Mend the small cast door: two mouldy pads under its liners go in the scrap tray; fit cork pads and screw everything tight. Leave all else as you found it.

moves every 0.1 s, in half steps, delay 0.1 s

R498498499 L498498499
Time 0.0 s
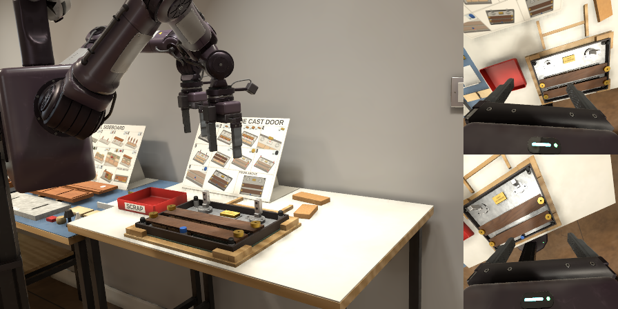C511 R492555529500600500551500414110e471465458 L468553604500600500551500414110e397477626

R498494499 L498494499
R498480501e502482506 L498480499e504484499
R496464501e502464508 L496464501e504466499
R496452499e502456506 L496452501e503456497
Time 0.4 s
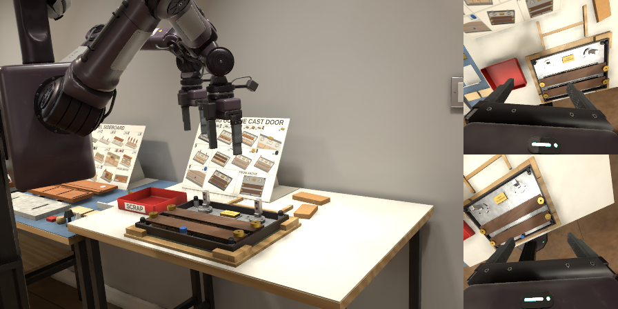C511 R492552529500600500551500414110e471464458 L468550604500600500551500414110e397476626

R496450499e499456504 L496450499e503458497
R498452499e500458506 L498452499e505460496
R498460499e504462507 L498460499e506462498
R498464501e506462507 L498466499e506464498
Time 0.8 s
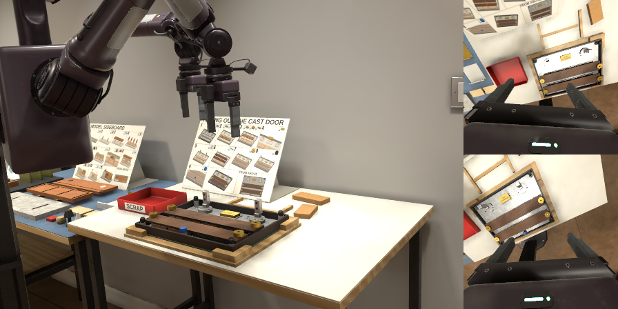C511 R492541529500600500551500414110e470454458 L468539604500600500551500414110e397466626

R498474501e508468508 L498476501e506468500
Re506484507 L498488501
hold
hold
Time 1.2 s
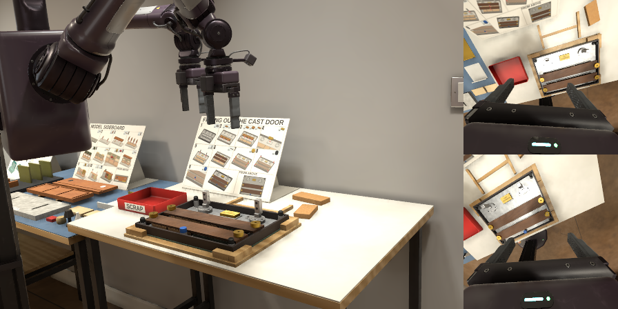C511 R492538529500600500551500414110e471447458 L468535604500600500551500414110e397459626

hold
hold
B500499501
B502492508
B505481519
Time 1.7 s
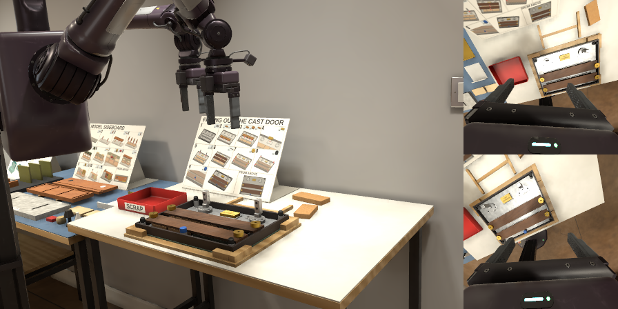C511 R492537529500600500551500414110e471448458 L468535604500600500551500414110e397460626

B509469531
B512460541
B515453548
B516448552
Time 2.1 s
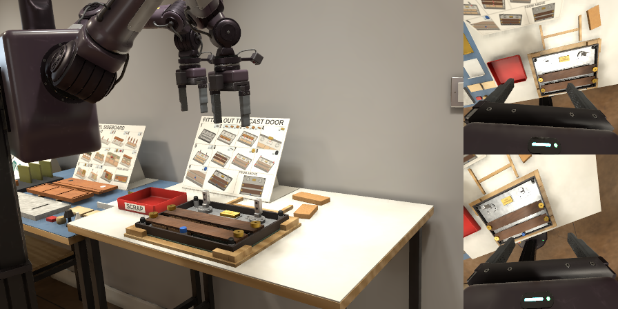C511 R499537531500600500559500419110e485448458 L468535603500600500559500419110e397460619

B517447554
B516448553
B515452550
B513458544
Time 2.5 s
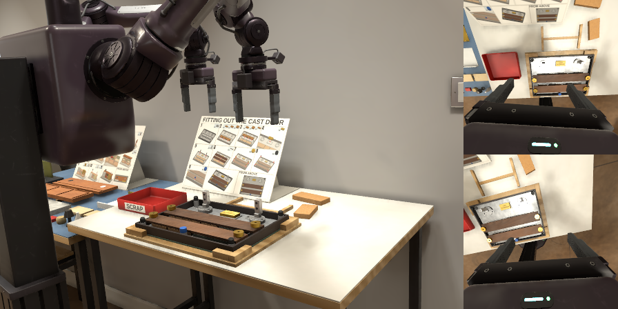C511 R515538535500600500571500430110e512448461 L473535601500600500571500430110e399460605

B510467535
B507477524
B503488512
hold
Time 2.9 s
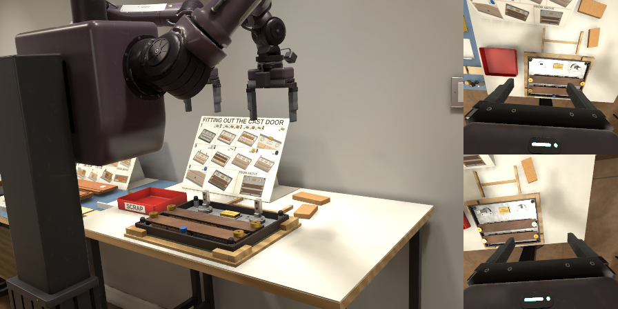C511 R524538540500600500578500438110e529448466 L475535601499600500579500438110e400460597

hold
hold
hold
hold
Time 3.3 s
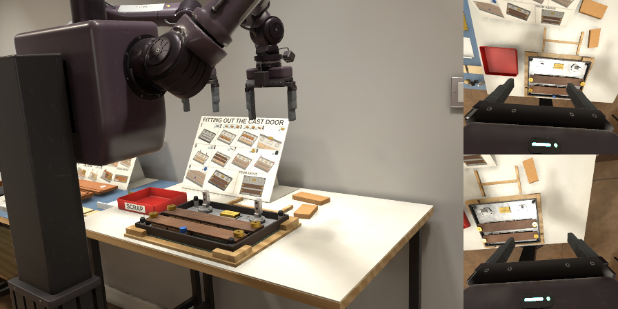C511 R522537540500600500579500439110e530448466 L473535601500600500579500439110e400460596

hold
R501498496
R505494495501502498500
R514492490503506497500
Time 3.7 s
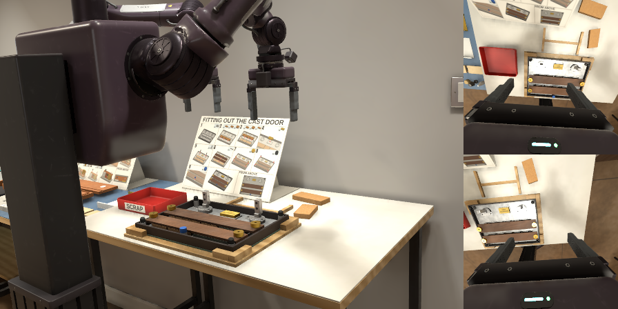C511 R524538540500600500579500439110e530448466 L475535601500600500579500438110e401460596

R525492485503510497500
R536492479503512497500e498498478 L498498499
R543490475506514498500e494496471
R548488470508518498500e495500462
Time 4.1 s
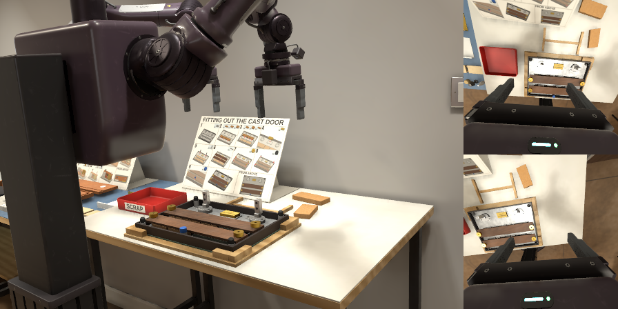C511 R530536537502600502575500433110e530448461 L474535601500600500579500438110e400460596

R550488465507520496500e498506457
R553488458507520496500e500510454
R555490453508522498500e500514448
R554496449511524501500e499518444
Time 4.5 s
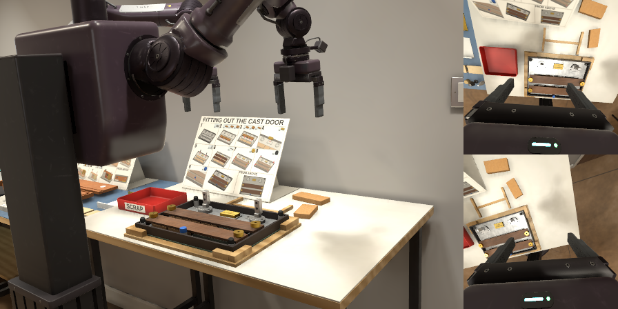C511 R541534530504600508564503423110e529449450 L474535601500600500579500438110e400460596

R549502447511524501500e498524440
R543508446511524503500e498530442
R537516448512524505500e498538442
R528524451513522509500e501546446
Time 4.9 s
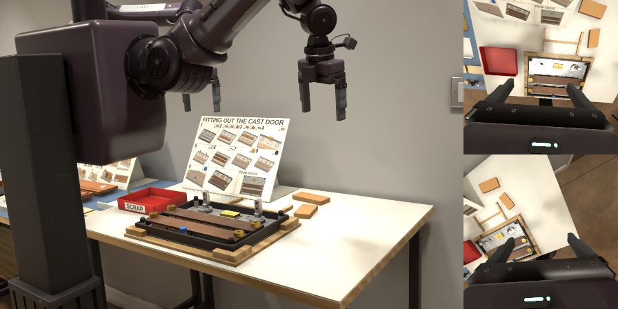C511 R553534518504599515549511414110e529455435 L474535601500600500579500438110e400460596

R517534458513520511500e502554449
R507542467512518511500e506560457
R493550477512514513500e509566464
R483554490513510515500e511570472
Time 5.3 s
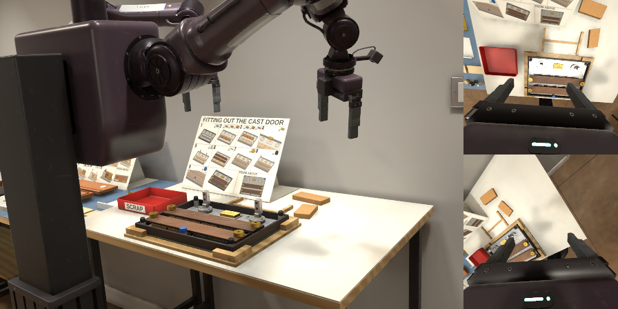C511 R558542509499597525534524409110e529468423 L474535601500600500579500438110e400460596

R470558504511504518500e516576483
R457560518511500518500e519578495
R449558531511496518500e523580506
R437554543509490516500e530586518
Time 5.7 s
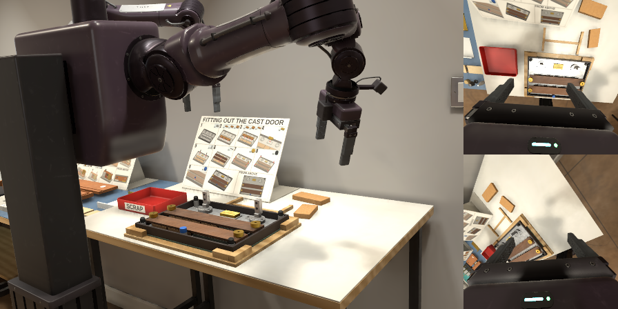C511 R553555510488593534526536410110e531484418 L474535601500600500579500438110e400460596

R429550551506486515500
R423542557505482511500e533572543
R419538558505478509500e533560551
R417530559504474505500e532550562
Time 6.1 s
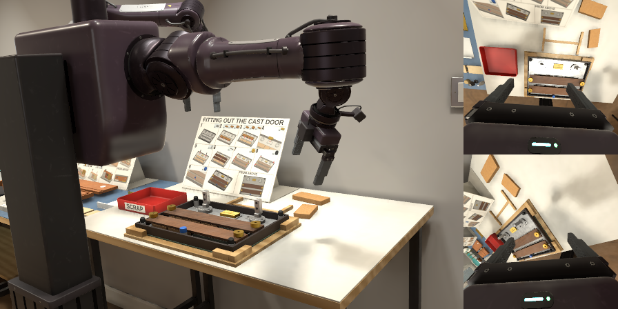C511 R538567521473589537530544415110e538500424 L474535601500600500579500438110e400459597

R414524557502472501500e532542570
R416522549500470500500e529530575
R422520541499468496500e528512577
R430518532497468490500e524502578
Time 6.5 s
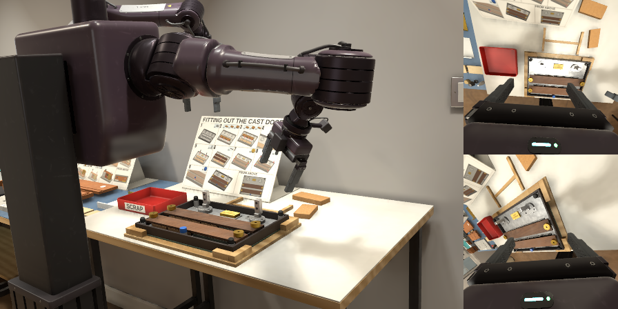C511 R520573534464588532546546424110e544509438 L474535601500600500579500438110e400460596

R440516523496470487500e520496578
R448516515494470487500e516488579
R458516508493472483500e513476575
R470514504495474481500e509472568
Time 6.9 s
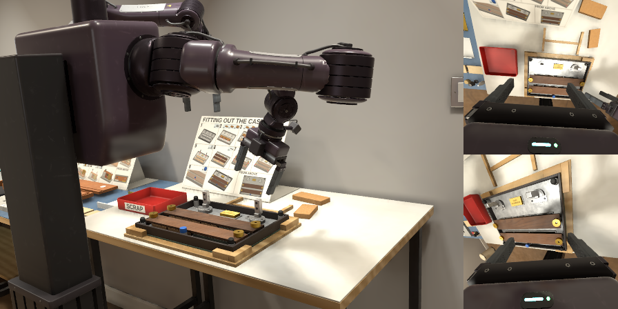C511 R507577539465592520566539436110e548508454 L474535601500600500579500438110e400460596

R479514500495476481500e505468563
R490512494492478479500e503464562
R500510494492480479500e497462555
R506508492494482479500e497464547
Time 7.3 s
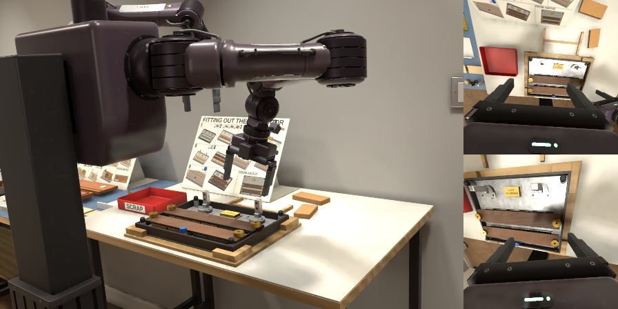C511 R503581540477597510582525449110e550500468 L474535601500600500579500438110e400460596

R510506491495484481500e493468541
R512506492495486483500e492472538
R514504492496490485500e495474526
R514500492496492487500e493476525
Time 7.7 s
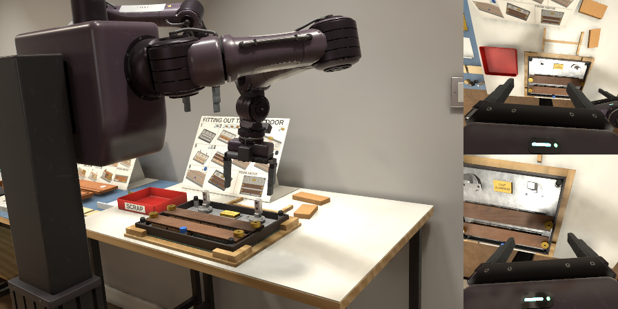C511 R505583538490599503591510459110e549493476 L474535601500600500579500438110e400460596

R512500492497494488500e493480521
R509500495497496490500e495486518
R505500496498496494500
R501498498
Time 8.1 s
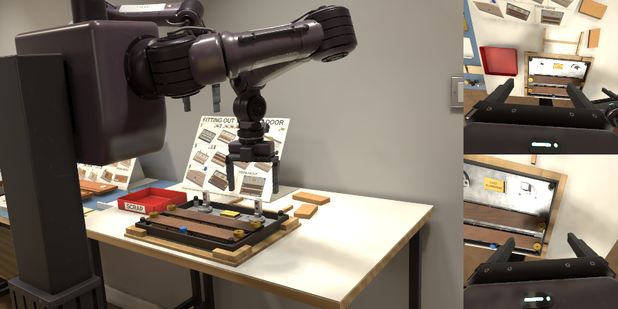C511 R508583537499600500593501463110e547488480 L474535601500600500579500438110e400460596

hold
hold
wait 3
R495498497
hold
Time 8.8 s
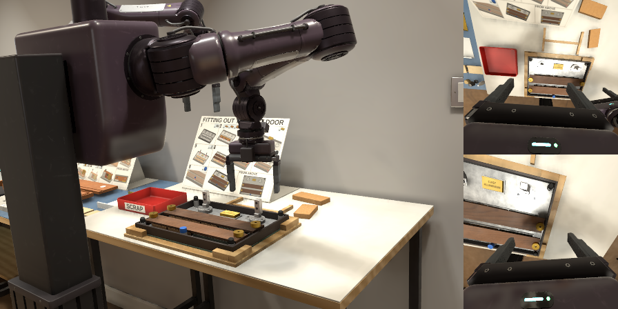C511 R509583537500600500594500465110e547488480 L474535601500600500579500438110e400460596

hold
L497500497500504500497
R498500499 L493508496500526500500e499484490
R498502499500502500494 L488520493500552500491e493464477
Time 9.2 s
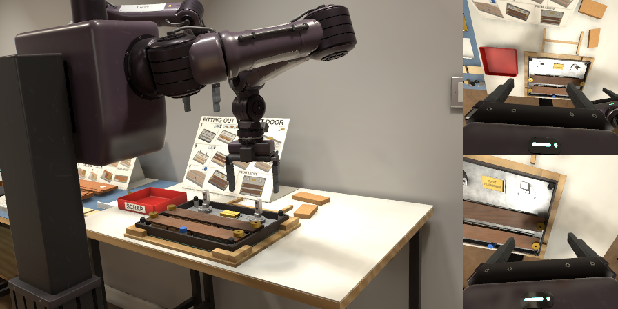C511 R509583537500600500593500465110e547488480 L474535601500600500578500438110e400460596

R498506499 L483526490500576500500e492466477
R498508499500502500487 L480532487500594500486e491482490
R498510499 L478536488499600498500e491494498
R498512501500502500490 L478538490500602500494e493498498
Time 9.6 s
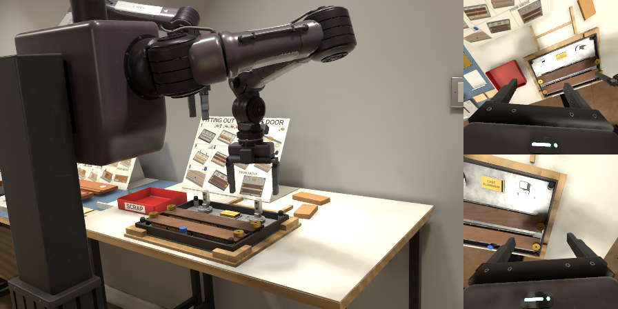C511 R508584537500600500593500463100e547489480 L471541599500600500534500406096e398453593

R498514501500504500500 L478536490500600500500e496502501
R498514499500504500493 L478536488500600500495e495512512
R497514497 L480536487500602500500e493522519
R497516497500502500492 L478536488500602500494e494522516
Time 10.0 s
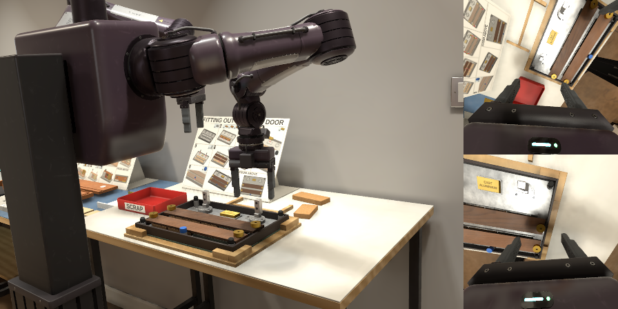C511 R508587537500600500592500461083e547490481 L467550597500600500459500409085e395454593

R498516499499504498500 L478536490500600500500e494522516
R498514499501504498493 L480536487500600500495e496522516
R498514499502504499500 L480536487500602500500e495528518
R498514499500504500493 L480534489500602500494e496522514
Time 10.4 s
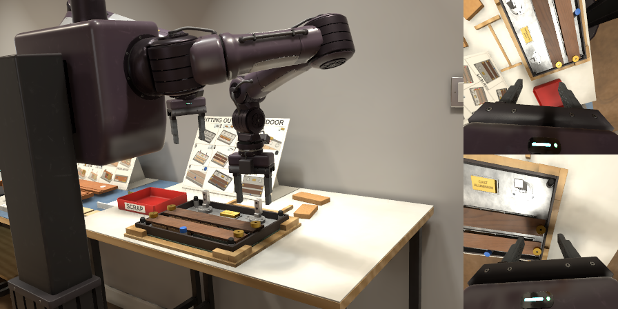C511 R508591537500600500591500459068e547492482 L463558595500600500407500464074e393458597

R498514499 L478536488500600500500e494524514
R498516499500502500492 L478536490499600498495e494526514
R498516499 L480536487500602500500e494530516
R499514498500504500493 L480534487500602500494e497526513
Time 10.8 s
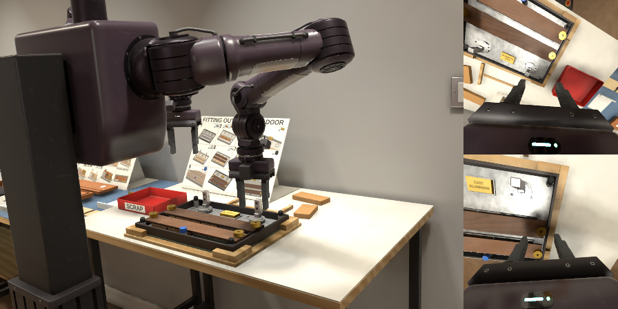C511 R508595537500600500590500457053e547494483 L458566593500600500408500540063e391464600

R499514498 L480536487500602500500e496528514
R498514499500504500494 L480536489500600500495e496526514
R498512499 L480536487500600500500e496530514
R498512499502502499496 L478536488500602500494e498520509
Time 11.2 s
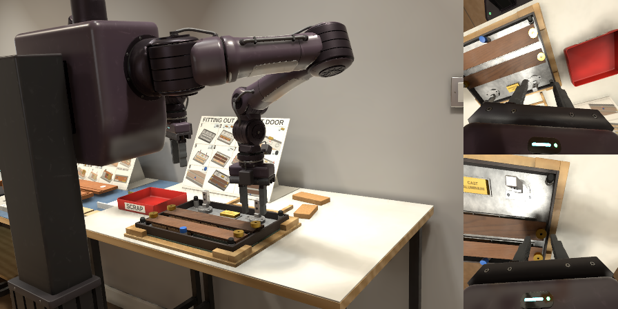C511 R508598537500600500589500455040e547496484 L454574590500600500462500593052e390470603

R498514499 L478536490500602500500e496524509
R499514498500502500500 L480536489500602500495e495532512
R499514498 L480536487500600500500e493536512
R499514498 L480538489500600500495e496528509
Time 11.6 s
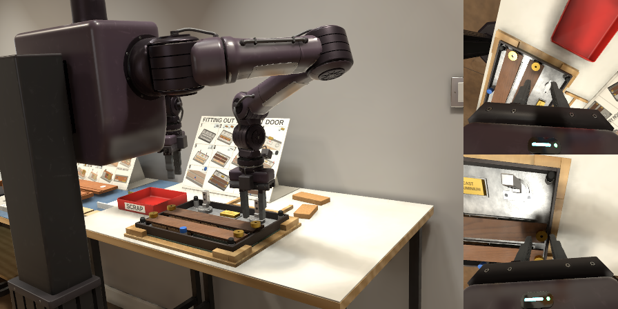C511 R508601537500600500588500453036e547498485 L450583588500600500538500592041e389475605

R498514499 L480552489500594500500e497544511
R498514499 L482564488500582500500e499564513
R498512499 L490566493500552500500e501562512
R499508498 L496562499499520498500e504558507
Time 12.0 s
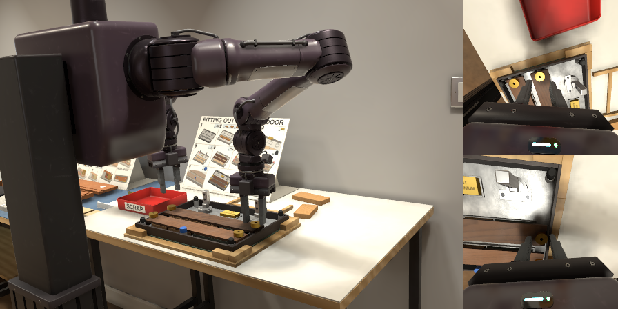C511 R508605537500600500588500453036e547500486 L446594586499600500589500546036e388486608

R499506498 L498550499e507546504
R499506498 L498534499500500500500e511528501
L499518498e506514500
Le500508500
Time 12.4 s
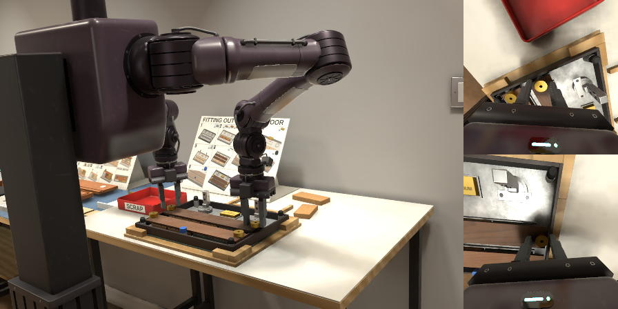C511 R508607537500600500588500453036e547500486 L445606586500600500593500537036e389495609

hold
hold
hold
hold
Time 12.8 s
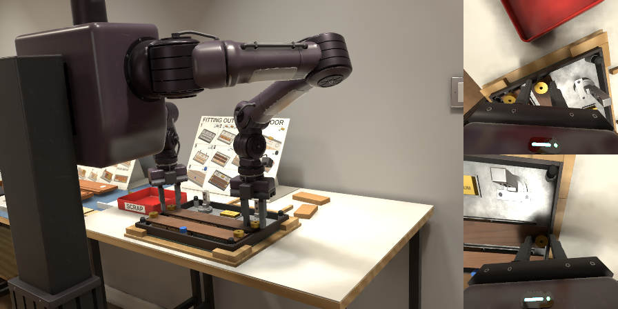C511 R508607537500600500588500453036e547501486 L445607586500600500593500537036e388496609

R499500498 L499498496
L497498497
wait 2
L499498498
hold
R501498498
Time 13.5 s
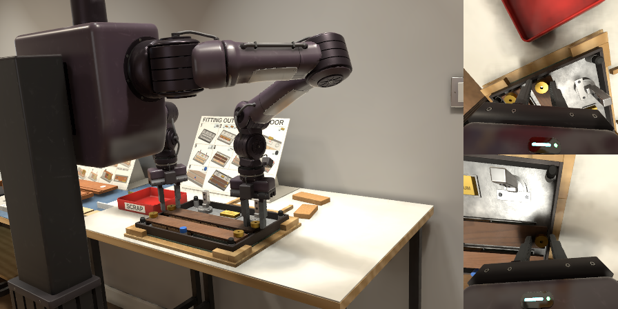C511 R508607537500600500588500453036e547501486 L445606585500600500593500537036e388496609

L501498498
R501500498500500500464 L501498498500500500464
hold
hold
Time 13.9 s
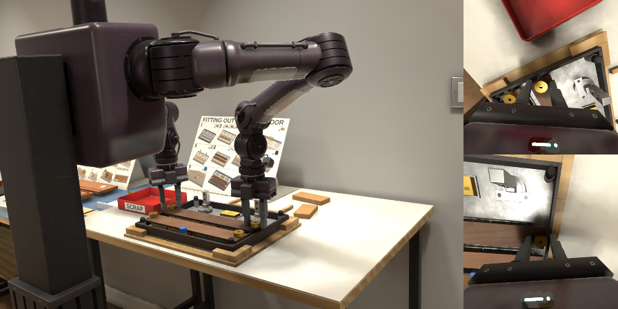C511 R508607537500600500588500453036e547501485 L446606585500600500593500537036e389496609

R498498499
hold
hold
hold
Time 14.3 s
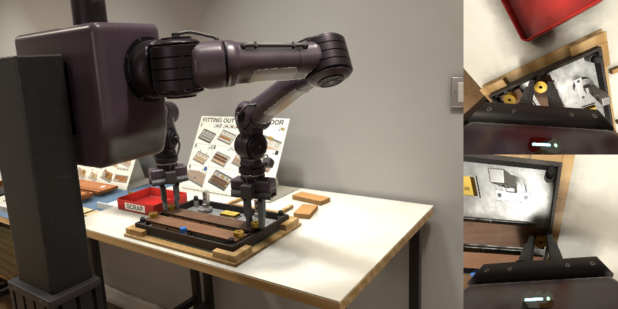C511 R508607537500600500588500453025e547501485 L446606585500600500593500538025e389496609

hold
R499498498500474500500e498492507 L499500498500474500500
R499498498500426500500 L499500498500426500500
R499498498500392500500e495476518 L498500499500394500500
R499498498500384500500 L498500499500384500500
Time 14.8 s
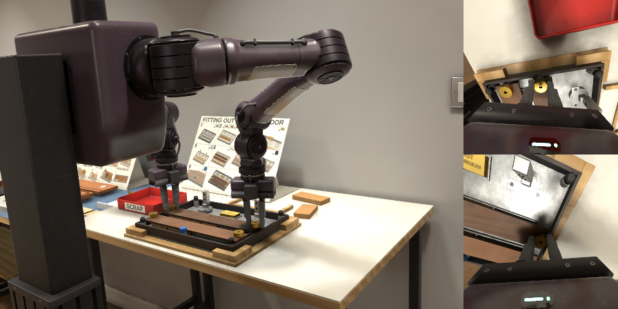C511 R508607537500600500599500488024e547500486 L446606585500600500573500568024e388497609

R499498498500382500500 L498500499500382500500
R499498498500382500500e498494507 L498498499500382500500
R499498498500382500500e501506498 L498498499500382500500
R499498498500382500500 L498498499501382502500
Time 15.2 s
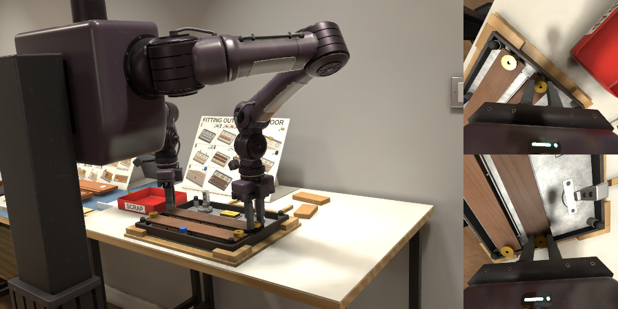C511 R508607537500600500571500571024e546496488 L446606585500600500492500600024e385502609

R499498498500384500500e500494500 L498498499501384502500
R499498498500384500500e502502499 L498498501500382500500e496514499
R499498498500382500500 L498498501500382500500
R499498498500382500500e501500498 L498498501500384500500
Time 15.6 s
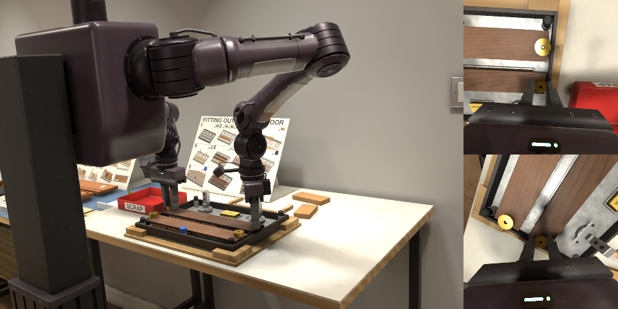C511 R508607537500600500489500599024e546496488 L446606585500600500417500556024e383506609

R499498498500382500500 L498498501500384500500
R499498498500382500500e500504500 L498498501500382500500
R499498498500384500500 L498498501500382500500
R499498498500382500500e500500500 L498498501501382502500e499512498
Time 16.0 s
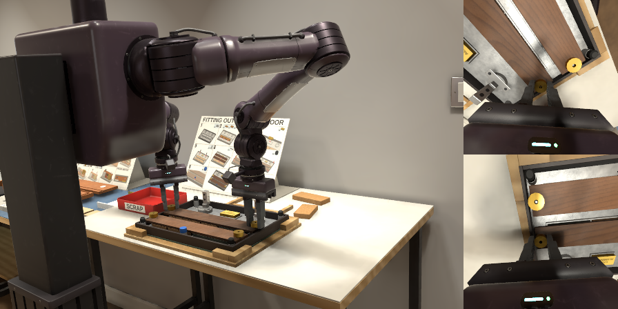C511 R508607537500600500415500553024e546496488 L446606585500600500405500470024e381510608

R499498498500382500500 L498498501501382502500e506500500
R499498498500384500500e500504500 L498498501501382502500e507494502
R499498498500382500500 L498498499501382502500
R499498498500382500500e499500502 L498498499501382502500e504500501
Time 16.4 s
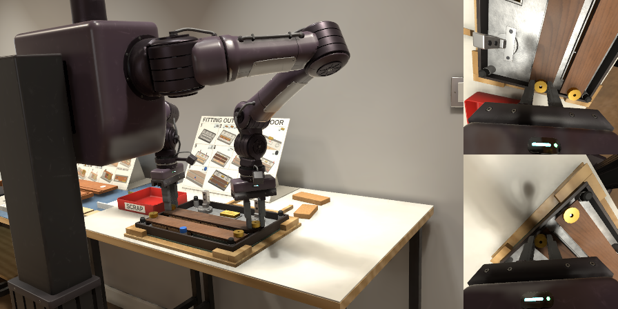C511 R508607537500600500405500467024e546496488 L446606585500600500464500407024e381511608

R499498498500382500500e500504500 L498498499500382500500e506494500
R499496498500382500500 L498498499500384500500
R499496498500382500500e499500502 L498498499500384500500e499510498
R499496498500382500500 L498498499500382500500
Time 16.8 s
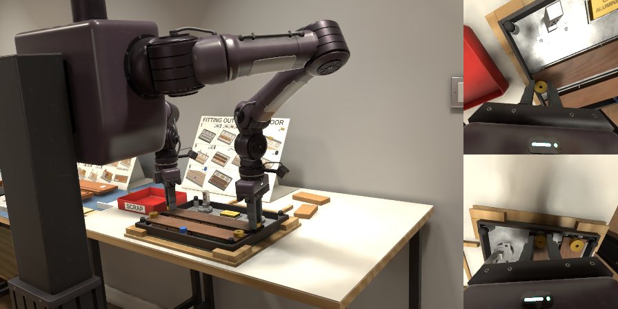C511 R508607537500600500467500406024e546495488 L446606585500600500551500414024e380512608

R499496498500408500515 L498498499500408500514
R499498498499456498510 L498498499500456500510
hold
hold
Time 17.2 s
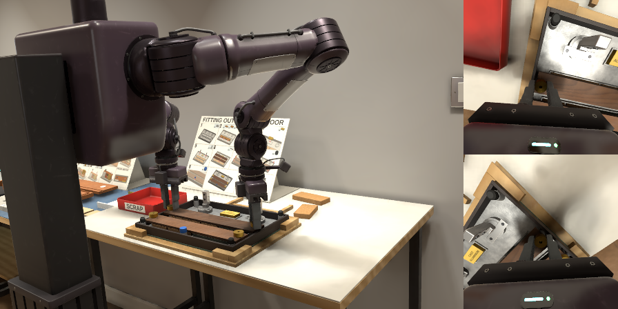C511 R508607537500600500519500402024e545494489 L446606585500600500588500452024e380514607

hold
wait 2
R499498498
hold
hold
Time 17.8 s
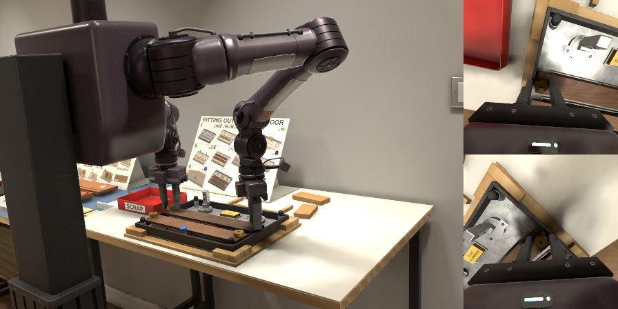C511 R508607537500600500519500402034e545494489 L446606585500600500587500451034e380514607

hold
R498498499500550500500 L499500498500550500500e507490502
R498498499500600500500 L499500498500600500500
R499500498500616500500 L500498500500616500500
R499500498500618500500 L499498498500618500500e509484504
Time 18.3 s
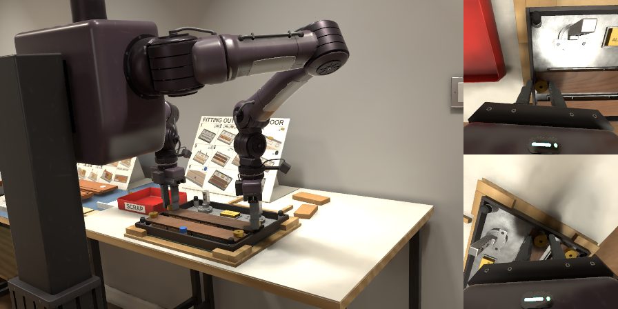C511 R508606537500600500482500402034e546496488 L446606585500600500564500423034e380513607

R499500496500618500500 L499498498500618500500
R499500498502618499500 L497500497500618500500
R499498498502618499500 L499500498500618500500e511484503
R498498499500616500500 L499498498500618500500
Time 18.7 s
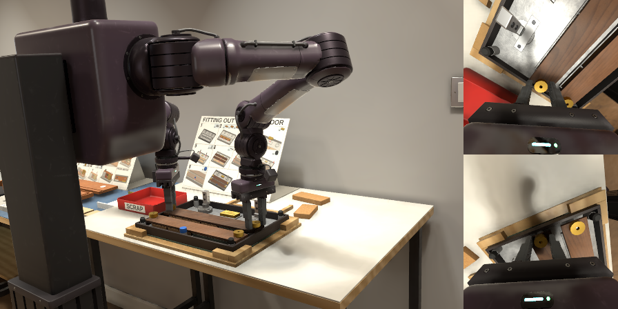C511 R508607537500600500412500453034e547502485 L446606585500600500479500402034e381510608

R498500499500616500500 L498498499500618500500e511480503
R498500499500618500500e499518496 L498500499500616500500
R499498498500618500500 L499500498500618500500
R499498498500618500500 L499498498499618498500
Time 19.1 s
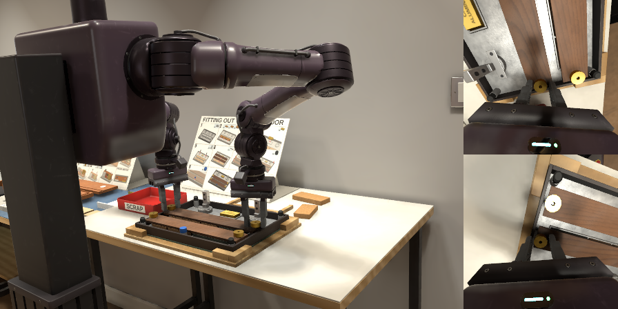C511 R508607537500600500408500540034e547506482 L446606585499600500411500455034e384505609

R499500498500618500500 L498498499499618498500e511476501
R498498499499618498500e498514501 L498498499500618500500
R499498498499618498500 L499498498502618499500
R500498500500616500500 L499500498500616500500
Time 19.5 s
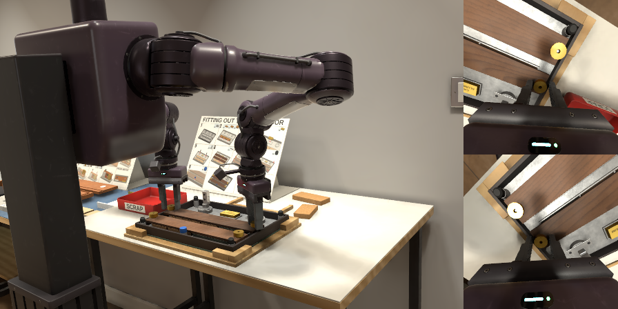C511 R508607537500600500474500597034e547510480 L446606585500600500410500543034e386500609

R499500496500616500500e499500504 L499500498500616500500
R498500499500618500500e500492508 L499498498500616500500
R498498499500618500500 L498498499500618500500e508494500
R498498499500618500500e499498504 L498498501500618500500
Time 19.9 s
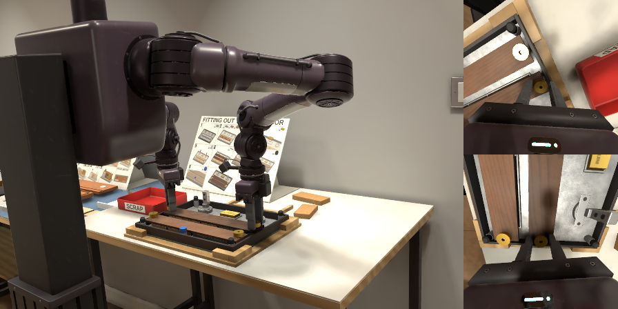C511 R508607537500600500559500581034e547511480 L446607585500600500476500597034e389496609

R498498499500616500500 L498500499500618500500e498506501
R498498499500616500500 L499498498500618500500
R499500498500618500500e501496504 L498498499498616501500e501500502
R499500498500610500466 L499498498500610500466e500502500
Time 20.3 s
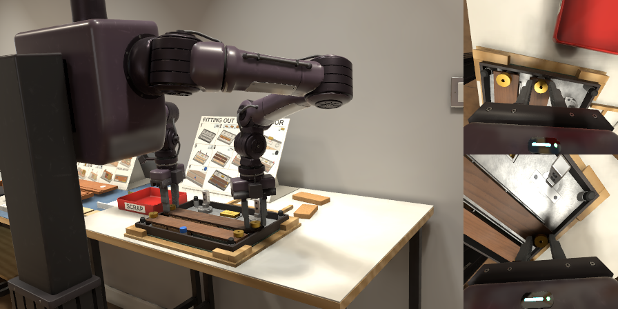C511 R508606537500600500600500505034e547513480 L446606585500600500562500579034e389496609

R499498498500568500500 L499500498500568500500
R499498496500524500500
hold
L498498499500500500500
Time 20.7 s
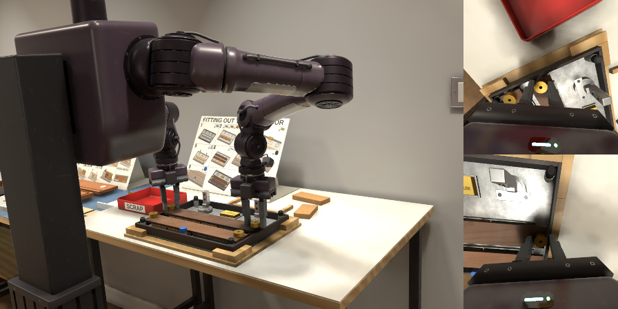C511 R508606537500600500588500453034e547512480 L446607585500600500593500537025e389496609

hold
R499500498500492500500 L498498499500492500500
R499500498500450500500 L499498498500450500500
R498500499500406500500e501484510 L499498498500406500500
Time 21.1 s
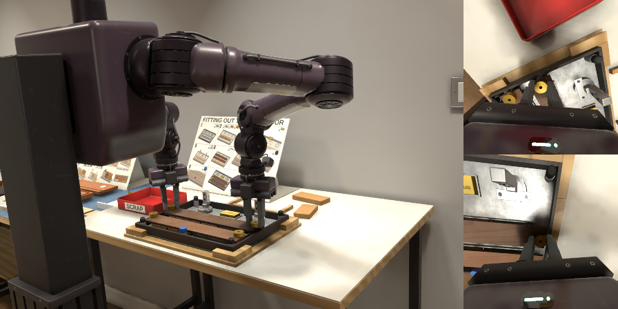C511 R508606537500600500589500455024e547512480 L446607585500600500592500539024e389496609

R498500499500386500500 L499498498500386500500
R498500499500382500500e501478512 L499498498500384500500
R498500499500382500500 L499498498500382500500
R498500499500384500500 L499498498500382500500
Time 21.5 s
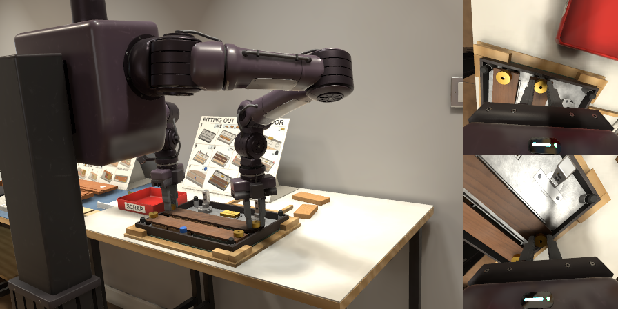C511 R508606537500600500594500533024e547508482 L446607585500600500536500593024e386501609

R498500499500382500500 L499498498500382500500
R498500499500382500500e498476515 L500498500500382500500e496514499
R498500499500382500500 L500498500502382499500
R498500499500382500500 L500498500502384499500
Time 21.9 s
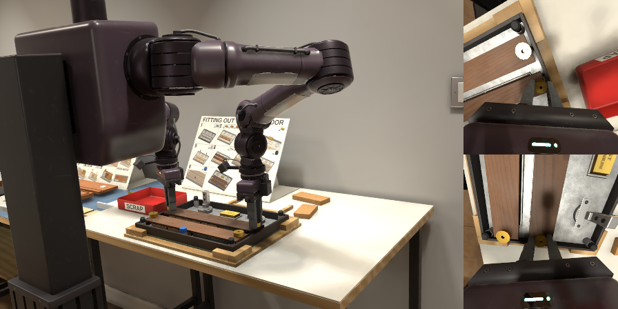C511 R508606537500600500533500594024e547504484 L446606585500600500449500586024e384505609

R497500497500382500500 L498498501500384500500
R497500497500382500500e498478515 L498498501500382500500
R497500497500382500500 L498498501500382500500
R497500497500382500500 L498498501500382500500e501510498
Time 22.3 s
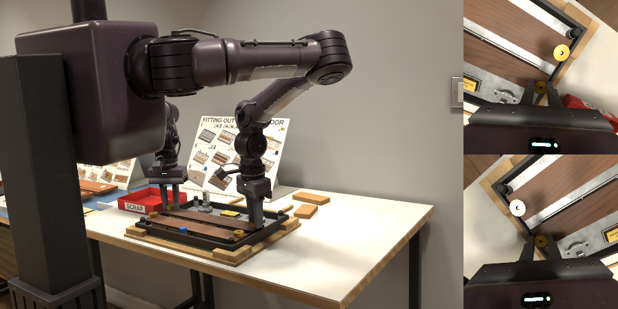C511 R508606537500600500447500585024e547499486 L446606585500600500401500515024e381510608

R497500497500384500500 L498498501501382502500
R497500497500382500500e498494507 L498498501501382502500e504500501
R497500497500382500500 L498498501500382500500e502494501
R499500496500382500500e500506500 L498498501500382500500
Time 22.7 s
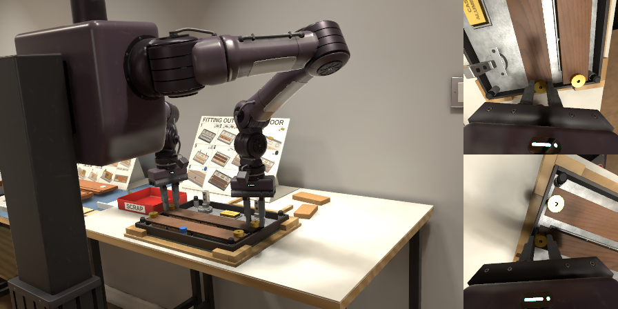C511 R508606537500600500401500511024e546495488 L446606585500600500427500432024e381511608

R499500496500382500500 L498498501500382500500e504498501
R499498496500384500500e500504500 L498498499500382500500
R499498496500382500500 L498498499500382500500e502502499
R499498496500382500500e501508498 L498498499500382500500
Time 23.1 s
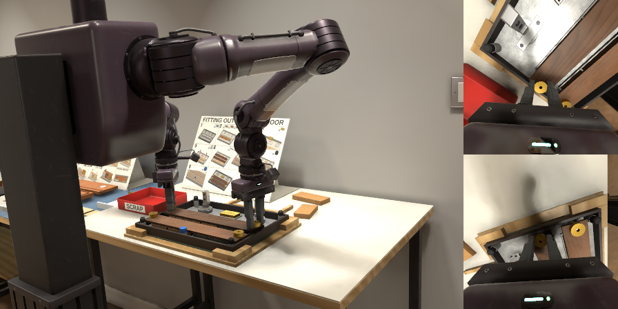C511 R508606537500600500429500429024e546495488 L446606585500600500508500400024e381511608

R499498496500382500500 L498498499500384500500
R499498498500392500514 L498498499500392500514
R499498498500432500510 L498498499500432500510
L498498499500476500500
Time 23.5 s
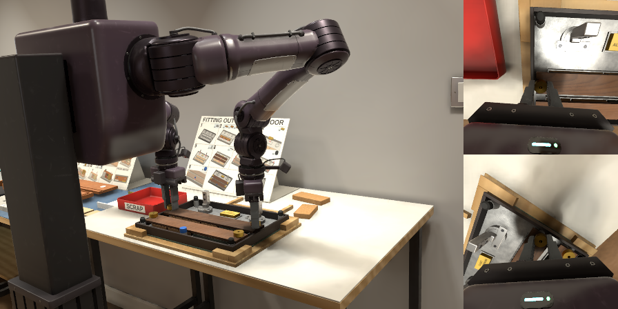C511 R508606537500600500509500400024e546494489 L446606585500600500582500442024e380514607

hold
R499500498500500500500
hold
L499498498
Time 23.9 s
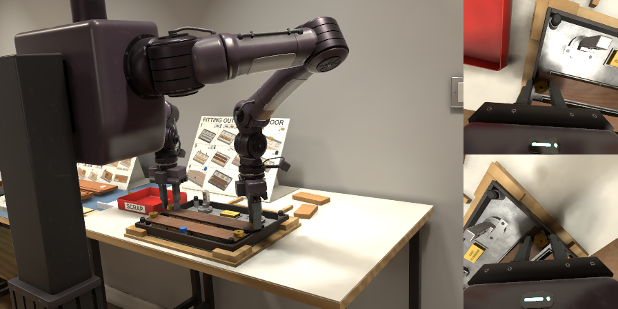C511 R508606537500600500519500402038e545494489 L446606585500600500587500451034e380515607

R499498498500500500506
hold
hold
hold
R498498501500550500500 L499500498500550500500
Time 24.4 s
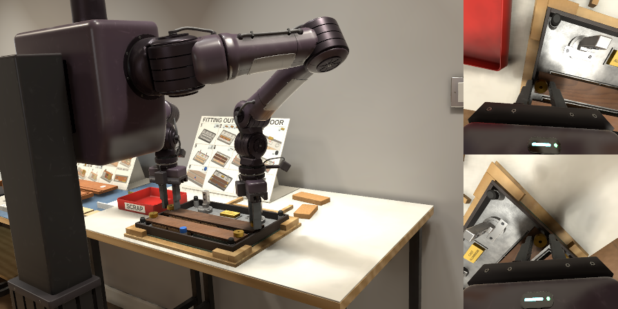C511 R508606537500600500519500402034e545494489 L446606585500600500587500451034e380514607

R498498501500600500500 L499500498500600500500e509486504
R499500498499616498500 L499498498500616500500
R501500496499618498500 L499498498500616500500
R499500496500618500500 L499498498500618500500e509484504
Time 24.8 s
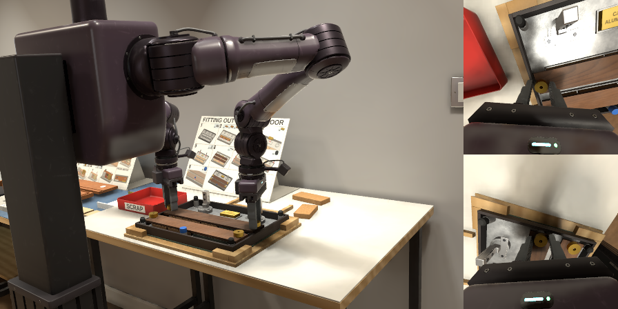C511 R508606537500600500461500408034e546498487 L446606585500600500545500411034e380512608

R499500498502616499500 L498498499500618500500
R499498498499618498500 L498498499500618500500
R498498499500618500500e499516496 L499500498500618500500e513484503
R498500499500616500500 L499500498500618500500
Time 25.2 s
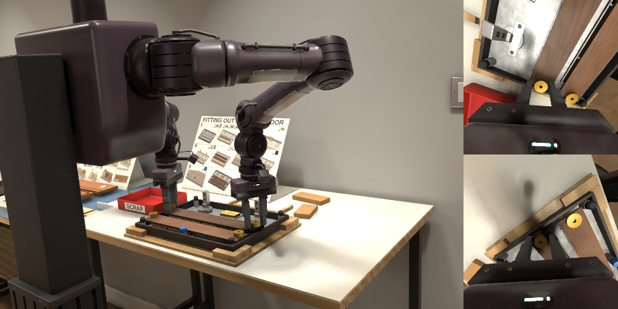C511 R508606537500600500404500474034e547503484 L446606585500600500458500409034e381509608

R500500500500616500500 L499498498500616500500e511482503
R499500498500618500500 L498498499500616500500
R498498499499618498500 L499498498502618499500e509480504
R499498498499618498500 L499500498499618498500
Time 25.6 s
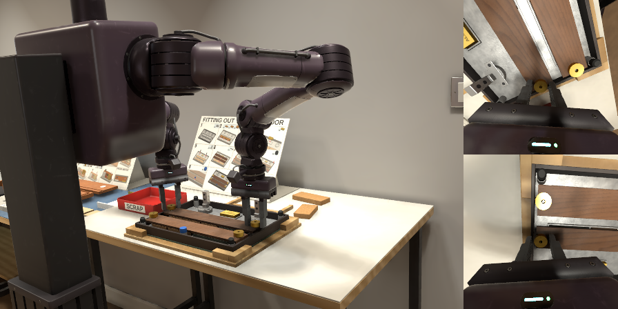C511 R508606537499600500419500559034e547507482 L446606585499600500403499476034e384505609

R499498498500618500500e499514496 L498498499500618500500e512478499
R499500496500618500500 L498498499500618500500
R498498499500618500500 L499498498500618500500
R498500499500616500500e498500507 L499500498500616500500e517478501
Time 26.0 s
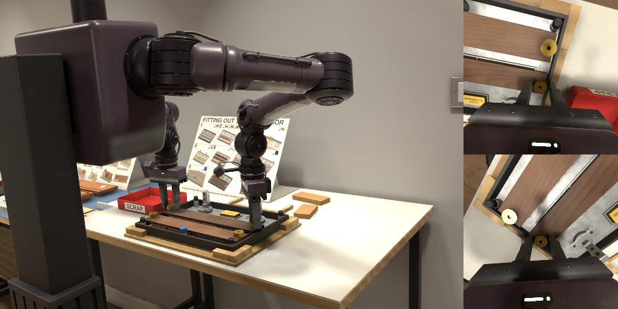C511 R508606537500600500496500600034e547511480 L446606585500600500421500562034e386500609

R500500500499616498500 L499500498500616500500
R499498498500616500500e499500502 L498498501500618500500
R497498497500618500500e500490506 L498498499499618498500e503494497
R498498499500618500500 L498498499499618498500
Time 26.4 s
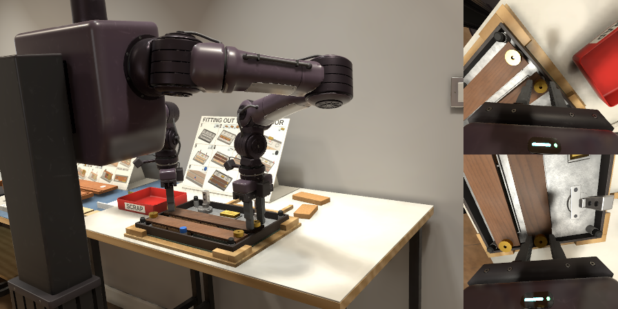C511 R508606537500600500575500566034e547512480 L446606585499600500499500600034e389496609

R498498501500618500500e498512499 L498500499500618500500e501506498
R499500498500618500500e499498504 L499498498500618500500
R499500498500610500466 L499500498500608500466
R499498498500568500500 L499498498500566500500
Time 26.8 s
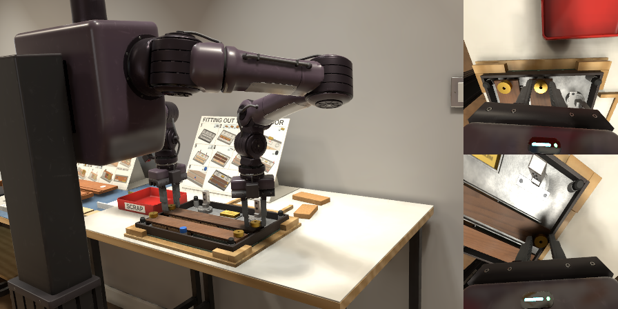C511 R508606537500600500598500482034e547511480 L446606585500600500578500563034e389495609

Re499496504 L499498498500524500500
L499498498500504500500
R498498499500500500500
hold
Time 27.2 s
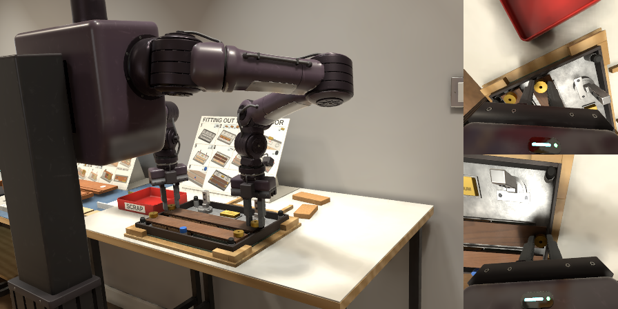C511 R508606537500600500588500453024e547511480 L446606585500600500593500537025e390494609

R498498499500492500500 L498500499500492500500
R498498499500450500500 L498500499500450500500
R498498499500404500500 L498500499500404500500
R498498499500386500500 L498500499500386500500
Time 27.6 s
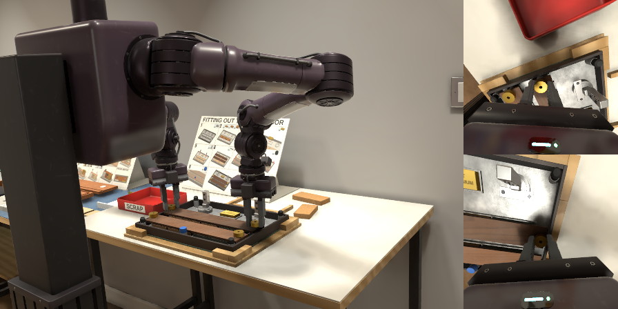C511 R508606537500600500595500468024e547511481 L446606585500600500586500551025e389495609

R498498499500384500500e499482513 L498500499500384500500
R498498499500382500500 L498500499500382500500
R498498499500382500500e499480513 L498500499500382500500
R498498499500384500500 L498500499500382500500
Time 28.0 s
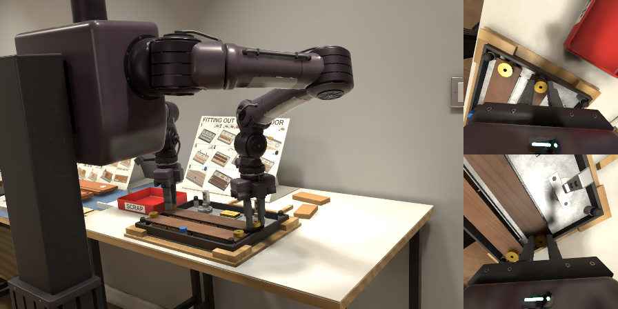C511 R508606537500600500585500553024e547507482 L446606585500600500514500599025e386500609

R498498499500382500500e499480513 L498500499500382500500e495520497
R498498499500382500500 L498500499500382500500
R498498499500382500500e497480513 L498500499500382500500
R498498499500382500500 L498500499500382500500
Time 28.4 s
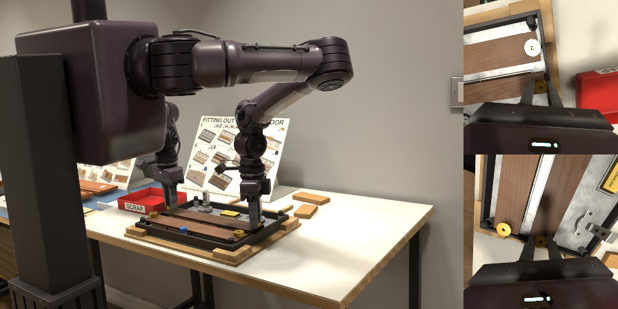C511 R508606537500600500512500599024e547503484 L446606585500600500432500573025e383505609

R498498499500382500500e496476516 L498498499500382500500e499512498
R498498499500382500500 L498498501500382500500
R498498499500382500500 L498498501500382500500
R498498499500382500500 L498498499500384500500
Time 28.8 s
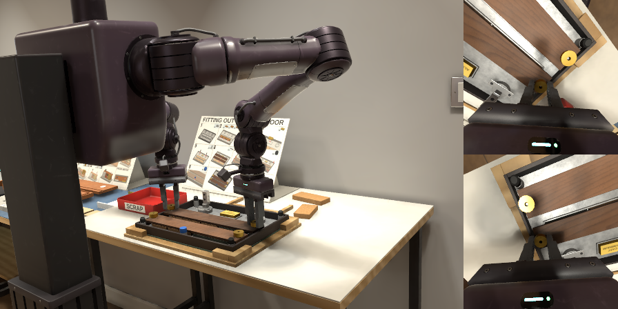C511 R508606537500600500429500571024e546498487 L446606585500600500400500492025e382508608

R498498499500382500500e496492509 L498498499500382500500
R498498499500384500500 L499498498500382500500e499512498
R498498499500382500500e501504502 L499498498500382500500e509494502
R498498499500382500500 L499498498500382500500
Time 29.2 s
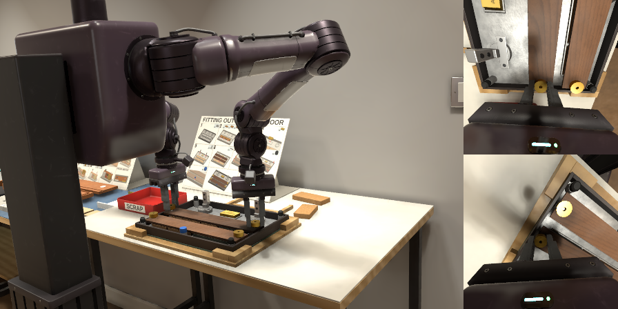C511 R508606537500600500401500489024e546494489 L446606585500600500444500417024e380512608

R498498499500382500500e500504500 L499498498500382500500e502504499
R498498499500382500500 L499498498500382500500e507492502
R498498499500384500500e501506498 L498498501500384500500
R498498499500382500500 L498498501500382500500
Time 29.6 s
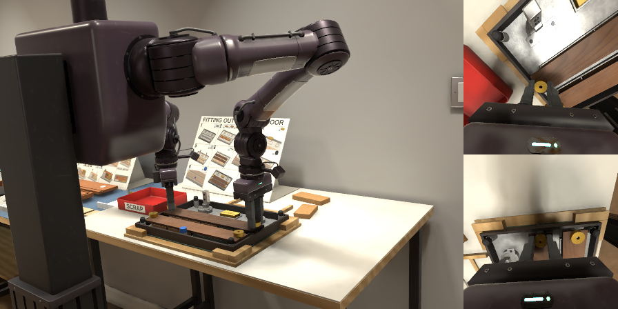C511 R508606537500600500447500415024e546494489 L446606585500600500530500405024e381511608

R498498499500390500515 L498498501500390500514
R498498499500432500510 L498498501500432500510
R498498499500476500500 L498498501500476500500
hold
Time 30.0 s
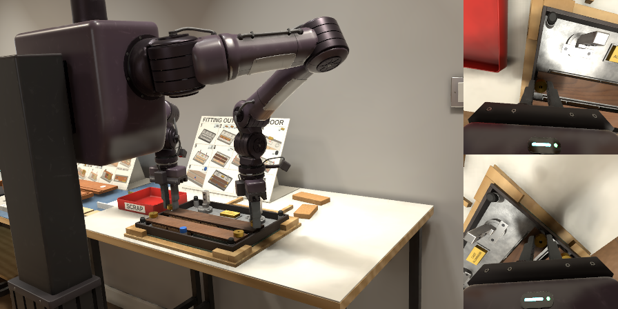C511 R508606537500600500518500402024e545493489 L446606585500600500586500450027e380513607

hold
hold
hold
L499500498
hold
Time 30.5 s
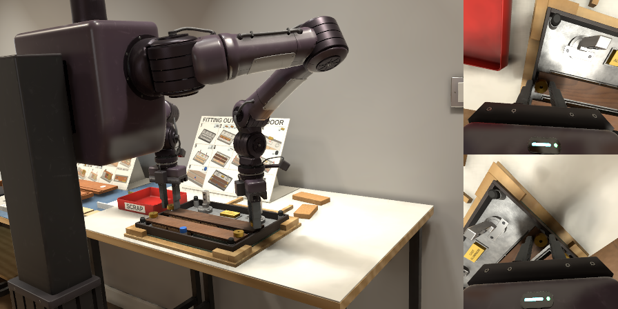C511 R508606537500600500519500402034e545493489 L446606585500600500587500451034e380514607

hold
hold
R499498498500550500500 L499498498500550500500e509486504
R499500498500600500500 L499498498500600500500
R501500498500616500500 L499498496500616500500
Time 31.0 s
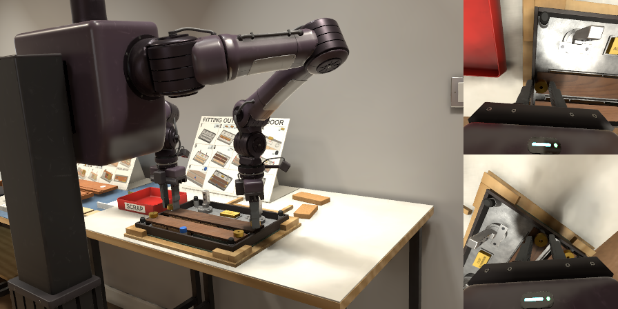C511 R508606537500600500493500400034e546494489 L446606586500600500572500430034e380512607

R501500498500618500500 L499500496500618500500
R499498498500618500500 L499498498500618500500e507482504
R499498498500618500500 L498498499500616500500
R498500499500618500500 L498498499500616500500e511482503
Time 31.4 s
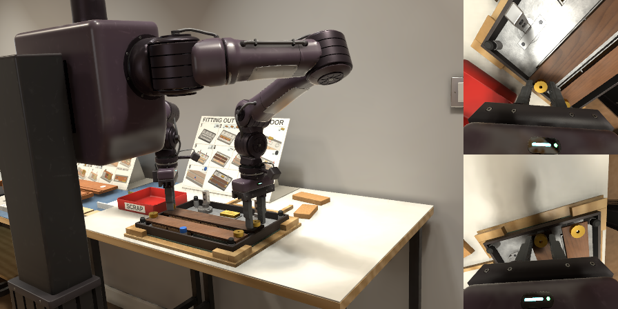C511 R508606537500600500418500443034e547500485 L446606585500600500490500400034e382509608

R497500497500616500500 L498500499500618500500
R499498498499616498500e500516494 L499498498499618498500e511480503
R499498498499618498500 L499498498500618500500
R498500499500618500500 L499498498502618499500
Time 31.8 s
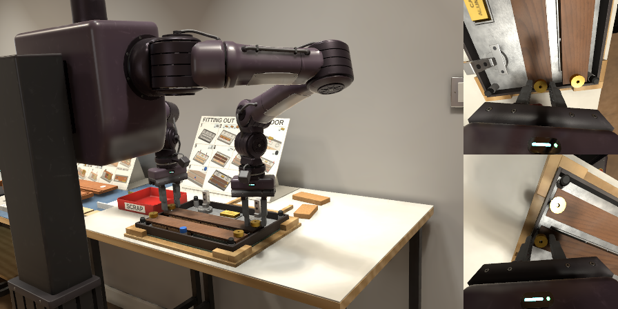C511 R508606537500600500404500529034e547505483 L446606585500600500416500446034e383505609

R499500498500618500500 L498500499500616500500e511478503
R499500498499618498500e501514496 L499498498500618500500
R499500498500616500500 L499498498500618500500
R499498498500616500500 L499498498500616500500
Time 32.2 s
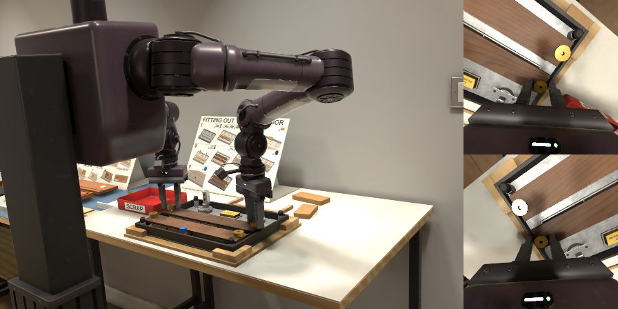C511 R508606537500600500463500593034e547509481 L446606585500600500405500532034e386500609

R499500498499618498500e498512501 L498500499499616498500
R498498499499618498500e500496506 L498500499499618498500
R498498499500618500500 L498498499500618500500e510488499
R498498499500618500500e500504500 L499498498500618500500e506498500
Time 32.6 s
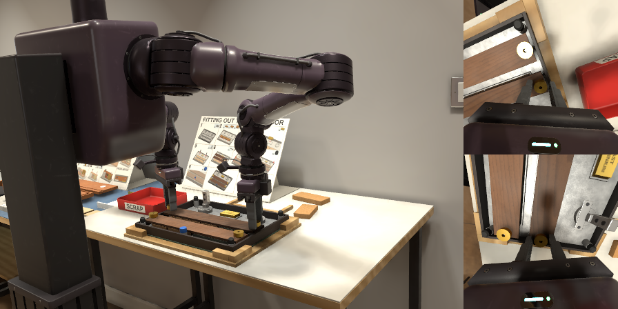C511 R508606537500600500550500587034e547511480 L446606585500600500466500594034e388496609

R499500498500618500500e500492506 L499498498500618500500
R500498500500616500500 L499498498500618500500e500504500
R498500499500618500500e498510501 L499500498500618500500
R497500497500618500500e499496504 L498500499500616500500e501504502
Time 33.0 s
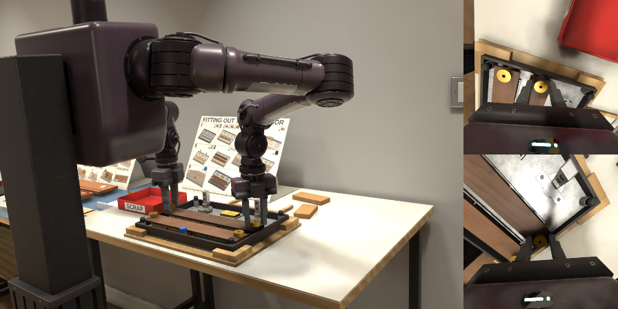C511 R508606537500600500599500515034e547511480 L446606585500600500553500585034e389495609

R500498500500608500466 L500496500500608500466
R499498498500566500500 L496500499500568500500
R499498498500524500500
hold
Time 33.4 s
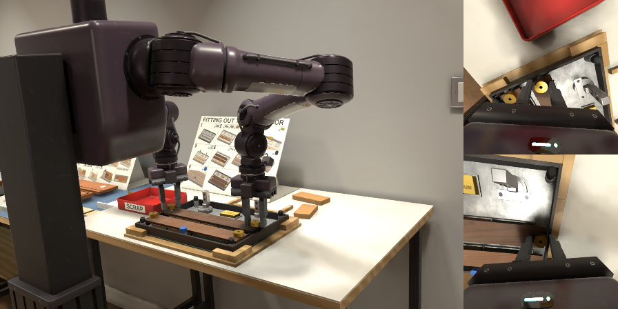C511 R508606537500600500589500453030e547512480 L446606585500600500593500537034e389495609

L499498498500500500500
hold
R499500498500490500500e500492506 L498500499500492500500
R499500498500450500500e500488508 L498498499500450500500
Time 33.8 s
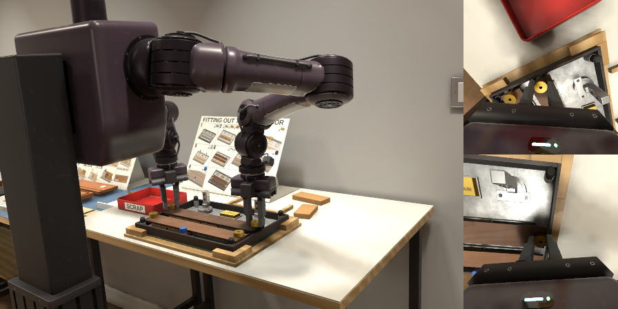C511 R508606537500600500589500454025e547512480 L446606585500600500593500538025e389495609

R499500498500406500500 L498498499500406500500
R499500498500386500500 L498498499500386500500
R499500498500382500500e499482513 L499498498500382500500
R499500498500382500500 L499498498500382500500
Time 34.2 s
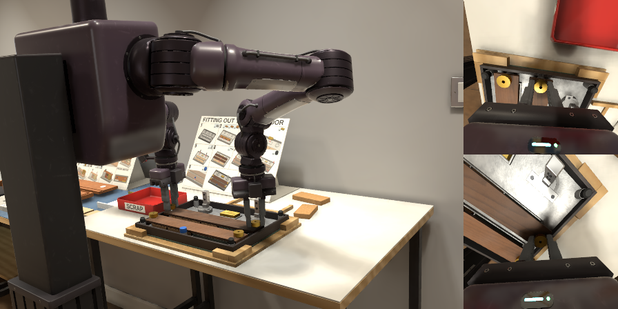C511 R508606537500600500598500522025e547509481 L446606585500600500547500588025e387498609

R499500498500382500500e499480513 L499498498500382500500
R499500498500382500500 L499498498500382500500
R499500498500382500500 L499498498500382500500
R499498498500384500500e497478513 L499498498500384500500e494516500
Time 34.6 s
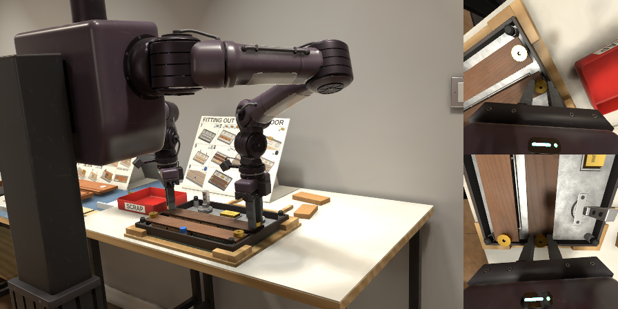C511 R508606537500600500543500590025e547505483 L446606585500600500459500591025e384503609

R499498498500384500500 L498498499500384500500
R499498498500382500500e499476513 L498498499500382500500
R499498498500382500500 L498498499500382500500
R499498498500382500500 L498498499500382500500
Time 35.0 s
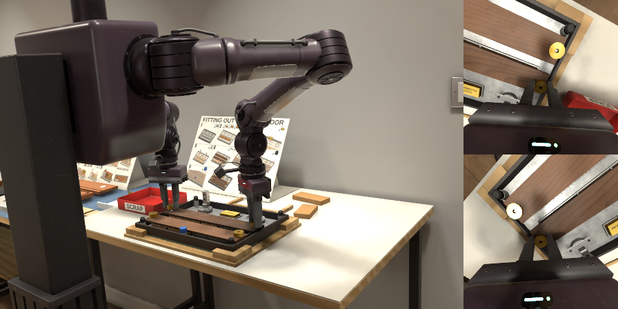C511 R508606537500600500457500590025e547500485 L446606585500600500403500525025e382507608

R499498498502382499500e496476514 L498498499500382500500e498512499
R499498498502382499500 L498498499500382500500
R499498498500384500500e498496507 L498498499500384500500
R499498498500382500500 L498498499500382500500e504500499
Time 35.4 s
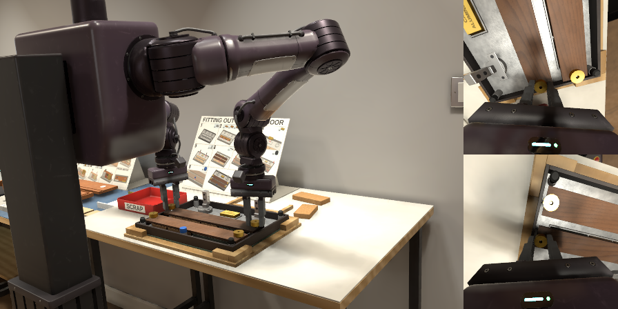C511 R508606537500600500402500522024e546495488 L446606585500600500420500440025e381511608

R499498498500382500500e500506500 L498498499500382500500
R499498498500382500500 L498498499500382500500e502506499
R499498498500384500500e500502500 L498498499501382502500e507494502
R499498498500382500500 L498498499500384500500e506494500
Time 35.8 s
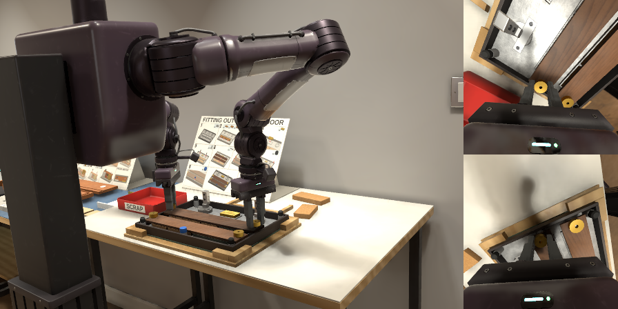C511 R508606537500600500422500438024e546495488 L446606585500600500497500400025e380512608

R499498498500382500500e501504498 L498498499500382500500
R499498498500382500500 L498498499500382500500
R499498498500390500515 L498498499500392500514e499510498
R499498498500432500510 L498498499500432500509
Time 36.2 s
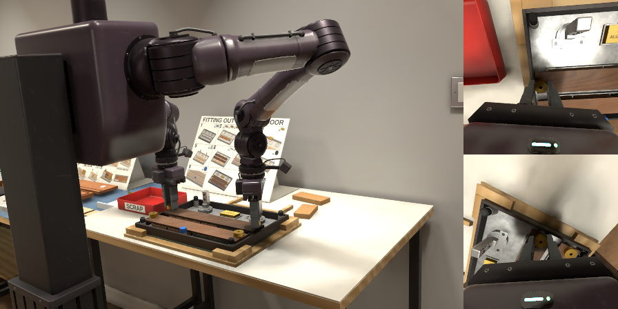C511 R508606537500600500499500400024e546495488 L446606585500600500576500435025e380513607

R499498498500476500500
hold
L499498496500500500500
hold
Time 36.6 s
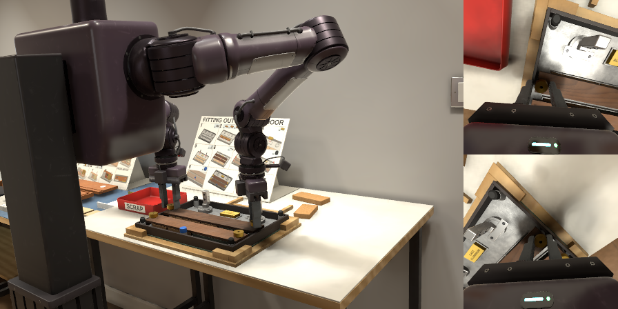C511 R508606537500600500520500402024e545493489 L446606585500600500587500451034e380513607

hold
hold
hold
hold
R498500499500550500500 L499500498500550500500
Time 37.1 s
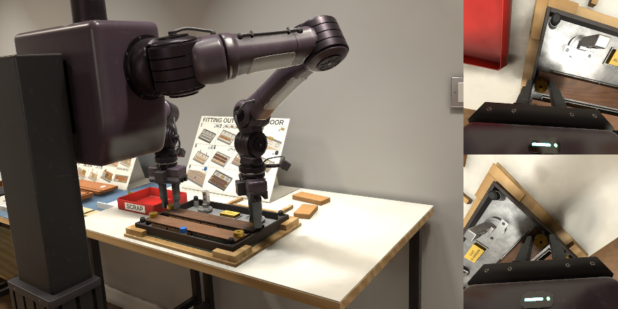C511 R508606537500600500519500402034e545493489 L446606585500600500587500451034e380513607

R498500499500600500500 L499500498500600500500
R499500496500616500500 L500498500500616500500e509484504
R499500498500618500500 L500498500500616500500
R499498498500618500500 L499498498500618500500
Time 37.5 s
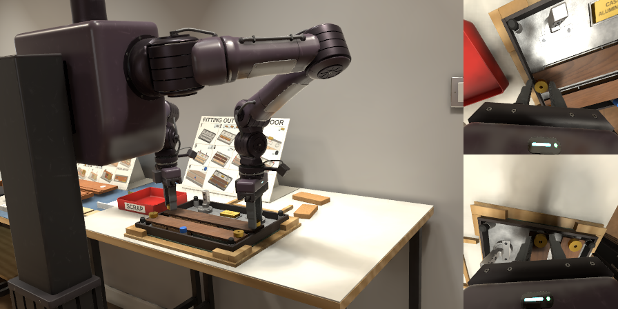C511 R508606537500600500451500413034e546497487 L446606585500600500535500406034e381511608

R499498498499618498500 L498498499500618500500e511480503
R498500499499618498500 L498498499500618500500
R498500499500616500500 L498500499500618500500
R499500498500616500500e502518491 L499500498500616500500
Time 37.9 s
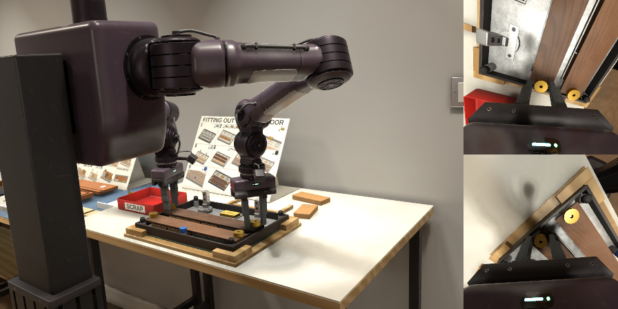C511 R508606537500600500401500484034e547503484 L446606585500600500448500415034e382507608

R499498498502618499500 L499498498500618500500
R498498499499618498500 L499498498500618500500e513478503
R497500497500618500500 L499500498500618500500
R499500498500616500500 L499498498499618498500
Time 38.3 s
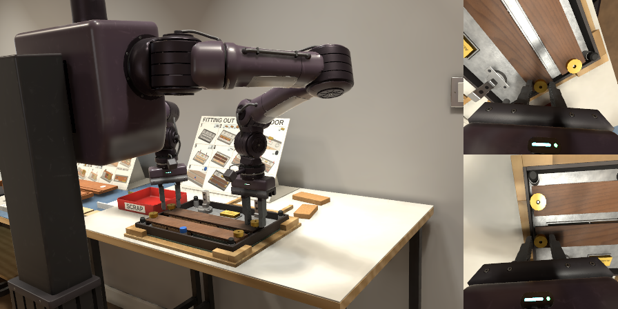C511 R508606537500600500426500567034e547507482 L446606585499600500401499487034e384504609

R499500498500618500500e498516499 L498498499499616498500e508480500
R498498499499618498500 L498498499500616500500
R498498499500618500500 L499498498500618500500
R499498498500618500500e499500502 L500498500500618500500e518476497
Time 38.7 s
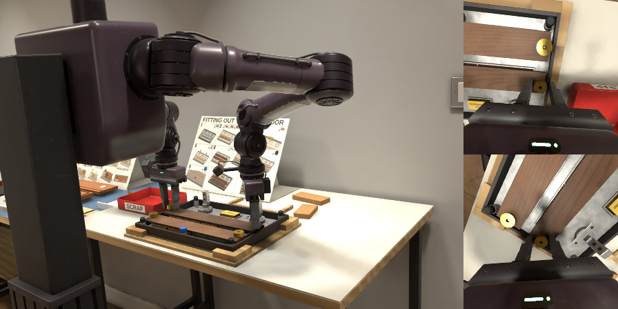C511 R508606537500600500507500600034e547511480 L446606585500600500428500570034e386499609

R499500498500618500500e498492509 L498500499500618500500
R498498501500616500500 L499500498499618498500e506494500
R499500498500618500500e499498504 L498498499499618498500
R499498498500618500500 L498498499500616500500e500504500
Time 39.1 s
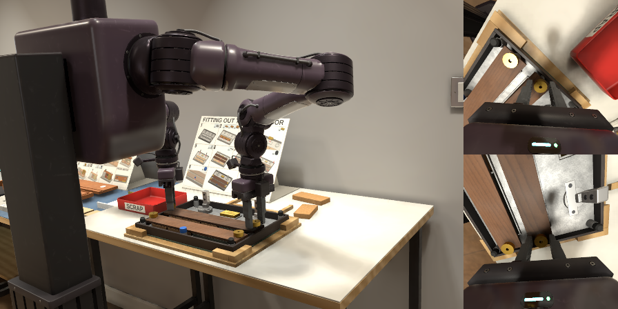C511 R508606537500600500582500557034e547511480 L446606585500600500510500600034e389495609

R498498499500608500466 L498498499500608500466
R498498499500566500500 L499498498500568500500
R499500498500524500500
hold
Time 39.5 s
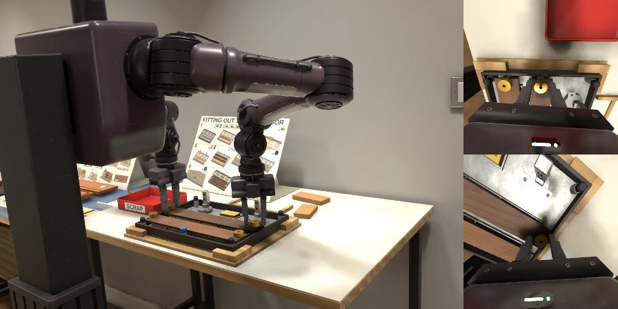C511 R508606537500600500600500497034e547512479 L446606585500600500567500574034e389495609

hold
hold
hold
hold
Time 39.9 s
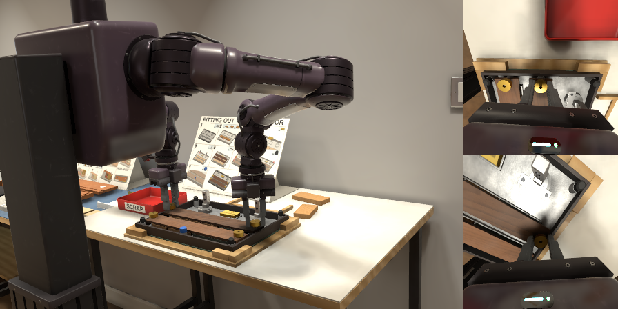C511 R508606537500600500600500496026e547512479 L446606585500600500567500574024e389495609

R498498499500492500500 L498500501500492500500
R498498499500450500500e500488508 L498498499500452500500
R498498499500406500500 L498498499500406500500
R498498499500386500500 L498498501500386500500
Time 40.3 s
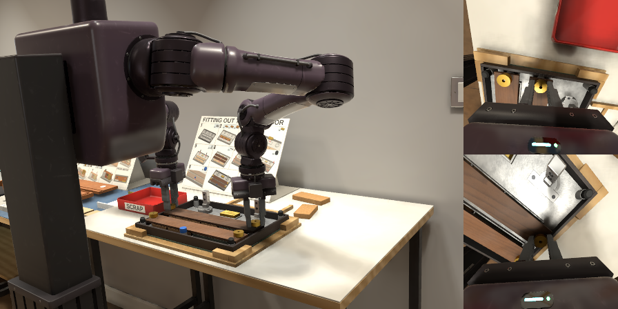C511 R508606537500600500597500523025e547511480 L446606585500600500546500589024e389496609

R498498499500382500500e499482513 L500498500502384499500
R498498499500382500500 L500498500502382499500
R498498499500382500500 L500498500500382500500
R498498499500382500500e499480513 L498498501500382500500
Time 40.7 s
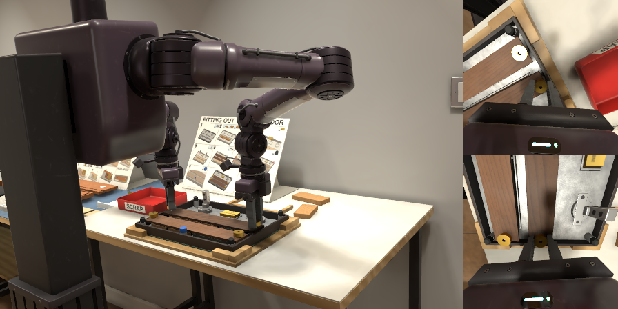C511 R508606537500600500543500590025e547508482 L446606585500600500459500591024e385501609

R497498497500382500500 L498498501502382499500
R497498497500384500500 L498498501502384499500
R497498497500382500500e497478513 L498498501500384500500e498512499
R497498497500382500500 L498498501500382500500
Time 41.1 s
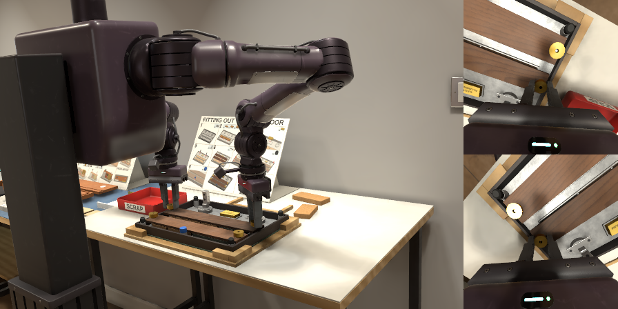C511 R508606537500600500457500590025e547504484 L446606585500600500403500525024e382506609

R497498497500382500500 L498498501501382502500
R497498497500382500500e496476516 L498498501501382502500
R497498497500384500500 L498498501500382500500
R497498497500384500500 L498498501500382500500
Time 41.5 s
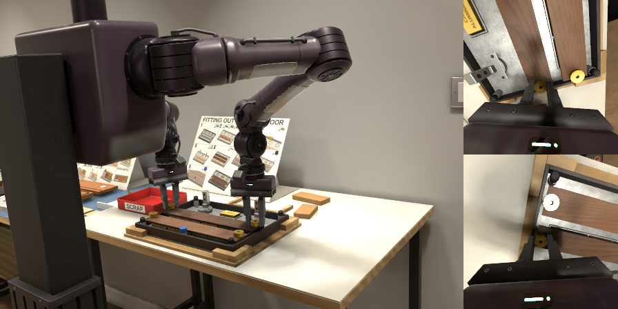C511 R508606537500600500402500522025e546498486 L446606585500600500420500440024e381509608

R497498497500382500500 L498498501501384502500e504502501
R499498496498382501500e497494505 L498498501501382502500e509488504
R499498496498382501500 L498498501500382500500
R499498498500382500500e500504500 L498498501500384500500e502502499
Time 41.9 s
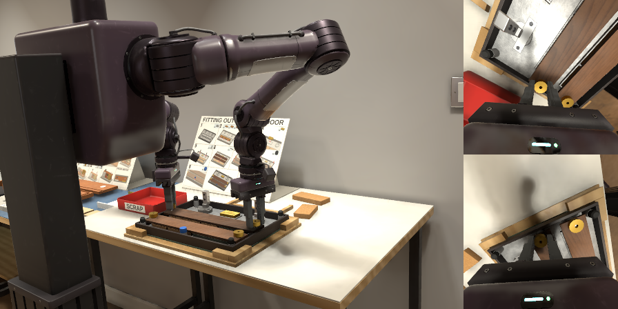C511 R508606537500600500422500438025e546495488 L446606585500600500497500400024e381510608

R499498498500382500500 L498498499500382500500e506496500
R499498498500384500500 L498498499500382500500
R499496498500390500500 L498498499500392500500e499510498
R498492499500432500500 L498494499500432500500
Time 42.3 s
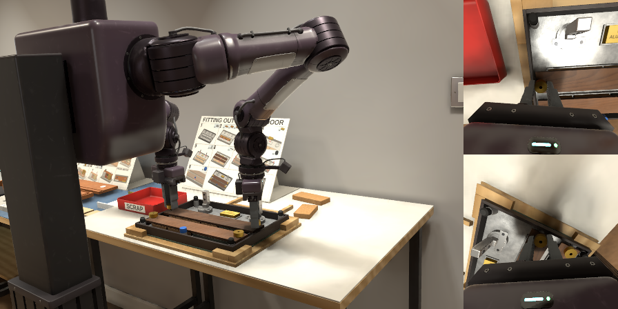C511 R508606537500600500499500400025e545493489 L446605585500600500576500435024e380511608

R499490498500478500500 L498490499
R499492498 L498492499
R498496499500500500500
R498498499 L499498498500500500500
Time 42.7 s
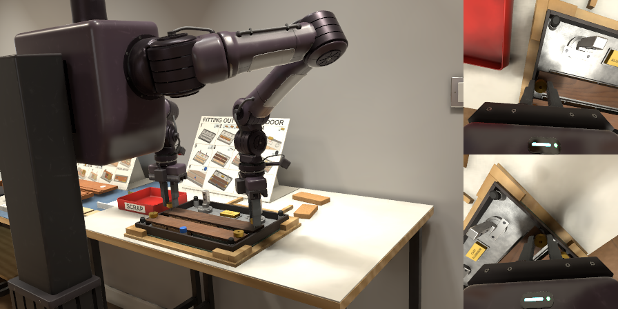C511 R508604537500600500519500402025e545491490 L446604586500600500587500451024e380511608

hold
R501494498500502500500 L499494498500502500500
R503480495500510500500 L495480497500514500500
R507468494500526500500 L489468499500530500500e497464505
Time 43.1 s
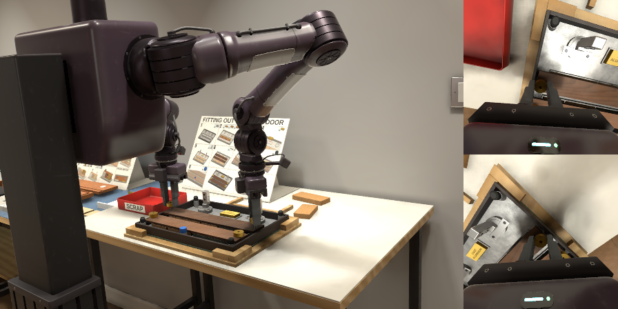C511 R508604537500600500518500402025e545490490 L446603586500600500586500450024e380511608

R513474488500554500500 L480474502500560500500e489456505
R520490482499578498500 L470488504500586500500e479474500
R524498481499590498500 L468498505500596500500e474488497
R526500480500592500500 L467500507500598500500e476486496
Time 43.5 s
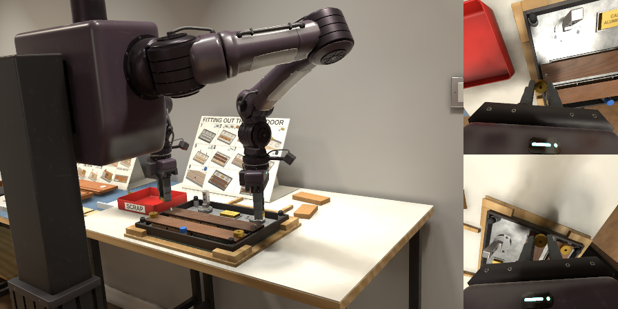C511 R512599534500600500472500404025e547490484 L441599586500600500551500414024e376504608

R526500480502592499500 L467500507500598500500
R523498479500592500500 L468498505500598500500
R523498479500592500500e504508472 L468496503500600500500
R524500481499592498500 L466498505502600499500
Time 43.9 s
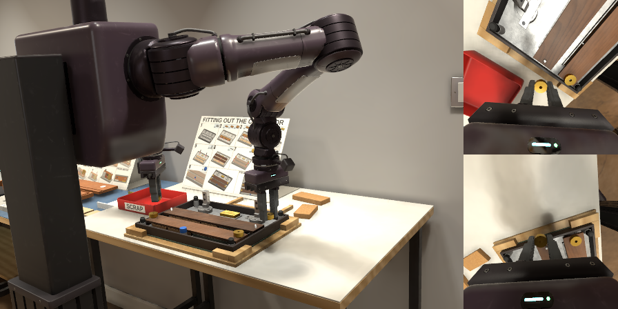C511 R518599530499600500416500446025e549493474 L434599588500600500478500402024e369502607

R526500480499592498500 L469500507502598499500
R526500480500594500500 L468500505500598500500
R524504481502592499500 L468500505500600500500
R524514481500588500500 L468508505500596500500
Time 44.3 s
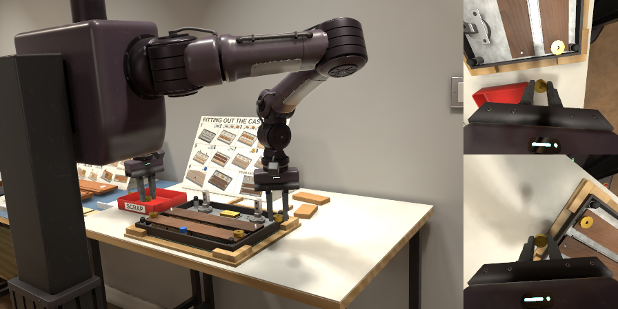C511 R523600526500600500401500514025e550496467 L427599590500600500417500444024e362500605

R517542485500566500500e501518496 L474536503500578500500
R508564492500538500500 L482562503502554499500
R503560497499518498500 L490564503502530499500
R501544498 L496550501500510500500
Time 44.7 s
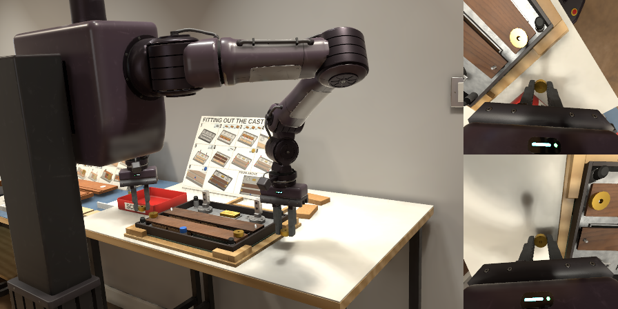C511 R527610523500600499416500554025e550500465 L422609590500600500400500493024e359502604

R499530498 L498536499
R497520497 L499524496
R497510497
L497502497
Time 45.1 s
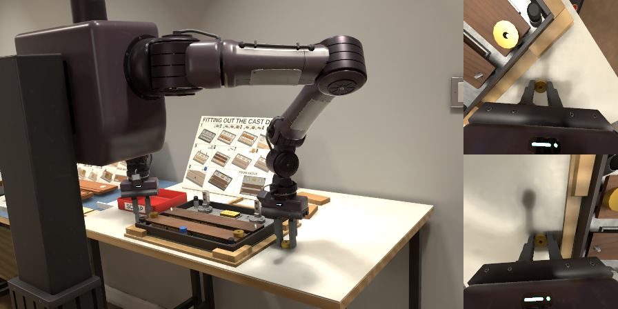C511 R527617523500600499416501555025e549504467 L422617591500600500400500495024e361506604

hold
hold
R499500498501500502514 L500498500500500500514
R499500498501500502513
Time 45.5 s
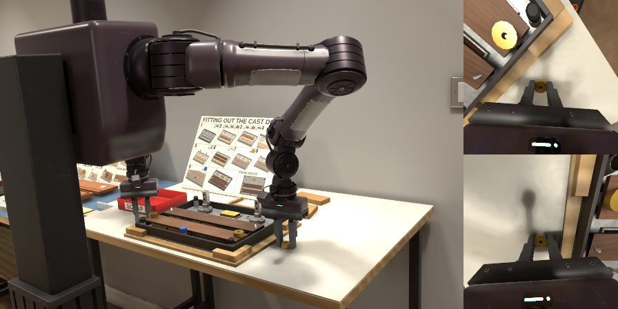C511 R527617523500600500416500554025e549504467 L422617591500600500400500495024e361506604

R499498498
hold
hold
hold
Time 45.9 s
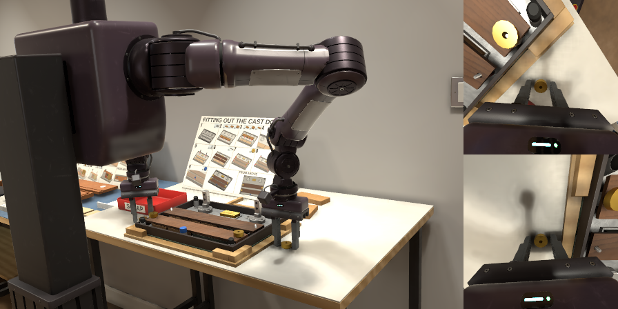C511 R527617523500600500416500554038e549504467 L422617591500600500400500495038e361506604

R499494498 L498496499
R499474498 L499472498e498486501
R498450499500504500500 L501444496500506500500e494472500
R489430499499522498500 L502426491500528500500
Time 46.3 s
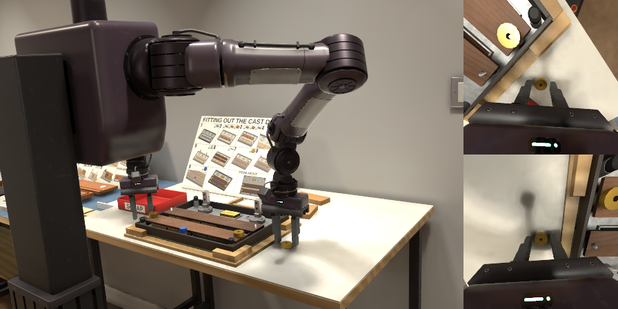C511 R527613523499600500416500555038e550503466 L422612591500600500400500495038e361505604

R482422497499546498500 L504424486500554500500
R474444497500570500500e502484493 L509448481500578500500
R468476497500586500500e502498506 L512480478500594500500
R466494499500592500500e502504514 L514496477500600500500
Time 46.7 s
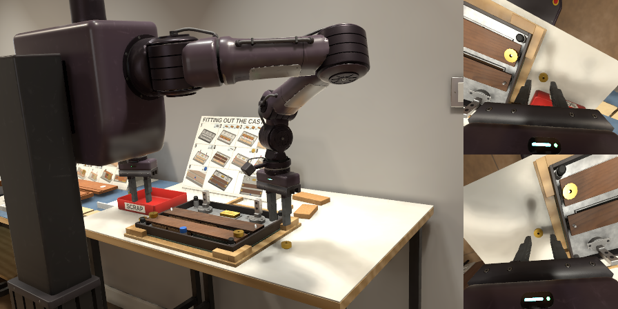C511 R522600523500600500446500584038e550499462 L424599587500600500409500541038e359499604

R466500499500594500503 L515500479500600500503
R464500498500596500500 L512500478500600500500
R463498496500596500500 L511498474500602500500
R463498496500594500500 L512498476500602500500e536486509
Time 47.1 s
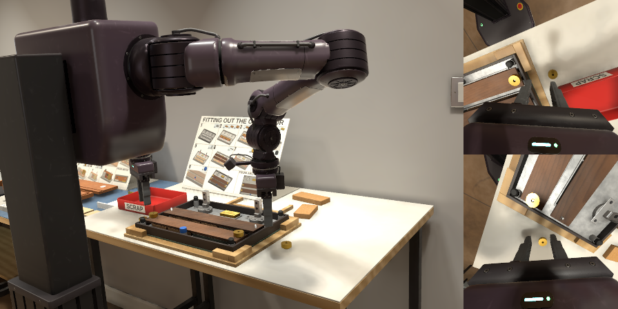C511 R515600523500600500515500599038e550501465 L427600583500600500464500593041e364497606

R466500497500594500503e500508521 L512498478500600500496
R466500497500596500496 L512498478500600500500
R466498497500596500495 L514500475500600500500
R466500497500596500500 L512500476500600500500
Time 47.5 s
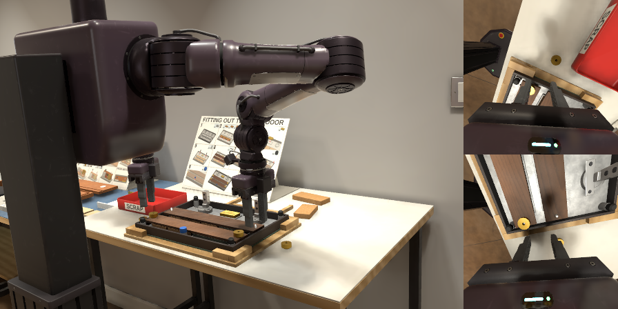C511 R508600523500600500577500564041e549504468 L430599578500600500539500592037e372495607

R466498497500594500505e498496530 L512498476500600500500
R465498495500594500500e500490529 L512498476500600500500
R466500497500592500500e497506526 L512502478500598500500
R472514497501576502500e495518518 L511512480498584501500
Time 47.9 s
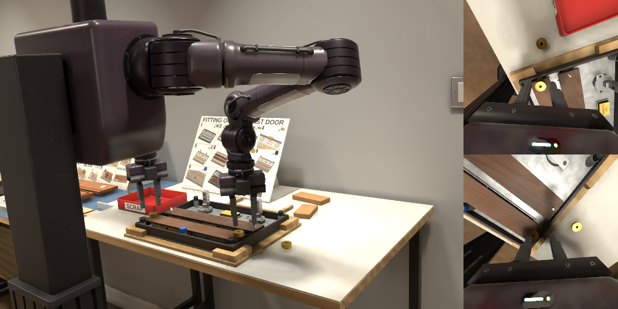C511 R500600522500600500600500498036e549504474 L433600573500600501592500539037e379493608

R481526497500556500500 L508524485498564501500
R489532497500530500500 L504530491500536500500
R496530499 L499530498
R498516499 L498518499
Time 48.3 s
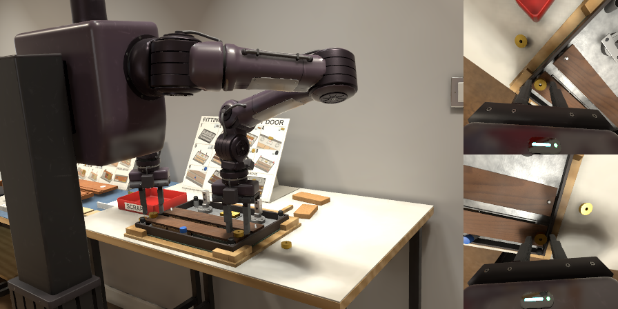C511 R497605522500600500593500464036e548509477 L435605571499600500600501500037e386494609

hold
L498500499
hold
R500500500
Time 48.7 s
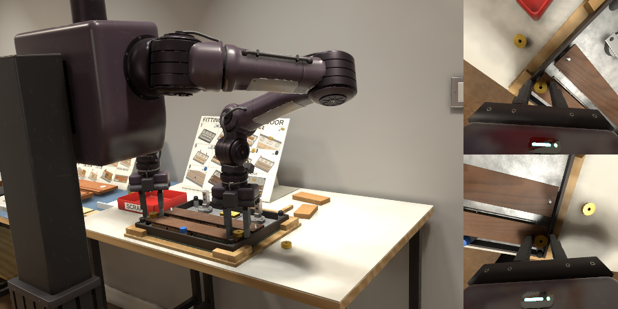C511 R497607522500600500593500464036e548510477 L434607571500600500600500500037e386496609

L499498496
R499500498500500500464 L498498494500500500463
R499498498
hold
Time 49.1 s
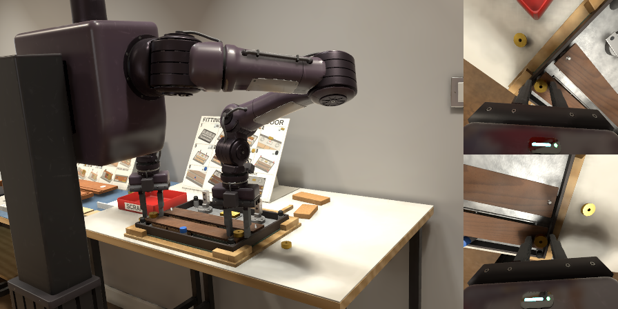C511 R497607522500600500593500464036e548510477 L434607570500600500600500500037e387496609

hold
hold
hold
hold
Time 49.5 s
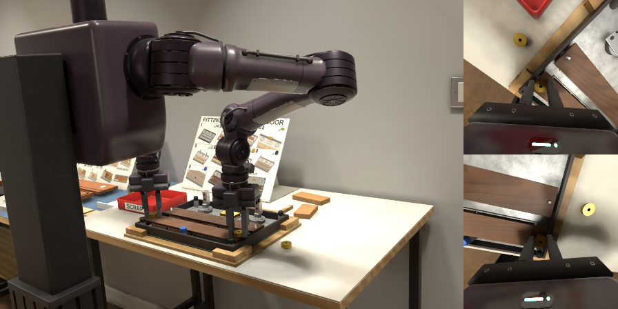C511 R497607522500600500593500464025e548510477 L434607570500600500600500500026e387496609

hold
R498500499500492500500 L498500499500492500500
R498500499500452500500 L498500499500452500500
R498498499500406500500e502486508 L498500499500406500500
R498498499500386500500 L498500499500386500500
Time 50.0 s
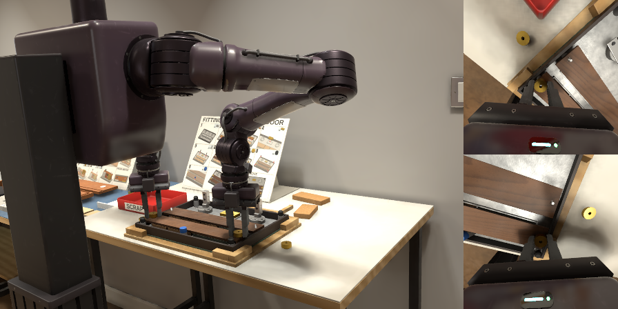C511 R497607522500600500598500479024e548510477 L434607570500600500599500516026e386497609

R498498499500382500500e501482510 L498500499500382500500e490518501
R498498499500382500500 L498500499500382500500
R498498499500382500500e501484510 L495500497500382500500
R498498499500384500500 L495500497500382500500
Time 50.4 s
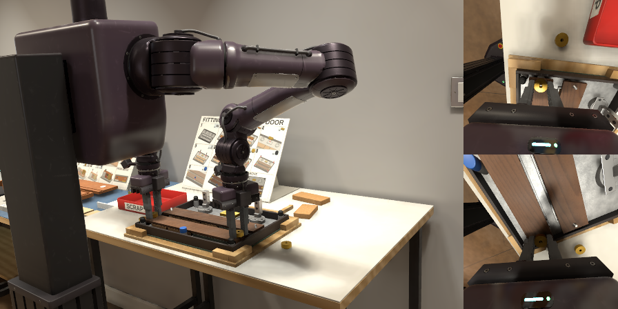C511 R497607522500600500578500563024e548506479 L435607570500600500550500587026e383501609

R498498499500384500500e499478513 L495500497500384500500e495514497
R498498499500382500500 L495500495500382500500
R498498499500382500500 L495500495500382500500
R498498499500382500500e498478515 L496500495500384500500
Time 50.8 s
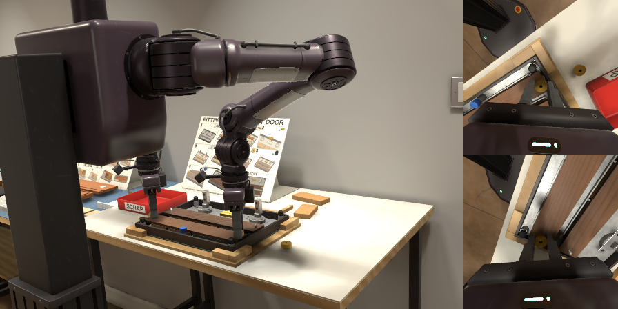C511 R497607522500600500500500600024e548502482 L435607571500600500463500593026e380504609

R498498499500382500500 L496500495500382500500
R498498499500382500500 L496500493500382500500e498512499
R498498499500382500500e499496502 L496500493498384501500e498508499
R498498499500382500500 L498500492498384501500
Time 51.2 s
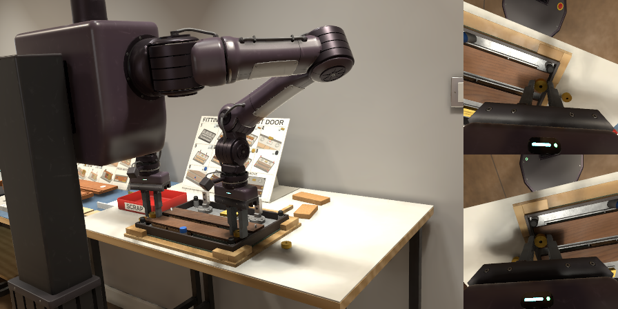C511 R497607522500600500422500562024e547498485 L435607571500600501404500529026e378508608

R498498499500384500500e501500502 L498500492498382501500
R498498499500382500500e503506497 L498498492498382501500
R498498499500382500500 L500498492500384500500
R498498499500384500500e501500504 L500498494500384500500
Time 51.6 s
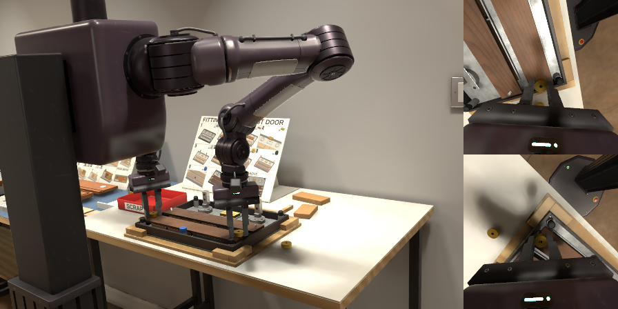C511 R497607522500600500403500477024e547498484 L434606571500600501418500443026e377511607

R499498498500382500500 L500498494499382498500
R499498498500382500500e499496504 L500498494499382498500e498504499
R499498498500382500500e501506498 L501498496499382498500e507486502
R499498498500384500500 L501498496499384498500
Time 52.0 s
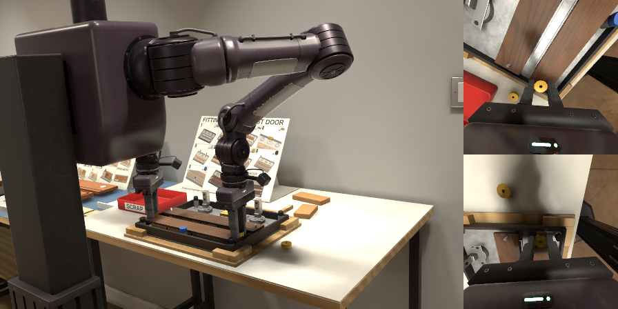C511 R497607522500600500458500409024e547497485 L434606571499600500493500400026e376513607

R499498498500390500515 L501498496499390498514
R499498498500432500510 L501498498499432498508
R499498498500476500500 L501498498500478500500
L501498498500496500500
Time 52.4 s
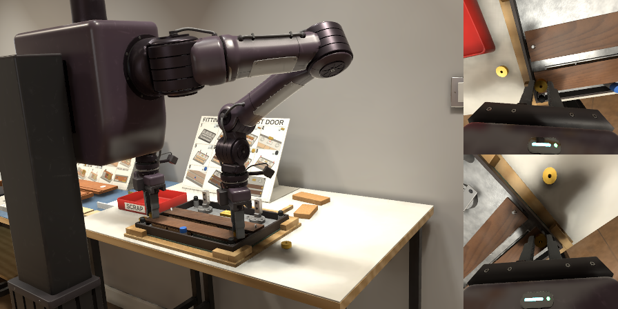C511 R497606522500600500529500404025e547496485 L434606570500600500562500421026e375514607

L499500498
hold
hold
hold
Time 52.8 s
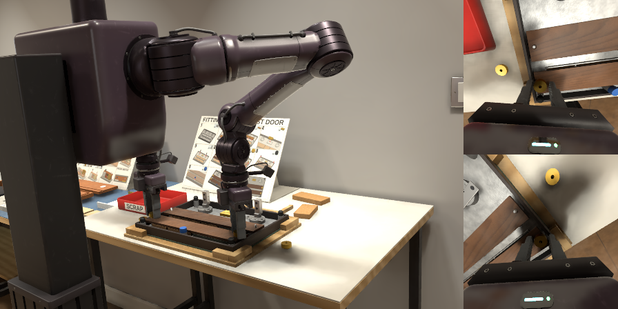C511 R497606522500600500531500405034e547496485 L434606570500600500563500422034e376514607

hold
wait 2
R498500499500550500500 L499498498500550500500e505492503
R498500499500600500500 L499498498500600500500
R499500498500616500500 L499498498500616500500e508482506
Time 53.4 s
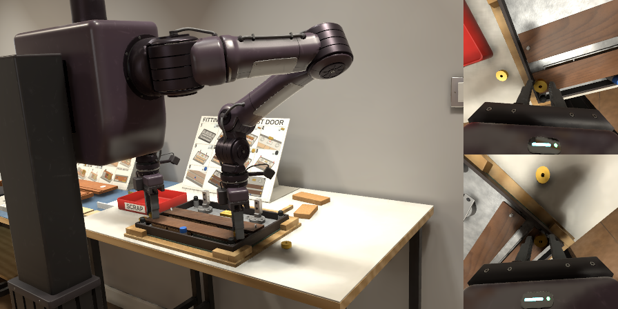C511 R497606522500600500505500400034e547497485 L434606570500600500541500409034e376513607

R499498498500618500500 L498500499500618500500
R499498498500618500500 L500498500500618500500
R498500499500618500500 L499498498500618500500
R498500499500618500500e501516496 L499500498500618500500e509484504
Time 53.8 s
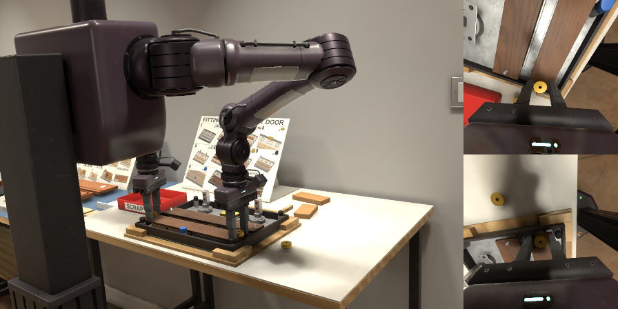C511 R497606522500600500425500434034e548502482 L434606570500600500454500411034e377510608

R498500499499616498500 L499500498500616500500
R499498498499616498500 L499498498500618500500
R499498498500618500500 L498498499500618500500e505482505
R498500499500618500500 L498498499500616500500
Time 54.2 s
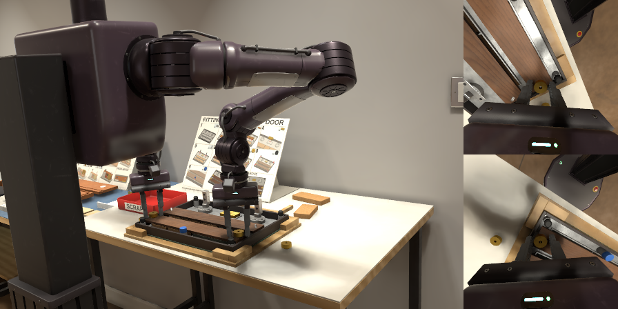C511 R497606522500600500401500517034e548506480 L434606570500600500402500481034e379508608

R498500499500618500500 L499500498500618500500
R499500498500618500500e500512494 L499500498500618500500e511482501
R499498498499618498500 L499498498499618498500
R499498498499616498500 L499498498500618500500
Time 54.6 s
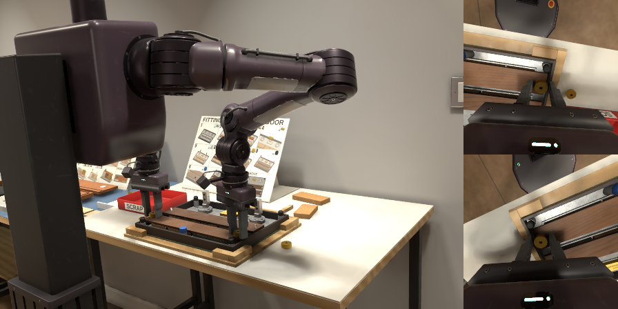C511 R497607522500600500453500588034e548509477 L434606570500600500424500565034e381504609

R498500499500616500500 L498500499500616500500e513480503
R499500498500618500500 L498500499500616500500
R500498500500618500500e499508496 L499498498500618500500
R499498498500618500500e498492507 L499498498500618500500
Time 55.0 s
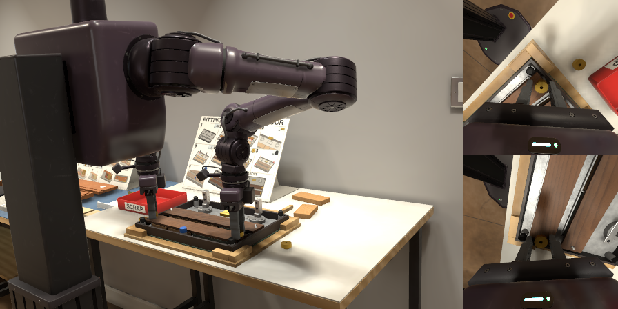C511 R497607522500600500539500592034e548513475 L434607570500600500503500600034e384500609

R498500499499618498500 L499498498500618500500e501500502
R498500501499618498500 L498498499500618500500
R498500499500618500500e499506498 L498500499500616500500e500504500
R499498498500618500500e502490506 L500500500500618500500
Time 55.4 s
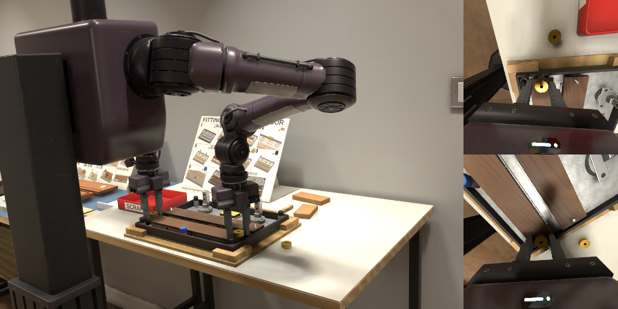C511 R497607522500600500596500526034e547513476 L434606570500600500580500560034e385498609

R499498498500608500466 L498500499500610500466e502494499
R499498498500566500500 L499498498500568500500
R499500496500524500500
hold
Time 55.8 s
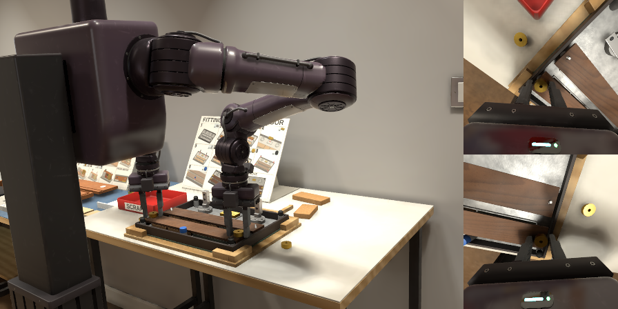C511 R497607522500600500593500464033e548513476 L434606570500600500600500500034e385497609

L498498499500500500500
hold
R498498499500492500500 L498498499500492500500
R498498499500450500500e500490508 L498498499500450500500
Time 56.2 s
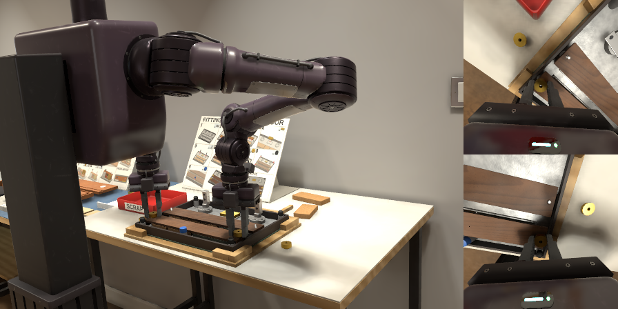C511 R497607522500600500593500464024e548513475 L434606570500600500600500501026e385497609

R498498499500404500500 L498498499500406500500
R498498499500386500500 L498498499500386500500
R498498499500384500500e501486510 L498498499500382500500
R498498499500382500500 L498498499500382500500
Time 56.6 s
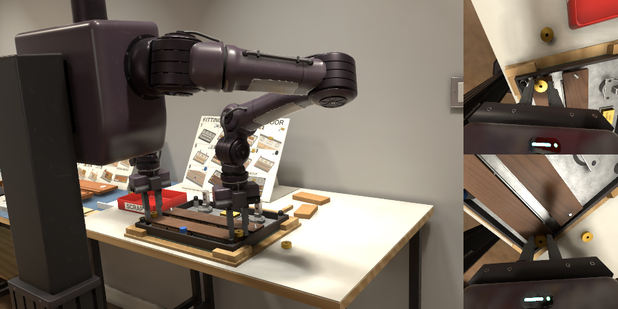C511 R497607522500600500594500533024e548511477 L435606570500600500576500565026e383500609

R498498499500382500500e499482513 L496498499500384500500
R496498499500382500500 L495498497500382500500
R496498499500382500500 L495498497500382500500e493512498
R496498499500382500500 L495498495500384500500
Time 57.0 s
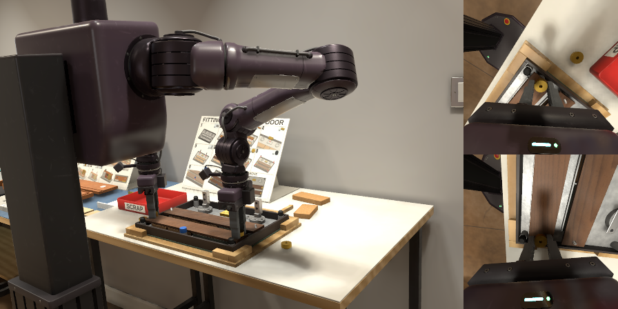C511 R497607522500600500533500595024e548507479 L435606571500600500496500600026e380505609

R496498499500382500500e499482513 L495498495500382500500
R496498499500384500500 L495498495500382500500
R496498499500384500500e498480515 L496498495500384500500
R497498497498382501500 L496498495500382500500
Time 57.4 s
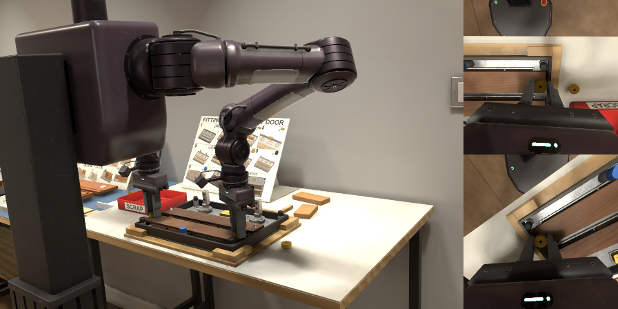C511 R497607522500600500447500585024e548504481 L435606571500600500419500559026e378508608

R497498497498382501500 L498498494500382500500e501510498
R497498497500382500500 L498498492500382500500
R497498497500382500500e497478519 L498498492500382500500
R497498497500382500500e497486511 L500498494500384500500
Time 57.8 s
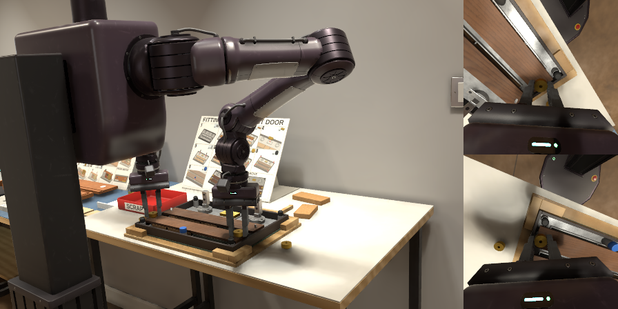C511 R497606522500600500401500511024e547499483 L434606571500600501404500474026e377511607

R497498497500382500500e501500504 L500498494500384500500
R497498497500382500500 L500498494499382498500e503502497
R498498499500382500500e499502502 L502498493499382498500e505490503
R498498499500382500500 L503498495499384498500
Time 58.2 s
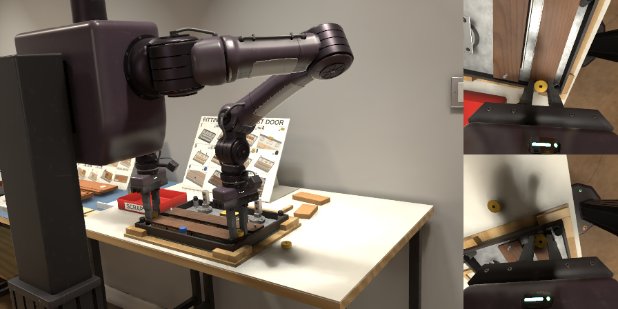C511 R497606522500600500430500429024e547497485 L434606571499600500460500408026e376513607

R498498499500384500500 L503498495499384498500
R499498498500382500500 L503498497499382498500e497508497
R499498498500390500515 L503498497500390500515
R499498498500432500510 L503498497502432499508
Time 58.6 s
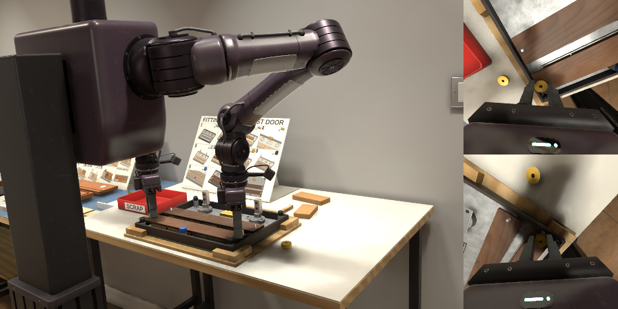C511 R497606522500600500511500401024e546495486 L434606570499600500546500411026e375513607

L502498499501476498500
R499498498500496500500
hold
hold
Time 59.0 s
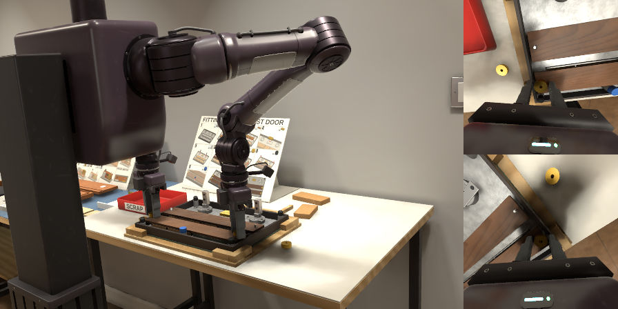C511 R497606522500600500531500405034e546494487 L434606570500600500563500422034e375514606

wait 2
R498500499500550500500 L499500498500550500500
R498500499500600500500 L499500498500600500500
R499498498500616500500 L499498496500616500500e513486503
R501498498500618500500 L499498496500618500500
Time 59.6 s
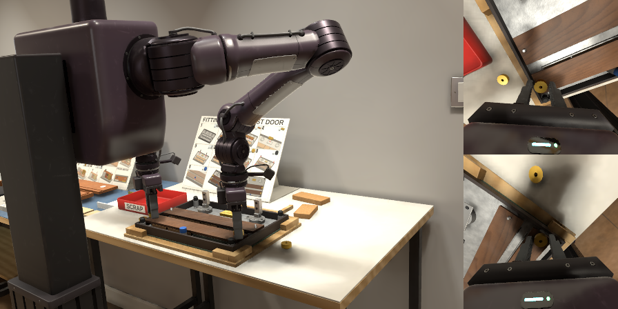C511 R496606522500600500494500400034e547496486 L434606570500600500530500405034e375514607

R499500498500618500500 L499498498500618500500
R499500498499618498500 L499500498500616500500e509488504
R498498499499618498500e501516496 L499500498500616500500
R498498499500618500500 L500498500500618500500
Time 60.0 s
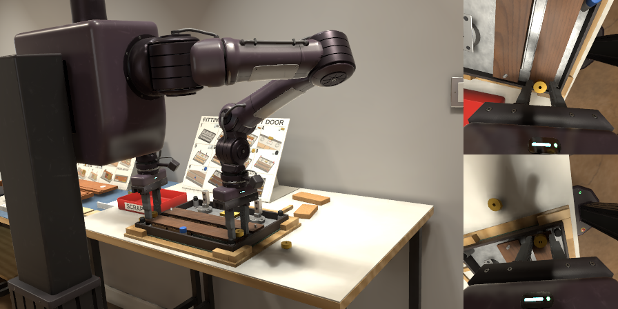C511 R497606522500600500418500443034e548501482 L434606570500600500444500417034e377511607

R499500498500616500500 L499498498500618500500
R499500498500616500500e500516492 L499500498500618500500e511488503
R499498498499618498500 L499500498499618498500
R498498499499618498500 L498498499499618498500e509480502
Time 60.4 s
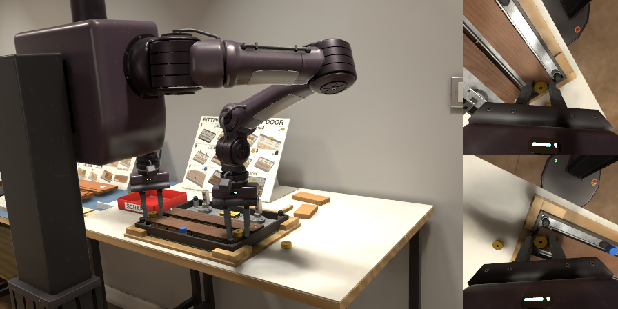C511 R497606522500600500404500528034e548505480 L435606570499600500400499492034e379508608

R498500499502618499500 L498498499500616500500
R499500498502618499500e500510492 L499498498502618499500
R499498498500618500500 L499498498500618500500
R498498499500616500500 L499500498500616500500
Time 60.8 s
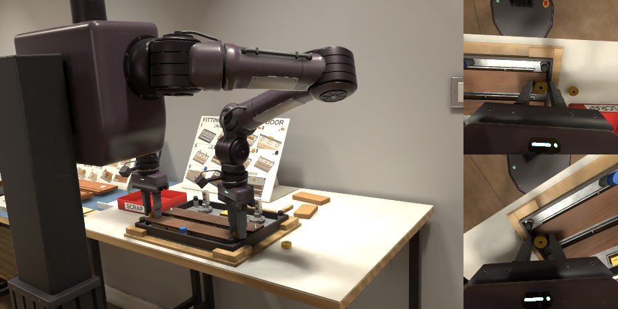C511 R497606522500600500463500593034e548508478 L434606570500600500432500573034e381504609

R498500499500616500500 L498500501500616500500
R499500498500618500500 L498498499500618500500e511480503
R499500498500618500500 L499498498500618500500
R499498498500618500500e498504501 L499500498500618500500
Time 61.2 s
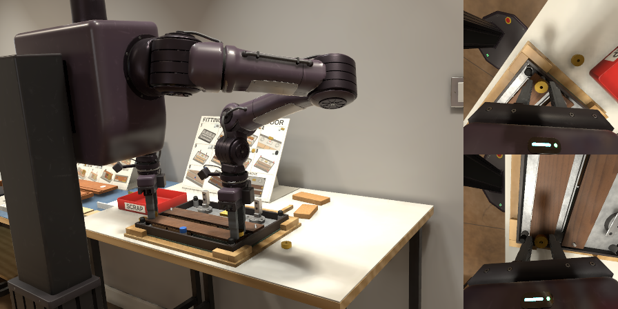C511 R497606522500600500549500587034e548512476 L434606570500600500514500599034e383501609

R499498498500618500500e501486510 L499500498500618500500
R498498501500618500500 L499498498498618501500e501500502
R498500499500616500500 L498498499498616501500
R498500499500608500466 L498500499500608500466
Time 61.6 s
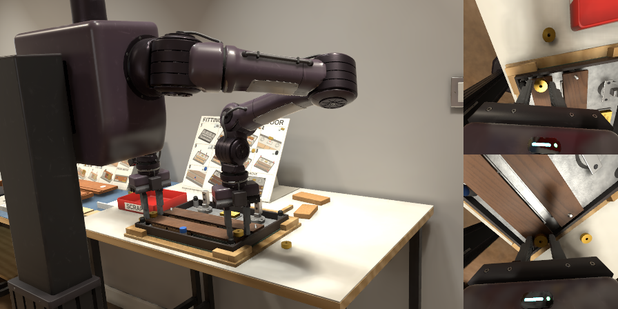C511 R497606522500600500599500515034e548512476 L435606570500600500587500550034e385498609

R499498498500568500500 L499498498500568500500
R499498498500524500500 L499498498500524500500
hold
hold
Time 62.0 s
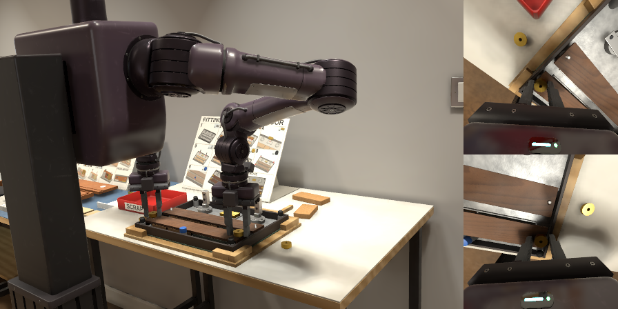C511 R497606522500600500593500464034e547514475 L434606570499600500600501500026e386497609

hold
R498500499500492500500 L500500500499490498500
R498500499500450500500e502490506 L500500500499450498500
R498500499500404500500 L500500500502406499500
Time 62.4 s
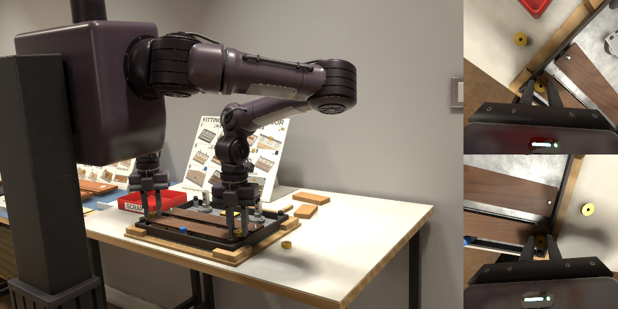C511 R497606522500600500594500466024e547514475 L434606570500600500600500502026e386497609

R498500499500386500500 L500500500502386499500e492516502
R498500499500384500500 L498500499500382500500
R498500499500382500500e499482513 L498500499500382500500
R498500499498382501500 L498500499500382500500
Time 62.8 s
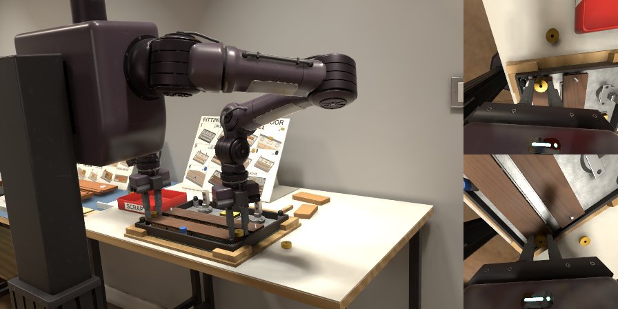C511 R497606522500600500590500543024e548511476 L435606570500600500568500573026e383501609

R498500499500382500500 L497500497500382500500
R498500499500382500500 L497500497502382499500e494514500
R498500499500382500500 L496500495500384500500
R498500499500382500500e500480515 L496500495500384500500
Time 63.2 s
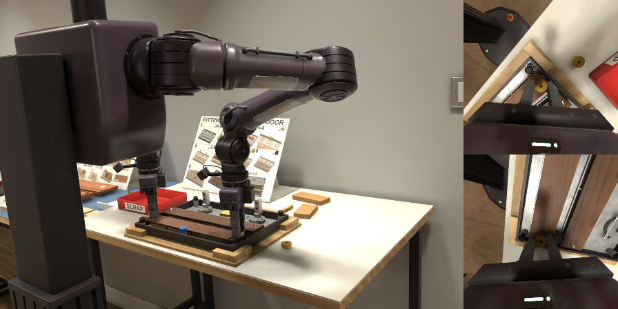C511 R497606522500600500522500598024e548508478 L435606571500600500485500599026e381504609

R498500499500382500500 L496500495500382500500
R498500499500382500500 L496500493500382500500
R498500499500382500500 L498500492500382500500e498512499
R498500499500382500500 L498500492500384500500e501512498
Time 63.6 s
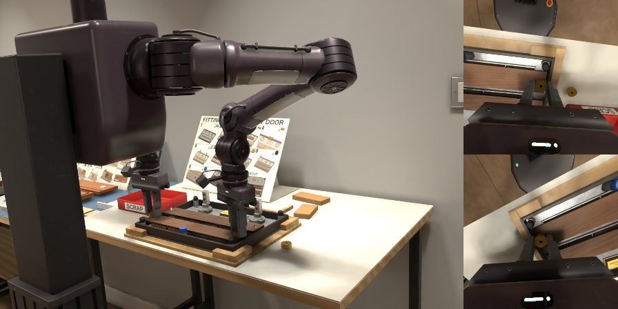C511 R497606522500600500437500578024e548504480 L435606571500600500413500550026e378508608

R498500499500382500500 L498500492498384501500e498510499
R498500499500382500500e499480517 L500498492498382501500
R498500499500384500500 L500498492498382501500
R498500499500382500500e495478520 L502498491499382498500
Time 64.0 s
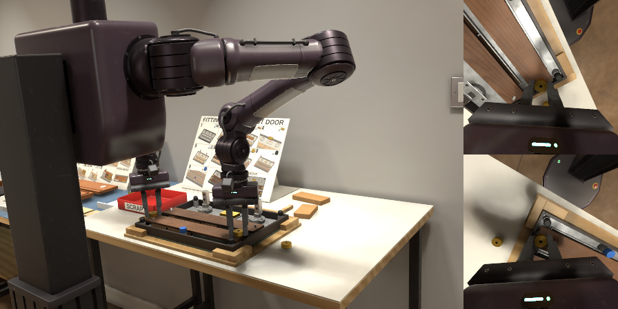C511 R497606522500600500400500499024e547500483 L434606571500600501407500463026e377510608

R498500499500382500500e498494509 L502498491499384498500
R498500499500382500500 L502498493498384499500e501504498
R498500499501382502500 L502498493499382498500e505492503
R498500499500382500500e499504498 L503498495499382498500
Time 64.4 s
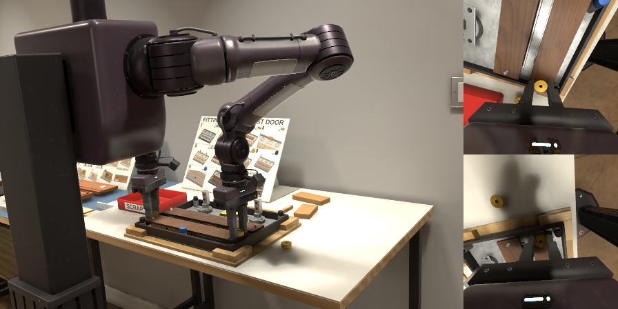C511 R497606522500600500438500421024e547497485 L434606571499600500471500404026e376512607

R498500499500384500500 L503498495499384498500
R498500499501392502514 L503498497499392498514
R498500499500432500510 L503498497499432498508
R498500499500476500500 L503498497500476500500
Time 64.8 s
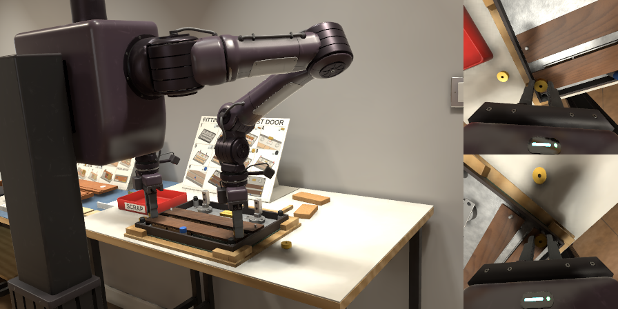C511 R497606522500600500520500402024e547496485 L434606570499600500554500416026e375513607

hold
hold
hold
hold
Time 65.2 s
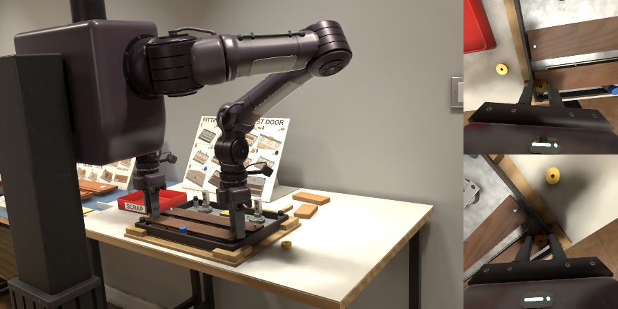C511 R496606522500600500531500405034e547496486 L434606570499600500563500423034e375514607

L499500498
R499498498
hold
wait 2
R499500498500550500500 L498498499500550500500
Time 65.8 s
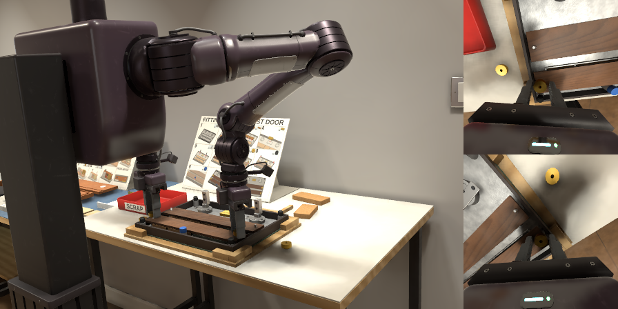C511 R497606522500600500531500405034e547496486 L434606570499600500563500422034e376514607

R499500498500600500500 L498498499499600498500e505484503
R499500498500616500500 L499500498499616498500
R499498498500618500500 L501500498502618499500
R499498498500618500500 L499498498502618499500
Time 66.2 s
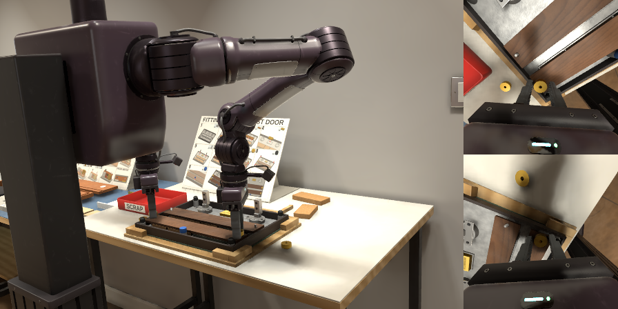C511 R497606522500600500472500404034e547499484 L434606570500600500508500400034e376512607

R499500498500618500500e502516491 L498498499500618500500e511484501
R499500498500618500500 L498500499500618500500
R498500499500618500500 L499500498500618500500
R498500499500616500500 L499498498500616500500e511484503
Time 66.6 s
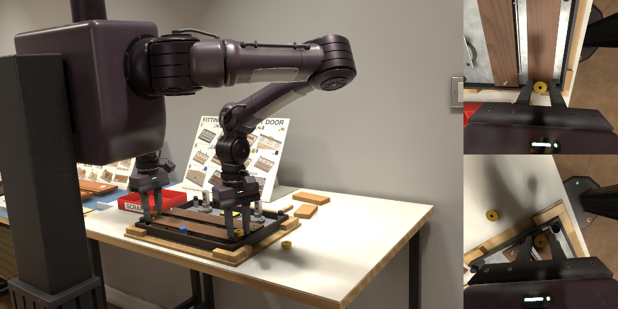C511 R497606522500600500407500463034e548503480 L434606570500600500427500432034e378509608

R499498498499616498500 L499498498500616500500
R499498498499618498500e501512496 L498500499500618500500
R499500498500618500500 L498500499500618500500
R498500499500618500500 L500498500500618500500
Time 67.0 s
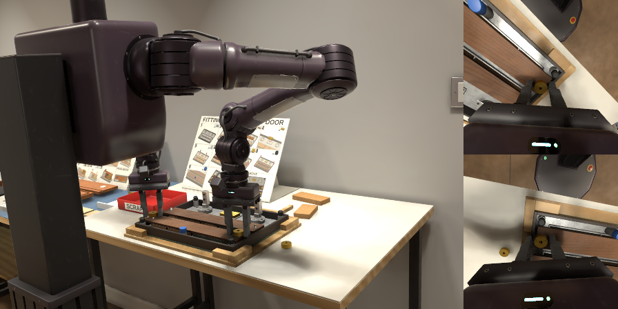C511 R497606522500600500413500549034e548507478 L434606570500600500401500514034e380506608

R497500497499616498500e499512498 L499498498500618500500e512482505
R499500498499616498500 L499500498499616498500
R500498500500618500500 L498500499500616500500
R499498498500618500500 L498498499500618500500e513478503
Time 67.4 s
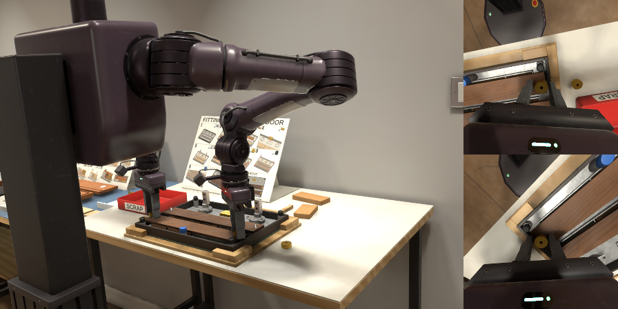C511 R497606522500600500484500599034e548510477 L434606570500600500450500586034e382503609

R499500498500618500500 L499498498500618500500
R498500499500618500500e500494506 L499500498500618500500
R498500499499618498500 L498500499500618500500
R498498501499616498500e502502501 L498498499500616500500e500500500
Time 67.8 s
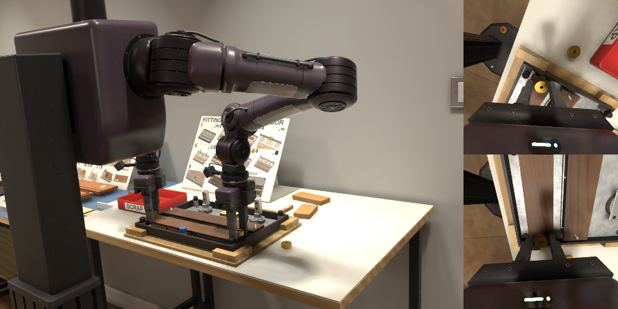C511 R497606522499600500568500574034e548512475 L434606570500600500536500593034e385498609

R499498498500618500500e499502498 L498498499500618500500
R499498498500618500500e501492504 L499500498498618501500
R499498498500610500466 L499498498500610500466
R499500498500568500500 L499498498500568500500
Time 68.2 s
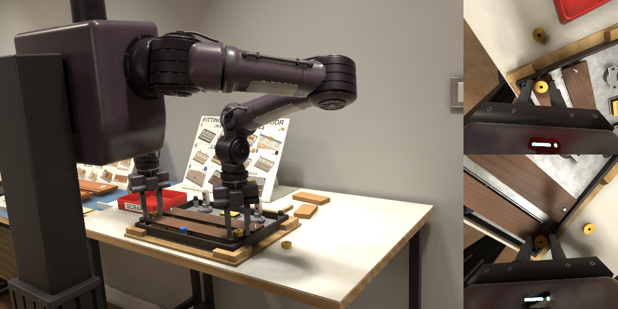C511 R497606522500600500600500493034e548512476 L434606570500600500596500529034e386497609

hold
L498500499500502500500
R498498499
hold
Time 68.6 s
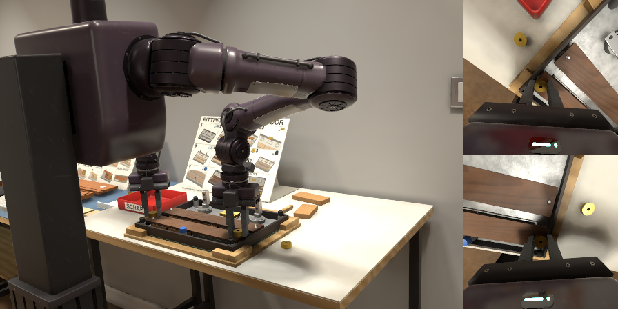C511 R497606522500600500593500464025e548513475 L434606570500600500600500500025e387495609

R499498498500492500500 L498500499500492500500
R498498499500450500500e502490506 L498500499500450500500
R498498499500406500500 L498500499500406500500
R498498499500386500500e503482510 L498500499500386500500
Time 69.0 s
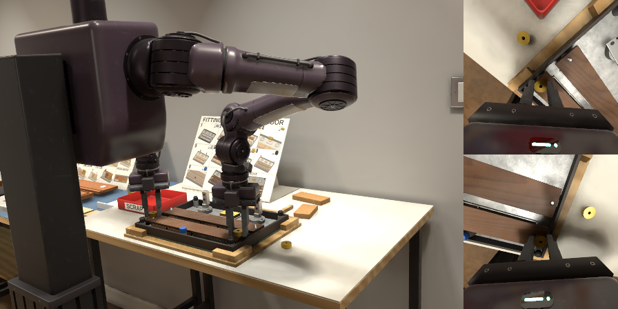C511 R497606522500600500598500479025e548512476 L434606570500600500599500516025e386496609

R498498499500382500500 L498500499500382500500
R498498499500382500500 L498500499500382500500
R498498499500382500500e501482510 L496500499500382500500e491518498
R498498499500382500500 L495500497500382500500
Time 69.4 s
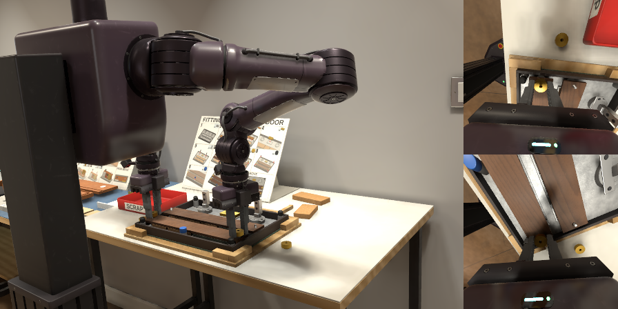C511 R497606522500600500578500562025e548509478 L435606570500600500550500586025e383501609

R498498499500382500500 L495500497500382500500
R498498499500384500500e501482510 L495500495500382500500e494512500
R498498499500384500500 L496500495500382500500
R497498497500382500500 L496498495500384500500
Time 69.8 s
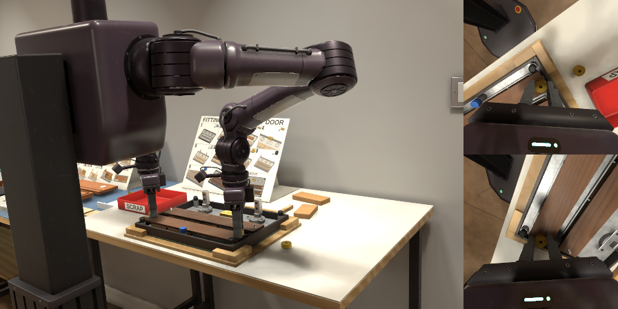C511 R497606522500600500500500600025e548505480 L434606571500600500463500593024e380504609

R497498497500382500500e499480513 L496498495500384500500
R497498497500382500500 L496498495500382500500
R498498499500382500500 L498498494500382500500
R499498498500382500500e497478513 L498498494498384501500e498510499
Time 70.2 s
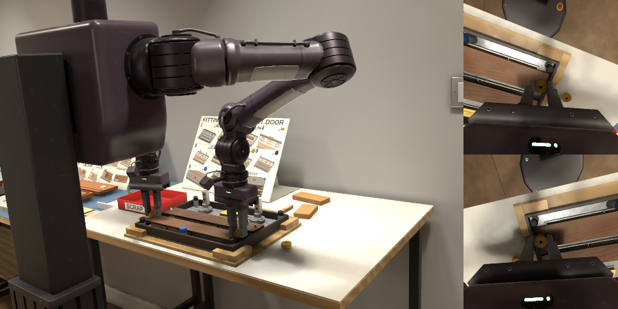C511 R497606522500600500421500562024e548501482 L434606571500600500404500529024e378508608

R499498498500384500500 L498498494498382501500
R498498499500384500500 L498498494500382500500
R498498499500382500500e501502502 L498498494500384500500
R498498499500382500500 L498498494498384501500
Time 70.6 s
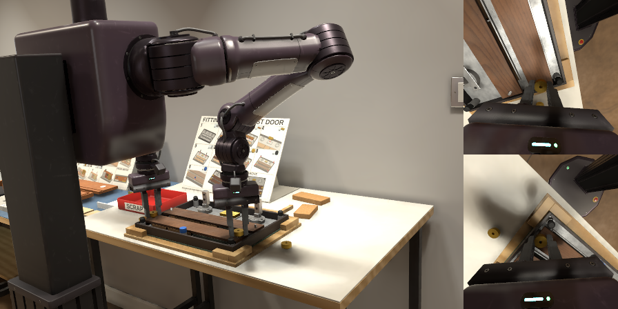C511 R497606522500600500403500477024e547497485 L434606571500600501418500443024e377511607

R498498499501382502500e501502496 L498498494499382498500e497508497
R499498498500382500500 L501498496499382498500e504496501
R499498496500382500500 L501498496500382500500e507492504
R499498496500382500500e497488511 L501498496500382500500
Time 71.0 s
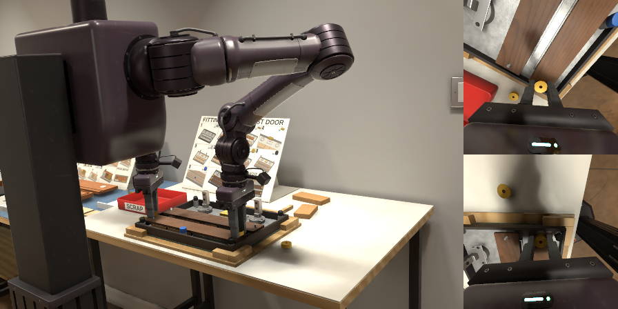C511 R497606522500600500457500410024e547497485 L434606571500600500493500400024e376512607

R499498498500390500515 L499498496499390498514
R499498498500434500510 L499498496499432498510
R499498498500478500500
L499498496500498500500
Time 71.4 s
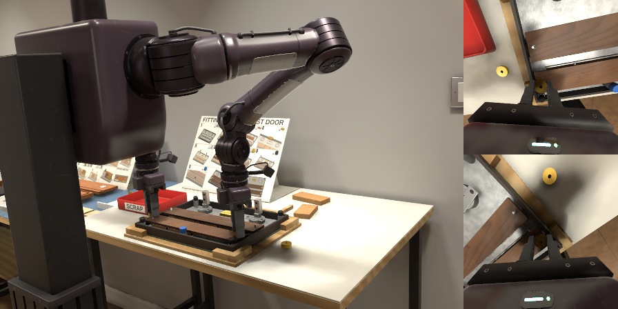C511 R497606522500600500529500404025e546494487 L434606570500600500562500422024e375513607

R499498498 L501498498500500500500
hold
L500500500
hold
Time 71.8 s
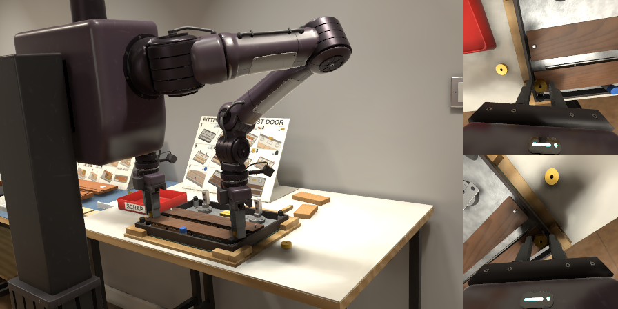C511 R497606522500600500530500405034e546494486 L434606570500600500563500422034e375513607

hold
hold
hold
R498500499500548500500 L499498498500550500500
R498500499500598500500 L499498498500600500500e509488504
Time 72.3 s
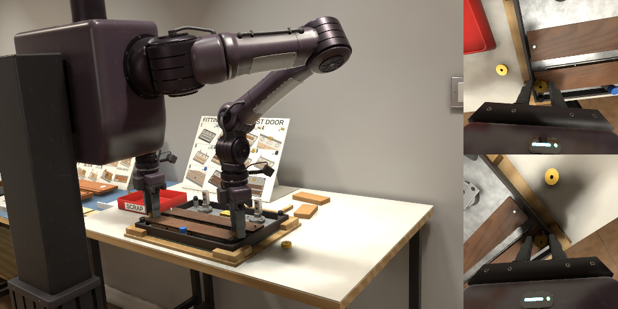C511 R497606522500600500530500405034e546494486 L434606570500600500563500422034e375513607

R499498498500616500500 L499498498500616500500
R499498496500618500500e506516490 L499498498500618500500
R499500498500618500500 L499500498500618500500
R499500498500618500500 L499500498500616500500e510484506
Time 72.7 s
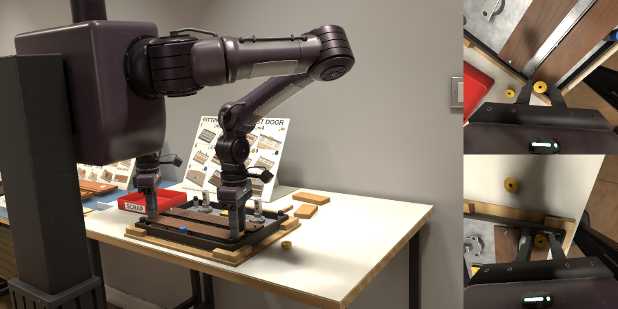C511 R497606522500600500451500413034e547498484 L434606570500600500486500401034e377511607

R499498498500618500500 L498500499500616500500
R498498499499616498500 L499498498502618499500
R498500499499616498500e499514496 L499498498500618500500e514484504
R498500499500618500500 L499498498500618500500
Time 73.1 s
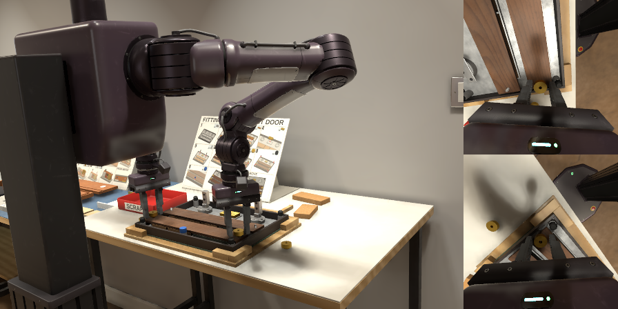C511 R497606522500600500401500484034e548503481 L434606570500600500414500449034e379508608

R499500498500618500500 L500500500499618498500
R498498499500616500500 L498500499500616500500e509482504
R498498499500618500500e499510496 L498498499500616500500
R499500498500618500500 L499498498500618500500
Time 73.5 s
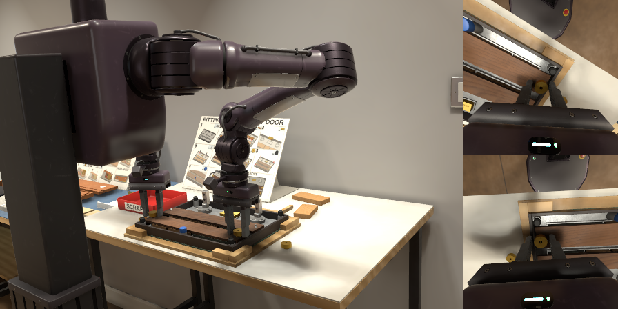C511 R497606522500600500426500567034e548507479 L434606570500600500407500536034e381504609

R500500500499618498500 L499498498500618500500
R499498498499618498500 L499498498500616500500
R498498499500616500500e498512494 L499498498499616498500e511480501
R498500499500616500500 L498500499500618500500
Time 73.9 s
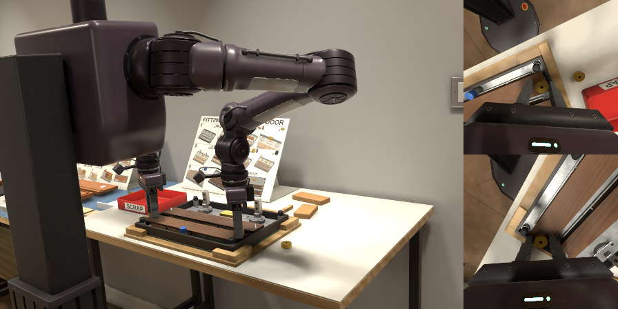C511 R497606522500600500507500600034e548510477 L435606570500600500469500595034e383501609

R498500499500618500500 L499500498500618500500
R499498498500618500500e498508499 L499500498500618500500e498496501
R499498498500618500500e500490506 L498498499500618500500
R498498499500608500466 L498498499500608500466e502498501
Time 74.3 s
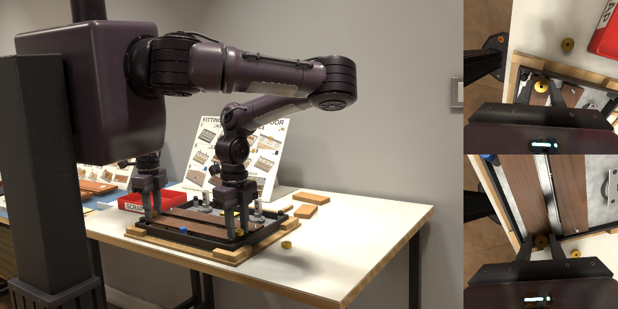C511 R497606522500600500582500557034e548512475 L435606570500600500556500583034e385498609

R498500499500568500500 L499498498500568500500
R499500498
hold
L498500499500500500500
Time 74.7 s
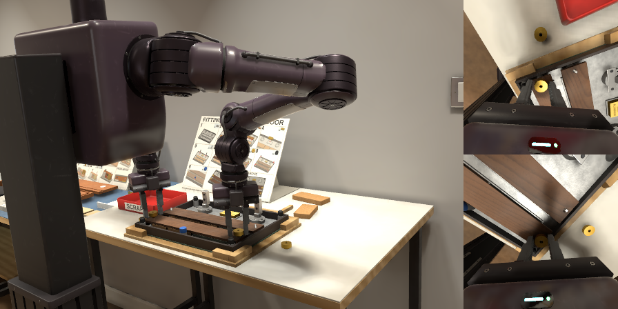C511 R497606522500600500600500508026e548512476 L434606570500600500590500544027e385497609

R497498497500500500500 L498500499
R497498497500492500500 L498500499500492500500
R497498497500450500500 L498500499500450500500
R497498497500406500500e499486511 L498500499500406500500
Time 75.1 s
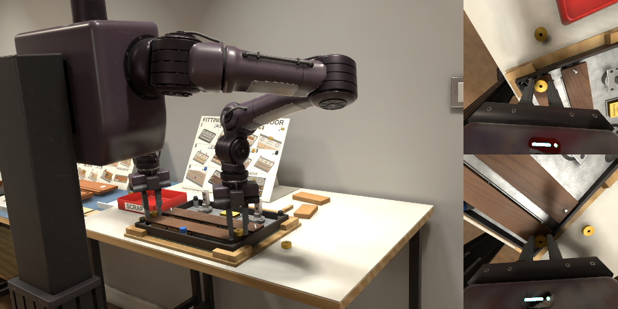C511 R497606522500600500599500510025e548512476 L435606570500600500589500546026e385497609

R497498497500386500500 L498500499500386500500
R497498497500380500500 L498500499500382500500
R497498497500380500500e499482513 L497500497500382500500
R497498497500382500500 L497500497500382500500
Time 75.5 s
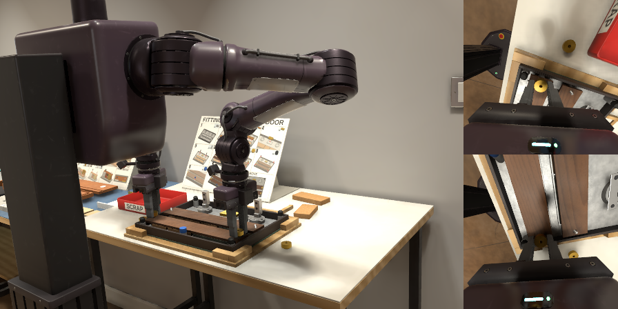C511 R497606522500600500562500578025e548509477 L435606570500600500529500596026e382501609

R497498497500382500500 L497500497500382500500
R497498497500382500500 L496500495500382500500e492512500
R497498497500384500500e498480515 L496500495500384500500
R497498497500382500500 L496500495500384500500
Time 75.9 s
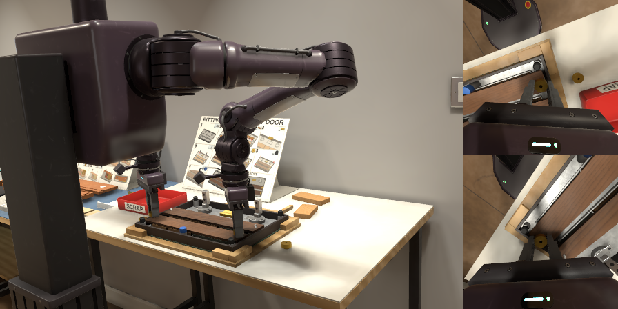C511 R497606522500600500477500597025e548506479 L435606571500600500443500582026e380505608

R499498498500382500500 L498500492500382500500
R499498498500382500500e500478515 L498500492500382500500
R498498499500382500500 L498500492500382500500
R498498499500382500500 L500500492498382501500e496514499
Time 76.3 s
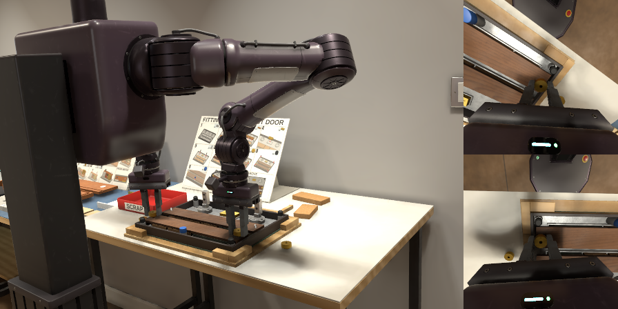C511 R497606522500600500410500543024e548501482 L434606571500600501400500507026e378509608

R498498499500382500500 L500500492498382499500e499510496
R498498499500384500500 L502500491499384498500e498510499
R498498499501384502500e499494504 L502500493498384499500e495512497
R496498499501382502500e500502500 L502498493498382499500e499506498
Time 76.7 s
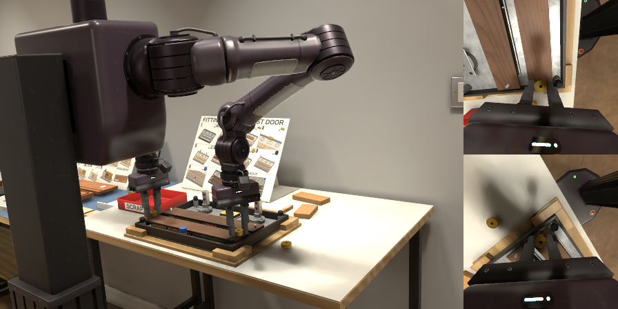C511 R497606522500600500410500456024e547497485 L434606571500600501432501427026e376511607

R498498499500382500500 L499498496500382500500e504498501
R498498499500382500500e501502502 L499498496500384500500e504498501
R496498499500382500500 L499498496500382500500
R497498497501392502500 L499498496500390500500
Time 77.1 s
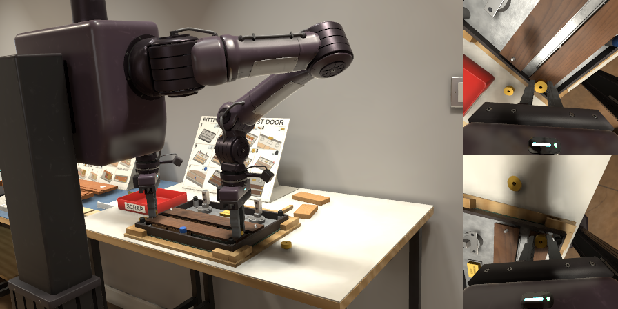C511 R497606522500600500479500402024e547497485 L434606570500600500515500401024e376512607

R497492497501432502500 L499494496499432498500
R497488497500476500500 L499490496
R497492497 L499490496
L499496496500500500500
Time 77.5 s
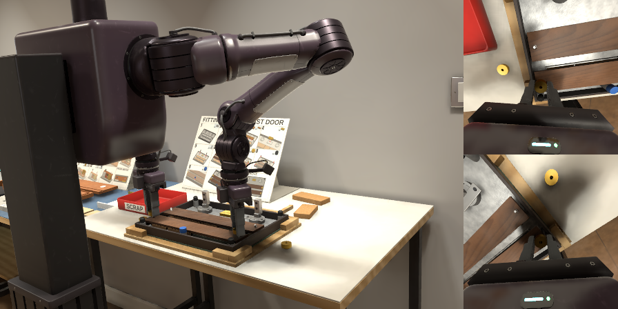C511 R497604522500600500531500405024e547495485 L434605570500600500563500422024e375513607

hold
hold
R505480496500514500500 L496480501500506500500e504472505
R510464491500534500500 L490464503500518500500e498452509
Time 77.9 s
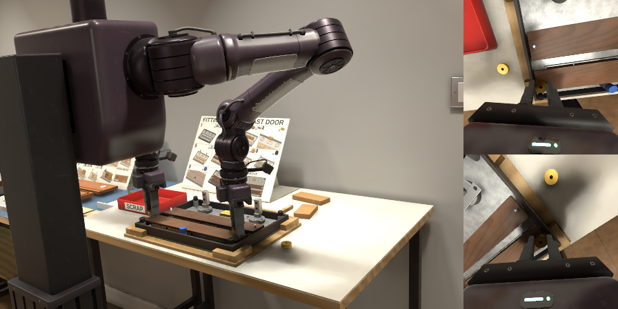C511 R497604522500600500531500405024e547495485 L434604570500600500563500422024e375513607

R520474482500564500500 L476472509500544500500e475464501
R528492475500590500500 L461490515500570500500e450480493
R532498474500600500500 L454498519500582500500
R532498474500602500500 L454500521501584502500
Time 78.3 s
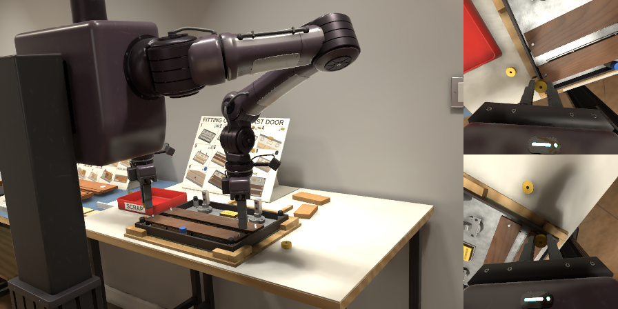C511 R501599519500600500485500401024e549493476 L429599572500600500535500406024e369505607

R534500474499602498500 L454500521501584502500
R534500474499600498500 L454502519500582500500
R532500474500600500500e498504451 L455516519500580500500
R532506474500598500500 L461532517500572500500
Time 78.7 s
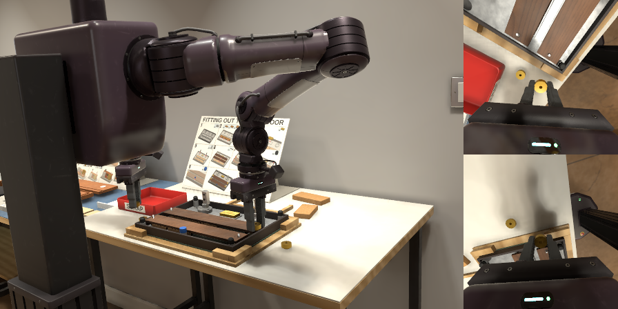C511 R509599514500600500420500440024e550496462 L419600577500600500472500404024e356504602

R527534478499584498500 L474550511502548499500
R520562484499562498500e500540485 L489556505502522499500
R512566492500534500500 L496548501
R503554497 L500534500
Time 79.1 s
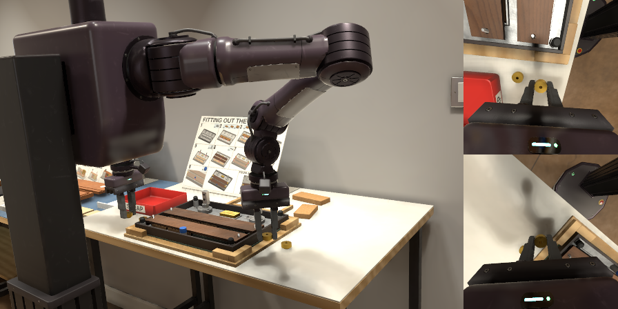C511 R515607509500600499400500499024e549501455 L413610580500600500439500421024e351506600

R498536499502500499500 L499526496
R497524497 L497518497
R497512497 L497508497
hold
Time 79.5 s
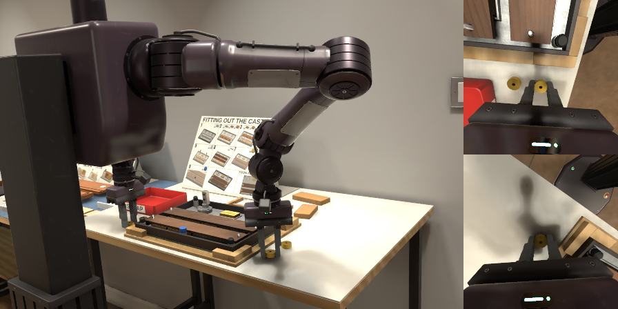C511 R515616509500600500400500504024e549505457 L414616580500600500439500421024e353509601

hold
R500498500
L500500500
hold
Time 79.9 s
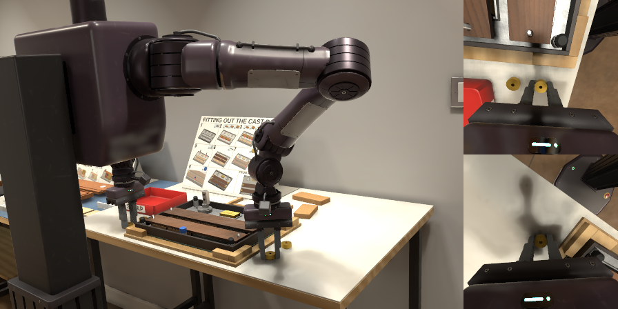C511 R515617509500600500400500504024e549506457 L414617580500600500439500421024e353509601

R499498498500500500514 L499498498500500500514
hold
hold
hold
hold
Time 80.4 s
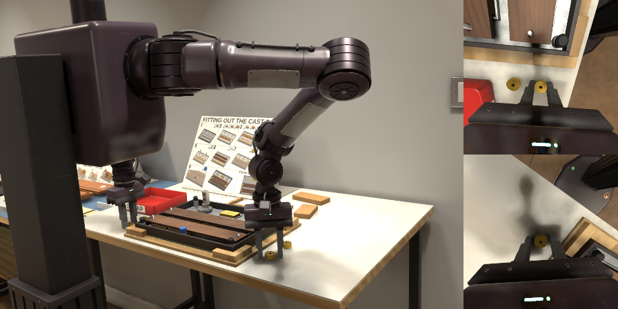C511 R515617509500600500400500504038e549506457 L414617580500600500439500421027e353509601

hold
R498486499 L498490499
R498462499 L498472499
R492438502500514500505 L504452499
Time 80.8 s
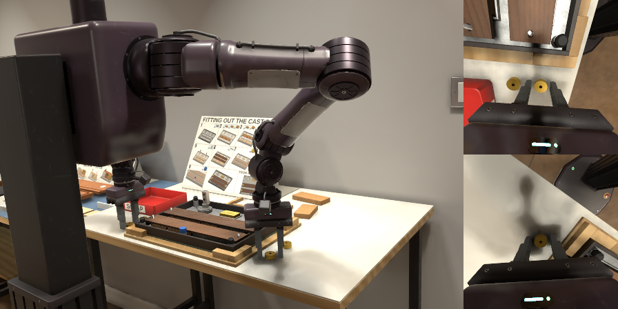C511 R515616509500600500400500504038e549505456 L414616580500600500439500421038e353509600

R482422511500538500500 L512436497500500500504
R469432521500562500506 L531434493500500500505
R459462530500582500500e505492555 L552450494e560484527
R453488534498594501505e502504574 L571470492500500500510
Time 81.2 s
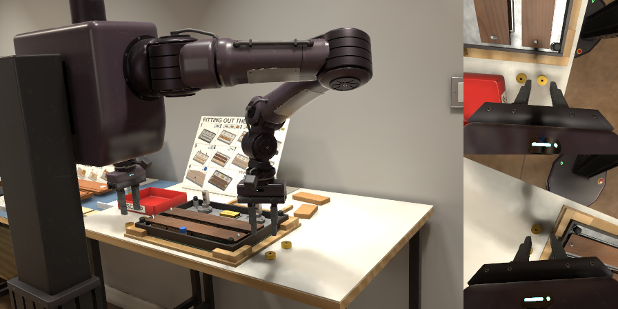C511 R511601511500600501405500530043e549501456 L417603579500600500439501421038e353505601

R452498536498598501500e502512574 L581488492
R452500534500600500504e495516572 L580498490498500501505
R451500533502600499500 L580498488
R451498533500598500504e486506575 L577498486500500500505e594494511
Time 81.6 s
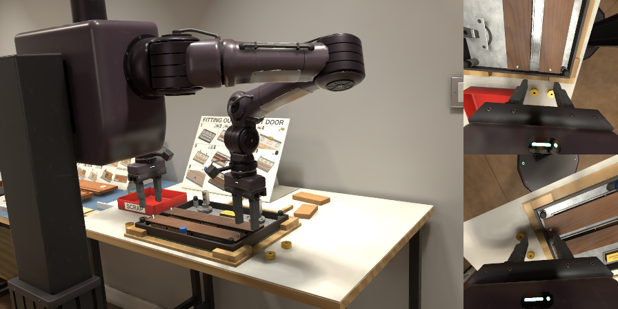C511 R501600520500600500449500586052e549503472 L434600578500600500439500421053e372504607

R449498533500598500500e483498580 L579498486e599484503
R452498534500598500504e479490579 L576502491502502499504e587490498
R452500534500598500500e477494573 L569512493e573502494
R460512528500582500500 L550522494
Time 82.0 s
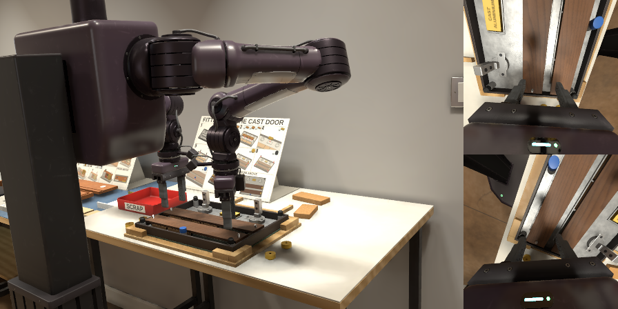C511 R490600527500600500522500598060e546503488 L452600576499600500438500421062e392503609

R473534516500552500500 L522534496
R485542506500526500500 L501536498
R494536500 L497528497
R498522499502502499504 L498518499
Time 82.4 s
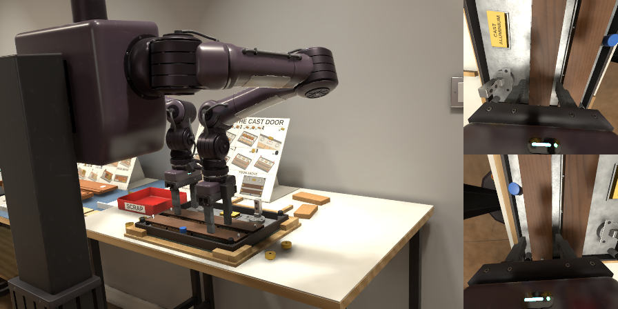C511 R484606532500600499561500579060e542508497 L458607576500600500438500421062e400507607

R499510498 L499508498
R499504498500500500460 L499502498500500500460
R499502498500500500460 L498500499500500500460
R499500498500500500460 L498500499500500500460
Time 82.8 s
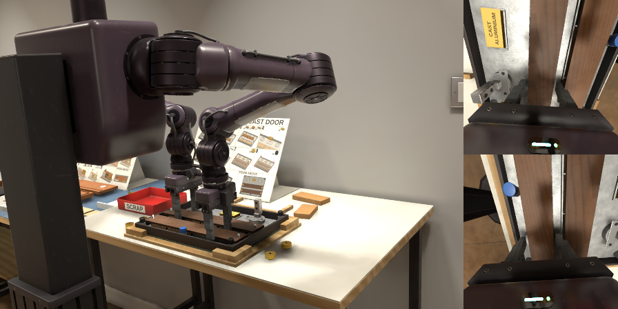C511 R484609532500600500562500579060e541510497 L458609575500600500438500421062e400508607

R499498498500500500460
R499498498500500500490 L499498498500500500460
R499498498500500500490 L499498498500500500490
R499498498500500500490 L499498498500500500490
L499498498500500500490
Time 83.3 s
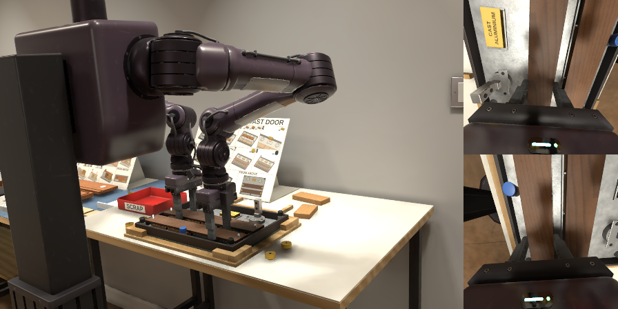C511 R484609532500600500562500579051e541510497 L458609575500600500438500421051e400508607

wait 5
R498494499 L498494499
R498488499 L498488499
R498480499 L499480498
R499474498 L499474498
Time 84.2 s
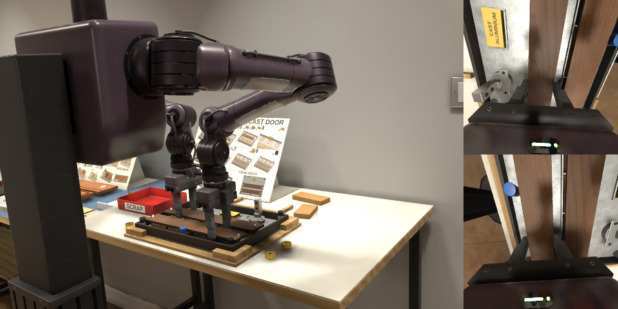C511 R484608532500600500562500579051e542510497 L458608576499600500438500421051e400508607

R500474500 L499474498
R498480499 L499480498
R498488499 L499488498
hold
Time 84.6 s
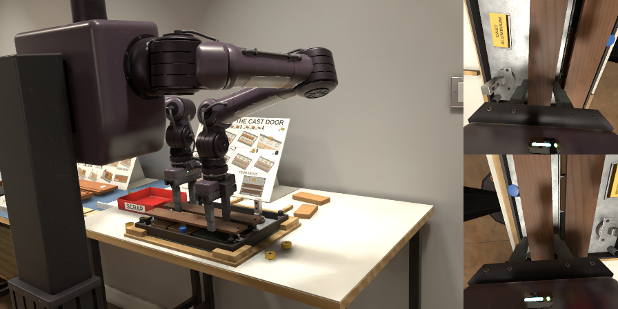C511 R484603532500600500562500579051e542507496 L458604575499600500438500421051e399505607

hold
hold
R498470499e500458508 L499478498
R503440495e504434501 L500456500e493474504
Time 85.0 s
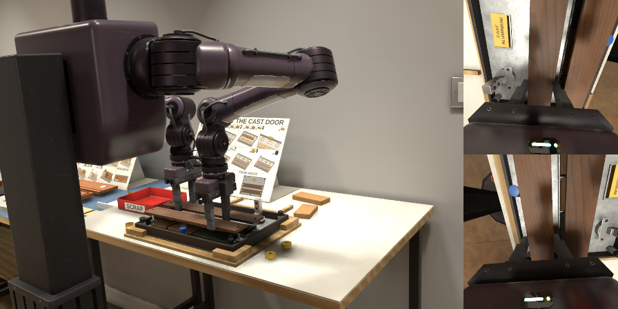C511 R484602532500600499562500579051e542507496 L458603576499600500438499421051e399505607

R525434476 L504452520e495454504
R550446455 L509460539e494452502
R570470441e535492382 L515476554e490472503
R583490433e528508363 L518492564e492490502
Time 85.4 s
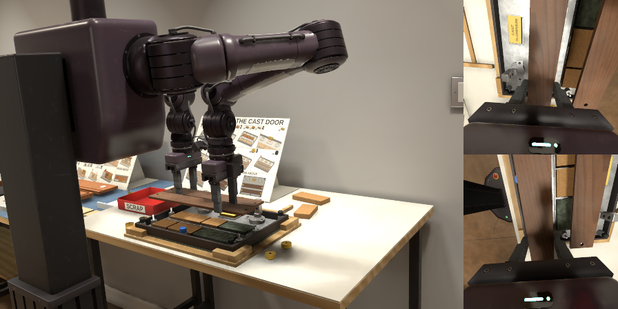C511 R492589526500600500561500579051e546495488 L460593582500600500438500421051e398497608

R586498430e514504359 L520498569e496494501
R587498432e499502357 L518498570
R584500430500500500500e484506361 L513498569501498498500
R582498431 L515498568
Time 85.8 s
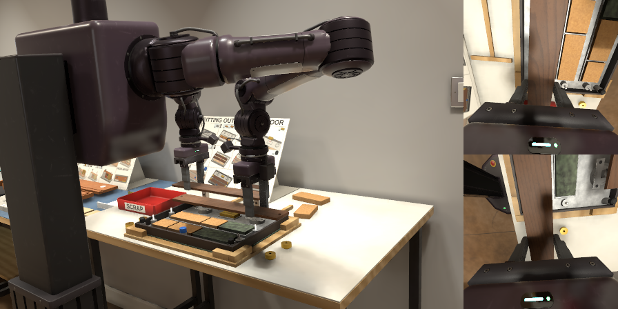C511 R512589511500600500561500579051e549496457 L464593597499600500438499421051e397495608

R582498431500506500500 L516498572
R581500435499520498500 L518500572
R561500452499554498500 L522498564
R535500469500586500500 L525500553
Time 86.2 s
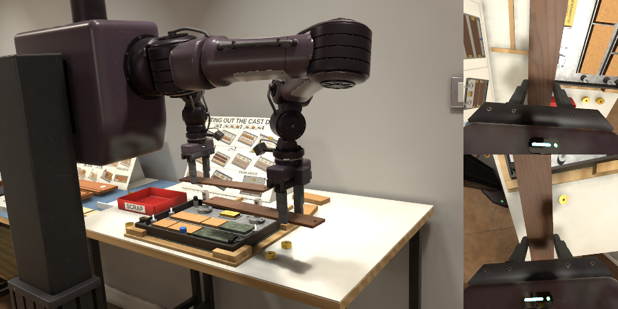C511 R530589496500600500571500571051e541499429 L468593613500600500439500421051e399495608

R513500486500602500500 L522500542
R501498496500606500500 L519500532
R495498497500606500500 L518500528
R496502499500602500500 L518502526
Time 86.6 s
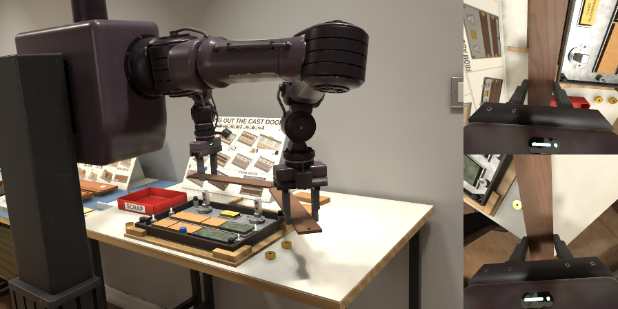C511 R533590494500600500600500500051e537500423 L474594622500600500439500421051e406496606

R496526499500592500500 L517518524
R496554499500576500500 L514540519
R496580499500544500500 L507560510
R498592501e524508541 L501568504
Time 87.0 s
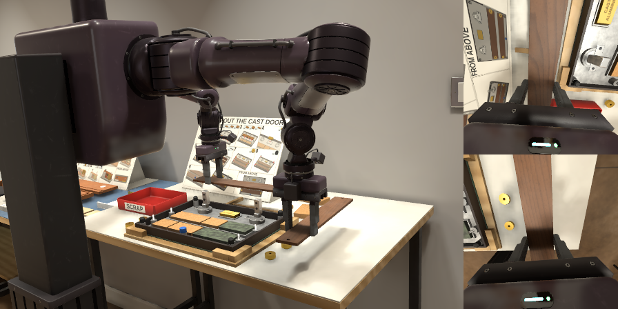C511 R533598493500600500580500441051e539500425 L478600627500600500439500421051e413499604

R498582499 L496560499
R498560501 L496544499
R495540497 L498530499
R496524499 L495522497
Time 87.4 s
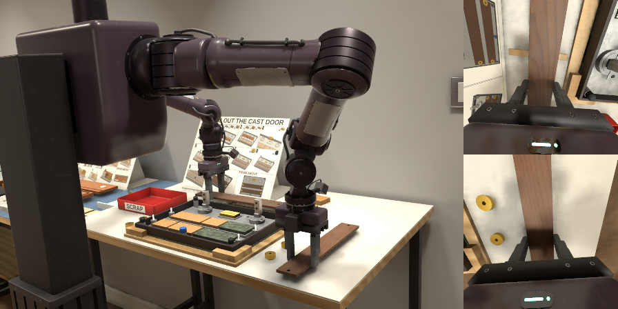C511 R533615494500600500579500439051e543502433 L478612627500600500439500421051e416507602

R498512499
L498502499
hold
hold
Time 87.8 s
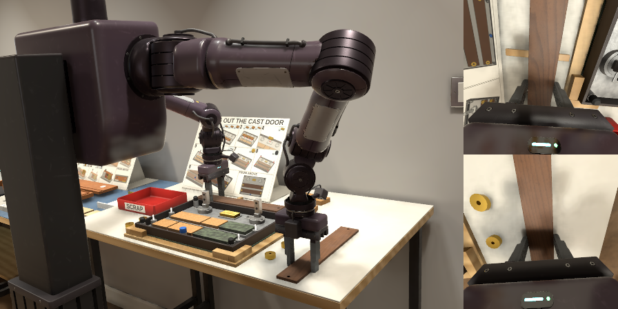C511 R533617493500600500579500439051e543503434 L478615627500600500439500421051e417509601

hold
hold
R498500499500502500514 L498500499500502500514
R498500499500502500511 L498500499500502500511
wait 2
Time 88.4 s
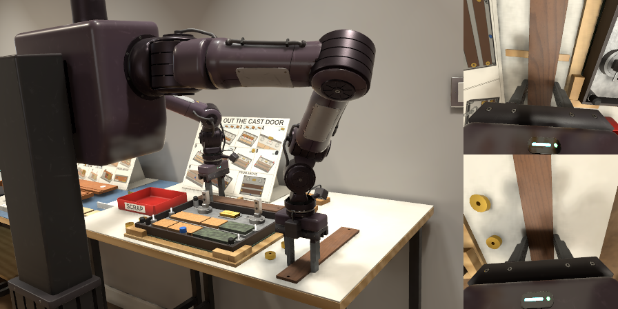C511 R533617493500600500579500438051e543503434 L478615627500600500438500421051e417509601

L496498499
hold
hold
hold
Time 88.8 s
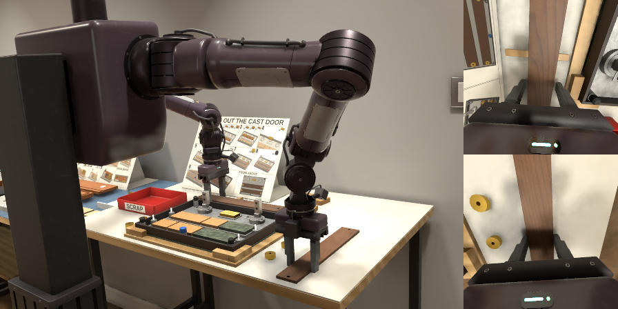C511 R533617493500600500579500438059e543503434 L478615627500600500438500421062e417509601

R498502501
hold
R498486501 L498484499
R498458501 L498458499
R499432511500498500500 L500430492
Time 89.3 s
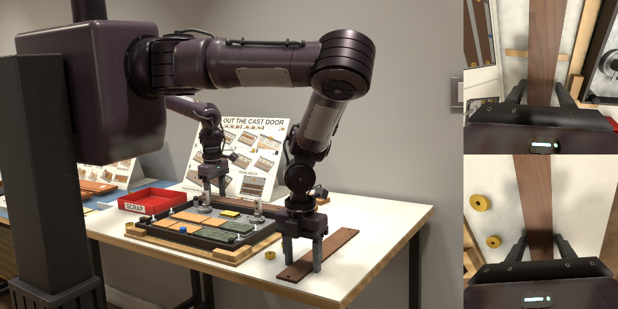C511 R533617493500600500579500438062e543503434 L478614627500600500438500421062e417509602

R500418531 L500412477
R506430559500496500504 L505418453
R511460584500494500500 L513440428e499466502
R516484601498494501500 L518466410499500502503
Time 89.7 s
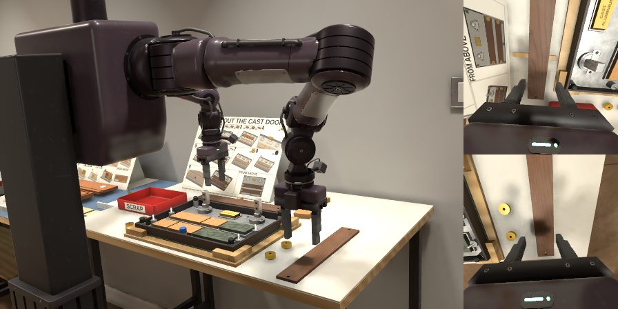C511 R534601500500600501580500440062e543501434 L479597622501600501438501421062e412500604

R517496605498494501500 L520486403
R515498604500492500500 L519498397e528494488
R514498602501492498500 L518500395499500498495e530492487
R514496602501494498500 L518498393e535496484
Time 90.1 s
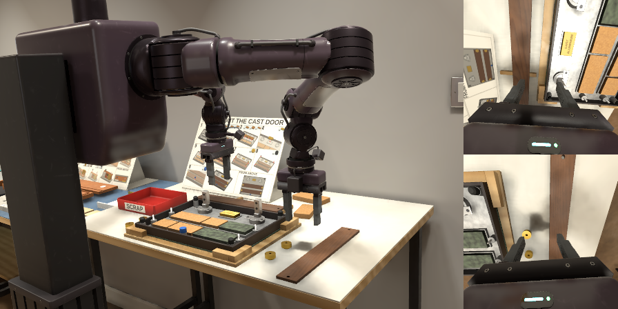C511 R538600523499600499583500444066e549500457 L484593601499600500438500421065e415496603

R512496601500494500500 L518498395e543502477
R514498602500492500504e485498602 L519498397e549496474
R517498603502492499500e479496604 L519500397
R515496606502494499500 L521498396e558496461
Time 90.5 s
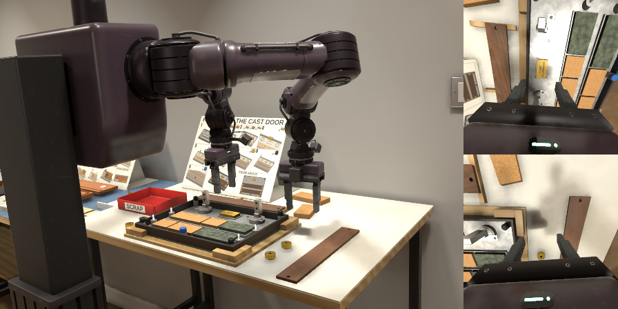C511 R541600546499600499586500448066e548500479 L489593578500600500438500421060e423495599

R514500602500494500500 L517500398e560492454
R514498602501492498500 L518510401500500500503e556504455
R514500602501492498500 L516532410e552526456
R513514592 L510552433
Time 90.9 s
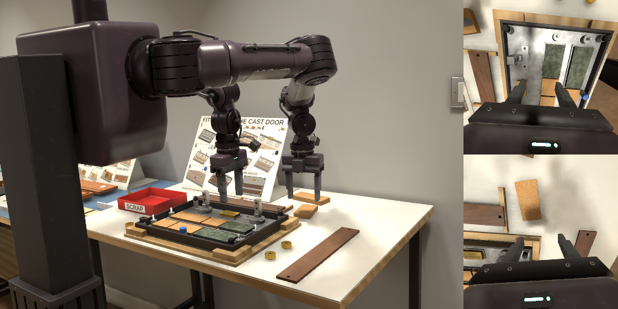C511 R545600569499600500588500453070e540501501 L494594555500600501438500421060e436495590

R509540570500496500500 L503568466
R506552542 L499566490500500500503
R501544518501498498500 L498550499500500500495
R501528502 L497530497
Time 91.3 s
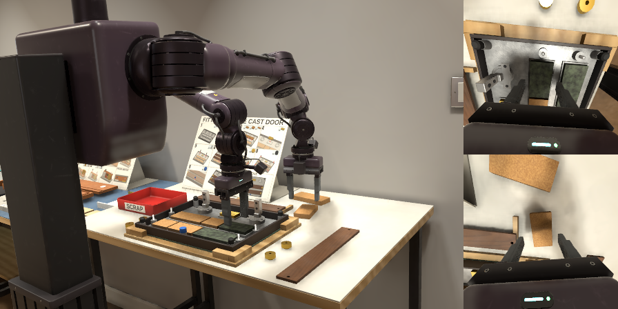C511 R548607586499600499590501456070e523509521 L496607546499600501439500421063e442504583

R498512492 L497510497499500498500
L498500499499500498505
L498498501
hold
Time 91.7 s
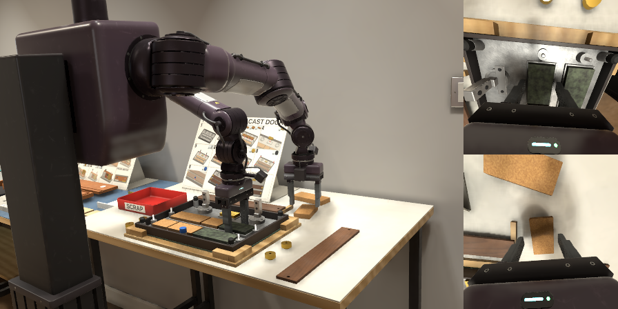C511 R548611586500600500590500457070e521513522 L496611546500600500439500421058e442506583

hold
hold
hold
hold
hold
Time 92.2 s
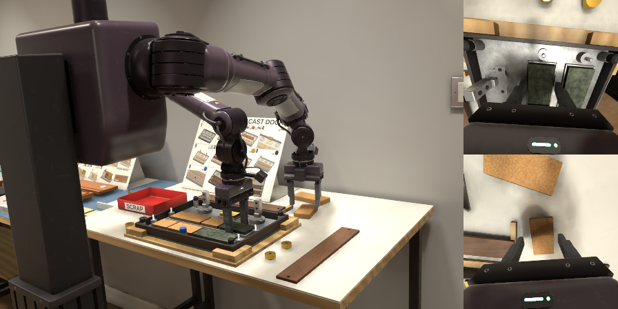C511 R548611586500600500590500457070e521513522 L496611546500600500439500421058e442506583

R494496493 L496498501
R492496492
hold
hold
hold
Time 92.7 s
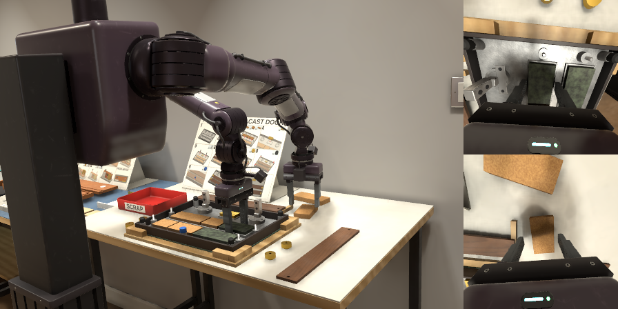C511 R548611586500600500590500457070e522512521 L496611546500600500439500421058e442506583

L498498499500500500460
L498498499500500500460
L498498499500500500460
hold
L496500499500500500490
L496500499500500500490
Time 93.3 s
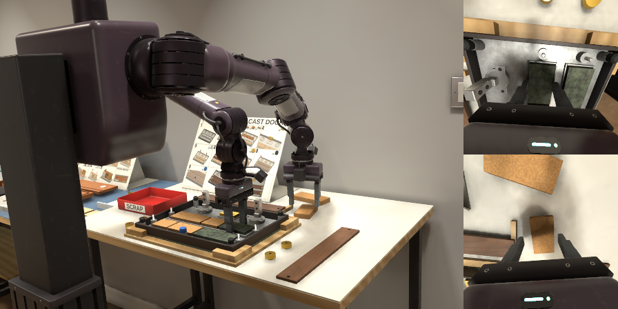C511 R548611586500600500590500457070e522512521 L496611546500600500439500421049e442506583

L496496499500500500490
L496472499
L496442501
L487420512500506500500e483448521
L474412526500514500500e468438534
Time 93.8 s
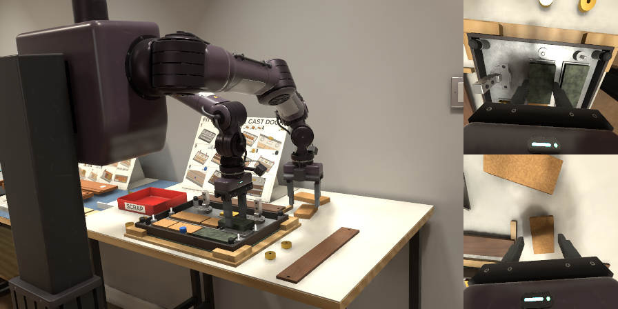C511 R548611586500600500590500457070e522512521 L495605546500600500439500421049e441503584

L455430548500524500500e449446546
R495496495 L436460568500534500500e434462552
L427484579500538500500e423470553
L425496581500540500500e421472545
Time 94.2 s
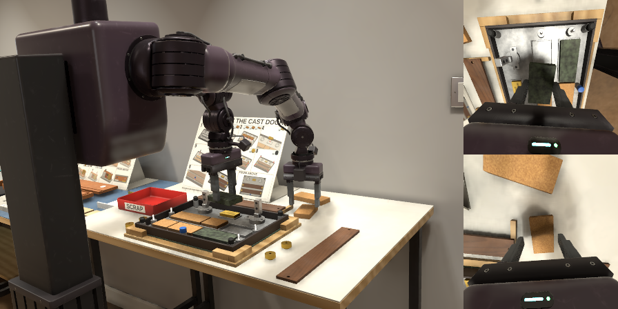C511 R548611586500600500590500457070e522512521 L486591556500600500425500433049e430491594

L425500579501540502500
L427498579501540502500
L427498579500540500500
L425498579500540500500
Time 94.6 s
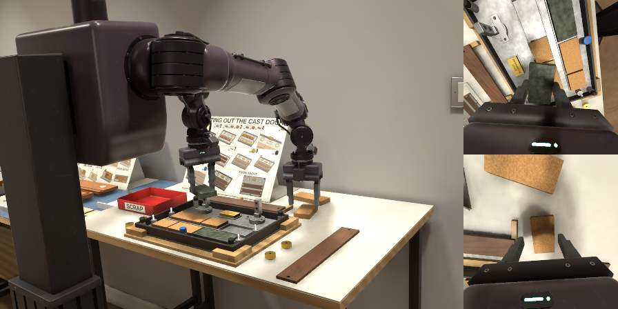C511 R548611586500600500590500457070e522512521 L470590574500600500409500459049e412486603

R496498495 L425498579501540502500e419482515
L427498579500540500500e421482508
L427498579500542500500e417498507
L427498579502542499500e414524506
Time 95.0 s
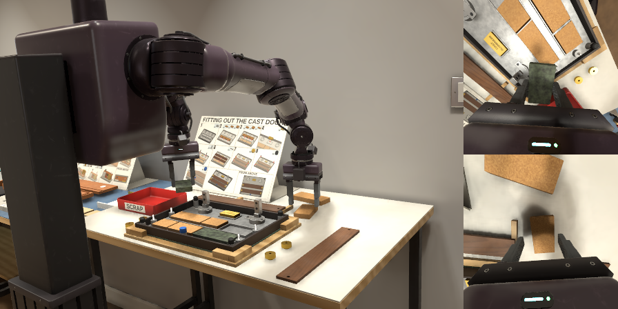C511 R547611586500600500590500457070e522512521 L454590592500600499401500489049e392482607

L427500579502540499500e417530501
L427500579500540500500e426524494
L427498581501540502500e431518490
L427496581502542501500
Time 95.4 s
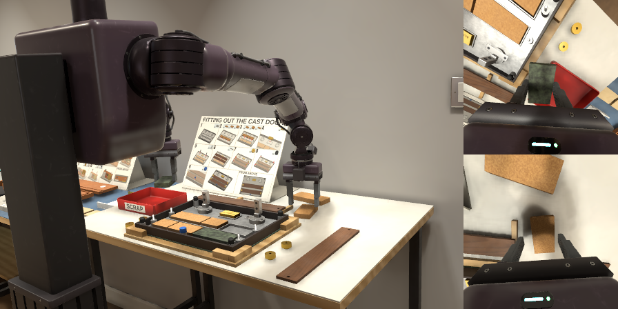C511 R547611586500600500590500457070e522512521 L438590610500600499402500520049e372486607

L429496578502542499500
L432500575500540500500e457520489
L439522565501534502500e478524496
L452546549502526501500e496528501
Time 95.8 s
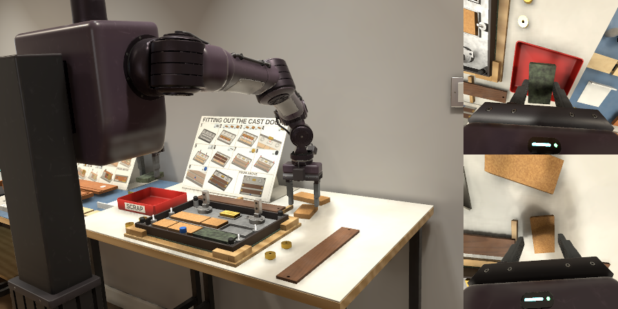C511 R547611586500600500590500457070e522512521 L422590628500600500413501549049e359490603

L475550528502516499500e505528505
L493542506
L501522498
hold
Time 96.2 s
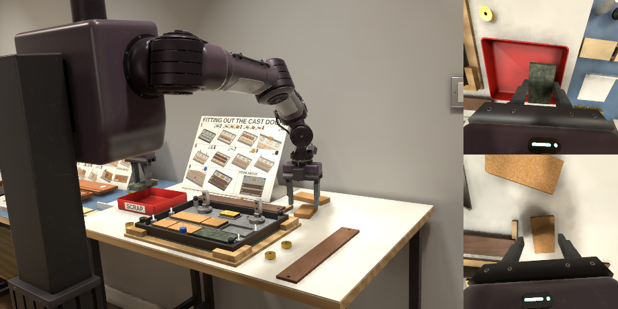C511 R547611586500600500590500457070e522512521 L415600636500600500420500560049e358495603

hold
L499498496
hold
hold
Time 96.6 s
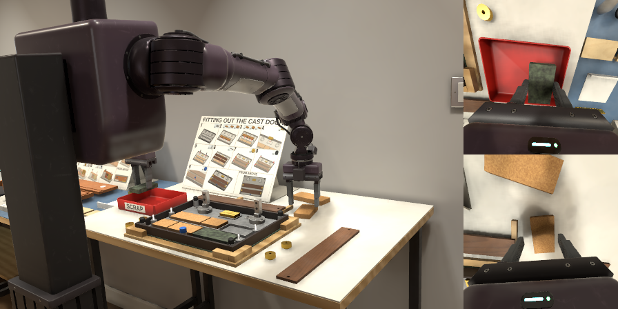C511 R547611586500600500590500457070e522512521 L415601636500600500420500560049e358495604

hold
L503496495
hold
hold
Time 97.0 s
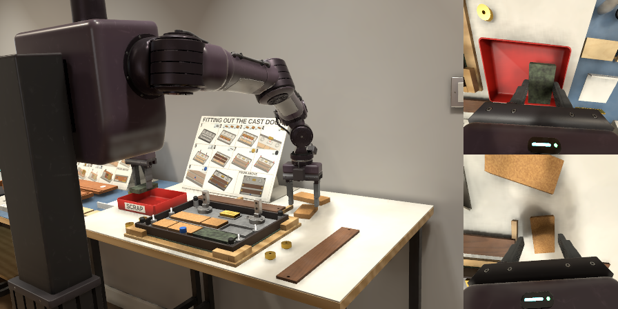C511 R547611586500600500590500457070e522512521 L415601635500600500420500559049e358495604

hold
L504518499500502500500
L506540498
L504548499
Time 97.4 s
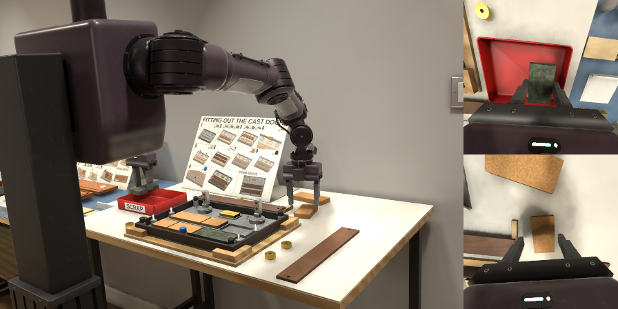C511 R547611586500600500590500457070e522512521 L416604636500600500420500560049e359496604

L502546499
L499534496
L499522496
L499510496
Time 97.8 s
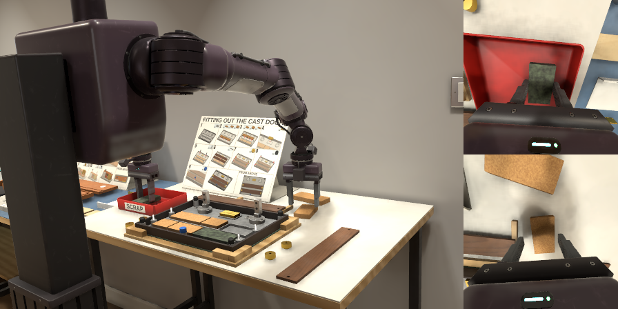C511 R547611586500600500590500457070e522512521 L416614636500600500420500560049e363500605

hold
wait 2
L499500498500500500514
L499500498500500500508
hold
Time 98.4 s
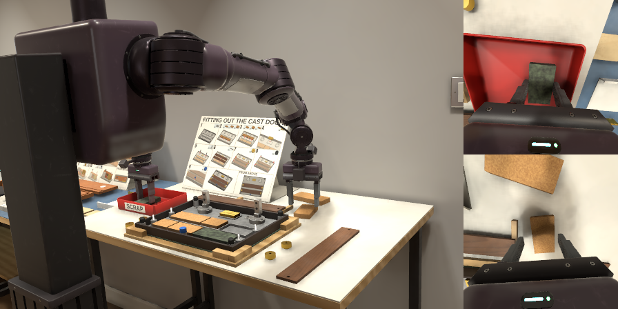C511 R547611586500600500590500457070e522512521 L416614636500600500420500560049e364500606

hold
hold
hold
L501480496
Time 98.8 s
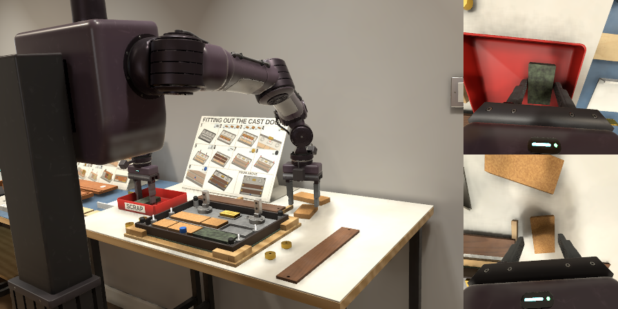C511 R547611586500600500590500457070e522512521 L416615636500600500420500560057e364501606

L501452496
L506432486500494500500
L521430463500486500500
L537448440500476500500e504480501
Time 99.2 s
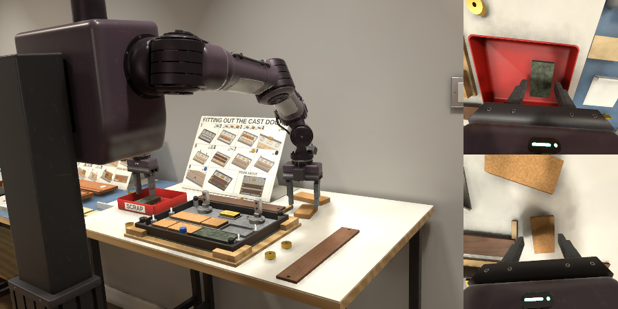C511 R547611586500600500590500457070e522512521 L417606635500600500419500559057e360498604

L550476419500466500500
L557494407501460502500
L560500404501458502500
L560500404498458501500
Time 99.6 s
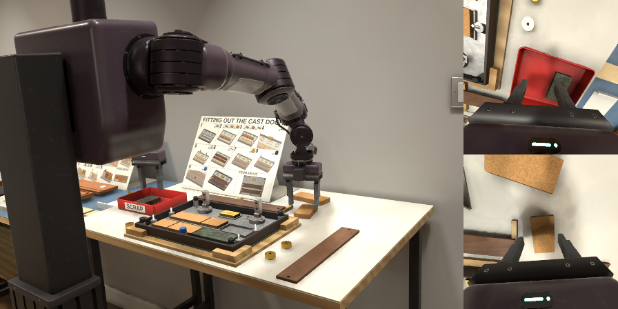C511 R547611586500600500590500457070e522512521 L427599619500600501408500538057e362496605

Re491508507 L558500405498460499500e560508514
Re497496503 L558500403500460500500
L558498403500458500500
L560498404500458500500
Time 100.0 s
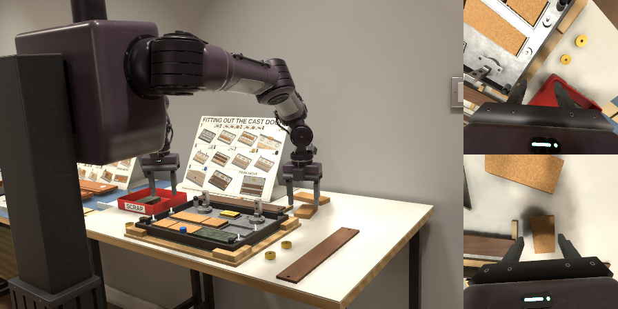C511 R547611586500600500590500457070e522511521 L440600598500600500400500508057e375498608

L560498404500458500500
L558500405500458500500
L558500405500458500500e598520487
L558498405500460500500e606506478
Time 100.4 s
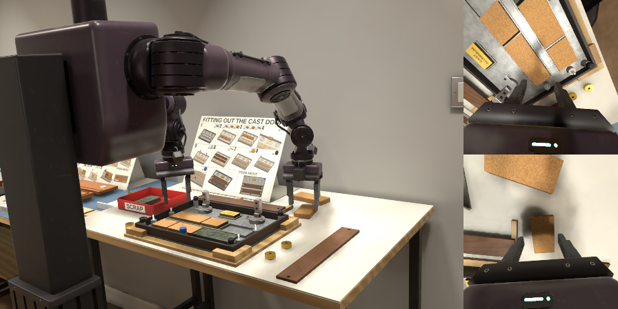C511 R548611586500600500590500457070e522511521 L453600578500600500403500476057e393503608

L558498405500460500500e608500470
L558500405500458500500e606494462
L559498406499458498500e601492453
L559498406499458498500e595490446
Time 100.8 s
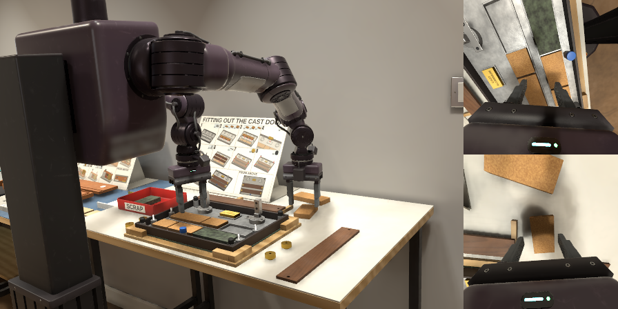C511 R548611586500600500590500457070e522511521 L467600557499600500415500447057e417503602

L556498405500458500500e590500437
L546514420500466500500e569518443
L532542445499476498500e544534456
L515554473499486498500e525538470
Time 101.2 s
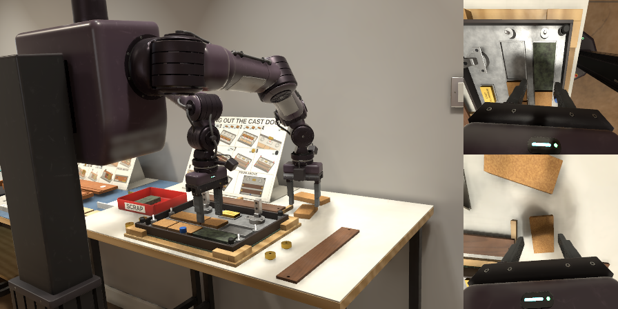C511 R548611586500600500590500457070e522510521 L479601537500600500434500425057e437504589

L504546493
L498532499
hold
hold
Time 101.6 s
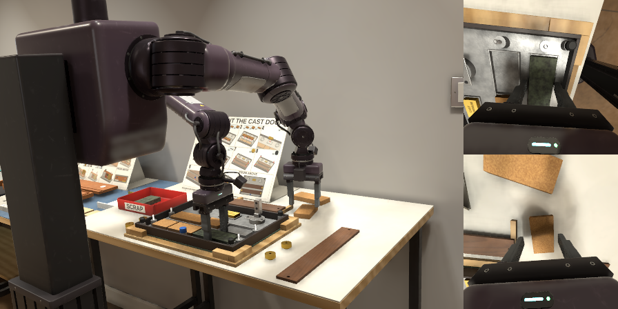C511 R548611586500600500590500457070e522511521 L482611534500600500439500421057e440510585

L498500501
hold
L498500501500500500460
L498500501500500500460
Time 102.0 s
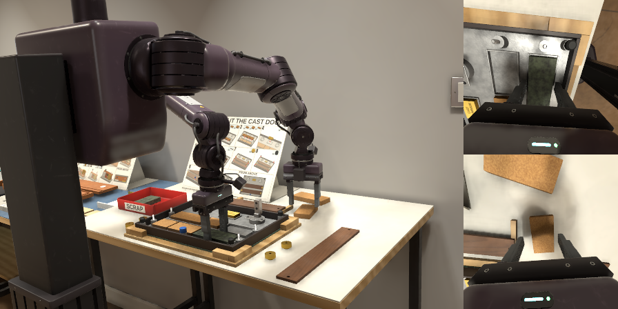C511 R548611586500600500590500457070e522511521 L482611534500600500439500421057e440510585

L498500501500500500460
hold
L498500501500500500490
L498500501500500500490
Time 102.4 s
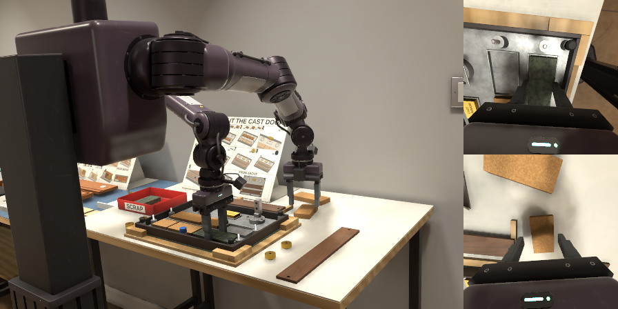C511 R548611586500600500590500457070e522511521 L482611534500600500439500421049e440510585

L498484501500500500490
L498458501
L493430506500504500500e490454517
L485412519500510500500e486422523
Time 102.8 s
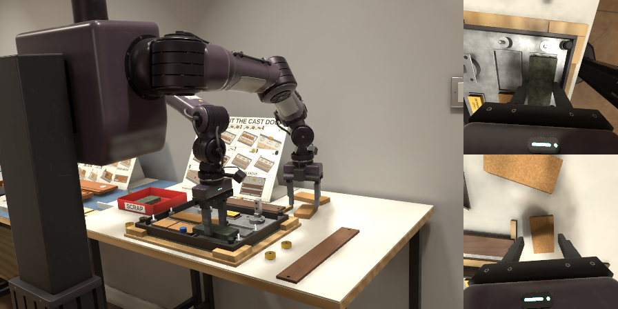C511 R548611586500600500590500457070e522511521 L482605534500600500438500421049e440508586

L472420541500520500500e464418535
L458448566500534500500e441440548
L449474585501542502500e427462552
L447490592501544502500e420468550
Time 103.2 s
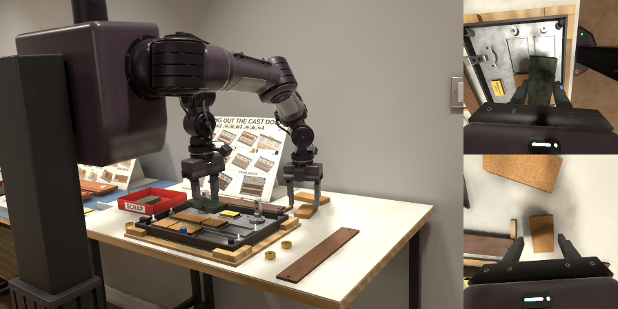C511 R548611585500600500590500457070e523511521 L475591545501600500424501435049e432493593

L445498592500544500500e415480545
L446498590500546500500e408488543
L446498590500546500500
L447498592500546500500
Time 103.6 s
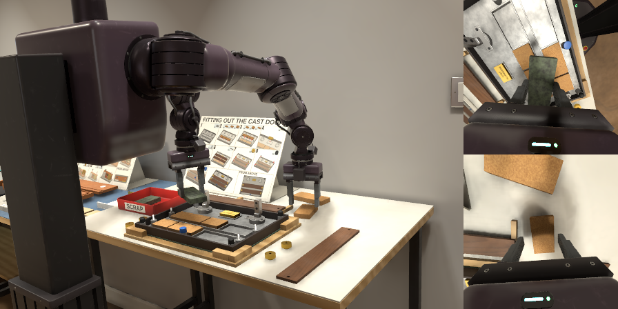C511 R548611586500600500590500457070e522511521 L464590566500600500406500465049e413488603

L447500592502546501500
L447500592502546501500
L449498591500546500500
L448498589500546500500
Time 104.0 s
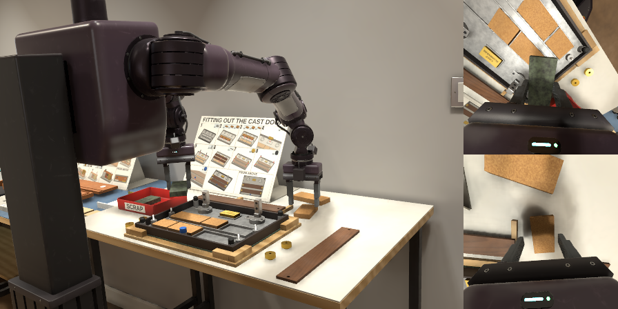C511 R547611586500600500590500457070e522511521 L452590587500600500400500499049e393485607

L447498592502546499500
L448498589500546500500e437516499
L448498589500546500500e443520497
L446500590502546501500e451518495
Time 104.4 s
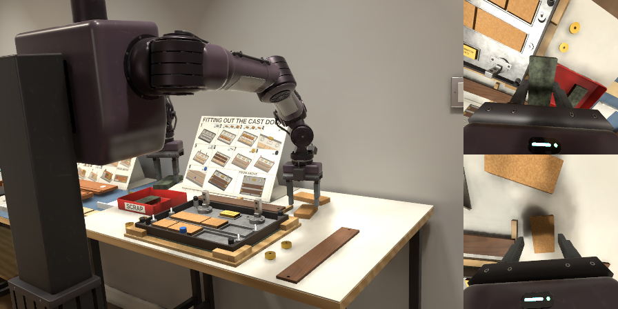C511 R547611586500600500590500457070e522511521 L441590607500600499406500533049e377485607

L454512581502542499500e468520497
L464536562500532500500e488530501
L476548540502522501500e504536505
L492546515
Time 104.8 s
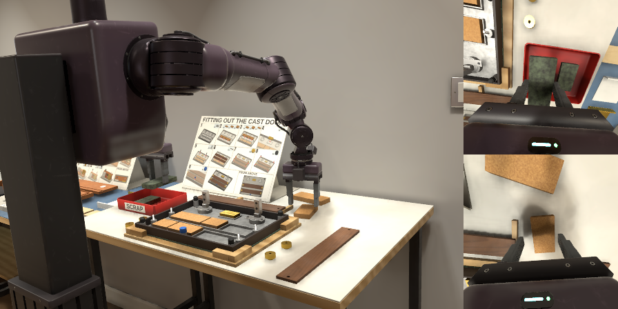C511 R547611586500600500590500457070e522511521 L431596624500600499418500558049e368490606

L500530500502502499500
hold
hold
hold
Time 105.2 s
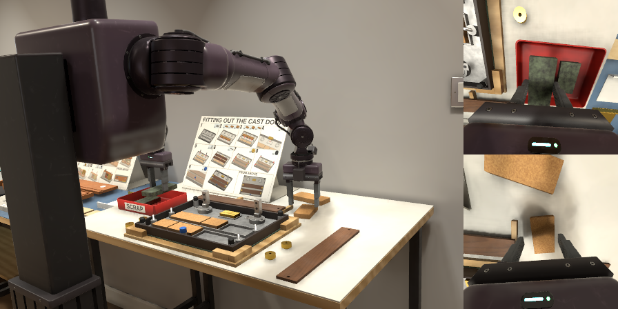C511 R547611586500600500590500457070e522511521 L431601625500600500420500560049e369494607

L499498498
R500500494 L501510498
R506506490500502500500 L503530495
R507510488 L503544495
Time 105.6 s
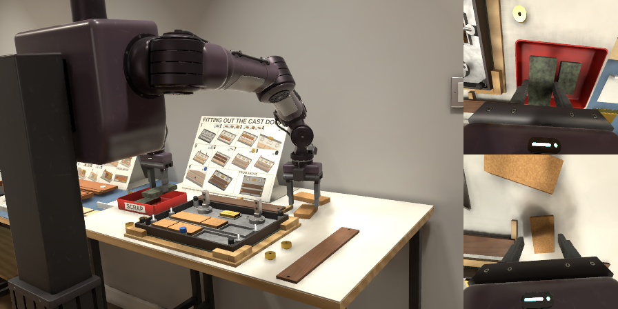C511 R548611586500600500590500456070e522511522 L431603625500600500420500560049e369494607

R504514491 L501546498
R500514492 L501540496
R498512492 L499530496
L499516498
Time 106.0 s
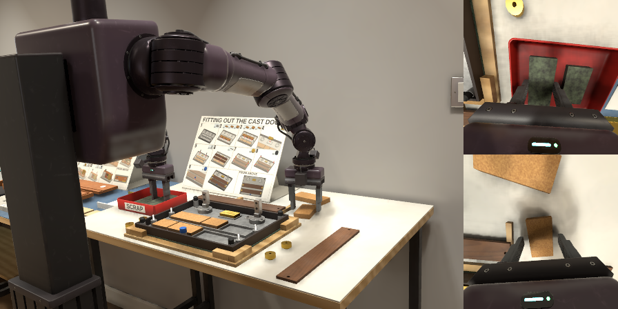C511 R549615585500600499590500456070e521513522 L431613625500600500420500560049e373499608

R498500494
hold
hold
R498498492
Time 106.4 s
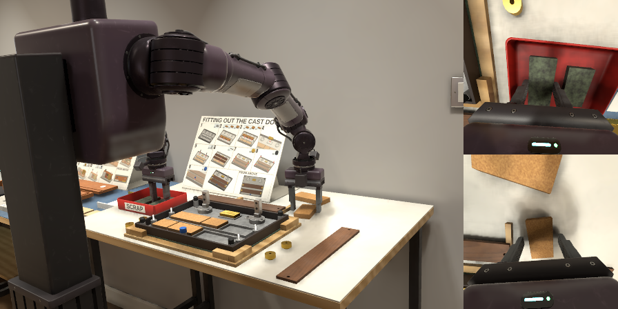C511 R549615585500600500590500456070e519514523 L431615625500600500420500560049e373500608

hold
hold
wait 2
R500498492
hold
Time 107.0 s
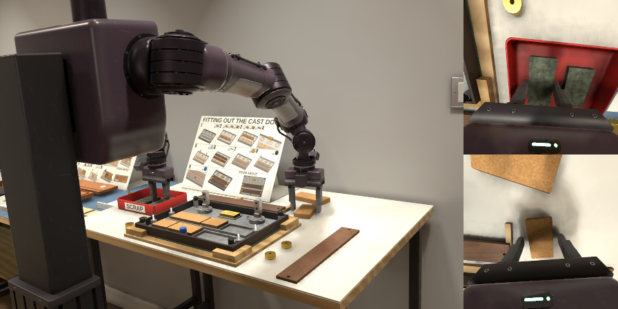C511 R549615585500600500590500456070e520514523 L431615625500600500420500560049e373500608

hold
hold
R498498494500500500460 L501500498500500500514
R498498494500500500460 L501500498500500500508
R498498492502500499460
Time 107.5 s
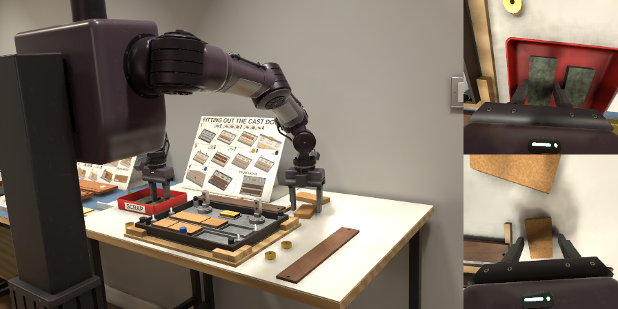C511 R549615585500600499590500456070e519514523 L431615625500600500420500560049e373500608

hold
R500498492500500500460 L501498496
R498498494500500500490
R496482495500500500490 L499490498
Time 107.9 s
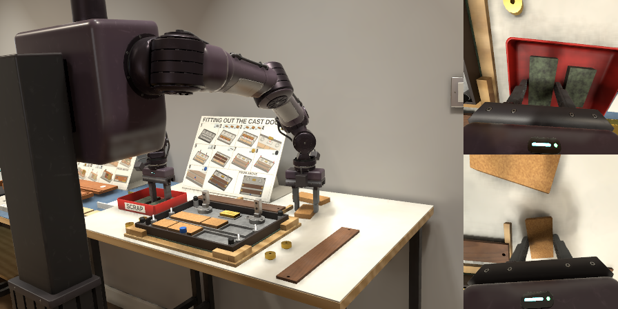C511 R549615585500600500590500456049e521514522 L431615625500600500420500560057e374500608

R498454492500500500490 L499480498
R495426489500496500500 L499462498
R484408482501490502500 L499446496
R466410468501478502500 L496440495500492500504
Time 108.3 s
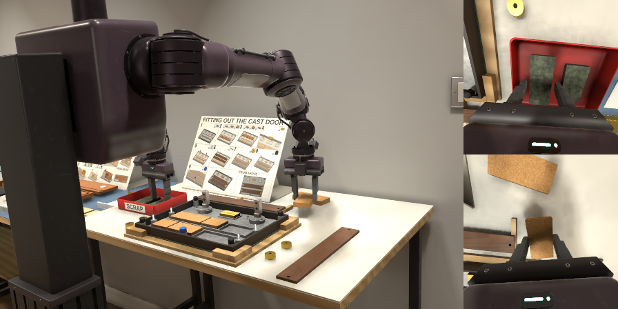C511 R548604585500600500591500458049e526507519 L431609625500600500420500560057e372498608

R443428454498460501500 L492444494500476500500
R425454442498446501500 L488456493500460500500
R416478437498440501500e527468457 L483472492500446500500
R413494435499438502500e519478465 L481484491500440500500
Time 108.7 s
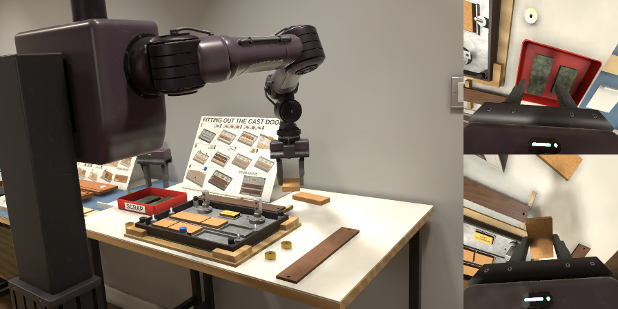C511 R535590574501600500599499489049e537495506 L429598624500600500408500540061e366495606

R411500436499436502500e513482473 L481488491500438500500
R411500436500436500500 L481488493500436500500
R413500433500436500500 L479488493499436502500
R413504433499436502500 L481488491500436500503
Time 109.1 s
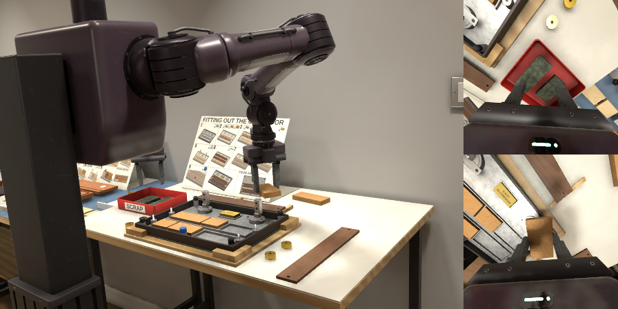C511 R516590561501600501593499537049e541490499 L425596623500600500400500493061e360496604

R413510435498436501500e497496505 L481488491500436500500
R426526444500446500500e495502512 L481486491500438500504
R444550458500458500500e491522521 L481488491500442500500
R465562472499474502500e491534521 L486490494500448500500e489496497
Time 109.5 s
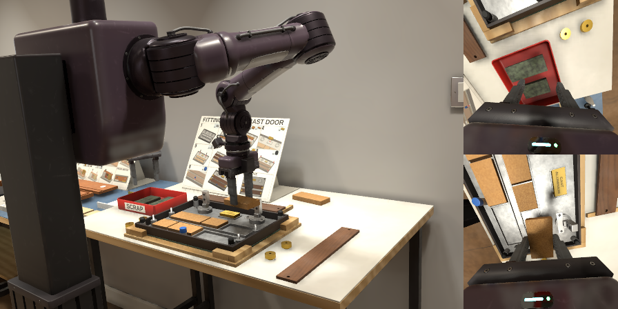C511 R499594548501600500568499573049e541489498 L420593621500600500415500448065e355497602

R485552485501488502500 L490490494500456500500
R496538495 L492490494500466500500
R501528496 L492494494501474502500
R499516496 L495496495501484502500
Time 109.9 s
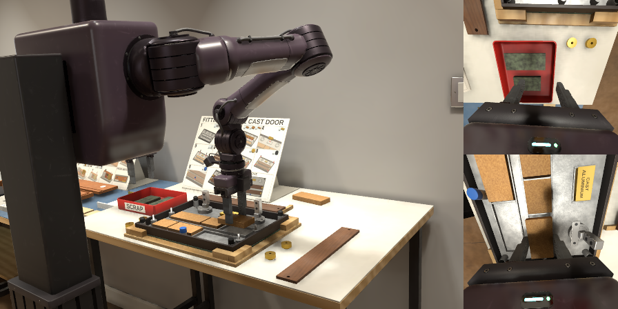C511 R495605546500600500561500579049e540496501 L418592621500600500435500424065e352496601

hold
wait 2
R501498498
R502498499
R502498501
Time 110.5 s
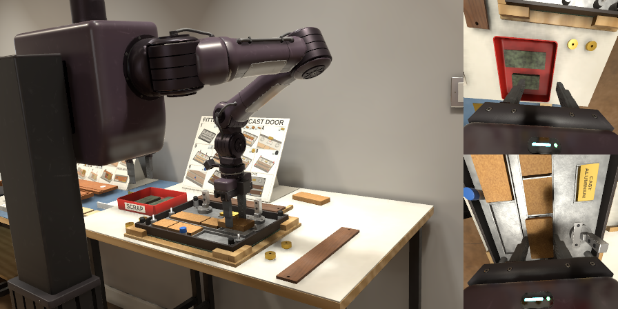C511 R495607546500600500561500579049e540497502 L417592620500600500439500421065e351497601

R502500501
R502500499
hold
hold
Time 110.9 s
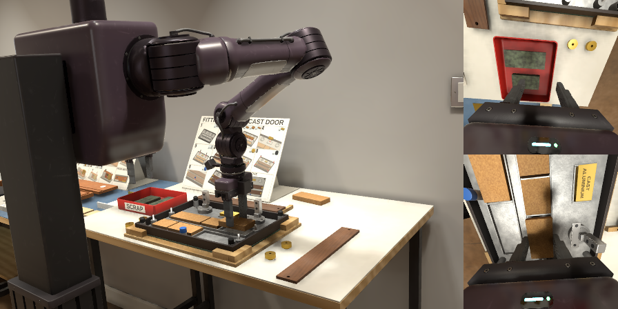C511 R496607546500600500561500579049e540497502 L417592620500600500439500421065e351497601

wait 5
R499502498
R499506498
R499510498
R499512498
R501514498
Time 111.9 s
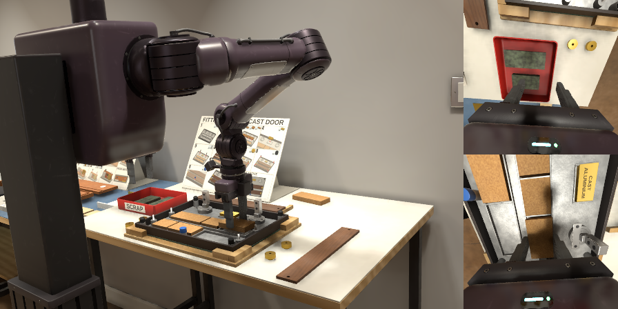C511 R496608546500600500561500579049e539498502 L417592620500600500439500421065e351497601

R501516498
hold
hold
hold
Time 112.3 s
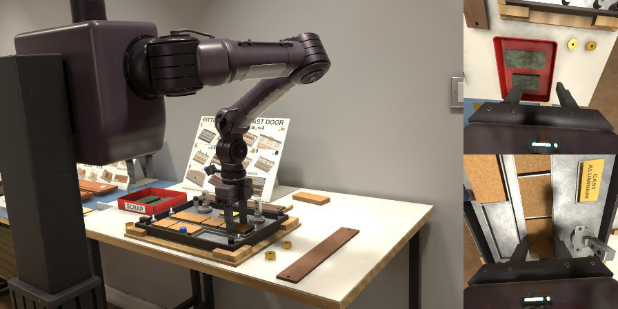C511 R496611547500600500561500579049e539500503 L417591620500600500439500421065e351497601

hold
R501500496500500500514
R501500496500500500509
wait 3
R499500498
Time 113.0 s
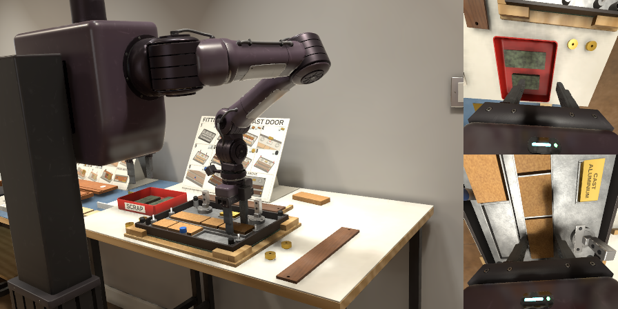C511 R496611546500600500561500579058e539500503 L417592620500600500439500421065e352497601

R499484498
R499458498
R499434498e504460491
R499420498e503450489
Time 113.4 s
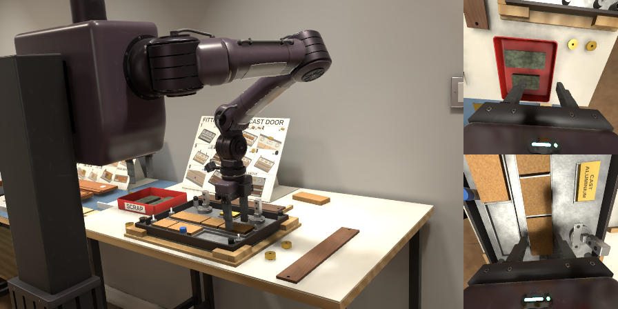C511 R496607546500600500561500579058e540498502 L418592620500600500439500421065e351497601

R501424498e503456487
R499442498
R499466496
R501486498
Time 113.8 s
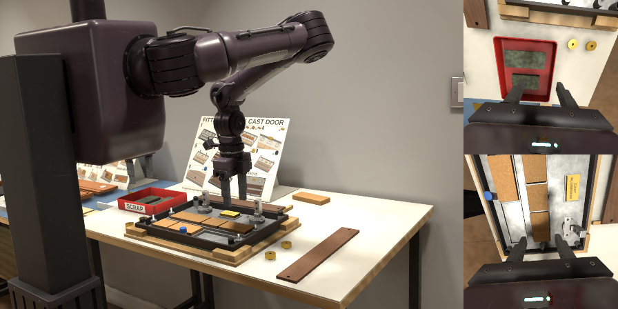C511 R496592546500600500561500579058e541488499 L417592620500600500439500421065e352496601

hold
hold
hold
hold
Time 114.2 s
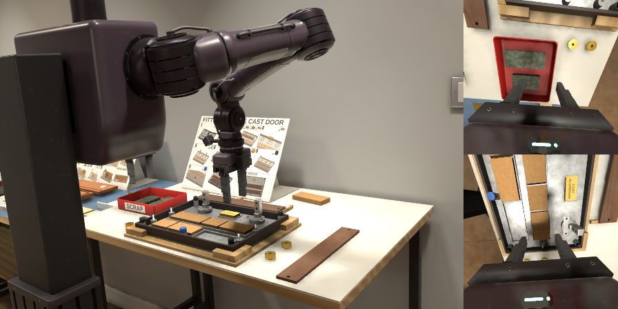C511 R496590546500600500561500579058e541487498 L417592620500600500439500421065e352496601

hold
R499500496
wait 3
B502501500
B510502500
B520504500
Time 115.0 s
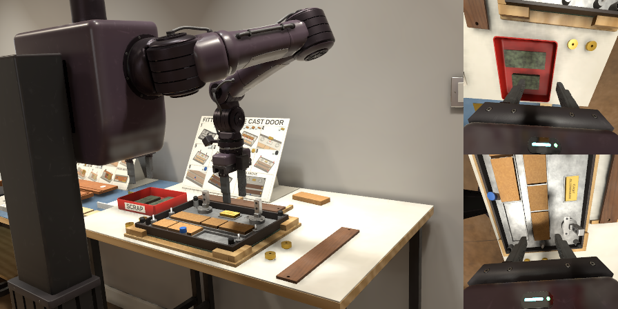C511 R496590546500600500561500579058e541488499 L417591621500600500439500421065e352496601

R503502503 B530505500
B537506500
B541507500
B541507500
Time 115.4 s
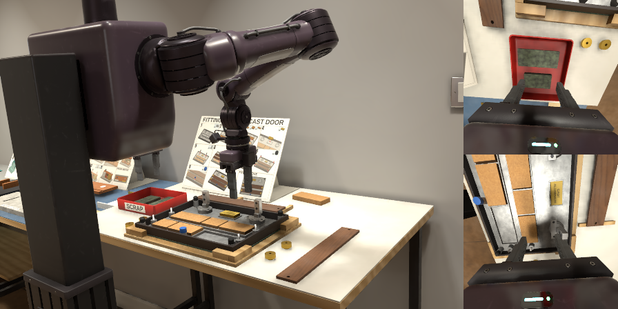C511 R501590557500600500561500579058e547488510 L423592631500600500439500421065e358496612

B539507500
B535506500
B527505500
B517503500
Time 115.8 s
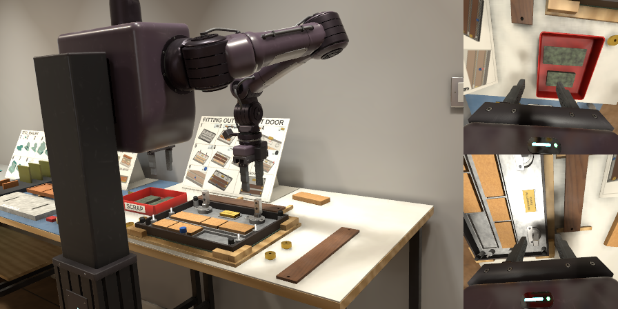C511 R510590573500600500561500579058e555488525 L432592647500600500439500421065e365496627

B508501500
hold
hold
hold
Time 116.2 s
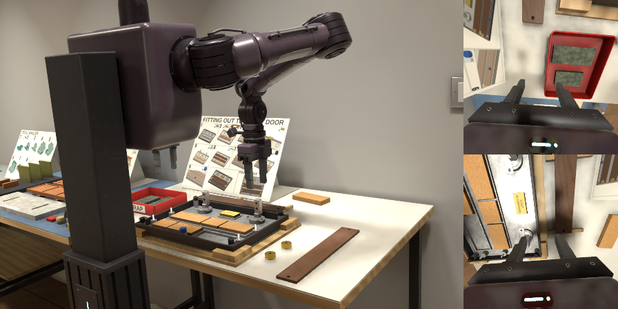C511 R512590577500600500561500579058e557487529 L434592651500600500439500421065e367496631

hold
hold
hold
hold
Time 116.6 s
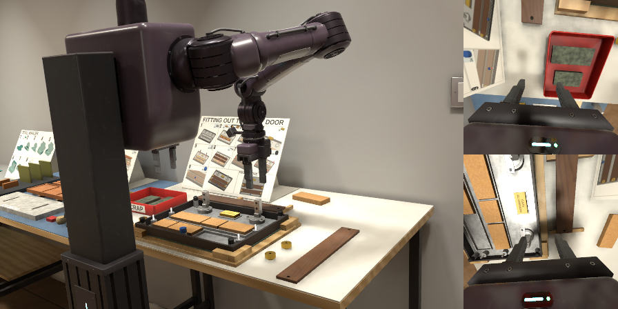C511 R512590577500600500561500579058e557488529 L434592651500600500439500421065e368496631

hold
hold
R520500513500502500505
R542502532500504500504
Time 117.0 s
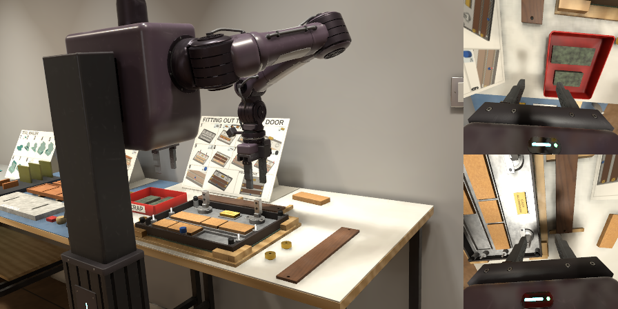C511 R512590577500600500561500579058e557488529 L434591651500600500439500421065e368496631

R559502546500506500500
R569502553500508500506
R574502556500508500500e494502514
R576502557502508499504e488500522
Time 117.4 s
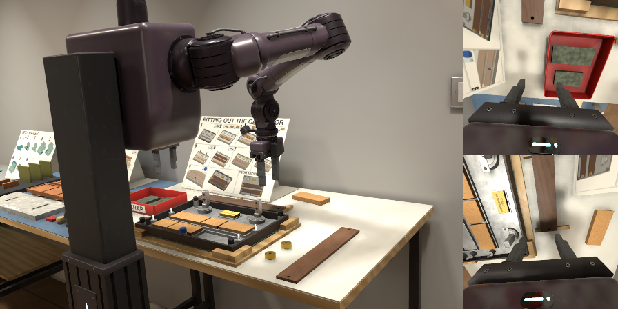C511 R524591587500600500565500576062e557488530 L434592651500600500439500421065e368496631

R576502557502508499500e485504527
R575502558502508499506e481510535
R575504558500506500500
R575508558500506500500
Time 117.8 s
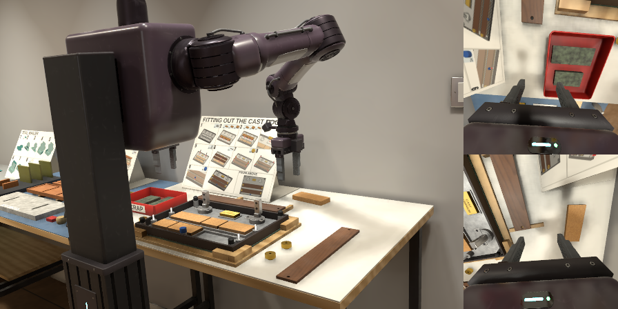C511 R541592600500600500569500572068e554489535 L434591651500600500439500421065e368496631

R569526553502508499500
R561544545501508498500
R540560530
R521568515502502499505
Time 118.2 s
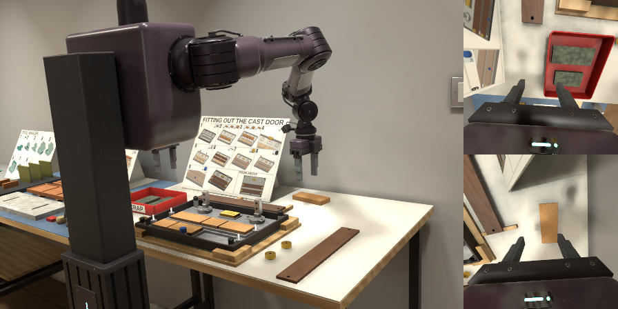C511 R556598613499600499573501568068e547496545 L434592651500600500439500421065e368496631

R509558504
R503540495
R499518496
R499504496502500499505
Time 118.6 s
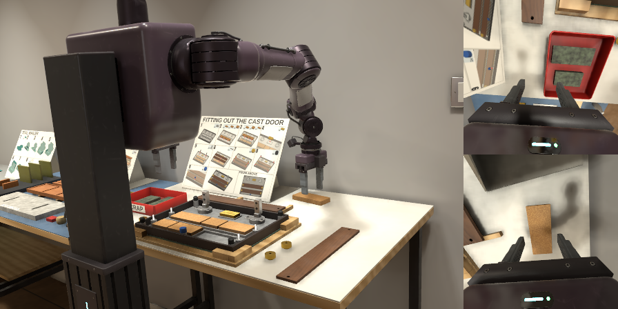C511 R559610615499600500574501568068e542506550 L434592651500600500439500421065e368496631

R499500496500500500505
R498500494500500500505
R498498494500500500497
hold
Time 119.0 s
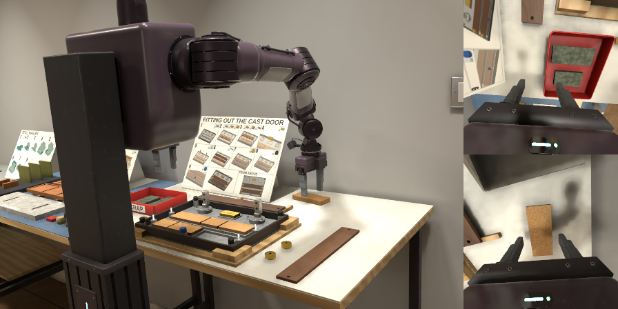C511 R559611615499600500573500568073e542506550 L434592651500600500439500421065e368496631

hold
hold
hold
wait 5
R504508493
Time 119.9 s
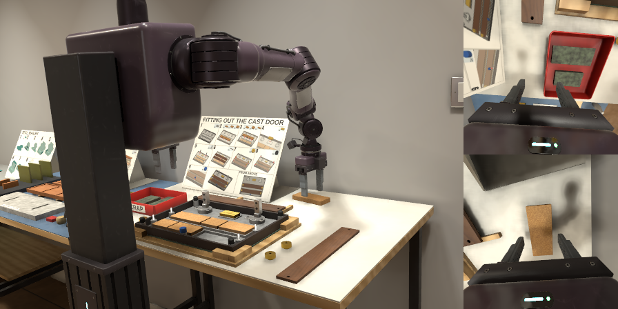C511 R559611615500600500574500568070e542506550 L434592651500600500439500421065e368496631

R506516490
R504520491
R502516493
hold
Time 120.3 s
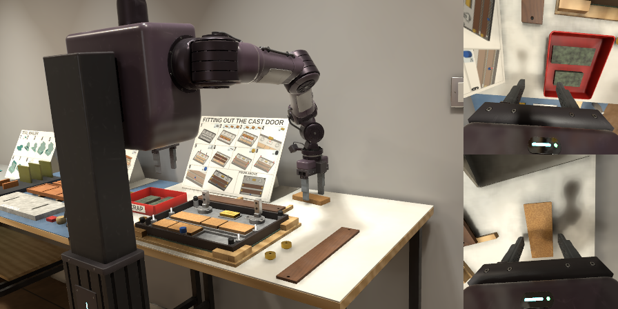C511 R560614614499600500573501568070e541508550 L434592651500600500439500421065e368496631

R499500496
hold
hold
R499498496500500500460
R499498496500500500460
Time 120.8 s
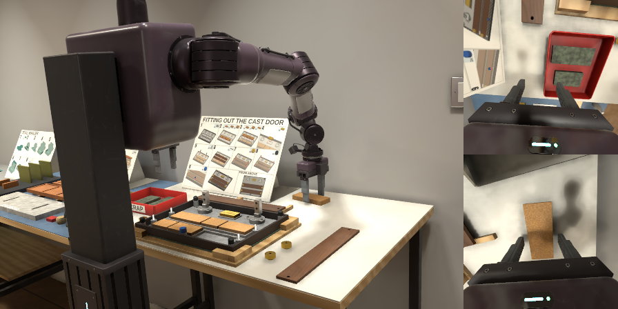C511 R560615615499600500574500568070e541509550 L434592651500600500439500421065e368496631

R498500494500500500460
hold
hold
R501496496502500499460
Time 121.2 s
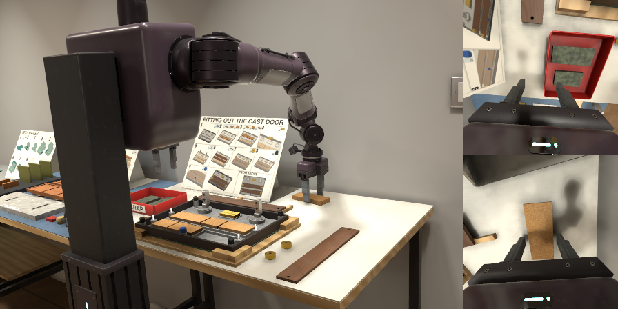C511 R560615614499600500574501568057e541509550 L434592651500600500439500421065e368496631

R501498496502500499490
R499498496500500500490
R499494496500500500490
R499478496
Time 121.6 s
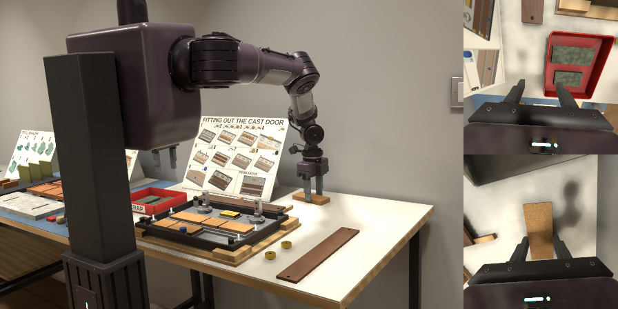C511 R560615615500600500574500568049e541509550 L434591651500600500439500421065e368496631

R501458496
R500436494
R498420494
R498420494
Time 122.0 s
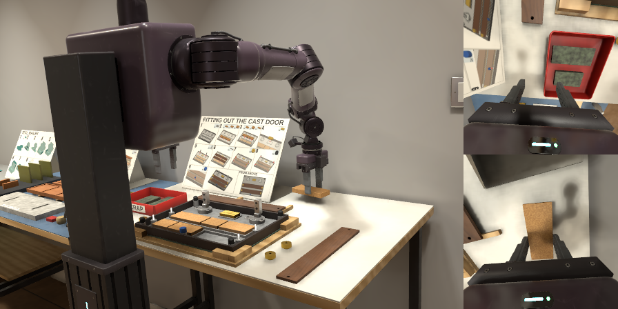C511 R560607615500600501573500568049e544503548 L434592651500600500439500421065e368496631

R498432494
R499450496
R501466496
R501482496
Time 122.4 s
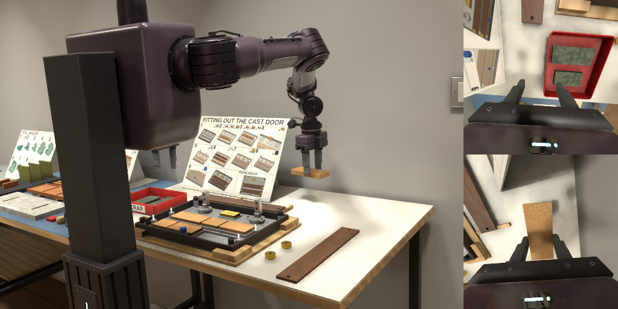C511 R560592614500600500574500568049e547495545 L434591651500600500439500421065e368496631

hold
hold
hold
B496499500
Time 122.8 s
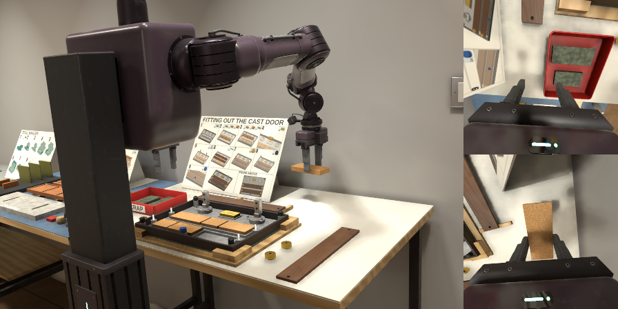C511 R560590614500600500573500568049e547493545 L434592651500600500439500421065e368496631

B485498500
B469496500
B456494500
B449493500
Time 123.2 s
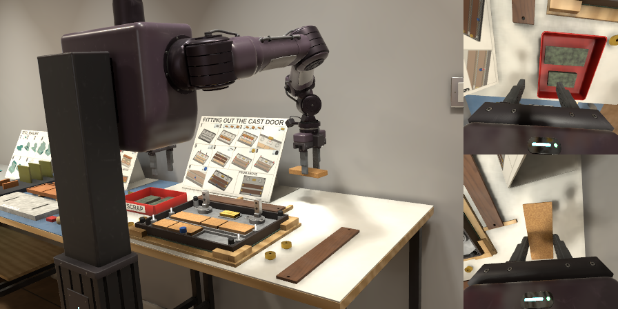C511 R556591608499600500573501568049e544493538 L430592644499600500439499421065e364496625

B448493499
B453494499
B464495500
B479497500
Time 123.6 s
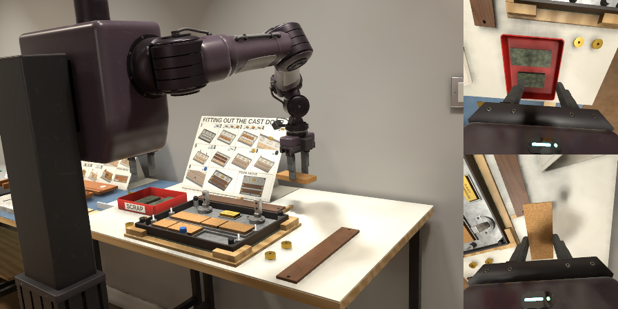C511 R544589586500600501574499568049e533493519 L418591623500600501439501421065e353496606

hold
hold
hold
hold
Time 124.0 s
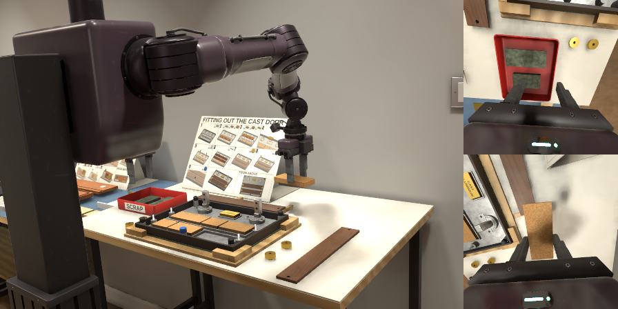C511 R543591585500600500574500568049e529494516 L417592622499600500439500421065e351496602

R495492489
hold
hold
hold
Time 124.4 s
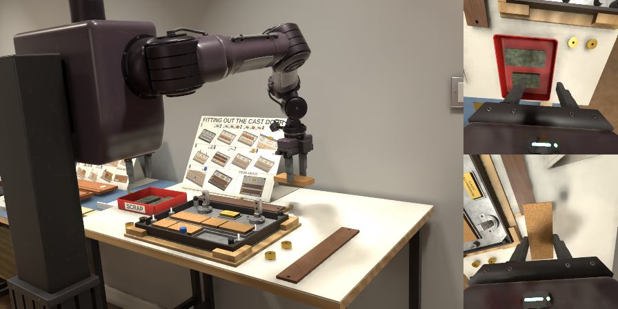C511 R543590584500600501574500568049e530493515 L417591621500600500439500421065e350496602

hold
hold
R479498477500498500500 L514498498
R456496456 L532500497
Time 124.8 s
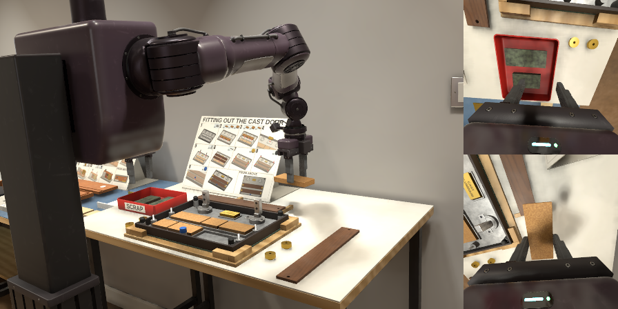C511 R542590584500600500573500568049e530494515 L417592622500600500439500421065e351496602

R440496442502496499500 L552504500
R431498432501494502500 L568506504
R426500429499494502500e525492457 L574508504
R424500430498494501500e519494465 L574508504
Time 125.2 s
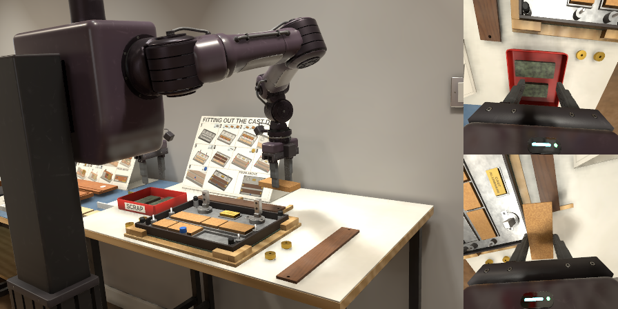C511 R528590571500600501571500570049e538492504 L430593623499600500438500421065e361496606

R422500431500492500500e516498468 L572508505
R422500431500492500500e513502473 L572508505
R422498429498494501500e509502481 L571506503
R422498431499494502500e505500488 L572506505
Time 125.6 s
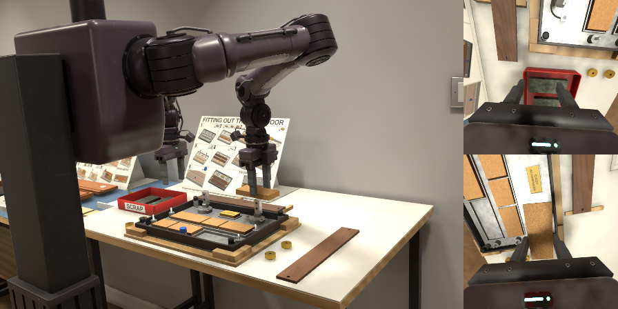C511 R511590556500600501567499574049e542491496 L446595624499600500439500421065e377497610

R424500430501494502500 L572508505
R424502430500494500500 L574508504
R425510432498494501500 L572508505
R430520435498494501500 L570508505
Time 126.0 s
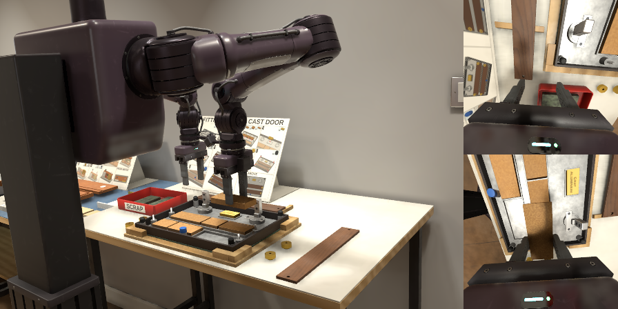C511 R495591541500600501564499577049e543491494 L462597626499600500439500421065e394499609

R444542449e492526523 L568514506
R464560469500496500500 L561520503
R483554484 L540532501
R494540493 L521538500
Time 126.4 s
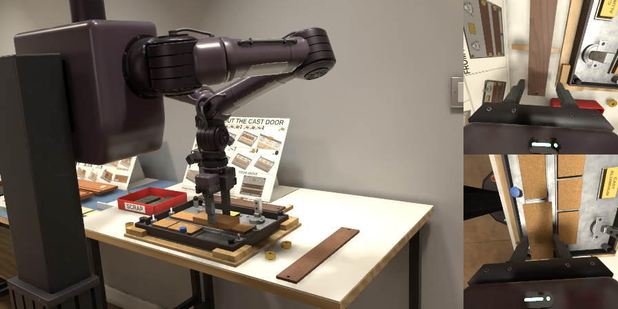C511 R484601532500600500561500579049e541497499 L477602627499600500438500421065e411503605

R497528497 L506532500
R497520497 L499522498
R498510499 L497512497
hold
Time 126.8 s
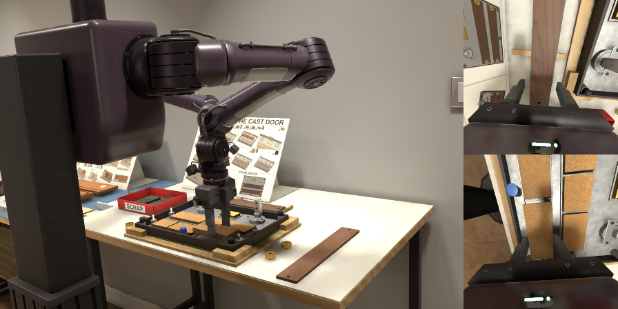C511 R484607532500600500561500579049e541502500 L478609627499600500439500421065e415507603

hold
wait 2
R498498501
L496496499
R498498501
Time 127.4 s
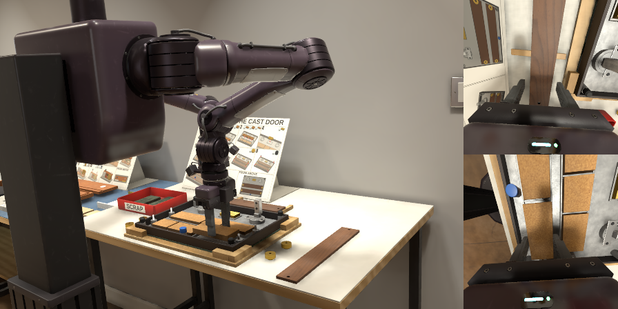C511 R484607532500600500561500579049e540503500 L478609627500600500439500421065e415508603

hold
hold
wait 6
R498502499
R498506499
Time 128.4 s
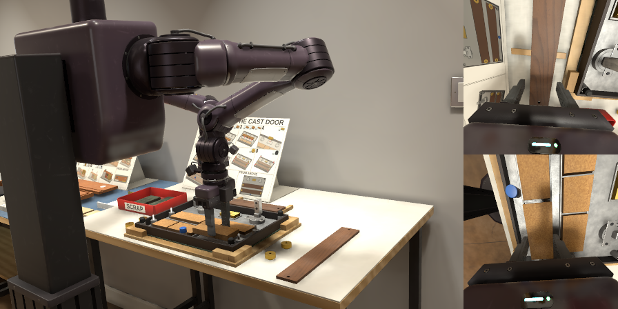C511 R484607532500600500561500579049e540503500 L478608628500600500439500421065e415508603

R498510499
R498512499
R499514498
R499514498
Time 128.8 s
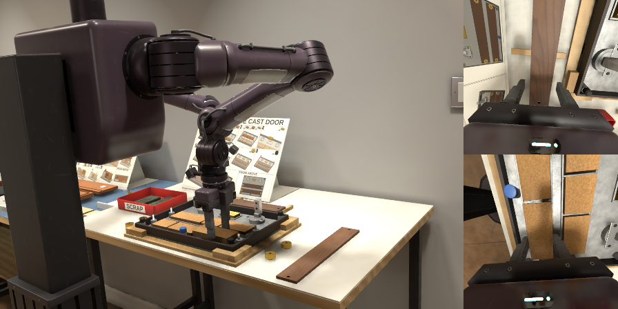C511 R484609532500600500561500579049e540504500 L478608627500600500439500421065e415508603

hold
R498502499
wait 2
R499500498500500500514
R499500498500500500509
hold
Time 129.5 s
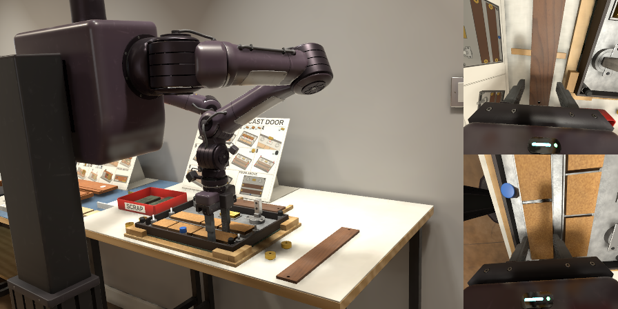C511 R484611532500600500561500579049e540505500 L478608628500600500439500421065e415508603

hold
hold
hold
R498484499
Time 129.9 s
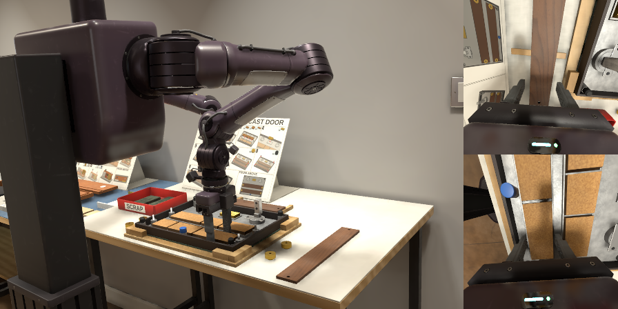C511 R484611532500600500561500579058e540505500 L478608627500600500439500421065e415508603

R498458499
R513446486500514500500e514464475
R538450466500538500504e528464438 Le507502496
R560466448500556500503e537478402 L499498496e507504496
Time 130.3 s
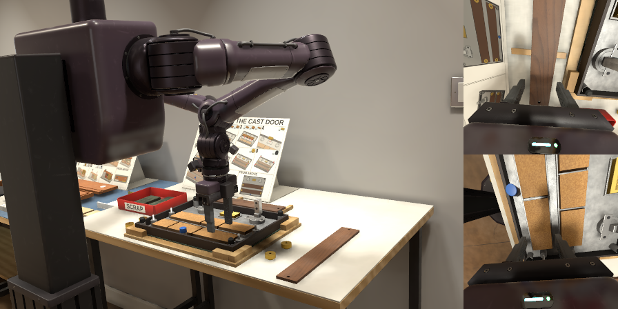C511 R486603530500600500567500574058e541501498 L478608628500600500439500421065e415508603

R574486438500568500500e533490381 Le509498495
R579498434500574500504e524500373
R581500433500576500500e514502365
R579500434500576500503e500500367
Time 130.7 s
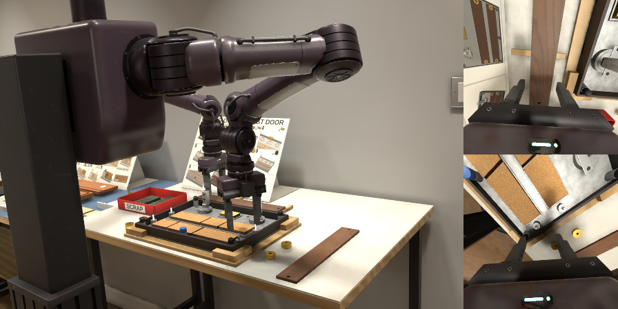C511 R503600517500600501596500530061e548498473 L478608627499600500439500421065e415507603

R579500434500576500500e484498371
R579498434498574501500
R579498434498574501500
R570510441499568498500
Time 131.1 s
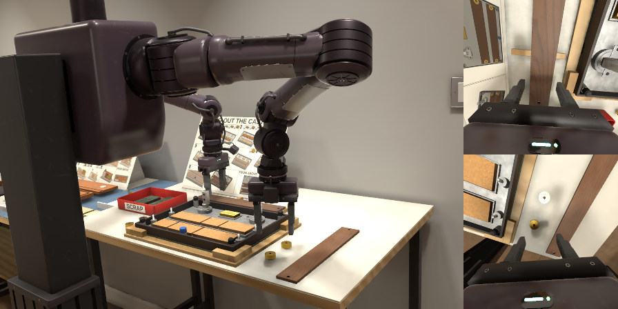C511 R521600503499600501596501472064e545498443 L478608627500600500439500421065e415507603

R559528450499558498500
R538538466500538500505
R517538485500516500500
R503528497
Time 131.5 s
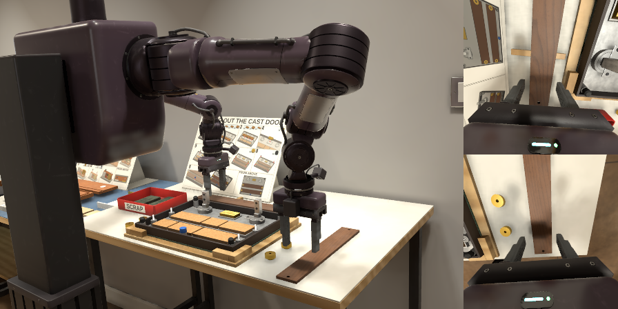C511 R532606493499600501579501439064e539501428 L478608627499600500439500421065e415507603

hold
R496500499499500498500
R496498499499500498497
R498498499500500500500
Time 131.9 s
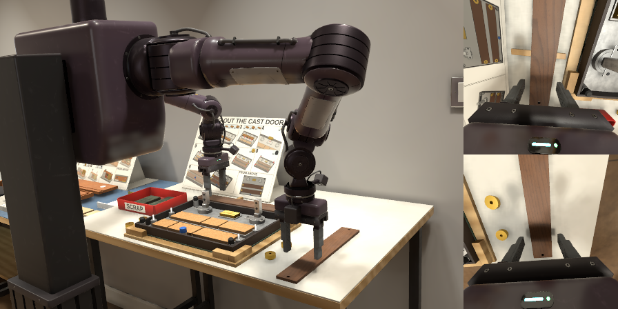C511 R533609493500600501579500439069e539501429 L478608627499600500439500421065e415507603

hold
hold
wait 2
R496498499
R494498502
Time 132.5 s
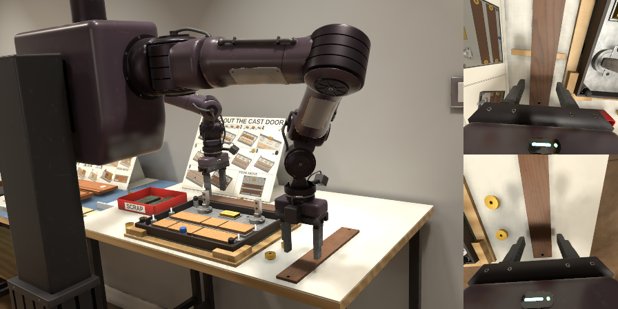C511 R533609493500600501579501439066e539501429 L478608627499600500439500421065e415507603

hold
hold
R498498499
hold
R498500499 L496502499
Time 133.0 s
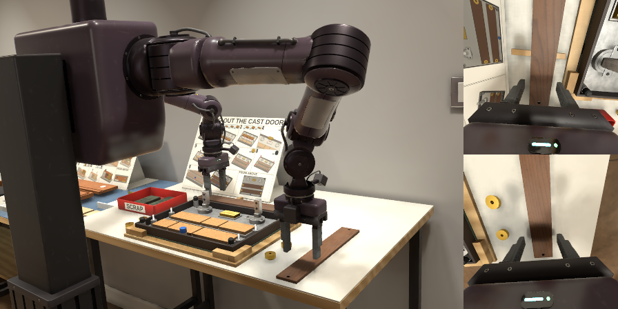C511 R532609494500600501579501439066e540501430 L478608627499600500439500421065e415507603

R499516498 L495512497
R499532498 L495524497
R498536501 L496526499
R498532501e507514517 L496522501
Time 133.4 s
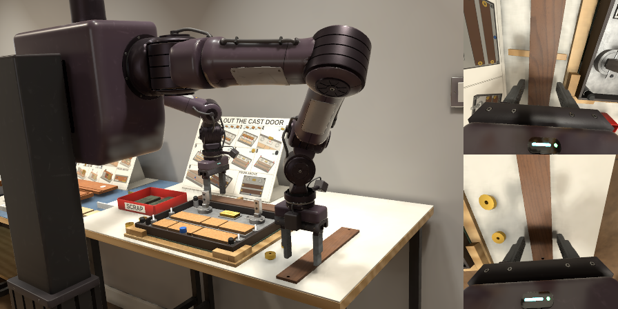C511 R533614493500600501579501439066e541502431 L478612627500600500439500421065e416509603

R498518499 L496512499
hold
hold
hold
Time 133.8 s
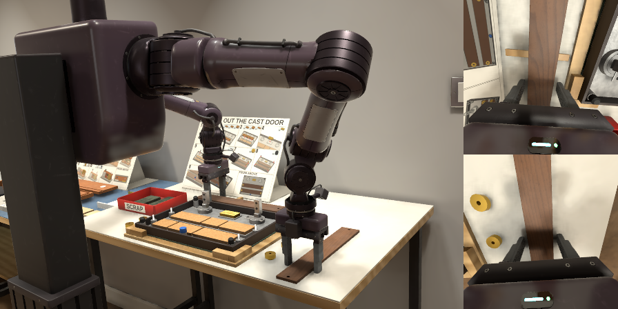C511 R533617493500600501579501439066e541503433 L478614627499600500439500421065e417511602

hold
R498498501
L498500501
hold
L496500499
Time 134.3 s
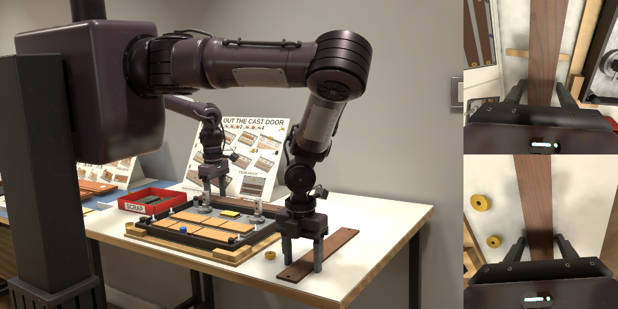C511 R533617493500600501579501439066e541503433 L478615627499600500439500421065e417511602

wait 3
R498498501500500500460 L498498499500500500460
R498498501500500500460 L498498499500500500460
R498498499500500500460 L496498499500500500460
R498498499500500500460
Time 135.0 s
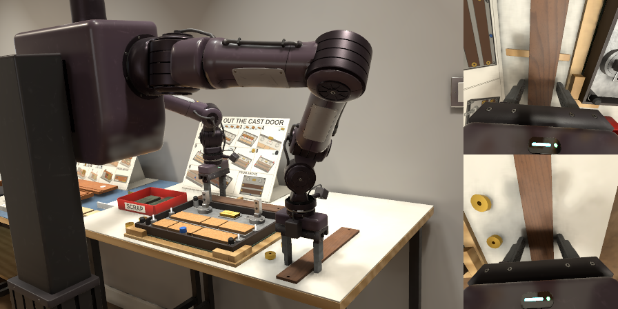C511 R533617493499600501579501439061e541503433 L478615627499600500439500421065e417511602

R498498499500500500490
R496498499500500500490 L498498499500500500460
R496498499500500500490 L498498499500500500490
L498498499499500498490
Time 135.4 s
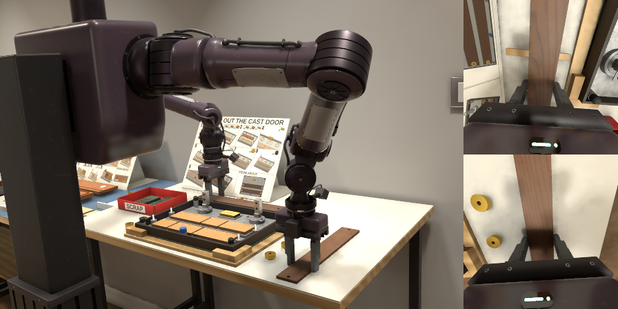C511 R533617493499600501579501439051e541503433 L478615628499600500439500421051e417511602

R498488501 L496494499499500498490
R498470501 L496484499
R498444501 L498462499
R498418499 L498436499
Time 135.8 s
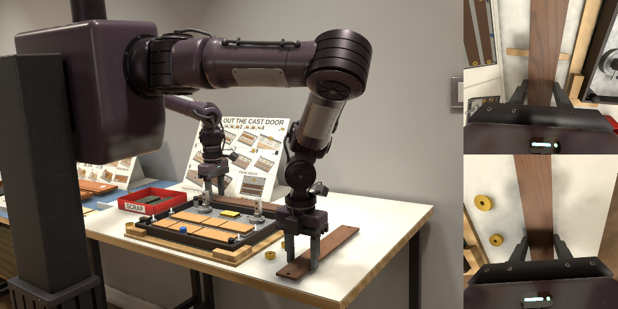C511 R533614493499600501579501439051e541503432 L478613628500600500439500421051e416510602

R497402497499492498500 L495420495
R498398499499478498500 L492416492500500500500
R498420501500452500500 L485434485
R498458501500420500500 L479466477
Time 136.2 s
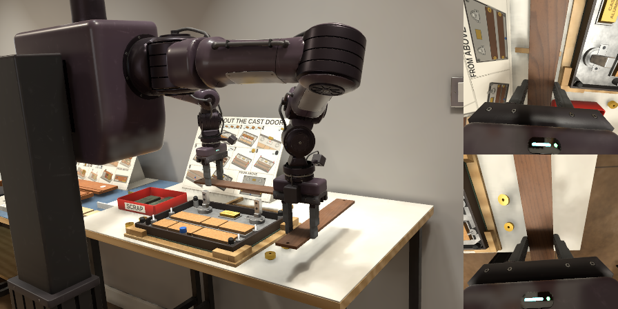C511 R533594493500600501583501445051e536500424 L478598627500600501439501421051e411502605

R501486502499402498500 L477490471e479486508
R501496502499396498500 L475498472e483478505
R499498502501396498500 L475498470e483480505
R495498504501396498500 L474498468e479492506
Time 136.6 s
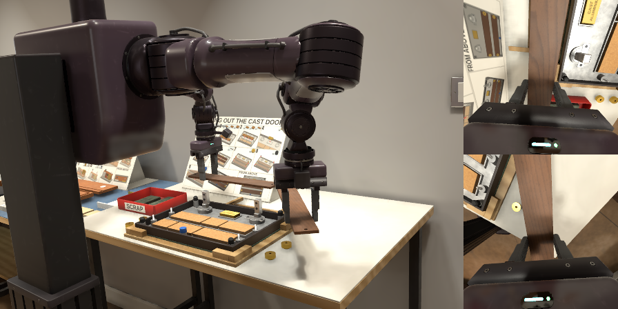C511 R533589494499600500599501511051e536500423 L473593621499600501439500421051e406497607

R477496515502406499500 L472496458
R449496539500426500500 L470498438
R427498556500452500500e547494586 L472500429
R416500563500478500500e549492607 L474502429
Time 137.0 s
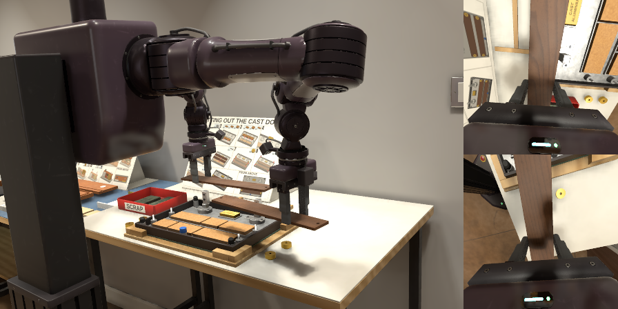C511 R528589498500600500569500572051e539500428 L468593611500600501439501421051e399496609

R413498566e544494619 L476500430
R410498565e534496634 L478500429
R410498565e518486645 L480498429
R412498564e503484645 L478500429
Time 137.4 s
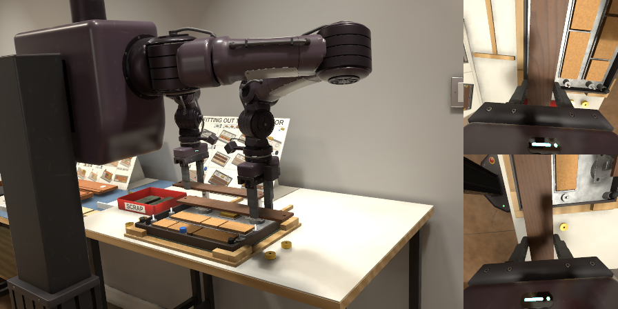C511 R509589512500600500562500579051e548498455 L463594596500600501439500421051e396497609

R413500566e487480645 L478500431
R413504566e470484644 L478502429
R428520554e470506608 L482514443
R454546530e479532564 L488532466
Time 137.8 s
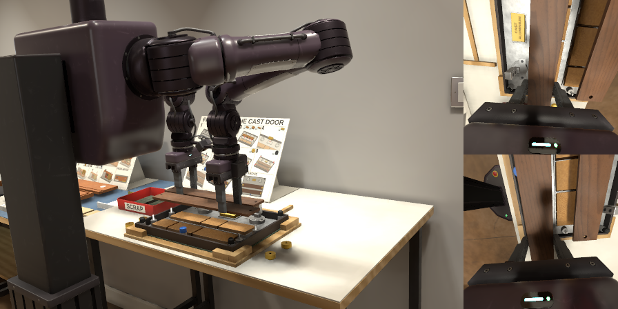C511 R490590527500600500562500578051e545494488 L459594580500600501439500421051e397498609

R480554512e489536528 L495538483
R496540501e498526507 L500530492
R499528498e499514502 L501520496
R499520496e500512500 L499518496
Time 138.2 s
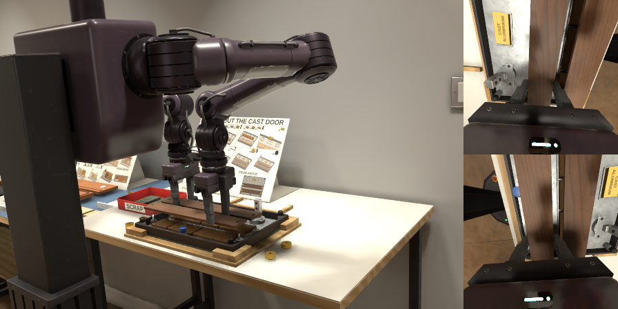C511 R484600532500600500562500579051e542500497 L457601576499600500439500421051e399502609

R498512499 L498512499
L498506499
hold
hold
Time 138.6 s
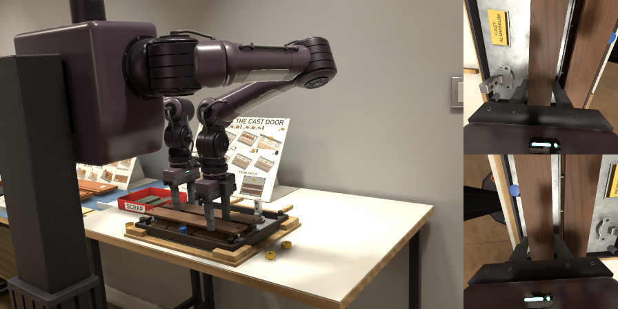C511 R484603531500600500562500579051e541502498 L457604576500600500439500421051e400504608

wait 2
R499500498
L499498498
hold
R499498496
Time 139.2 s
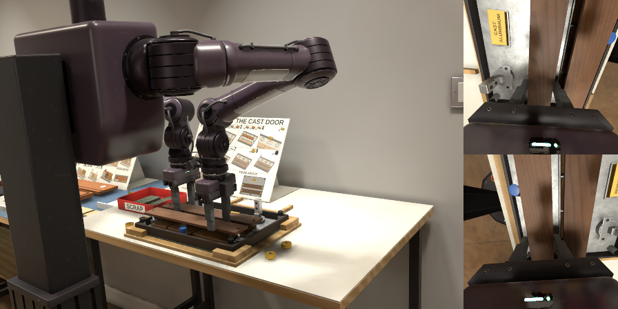C511 R484603531500600500562500579051e542502497 L457604576500600500439500421051e400504608

L499498498
R499498498
hold
hold
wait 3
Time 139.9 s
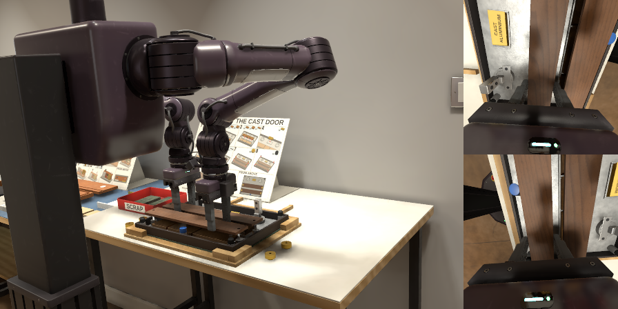C511 R485603531500600500562500579051e542502497 L457604576500600500439500421051e400504608

R496500501500498500500 L499498498
R497502503 L501498498
R496506501 L501502498500498500500
R498508499 L499506498
R499512498 L499512498
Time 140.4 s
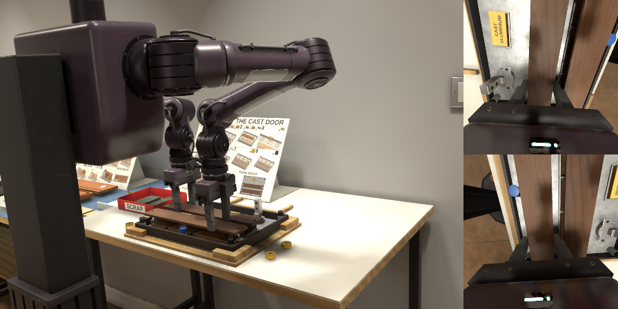C511 R484604532500600500561500579051e541503498 L458605576499600500439500421051e400504608

R499516498 L499516498
R499518498 L499518498
R498518499 L499518498
R498510499 L498510499
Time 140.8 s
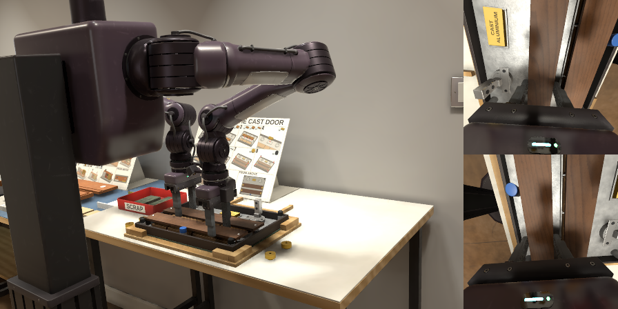C511 R484607532500600500561500579051e541505498 L458608576499600501439500421051e401506608

L498502499
hold
hold
R500500500500498500514 L499502498500500500514
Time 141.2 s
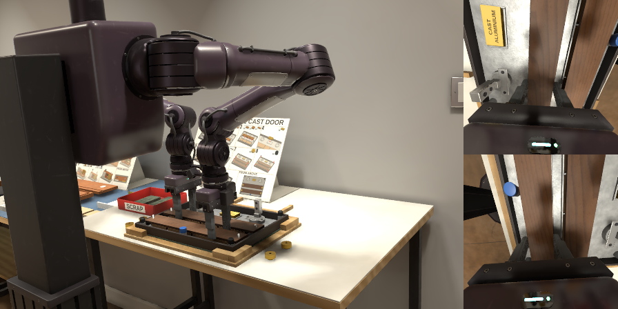C511 R484609532500600500561500579051e541506499 L458609576499600501439500421051e401507608

R500500500502498499511 L499502498500500500511
hold
hold
hold
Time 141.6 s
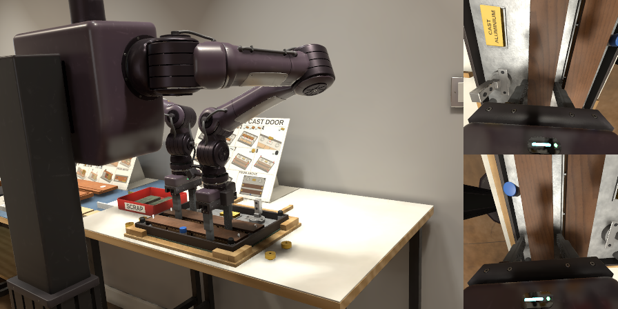C511 R484609532500600501561499580065e541506498 L458610576499600500439500421061e401507608

hold
R498482499 L498486499
R498454499 L498468499
R509448489500476500497 L487456499500492500500e483474507
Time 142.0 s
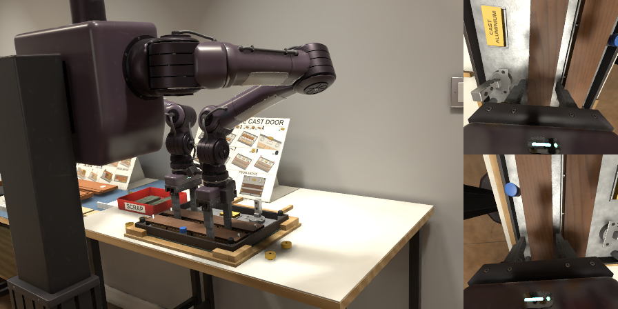C511 R484606532500600501560499580062e541505498 L458608576499600500439500421062e401507608

R530464473500434500500 L467452501500478500500e465474508
R544482463500406500497 L443464504500464500494e439480511
R549494461500396500500 L426484504500452500500
R549500461499392498496e516476439 L415496507500444500490
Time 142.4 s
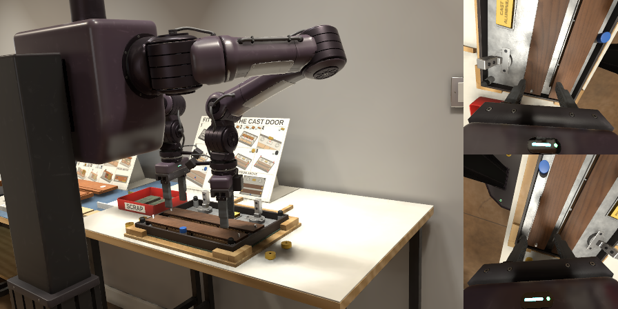C511 R492600526499600501512499599056e545497490 L449600576500600500457500410062e393502610

R547500462499392498500e514474438 L413500508500442500500
R547498462500392500497e508478440 L413500508500442500496
R549498461500394500500e506482434 L413500508500442500500
R549500459500392500497e504486432 L415504507500442500497
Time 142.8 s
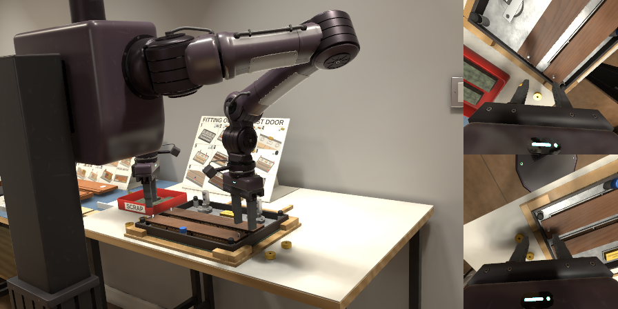C511 R503599518500600500436499576049e548492476 L430599578500600500500500400048e372503609

R549500459500392500500e500488434 L418512504501446502500
R545514467502402499500e499508438 L435528504501458502500
R536542473502420499500e500540450 L461546503500474500500
R526556480499446498500e501550473 L484550502500488500500
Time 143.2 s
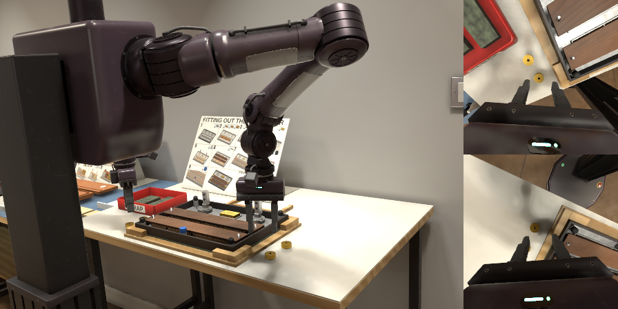C511 R513602511499600501401499511046e548491460 L414604580500600500536500407045e352503602

R512550490499476498500e500542494 L496540501
R501532498500494500503e502526501 L500524500
R498514499e502512501
hold
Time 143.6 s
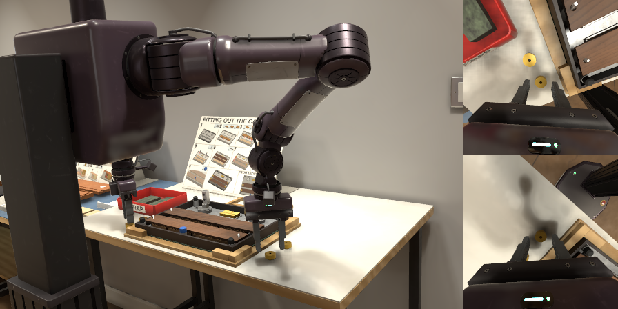C511 R515612509499600500400499494046e548500457 L414612580499600500539500408045e352506602

hold
R497498497500502500495
hold
hold
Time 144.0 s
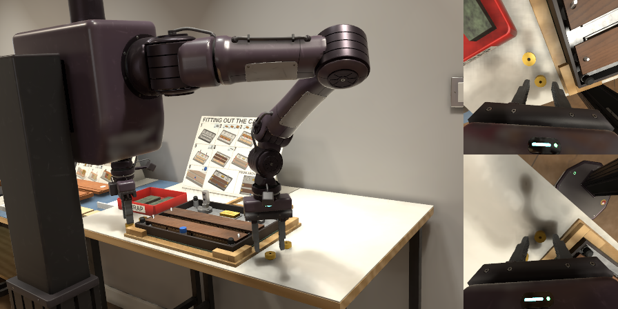C511 R515612509499600500400499495049e548500456 L413612580500600500538500408045e352506602

hold
R499500498
hold
R499506498 L500504500
R500516500 L500516500
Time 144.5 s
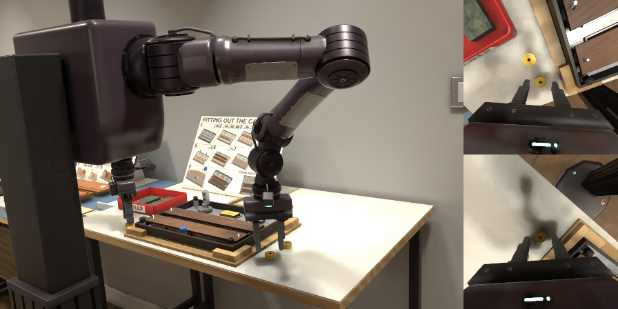C511 R515612509499600500400499495044e548500456 L413612580500600500538500408045e352506602

R501522502e500520506 L500522500
R500522500e499522502 L500522500
R499516498e499516502 L499516498
Re501506502
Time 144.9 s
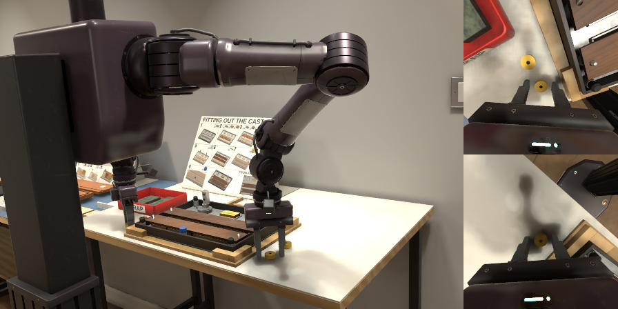C511 R515617509499600500400499495044e548503457 L414616580499600500538500408045e354508603

L498500499
hold
hold
R499498498500500500460 L500500500500500500460
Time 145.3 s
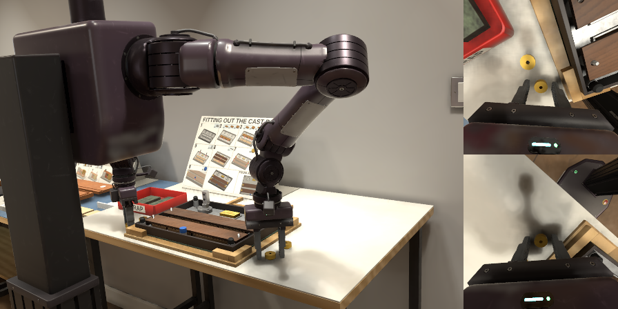C511 R515617509499600500400499495044e548504457 L414617580500600500538500408045e354508603

R499498498502500499460 L499500498500500500460
R498500499502500499460 L499498498500500500460
R498500499 L499498498502500499462
R499500498500500500461
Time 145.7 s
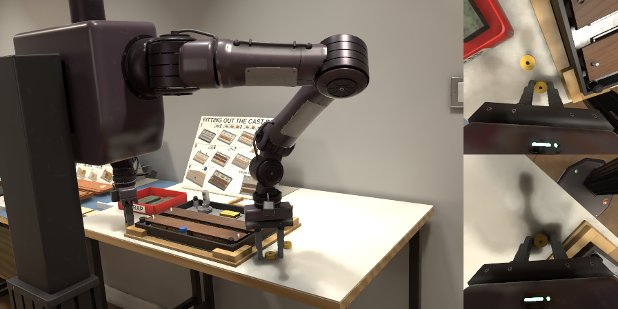C511 R515617509500600501400500495031e548504457 L414617580500600500538500408026e354509603

hold
hold
hold
R499486498 L498492499
R499460498e495498481 L498480499
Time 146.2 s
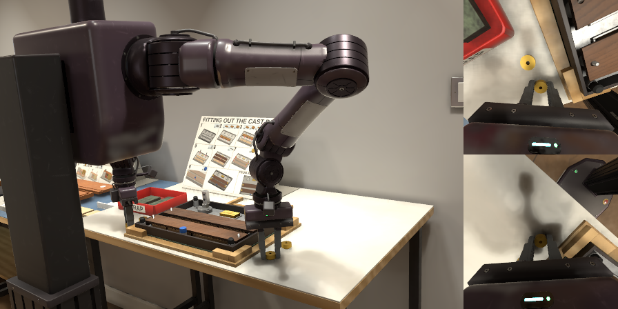C511 R515617509500600501400500495024e548504457 L414617580500600501538501408026e354509603

R496434501500494500500 L499464498
R492416500500484500500 L499448496
R486420508499460498500 L501440496
R478444517498430499500 L511438495500496500500
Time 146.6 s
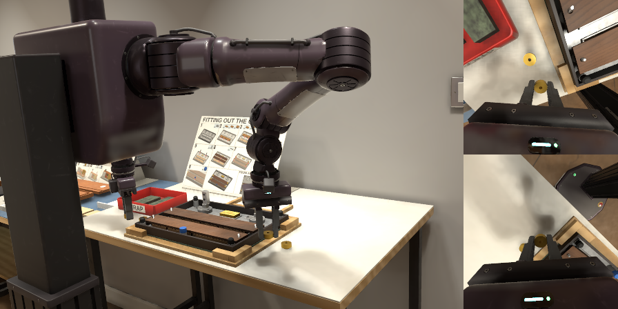C511 R514602510500600501401500485024e547501451 L414608580500600501538501408026e352506602

R471468523498410501500 L524446491498492501500
R470486525500404500500e507486554 L537456485498488501500
R469496523500404500500 L548468480501484502500e570492528
R469496521500406500500 L556482476501482502500e583492530
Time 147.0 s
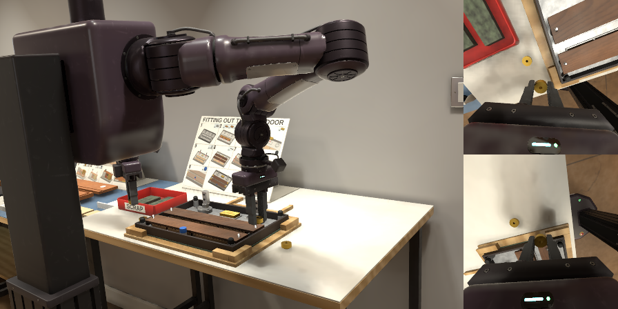C511 R508596515500600500433500426024e548497459 L420597578500600500545500411026e355503604

R468496519502406499500 L555492474500482500500
R469498521502404499500 L551496475499484498500
R471498521500410500500 L542498480499488498500e561492510
R474498518500422500500 L529504486500490500500e552486508
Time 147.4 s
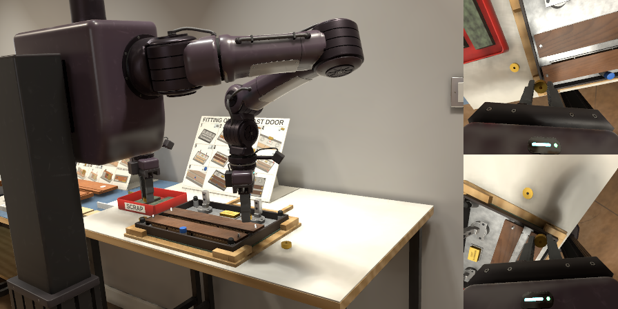C511 R502595520500600501499501400024e549496471 L432595573499600500556500417026e372502609

R480502512500444500500 L517508493500494500500e530494504
R487512506500470500500 L507512496e513500503
R494514502500488500500 L501508498e504504501
R498508499
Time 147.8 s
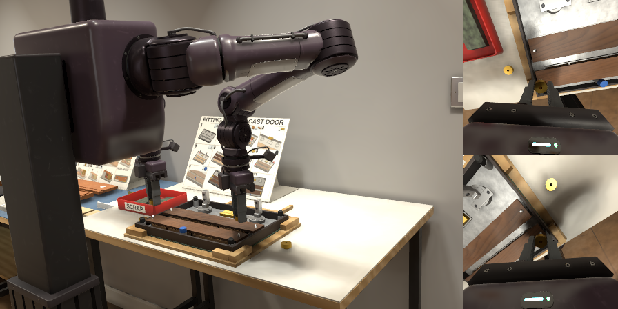C511 R498597523500600500534500406024e548495478 L436597572499600500559500419026e380501610

L498500499
hold
hold
L499498498
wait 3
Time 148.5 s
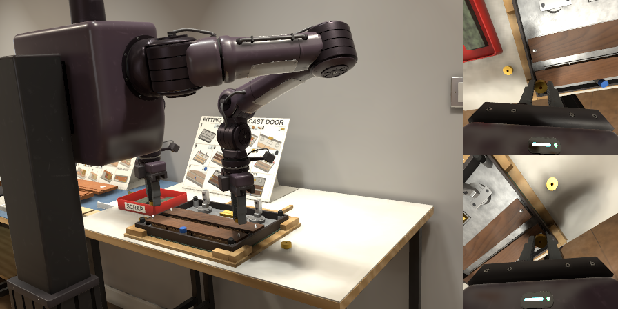C511 R498598523500600500534500406024e548496478 L436598572499600500559500419026e380501610

hold
R493510496 L494510493
R488522495 L489522491
R491526496 L492526494
R498524499 L495524497
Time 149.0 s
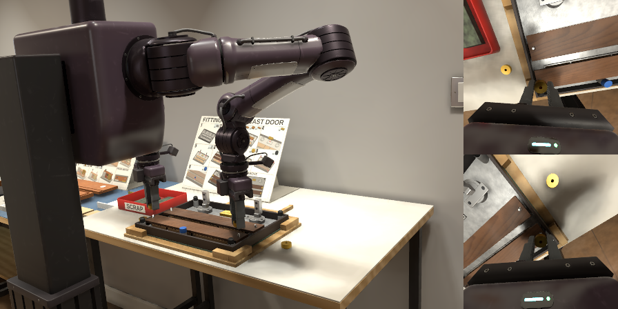C511 R497601522500600500534500406024e547498480 L435601570499600500559500419026e380503610

R499518498 L498518499
R499512498 L499512498
R498510499 L499510498
R498510499 L498510499
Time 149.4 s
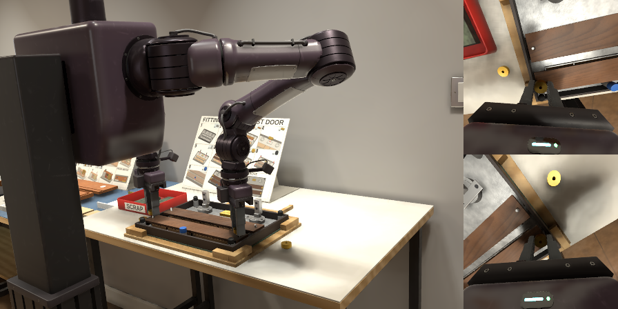C511 R497605522500600500534500406024e547500481 L435605571499600500559500419026e380505610

R499506498 L498506499
hold
hold
R499502498500550500500 L499502498500548500500e509490502
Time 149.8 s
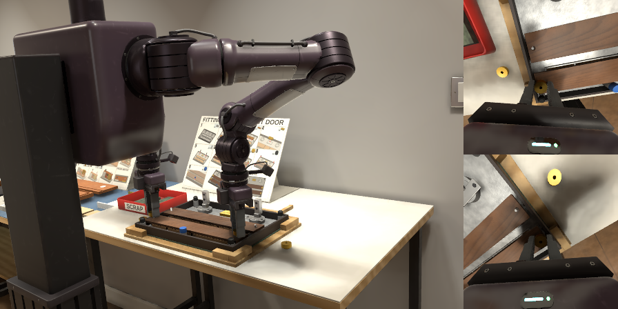C511 R497606522500600500534500406024e547501481 L434606571499600500559500419026e380506610

R499502498500600500500 L499502498500598500500
R499502498500616500500e504512491 L499502498500616500500
R499502498500618500500 L499502498500618500500
R499502498500620500500 L498502499500620500500e513480503
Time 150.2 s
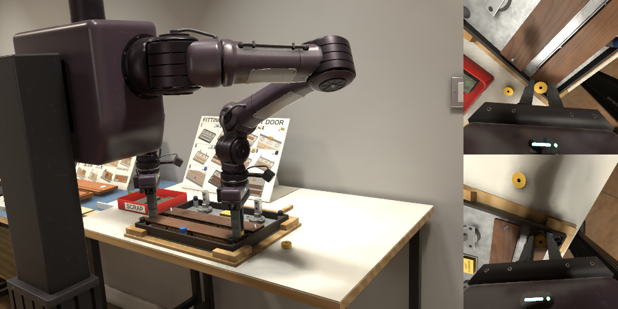C511 R497606522500600500466500406024e547503480 L434606570500600500494500400026e382503610

R499502498500620500500 L498502499500620500500
R499502498500618500500 L498502501500618500500
R499502498500618500500 L498502501500618500500e512482499
R499502498500620500500e502512491 L500502500500620500500
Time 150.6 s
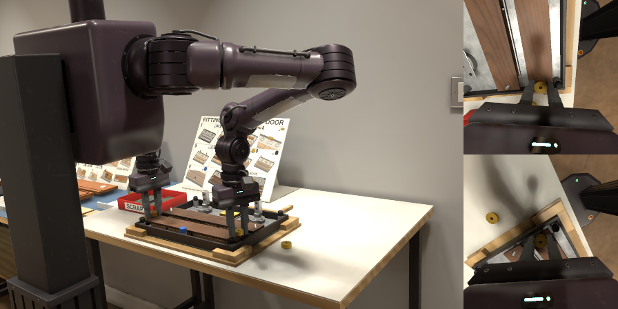C511 R497606522500600500405500468024e547507477 L434606570500600500418500443026e384500610

R499502498501620502500 L500502500501620502500e506502500
R499502498501620502500 L500502500500618500500
R499502498500620500500 L500502500500618500500
R499502498501618502500 L500502500500618500500e502500501
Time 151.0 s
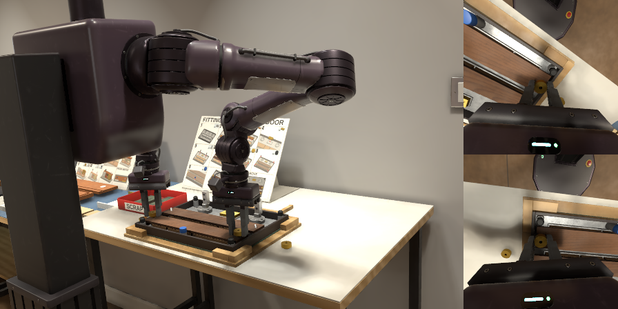C511 R497606522500600501416500555024e547510475 L434606570500600500404500529026e385498610

R499502498501618502500e498512494 L500502500500618500500
R499502498500620500500 L500502500500620500500e500504500
R499502498501620502500 L502502499500620500500
R498502499501618502500e499496502 L502502499500618500500e503500503
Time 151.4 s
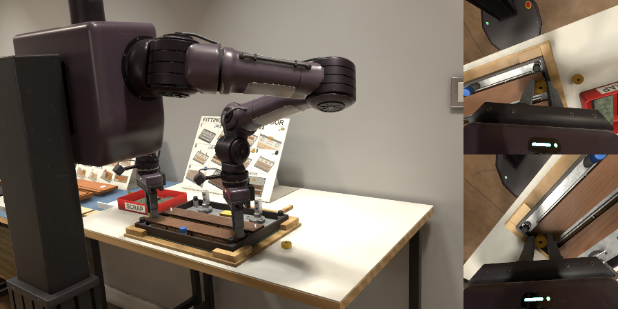C511 R497606522500600501491499600024e547513474 L434606570500600500463500593025e386497610

R499502498500618500500 L502502499500618500500e496510501
R498502499499618502500 L502502499500618500500
R498502499501618502500e499508496 L502502499500618500500e500502500
R499502498501618502500e500490506 L501502498500618500500e501504502
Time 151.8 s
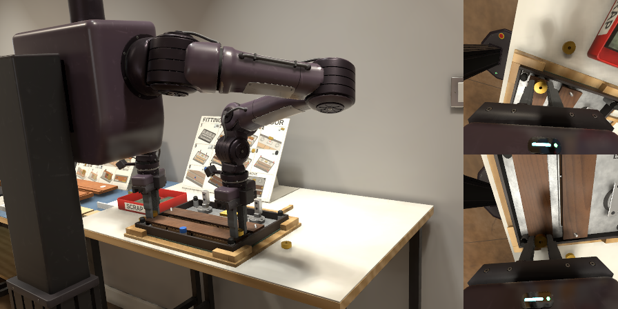C511 R497606522500600501572499569024e547513474 L434606571500600500550500587025e386498610

R499502498501618502500 L501502498500618500500
R499502498501618502500 L501502498498620501500
R499502498501610502515 L501502498498610501514
R499502498501568502510 L501502498500568500509
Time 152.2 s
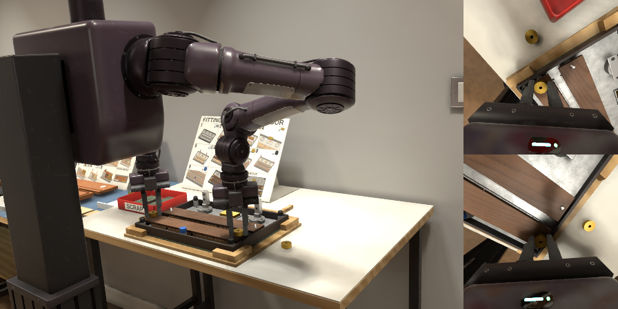C511 R497606522500600501599500487024e547514473 L434606571500600500599500516025e387496610

R499502498501524502500 L499502498500524500500
hold
L499502498
hold
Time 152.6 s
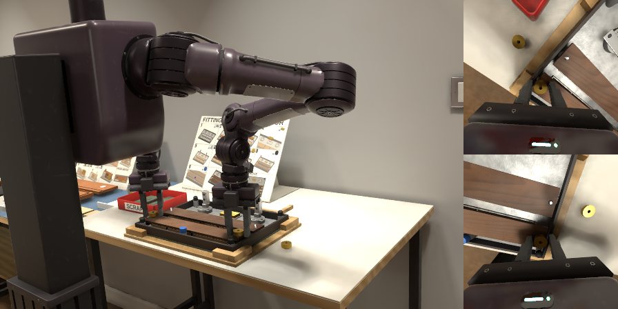C511 R497607522500600500595500467034e547515473 L434607571500600500600500496034e388495610

R498498499
hold
hold
hold
R498500499500450500500e501488510 L499498498500452500500
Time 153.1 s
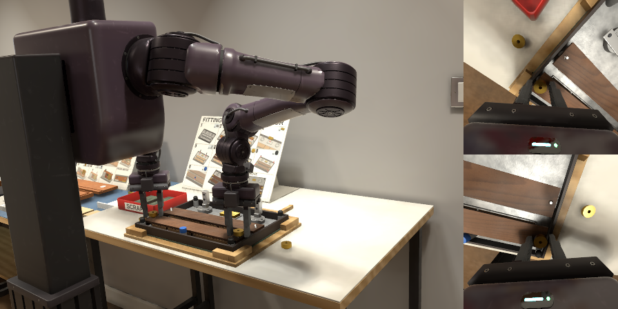C511 R497606522500600501595501468034e547515472 L434606571500600500600500496034e388495610

R498498499500400500500 L499498498500402500500
R498498501500384500500 L498498499502384499500
R498498499501382498500 L498500499502382499500e490518503
R499498498501382498500e501484512 L498500499500382500500
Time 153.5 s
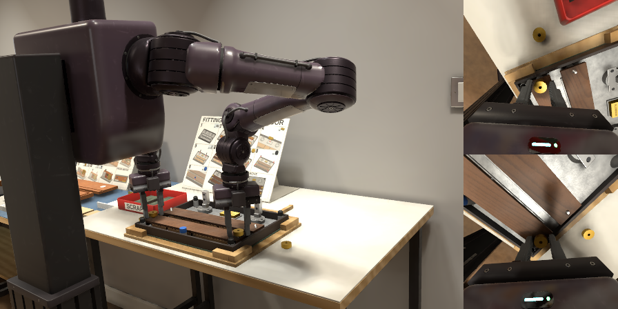C511 R497606522499600500596501527034e547513474 L434606571500600500585500552034e385499610

R499498498500384500500 L499498498500382500500
R499498498500384500500 L499498498502382499500
R499500498500382500500e501486510 L498500499502382499500
R498498499500382500500 L499498498499384498500
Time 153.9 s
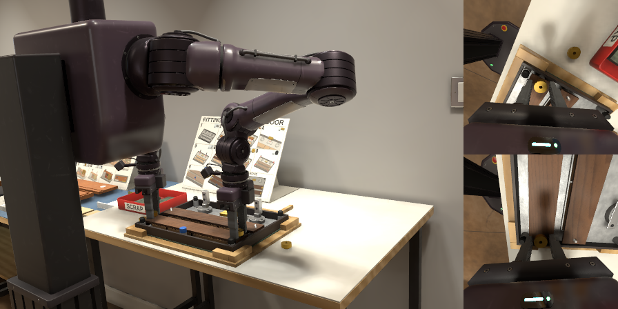C511 R497606522500600500539500592034e547510476 L434606571499600500512500599034e383503610

R498498501502382499500 L499498498500384500500e492512500
R498498499502384499500 L498498499502382499500
R499498498502384499500e497480513 L498498499502382499500
R499498498500382500500 L499500498500384500500
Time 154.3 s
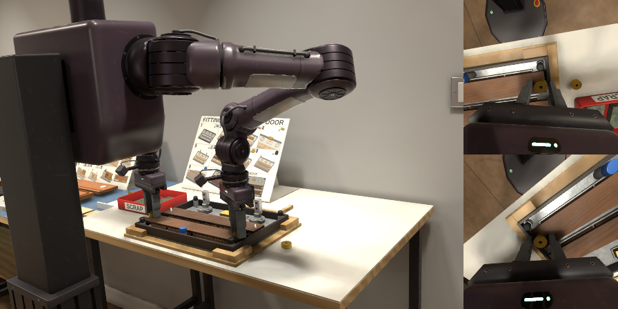C511 R497606522500600500453499588034e547507477 L434606571500600500430499571034e380506610

R499498498500382500500 L499500498500384500500e498510499
R498500499500382500500 L498498499500382500500
R499500498502382499500 L499498498502382499500
R500500500502384499500e501482510 L499500498502382499500
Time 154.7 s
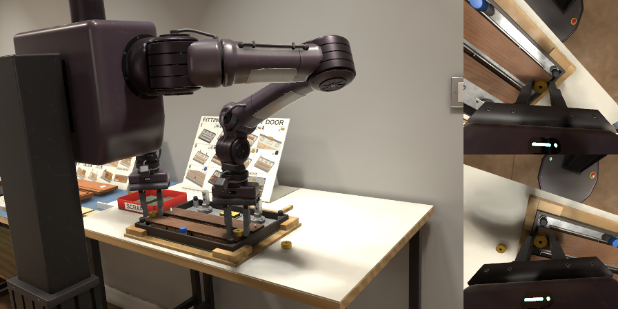C511 R497606522500600500402500517034e547503480 L434606571500600500401500489034e378509609

R499498498500384500500 L499500498500382500500
R498498499500382500500 L498500499500382500500e493512498
R498498499502382499500 L498500499500384500500e504494501
R499500498502382499500e499496502 L499498498502384499500e505488505
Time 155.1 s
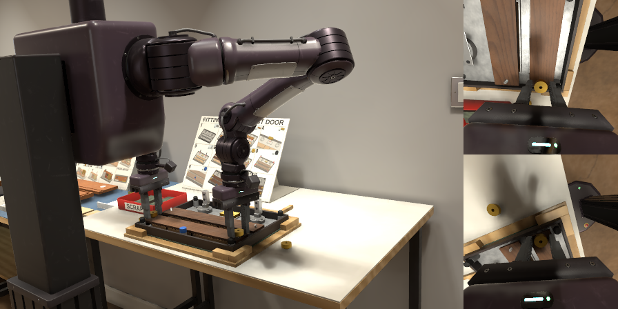C511 R497606522500600500425500434034e547499483 L434606571499600500447500415034e377513608

R499500498500382500500 L499498498502382499500
R499500498500382500500 L499498498500382500500
R499498498500390500466 L499500498500390500466e496510499
R498498499500434500500 L499500498500432500500
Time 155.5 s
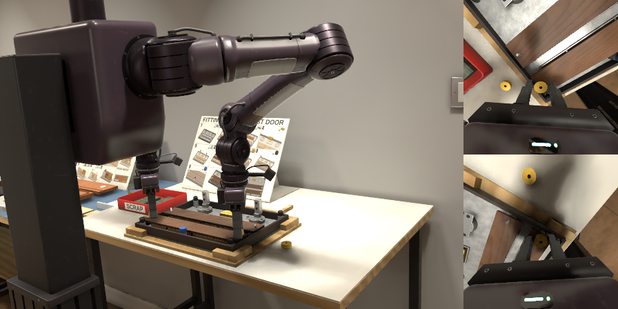C511 R497606522499600501505501400034e546497484 L434606571499600501533501406034e377513608

R499498498500478500500
R499500498
L499498498500500500500
hold
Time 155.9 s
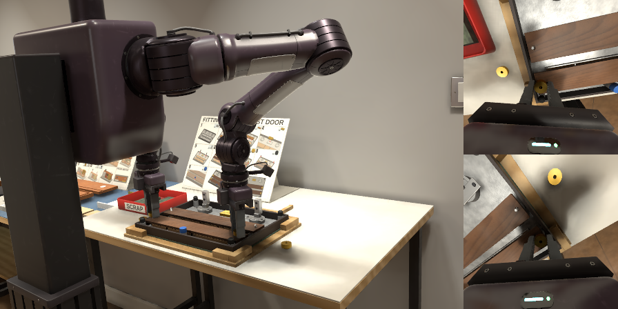C511 R497606522499600500535500406025e546495485 L434606571499600500559501419025e377513608

R500500500502508499500 L499498498500508500500
R500500500500550500500 L499498498500550500500
R500500500500594500500 L499498498500594500500
R500500500500614500500 L499498498500614500500e507486504
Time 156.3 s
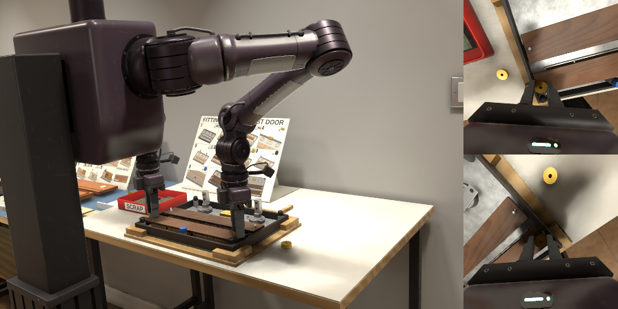C511 R497606522499600500519500402024e546496484 L434606571499600500546501411024e377513608

R499500498500618500500 L499498498500618500500
R499500498500618500500 L499498498500618500500e507484504
R499500498500618500500 L499498498500616500500
R499500498500618500500 L499498498500618500500e509482504
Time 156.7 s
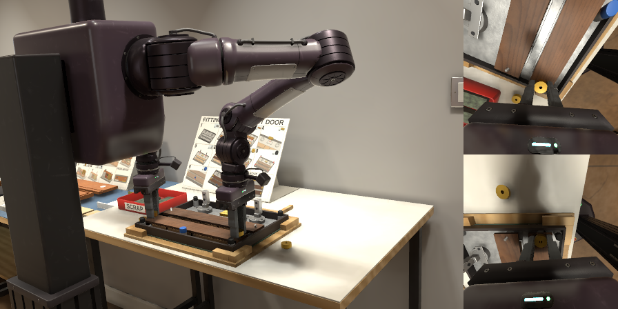C511 R497606522499600500436500423024e547501481 L434606570500600501460500408024e378510609

R498500499500618500500 L499498498498618501500
R498500499500618500500e499512498 L499498498499618502500
R498500499500616500500 L499498498500618500500
R498500499499616502500 L499498498500618500500e509482504
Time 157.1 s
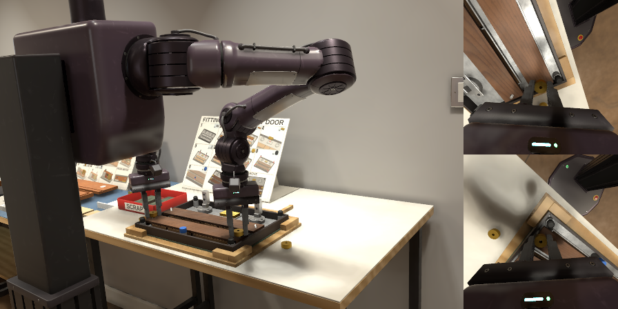C511 R497606522500600501400500502024e547505479 L434606570500600500403500474024e380507609

R498500499501618502500 L499498498500618500500
R498500499500618500500 L499498498500618500500
R498500499500618500500e498512494 L499498498500616500500e516482504
R498500499501618502500 L499498498501616502500
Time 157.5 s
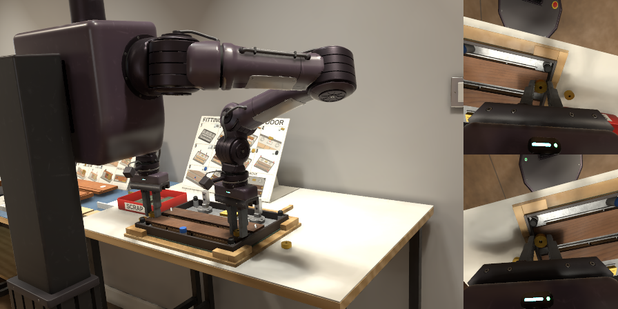C511 R497606522500600500439500579024e547509477 L434606570500600501420500560024e382504610

R498500499501618502500 L499498498501618502500
R498500499500618500500 L499498498500618500500e515478500
R498500499500618500500e499510498 L499498498500618500500
R498500499501618502500 L499498498501618502500e513490501
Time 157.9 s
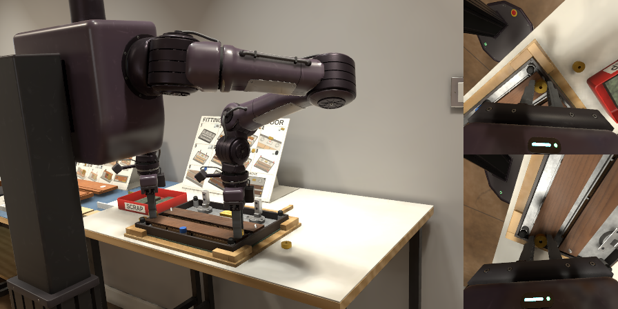C511 R497606522500600500525500597024e547512475 L434606570500600500496500600024e385499610

R498500501501618502500 L499498498501618502500e501506502
R498500501501618502500e500502500 L499498498500616500500
R498500501501618502500e500498506 L499500498498616501500
R498500501501616502500 L499498498498618501500e502496501
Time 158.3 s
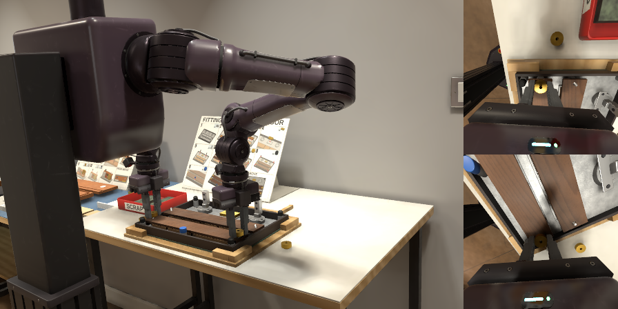C511 R497606522500600500591500541024e547512474 L434606571500600501576500565024e386498610

R498500501501608502515 L499500498500610500514
R498500501501568502510 L499498498500568500510
R498500501501524502500
L499498498500504500500
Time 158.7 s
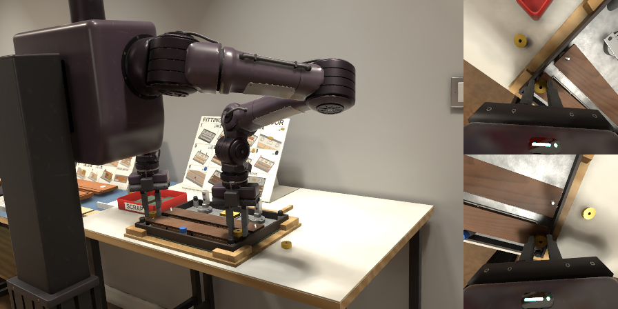C511 R497606522500600500595500470024e547514474 L434606571500600501600500497024e387497610

hold
hold
L498500499
hold
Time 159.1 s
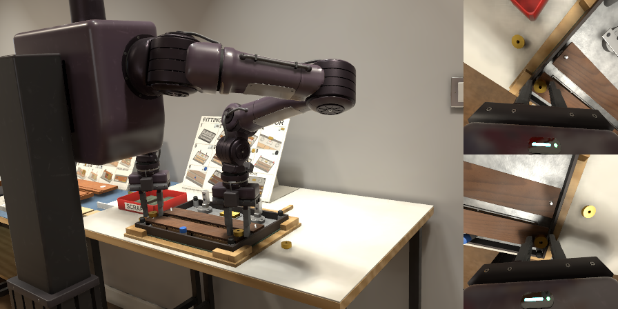C511 R497606522499600500595501468034e547514474 L434606571500600501600500495034e387496610

hold
hold
R499498498502450499500 L498500499500450500500
R499498498502400499500e500486508 L498498499500400500500
R498498499499384498500 L499498498500384500500
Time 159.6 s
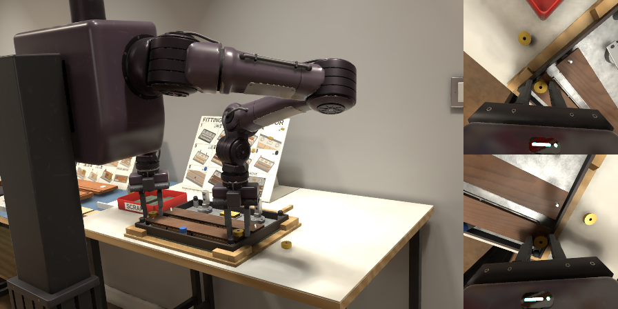C511 R497606522499600501600501493034e547514473 L434606570500600500598500521034e386497610

R498498499499384498500 L500500500500382500500
R499498498500382500500 L498500501500382500500
R499500498500382500500e503482510 L498498499502382499500
R499500498502382499500 L499498498502382499500
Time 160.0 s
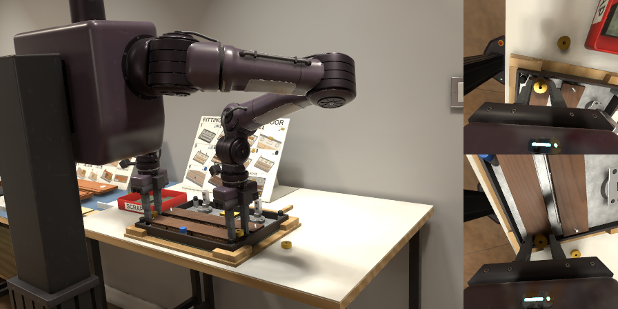C511 R497606522499600500567500574034e547511475 L434606571499600500544500590034e383502610

R498498499502382499500 L499498498500382500500e494510500
R498498499500384500500 L499500498500384500500
R499498498500382500500e497484513 L499500498502384499500
R499498498502382499500 L498500499502382499500
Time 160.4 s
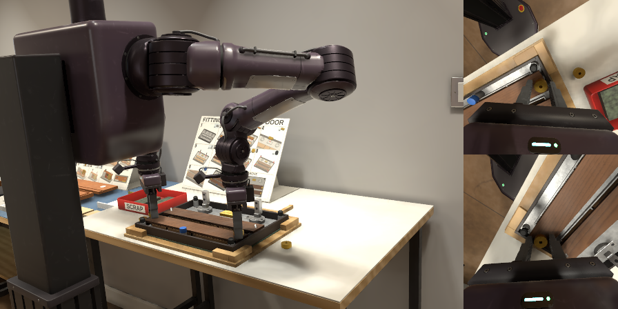C511 R497606522499600500485500599034e547508477 L434606571499600500458500591034e381506610

R499498498502382499500 L498498499502382499500
R499500498500382500500e501480512 L498498499500382500500
R498500499500382500500 L499498498499382498500
R498498499502384499500 L499500498502382499500e498512499
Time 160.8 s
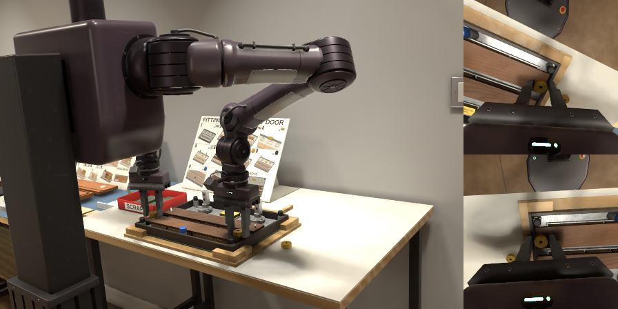C511 R497606522499600500413499549034e547504479 L434606571500600500403500523034e378509609

R499498498502384499500 L499500498502384499500
R499500498500382500500e498482515 L499498498500384500500
R500500500500382500500 L497498497500382500500e499506498
R499498498502382499500 L499500498500382500500e507492502
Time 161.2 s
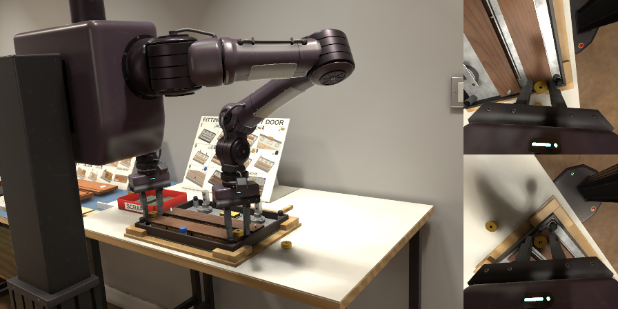C511 R497606522499600500407500462034e547500482 L434606570500600500421500438034e377512608

R498498499502384499500e501496502 L500500500500382500500
R499498498500384500500 L499498498500382500500
R499500498500382500500 L499498496502382499500e502500501
R499500498502382499500 L499498498502382499500e509488504
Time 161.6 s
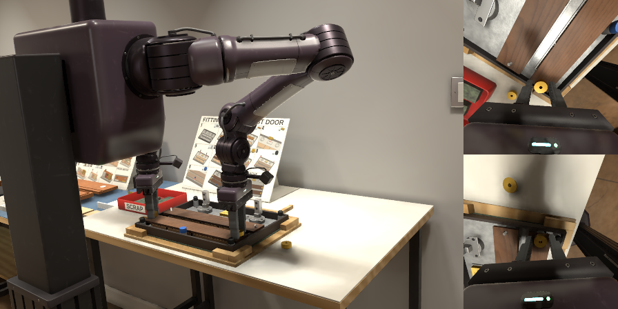C511 R497606522499600500471500404034e547498483 L434606570500600500500500400034e377513608

R499498498500390500466 L500500500500392500466
R498498499500432500500 L498500499500434500500
L498500499500476500500
L499498498
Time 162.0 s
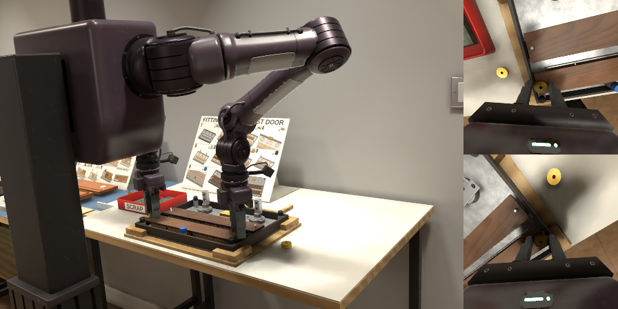C511 R497606522499600500534501406034e546494486 L434606571499600501559501419034e377512608

R499498498500500500500
hold
R499500498500508500500 L499498498500508500500
R499500498500550500500 L499498498500550500500e505492503
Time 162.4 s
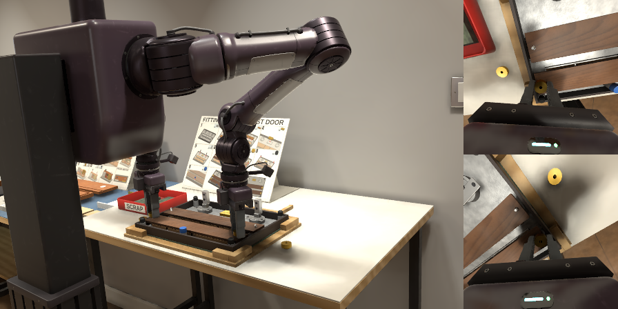C511 R497606522499600500534500406025e546494486 L434606571500600500559501419024e377512608

R499500498500594500500 L499498498500594500500
R499500498500614500500 L499498498500614500500e509484504
R499500498500618500500 L498498499500618500500
R499500498500618500500 L498498499500618500500
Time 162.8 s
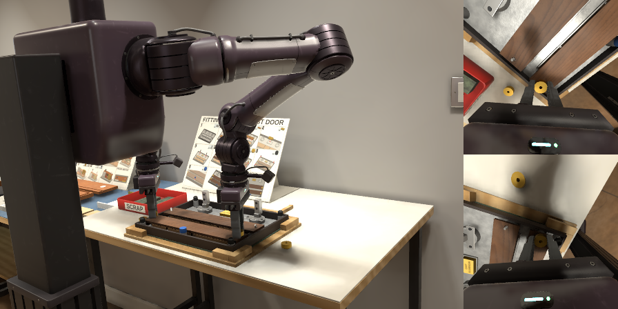C511 R497606522500600501465500406025e547497483 L434606570500600501493501400024e378510609

R499500498500618500500 L498498499500618500500e511482501
R499500498500616500500 L498498499501616502500
R499500496498616501500e504514491 L498498499501616502500
R499500496499618502500 L499498498501618502500
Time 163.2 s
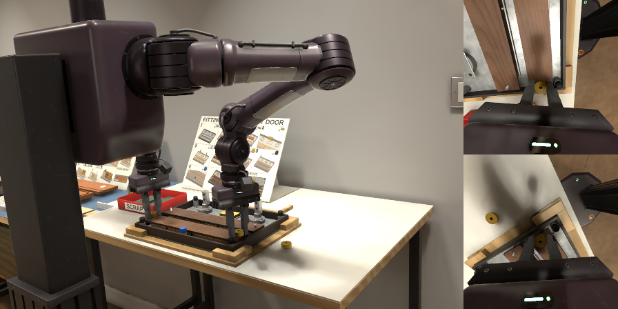C511 R497606522500600501405500468025e547502480 L434606570500600501418500443024e380507609

R499500498500620500500 L500498500501620502500
R498500499500618500500 L500498500499618502500e514480504
R498500499500618500500e502514493 L500500500501618502500
R498500499500618500500 L500500500500618500500
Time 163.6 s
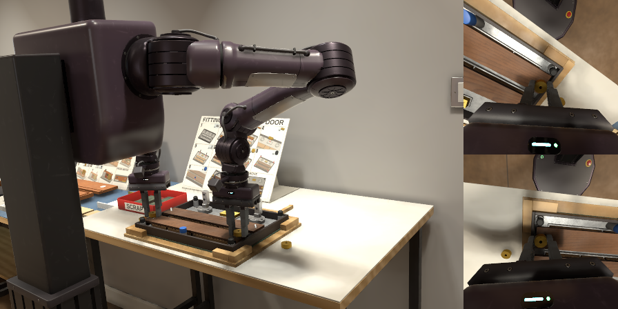C511 R497606522500600500417500555024e547506478 L434606570500600500404500529024e382503610

R498500499500616500500 L500500500500618500500
R498500499500616500500e500512494 L500500500500618500500e517480501
R498500499501618502500 L500500500501616502500
R498500499501618502500 L499500498501618502500
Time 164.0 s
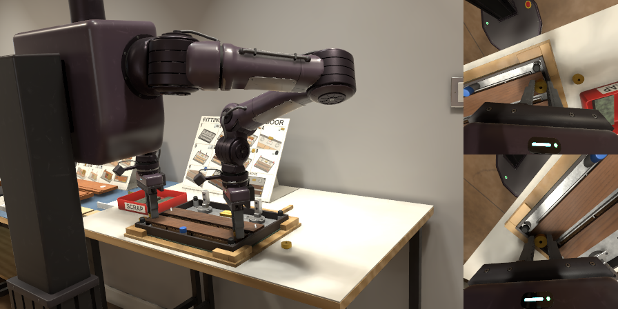C511 R497606522500600500491500600024e547509476 L434606570500600500464500593024e384499610

R498500499500618500500e499512496 L499500498500618500500e504504499
R498500499500618500500 L499500498500618500500
R498500499501618502500 L499500498500616500500e499506502
R498500499501618502500 L499500498500616500500
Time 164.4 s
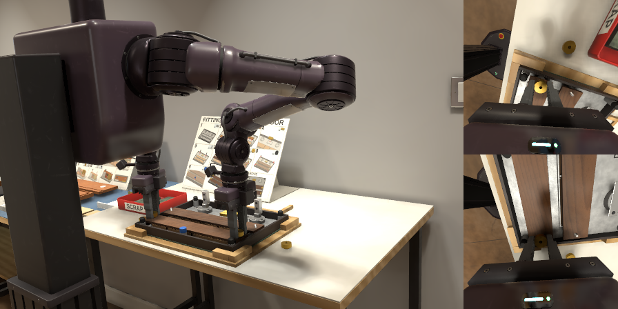C511 R497606522500600501573500569024e547512474 L434606571500600500550500586024e386498610

R498500499499616502500e501498502 L499500498500618500500
R498500499499618502500e500490508 L499500498500618500500
R498500499501610502515 L499500498501610502514
R498500499501568502510 L499500498501568502510
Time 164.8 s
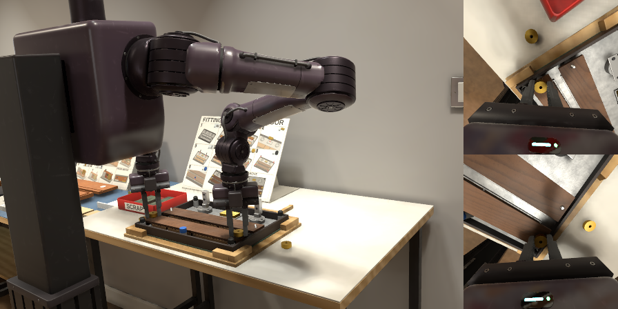C511 R497606522500600500599500487024e547513474 L434606571500600501599500515024e387496610

L499500498500522500500
R498500499500504500500
hold
L499500498500500500500
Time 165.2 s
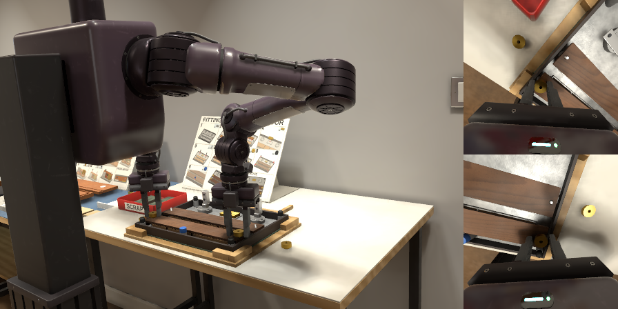C511 R497607522500600500595500467034e547514474 L434606571500600501600500496024e389494610

hold
hold
hold
L498498499
hold
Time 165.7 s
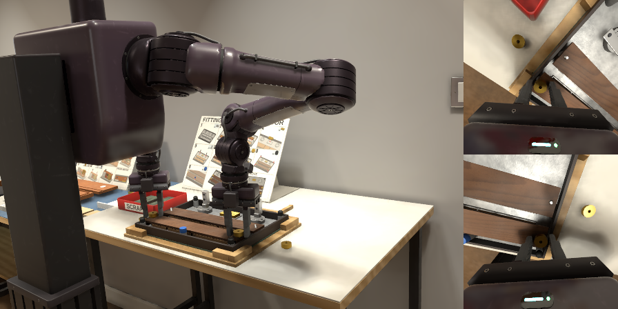C511 R497607522500600501595500467034e547514474 L434607570500600501600500496034e389494610

hold
R499498498500450500500e502488506 L499498498500450500500
R499498498500400500500 L499500498500400500500
R499498498500384500500 L498500501500384500500
R498500499500382500500e501484512 L498500501500384500500
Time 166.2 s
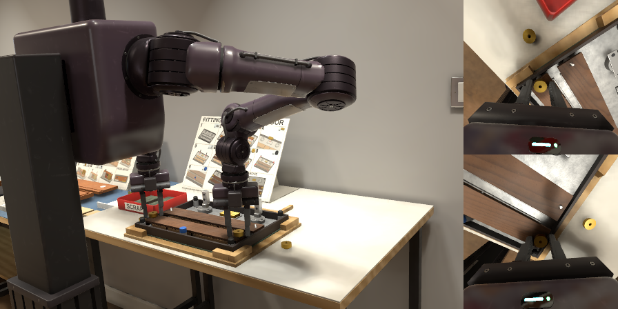C511 R497606522500600500600500504034e547512474 L434606570499600500595500532034e387496610

R498500499500382500500 L498498499502382499500
R500498500502382499500 L499498498502382499500
R499498498502382499500 L499500496499382498500
R499498498499382498500e501484512 L498500499500382500500e490516501
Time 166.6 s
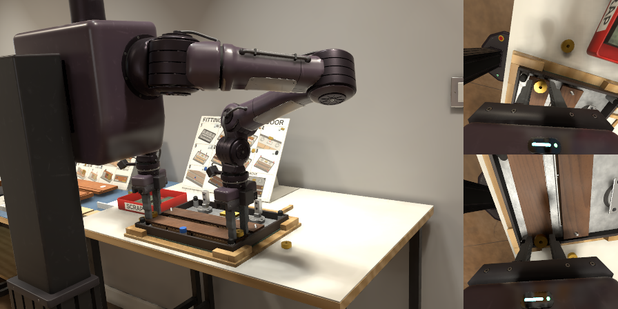C511 R497606522499600500559500581034e547509476 L434606571499600500534500594034e384501610

R498498499500382500500 L498500499502382499500
R500498500502384499500e499480511 L499498498502384499500
R499500498502384499500 L497500497500384500500
R499500498500382500500 L499500498500382500500e495514497
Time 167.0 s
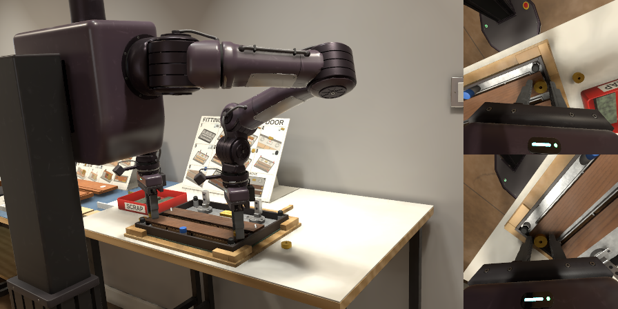C511 R497606522500600500474499596034e547506478 L434606570500600500447500585034e381505610

R499498498500382500500 L499498498502382499500
R498498499502382499500 L499498498502382499500
R498500499502382499500e498480515 L499500498500384500500e495514497
R499500498500382500500 L499500498500384500500
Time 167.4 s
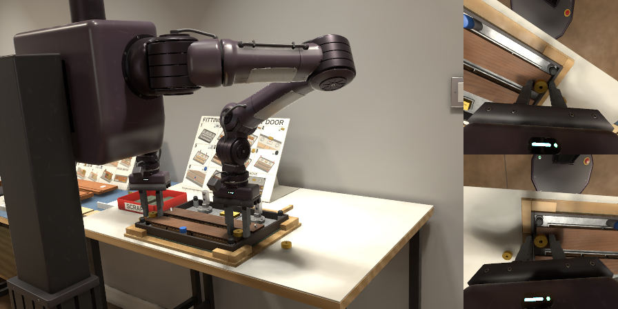C511 R497606522499600500408499539034e547502480 L434606570500600501401500511034e379509609

R500498500500384500500 L498498501502382499500
R499498498502384499500 L498498499502382499500e491514498
R499498498502382499500e501494502 L499500498500382500500
R499498498500382500500 L499500498500382500500e500504500
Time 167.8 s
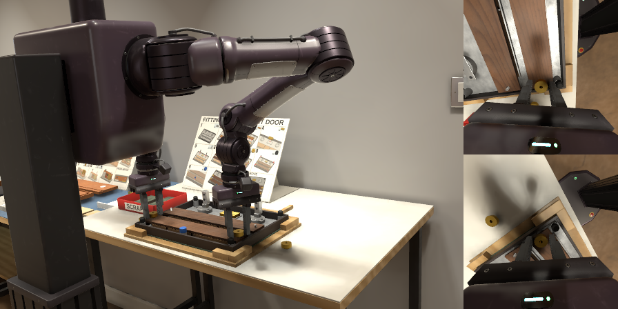C511 R497606522499600500412500452034e547498483 L434606571500600501429500430034e377512608

R499500498500382500500e498494507 L499498498500382500500e507488502
R500500500502384499500e503506497 L499498498500384500500
R498500499502384499500 L499500498502384499500
R497498497500390500466 L498500499502390499466
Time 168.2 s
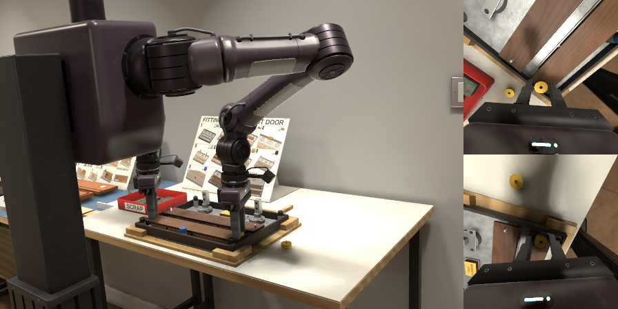C511 R497606522500600501482501402034e547498483 L434606571499600500511500401034e377512608

R499498498500432500500 L498498499500432500500
R499498498500476500500 L498500499500478500500
R499500498
L499498498500500500500
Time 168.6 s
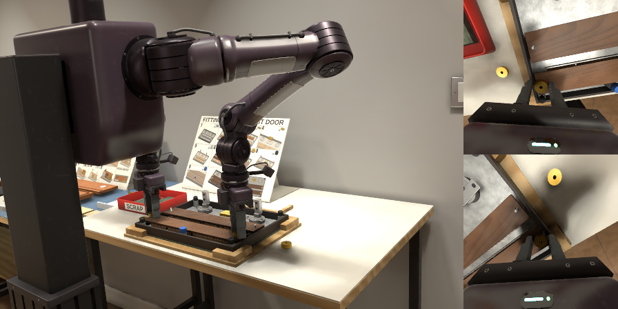C511 R497606522499600501535501406026e546496484 L434606571499600500559501419034e376514608

hold
R499500498499510498500 L499498498500508500500e505490503
R499500498500550500500 L499498498500550500500
R499500498500594500500 L499498498500594500500
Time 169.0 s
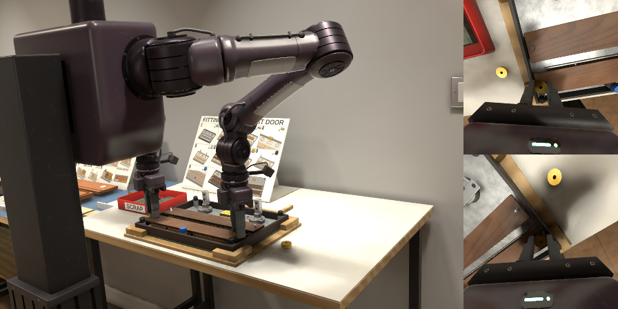C511 R497606522500600500532500405025e546496484 L434607571499600500558501418025e377514608

R499500498500614500500 L499498498500614500500
R499500498500618500500 L499498498500618500500e509484504
R499500498500618500500 L499498498500618500500
R499500498500618500500 L499498498500616500500
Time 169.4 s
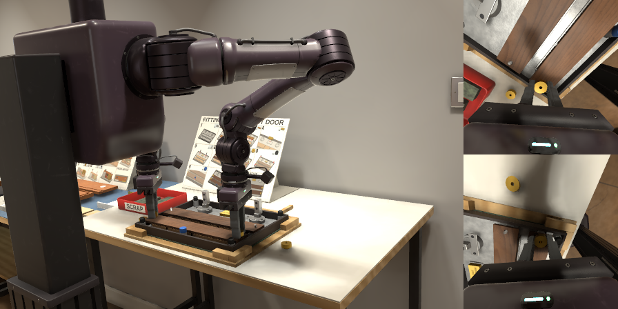C511 R497606522500600501455500411025e547501481 L434607570500600501481500402024e378511609

R499500498500618500500e500514492 L499498498500616500500e509484504
R499500498501618502500 L499498498500618500500
R500500500501618502500 L499498498501618502500
R499500498500618500500 L499498498501618502500e514482504
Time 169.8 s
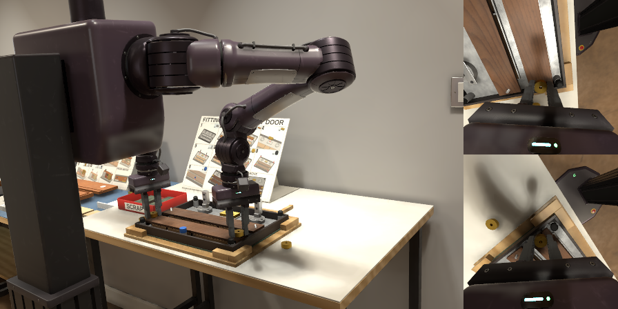C511 R497606522500600501402500480025e547504478 L434607570500600501412500453024e379508609

R499500498500616500500 L499498498499618502500
R499500498500616500500e499512496 L499498498499618502500
R499500498498618501500 L499498498500618500500
R499500498499618502500 L500498500500618500500e513478503
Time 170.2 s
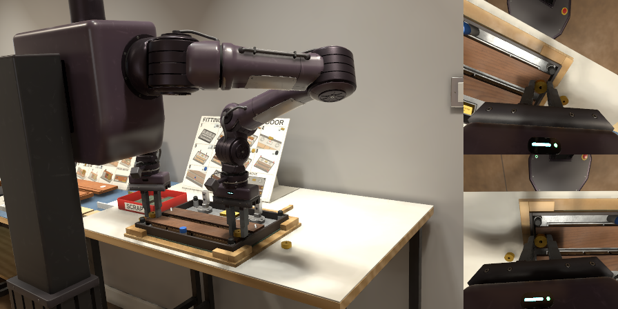C511 R497606522500600501423500564024e547508476 L434607570500600500408500540024e382504610

R499500498500618500500 L500498500500618500500
R499500498500618500500e499510496 L499498498500618500500
R499500498500618500500 L499498498500618500500
R499500498500618500500 L499498498500616500500
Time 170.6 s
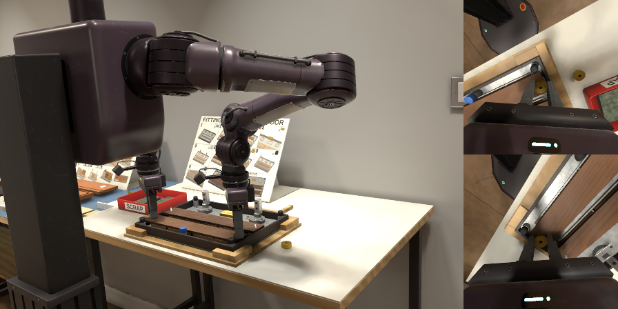C511 R497606522500600501503499600024e547511475 L434607570500600500474500597024e384500610

R499500498500618500500 L499498498500618500500e504492501
R499500498501616502500 L499498498500618500500
R499500498501618502500e501492504 L499498498500618500500e505494503
R499500498499618502500 L499498498501618502500e499508502
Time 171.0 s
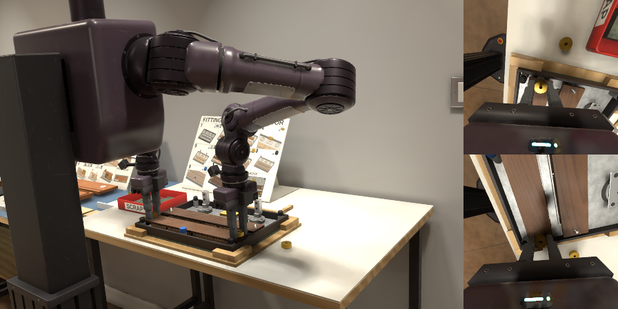C511 R497606522500600501580499561024e547514473 L434607571500600500560500580024e386498610

R499500498499618502500 L499498498501616502500
R499500498500608500514 L499498498501608502515
R499500498500566500510 L499498498501568502510
R499500498501524502500 L499498498498524501500
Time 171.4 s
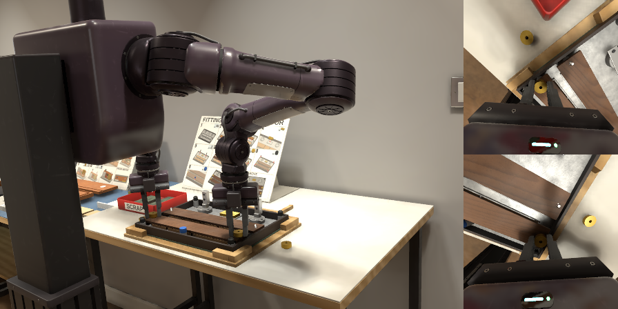C511 R497606522500600501598500478024e547515473 L434607571500600501600500506024e386497610

hold
L499498498501500502500
hold
hold
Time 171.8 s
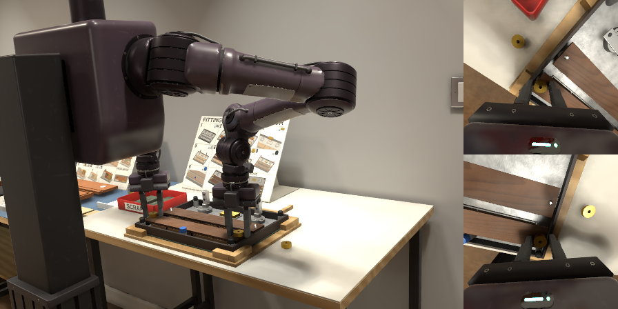C511 R497607522500600501595501468034e547515472 L434607571500600500600500495034e387497610

L498500499
hold
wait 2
R498500499500450500500e501486512 L499500498500450500500
R498500499499400498500 L499500498499400498500
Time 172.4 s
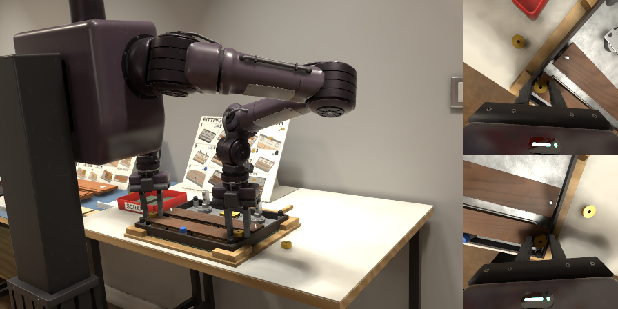C511 R497607522499600501595501468034e547515472 L434607571499600500600501495034e387497610

R498498501499384498500 L498498499501384498500
R498498499500382500500 L496498499502382499500e489518499
R499498498500382500500 L498498499500382500500
R499498498502384499500 L501498498500382500500
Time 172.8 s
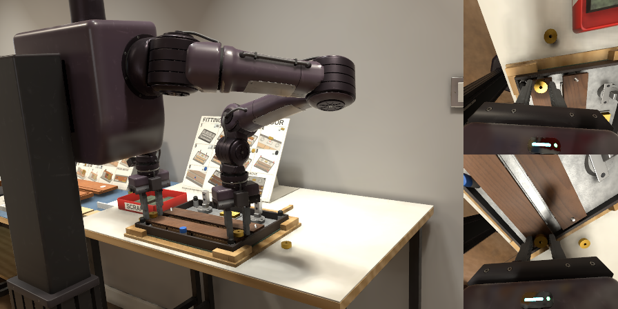C511 R497607522500600500588500548034e547512475 L434607571500600500571500570034e384501610

R499500498502382499500e501484510 L499500498500382500500e493514498
R500500500500382500500 L499500498502384499500
R498498501500382500500 L498498499502382499500
R498498499500384500500 L498498499500382500500
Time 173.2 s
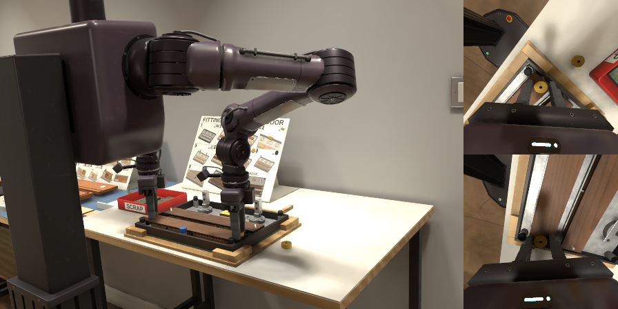C511 R497607522500600500518500598034e547509476 L434607570500600500490500599034e382505610

R498498499502384499500e499480513 L498500499500382500500
R498500499502382499500 L499500498502382499500
R499500498502382499500 L499498498502384499500e496510499
R499498498500382500500 L499498498500384500500
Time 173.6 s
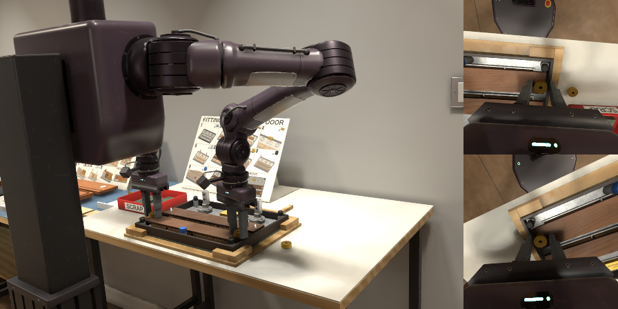C511 R497607522500600501434499575034e547505479 L434607570500600500415499553034e379509609

R499498498500382500500 L500498500500382500500
R499500496500382500500e497482513 L498500501502382499500
R499498498502384499500 L498500499502382499500
R498498499502384499500 L499500496500382500500e499510498
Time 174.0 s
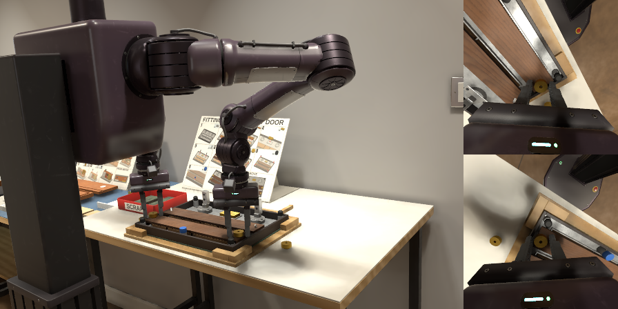C511 R497607522499600500400499495034e547502481 L434607571500600501405500467034e377512608

R498500499500382500500 L499498498500384500500e505492503
R500498500500382500500 L499498498500384500500e507490502
R499498498502382499500e502496501 L499498498500382500500
R499500498502382499500 L499500498502382499500
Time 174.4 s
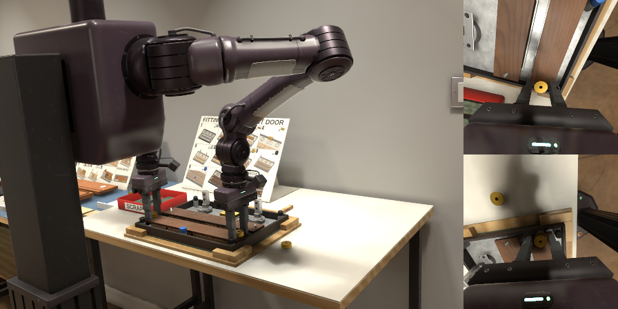C511 R497607522500600500442500419034e546498484 L434606571500600500466500406034e377512608

R499500498500384500500 L499500498502382499500e503494503
R498498499500392500466 L498500499500390500466
R499498498500432500500 L499498498500432500500
R499500498500476500500
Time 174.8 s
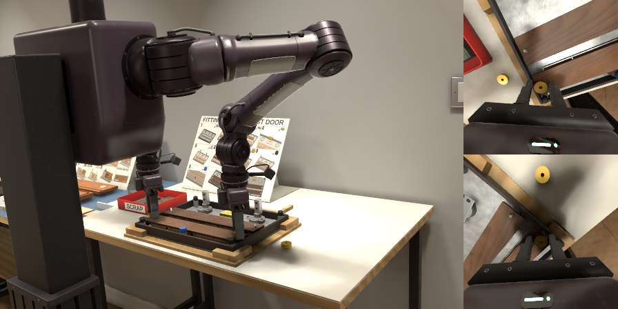C511 R497607522499600500524501403034e546495485 L434607571500600501551501414034e377512608

R499500498 L499498498
L499498498500500500500
hold
R498498499500508500500 L499500498500508500500
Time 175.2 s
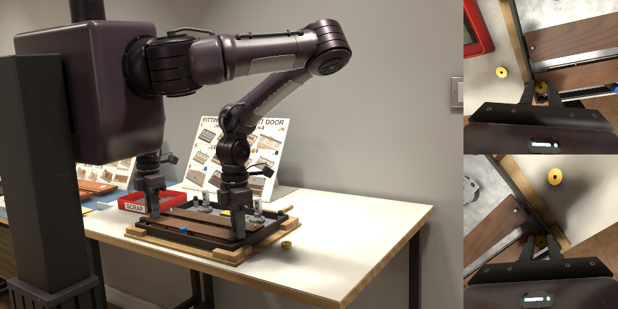C511 R497607522499600500535500406025e546495485 L434607571499600500559501420025e377513608

R498498499500550500500 L499500498500550500500e504488505
R498498499500594500500 L499500498500594500500
R498498499500614500500 L499500498500614500500
R498498499500618500500 L499500498500618500500e507486504
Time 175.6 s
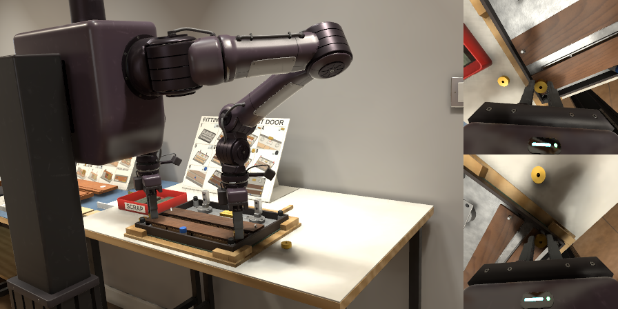C511 R497607522500600500498500400025e546497484 L434607571499600501526501404025e378511609

R498498501500618500500 L499500498500618500500
R498498501500618500500 L498500499500618500500e509480504
R498498501500618500500 L498500499498616501500
R498498501500618500500 L498500499498618501500
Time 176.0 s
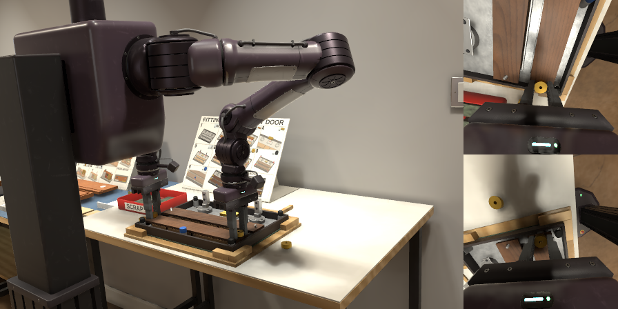C511 R497607522500600500421500439025e547502481 L434607570500600501441500419024e380508609

R498498499501618502500e499512490 L498500501500618500500
R498498499501618502500 L498500501500618500500e515482500
R498498499500616500500 L500500500500618500500
R498498501500618500500 L500500500500618500500
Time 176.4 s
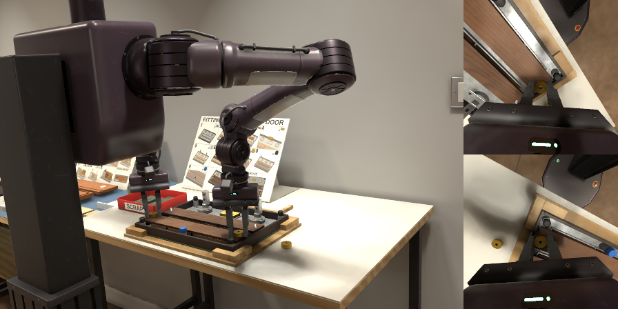C511 R497607522500600500403500524025e547505479 L434607570500600500400500496024e381504610

R498498501500618500500 L500500500500616500500e515480502
R498498501500618500500 L500500500500618500500
R498498501501618502500 L500500500500618500500
R498498501501616502500e498508494 L500500500500616500500
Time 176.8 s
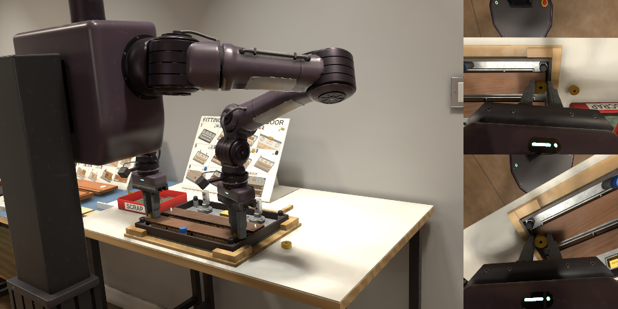C511 R497607522500600500459500591025e547509476 L434607570500600500435500576024e384500610

R498500501500616500500 L500500500500618500500e509492502
R498500501500618500500 L500500500500618500500
R498500499500620500500 L499500498500618500500e509494502
R500500500500622500500 L499500498500620500500e498506501
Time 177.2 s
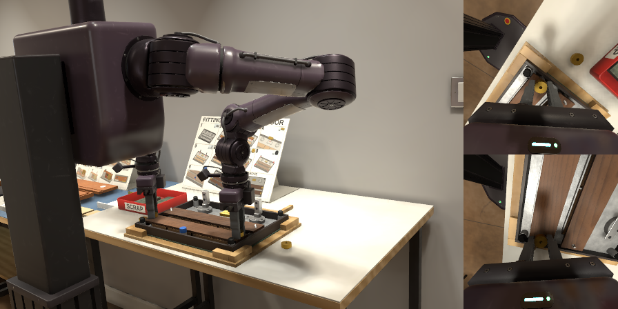C511 R497607522500600500544500590026e547512475 L434607571500600500518500598024e386498610

R499500498501622502500 L499500498500622500500
R499500498500618500500e500500500 L498500499500622500500e504506499
R499500498498618501500e502492508 L499500498501622502500e502508499
R498500499498614501500 L498500501500612500500
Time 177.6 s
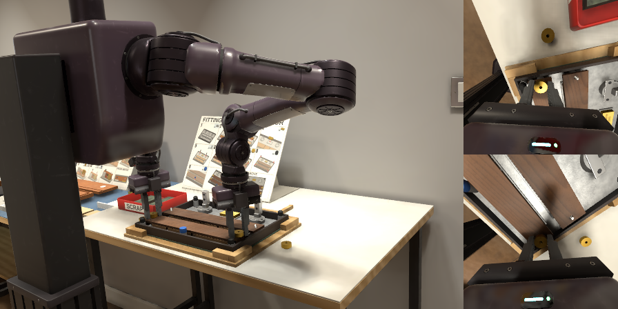C511 R497607522500600501598500521026e547514474 L434607570500600500588500547025e386498610

R499500498500572500500 L500500500500570500500
L499498498500526500500
R497498497501504502500
hold
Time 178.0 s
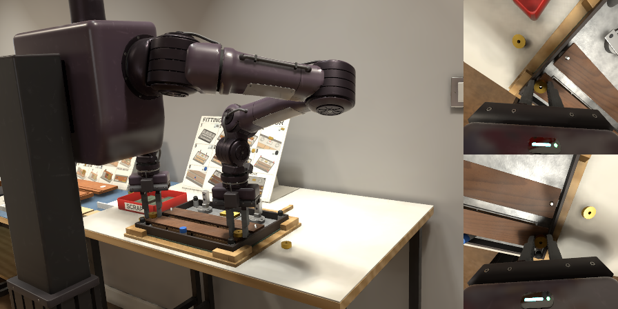C511 R497607522500600501595500469024e547514474 L434607571500600500600500496026e386498610

hold
R497498497500500500515 L499498498500500500515
R497498497500500500511 L499498498500500500509
hold
hold
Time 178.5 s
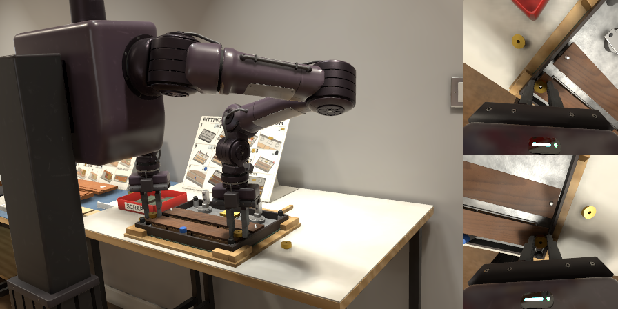C511 R497607522500600501595500468026e547514473 L434607571500600500600500496027e386498610

R499496498 L498496499
R502474499500498500500e504476505 L498472501500494500500
R504454501500488500500e507450510 L497452503500482500500
R515462500500454500500e508438506 L491464511500450500500
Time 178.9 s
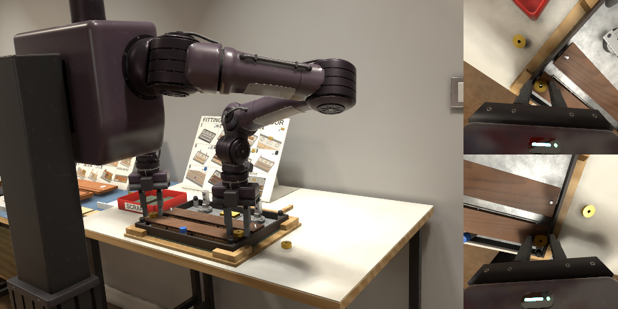C511 R497605522500600500595501469035e547512474 L434604571500600500600500497035e385496610

R527484499500420500500e506454492 L484486517500416500503
R534496501500406500505e504474484 L483496521500400500500
R535498500500404500504e505482480 L486500523502396499504
R535498500502402499500 L486500523502396499500
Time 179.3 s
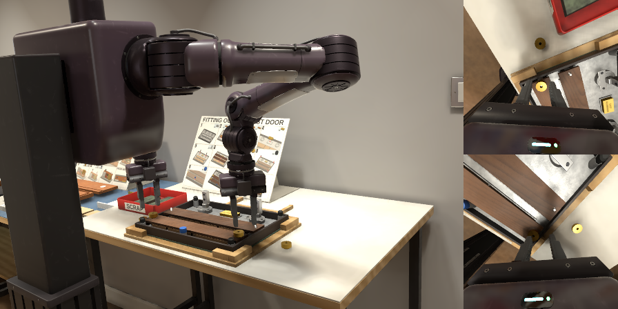C511 R502600522499600500598501519035e548502472 L432600574500600500586500550038e377495610

R535500498501402498505 L483500521500398500500e470504496
R535500498499402498500 L483498521500398500500
R533498499500402500500 L484498523502398499500
R534498501502402499500 L484500523502398499505
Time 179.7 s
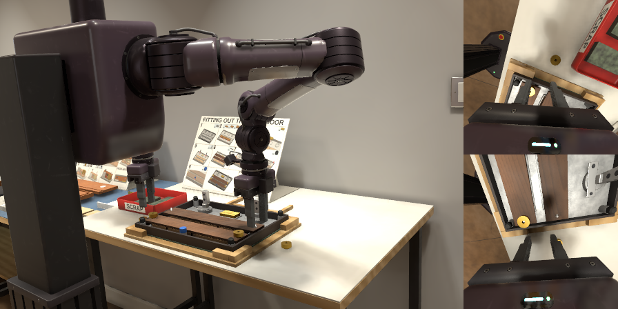C511 R510600523500600500559500581039e549500468 L429600580500600500525500597039e370497608

R533500499502402499500e500484494 L485500521500398500503
R535500498499404498500 L485498521500398500500
R535498500501404498503 L483498521500398500500e475502493
R535500498500402500500 L484500523502398499500e477500494
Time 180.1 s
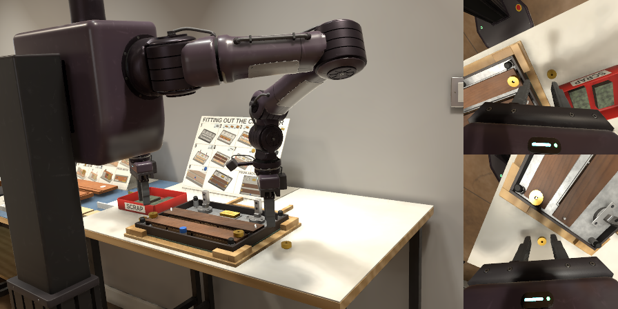C511 R518600523500600500489500599040e549496465 L426600585499600500449500586044e363499607

R533504499500406500500 L485504521502400499500e479506493
R527528499500424500500e500518500 L488526516500416500500e491514496
R519550501502446499500e502532508 L491550513500438500500
R508552500502472499500e499528513 L494552508500466500500e507516504
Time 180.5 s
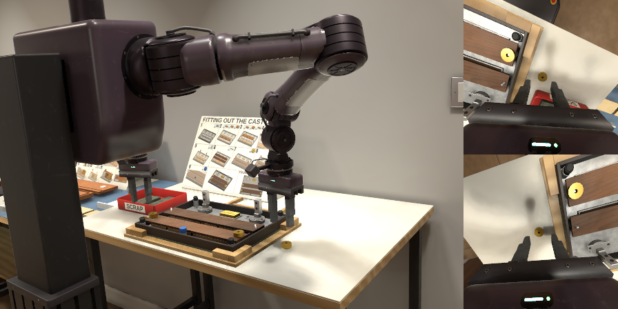C511 R525602523500600500429500570043e549496463 L422602589500600500405500530042e358501605

R502538499500490500504 L497540503e511512503
R499520498 L498522499502500499505e509512502
R497506497 Le506508500
R497498497502502499497
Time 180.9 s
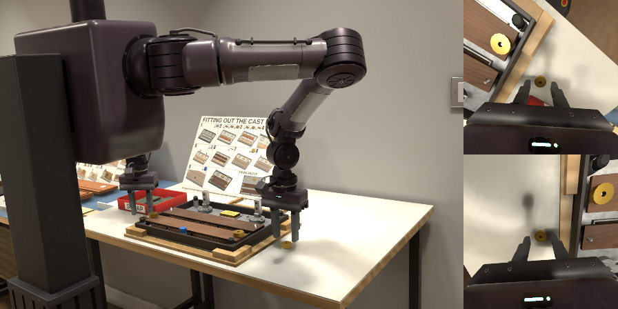C511 R527612524499600500420500560047e549501466 L422611591499600500401499515042e360504605

hold
L499498498500500500497
hold
hold
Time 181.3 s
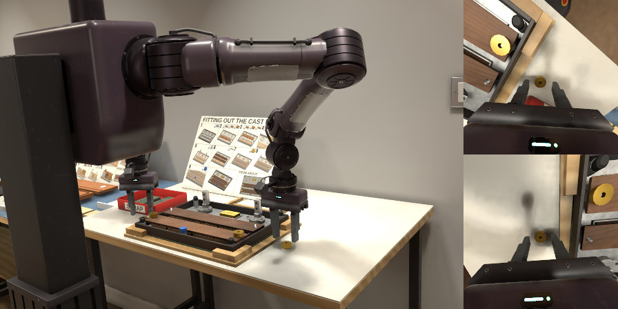C511 R526611523499600501421499561044e549501465 L422611591500600500401500516047e360504605

L499500498500500500507
L499500498500500500514
hold
hold
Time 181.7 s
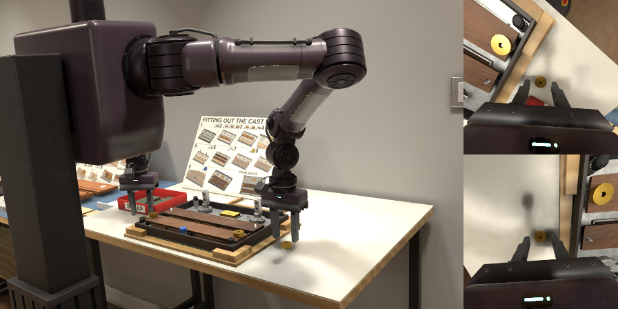C511 R526611523499600501421499561044e549501465 L422611591500600500401500516044e360504605

L498498499500500500488
hold
hold
hold
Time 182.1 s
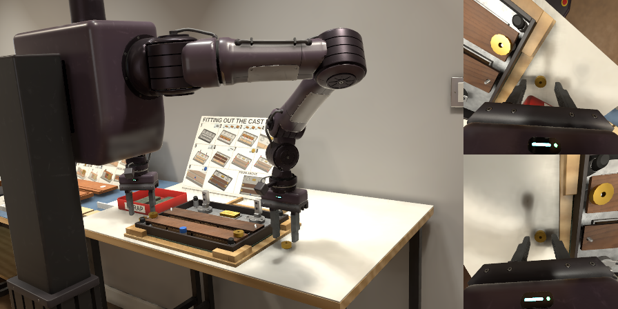C511 R526611523499600501421499561044e549501465 L422611591500600500401499515053e360504605

hold
R499510498 L499512498
R502522499 L498524501
R500524500 L498526501
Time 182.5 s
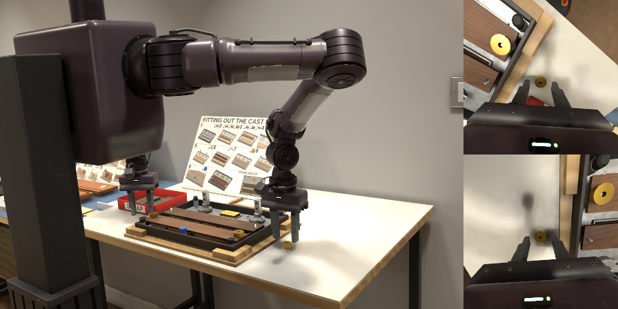C511 R526612523500600501421499561044e549501465 L422612591500600500401500516044e360505606

R500520500 L500520500
L499512498
R498502499
R498498499
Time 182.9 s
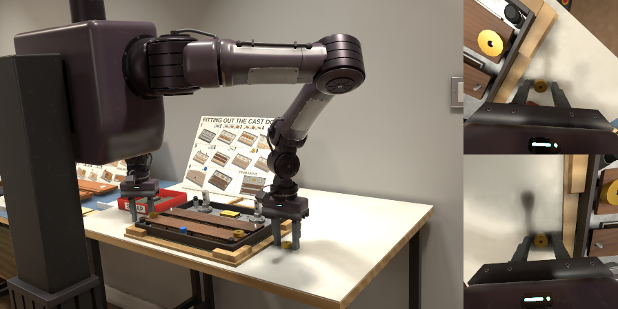C511 R527617523499600500421499561044e549503467 L422617591499600500401499516044e361507606

hold
R499498498500500500460 L498498499500500500460
R499498498500500500460 L498498499500500500460
R499498498500500500460 L499498498500500500460
hold
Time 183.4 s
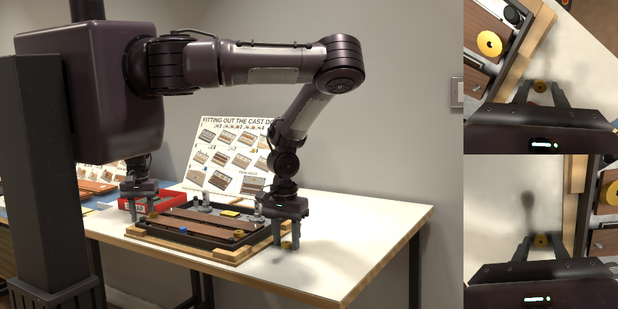C511 R527617523499600500421499561044e549503467 L422617591499600500401499516044e361507606

hold
R498500501500500500471 L500500500500500500468
hold
hold
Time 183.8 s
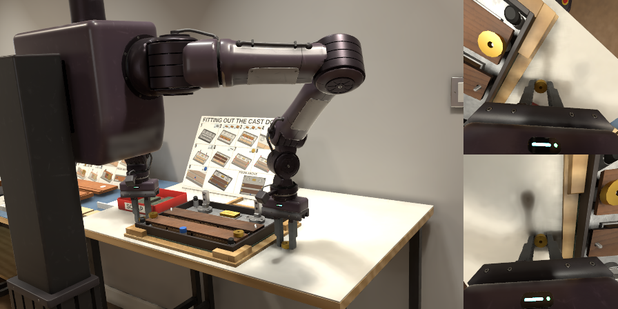C511 R527617523499600500421499561025e549503467 L422617591499600500401499516025e362507606

R499496498 L498494499
R499472498 L499470498
R499444498500496500500 L499440498502496499500
R496418499500484500500e502462485 L503416497502482499500
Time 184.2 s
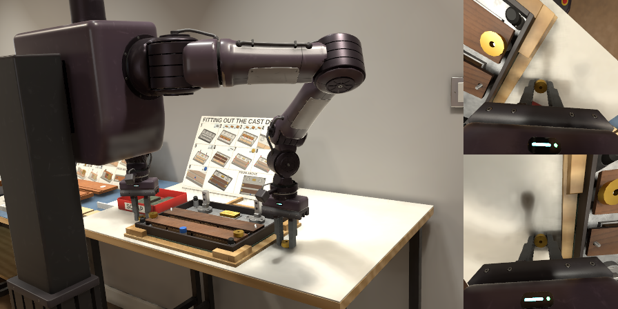C511 R527614524499600500421499561025e549502466 L422614591499600500401500515025e360506606

R490408503500468500500 L511408495500462500500
R482432511499440498500 L523434493498432501500
R477464515499412498500 L531468493498408501500
R476484519500402500500e498480536 L536488494500398500500e541500513
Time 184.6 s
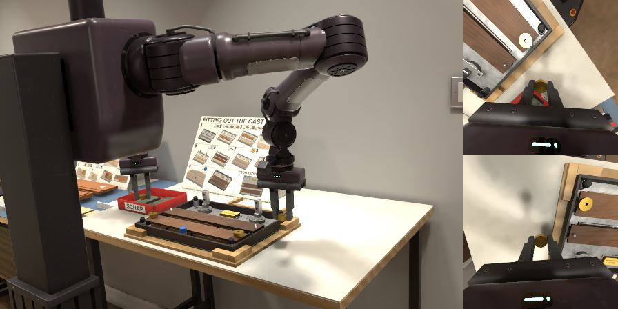C511 R525597525500600501407500538025e549495463 L425597590500600500401500485025e358500605

R474494520500400500500e497480540 L535496492500394500500e543500513
R474498518500400500500e497486540 L535496490500394500500
R473496516500400500500e495488541 L535496490500394500500
R474496518502400499500e494486539 L535496490500394500500e544498510
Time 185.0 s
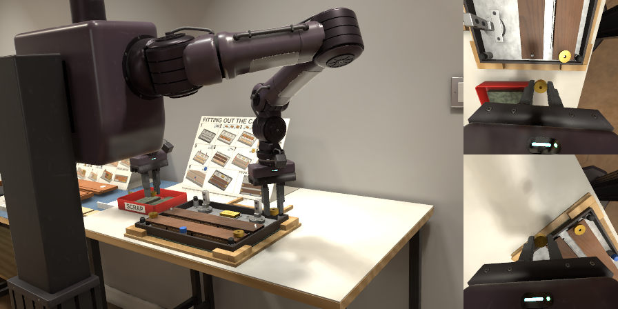C511 R519596529500600500407500463025e548491471 L433596589500600500441500419025e367501608

R474498518500400500500 L535496490500396500500e546496508
R474498518500400500500e496502530 L535496492502396499500e543498505
R476496519500402500500e497508526 L533498493502396499500e542492503
R478496517500410500500e494498531 L531496493499404498500e538494504
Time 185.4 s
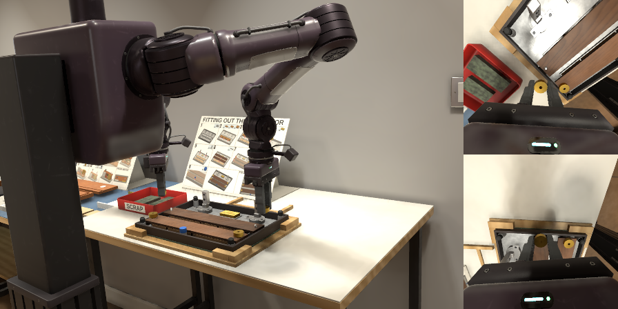C511 R514595534500600500459500409025e547489478 L441595587499600500517500402025e376500609

R480498512500424500500e492490531 L527498492499418498500e530504502
R485508506500452500500 L515508494500446500500
R492516502500478500500 L505518496500474500500
R498514499500492500500 L501512498
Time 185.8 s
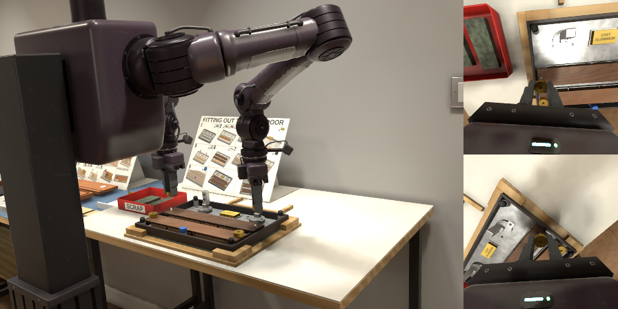C511 R510596537500600500513500401025e546488484 L446596586499600500570501428025e383501610

hold
L499498498502500499500
hold
hold
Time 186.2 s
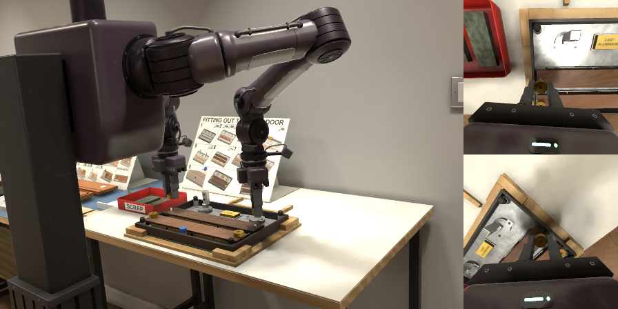C511 R510598537500600500517500401025e546489485 L447598586500600500572501431025e383502610

hold
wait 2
L498498499500498500500
R498498499
R498500499 L497500497
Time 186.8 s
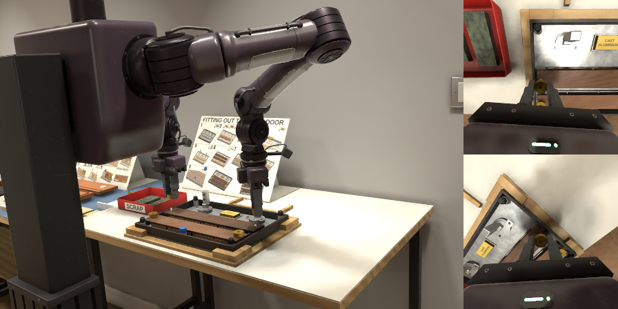C511 R510598537500600500516500401025e546489485 L447597586500600501573501432025e383502610

R493510498500498500500 L496512495
R489520499 L493522491
R491524498 L494526493
R495522497 L495524497
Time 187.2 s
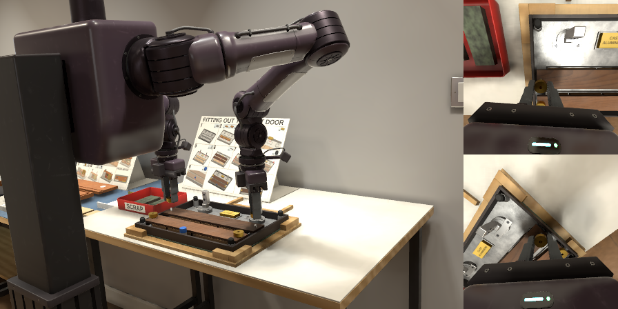C511 R508601537500600500517500402025e545491487 L446601585499600501573501432025e383503610

R498518499 L498518499
R499512498 L499512498
R499510498 L499510498
R497510497 L498510499
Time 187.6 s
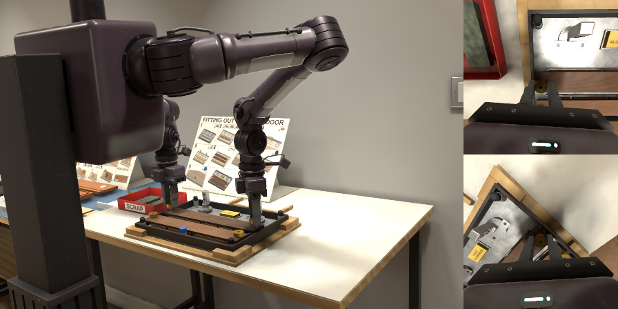C511 R508605537500600500517500401025e545493488 L446605585500600501573501432025e384506610

R498508499
L498504501500500500500
hold
hold
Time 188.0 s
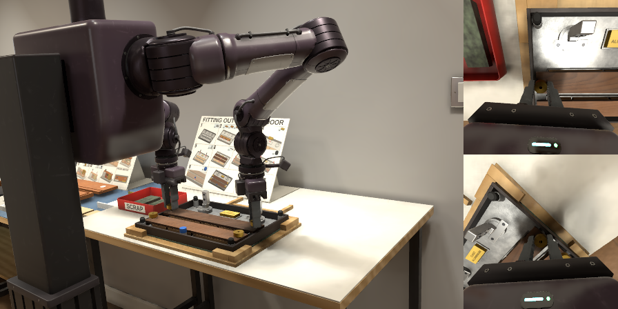C511 R508606537500600500517500401025e545494489 L446606585500600500573500432025e384506610

R498502499502550501500 L498504501500550500500e509488502
R498502501502600501500 L498504499500600500500
R498502501500616500500 L498504501500616500500
R498502501500618500500e504522491 L498504501501618502500e515482502
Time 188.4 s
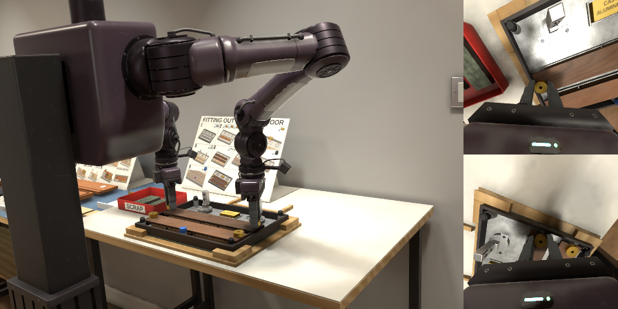C511 R508606537500600500470500405025e546496487 L446606585500600500533500406025e384504610

R498502501500620500500 L498504501501618502500
R498502501500620500500 L498504501500620500500e518480497
R498502501500620500500 L498504501500620500500
R498502501501618502500 L498504501500618500500
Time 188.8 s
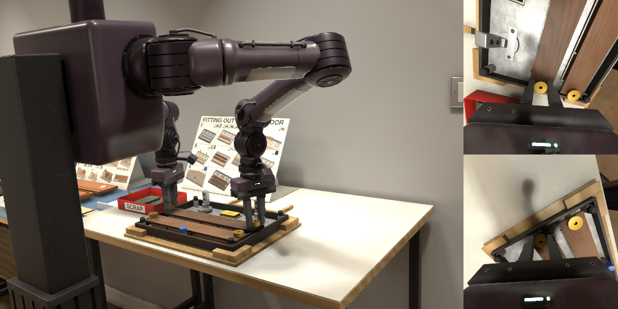C511 R508606537500600500407500464025e546501485 L446606585500600500447500416025e387500610

R498502501500618500500e502520491 L498504501500618500500e518478499
R498502501500620500500 L498504501500620500500e510488499
R498502501501620502500 L499504502500618500500
R498502501500618500500e500520492 L499504502500618500500e506504498
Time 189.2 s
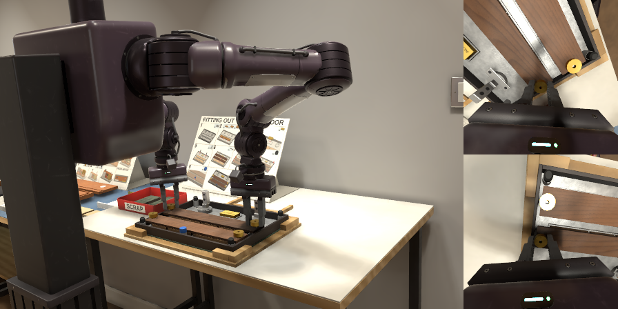C511 R508606537500600500414500551025e547506482 L446606585500600500401500489025e389496610

R498502501500618500500 L499504502502620499500e506508500
R498502501500620500500 L501504502502618499500
R498502501500620500500 L501504502500618500500e506504500
R498502501501620502500 L501504502500620500500e500508500
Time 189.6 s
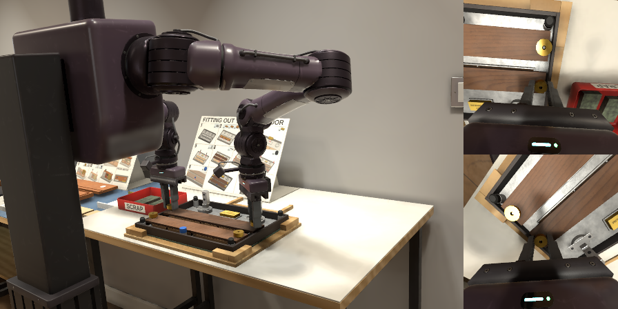C511 R508606537500600500486500599025e546509480 L446606585500600501429499571025e390495610

R498502501501620502500e498518494 L498504501500618500500e498508499
R498502501500618500500e501498504 L498504501500618500500
R498502501500618500500 L498504501500618500500e500506500
R498502501501620502500e499508496 L498504501500620500500
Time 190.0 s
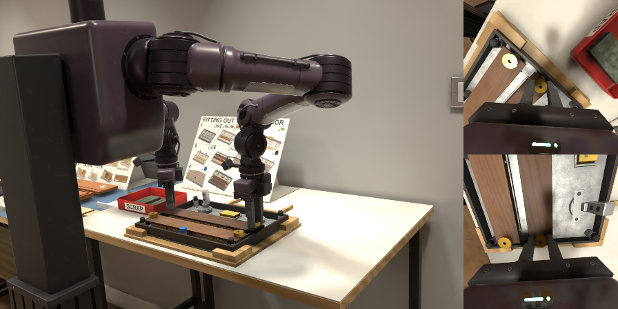C511 R508606537500600500569500573025e546511479 L446606585500600501512499599024e390495610

R498502501501620502500e499498502 L498504501498618501500e502504501
R498502499500618500500e501492504 L498504501501618502500
R498502499501618502500 L498504501500620500500e512494499
R498504501501610502514 L498504501501612502514
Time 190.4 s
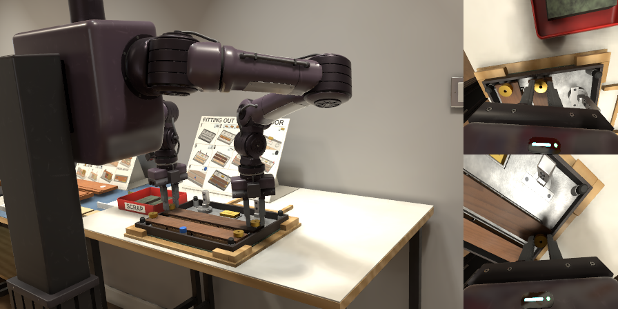C511 R508606537500600501600500491025e546511480 L446606585500600501585500553024e390495610

R498504501501568502508 L498504501501568502510
R498504501501524502500
L499504502500504500500
hold
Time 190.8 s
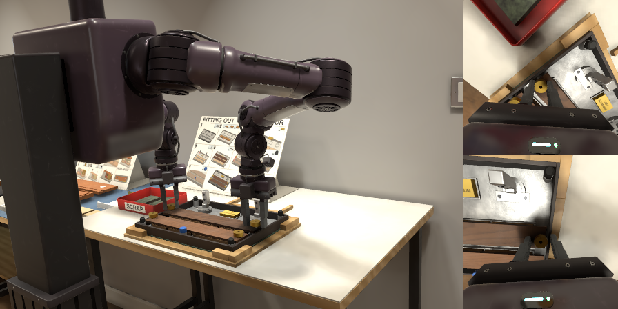C511 R508607537500600501587500451039e546513479 L446606585500600501599500514028e391493610

R499496498500500500500 L498500499
hold
hold
hold
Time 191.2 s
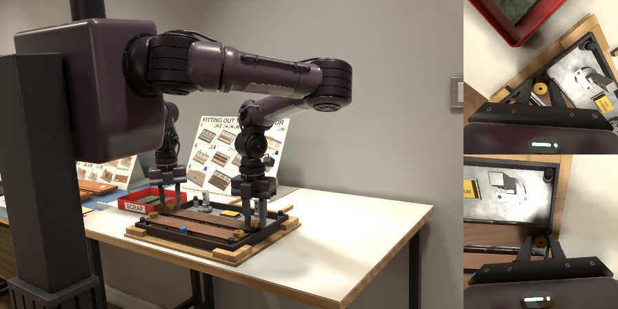C511 R508606537500600500587501451033e546513478 L446607585500600501599500514034e391493610

hold
R498500499500450500500 L499500498500450500500
R498500499500400500500 L499500498500400500500
R498498499502384499500e501486510 L498498499500384500500
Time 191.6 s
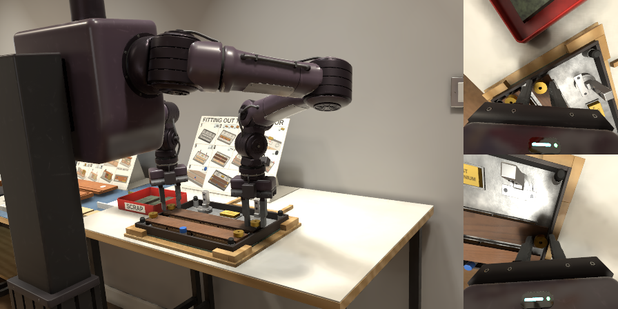C511 R508606537499600500597501475033e546513479 L446607585500600501592500539034e391494610

R498498499502382499500 L498498499500384500500
R499498498499382498500e501482512 L498498499500384500500e492522502
R499498498499384498500 L499498498502382499500
R499498498500384500500e499482513 L499500498502382499500
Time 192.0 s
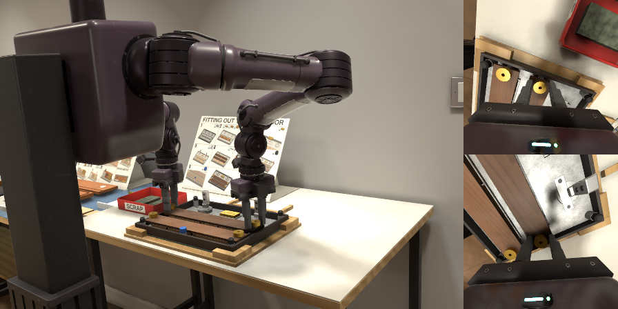C511 R508606537500600500580500560033e546509480 L446606585499600500528500596034e387499610

R498498499500382500500 L498500499500382500500
R499498498502382499500 L499498498501382498500e491518498
R499500498502382499500 L499498498502382499500
R499498498502382499500e496478516 L499498496500384500500
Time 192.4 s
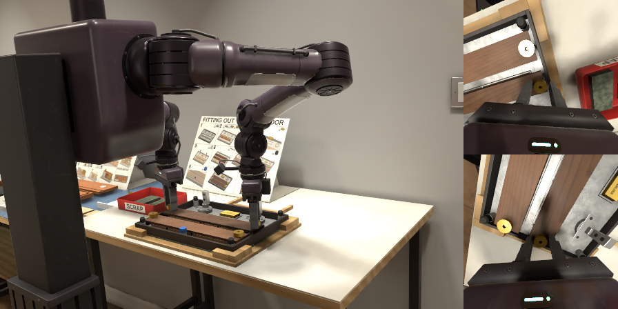C511 R508606537500600501503499600033e547505482 L446606585500600500442500581034e385504610

R499498498500382500500 L498498499500382500500e494514500
R498498499500384500500 L498498501502382499500
R498498499502382499500 L499498498502382499500
R499500498502382499500e497476518 L499500496500384500500
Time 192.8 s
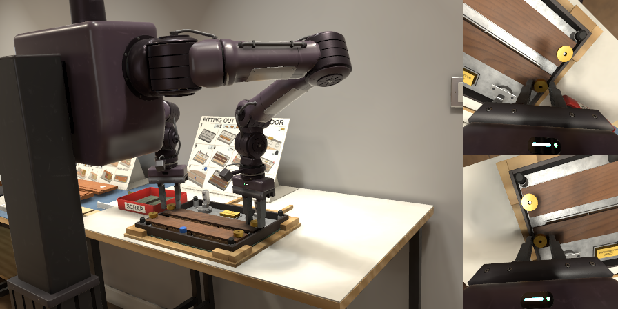C511 R508606537499600500423499564033e546501484 L446606585500600501400500505034e383507610

R499500498500382500500 L498500499500382500500
R499498498499384498500 L500500500500382500500
R499498498502384499500e498492507 L499500498500384500500e504498501
R499498498502382499500e500498500 L499498498502382499500
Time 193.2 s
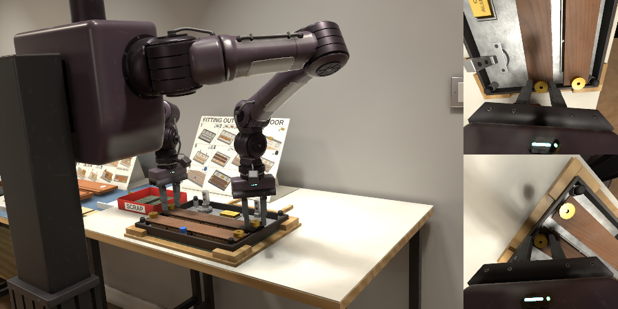C511 R508606537500600500402500480033e545496488 L446606585500600500434500425034e381512609

R499500496500382500500e500506500 L499498498502382499500e502504499
R499500498500382500500 L497500497500382500500e504496501
R498500499500384500500e498492507 L499498498500382500500
R498498499500382500500 L499498498500384500500e500504500
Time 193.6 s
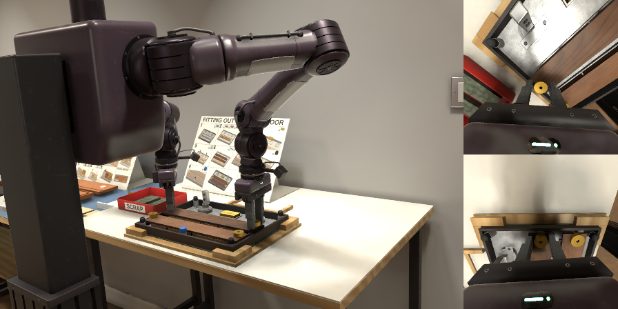C511 R508606537500600501455500411033e545495488 L446606585500600501518501402034e382511609

R499498498500390500466 L498500499500392500466
R500498500502432499500 L500498500502432499500
L498500499500476500500
hold
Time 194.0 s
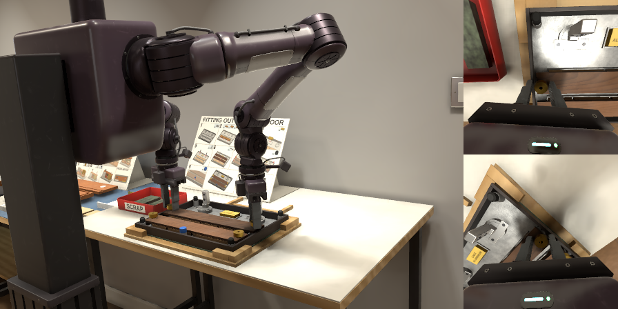C511 R508606537500600501517501401031e545492489 L446606585499600501573501431034e381513609

R498498499500500500500
hold
R498498499500508500500 L499498498500508500500
R498498499500550500500 L499498498500550500500
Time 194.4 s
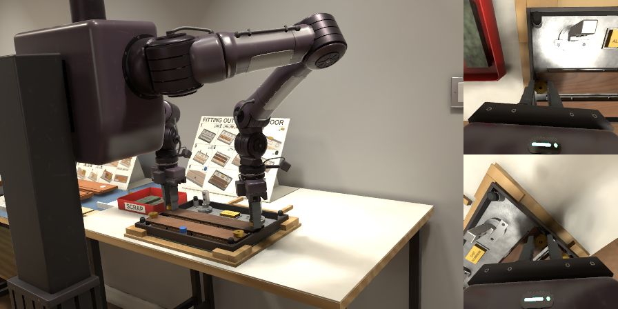C511 R508606537500600500517501401026e544492490 L446606585499600500572501431025e381513609

R498498499500594500500 L499498498500594500500
R498498499500614500500 L498498499500614500500e509482504
R498498499500618500500 L498498499500618500500
R498498501501618502500 L498498499500618500500
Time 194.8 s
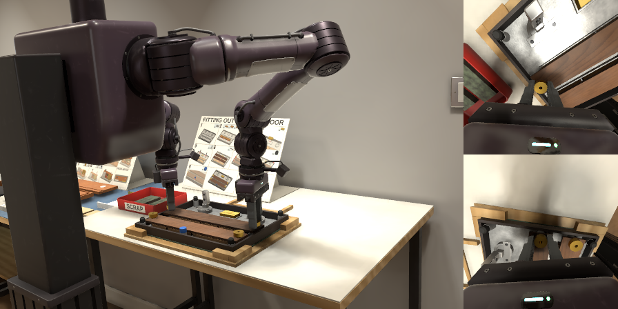C511 R508606537500600501449501414026e546496487 L446606585499600500511500401025e382510609

R498498501501618502500e502520491 L498498499500618500500e511478503
R498498501500618500500 L498498501500618500500
R498498501500618500500 L498500501500618500500
R498498501501618502500 L498500501500616500500
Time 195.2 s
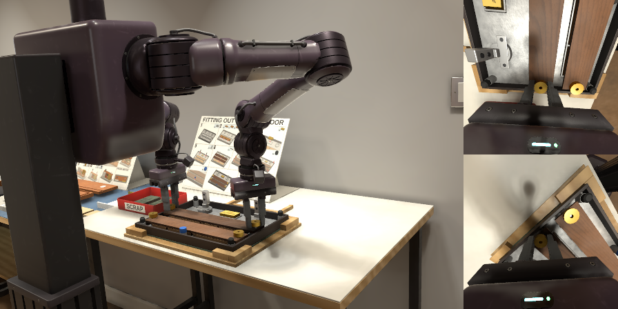C511 R508606537500600501401500486026e546501485 L446606585500600500429500430025e384506610

R498498501501618502500e500518492 L498500501500616500500e515478502
R498498501501618502500 L498500501500618500500
R498500501501618502500 L500498500500618500500
R498500501501618502500 L500498500500618500500
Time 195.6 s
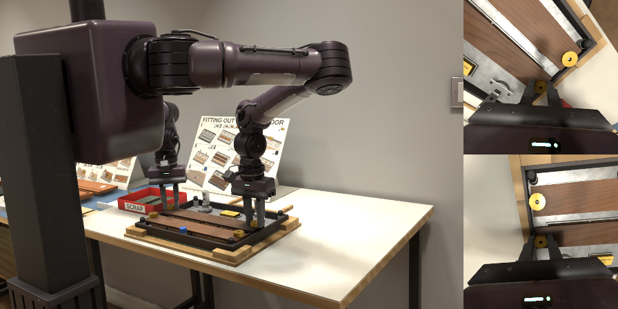C511 R508606537500600500428500569026e547505482 L446606585500600500401500512024e386502610

R498500501501618502500e500512494 L500500500500618500500e517476501
R498500501501618502500 L500500500500618500500
R498500501501618502500 L500500500500618500500
R498500501501618502500 L500500500500618500500
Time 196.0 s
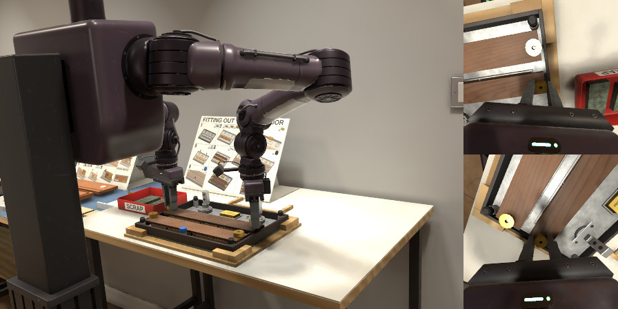C511 R508606537500600500509500600026e546509481 L446606585500600500448500585024e388497610

R500500500500616500500 L500500500500616500500e510498499
R498500501500618500500e500504500 L500500500500618500500e502504499
R499500498500618500500e501494502 L500500500500618500500e503504497
R498500499500618500500 L500500500500618500500
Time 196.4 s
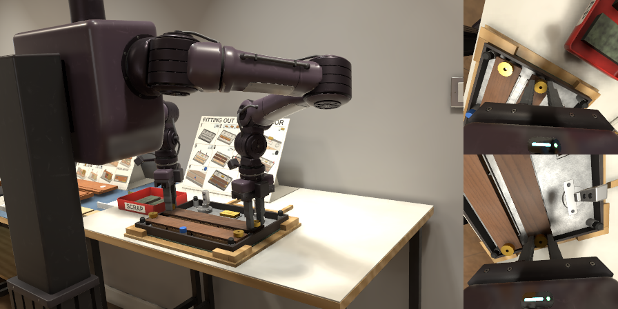C511 R508606537500600500584500555026e546512479 L446606585500600500534500594024e389496610

R498500499500618500500e501502498 L500500500500618500500e501504498
R498500499501618502500e499496504 L500500500500618500500
R498500499500608500515 L500500500500608500514
R498500499500568500508 L500500500500568500510
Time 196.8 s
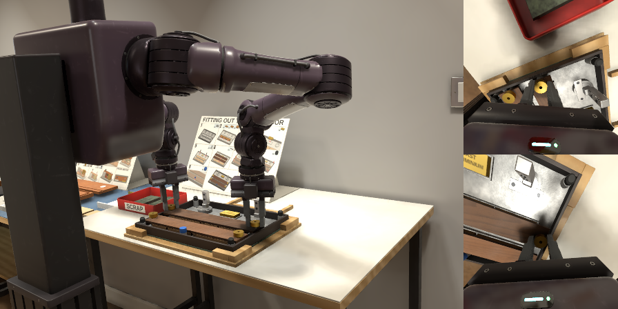C511 R508606537500600500595500469026e546512479 L446606585500600500595500533024e390495610

R498500499501524502500
hold
L498500499501500502500
L497498497
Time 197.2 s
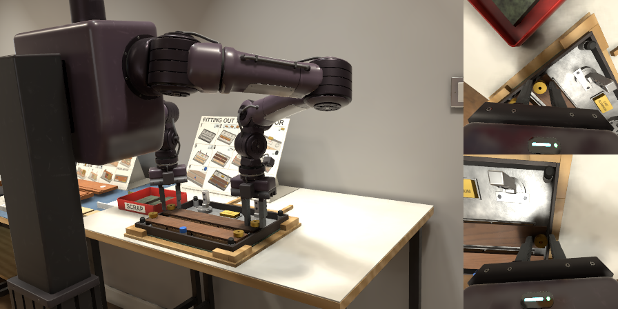C511 R508606537500600500587500451034e546513479 L446607585500600500599500514034e391494610

R499498498
hold
hold
hold
R499498498500450500500e500488508 L498500499499450498500
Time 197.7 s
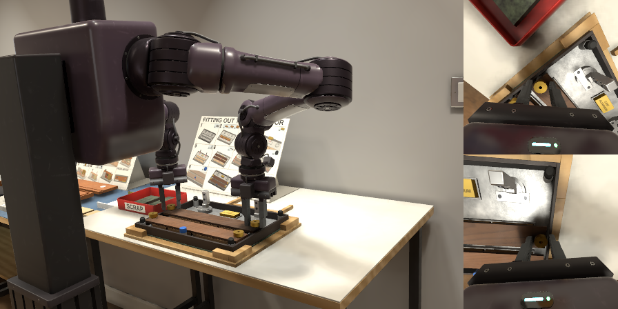C511 R508606537499600500587501451034e546513479 L446606585499600501599501513034e391493610

R499498498500400500500 L498500499499400498500
R498498499502384499500 L498498501500384500500
R498498499502384499500e499482513 L498498499500382500500
R499498498499382498500 L499498498502382499500
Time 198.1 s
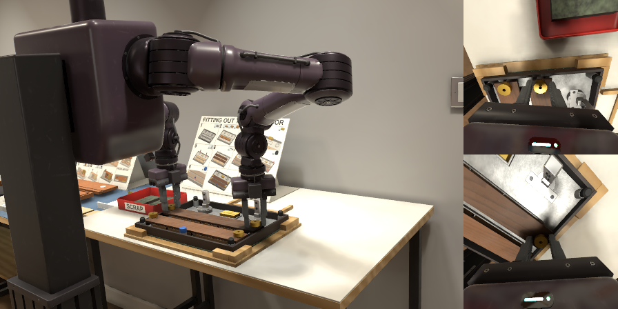C511 R508606537499600501598501520034e546510480 L446606585500600500566500575034e388497610

R499498498501382498500 L499498498502382499500
R498500499502382499500e497482513 L499498498500382500500
R499500498500382500500 L498500499500384500500
R500498500500384500500 L498500499500384500500e496514499
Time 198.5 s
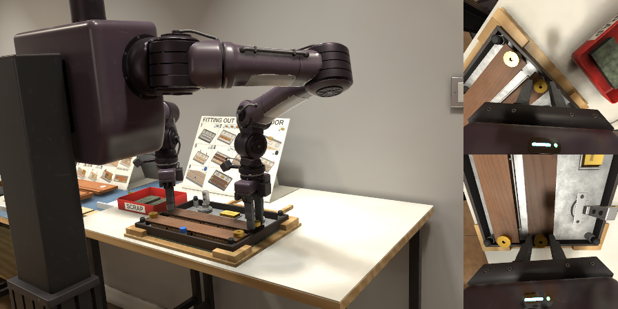C511 R508606537500600501545500589034e547506482 L446606585500600500482500598034e385503610

R498498499500384500500 L499500498502382499500
R498498499502382499500e497478513 L499498498502382499500
R499498498502382499500 L498498499500382500500
R499498498502382499500 L498498499500382500500
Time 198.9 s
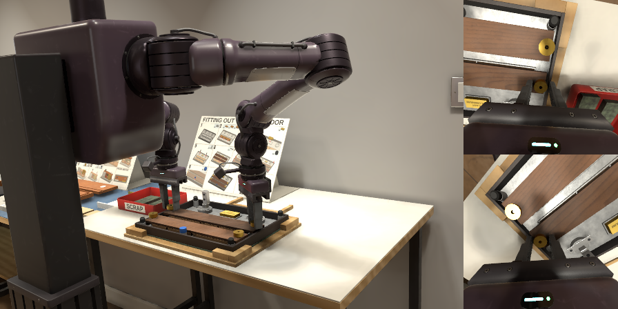C511 R508606537499600501459499591034e546502484 L446606585500600500412500548034e384506610

R498498499500382500500e495478518 L498500499502384499500
R499498496499382498500 L499500498502384499500
R499498498502382499500 L499498498500382500500e498512499
R499500498500384500500e499496504 L499498498500382500500e502498501
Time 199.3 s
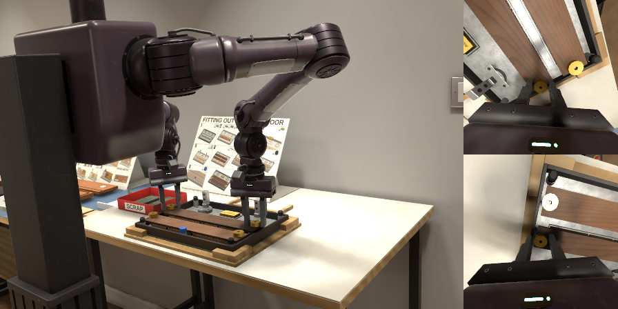C511 R508606537500600500403500524034e546497487 L446606585500600500408500461034e382511609

R499500498500384500500 L499498498500382500500e502496501
R499500498500382500500e501504498 L499498498500382500500
R500498500502382499500 L498500499500382500500e502502499
R499498498502384499500e500506500 L498500499502384499500e506496500
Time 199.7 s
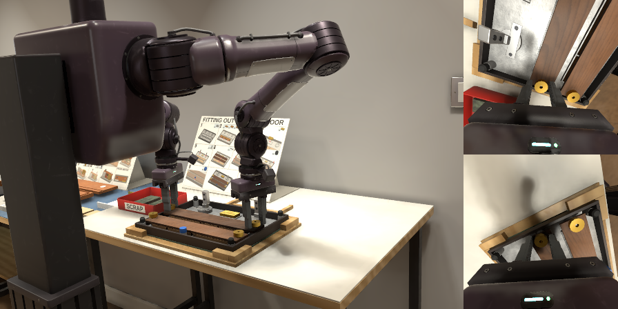C511 R508606537500600500421500439034e545496487 L446606585500600500473500404034e381512609

R498498499500382500500 L499498498502384499500
R499500496500382500500 L499498498500382500500e499510498
R499498498502390499466 L499500498500390500466
R498498499500432500500 L498500499500432500500
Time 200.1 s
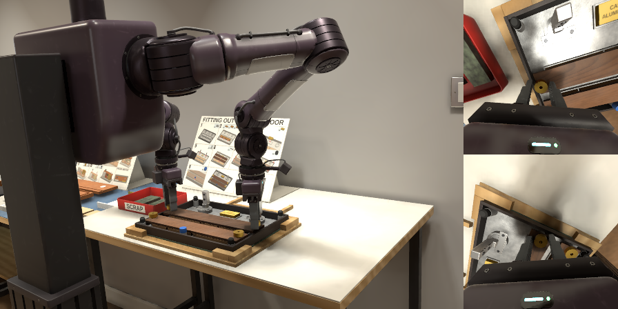C511 R508606537500600501497501400034e545494488 L446606585499600500558501419034e381512609

hold
L499498498
hold
R500498500502500499500 L498498501502500499500
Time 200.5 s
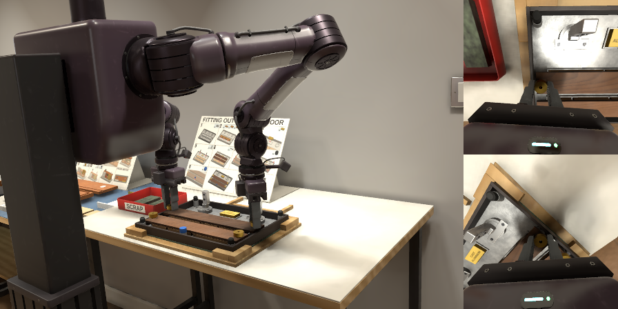C511 R508606537499600500517500401026e545492489 L446606585499600500573500431025e381514608

R500498500502508499500 L498498501502508499500
R500500500500550500500 L498498501500550500500
R500500500500594500500 L498498501500594500500e509484504
R500500500500614500500 L498498501500614500500
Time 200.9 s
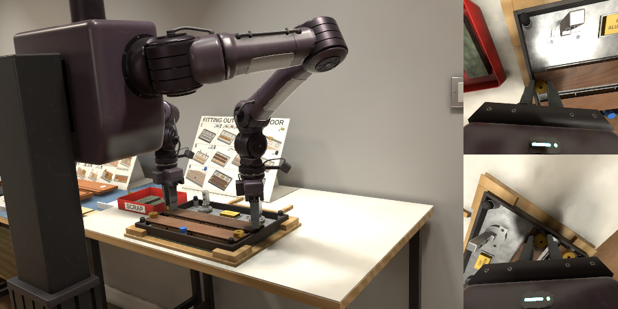C511 R508606537499600500491500400025e545493489 L446606585500600500553500415025e380513608

R499500498500618500500 L498498501500618500500
R499500498500618500500 L498498501501618502500e514478504
R499500498500616500500 L498498499501620502500
R499500498500616500500e502516493 L498498501500620500500
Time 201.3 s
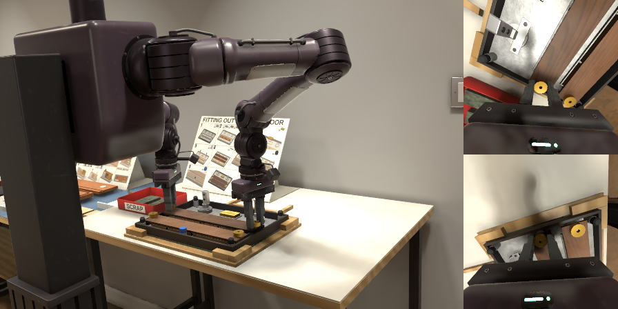C511 R508606537500600501416500445025e546499485 L446607585500600500467500406025e382509609

R499500498500618500500 L498498499500618500500
R498500499499618502500 L499498498500618500500
R498500499501618502500 L499498498500618500500e511478503
R498500499500618500500 L499498498500618500500
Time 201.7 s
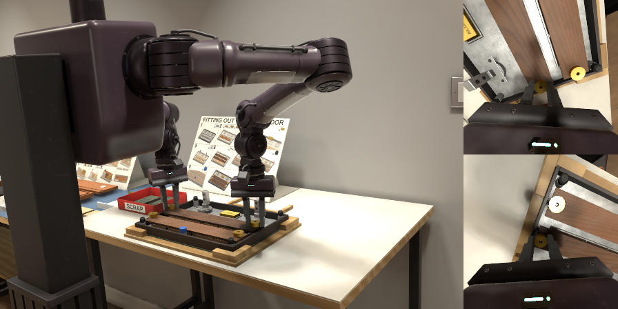C511 R508606537500600500405500531025e547504483 L446607585500600500405500468024e384506610

R498500499501618502500 L498498499500618500500
R498500499501618502500e498516494 L498498499500618500500e515478500
R498500499501616502500 L498498499500618500500
R498500499501618502500 L498498499500618500500
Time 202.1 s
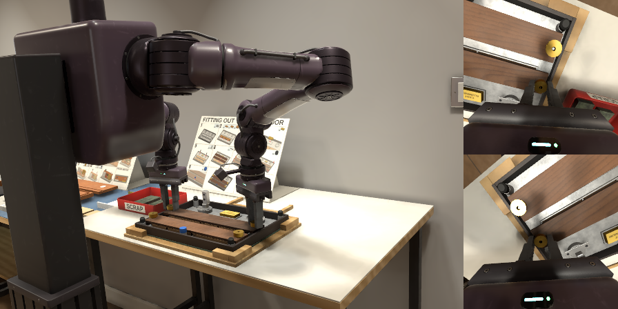C511 R508606537500600501465500594025e547508481 L446607585500600500416500554024e386501610

R498500499500618500500 L498498499500616500500e516480499
R498500499500618500500 L498498499500616500500
R498500501501616502500e498512499 L498498499501618502500e510492499
R498500501501618502500e500492506 L498498499501618502500
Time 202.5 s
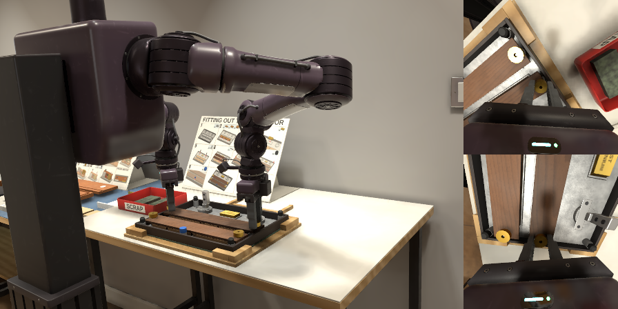C511 R508606537500600500552500586025e546512479 L446607585500600500489500599024e389496610

R498500501500618500500 L498498499500618500500e500502500
R498500501500616500500 L498498501500618500500
R498500501501618502500e499498502 L498498501500618500500e502502499
R498500501501618502500 L498498501501618502500e504502501
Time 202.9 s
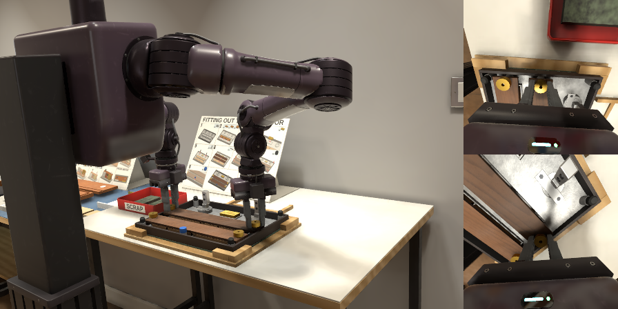C511 R508606537500600501599500513025e546513479 L446607585500600500572500570024e390496610

R498500501501610502514 L498498501501608502515
R498500501501568502508 L498498501501568502510
R498500501501524502500
hold
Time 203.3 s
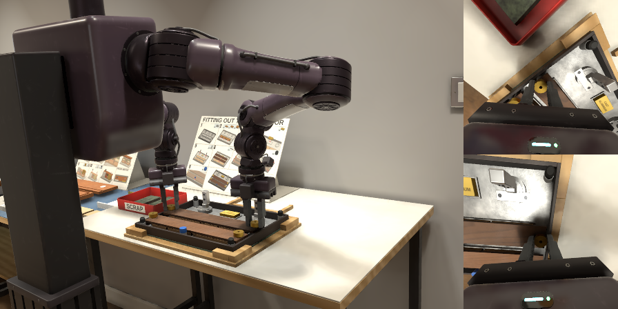C511 R508606537500600501587500451031e546513479 L446607585500600500599500513024e390495610

hold
R499498496500498500500 L498498499500500500500
L497498497
hold
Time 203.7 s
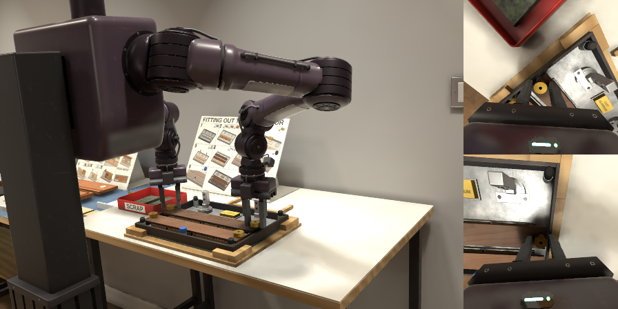C511 R508607537500600501587501451033e546513478 L446607585500600500599500513034e390495610

R498498499
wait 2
R498498499500450500500 L499500498500450500500
R498498499500400500500 L499498498500400500500
R499498498500384500500e501482512 L498498499500384500500
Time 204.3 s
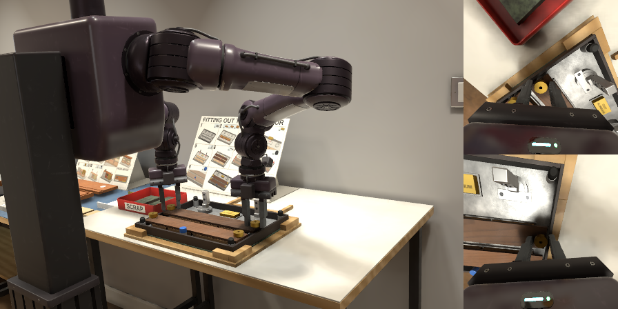C511 R508606537500600501594501465033e546512479 L446607585500600500596500529034e390496610

R499498498502384499500 L498498499500384500500
R498498499502382499500 L498500501502382499500
R499500498499382498500e500482515 L499500498502382499500e492518500
R500498500499382498500 L499498498502382499500
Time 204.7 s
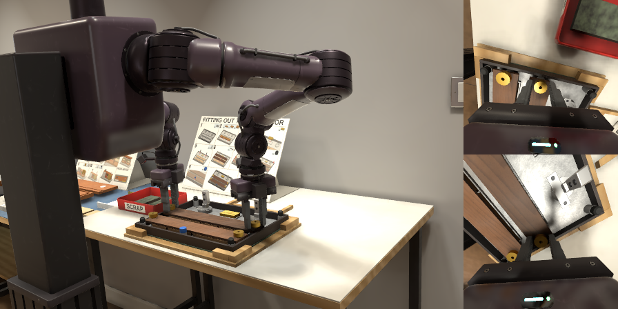C511 R508606537499600501586500551033e546509480 L446607585499600500538500592034e386501610

R500498500502382499500 L500498500502382499500
R498500499502384499500e501480510 L498500499500382500500
R499498496500384500500 L497498497499382498500
R499498498500382500500 L499498498502384499500e496512499
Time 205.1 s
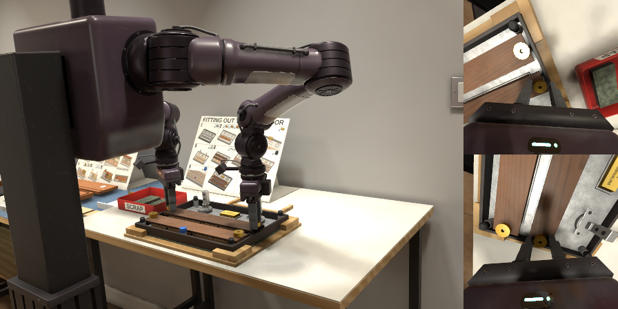C511 R508607537500600501514499599033e546505482 L446607585499600500451499587034e384506609

R499498498502382499500 L499498498502384499500
R498498499502382499500 L499500498500382500500
R498498499499382498500e497478519 L498500499500382500500
R498498499500382500500 L498498499502382499500
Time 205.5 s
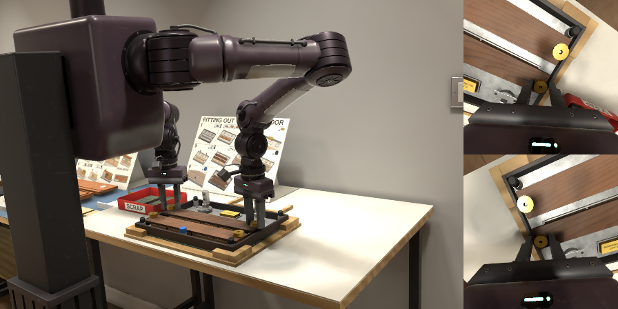C511 R508606537499600501431499572033e546500484 L446606585500600500401500516034e382509609

R499498498500384500500e496474516 L499498498502382499500e499512498
R499500498502384499500 L499500498500384500500e507494502
R499500498502382499500e499496504 L499500498500384500500
R499498498500382500500 L499498498500382500500
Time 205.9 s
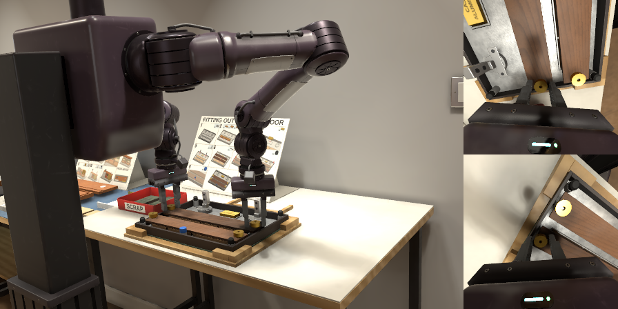C511 R508606537500600501400500491033e545495488 L446607585500600501426500433034e381511609

R499498498500382500500e501502502 L499498498500382500500e502498501
R498500499500382500500 L498500499500384500500
R499500498500384500500e499506498 L499498498502382499500e500504500
R499498498502384499500 L497498497502382499500e504496501
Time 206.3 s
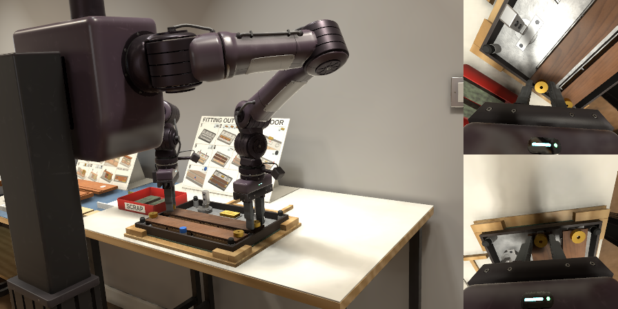C511 R508607537500600500445500416033e545495488 L446606585500600500506500400034e381512608

R499498496502390499466 L499498498500390500466e502496501
R498498499500430500500 L499498498500432500500
L498500499500476500500
hold
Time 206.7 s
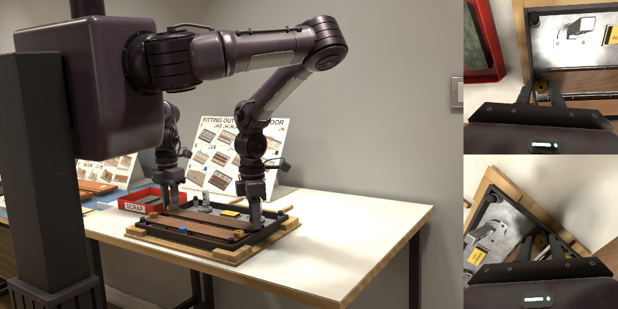C511 R508606537499600501516501401033e545493489 L445606585499600500572501431034e381512608

hold
hold
R500498500500508500500 L498498501500510500500
R500498500500550500500 L498498501500552500500e507490502
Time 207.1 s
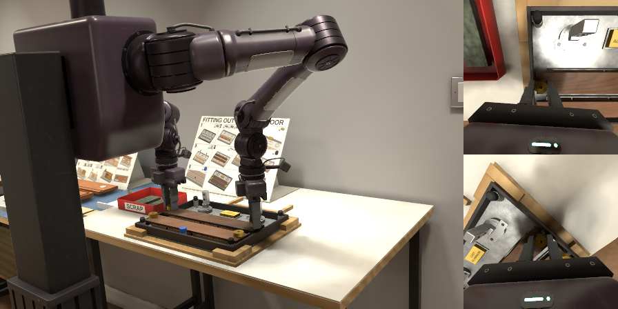C511 R508606537499600500517500401025e545493489 L446607585499600500573500432025e381512608

R500498500500594500500 L498498501500594500500
R498500499500614500500 L498498501500614500500e511482503
R498500499500616500500 L498498501500618500500
R498500499500618500500 L498498501500620500500
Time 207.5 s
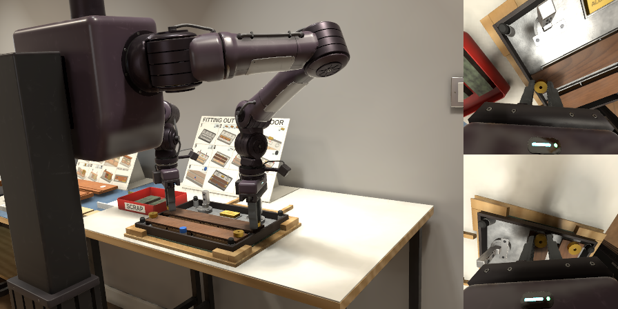C511 R508606537499600500459500409024e546497487 L446607585499600500523500403025e382509609

R498500501500618500500 L498498501500620500500e513480503
R498500501500618500500 L499498498500618500500
R498500501500618500500 L499498498500618500500e517480501
R498500501498618501500 L499498498500618500500
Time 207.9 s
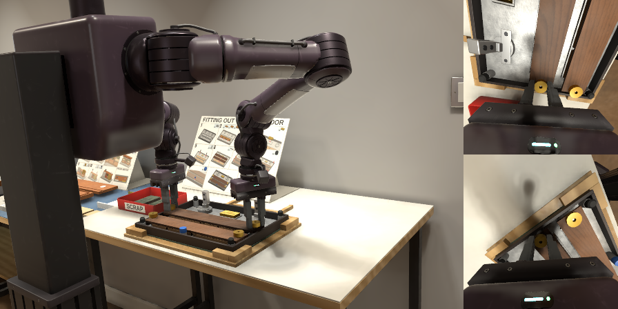C511 R508606537500600501403500476024e546502484 L446607585500600500438500422024e384505609

R498500501501616502500 L499498498500618500500e515478502
R498500501501618502500e500514494 L498498499500618500500
R498500501501618502500 L498498499500618500500
R498500501501618502500 L498498499500618500500
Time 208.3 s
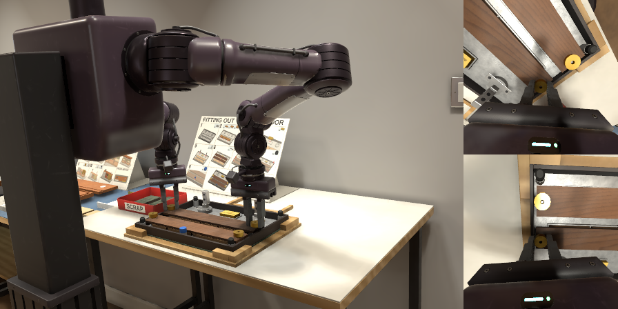C511 R508606537500600500421500561024e546506482 L446607585500600501400500501024e387501610

R498500501500618500500 L498500499500618500500e518474499
R500500500500618500500 L498500499501618502500
R500500500500618500500 L498500499501616502500e508496500
R500500500500618500500 L498500499501618502500
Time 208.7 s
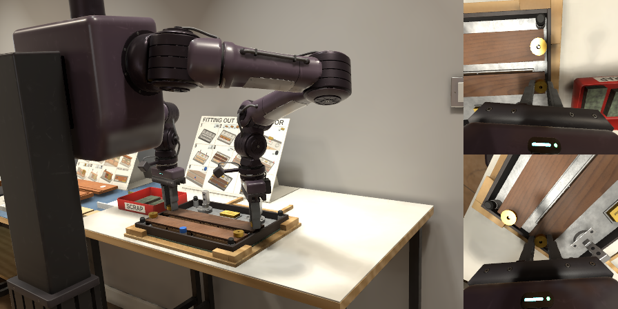C511 R508606537500600500498500600024e546510480 L446607585500600501438500579024e390495610

R500500500501618502500e498512494 L498500499501618502500e504498499
R500500500501616502500e499498504 L498500499501618502500
R499500498500618500500e501496504 L498500499500618500500e500502500
R499500498500618500500 L498500499501616502500e500508500
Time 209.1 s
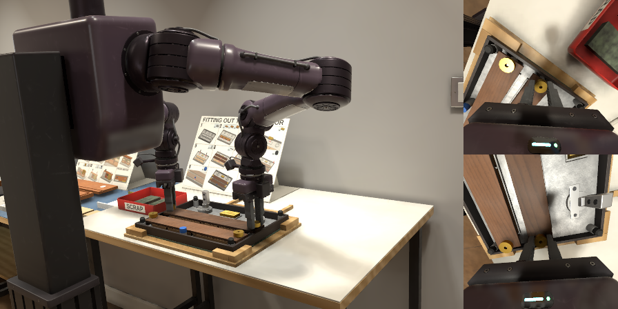C511 R508607537500600500577500564024e546512479 L446607585500600501523499597024e390495610

R499500498500616500500e499498504 L498500501501616502500e500506500
R498500499500616500500 L498500501499618502500e502502499
R498500499501610502515 L498500501499610502514
R498500499501568502510 L498500501500568500510
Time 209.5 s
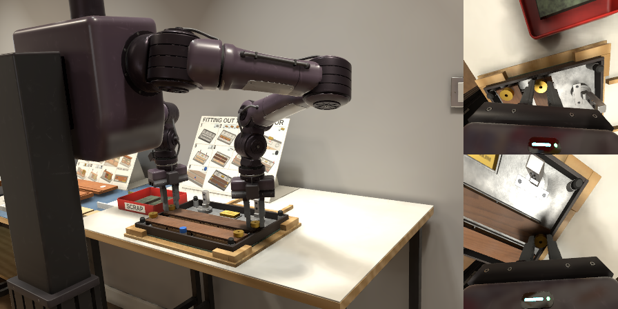C511 R508607537500600501598500480024e546512479 L446607585500600500591500542024e390496610

R498500499500524500500 L498500501500524500500
hold
hold
hold
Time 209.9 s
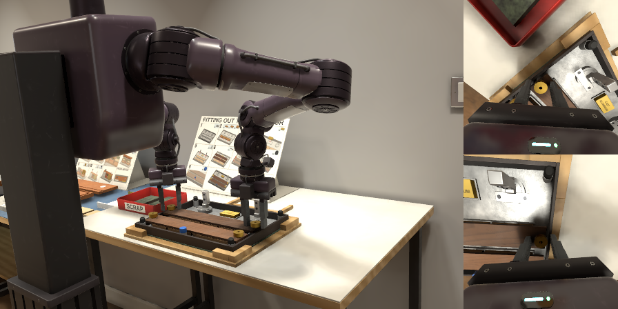C511 R508607537500600501587500451039e546514478 L446607585500600500599500513038e390495610

R499498498
hold
hold
hold
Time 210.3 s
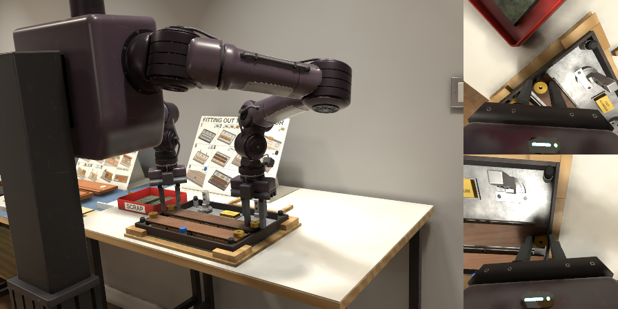C511 R508607537500600501587500451034e546514478 L446607585500600500599500513034e390495610

hold
R498498499500450500500 L498498499500450500500
R498498499500400500500e503484512 L498498499500400500500
R498498499500384500500 L498498499500384500500e488520501
R499498498500382500500 L499498498500382500500
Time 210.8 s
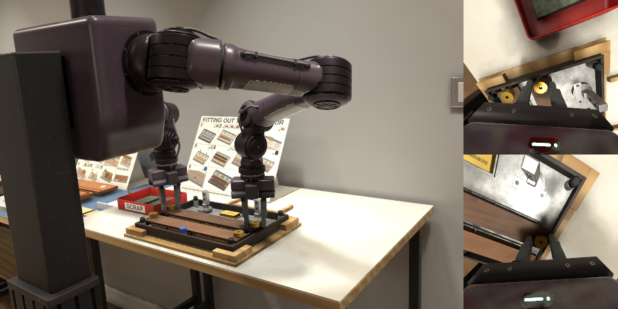C511 R508607537500600501600500497034e546512479 L446607585500600500582500558034e388497610

R499498498500382500500 L502498499502382499500
R499500496500382500500 L498500499502382499500
R498498499502382499500e501478512 L498498499500382500500
R498498499502382499500 L498498499500382500500
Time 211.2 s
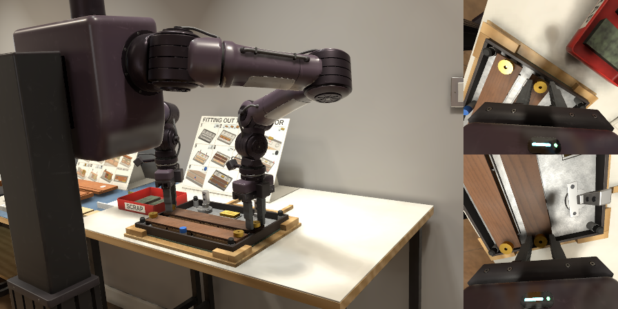C511 R508607537499600500564500577034e546509480 L446607585500600500505500600034e386502610

R499498498501382498500 L499500498502382499500e498516499
R499498498499384498500 L499500498502384499500
R499498498500384500500 L499498498500384500500
R500500500502382499500e499476513 L498498499500382500500
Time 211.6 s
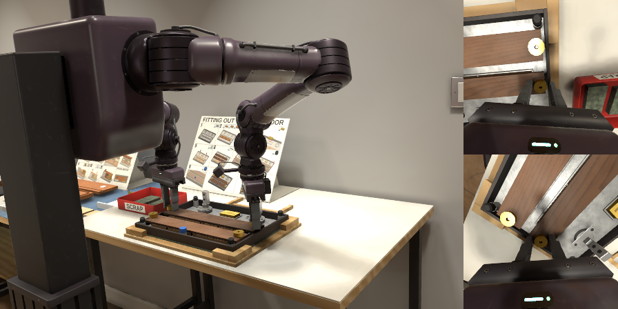C511 R508606537500600500480500598034e546504483 L446607585500600500425499566034e384506609

R499500498502382499500 L498500499500382500500
R498498499500382500500 L499500498502382499500e498512499
R498498499500382500500 L499498498502382499500
R499498498500382500500 L499498498500384500500
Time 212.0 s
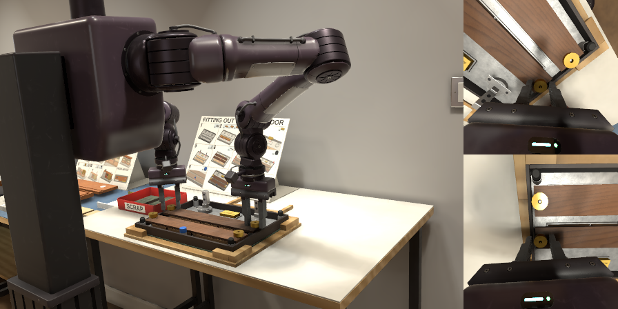C511 R508607537500600500411500545034e546499485 L446607585500600501402500482034e382510609

R499498498500384500500 L497500497500384500500e499510498
R499498498502384499500e498490507 L498500499500382500500e504496501
R498498499502382499500 L499498498502382499500
R499500496500382500500e501504502 L499498498500382500500e504498501
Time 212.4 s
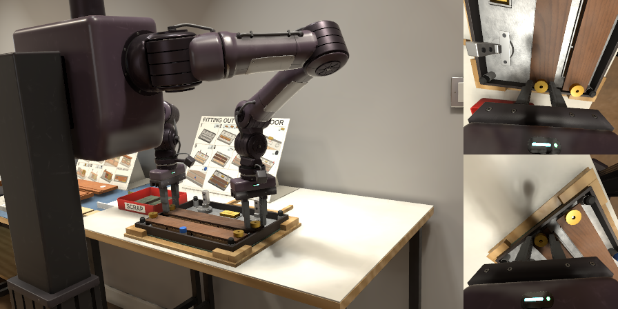C511 R508606537500600501409500459034e545495488 L446607586500600500452500412034e381512608

R499500498500382500500 L499498498500382500500e505492503
R499500498500384500500e500502500 L499498498500384500500
R498498499502384499500 L499500496500384500500
R498498499500390500466e498494507 L498500499502390499466
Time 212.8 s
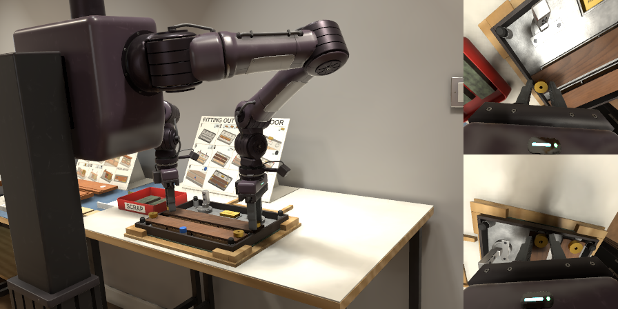C511 R508607537499600500475500403034e545495488 L445607585499600500539500408034e381512608

R498498499500432500500 L498498501502432499500
R499500498500476500500 L498498501500476500500
hold
L499500498
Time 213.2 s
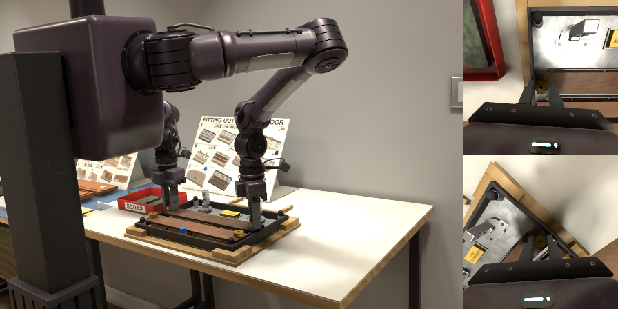C511 R508607537499600500518500402025e545494488 L446607585500600500573500432026e380514608

hold
R500498500500510500500 L498500499500510500500
R500498500500552500500 L498500499500550500500
R500498500500594500500 L498500499500594500500e509486504
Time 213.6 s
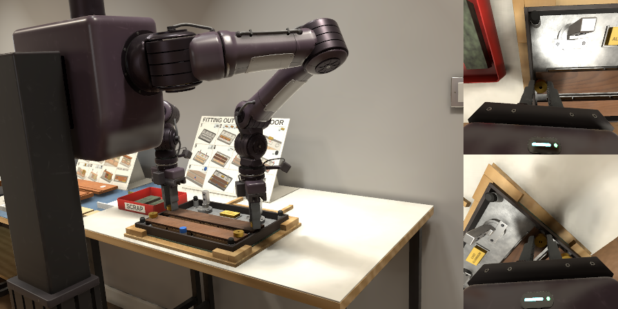C511 R508607537499600500509500400024e545494488 L446607585500600500567500426025e380514608

R500498500500614500500 L498500499500614500500
R499498498500618500500 L498500499500618500500
R499498498500618500500e502520491 L498500499500618500500e511484503
R499498498500618500500 L498500499500618500500
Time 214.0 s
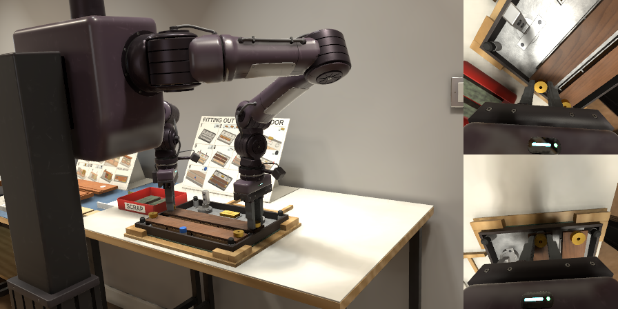C511 R508607537500600501431500428024e546500485 L446607585500600500488500401025e381511608

R499498498498618501500 L498500501500618500500
R499498498498618501500 L498500501500618500500e515480502
R499498498500616500500 L499500498500618500500
R498498499500618500500 L499500498500618500500
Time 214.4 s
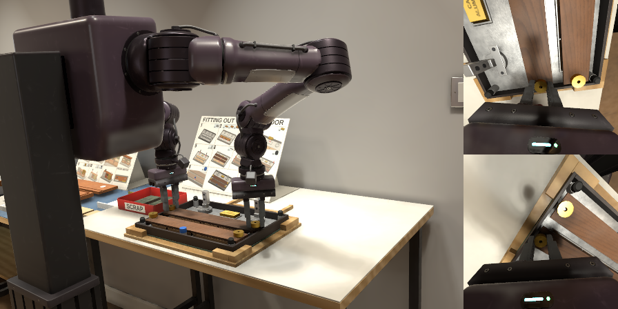C511 R508607537500600500400500509024e546504483 L446607585500600500415500447024e383507609

R498498499501618502500e500516494 L498500499500618500500e515482500
R498498499501618502500 L498500499500618500500
R498498499501618502500 L498500499500618500500
R498498499500616500500 L498500499500616500500e515476502
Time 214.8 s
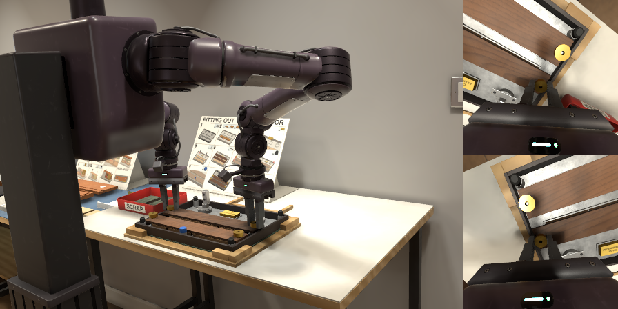C511 R508607537500600500445500584024e546508481 L446607585500600500406500534024e385503610

R498498499500616500500 L498500499500616500500
R498498499500618500500 L498500499500618500500
R498498499501618502500e497512497 L498500499500620500500
R498498499501618502500e500498500 L498500499500620500500
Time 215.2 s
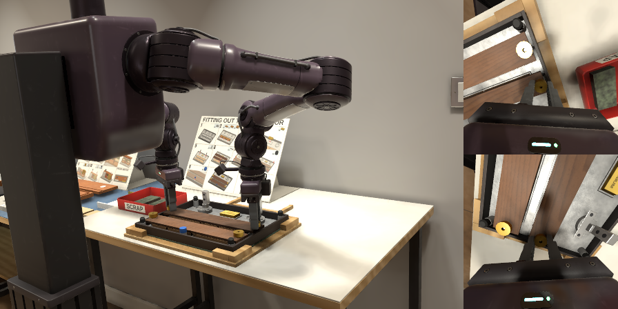C511 R508607537500600500531500595024e546513479 L446607585500600500466500594024e388498610

R498498501500618500500e500496506 L498500499500620500500e510492499
R498500501500618500500 L498500501500622500500
R498500501501620502500e498504501 L498500499500622500500e504502499
R498500501501622502500e501492504 L499500498500620500500
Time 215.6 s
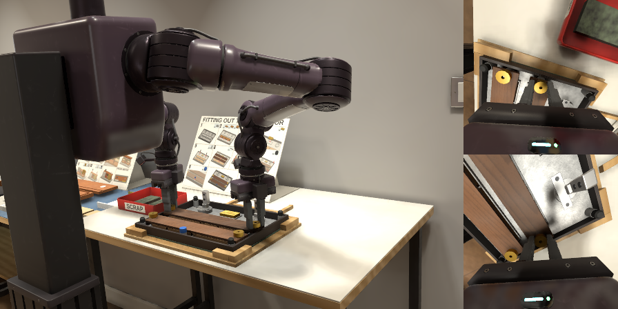C511 R508607537500600500593500537025e546513479 L445607585500600500553500585025e390495610

R499500498500622500500 L499500498500620500500
R499498498500614500500 L499498498500614500500
R497498497501570502500 L499498498500572500500
R498500499500526500500
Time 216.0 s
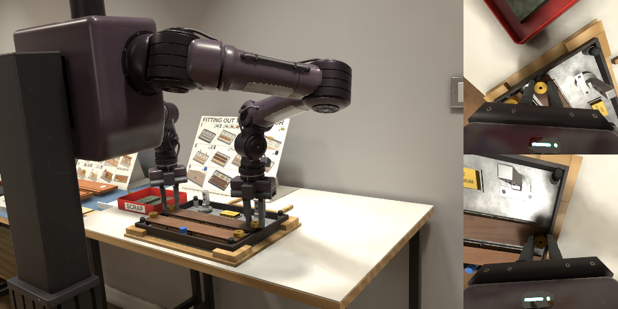C511 R508607537500600501590500456025e546514478 L446607585500600500598500518025e392492610

L498498499
hold
R498498499500502500515 L498498499500502500514
R498498499501502502510 L498498499500502500510
hold
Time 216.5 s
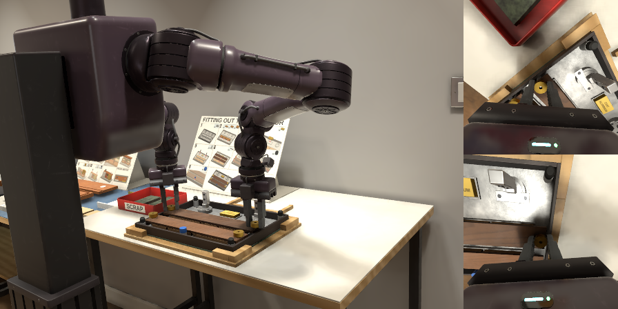C511 R508607537500600501588500452025e546514478 L446607585500600500599500514025e392492610

R499500498500502500500
hold
hold
R498494499500498500500 L499494498500500500500
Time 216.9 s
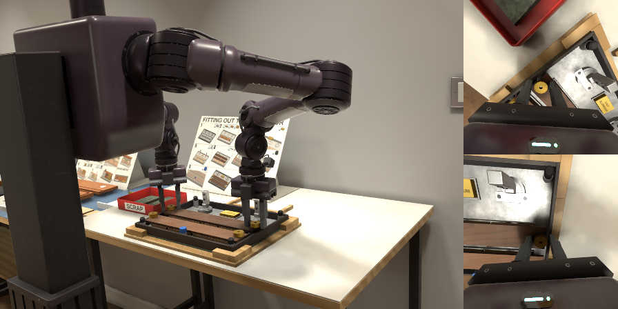C511 R508607537500600501587501451035e546514478 L445607585500600500599500514035e392492610

R498474499500488500500e505468511 L499474498500488500500
R501450498500474500507e510440512 L496452501500472500508
R516432489500448500500e512420497 L485434515500450500500
R533426478499426498520e511420474 L473426528500428500520
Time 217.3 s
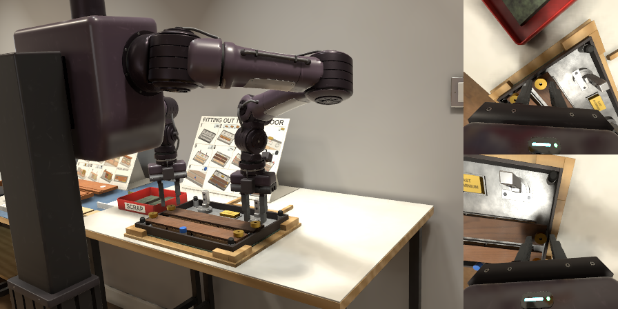C511 R508601537499600501592501460035e547508479 L445601586500600500597500524035e390489610

R550434469499414498500 L461434540500414500500
R559450465500410500515 L452450549500408500531
R561462466500412500500e502468439 L452462551501412502500
R556466470500422500504 L459466545501422502511
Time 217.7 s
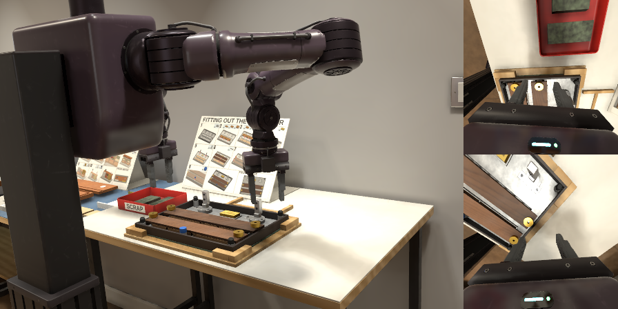C511 R519588531500600501598500521066e549495468 L437588594500600500565500576059e373485608

R542472478500440500500 L468472534500442500500
R527482484499460498500 L479480522502460499500
R514490490499480498500 L488490510502480501500
hold
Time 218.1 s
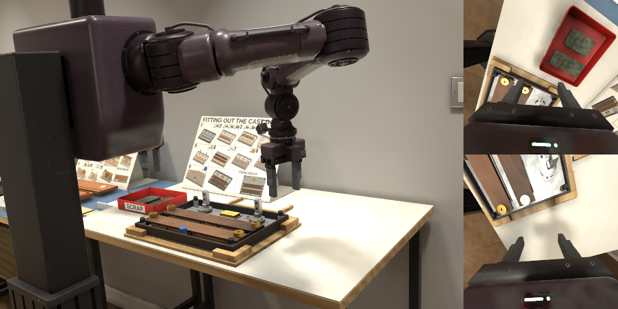C511 R528582526500600501578500563070e548491458 L430582602500600500523500597070e362485606

L499500498500500500500
R498500499500500500500
L498500499
hold
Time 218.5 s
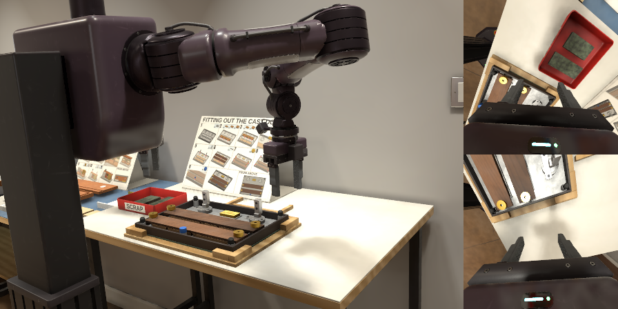C511 R529581526500600501576500565070e548491458 L430581603500600501521500598070e362485605

hold
hold
hold
hold
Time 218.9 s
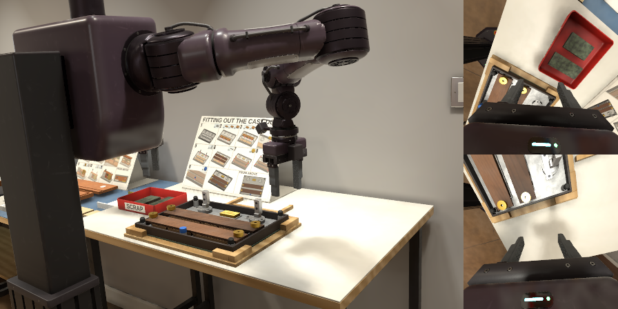C511 R529581526500600501576500565070e548491458 L430581603500600501521500598070e362485605

hold
hold
hold
hold
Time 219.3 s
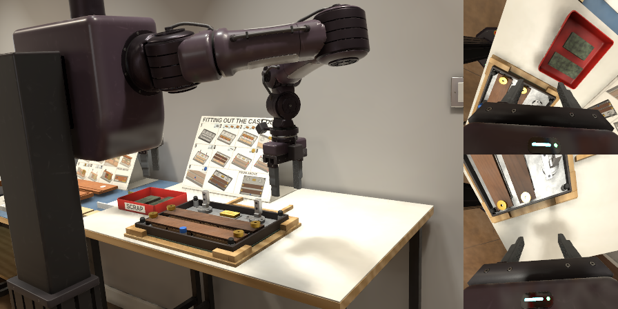C511 R529581526500600501576500565070e548491458 L430581603500600501521500598070e362485605

done
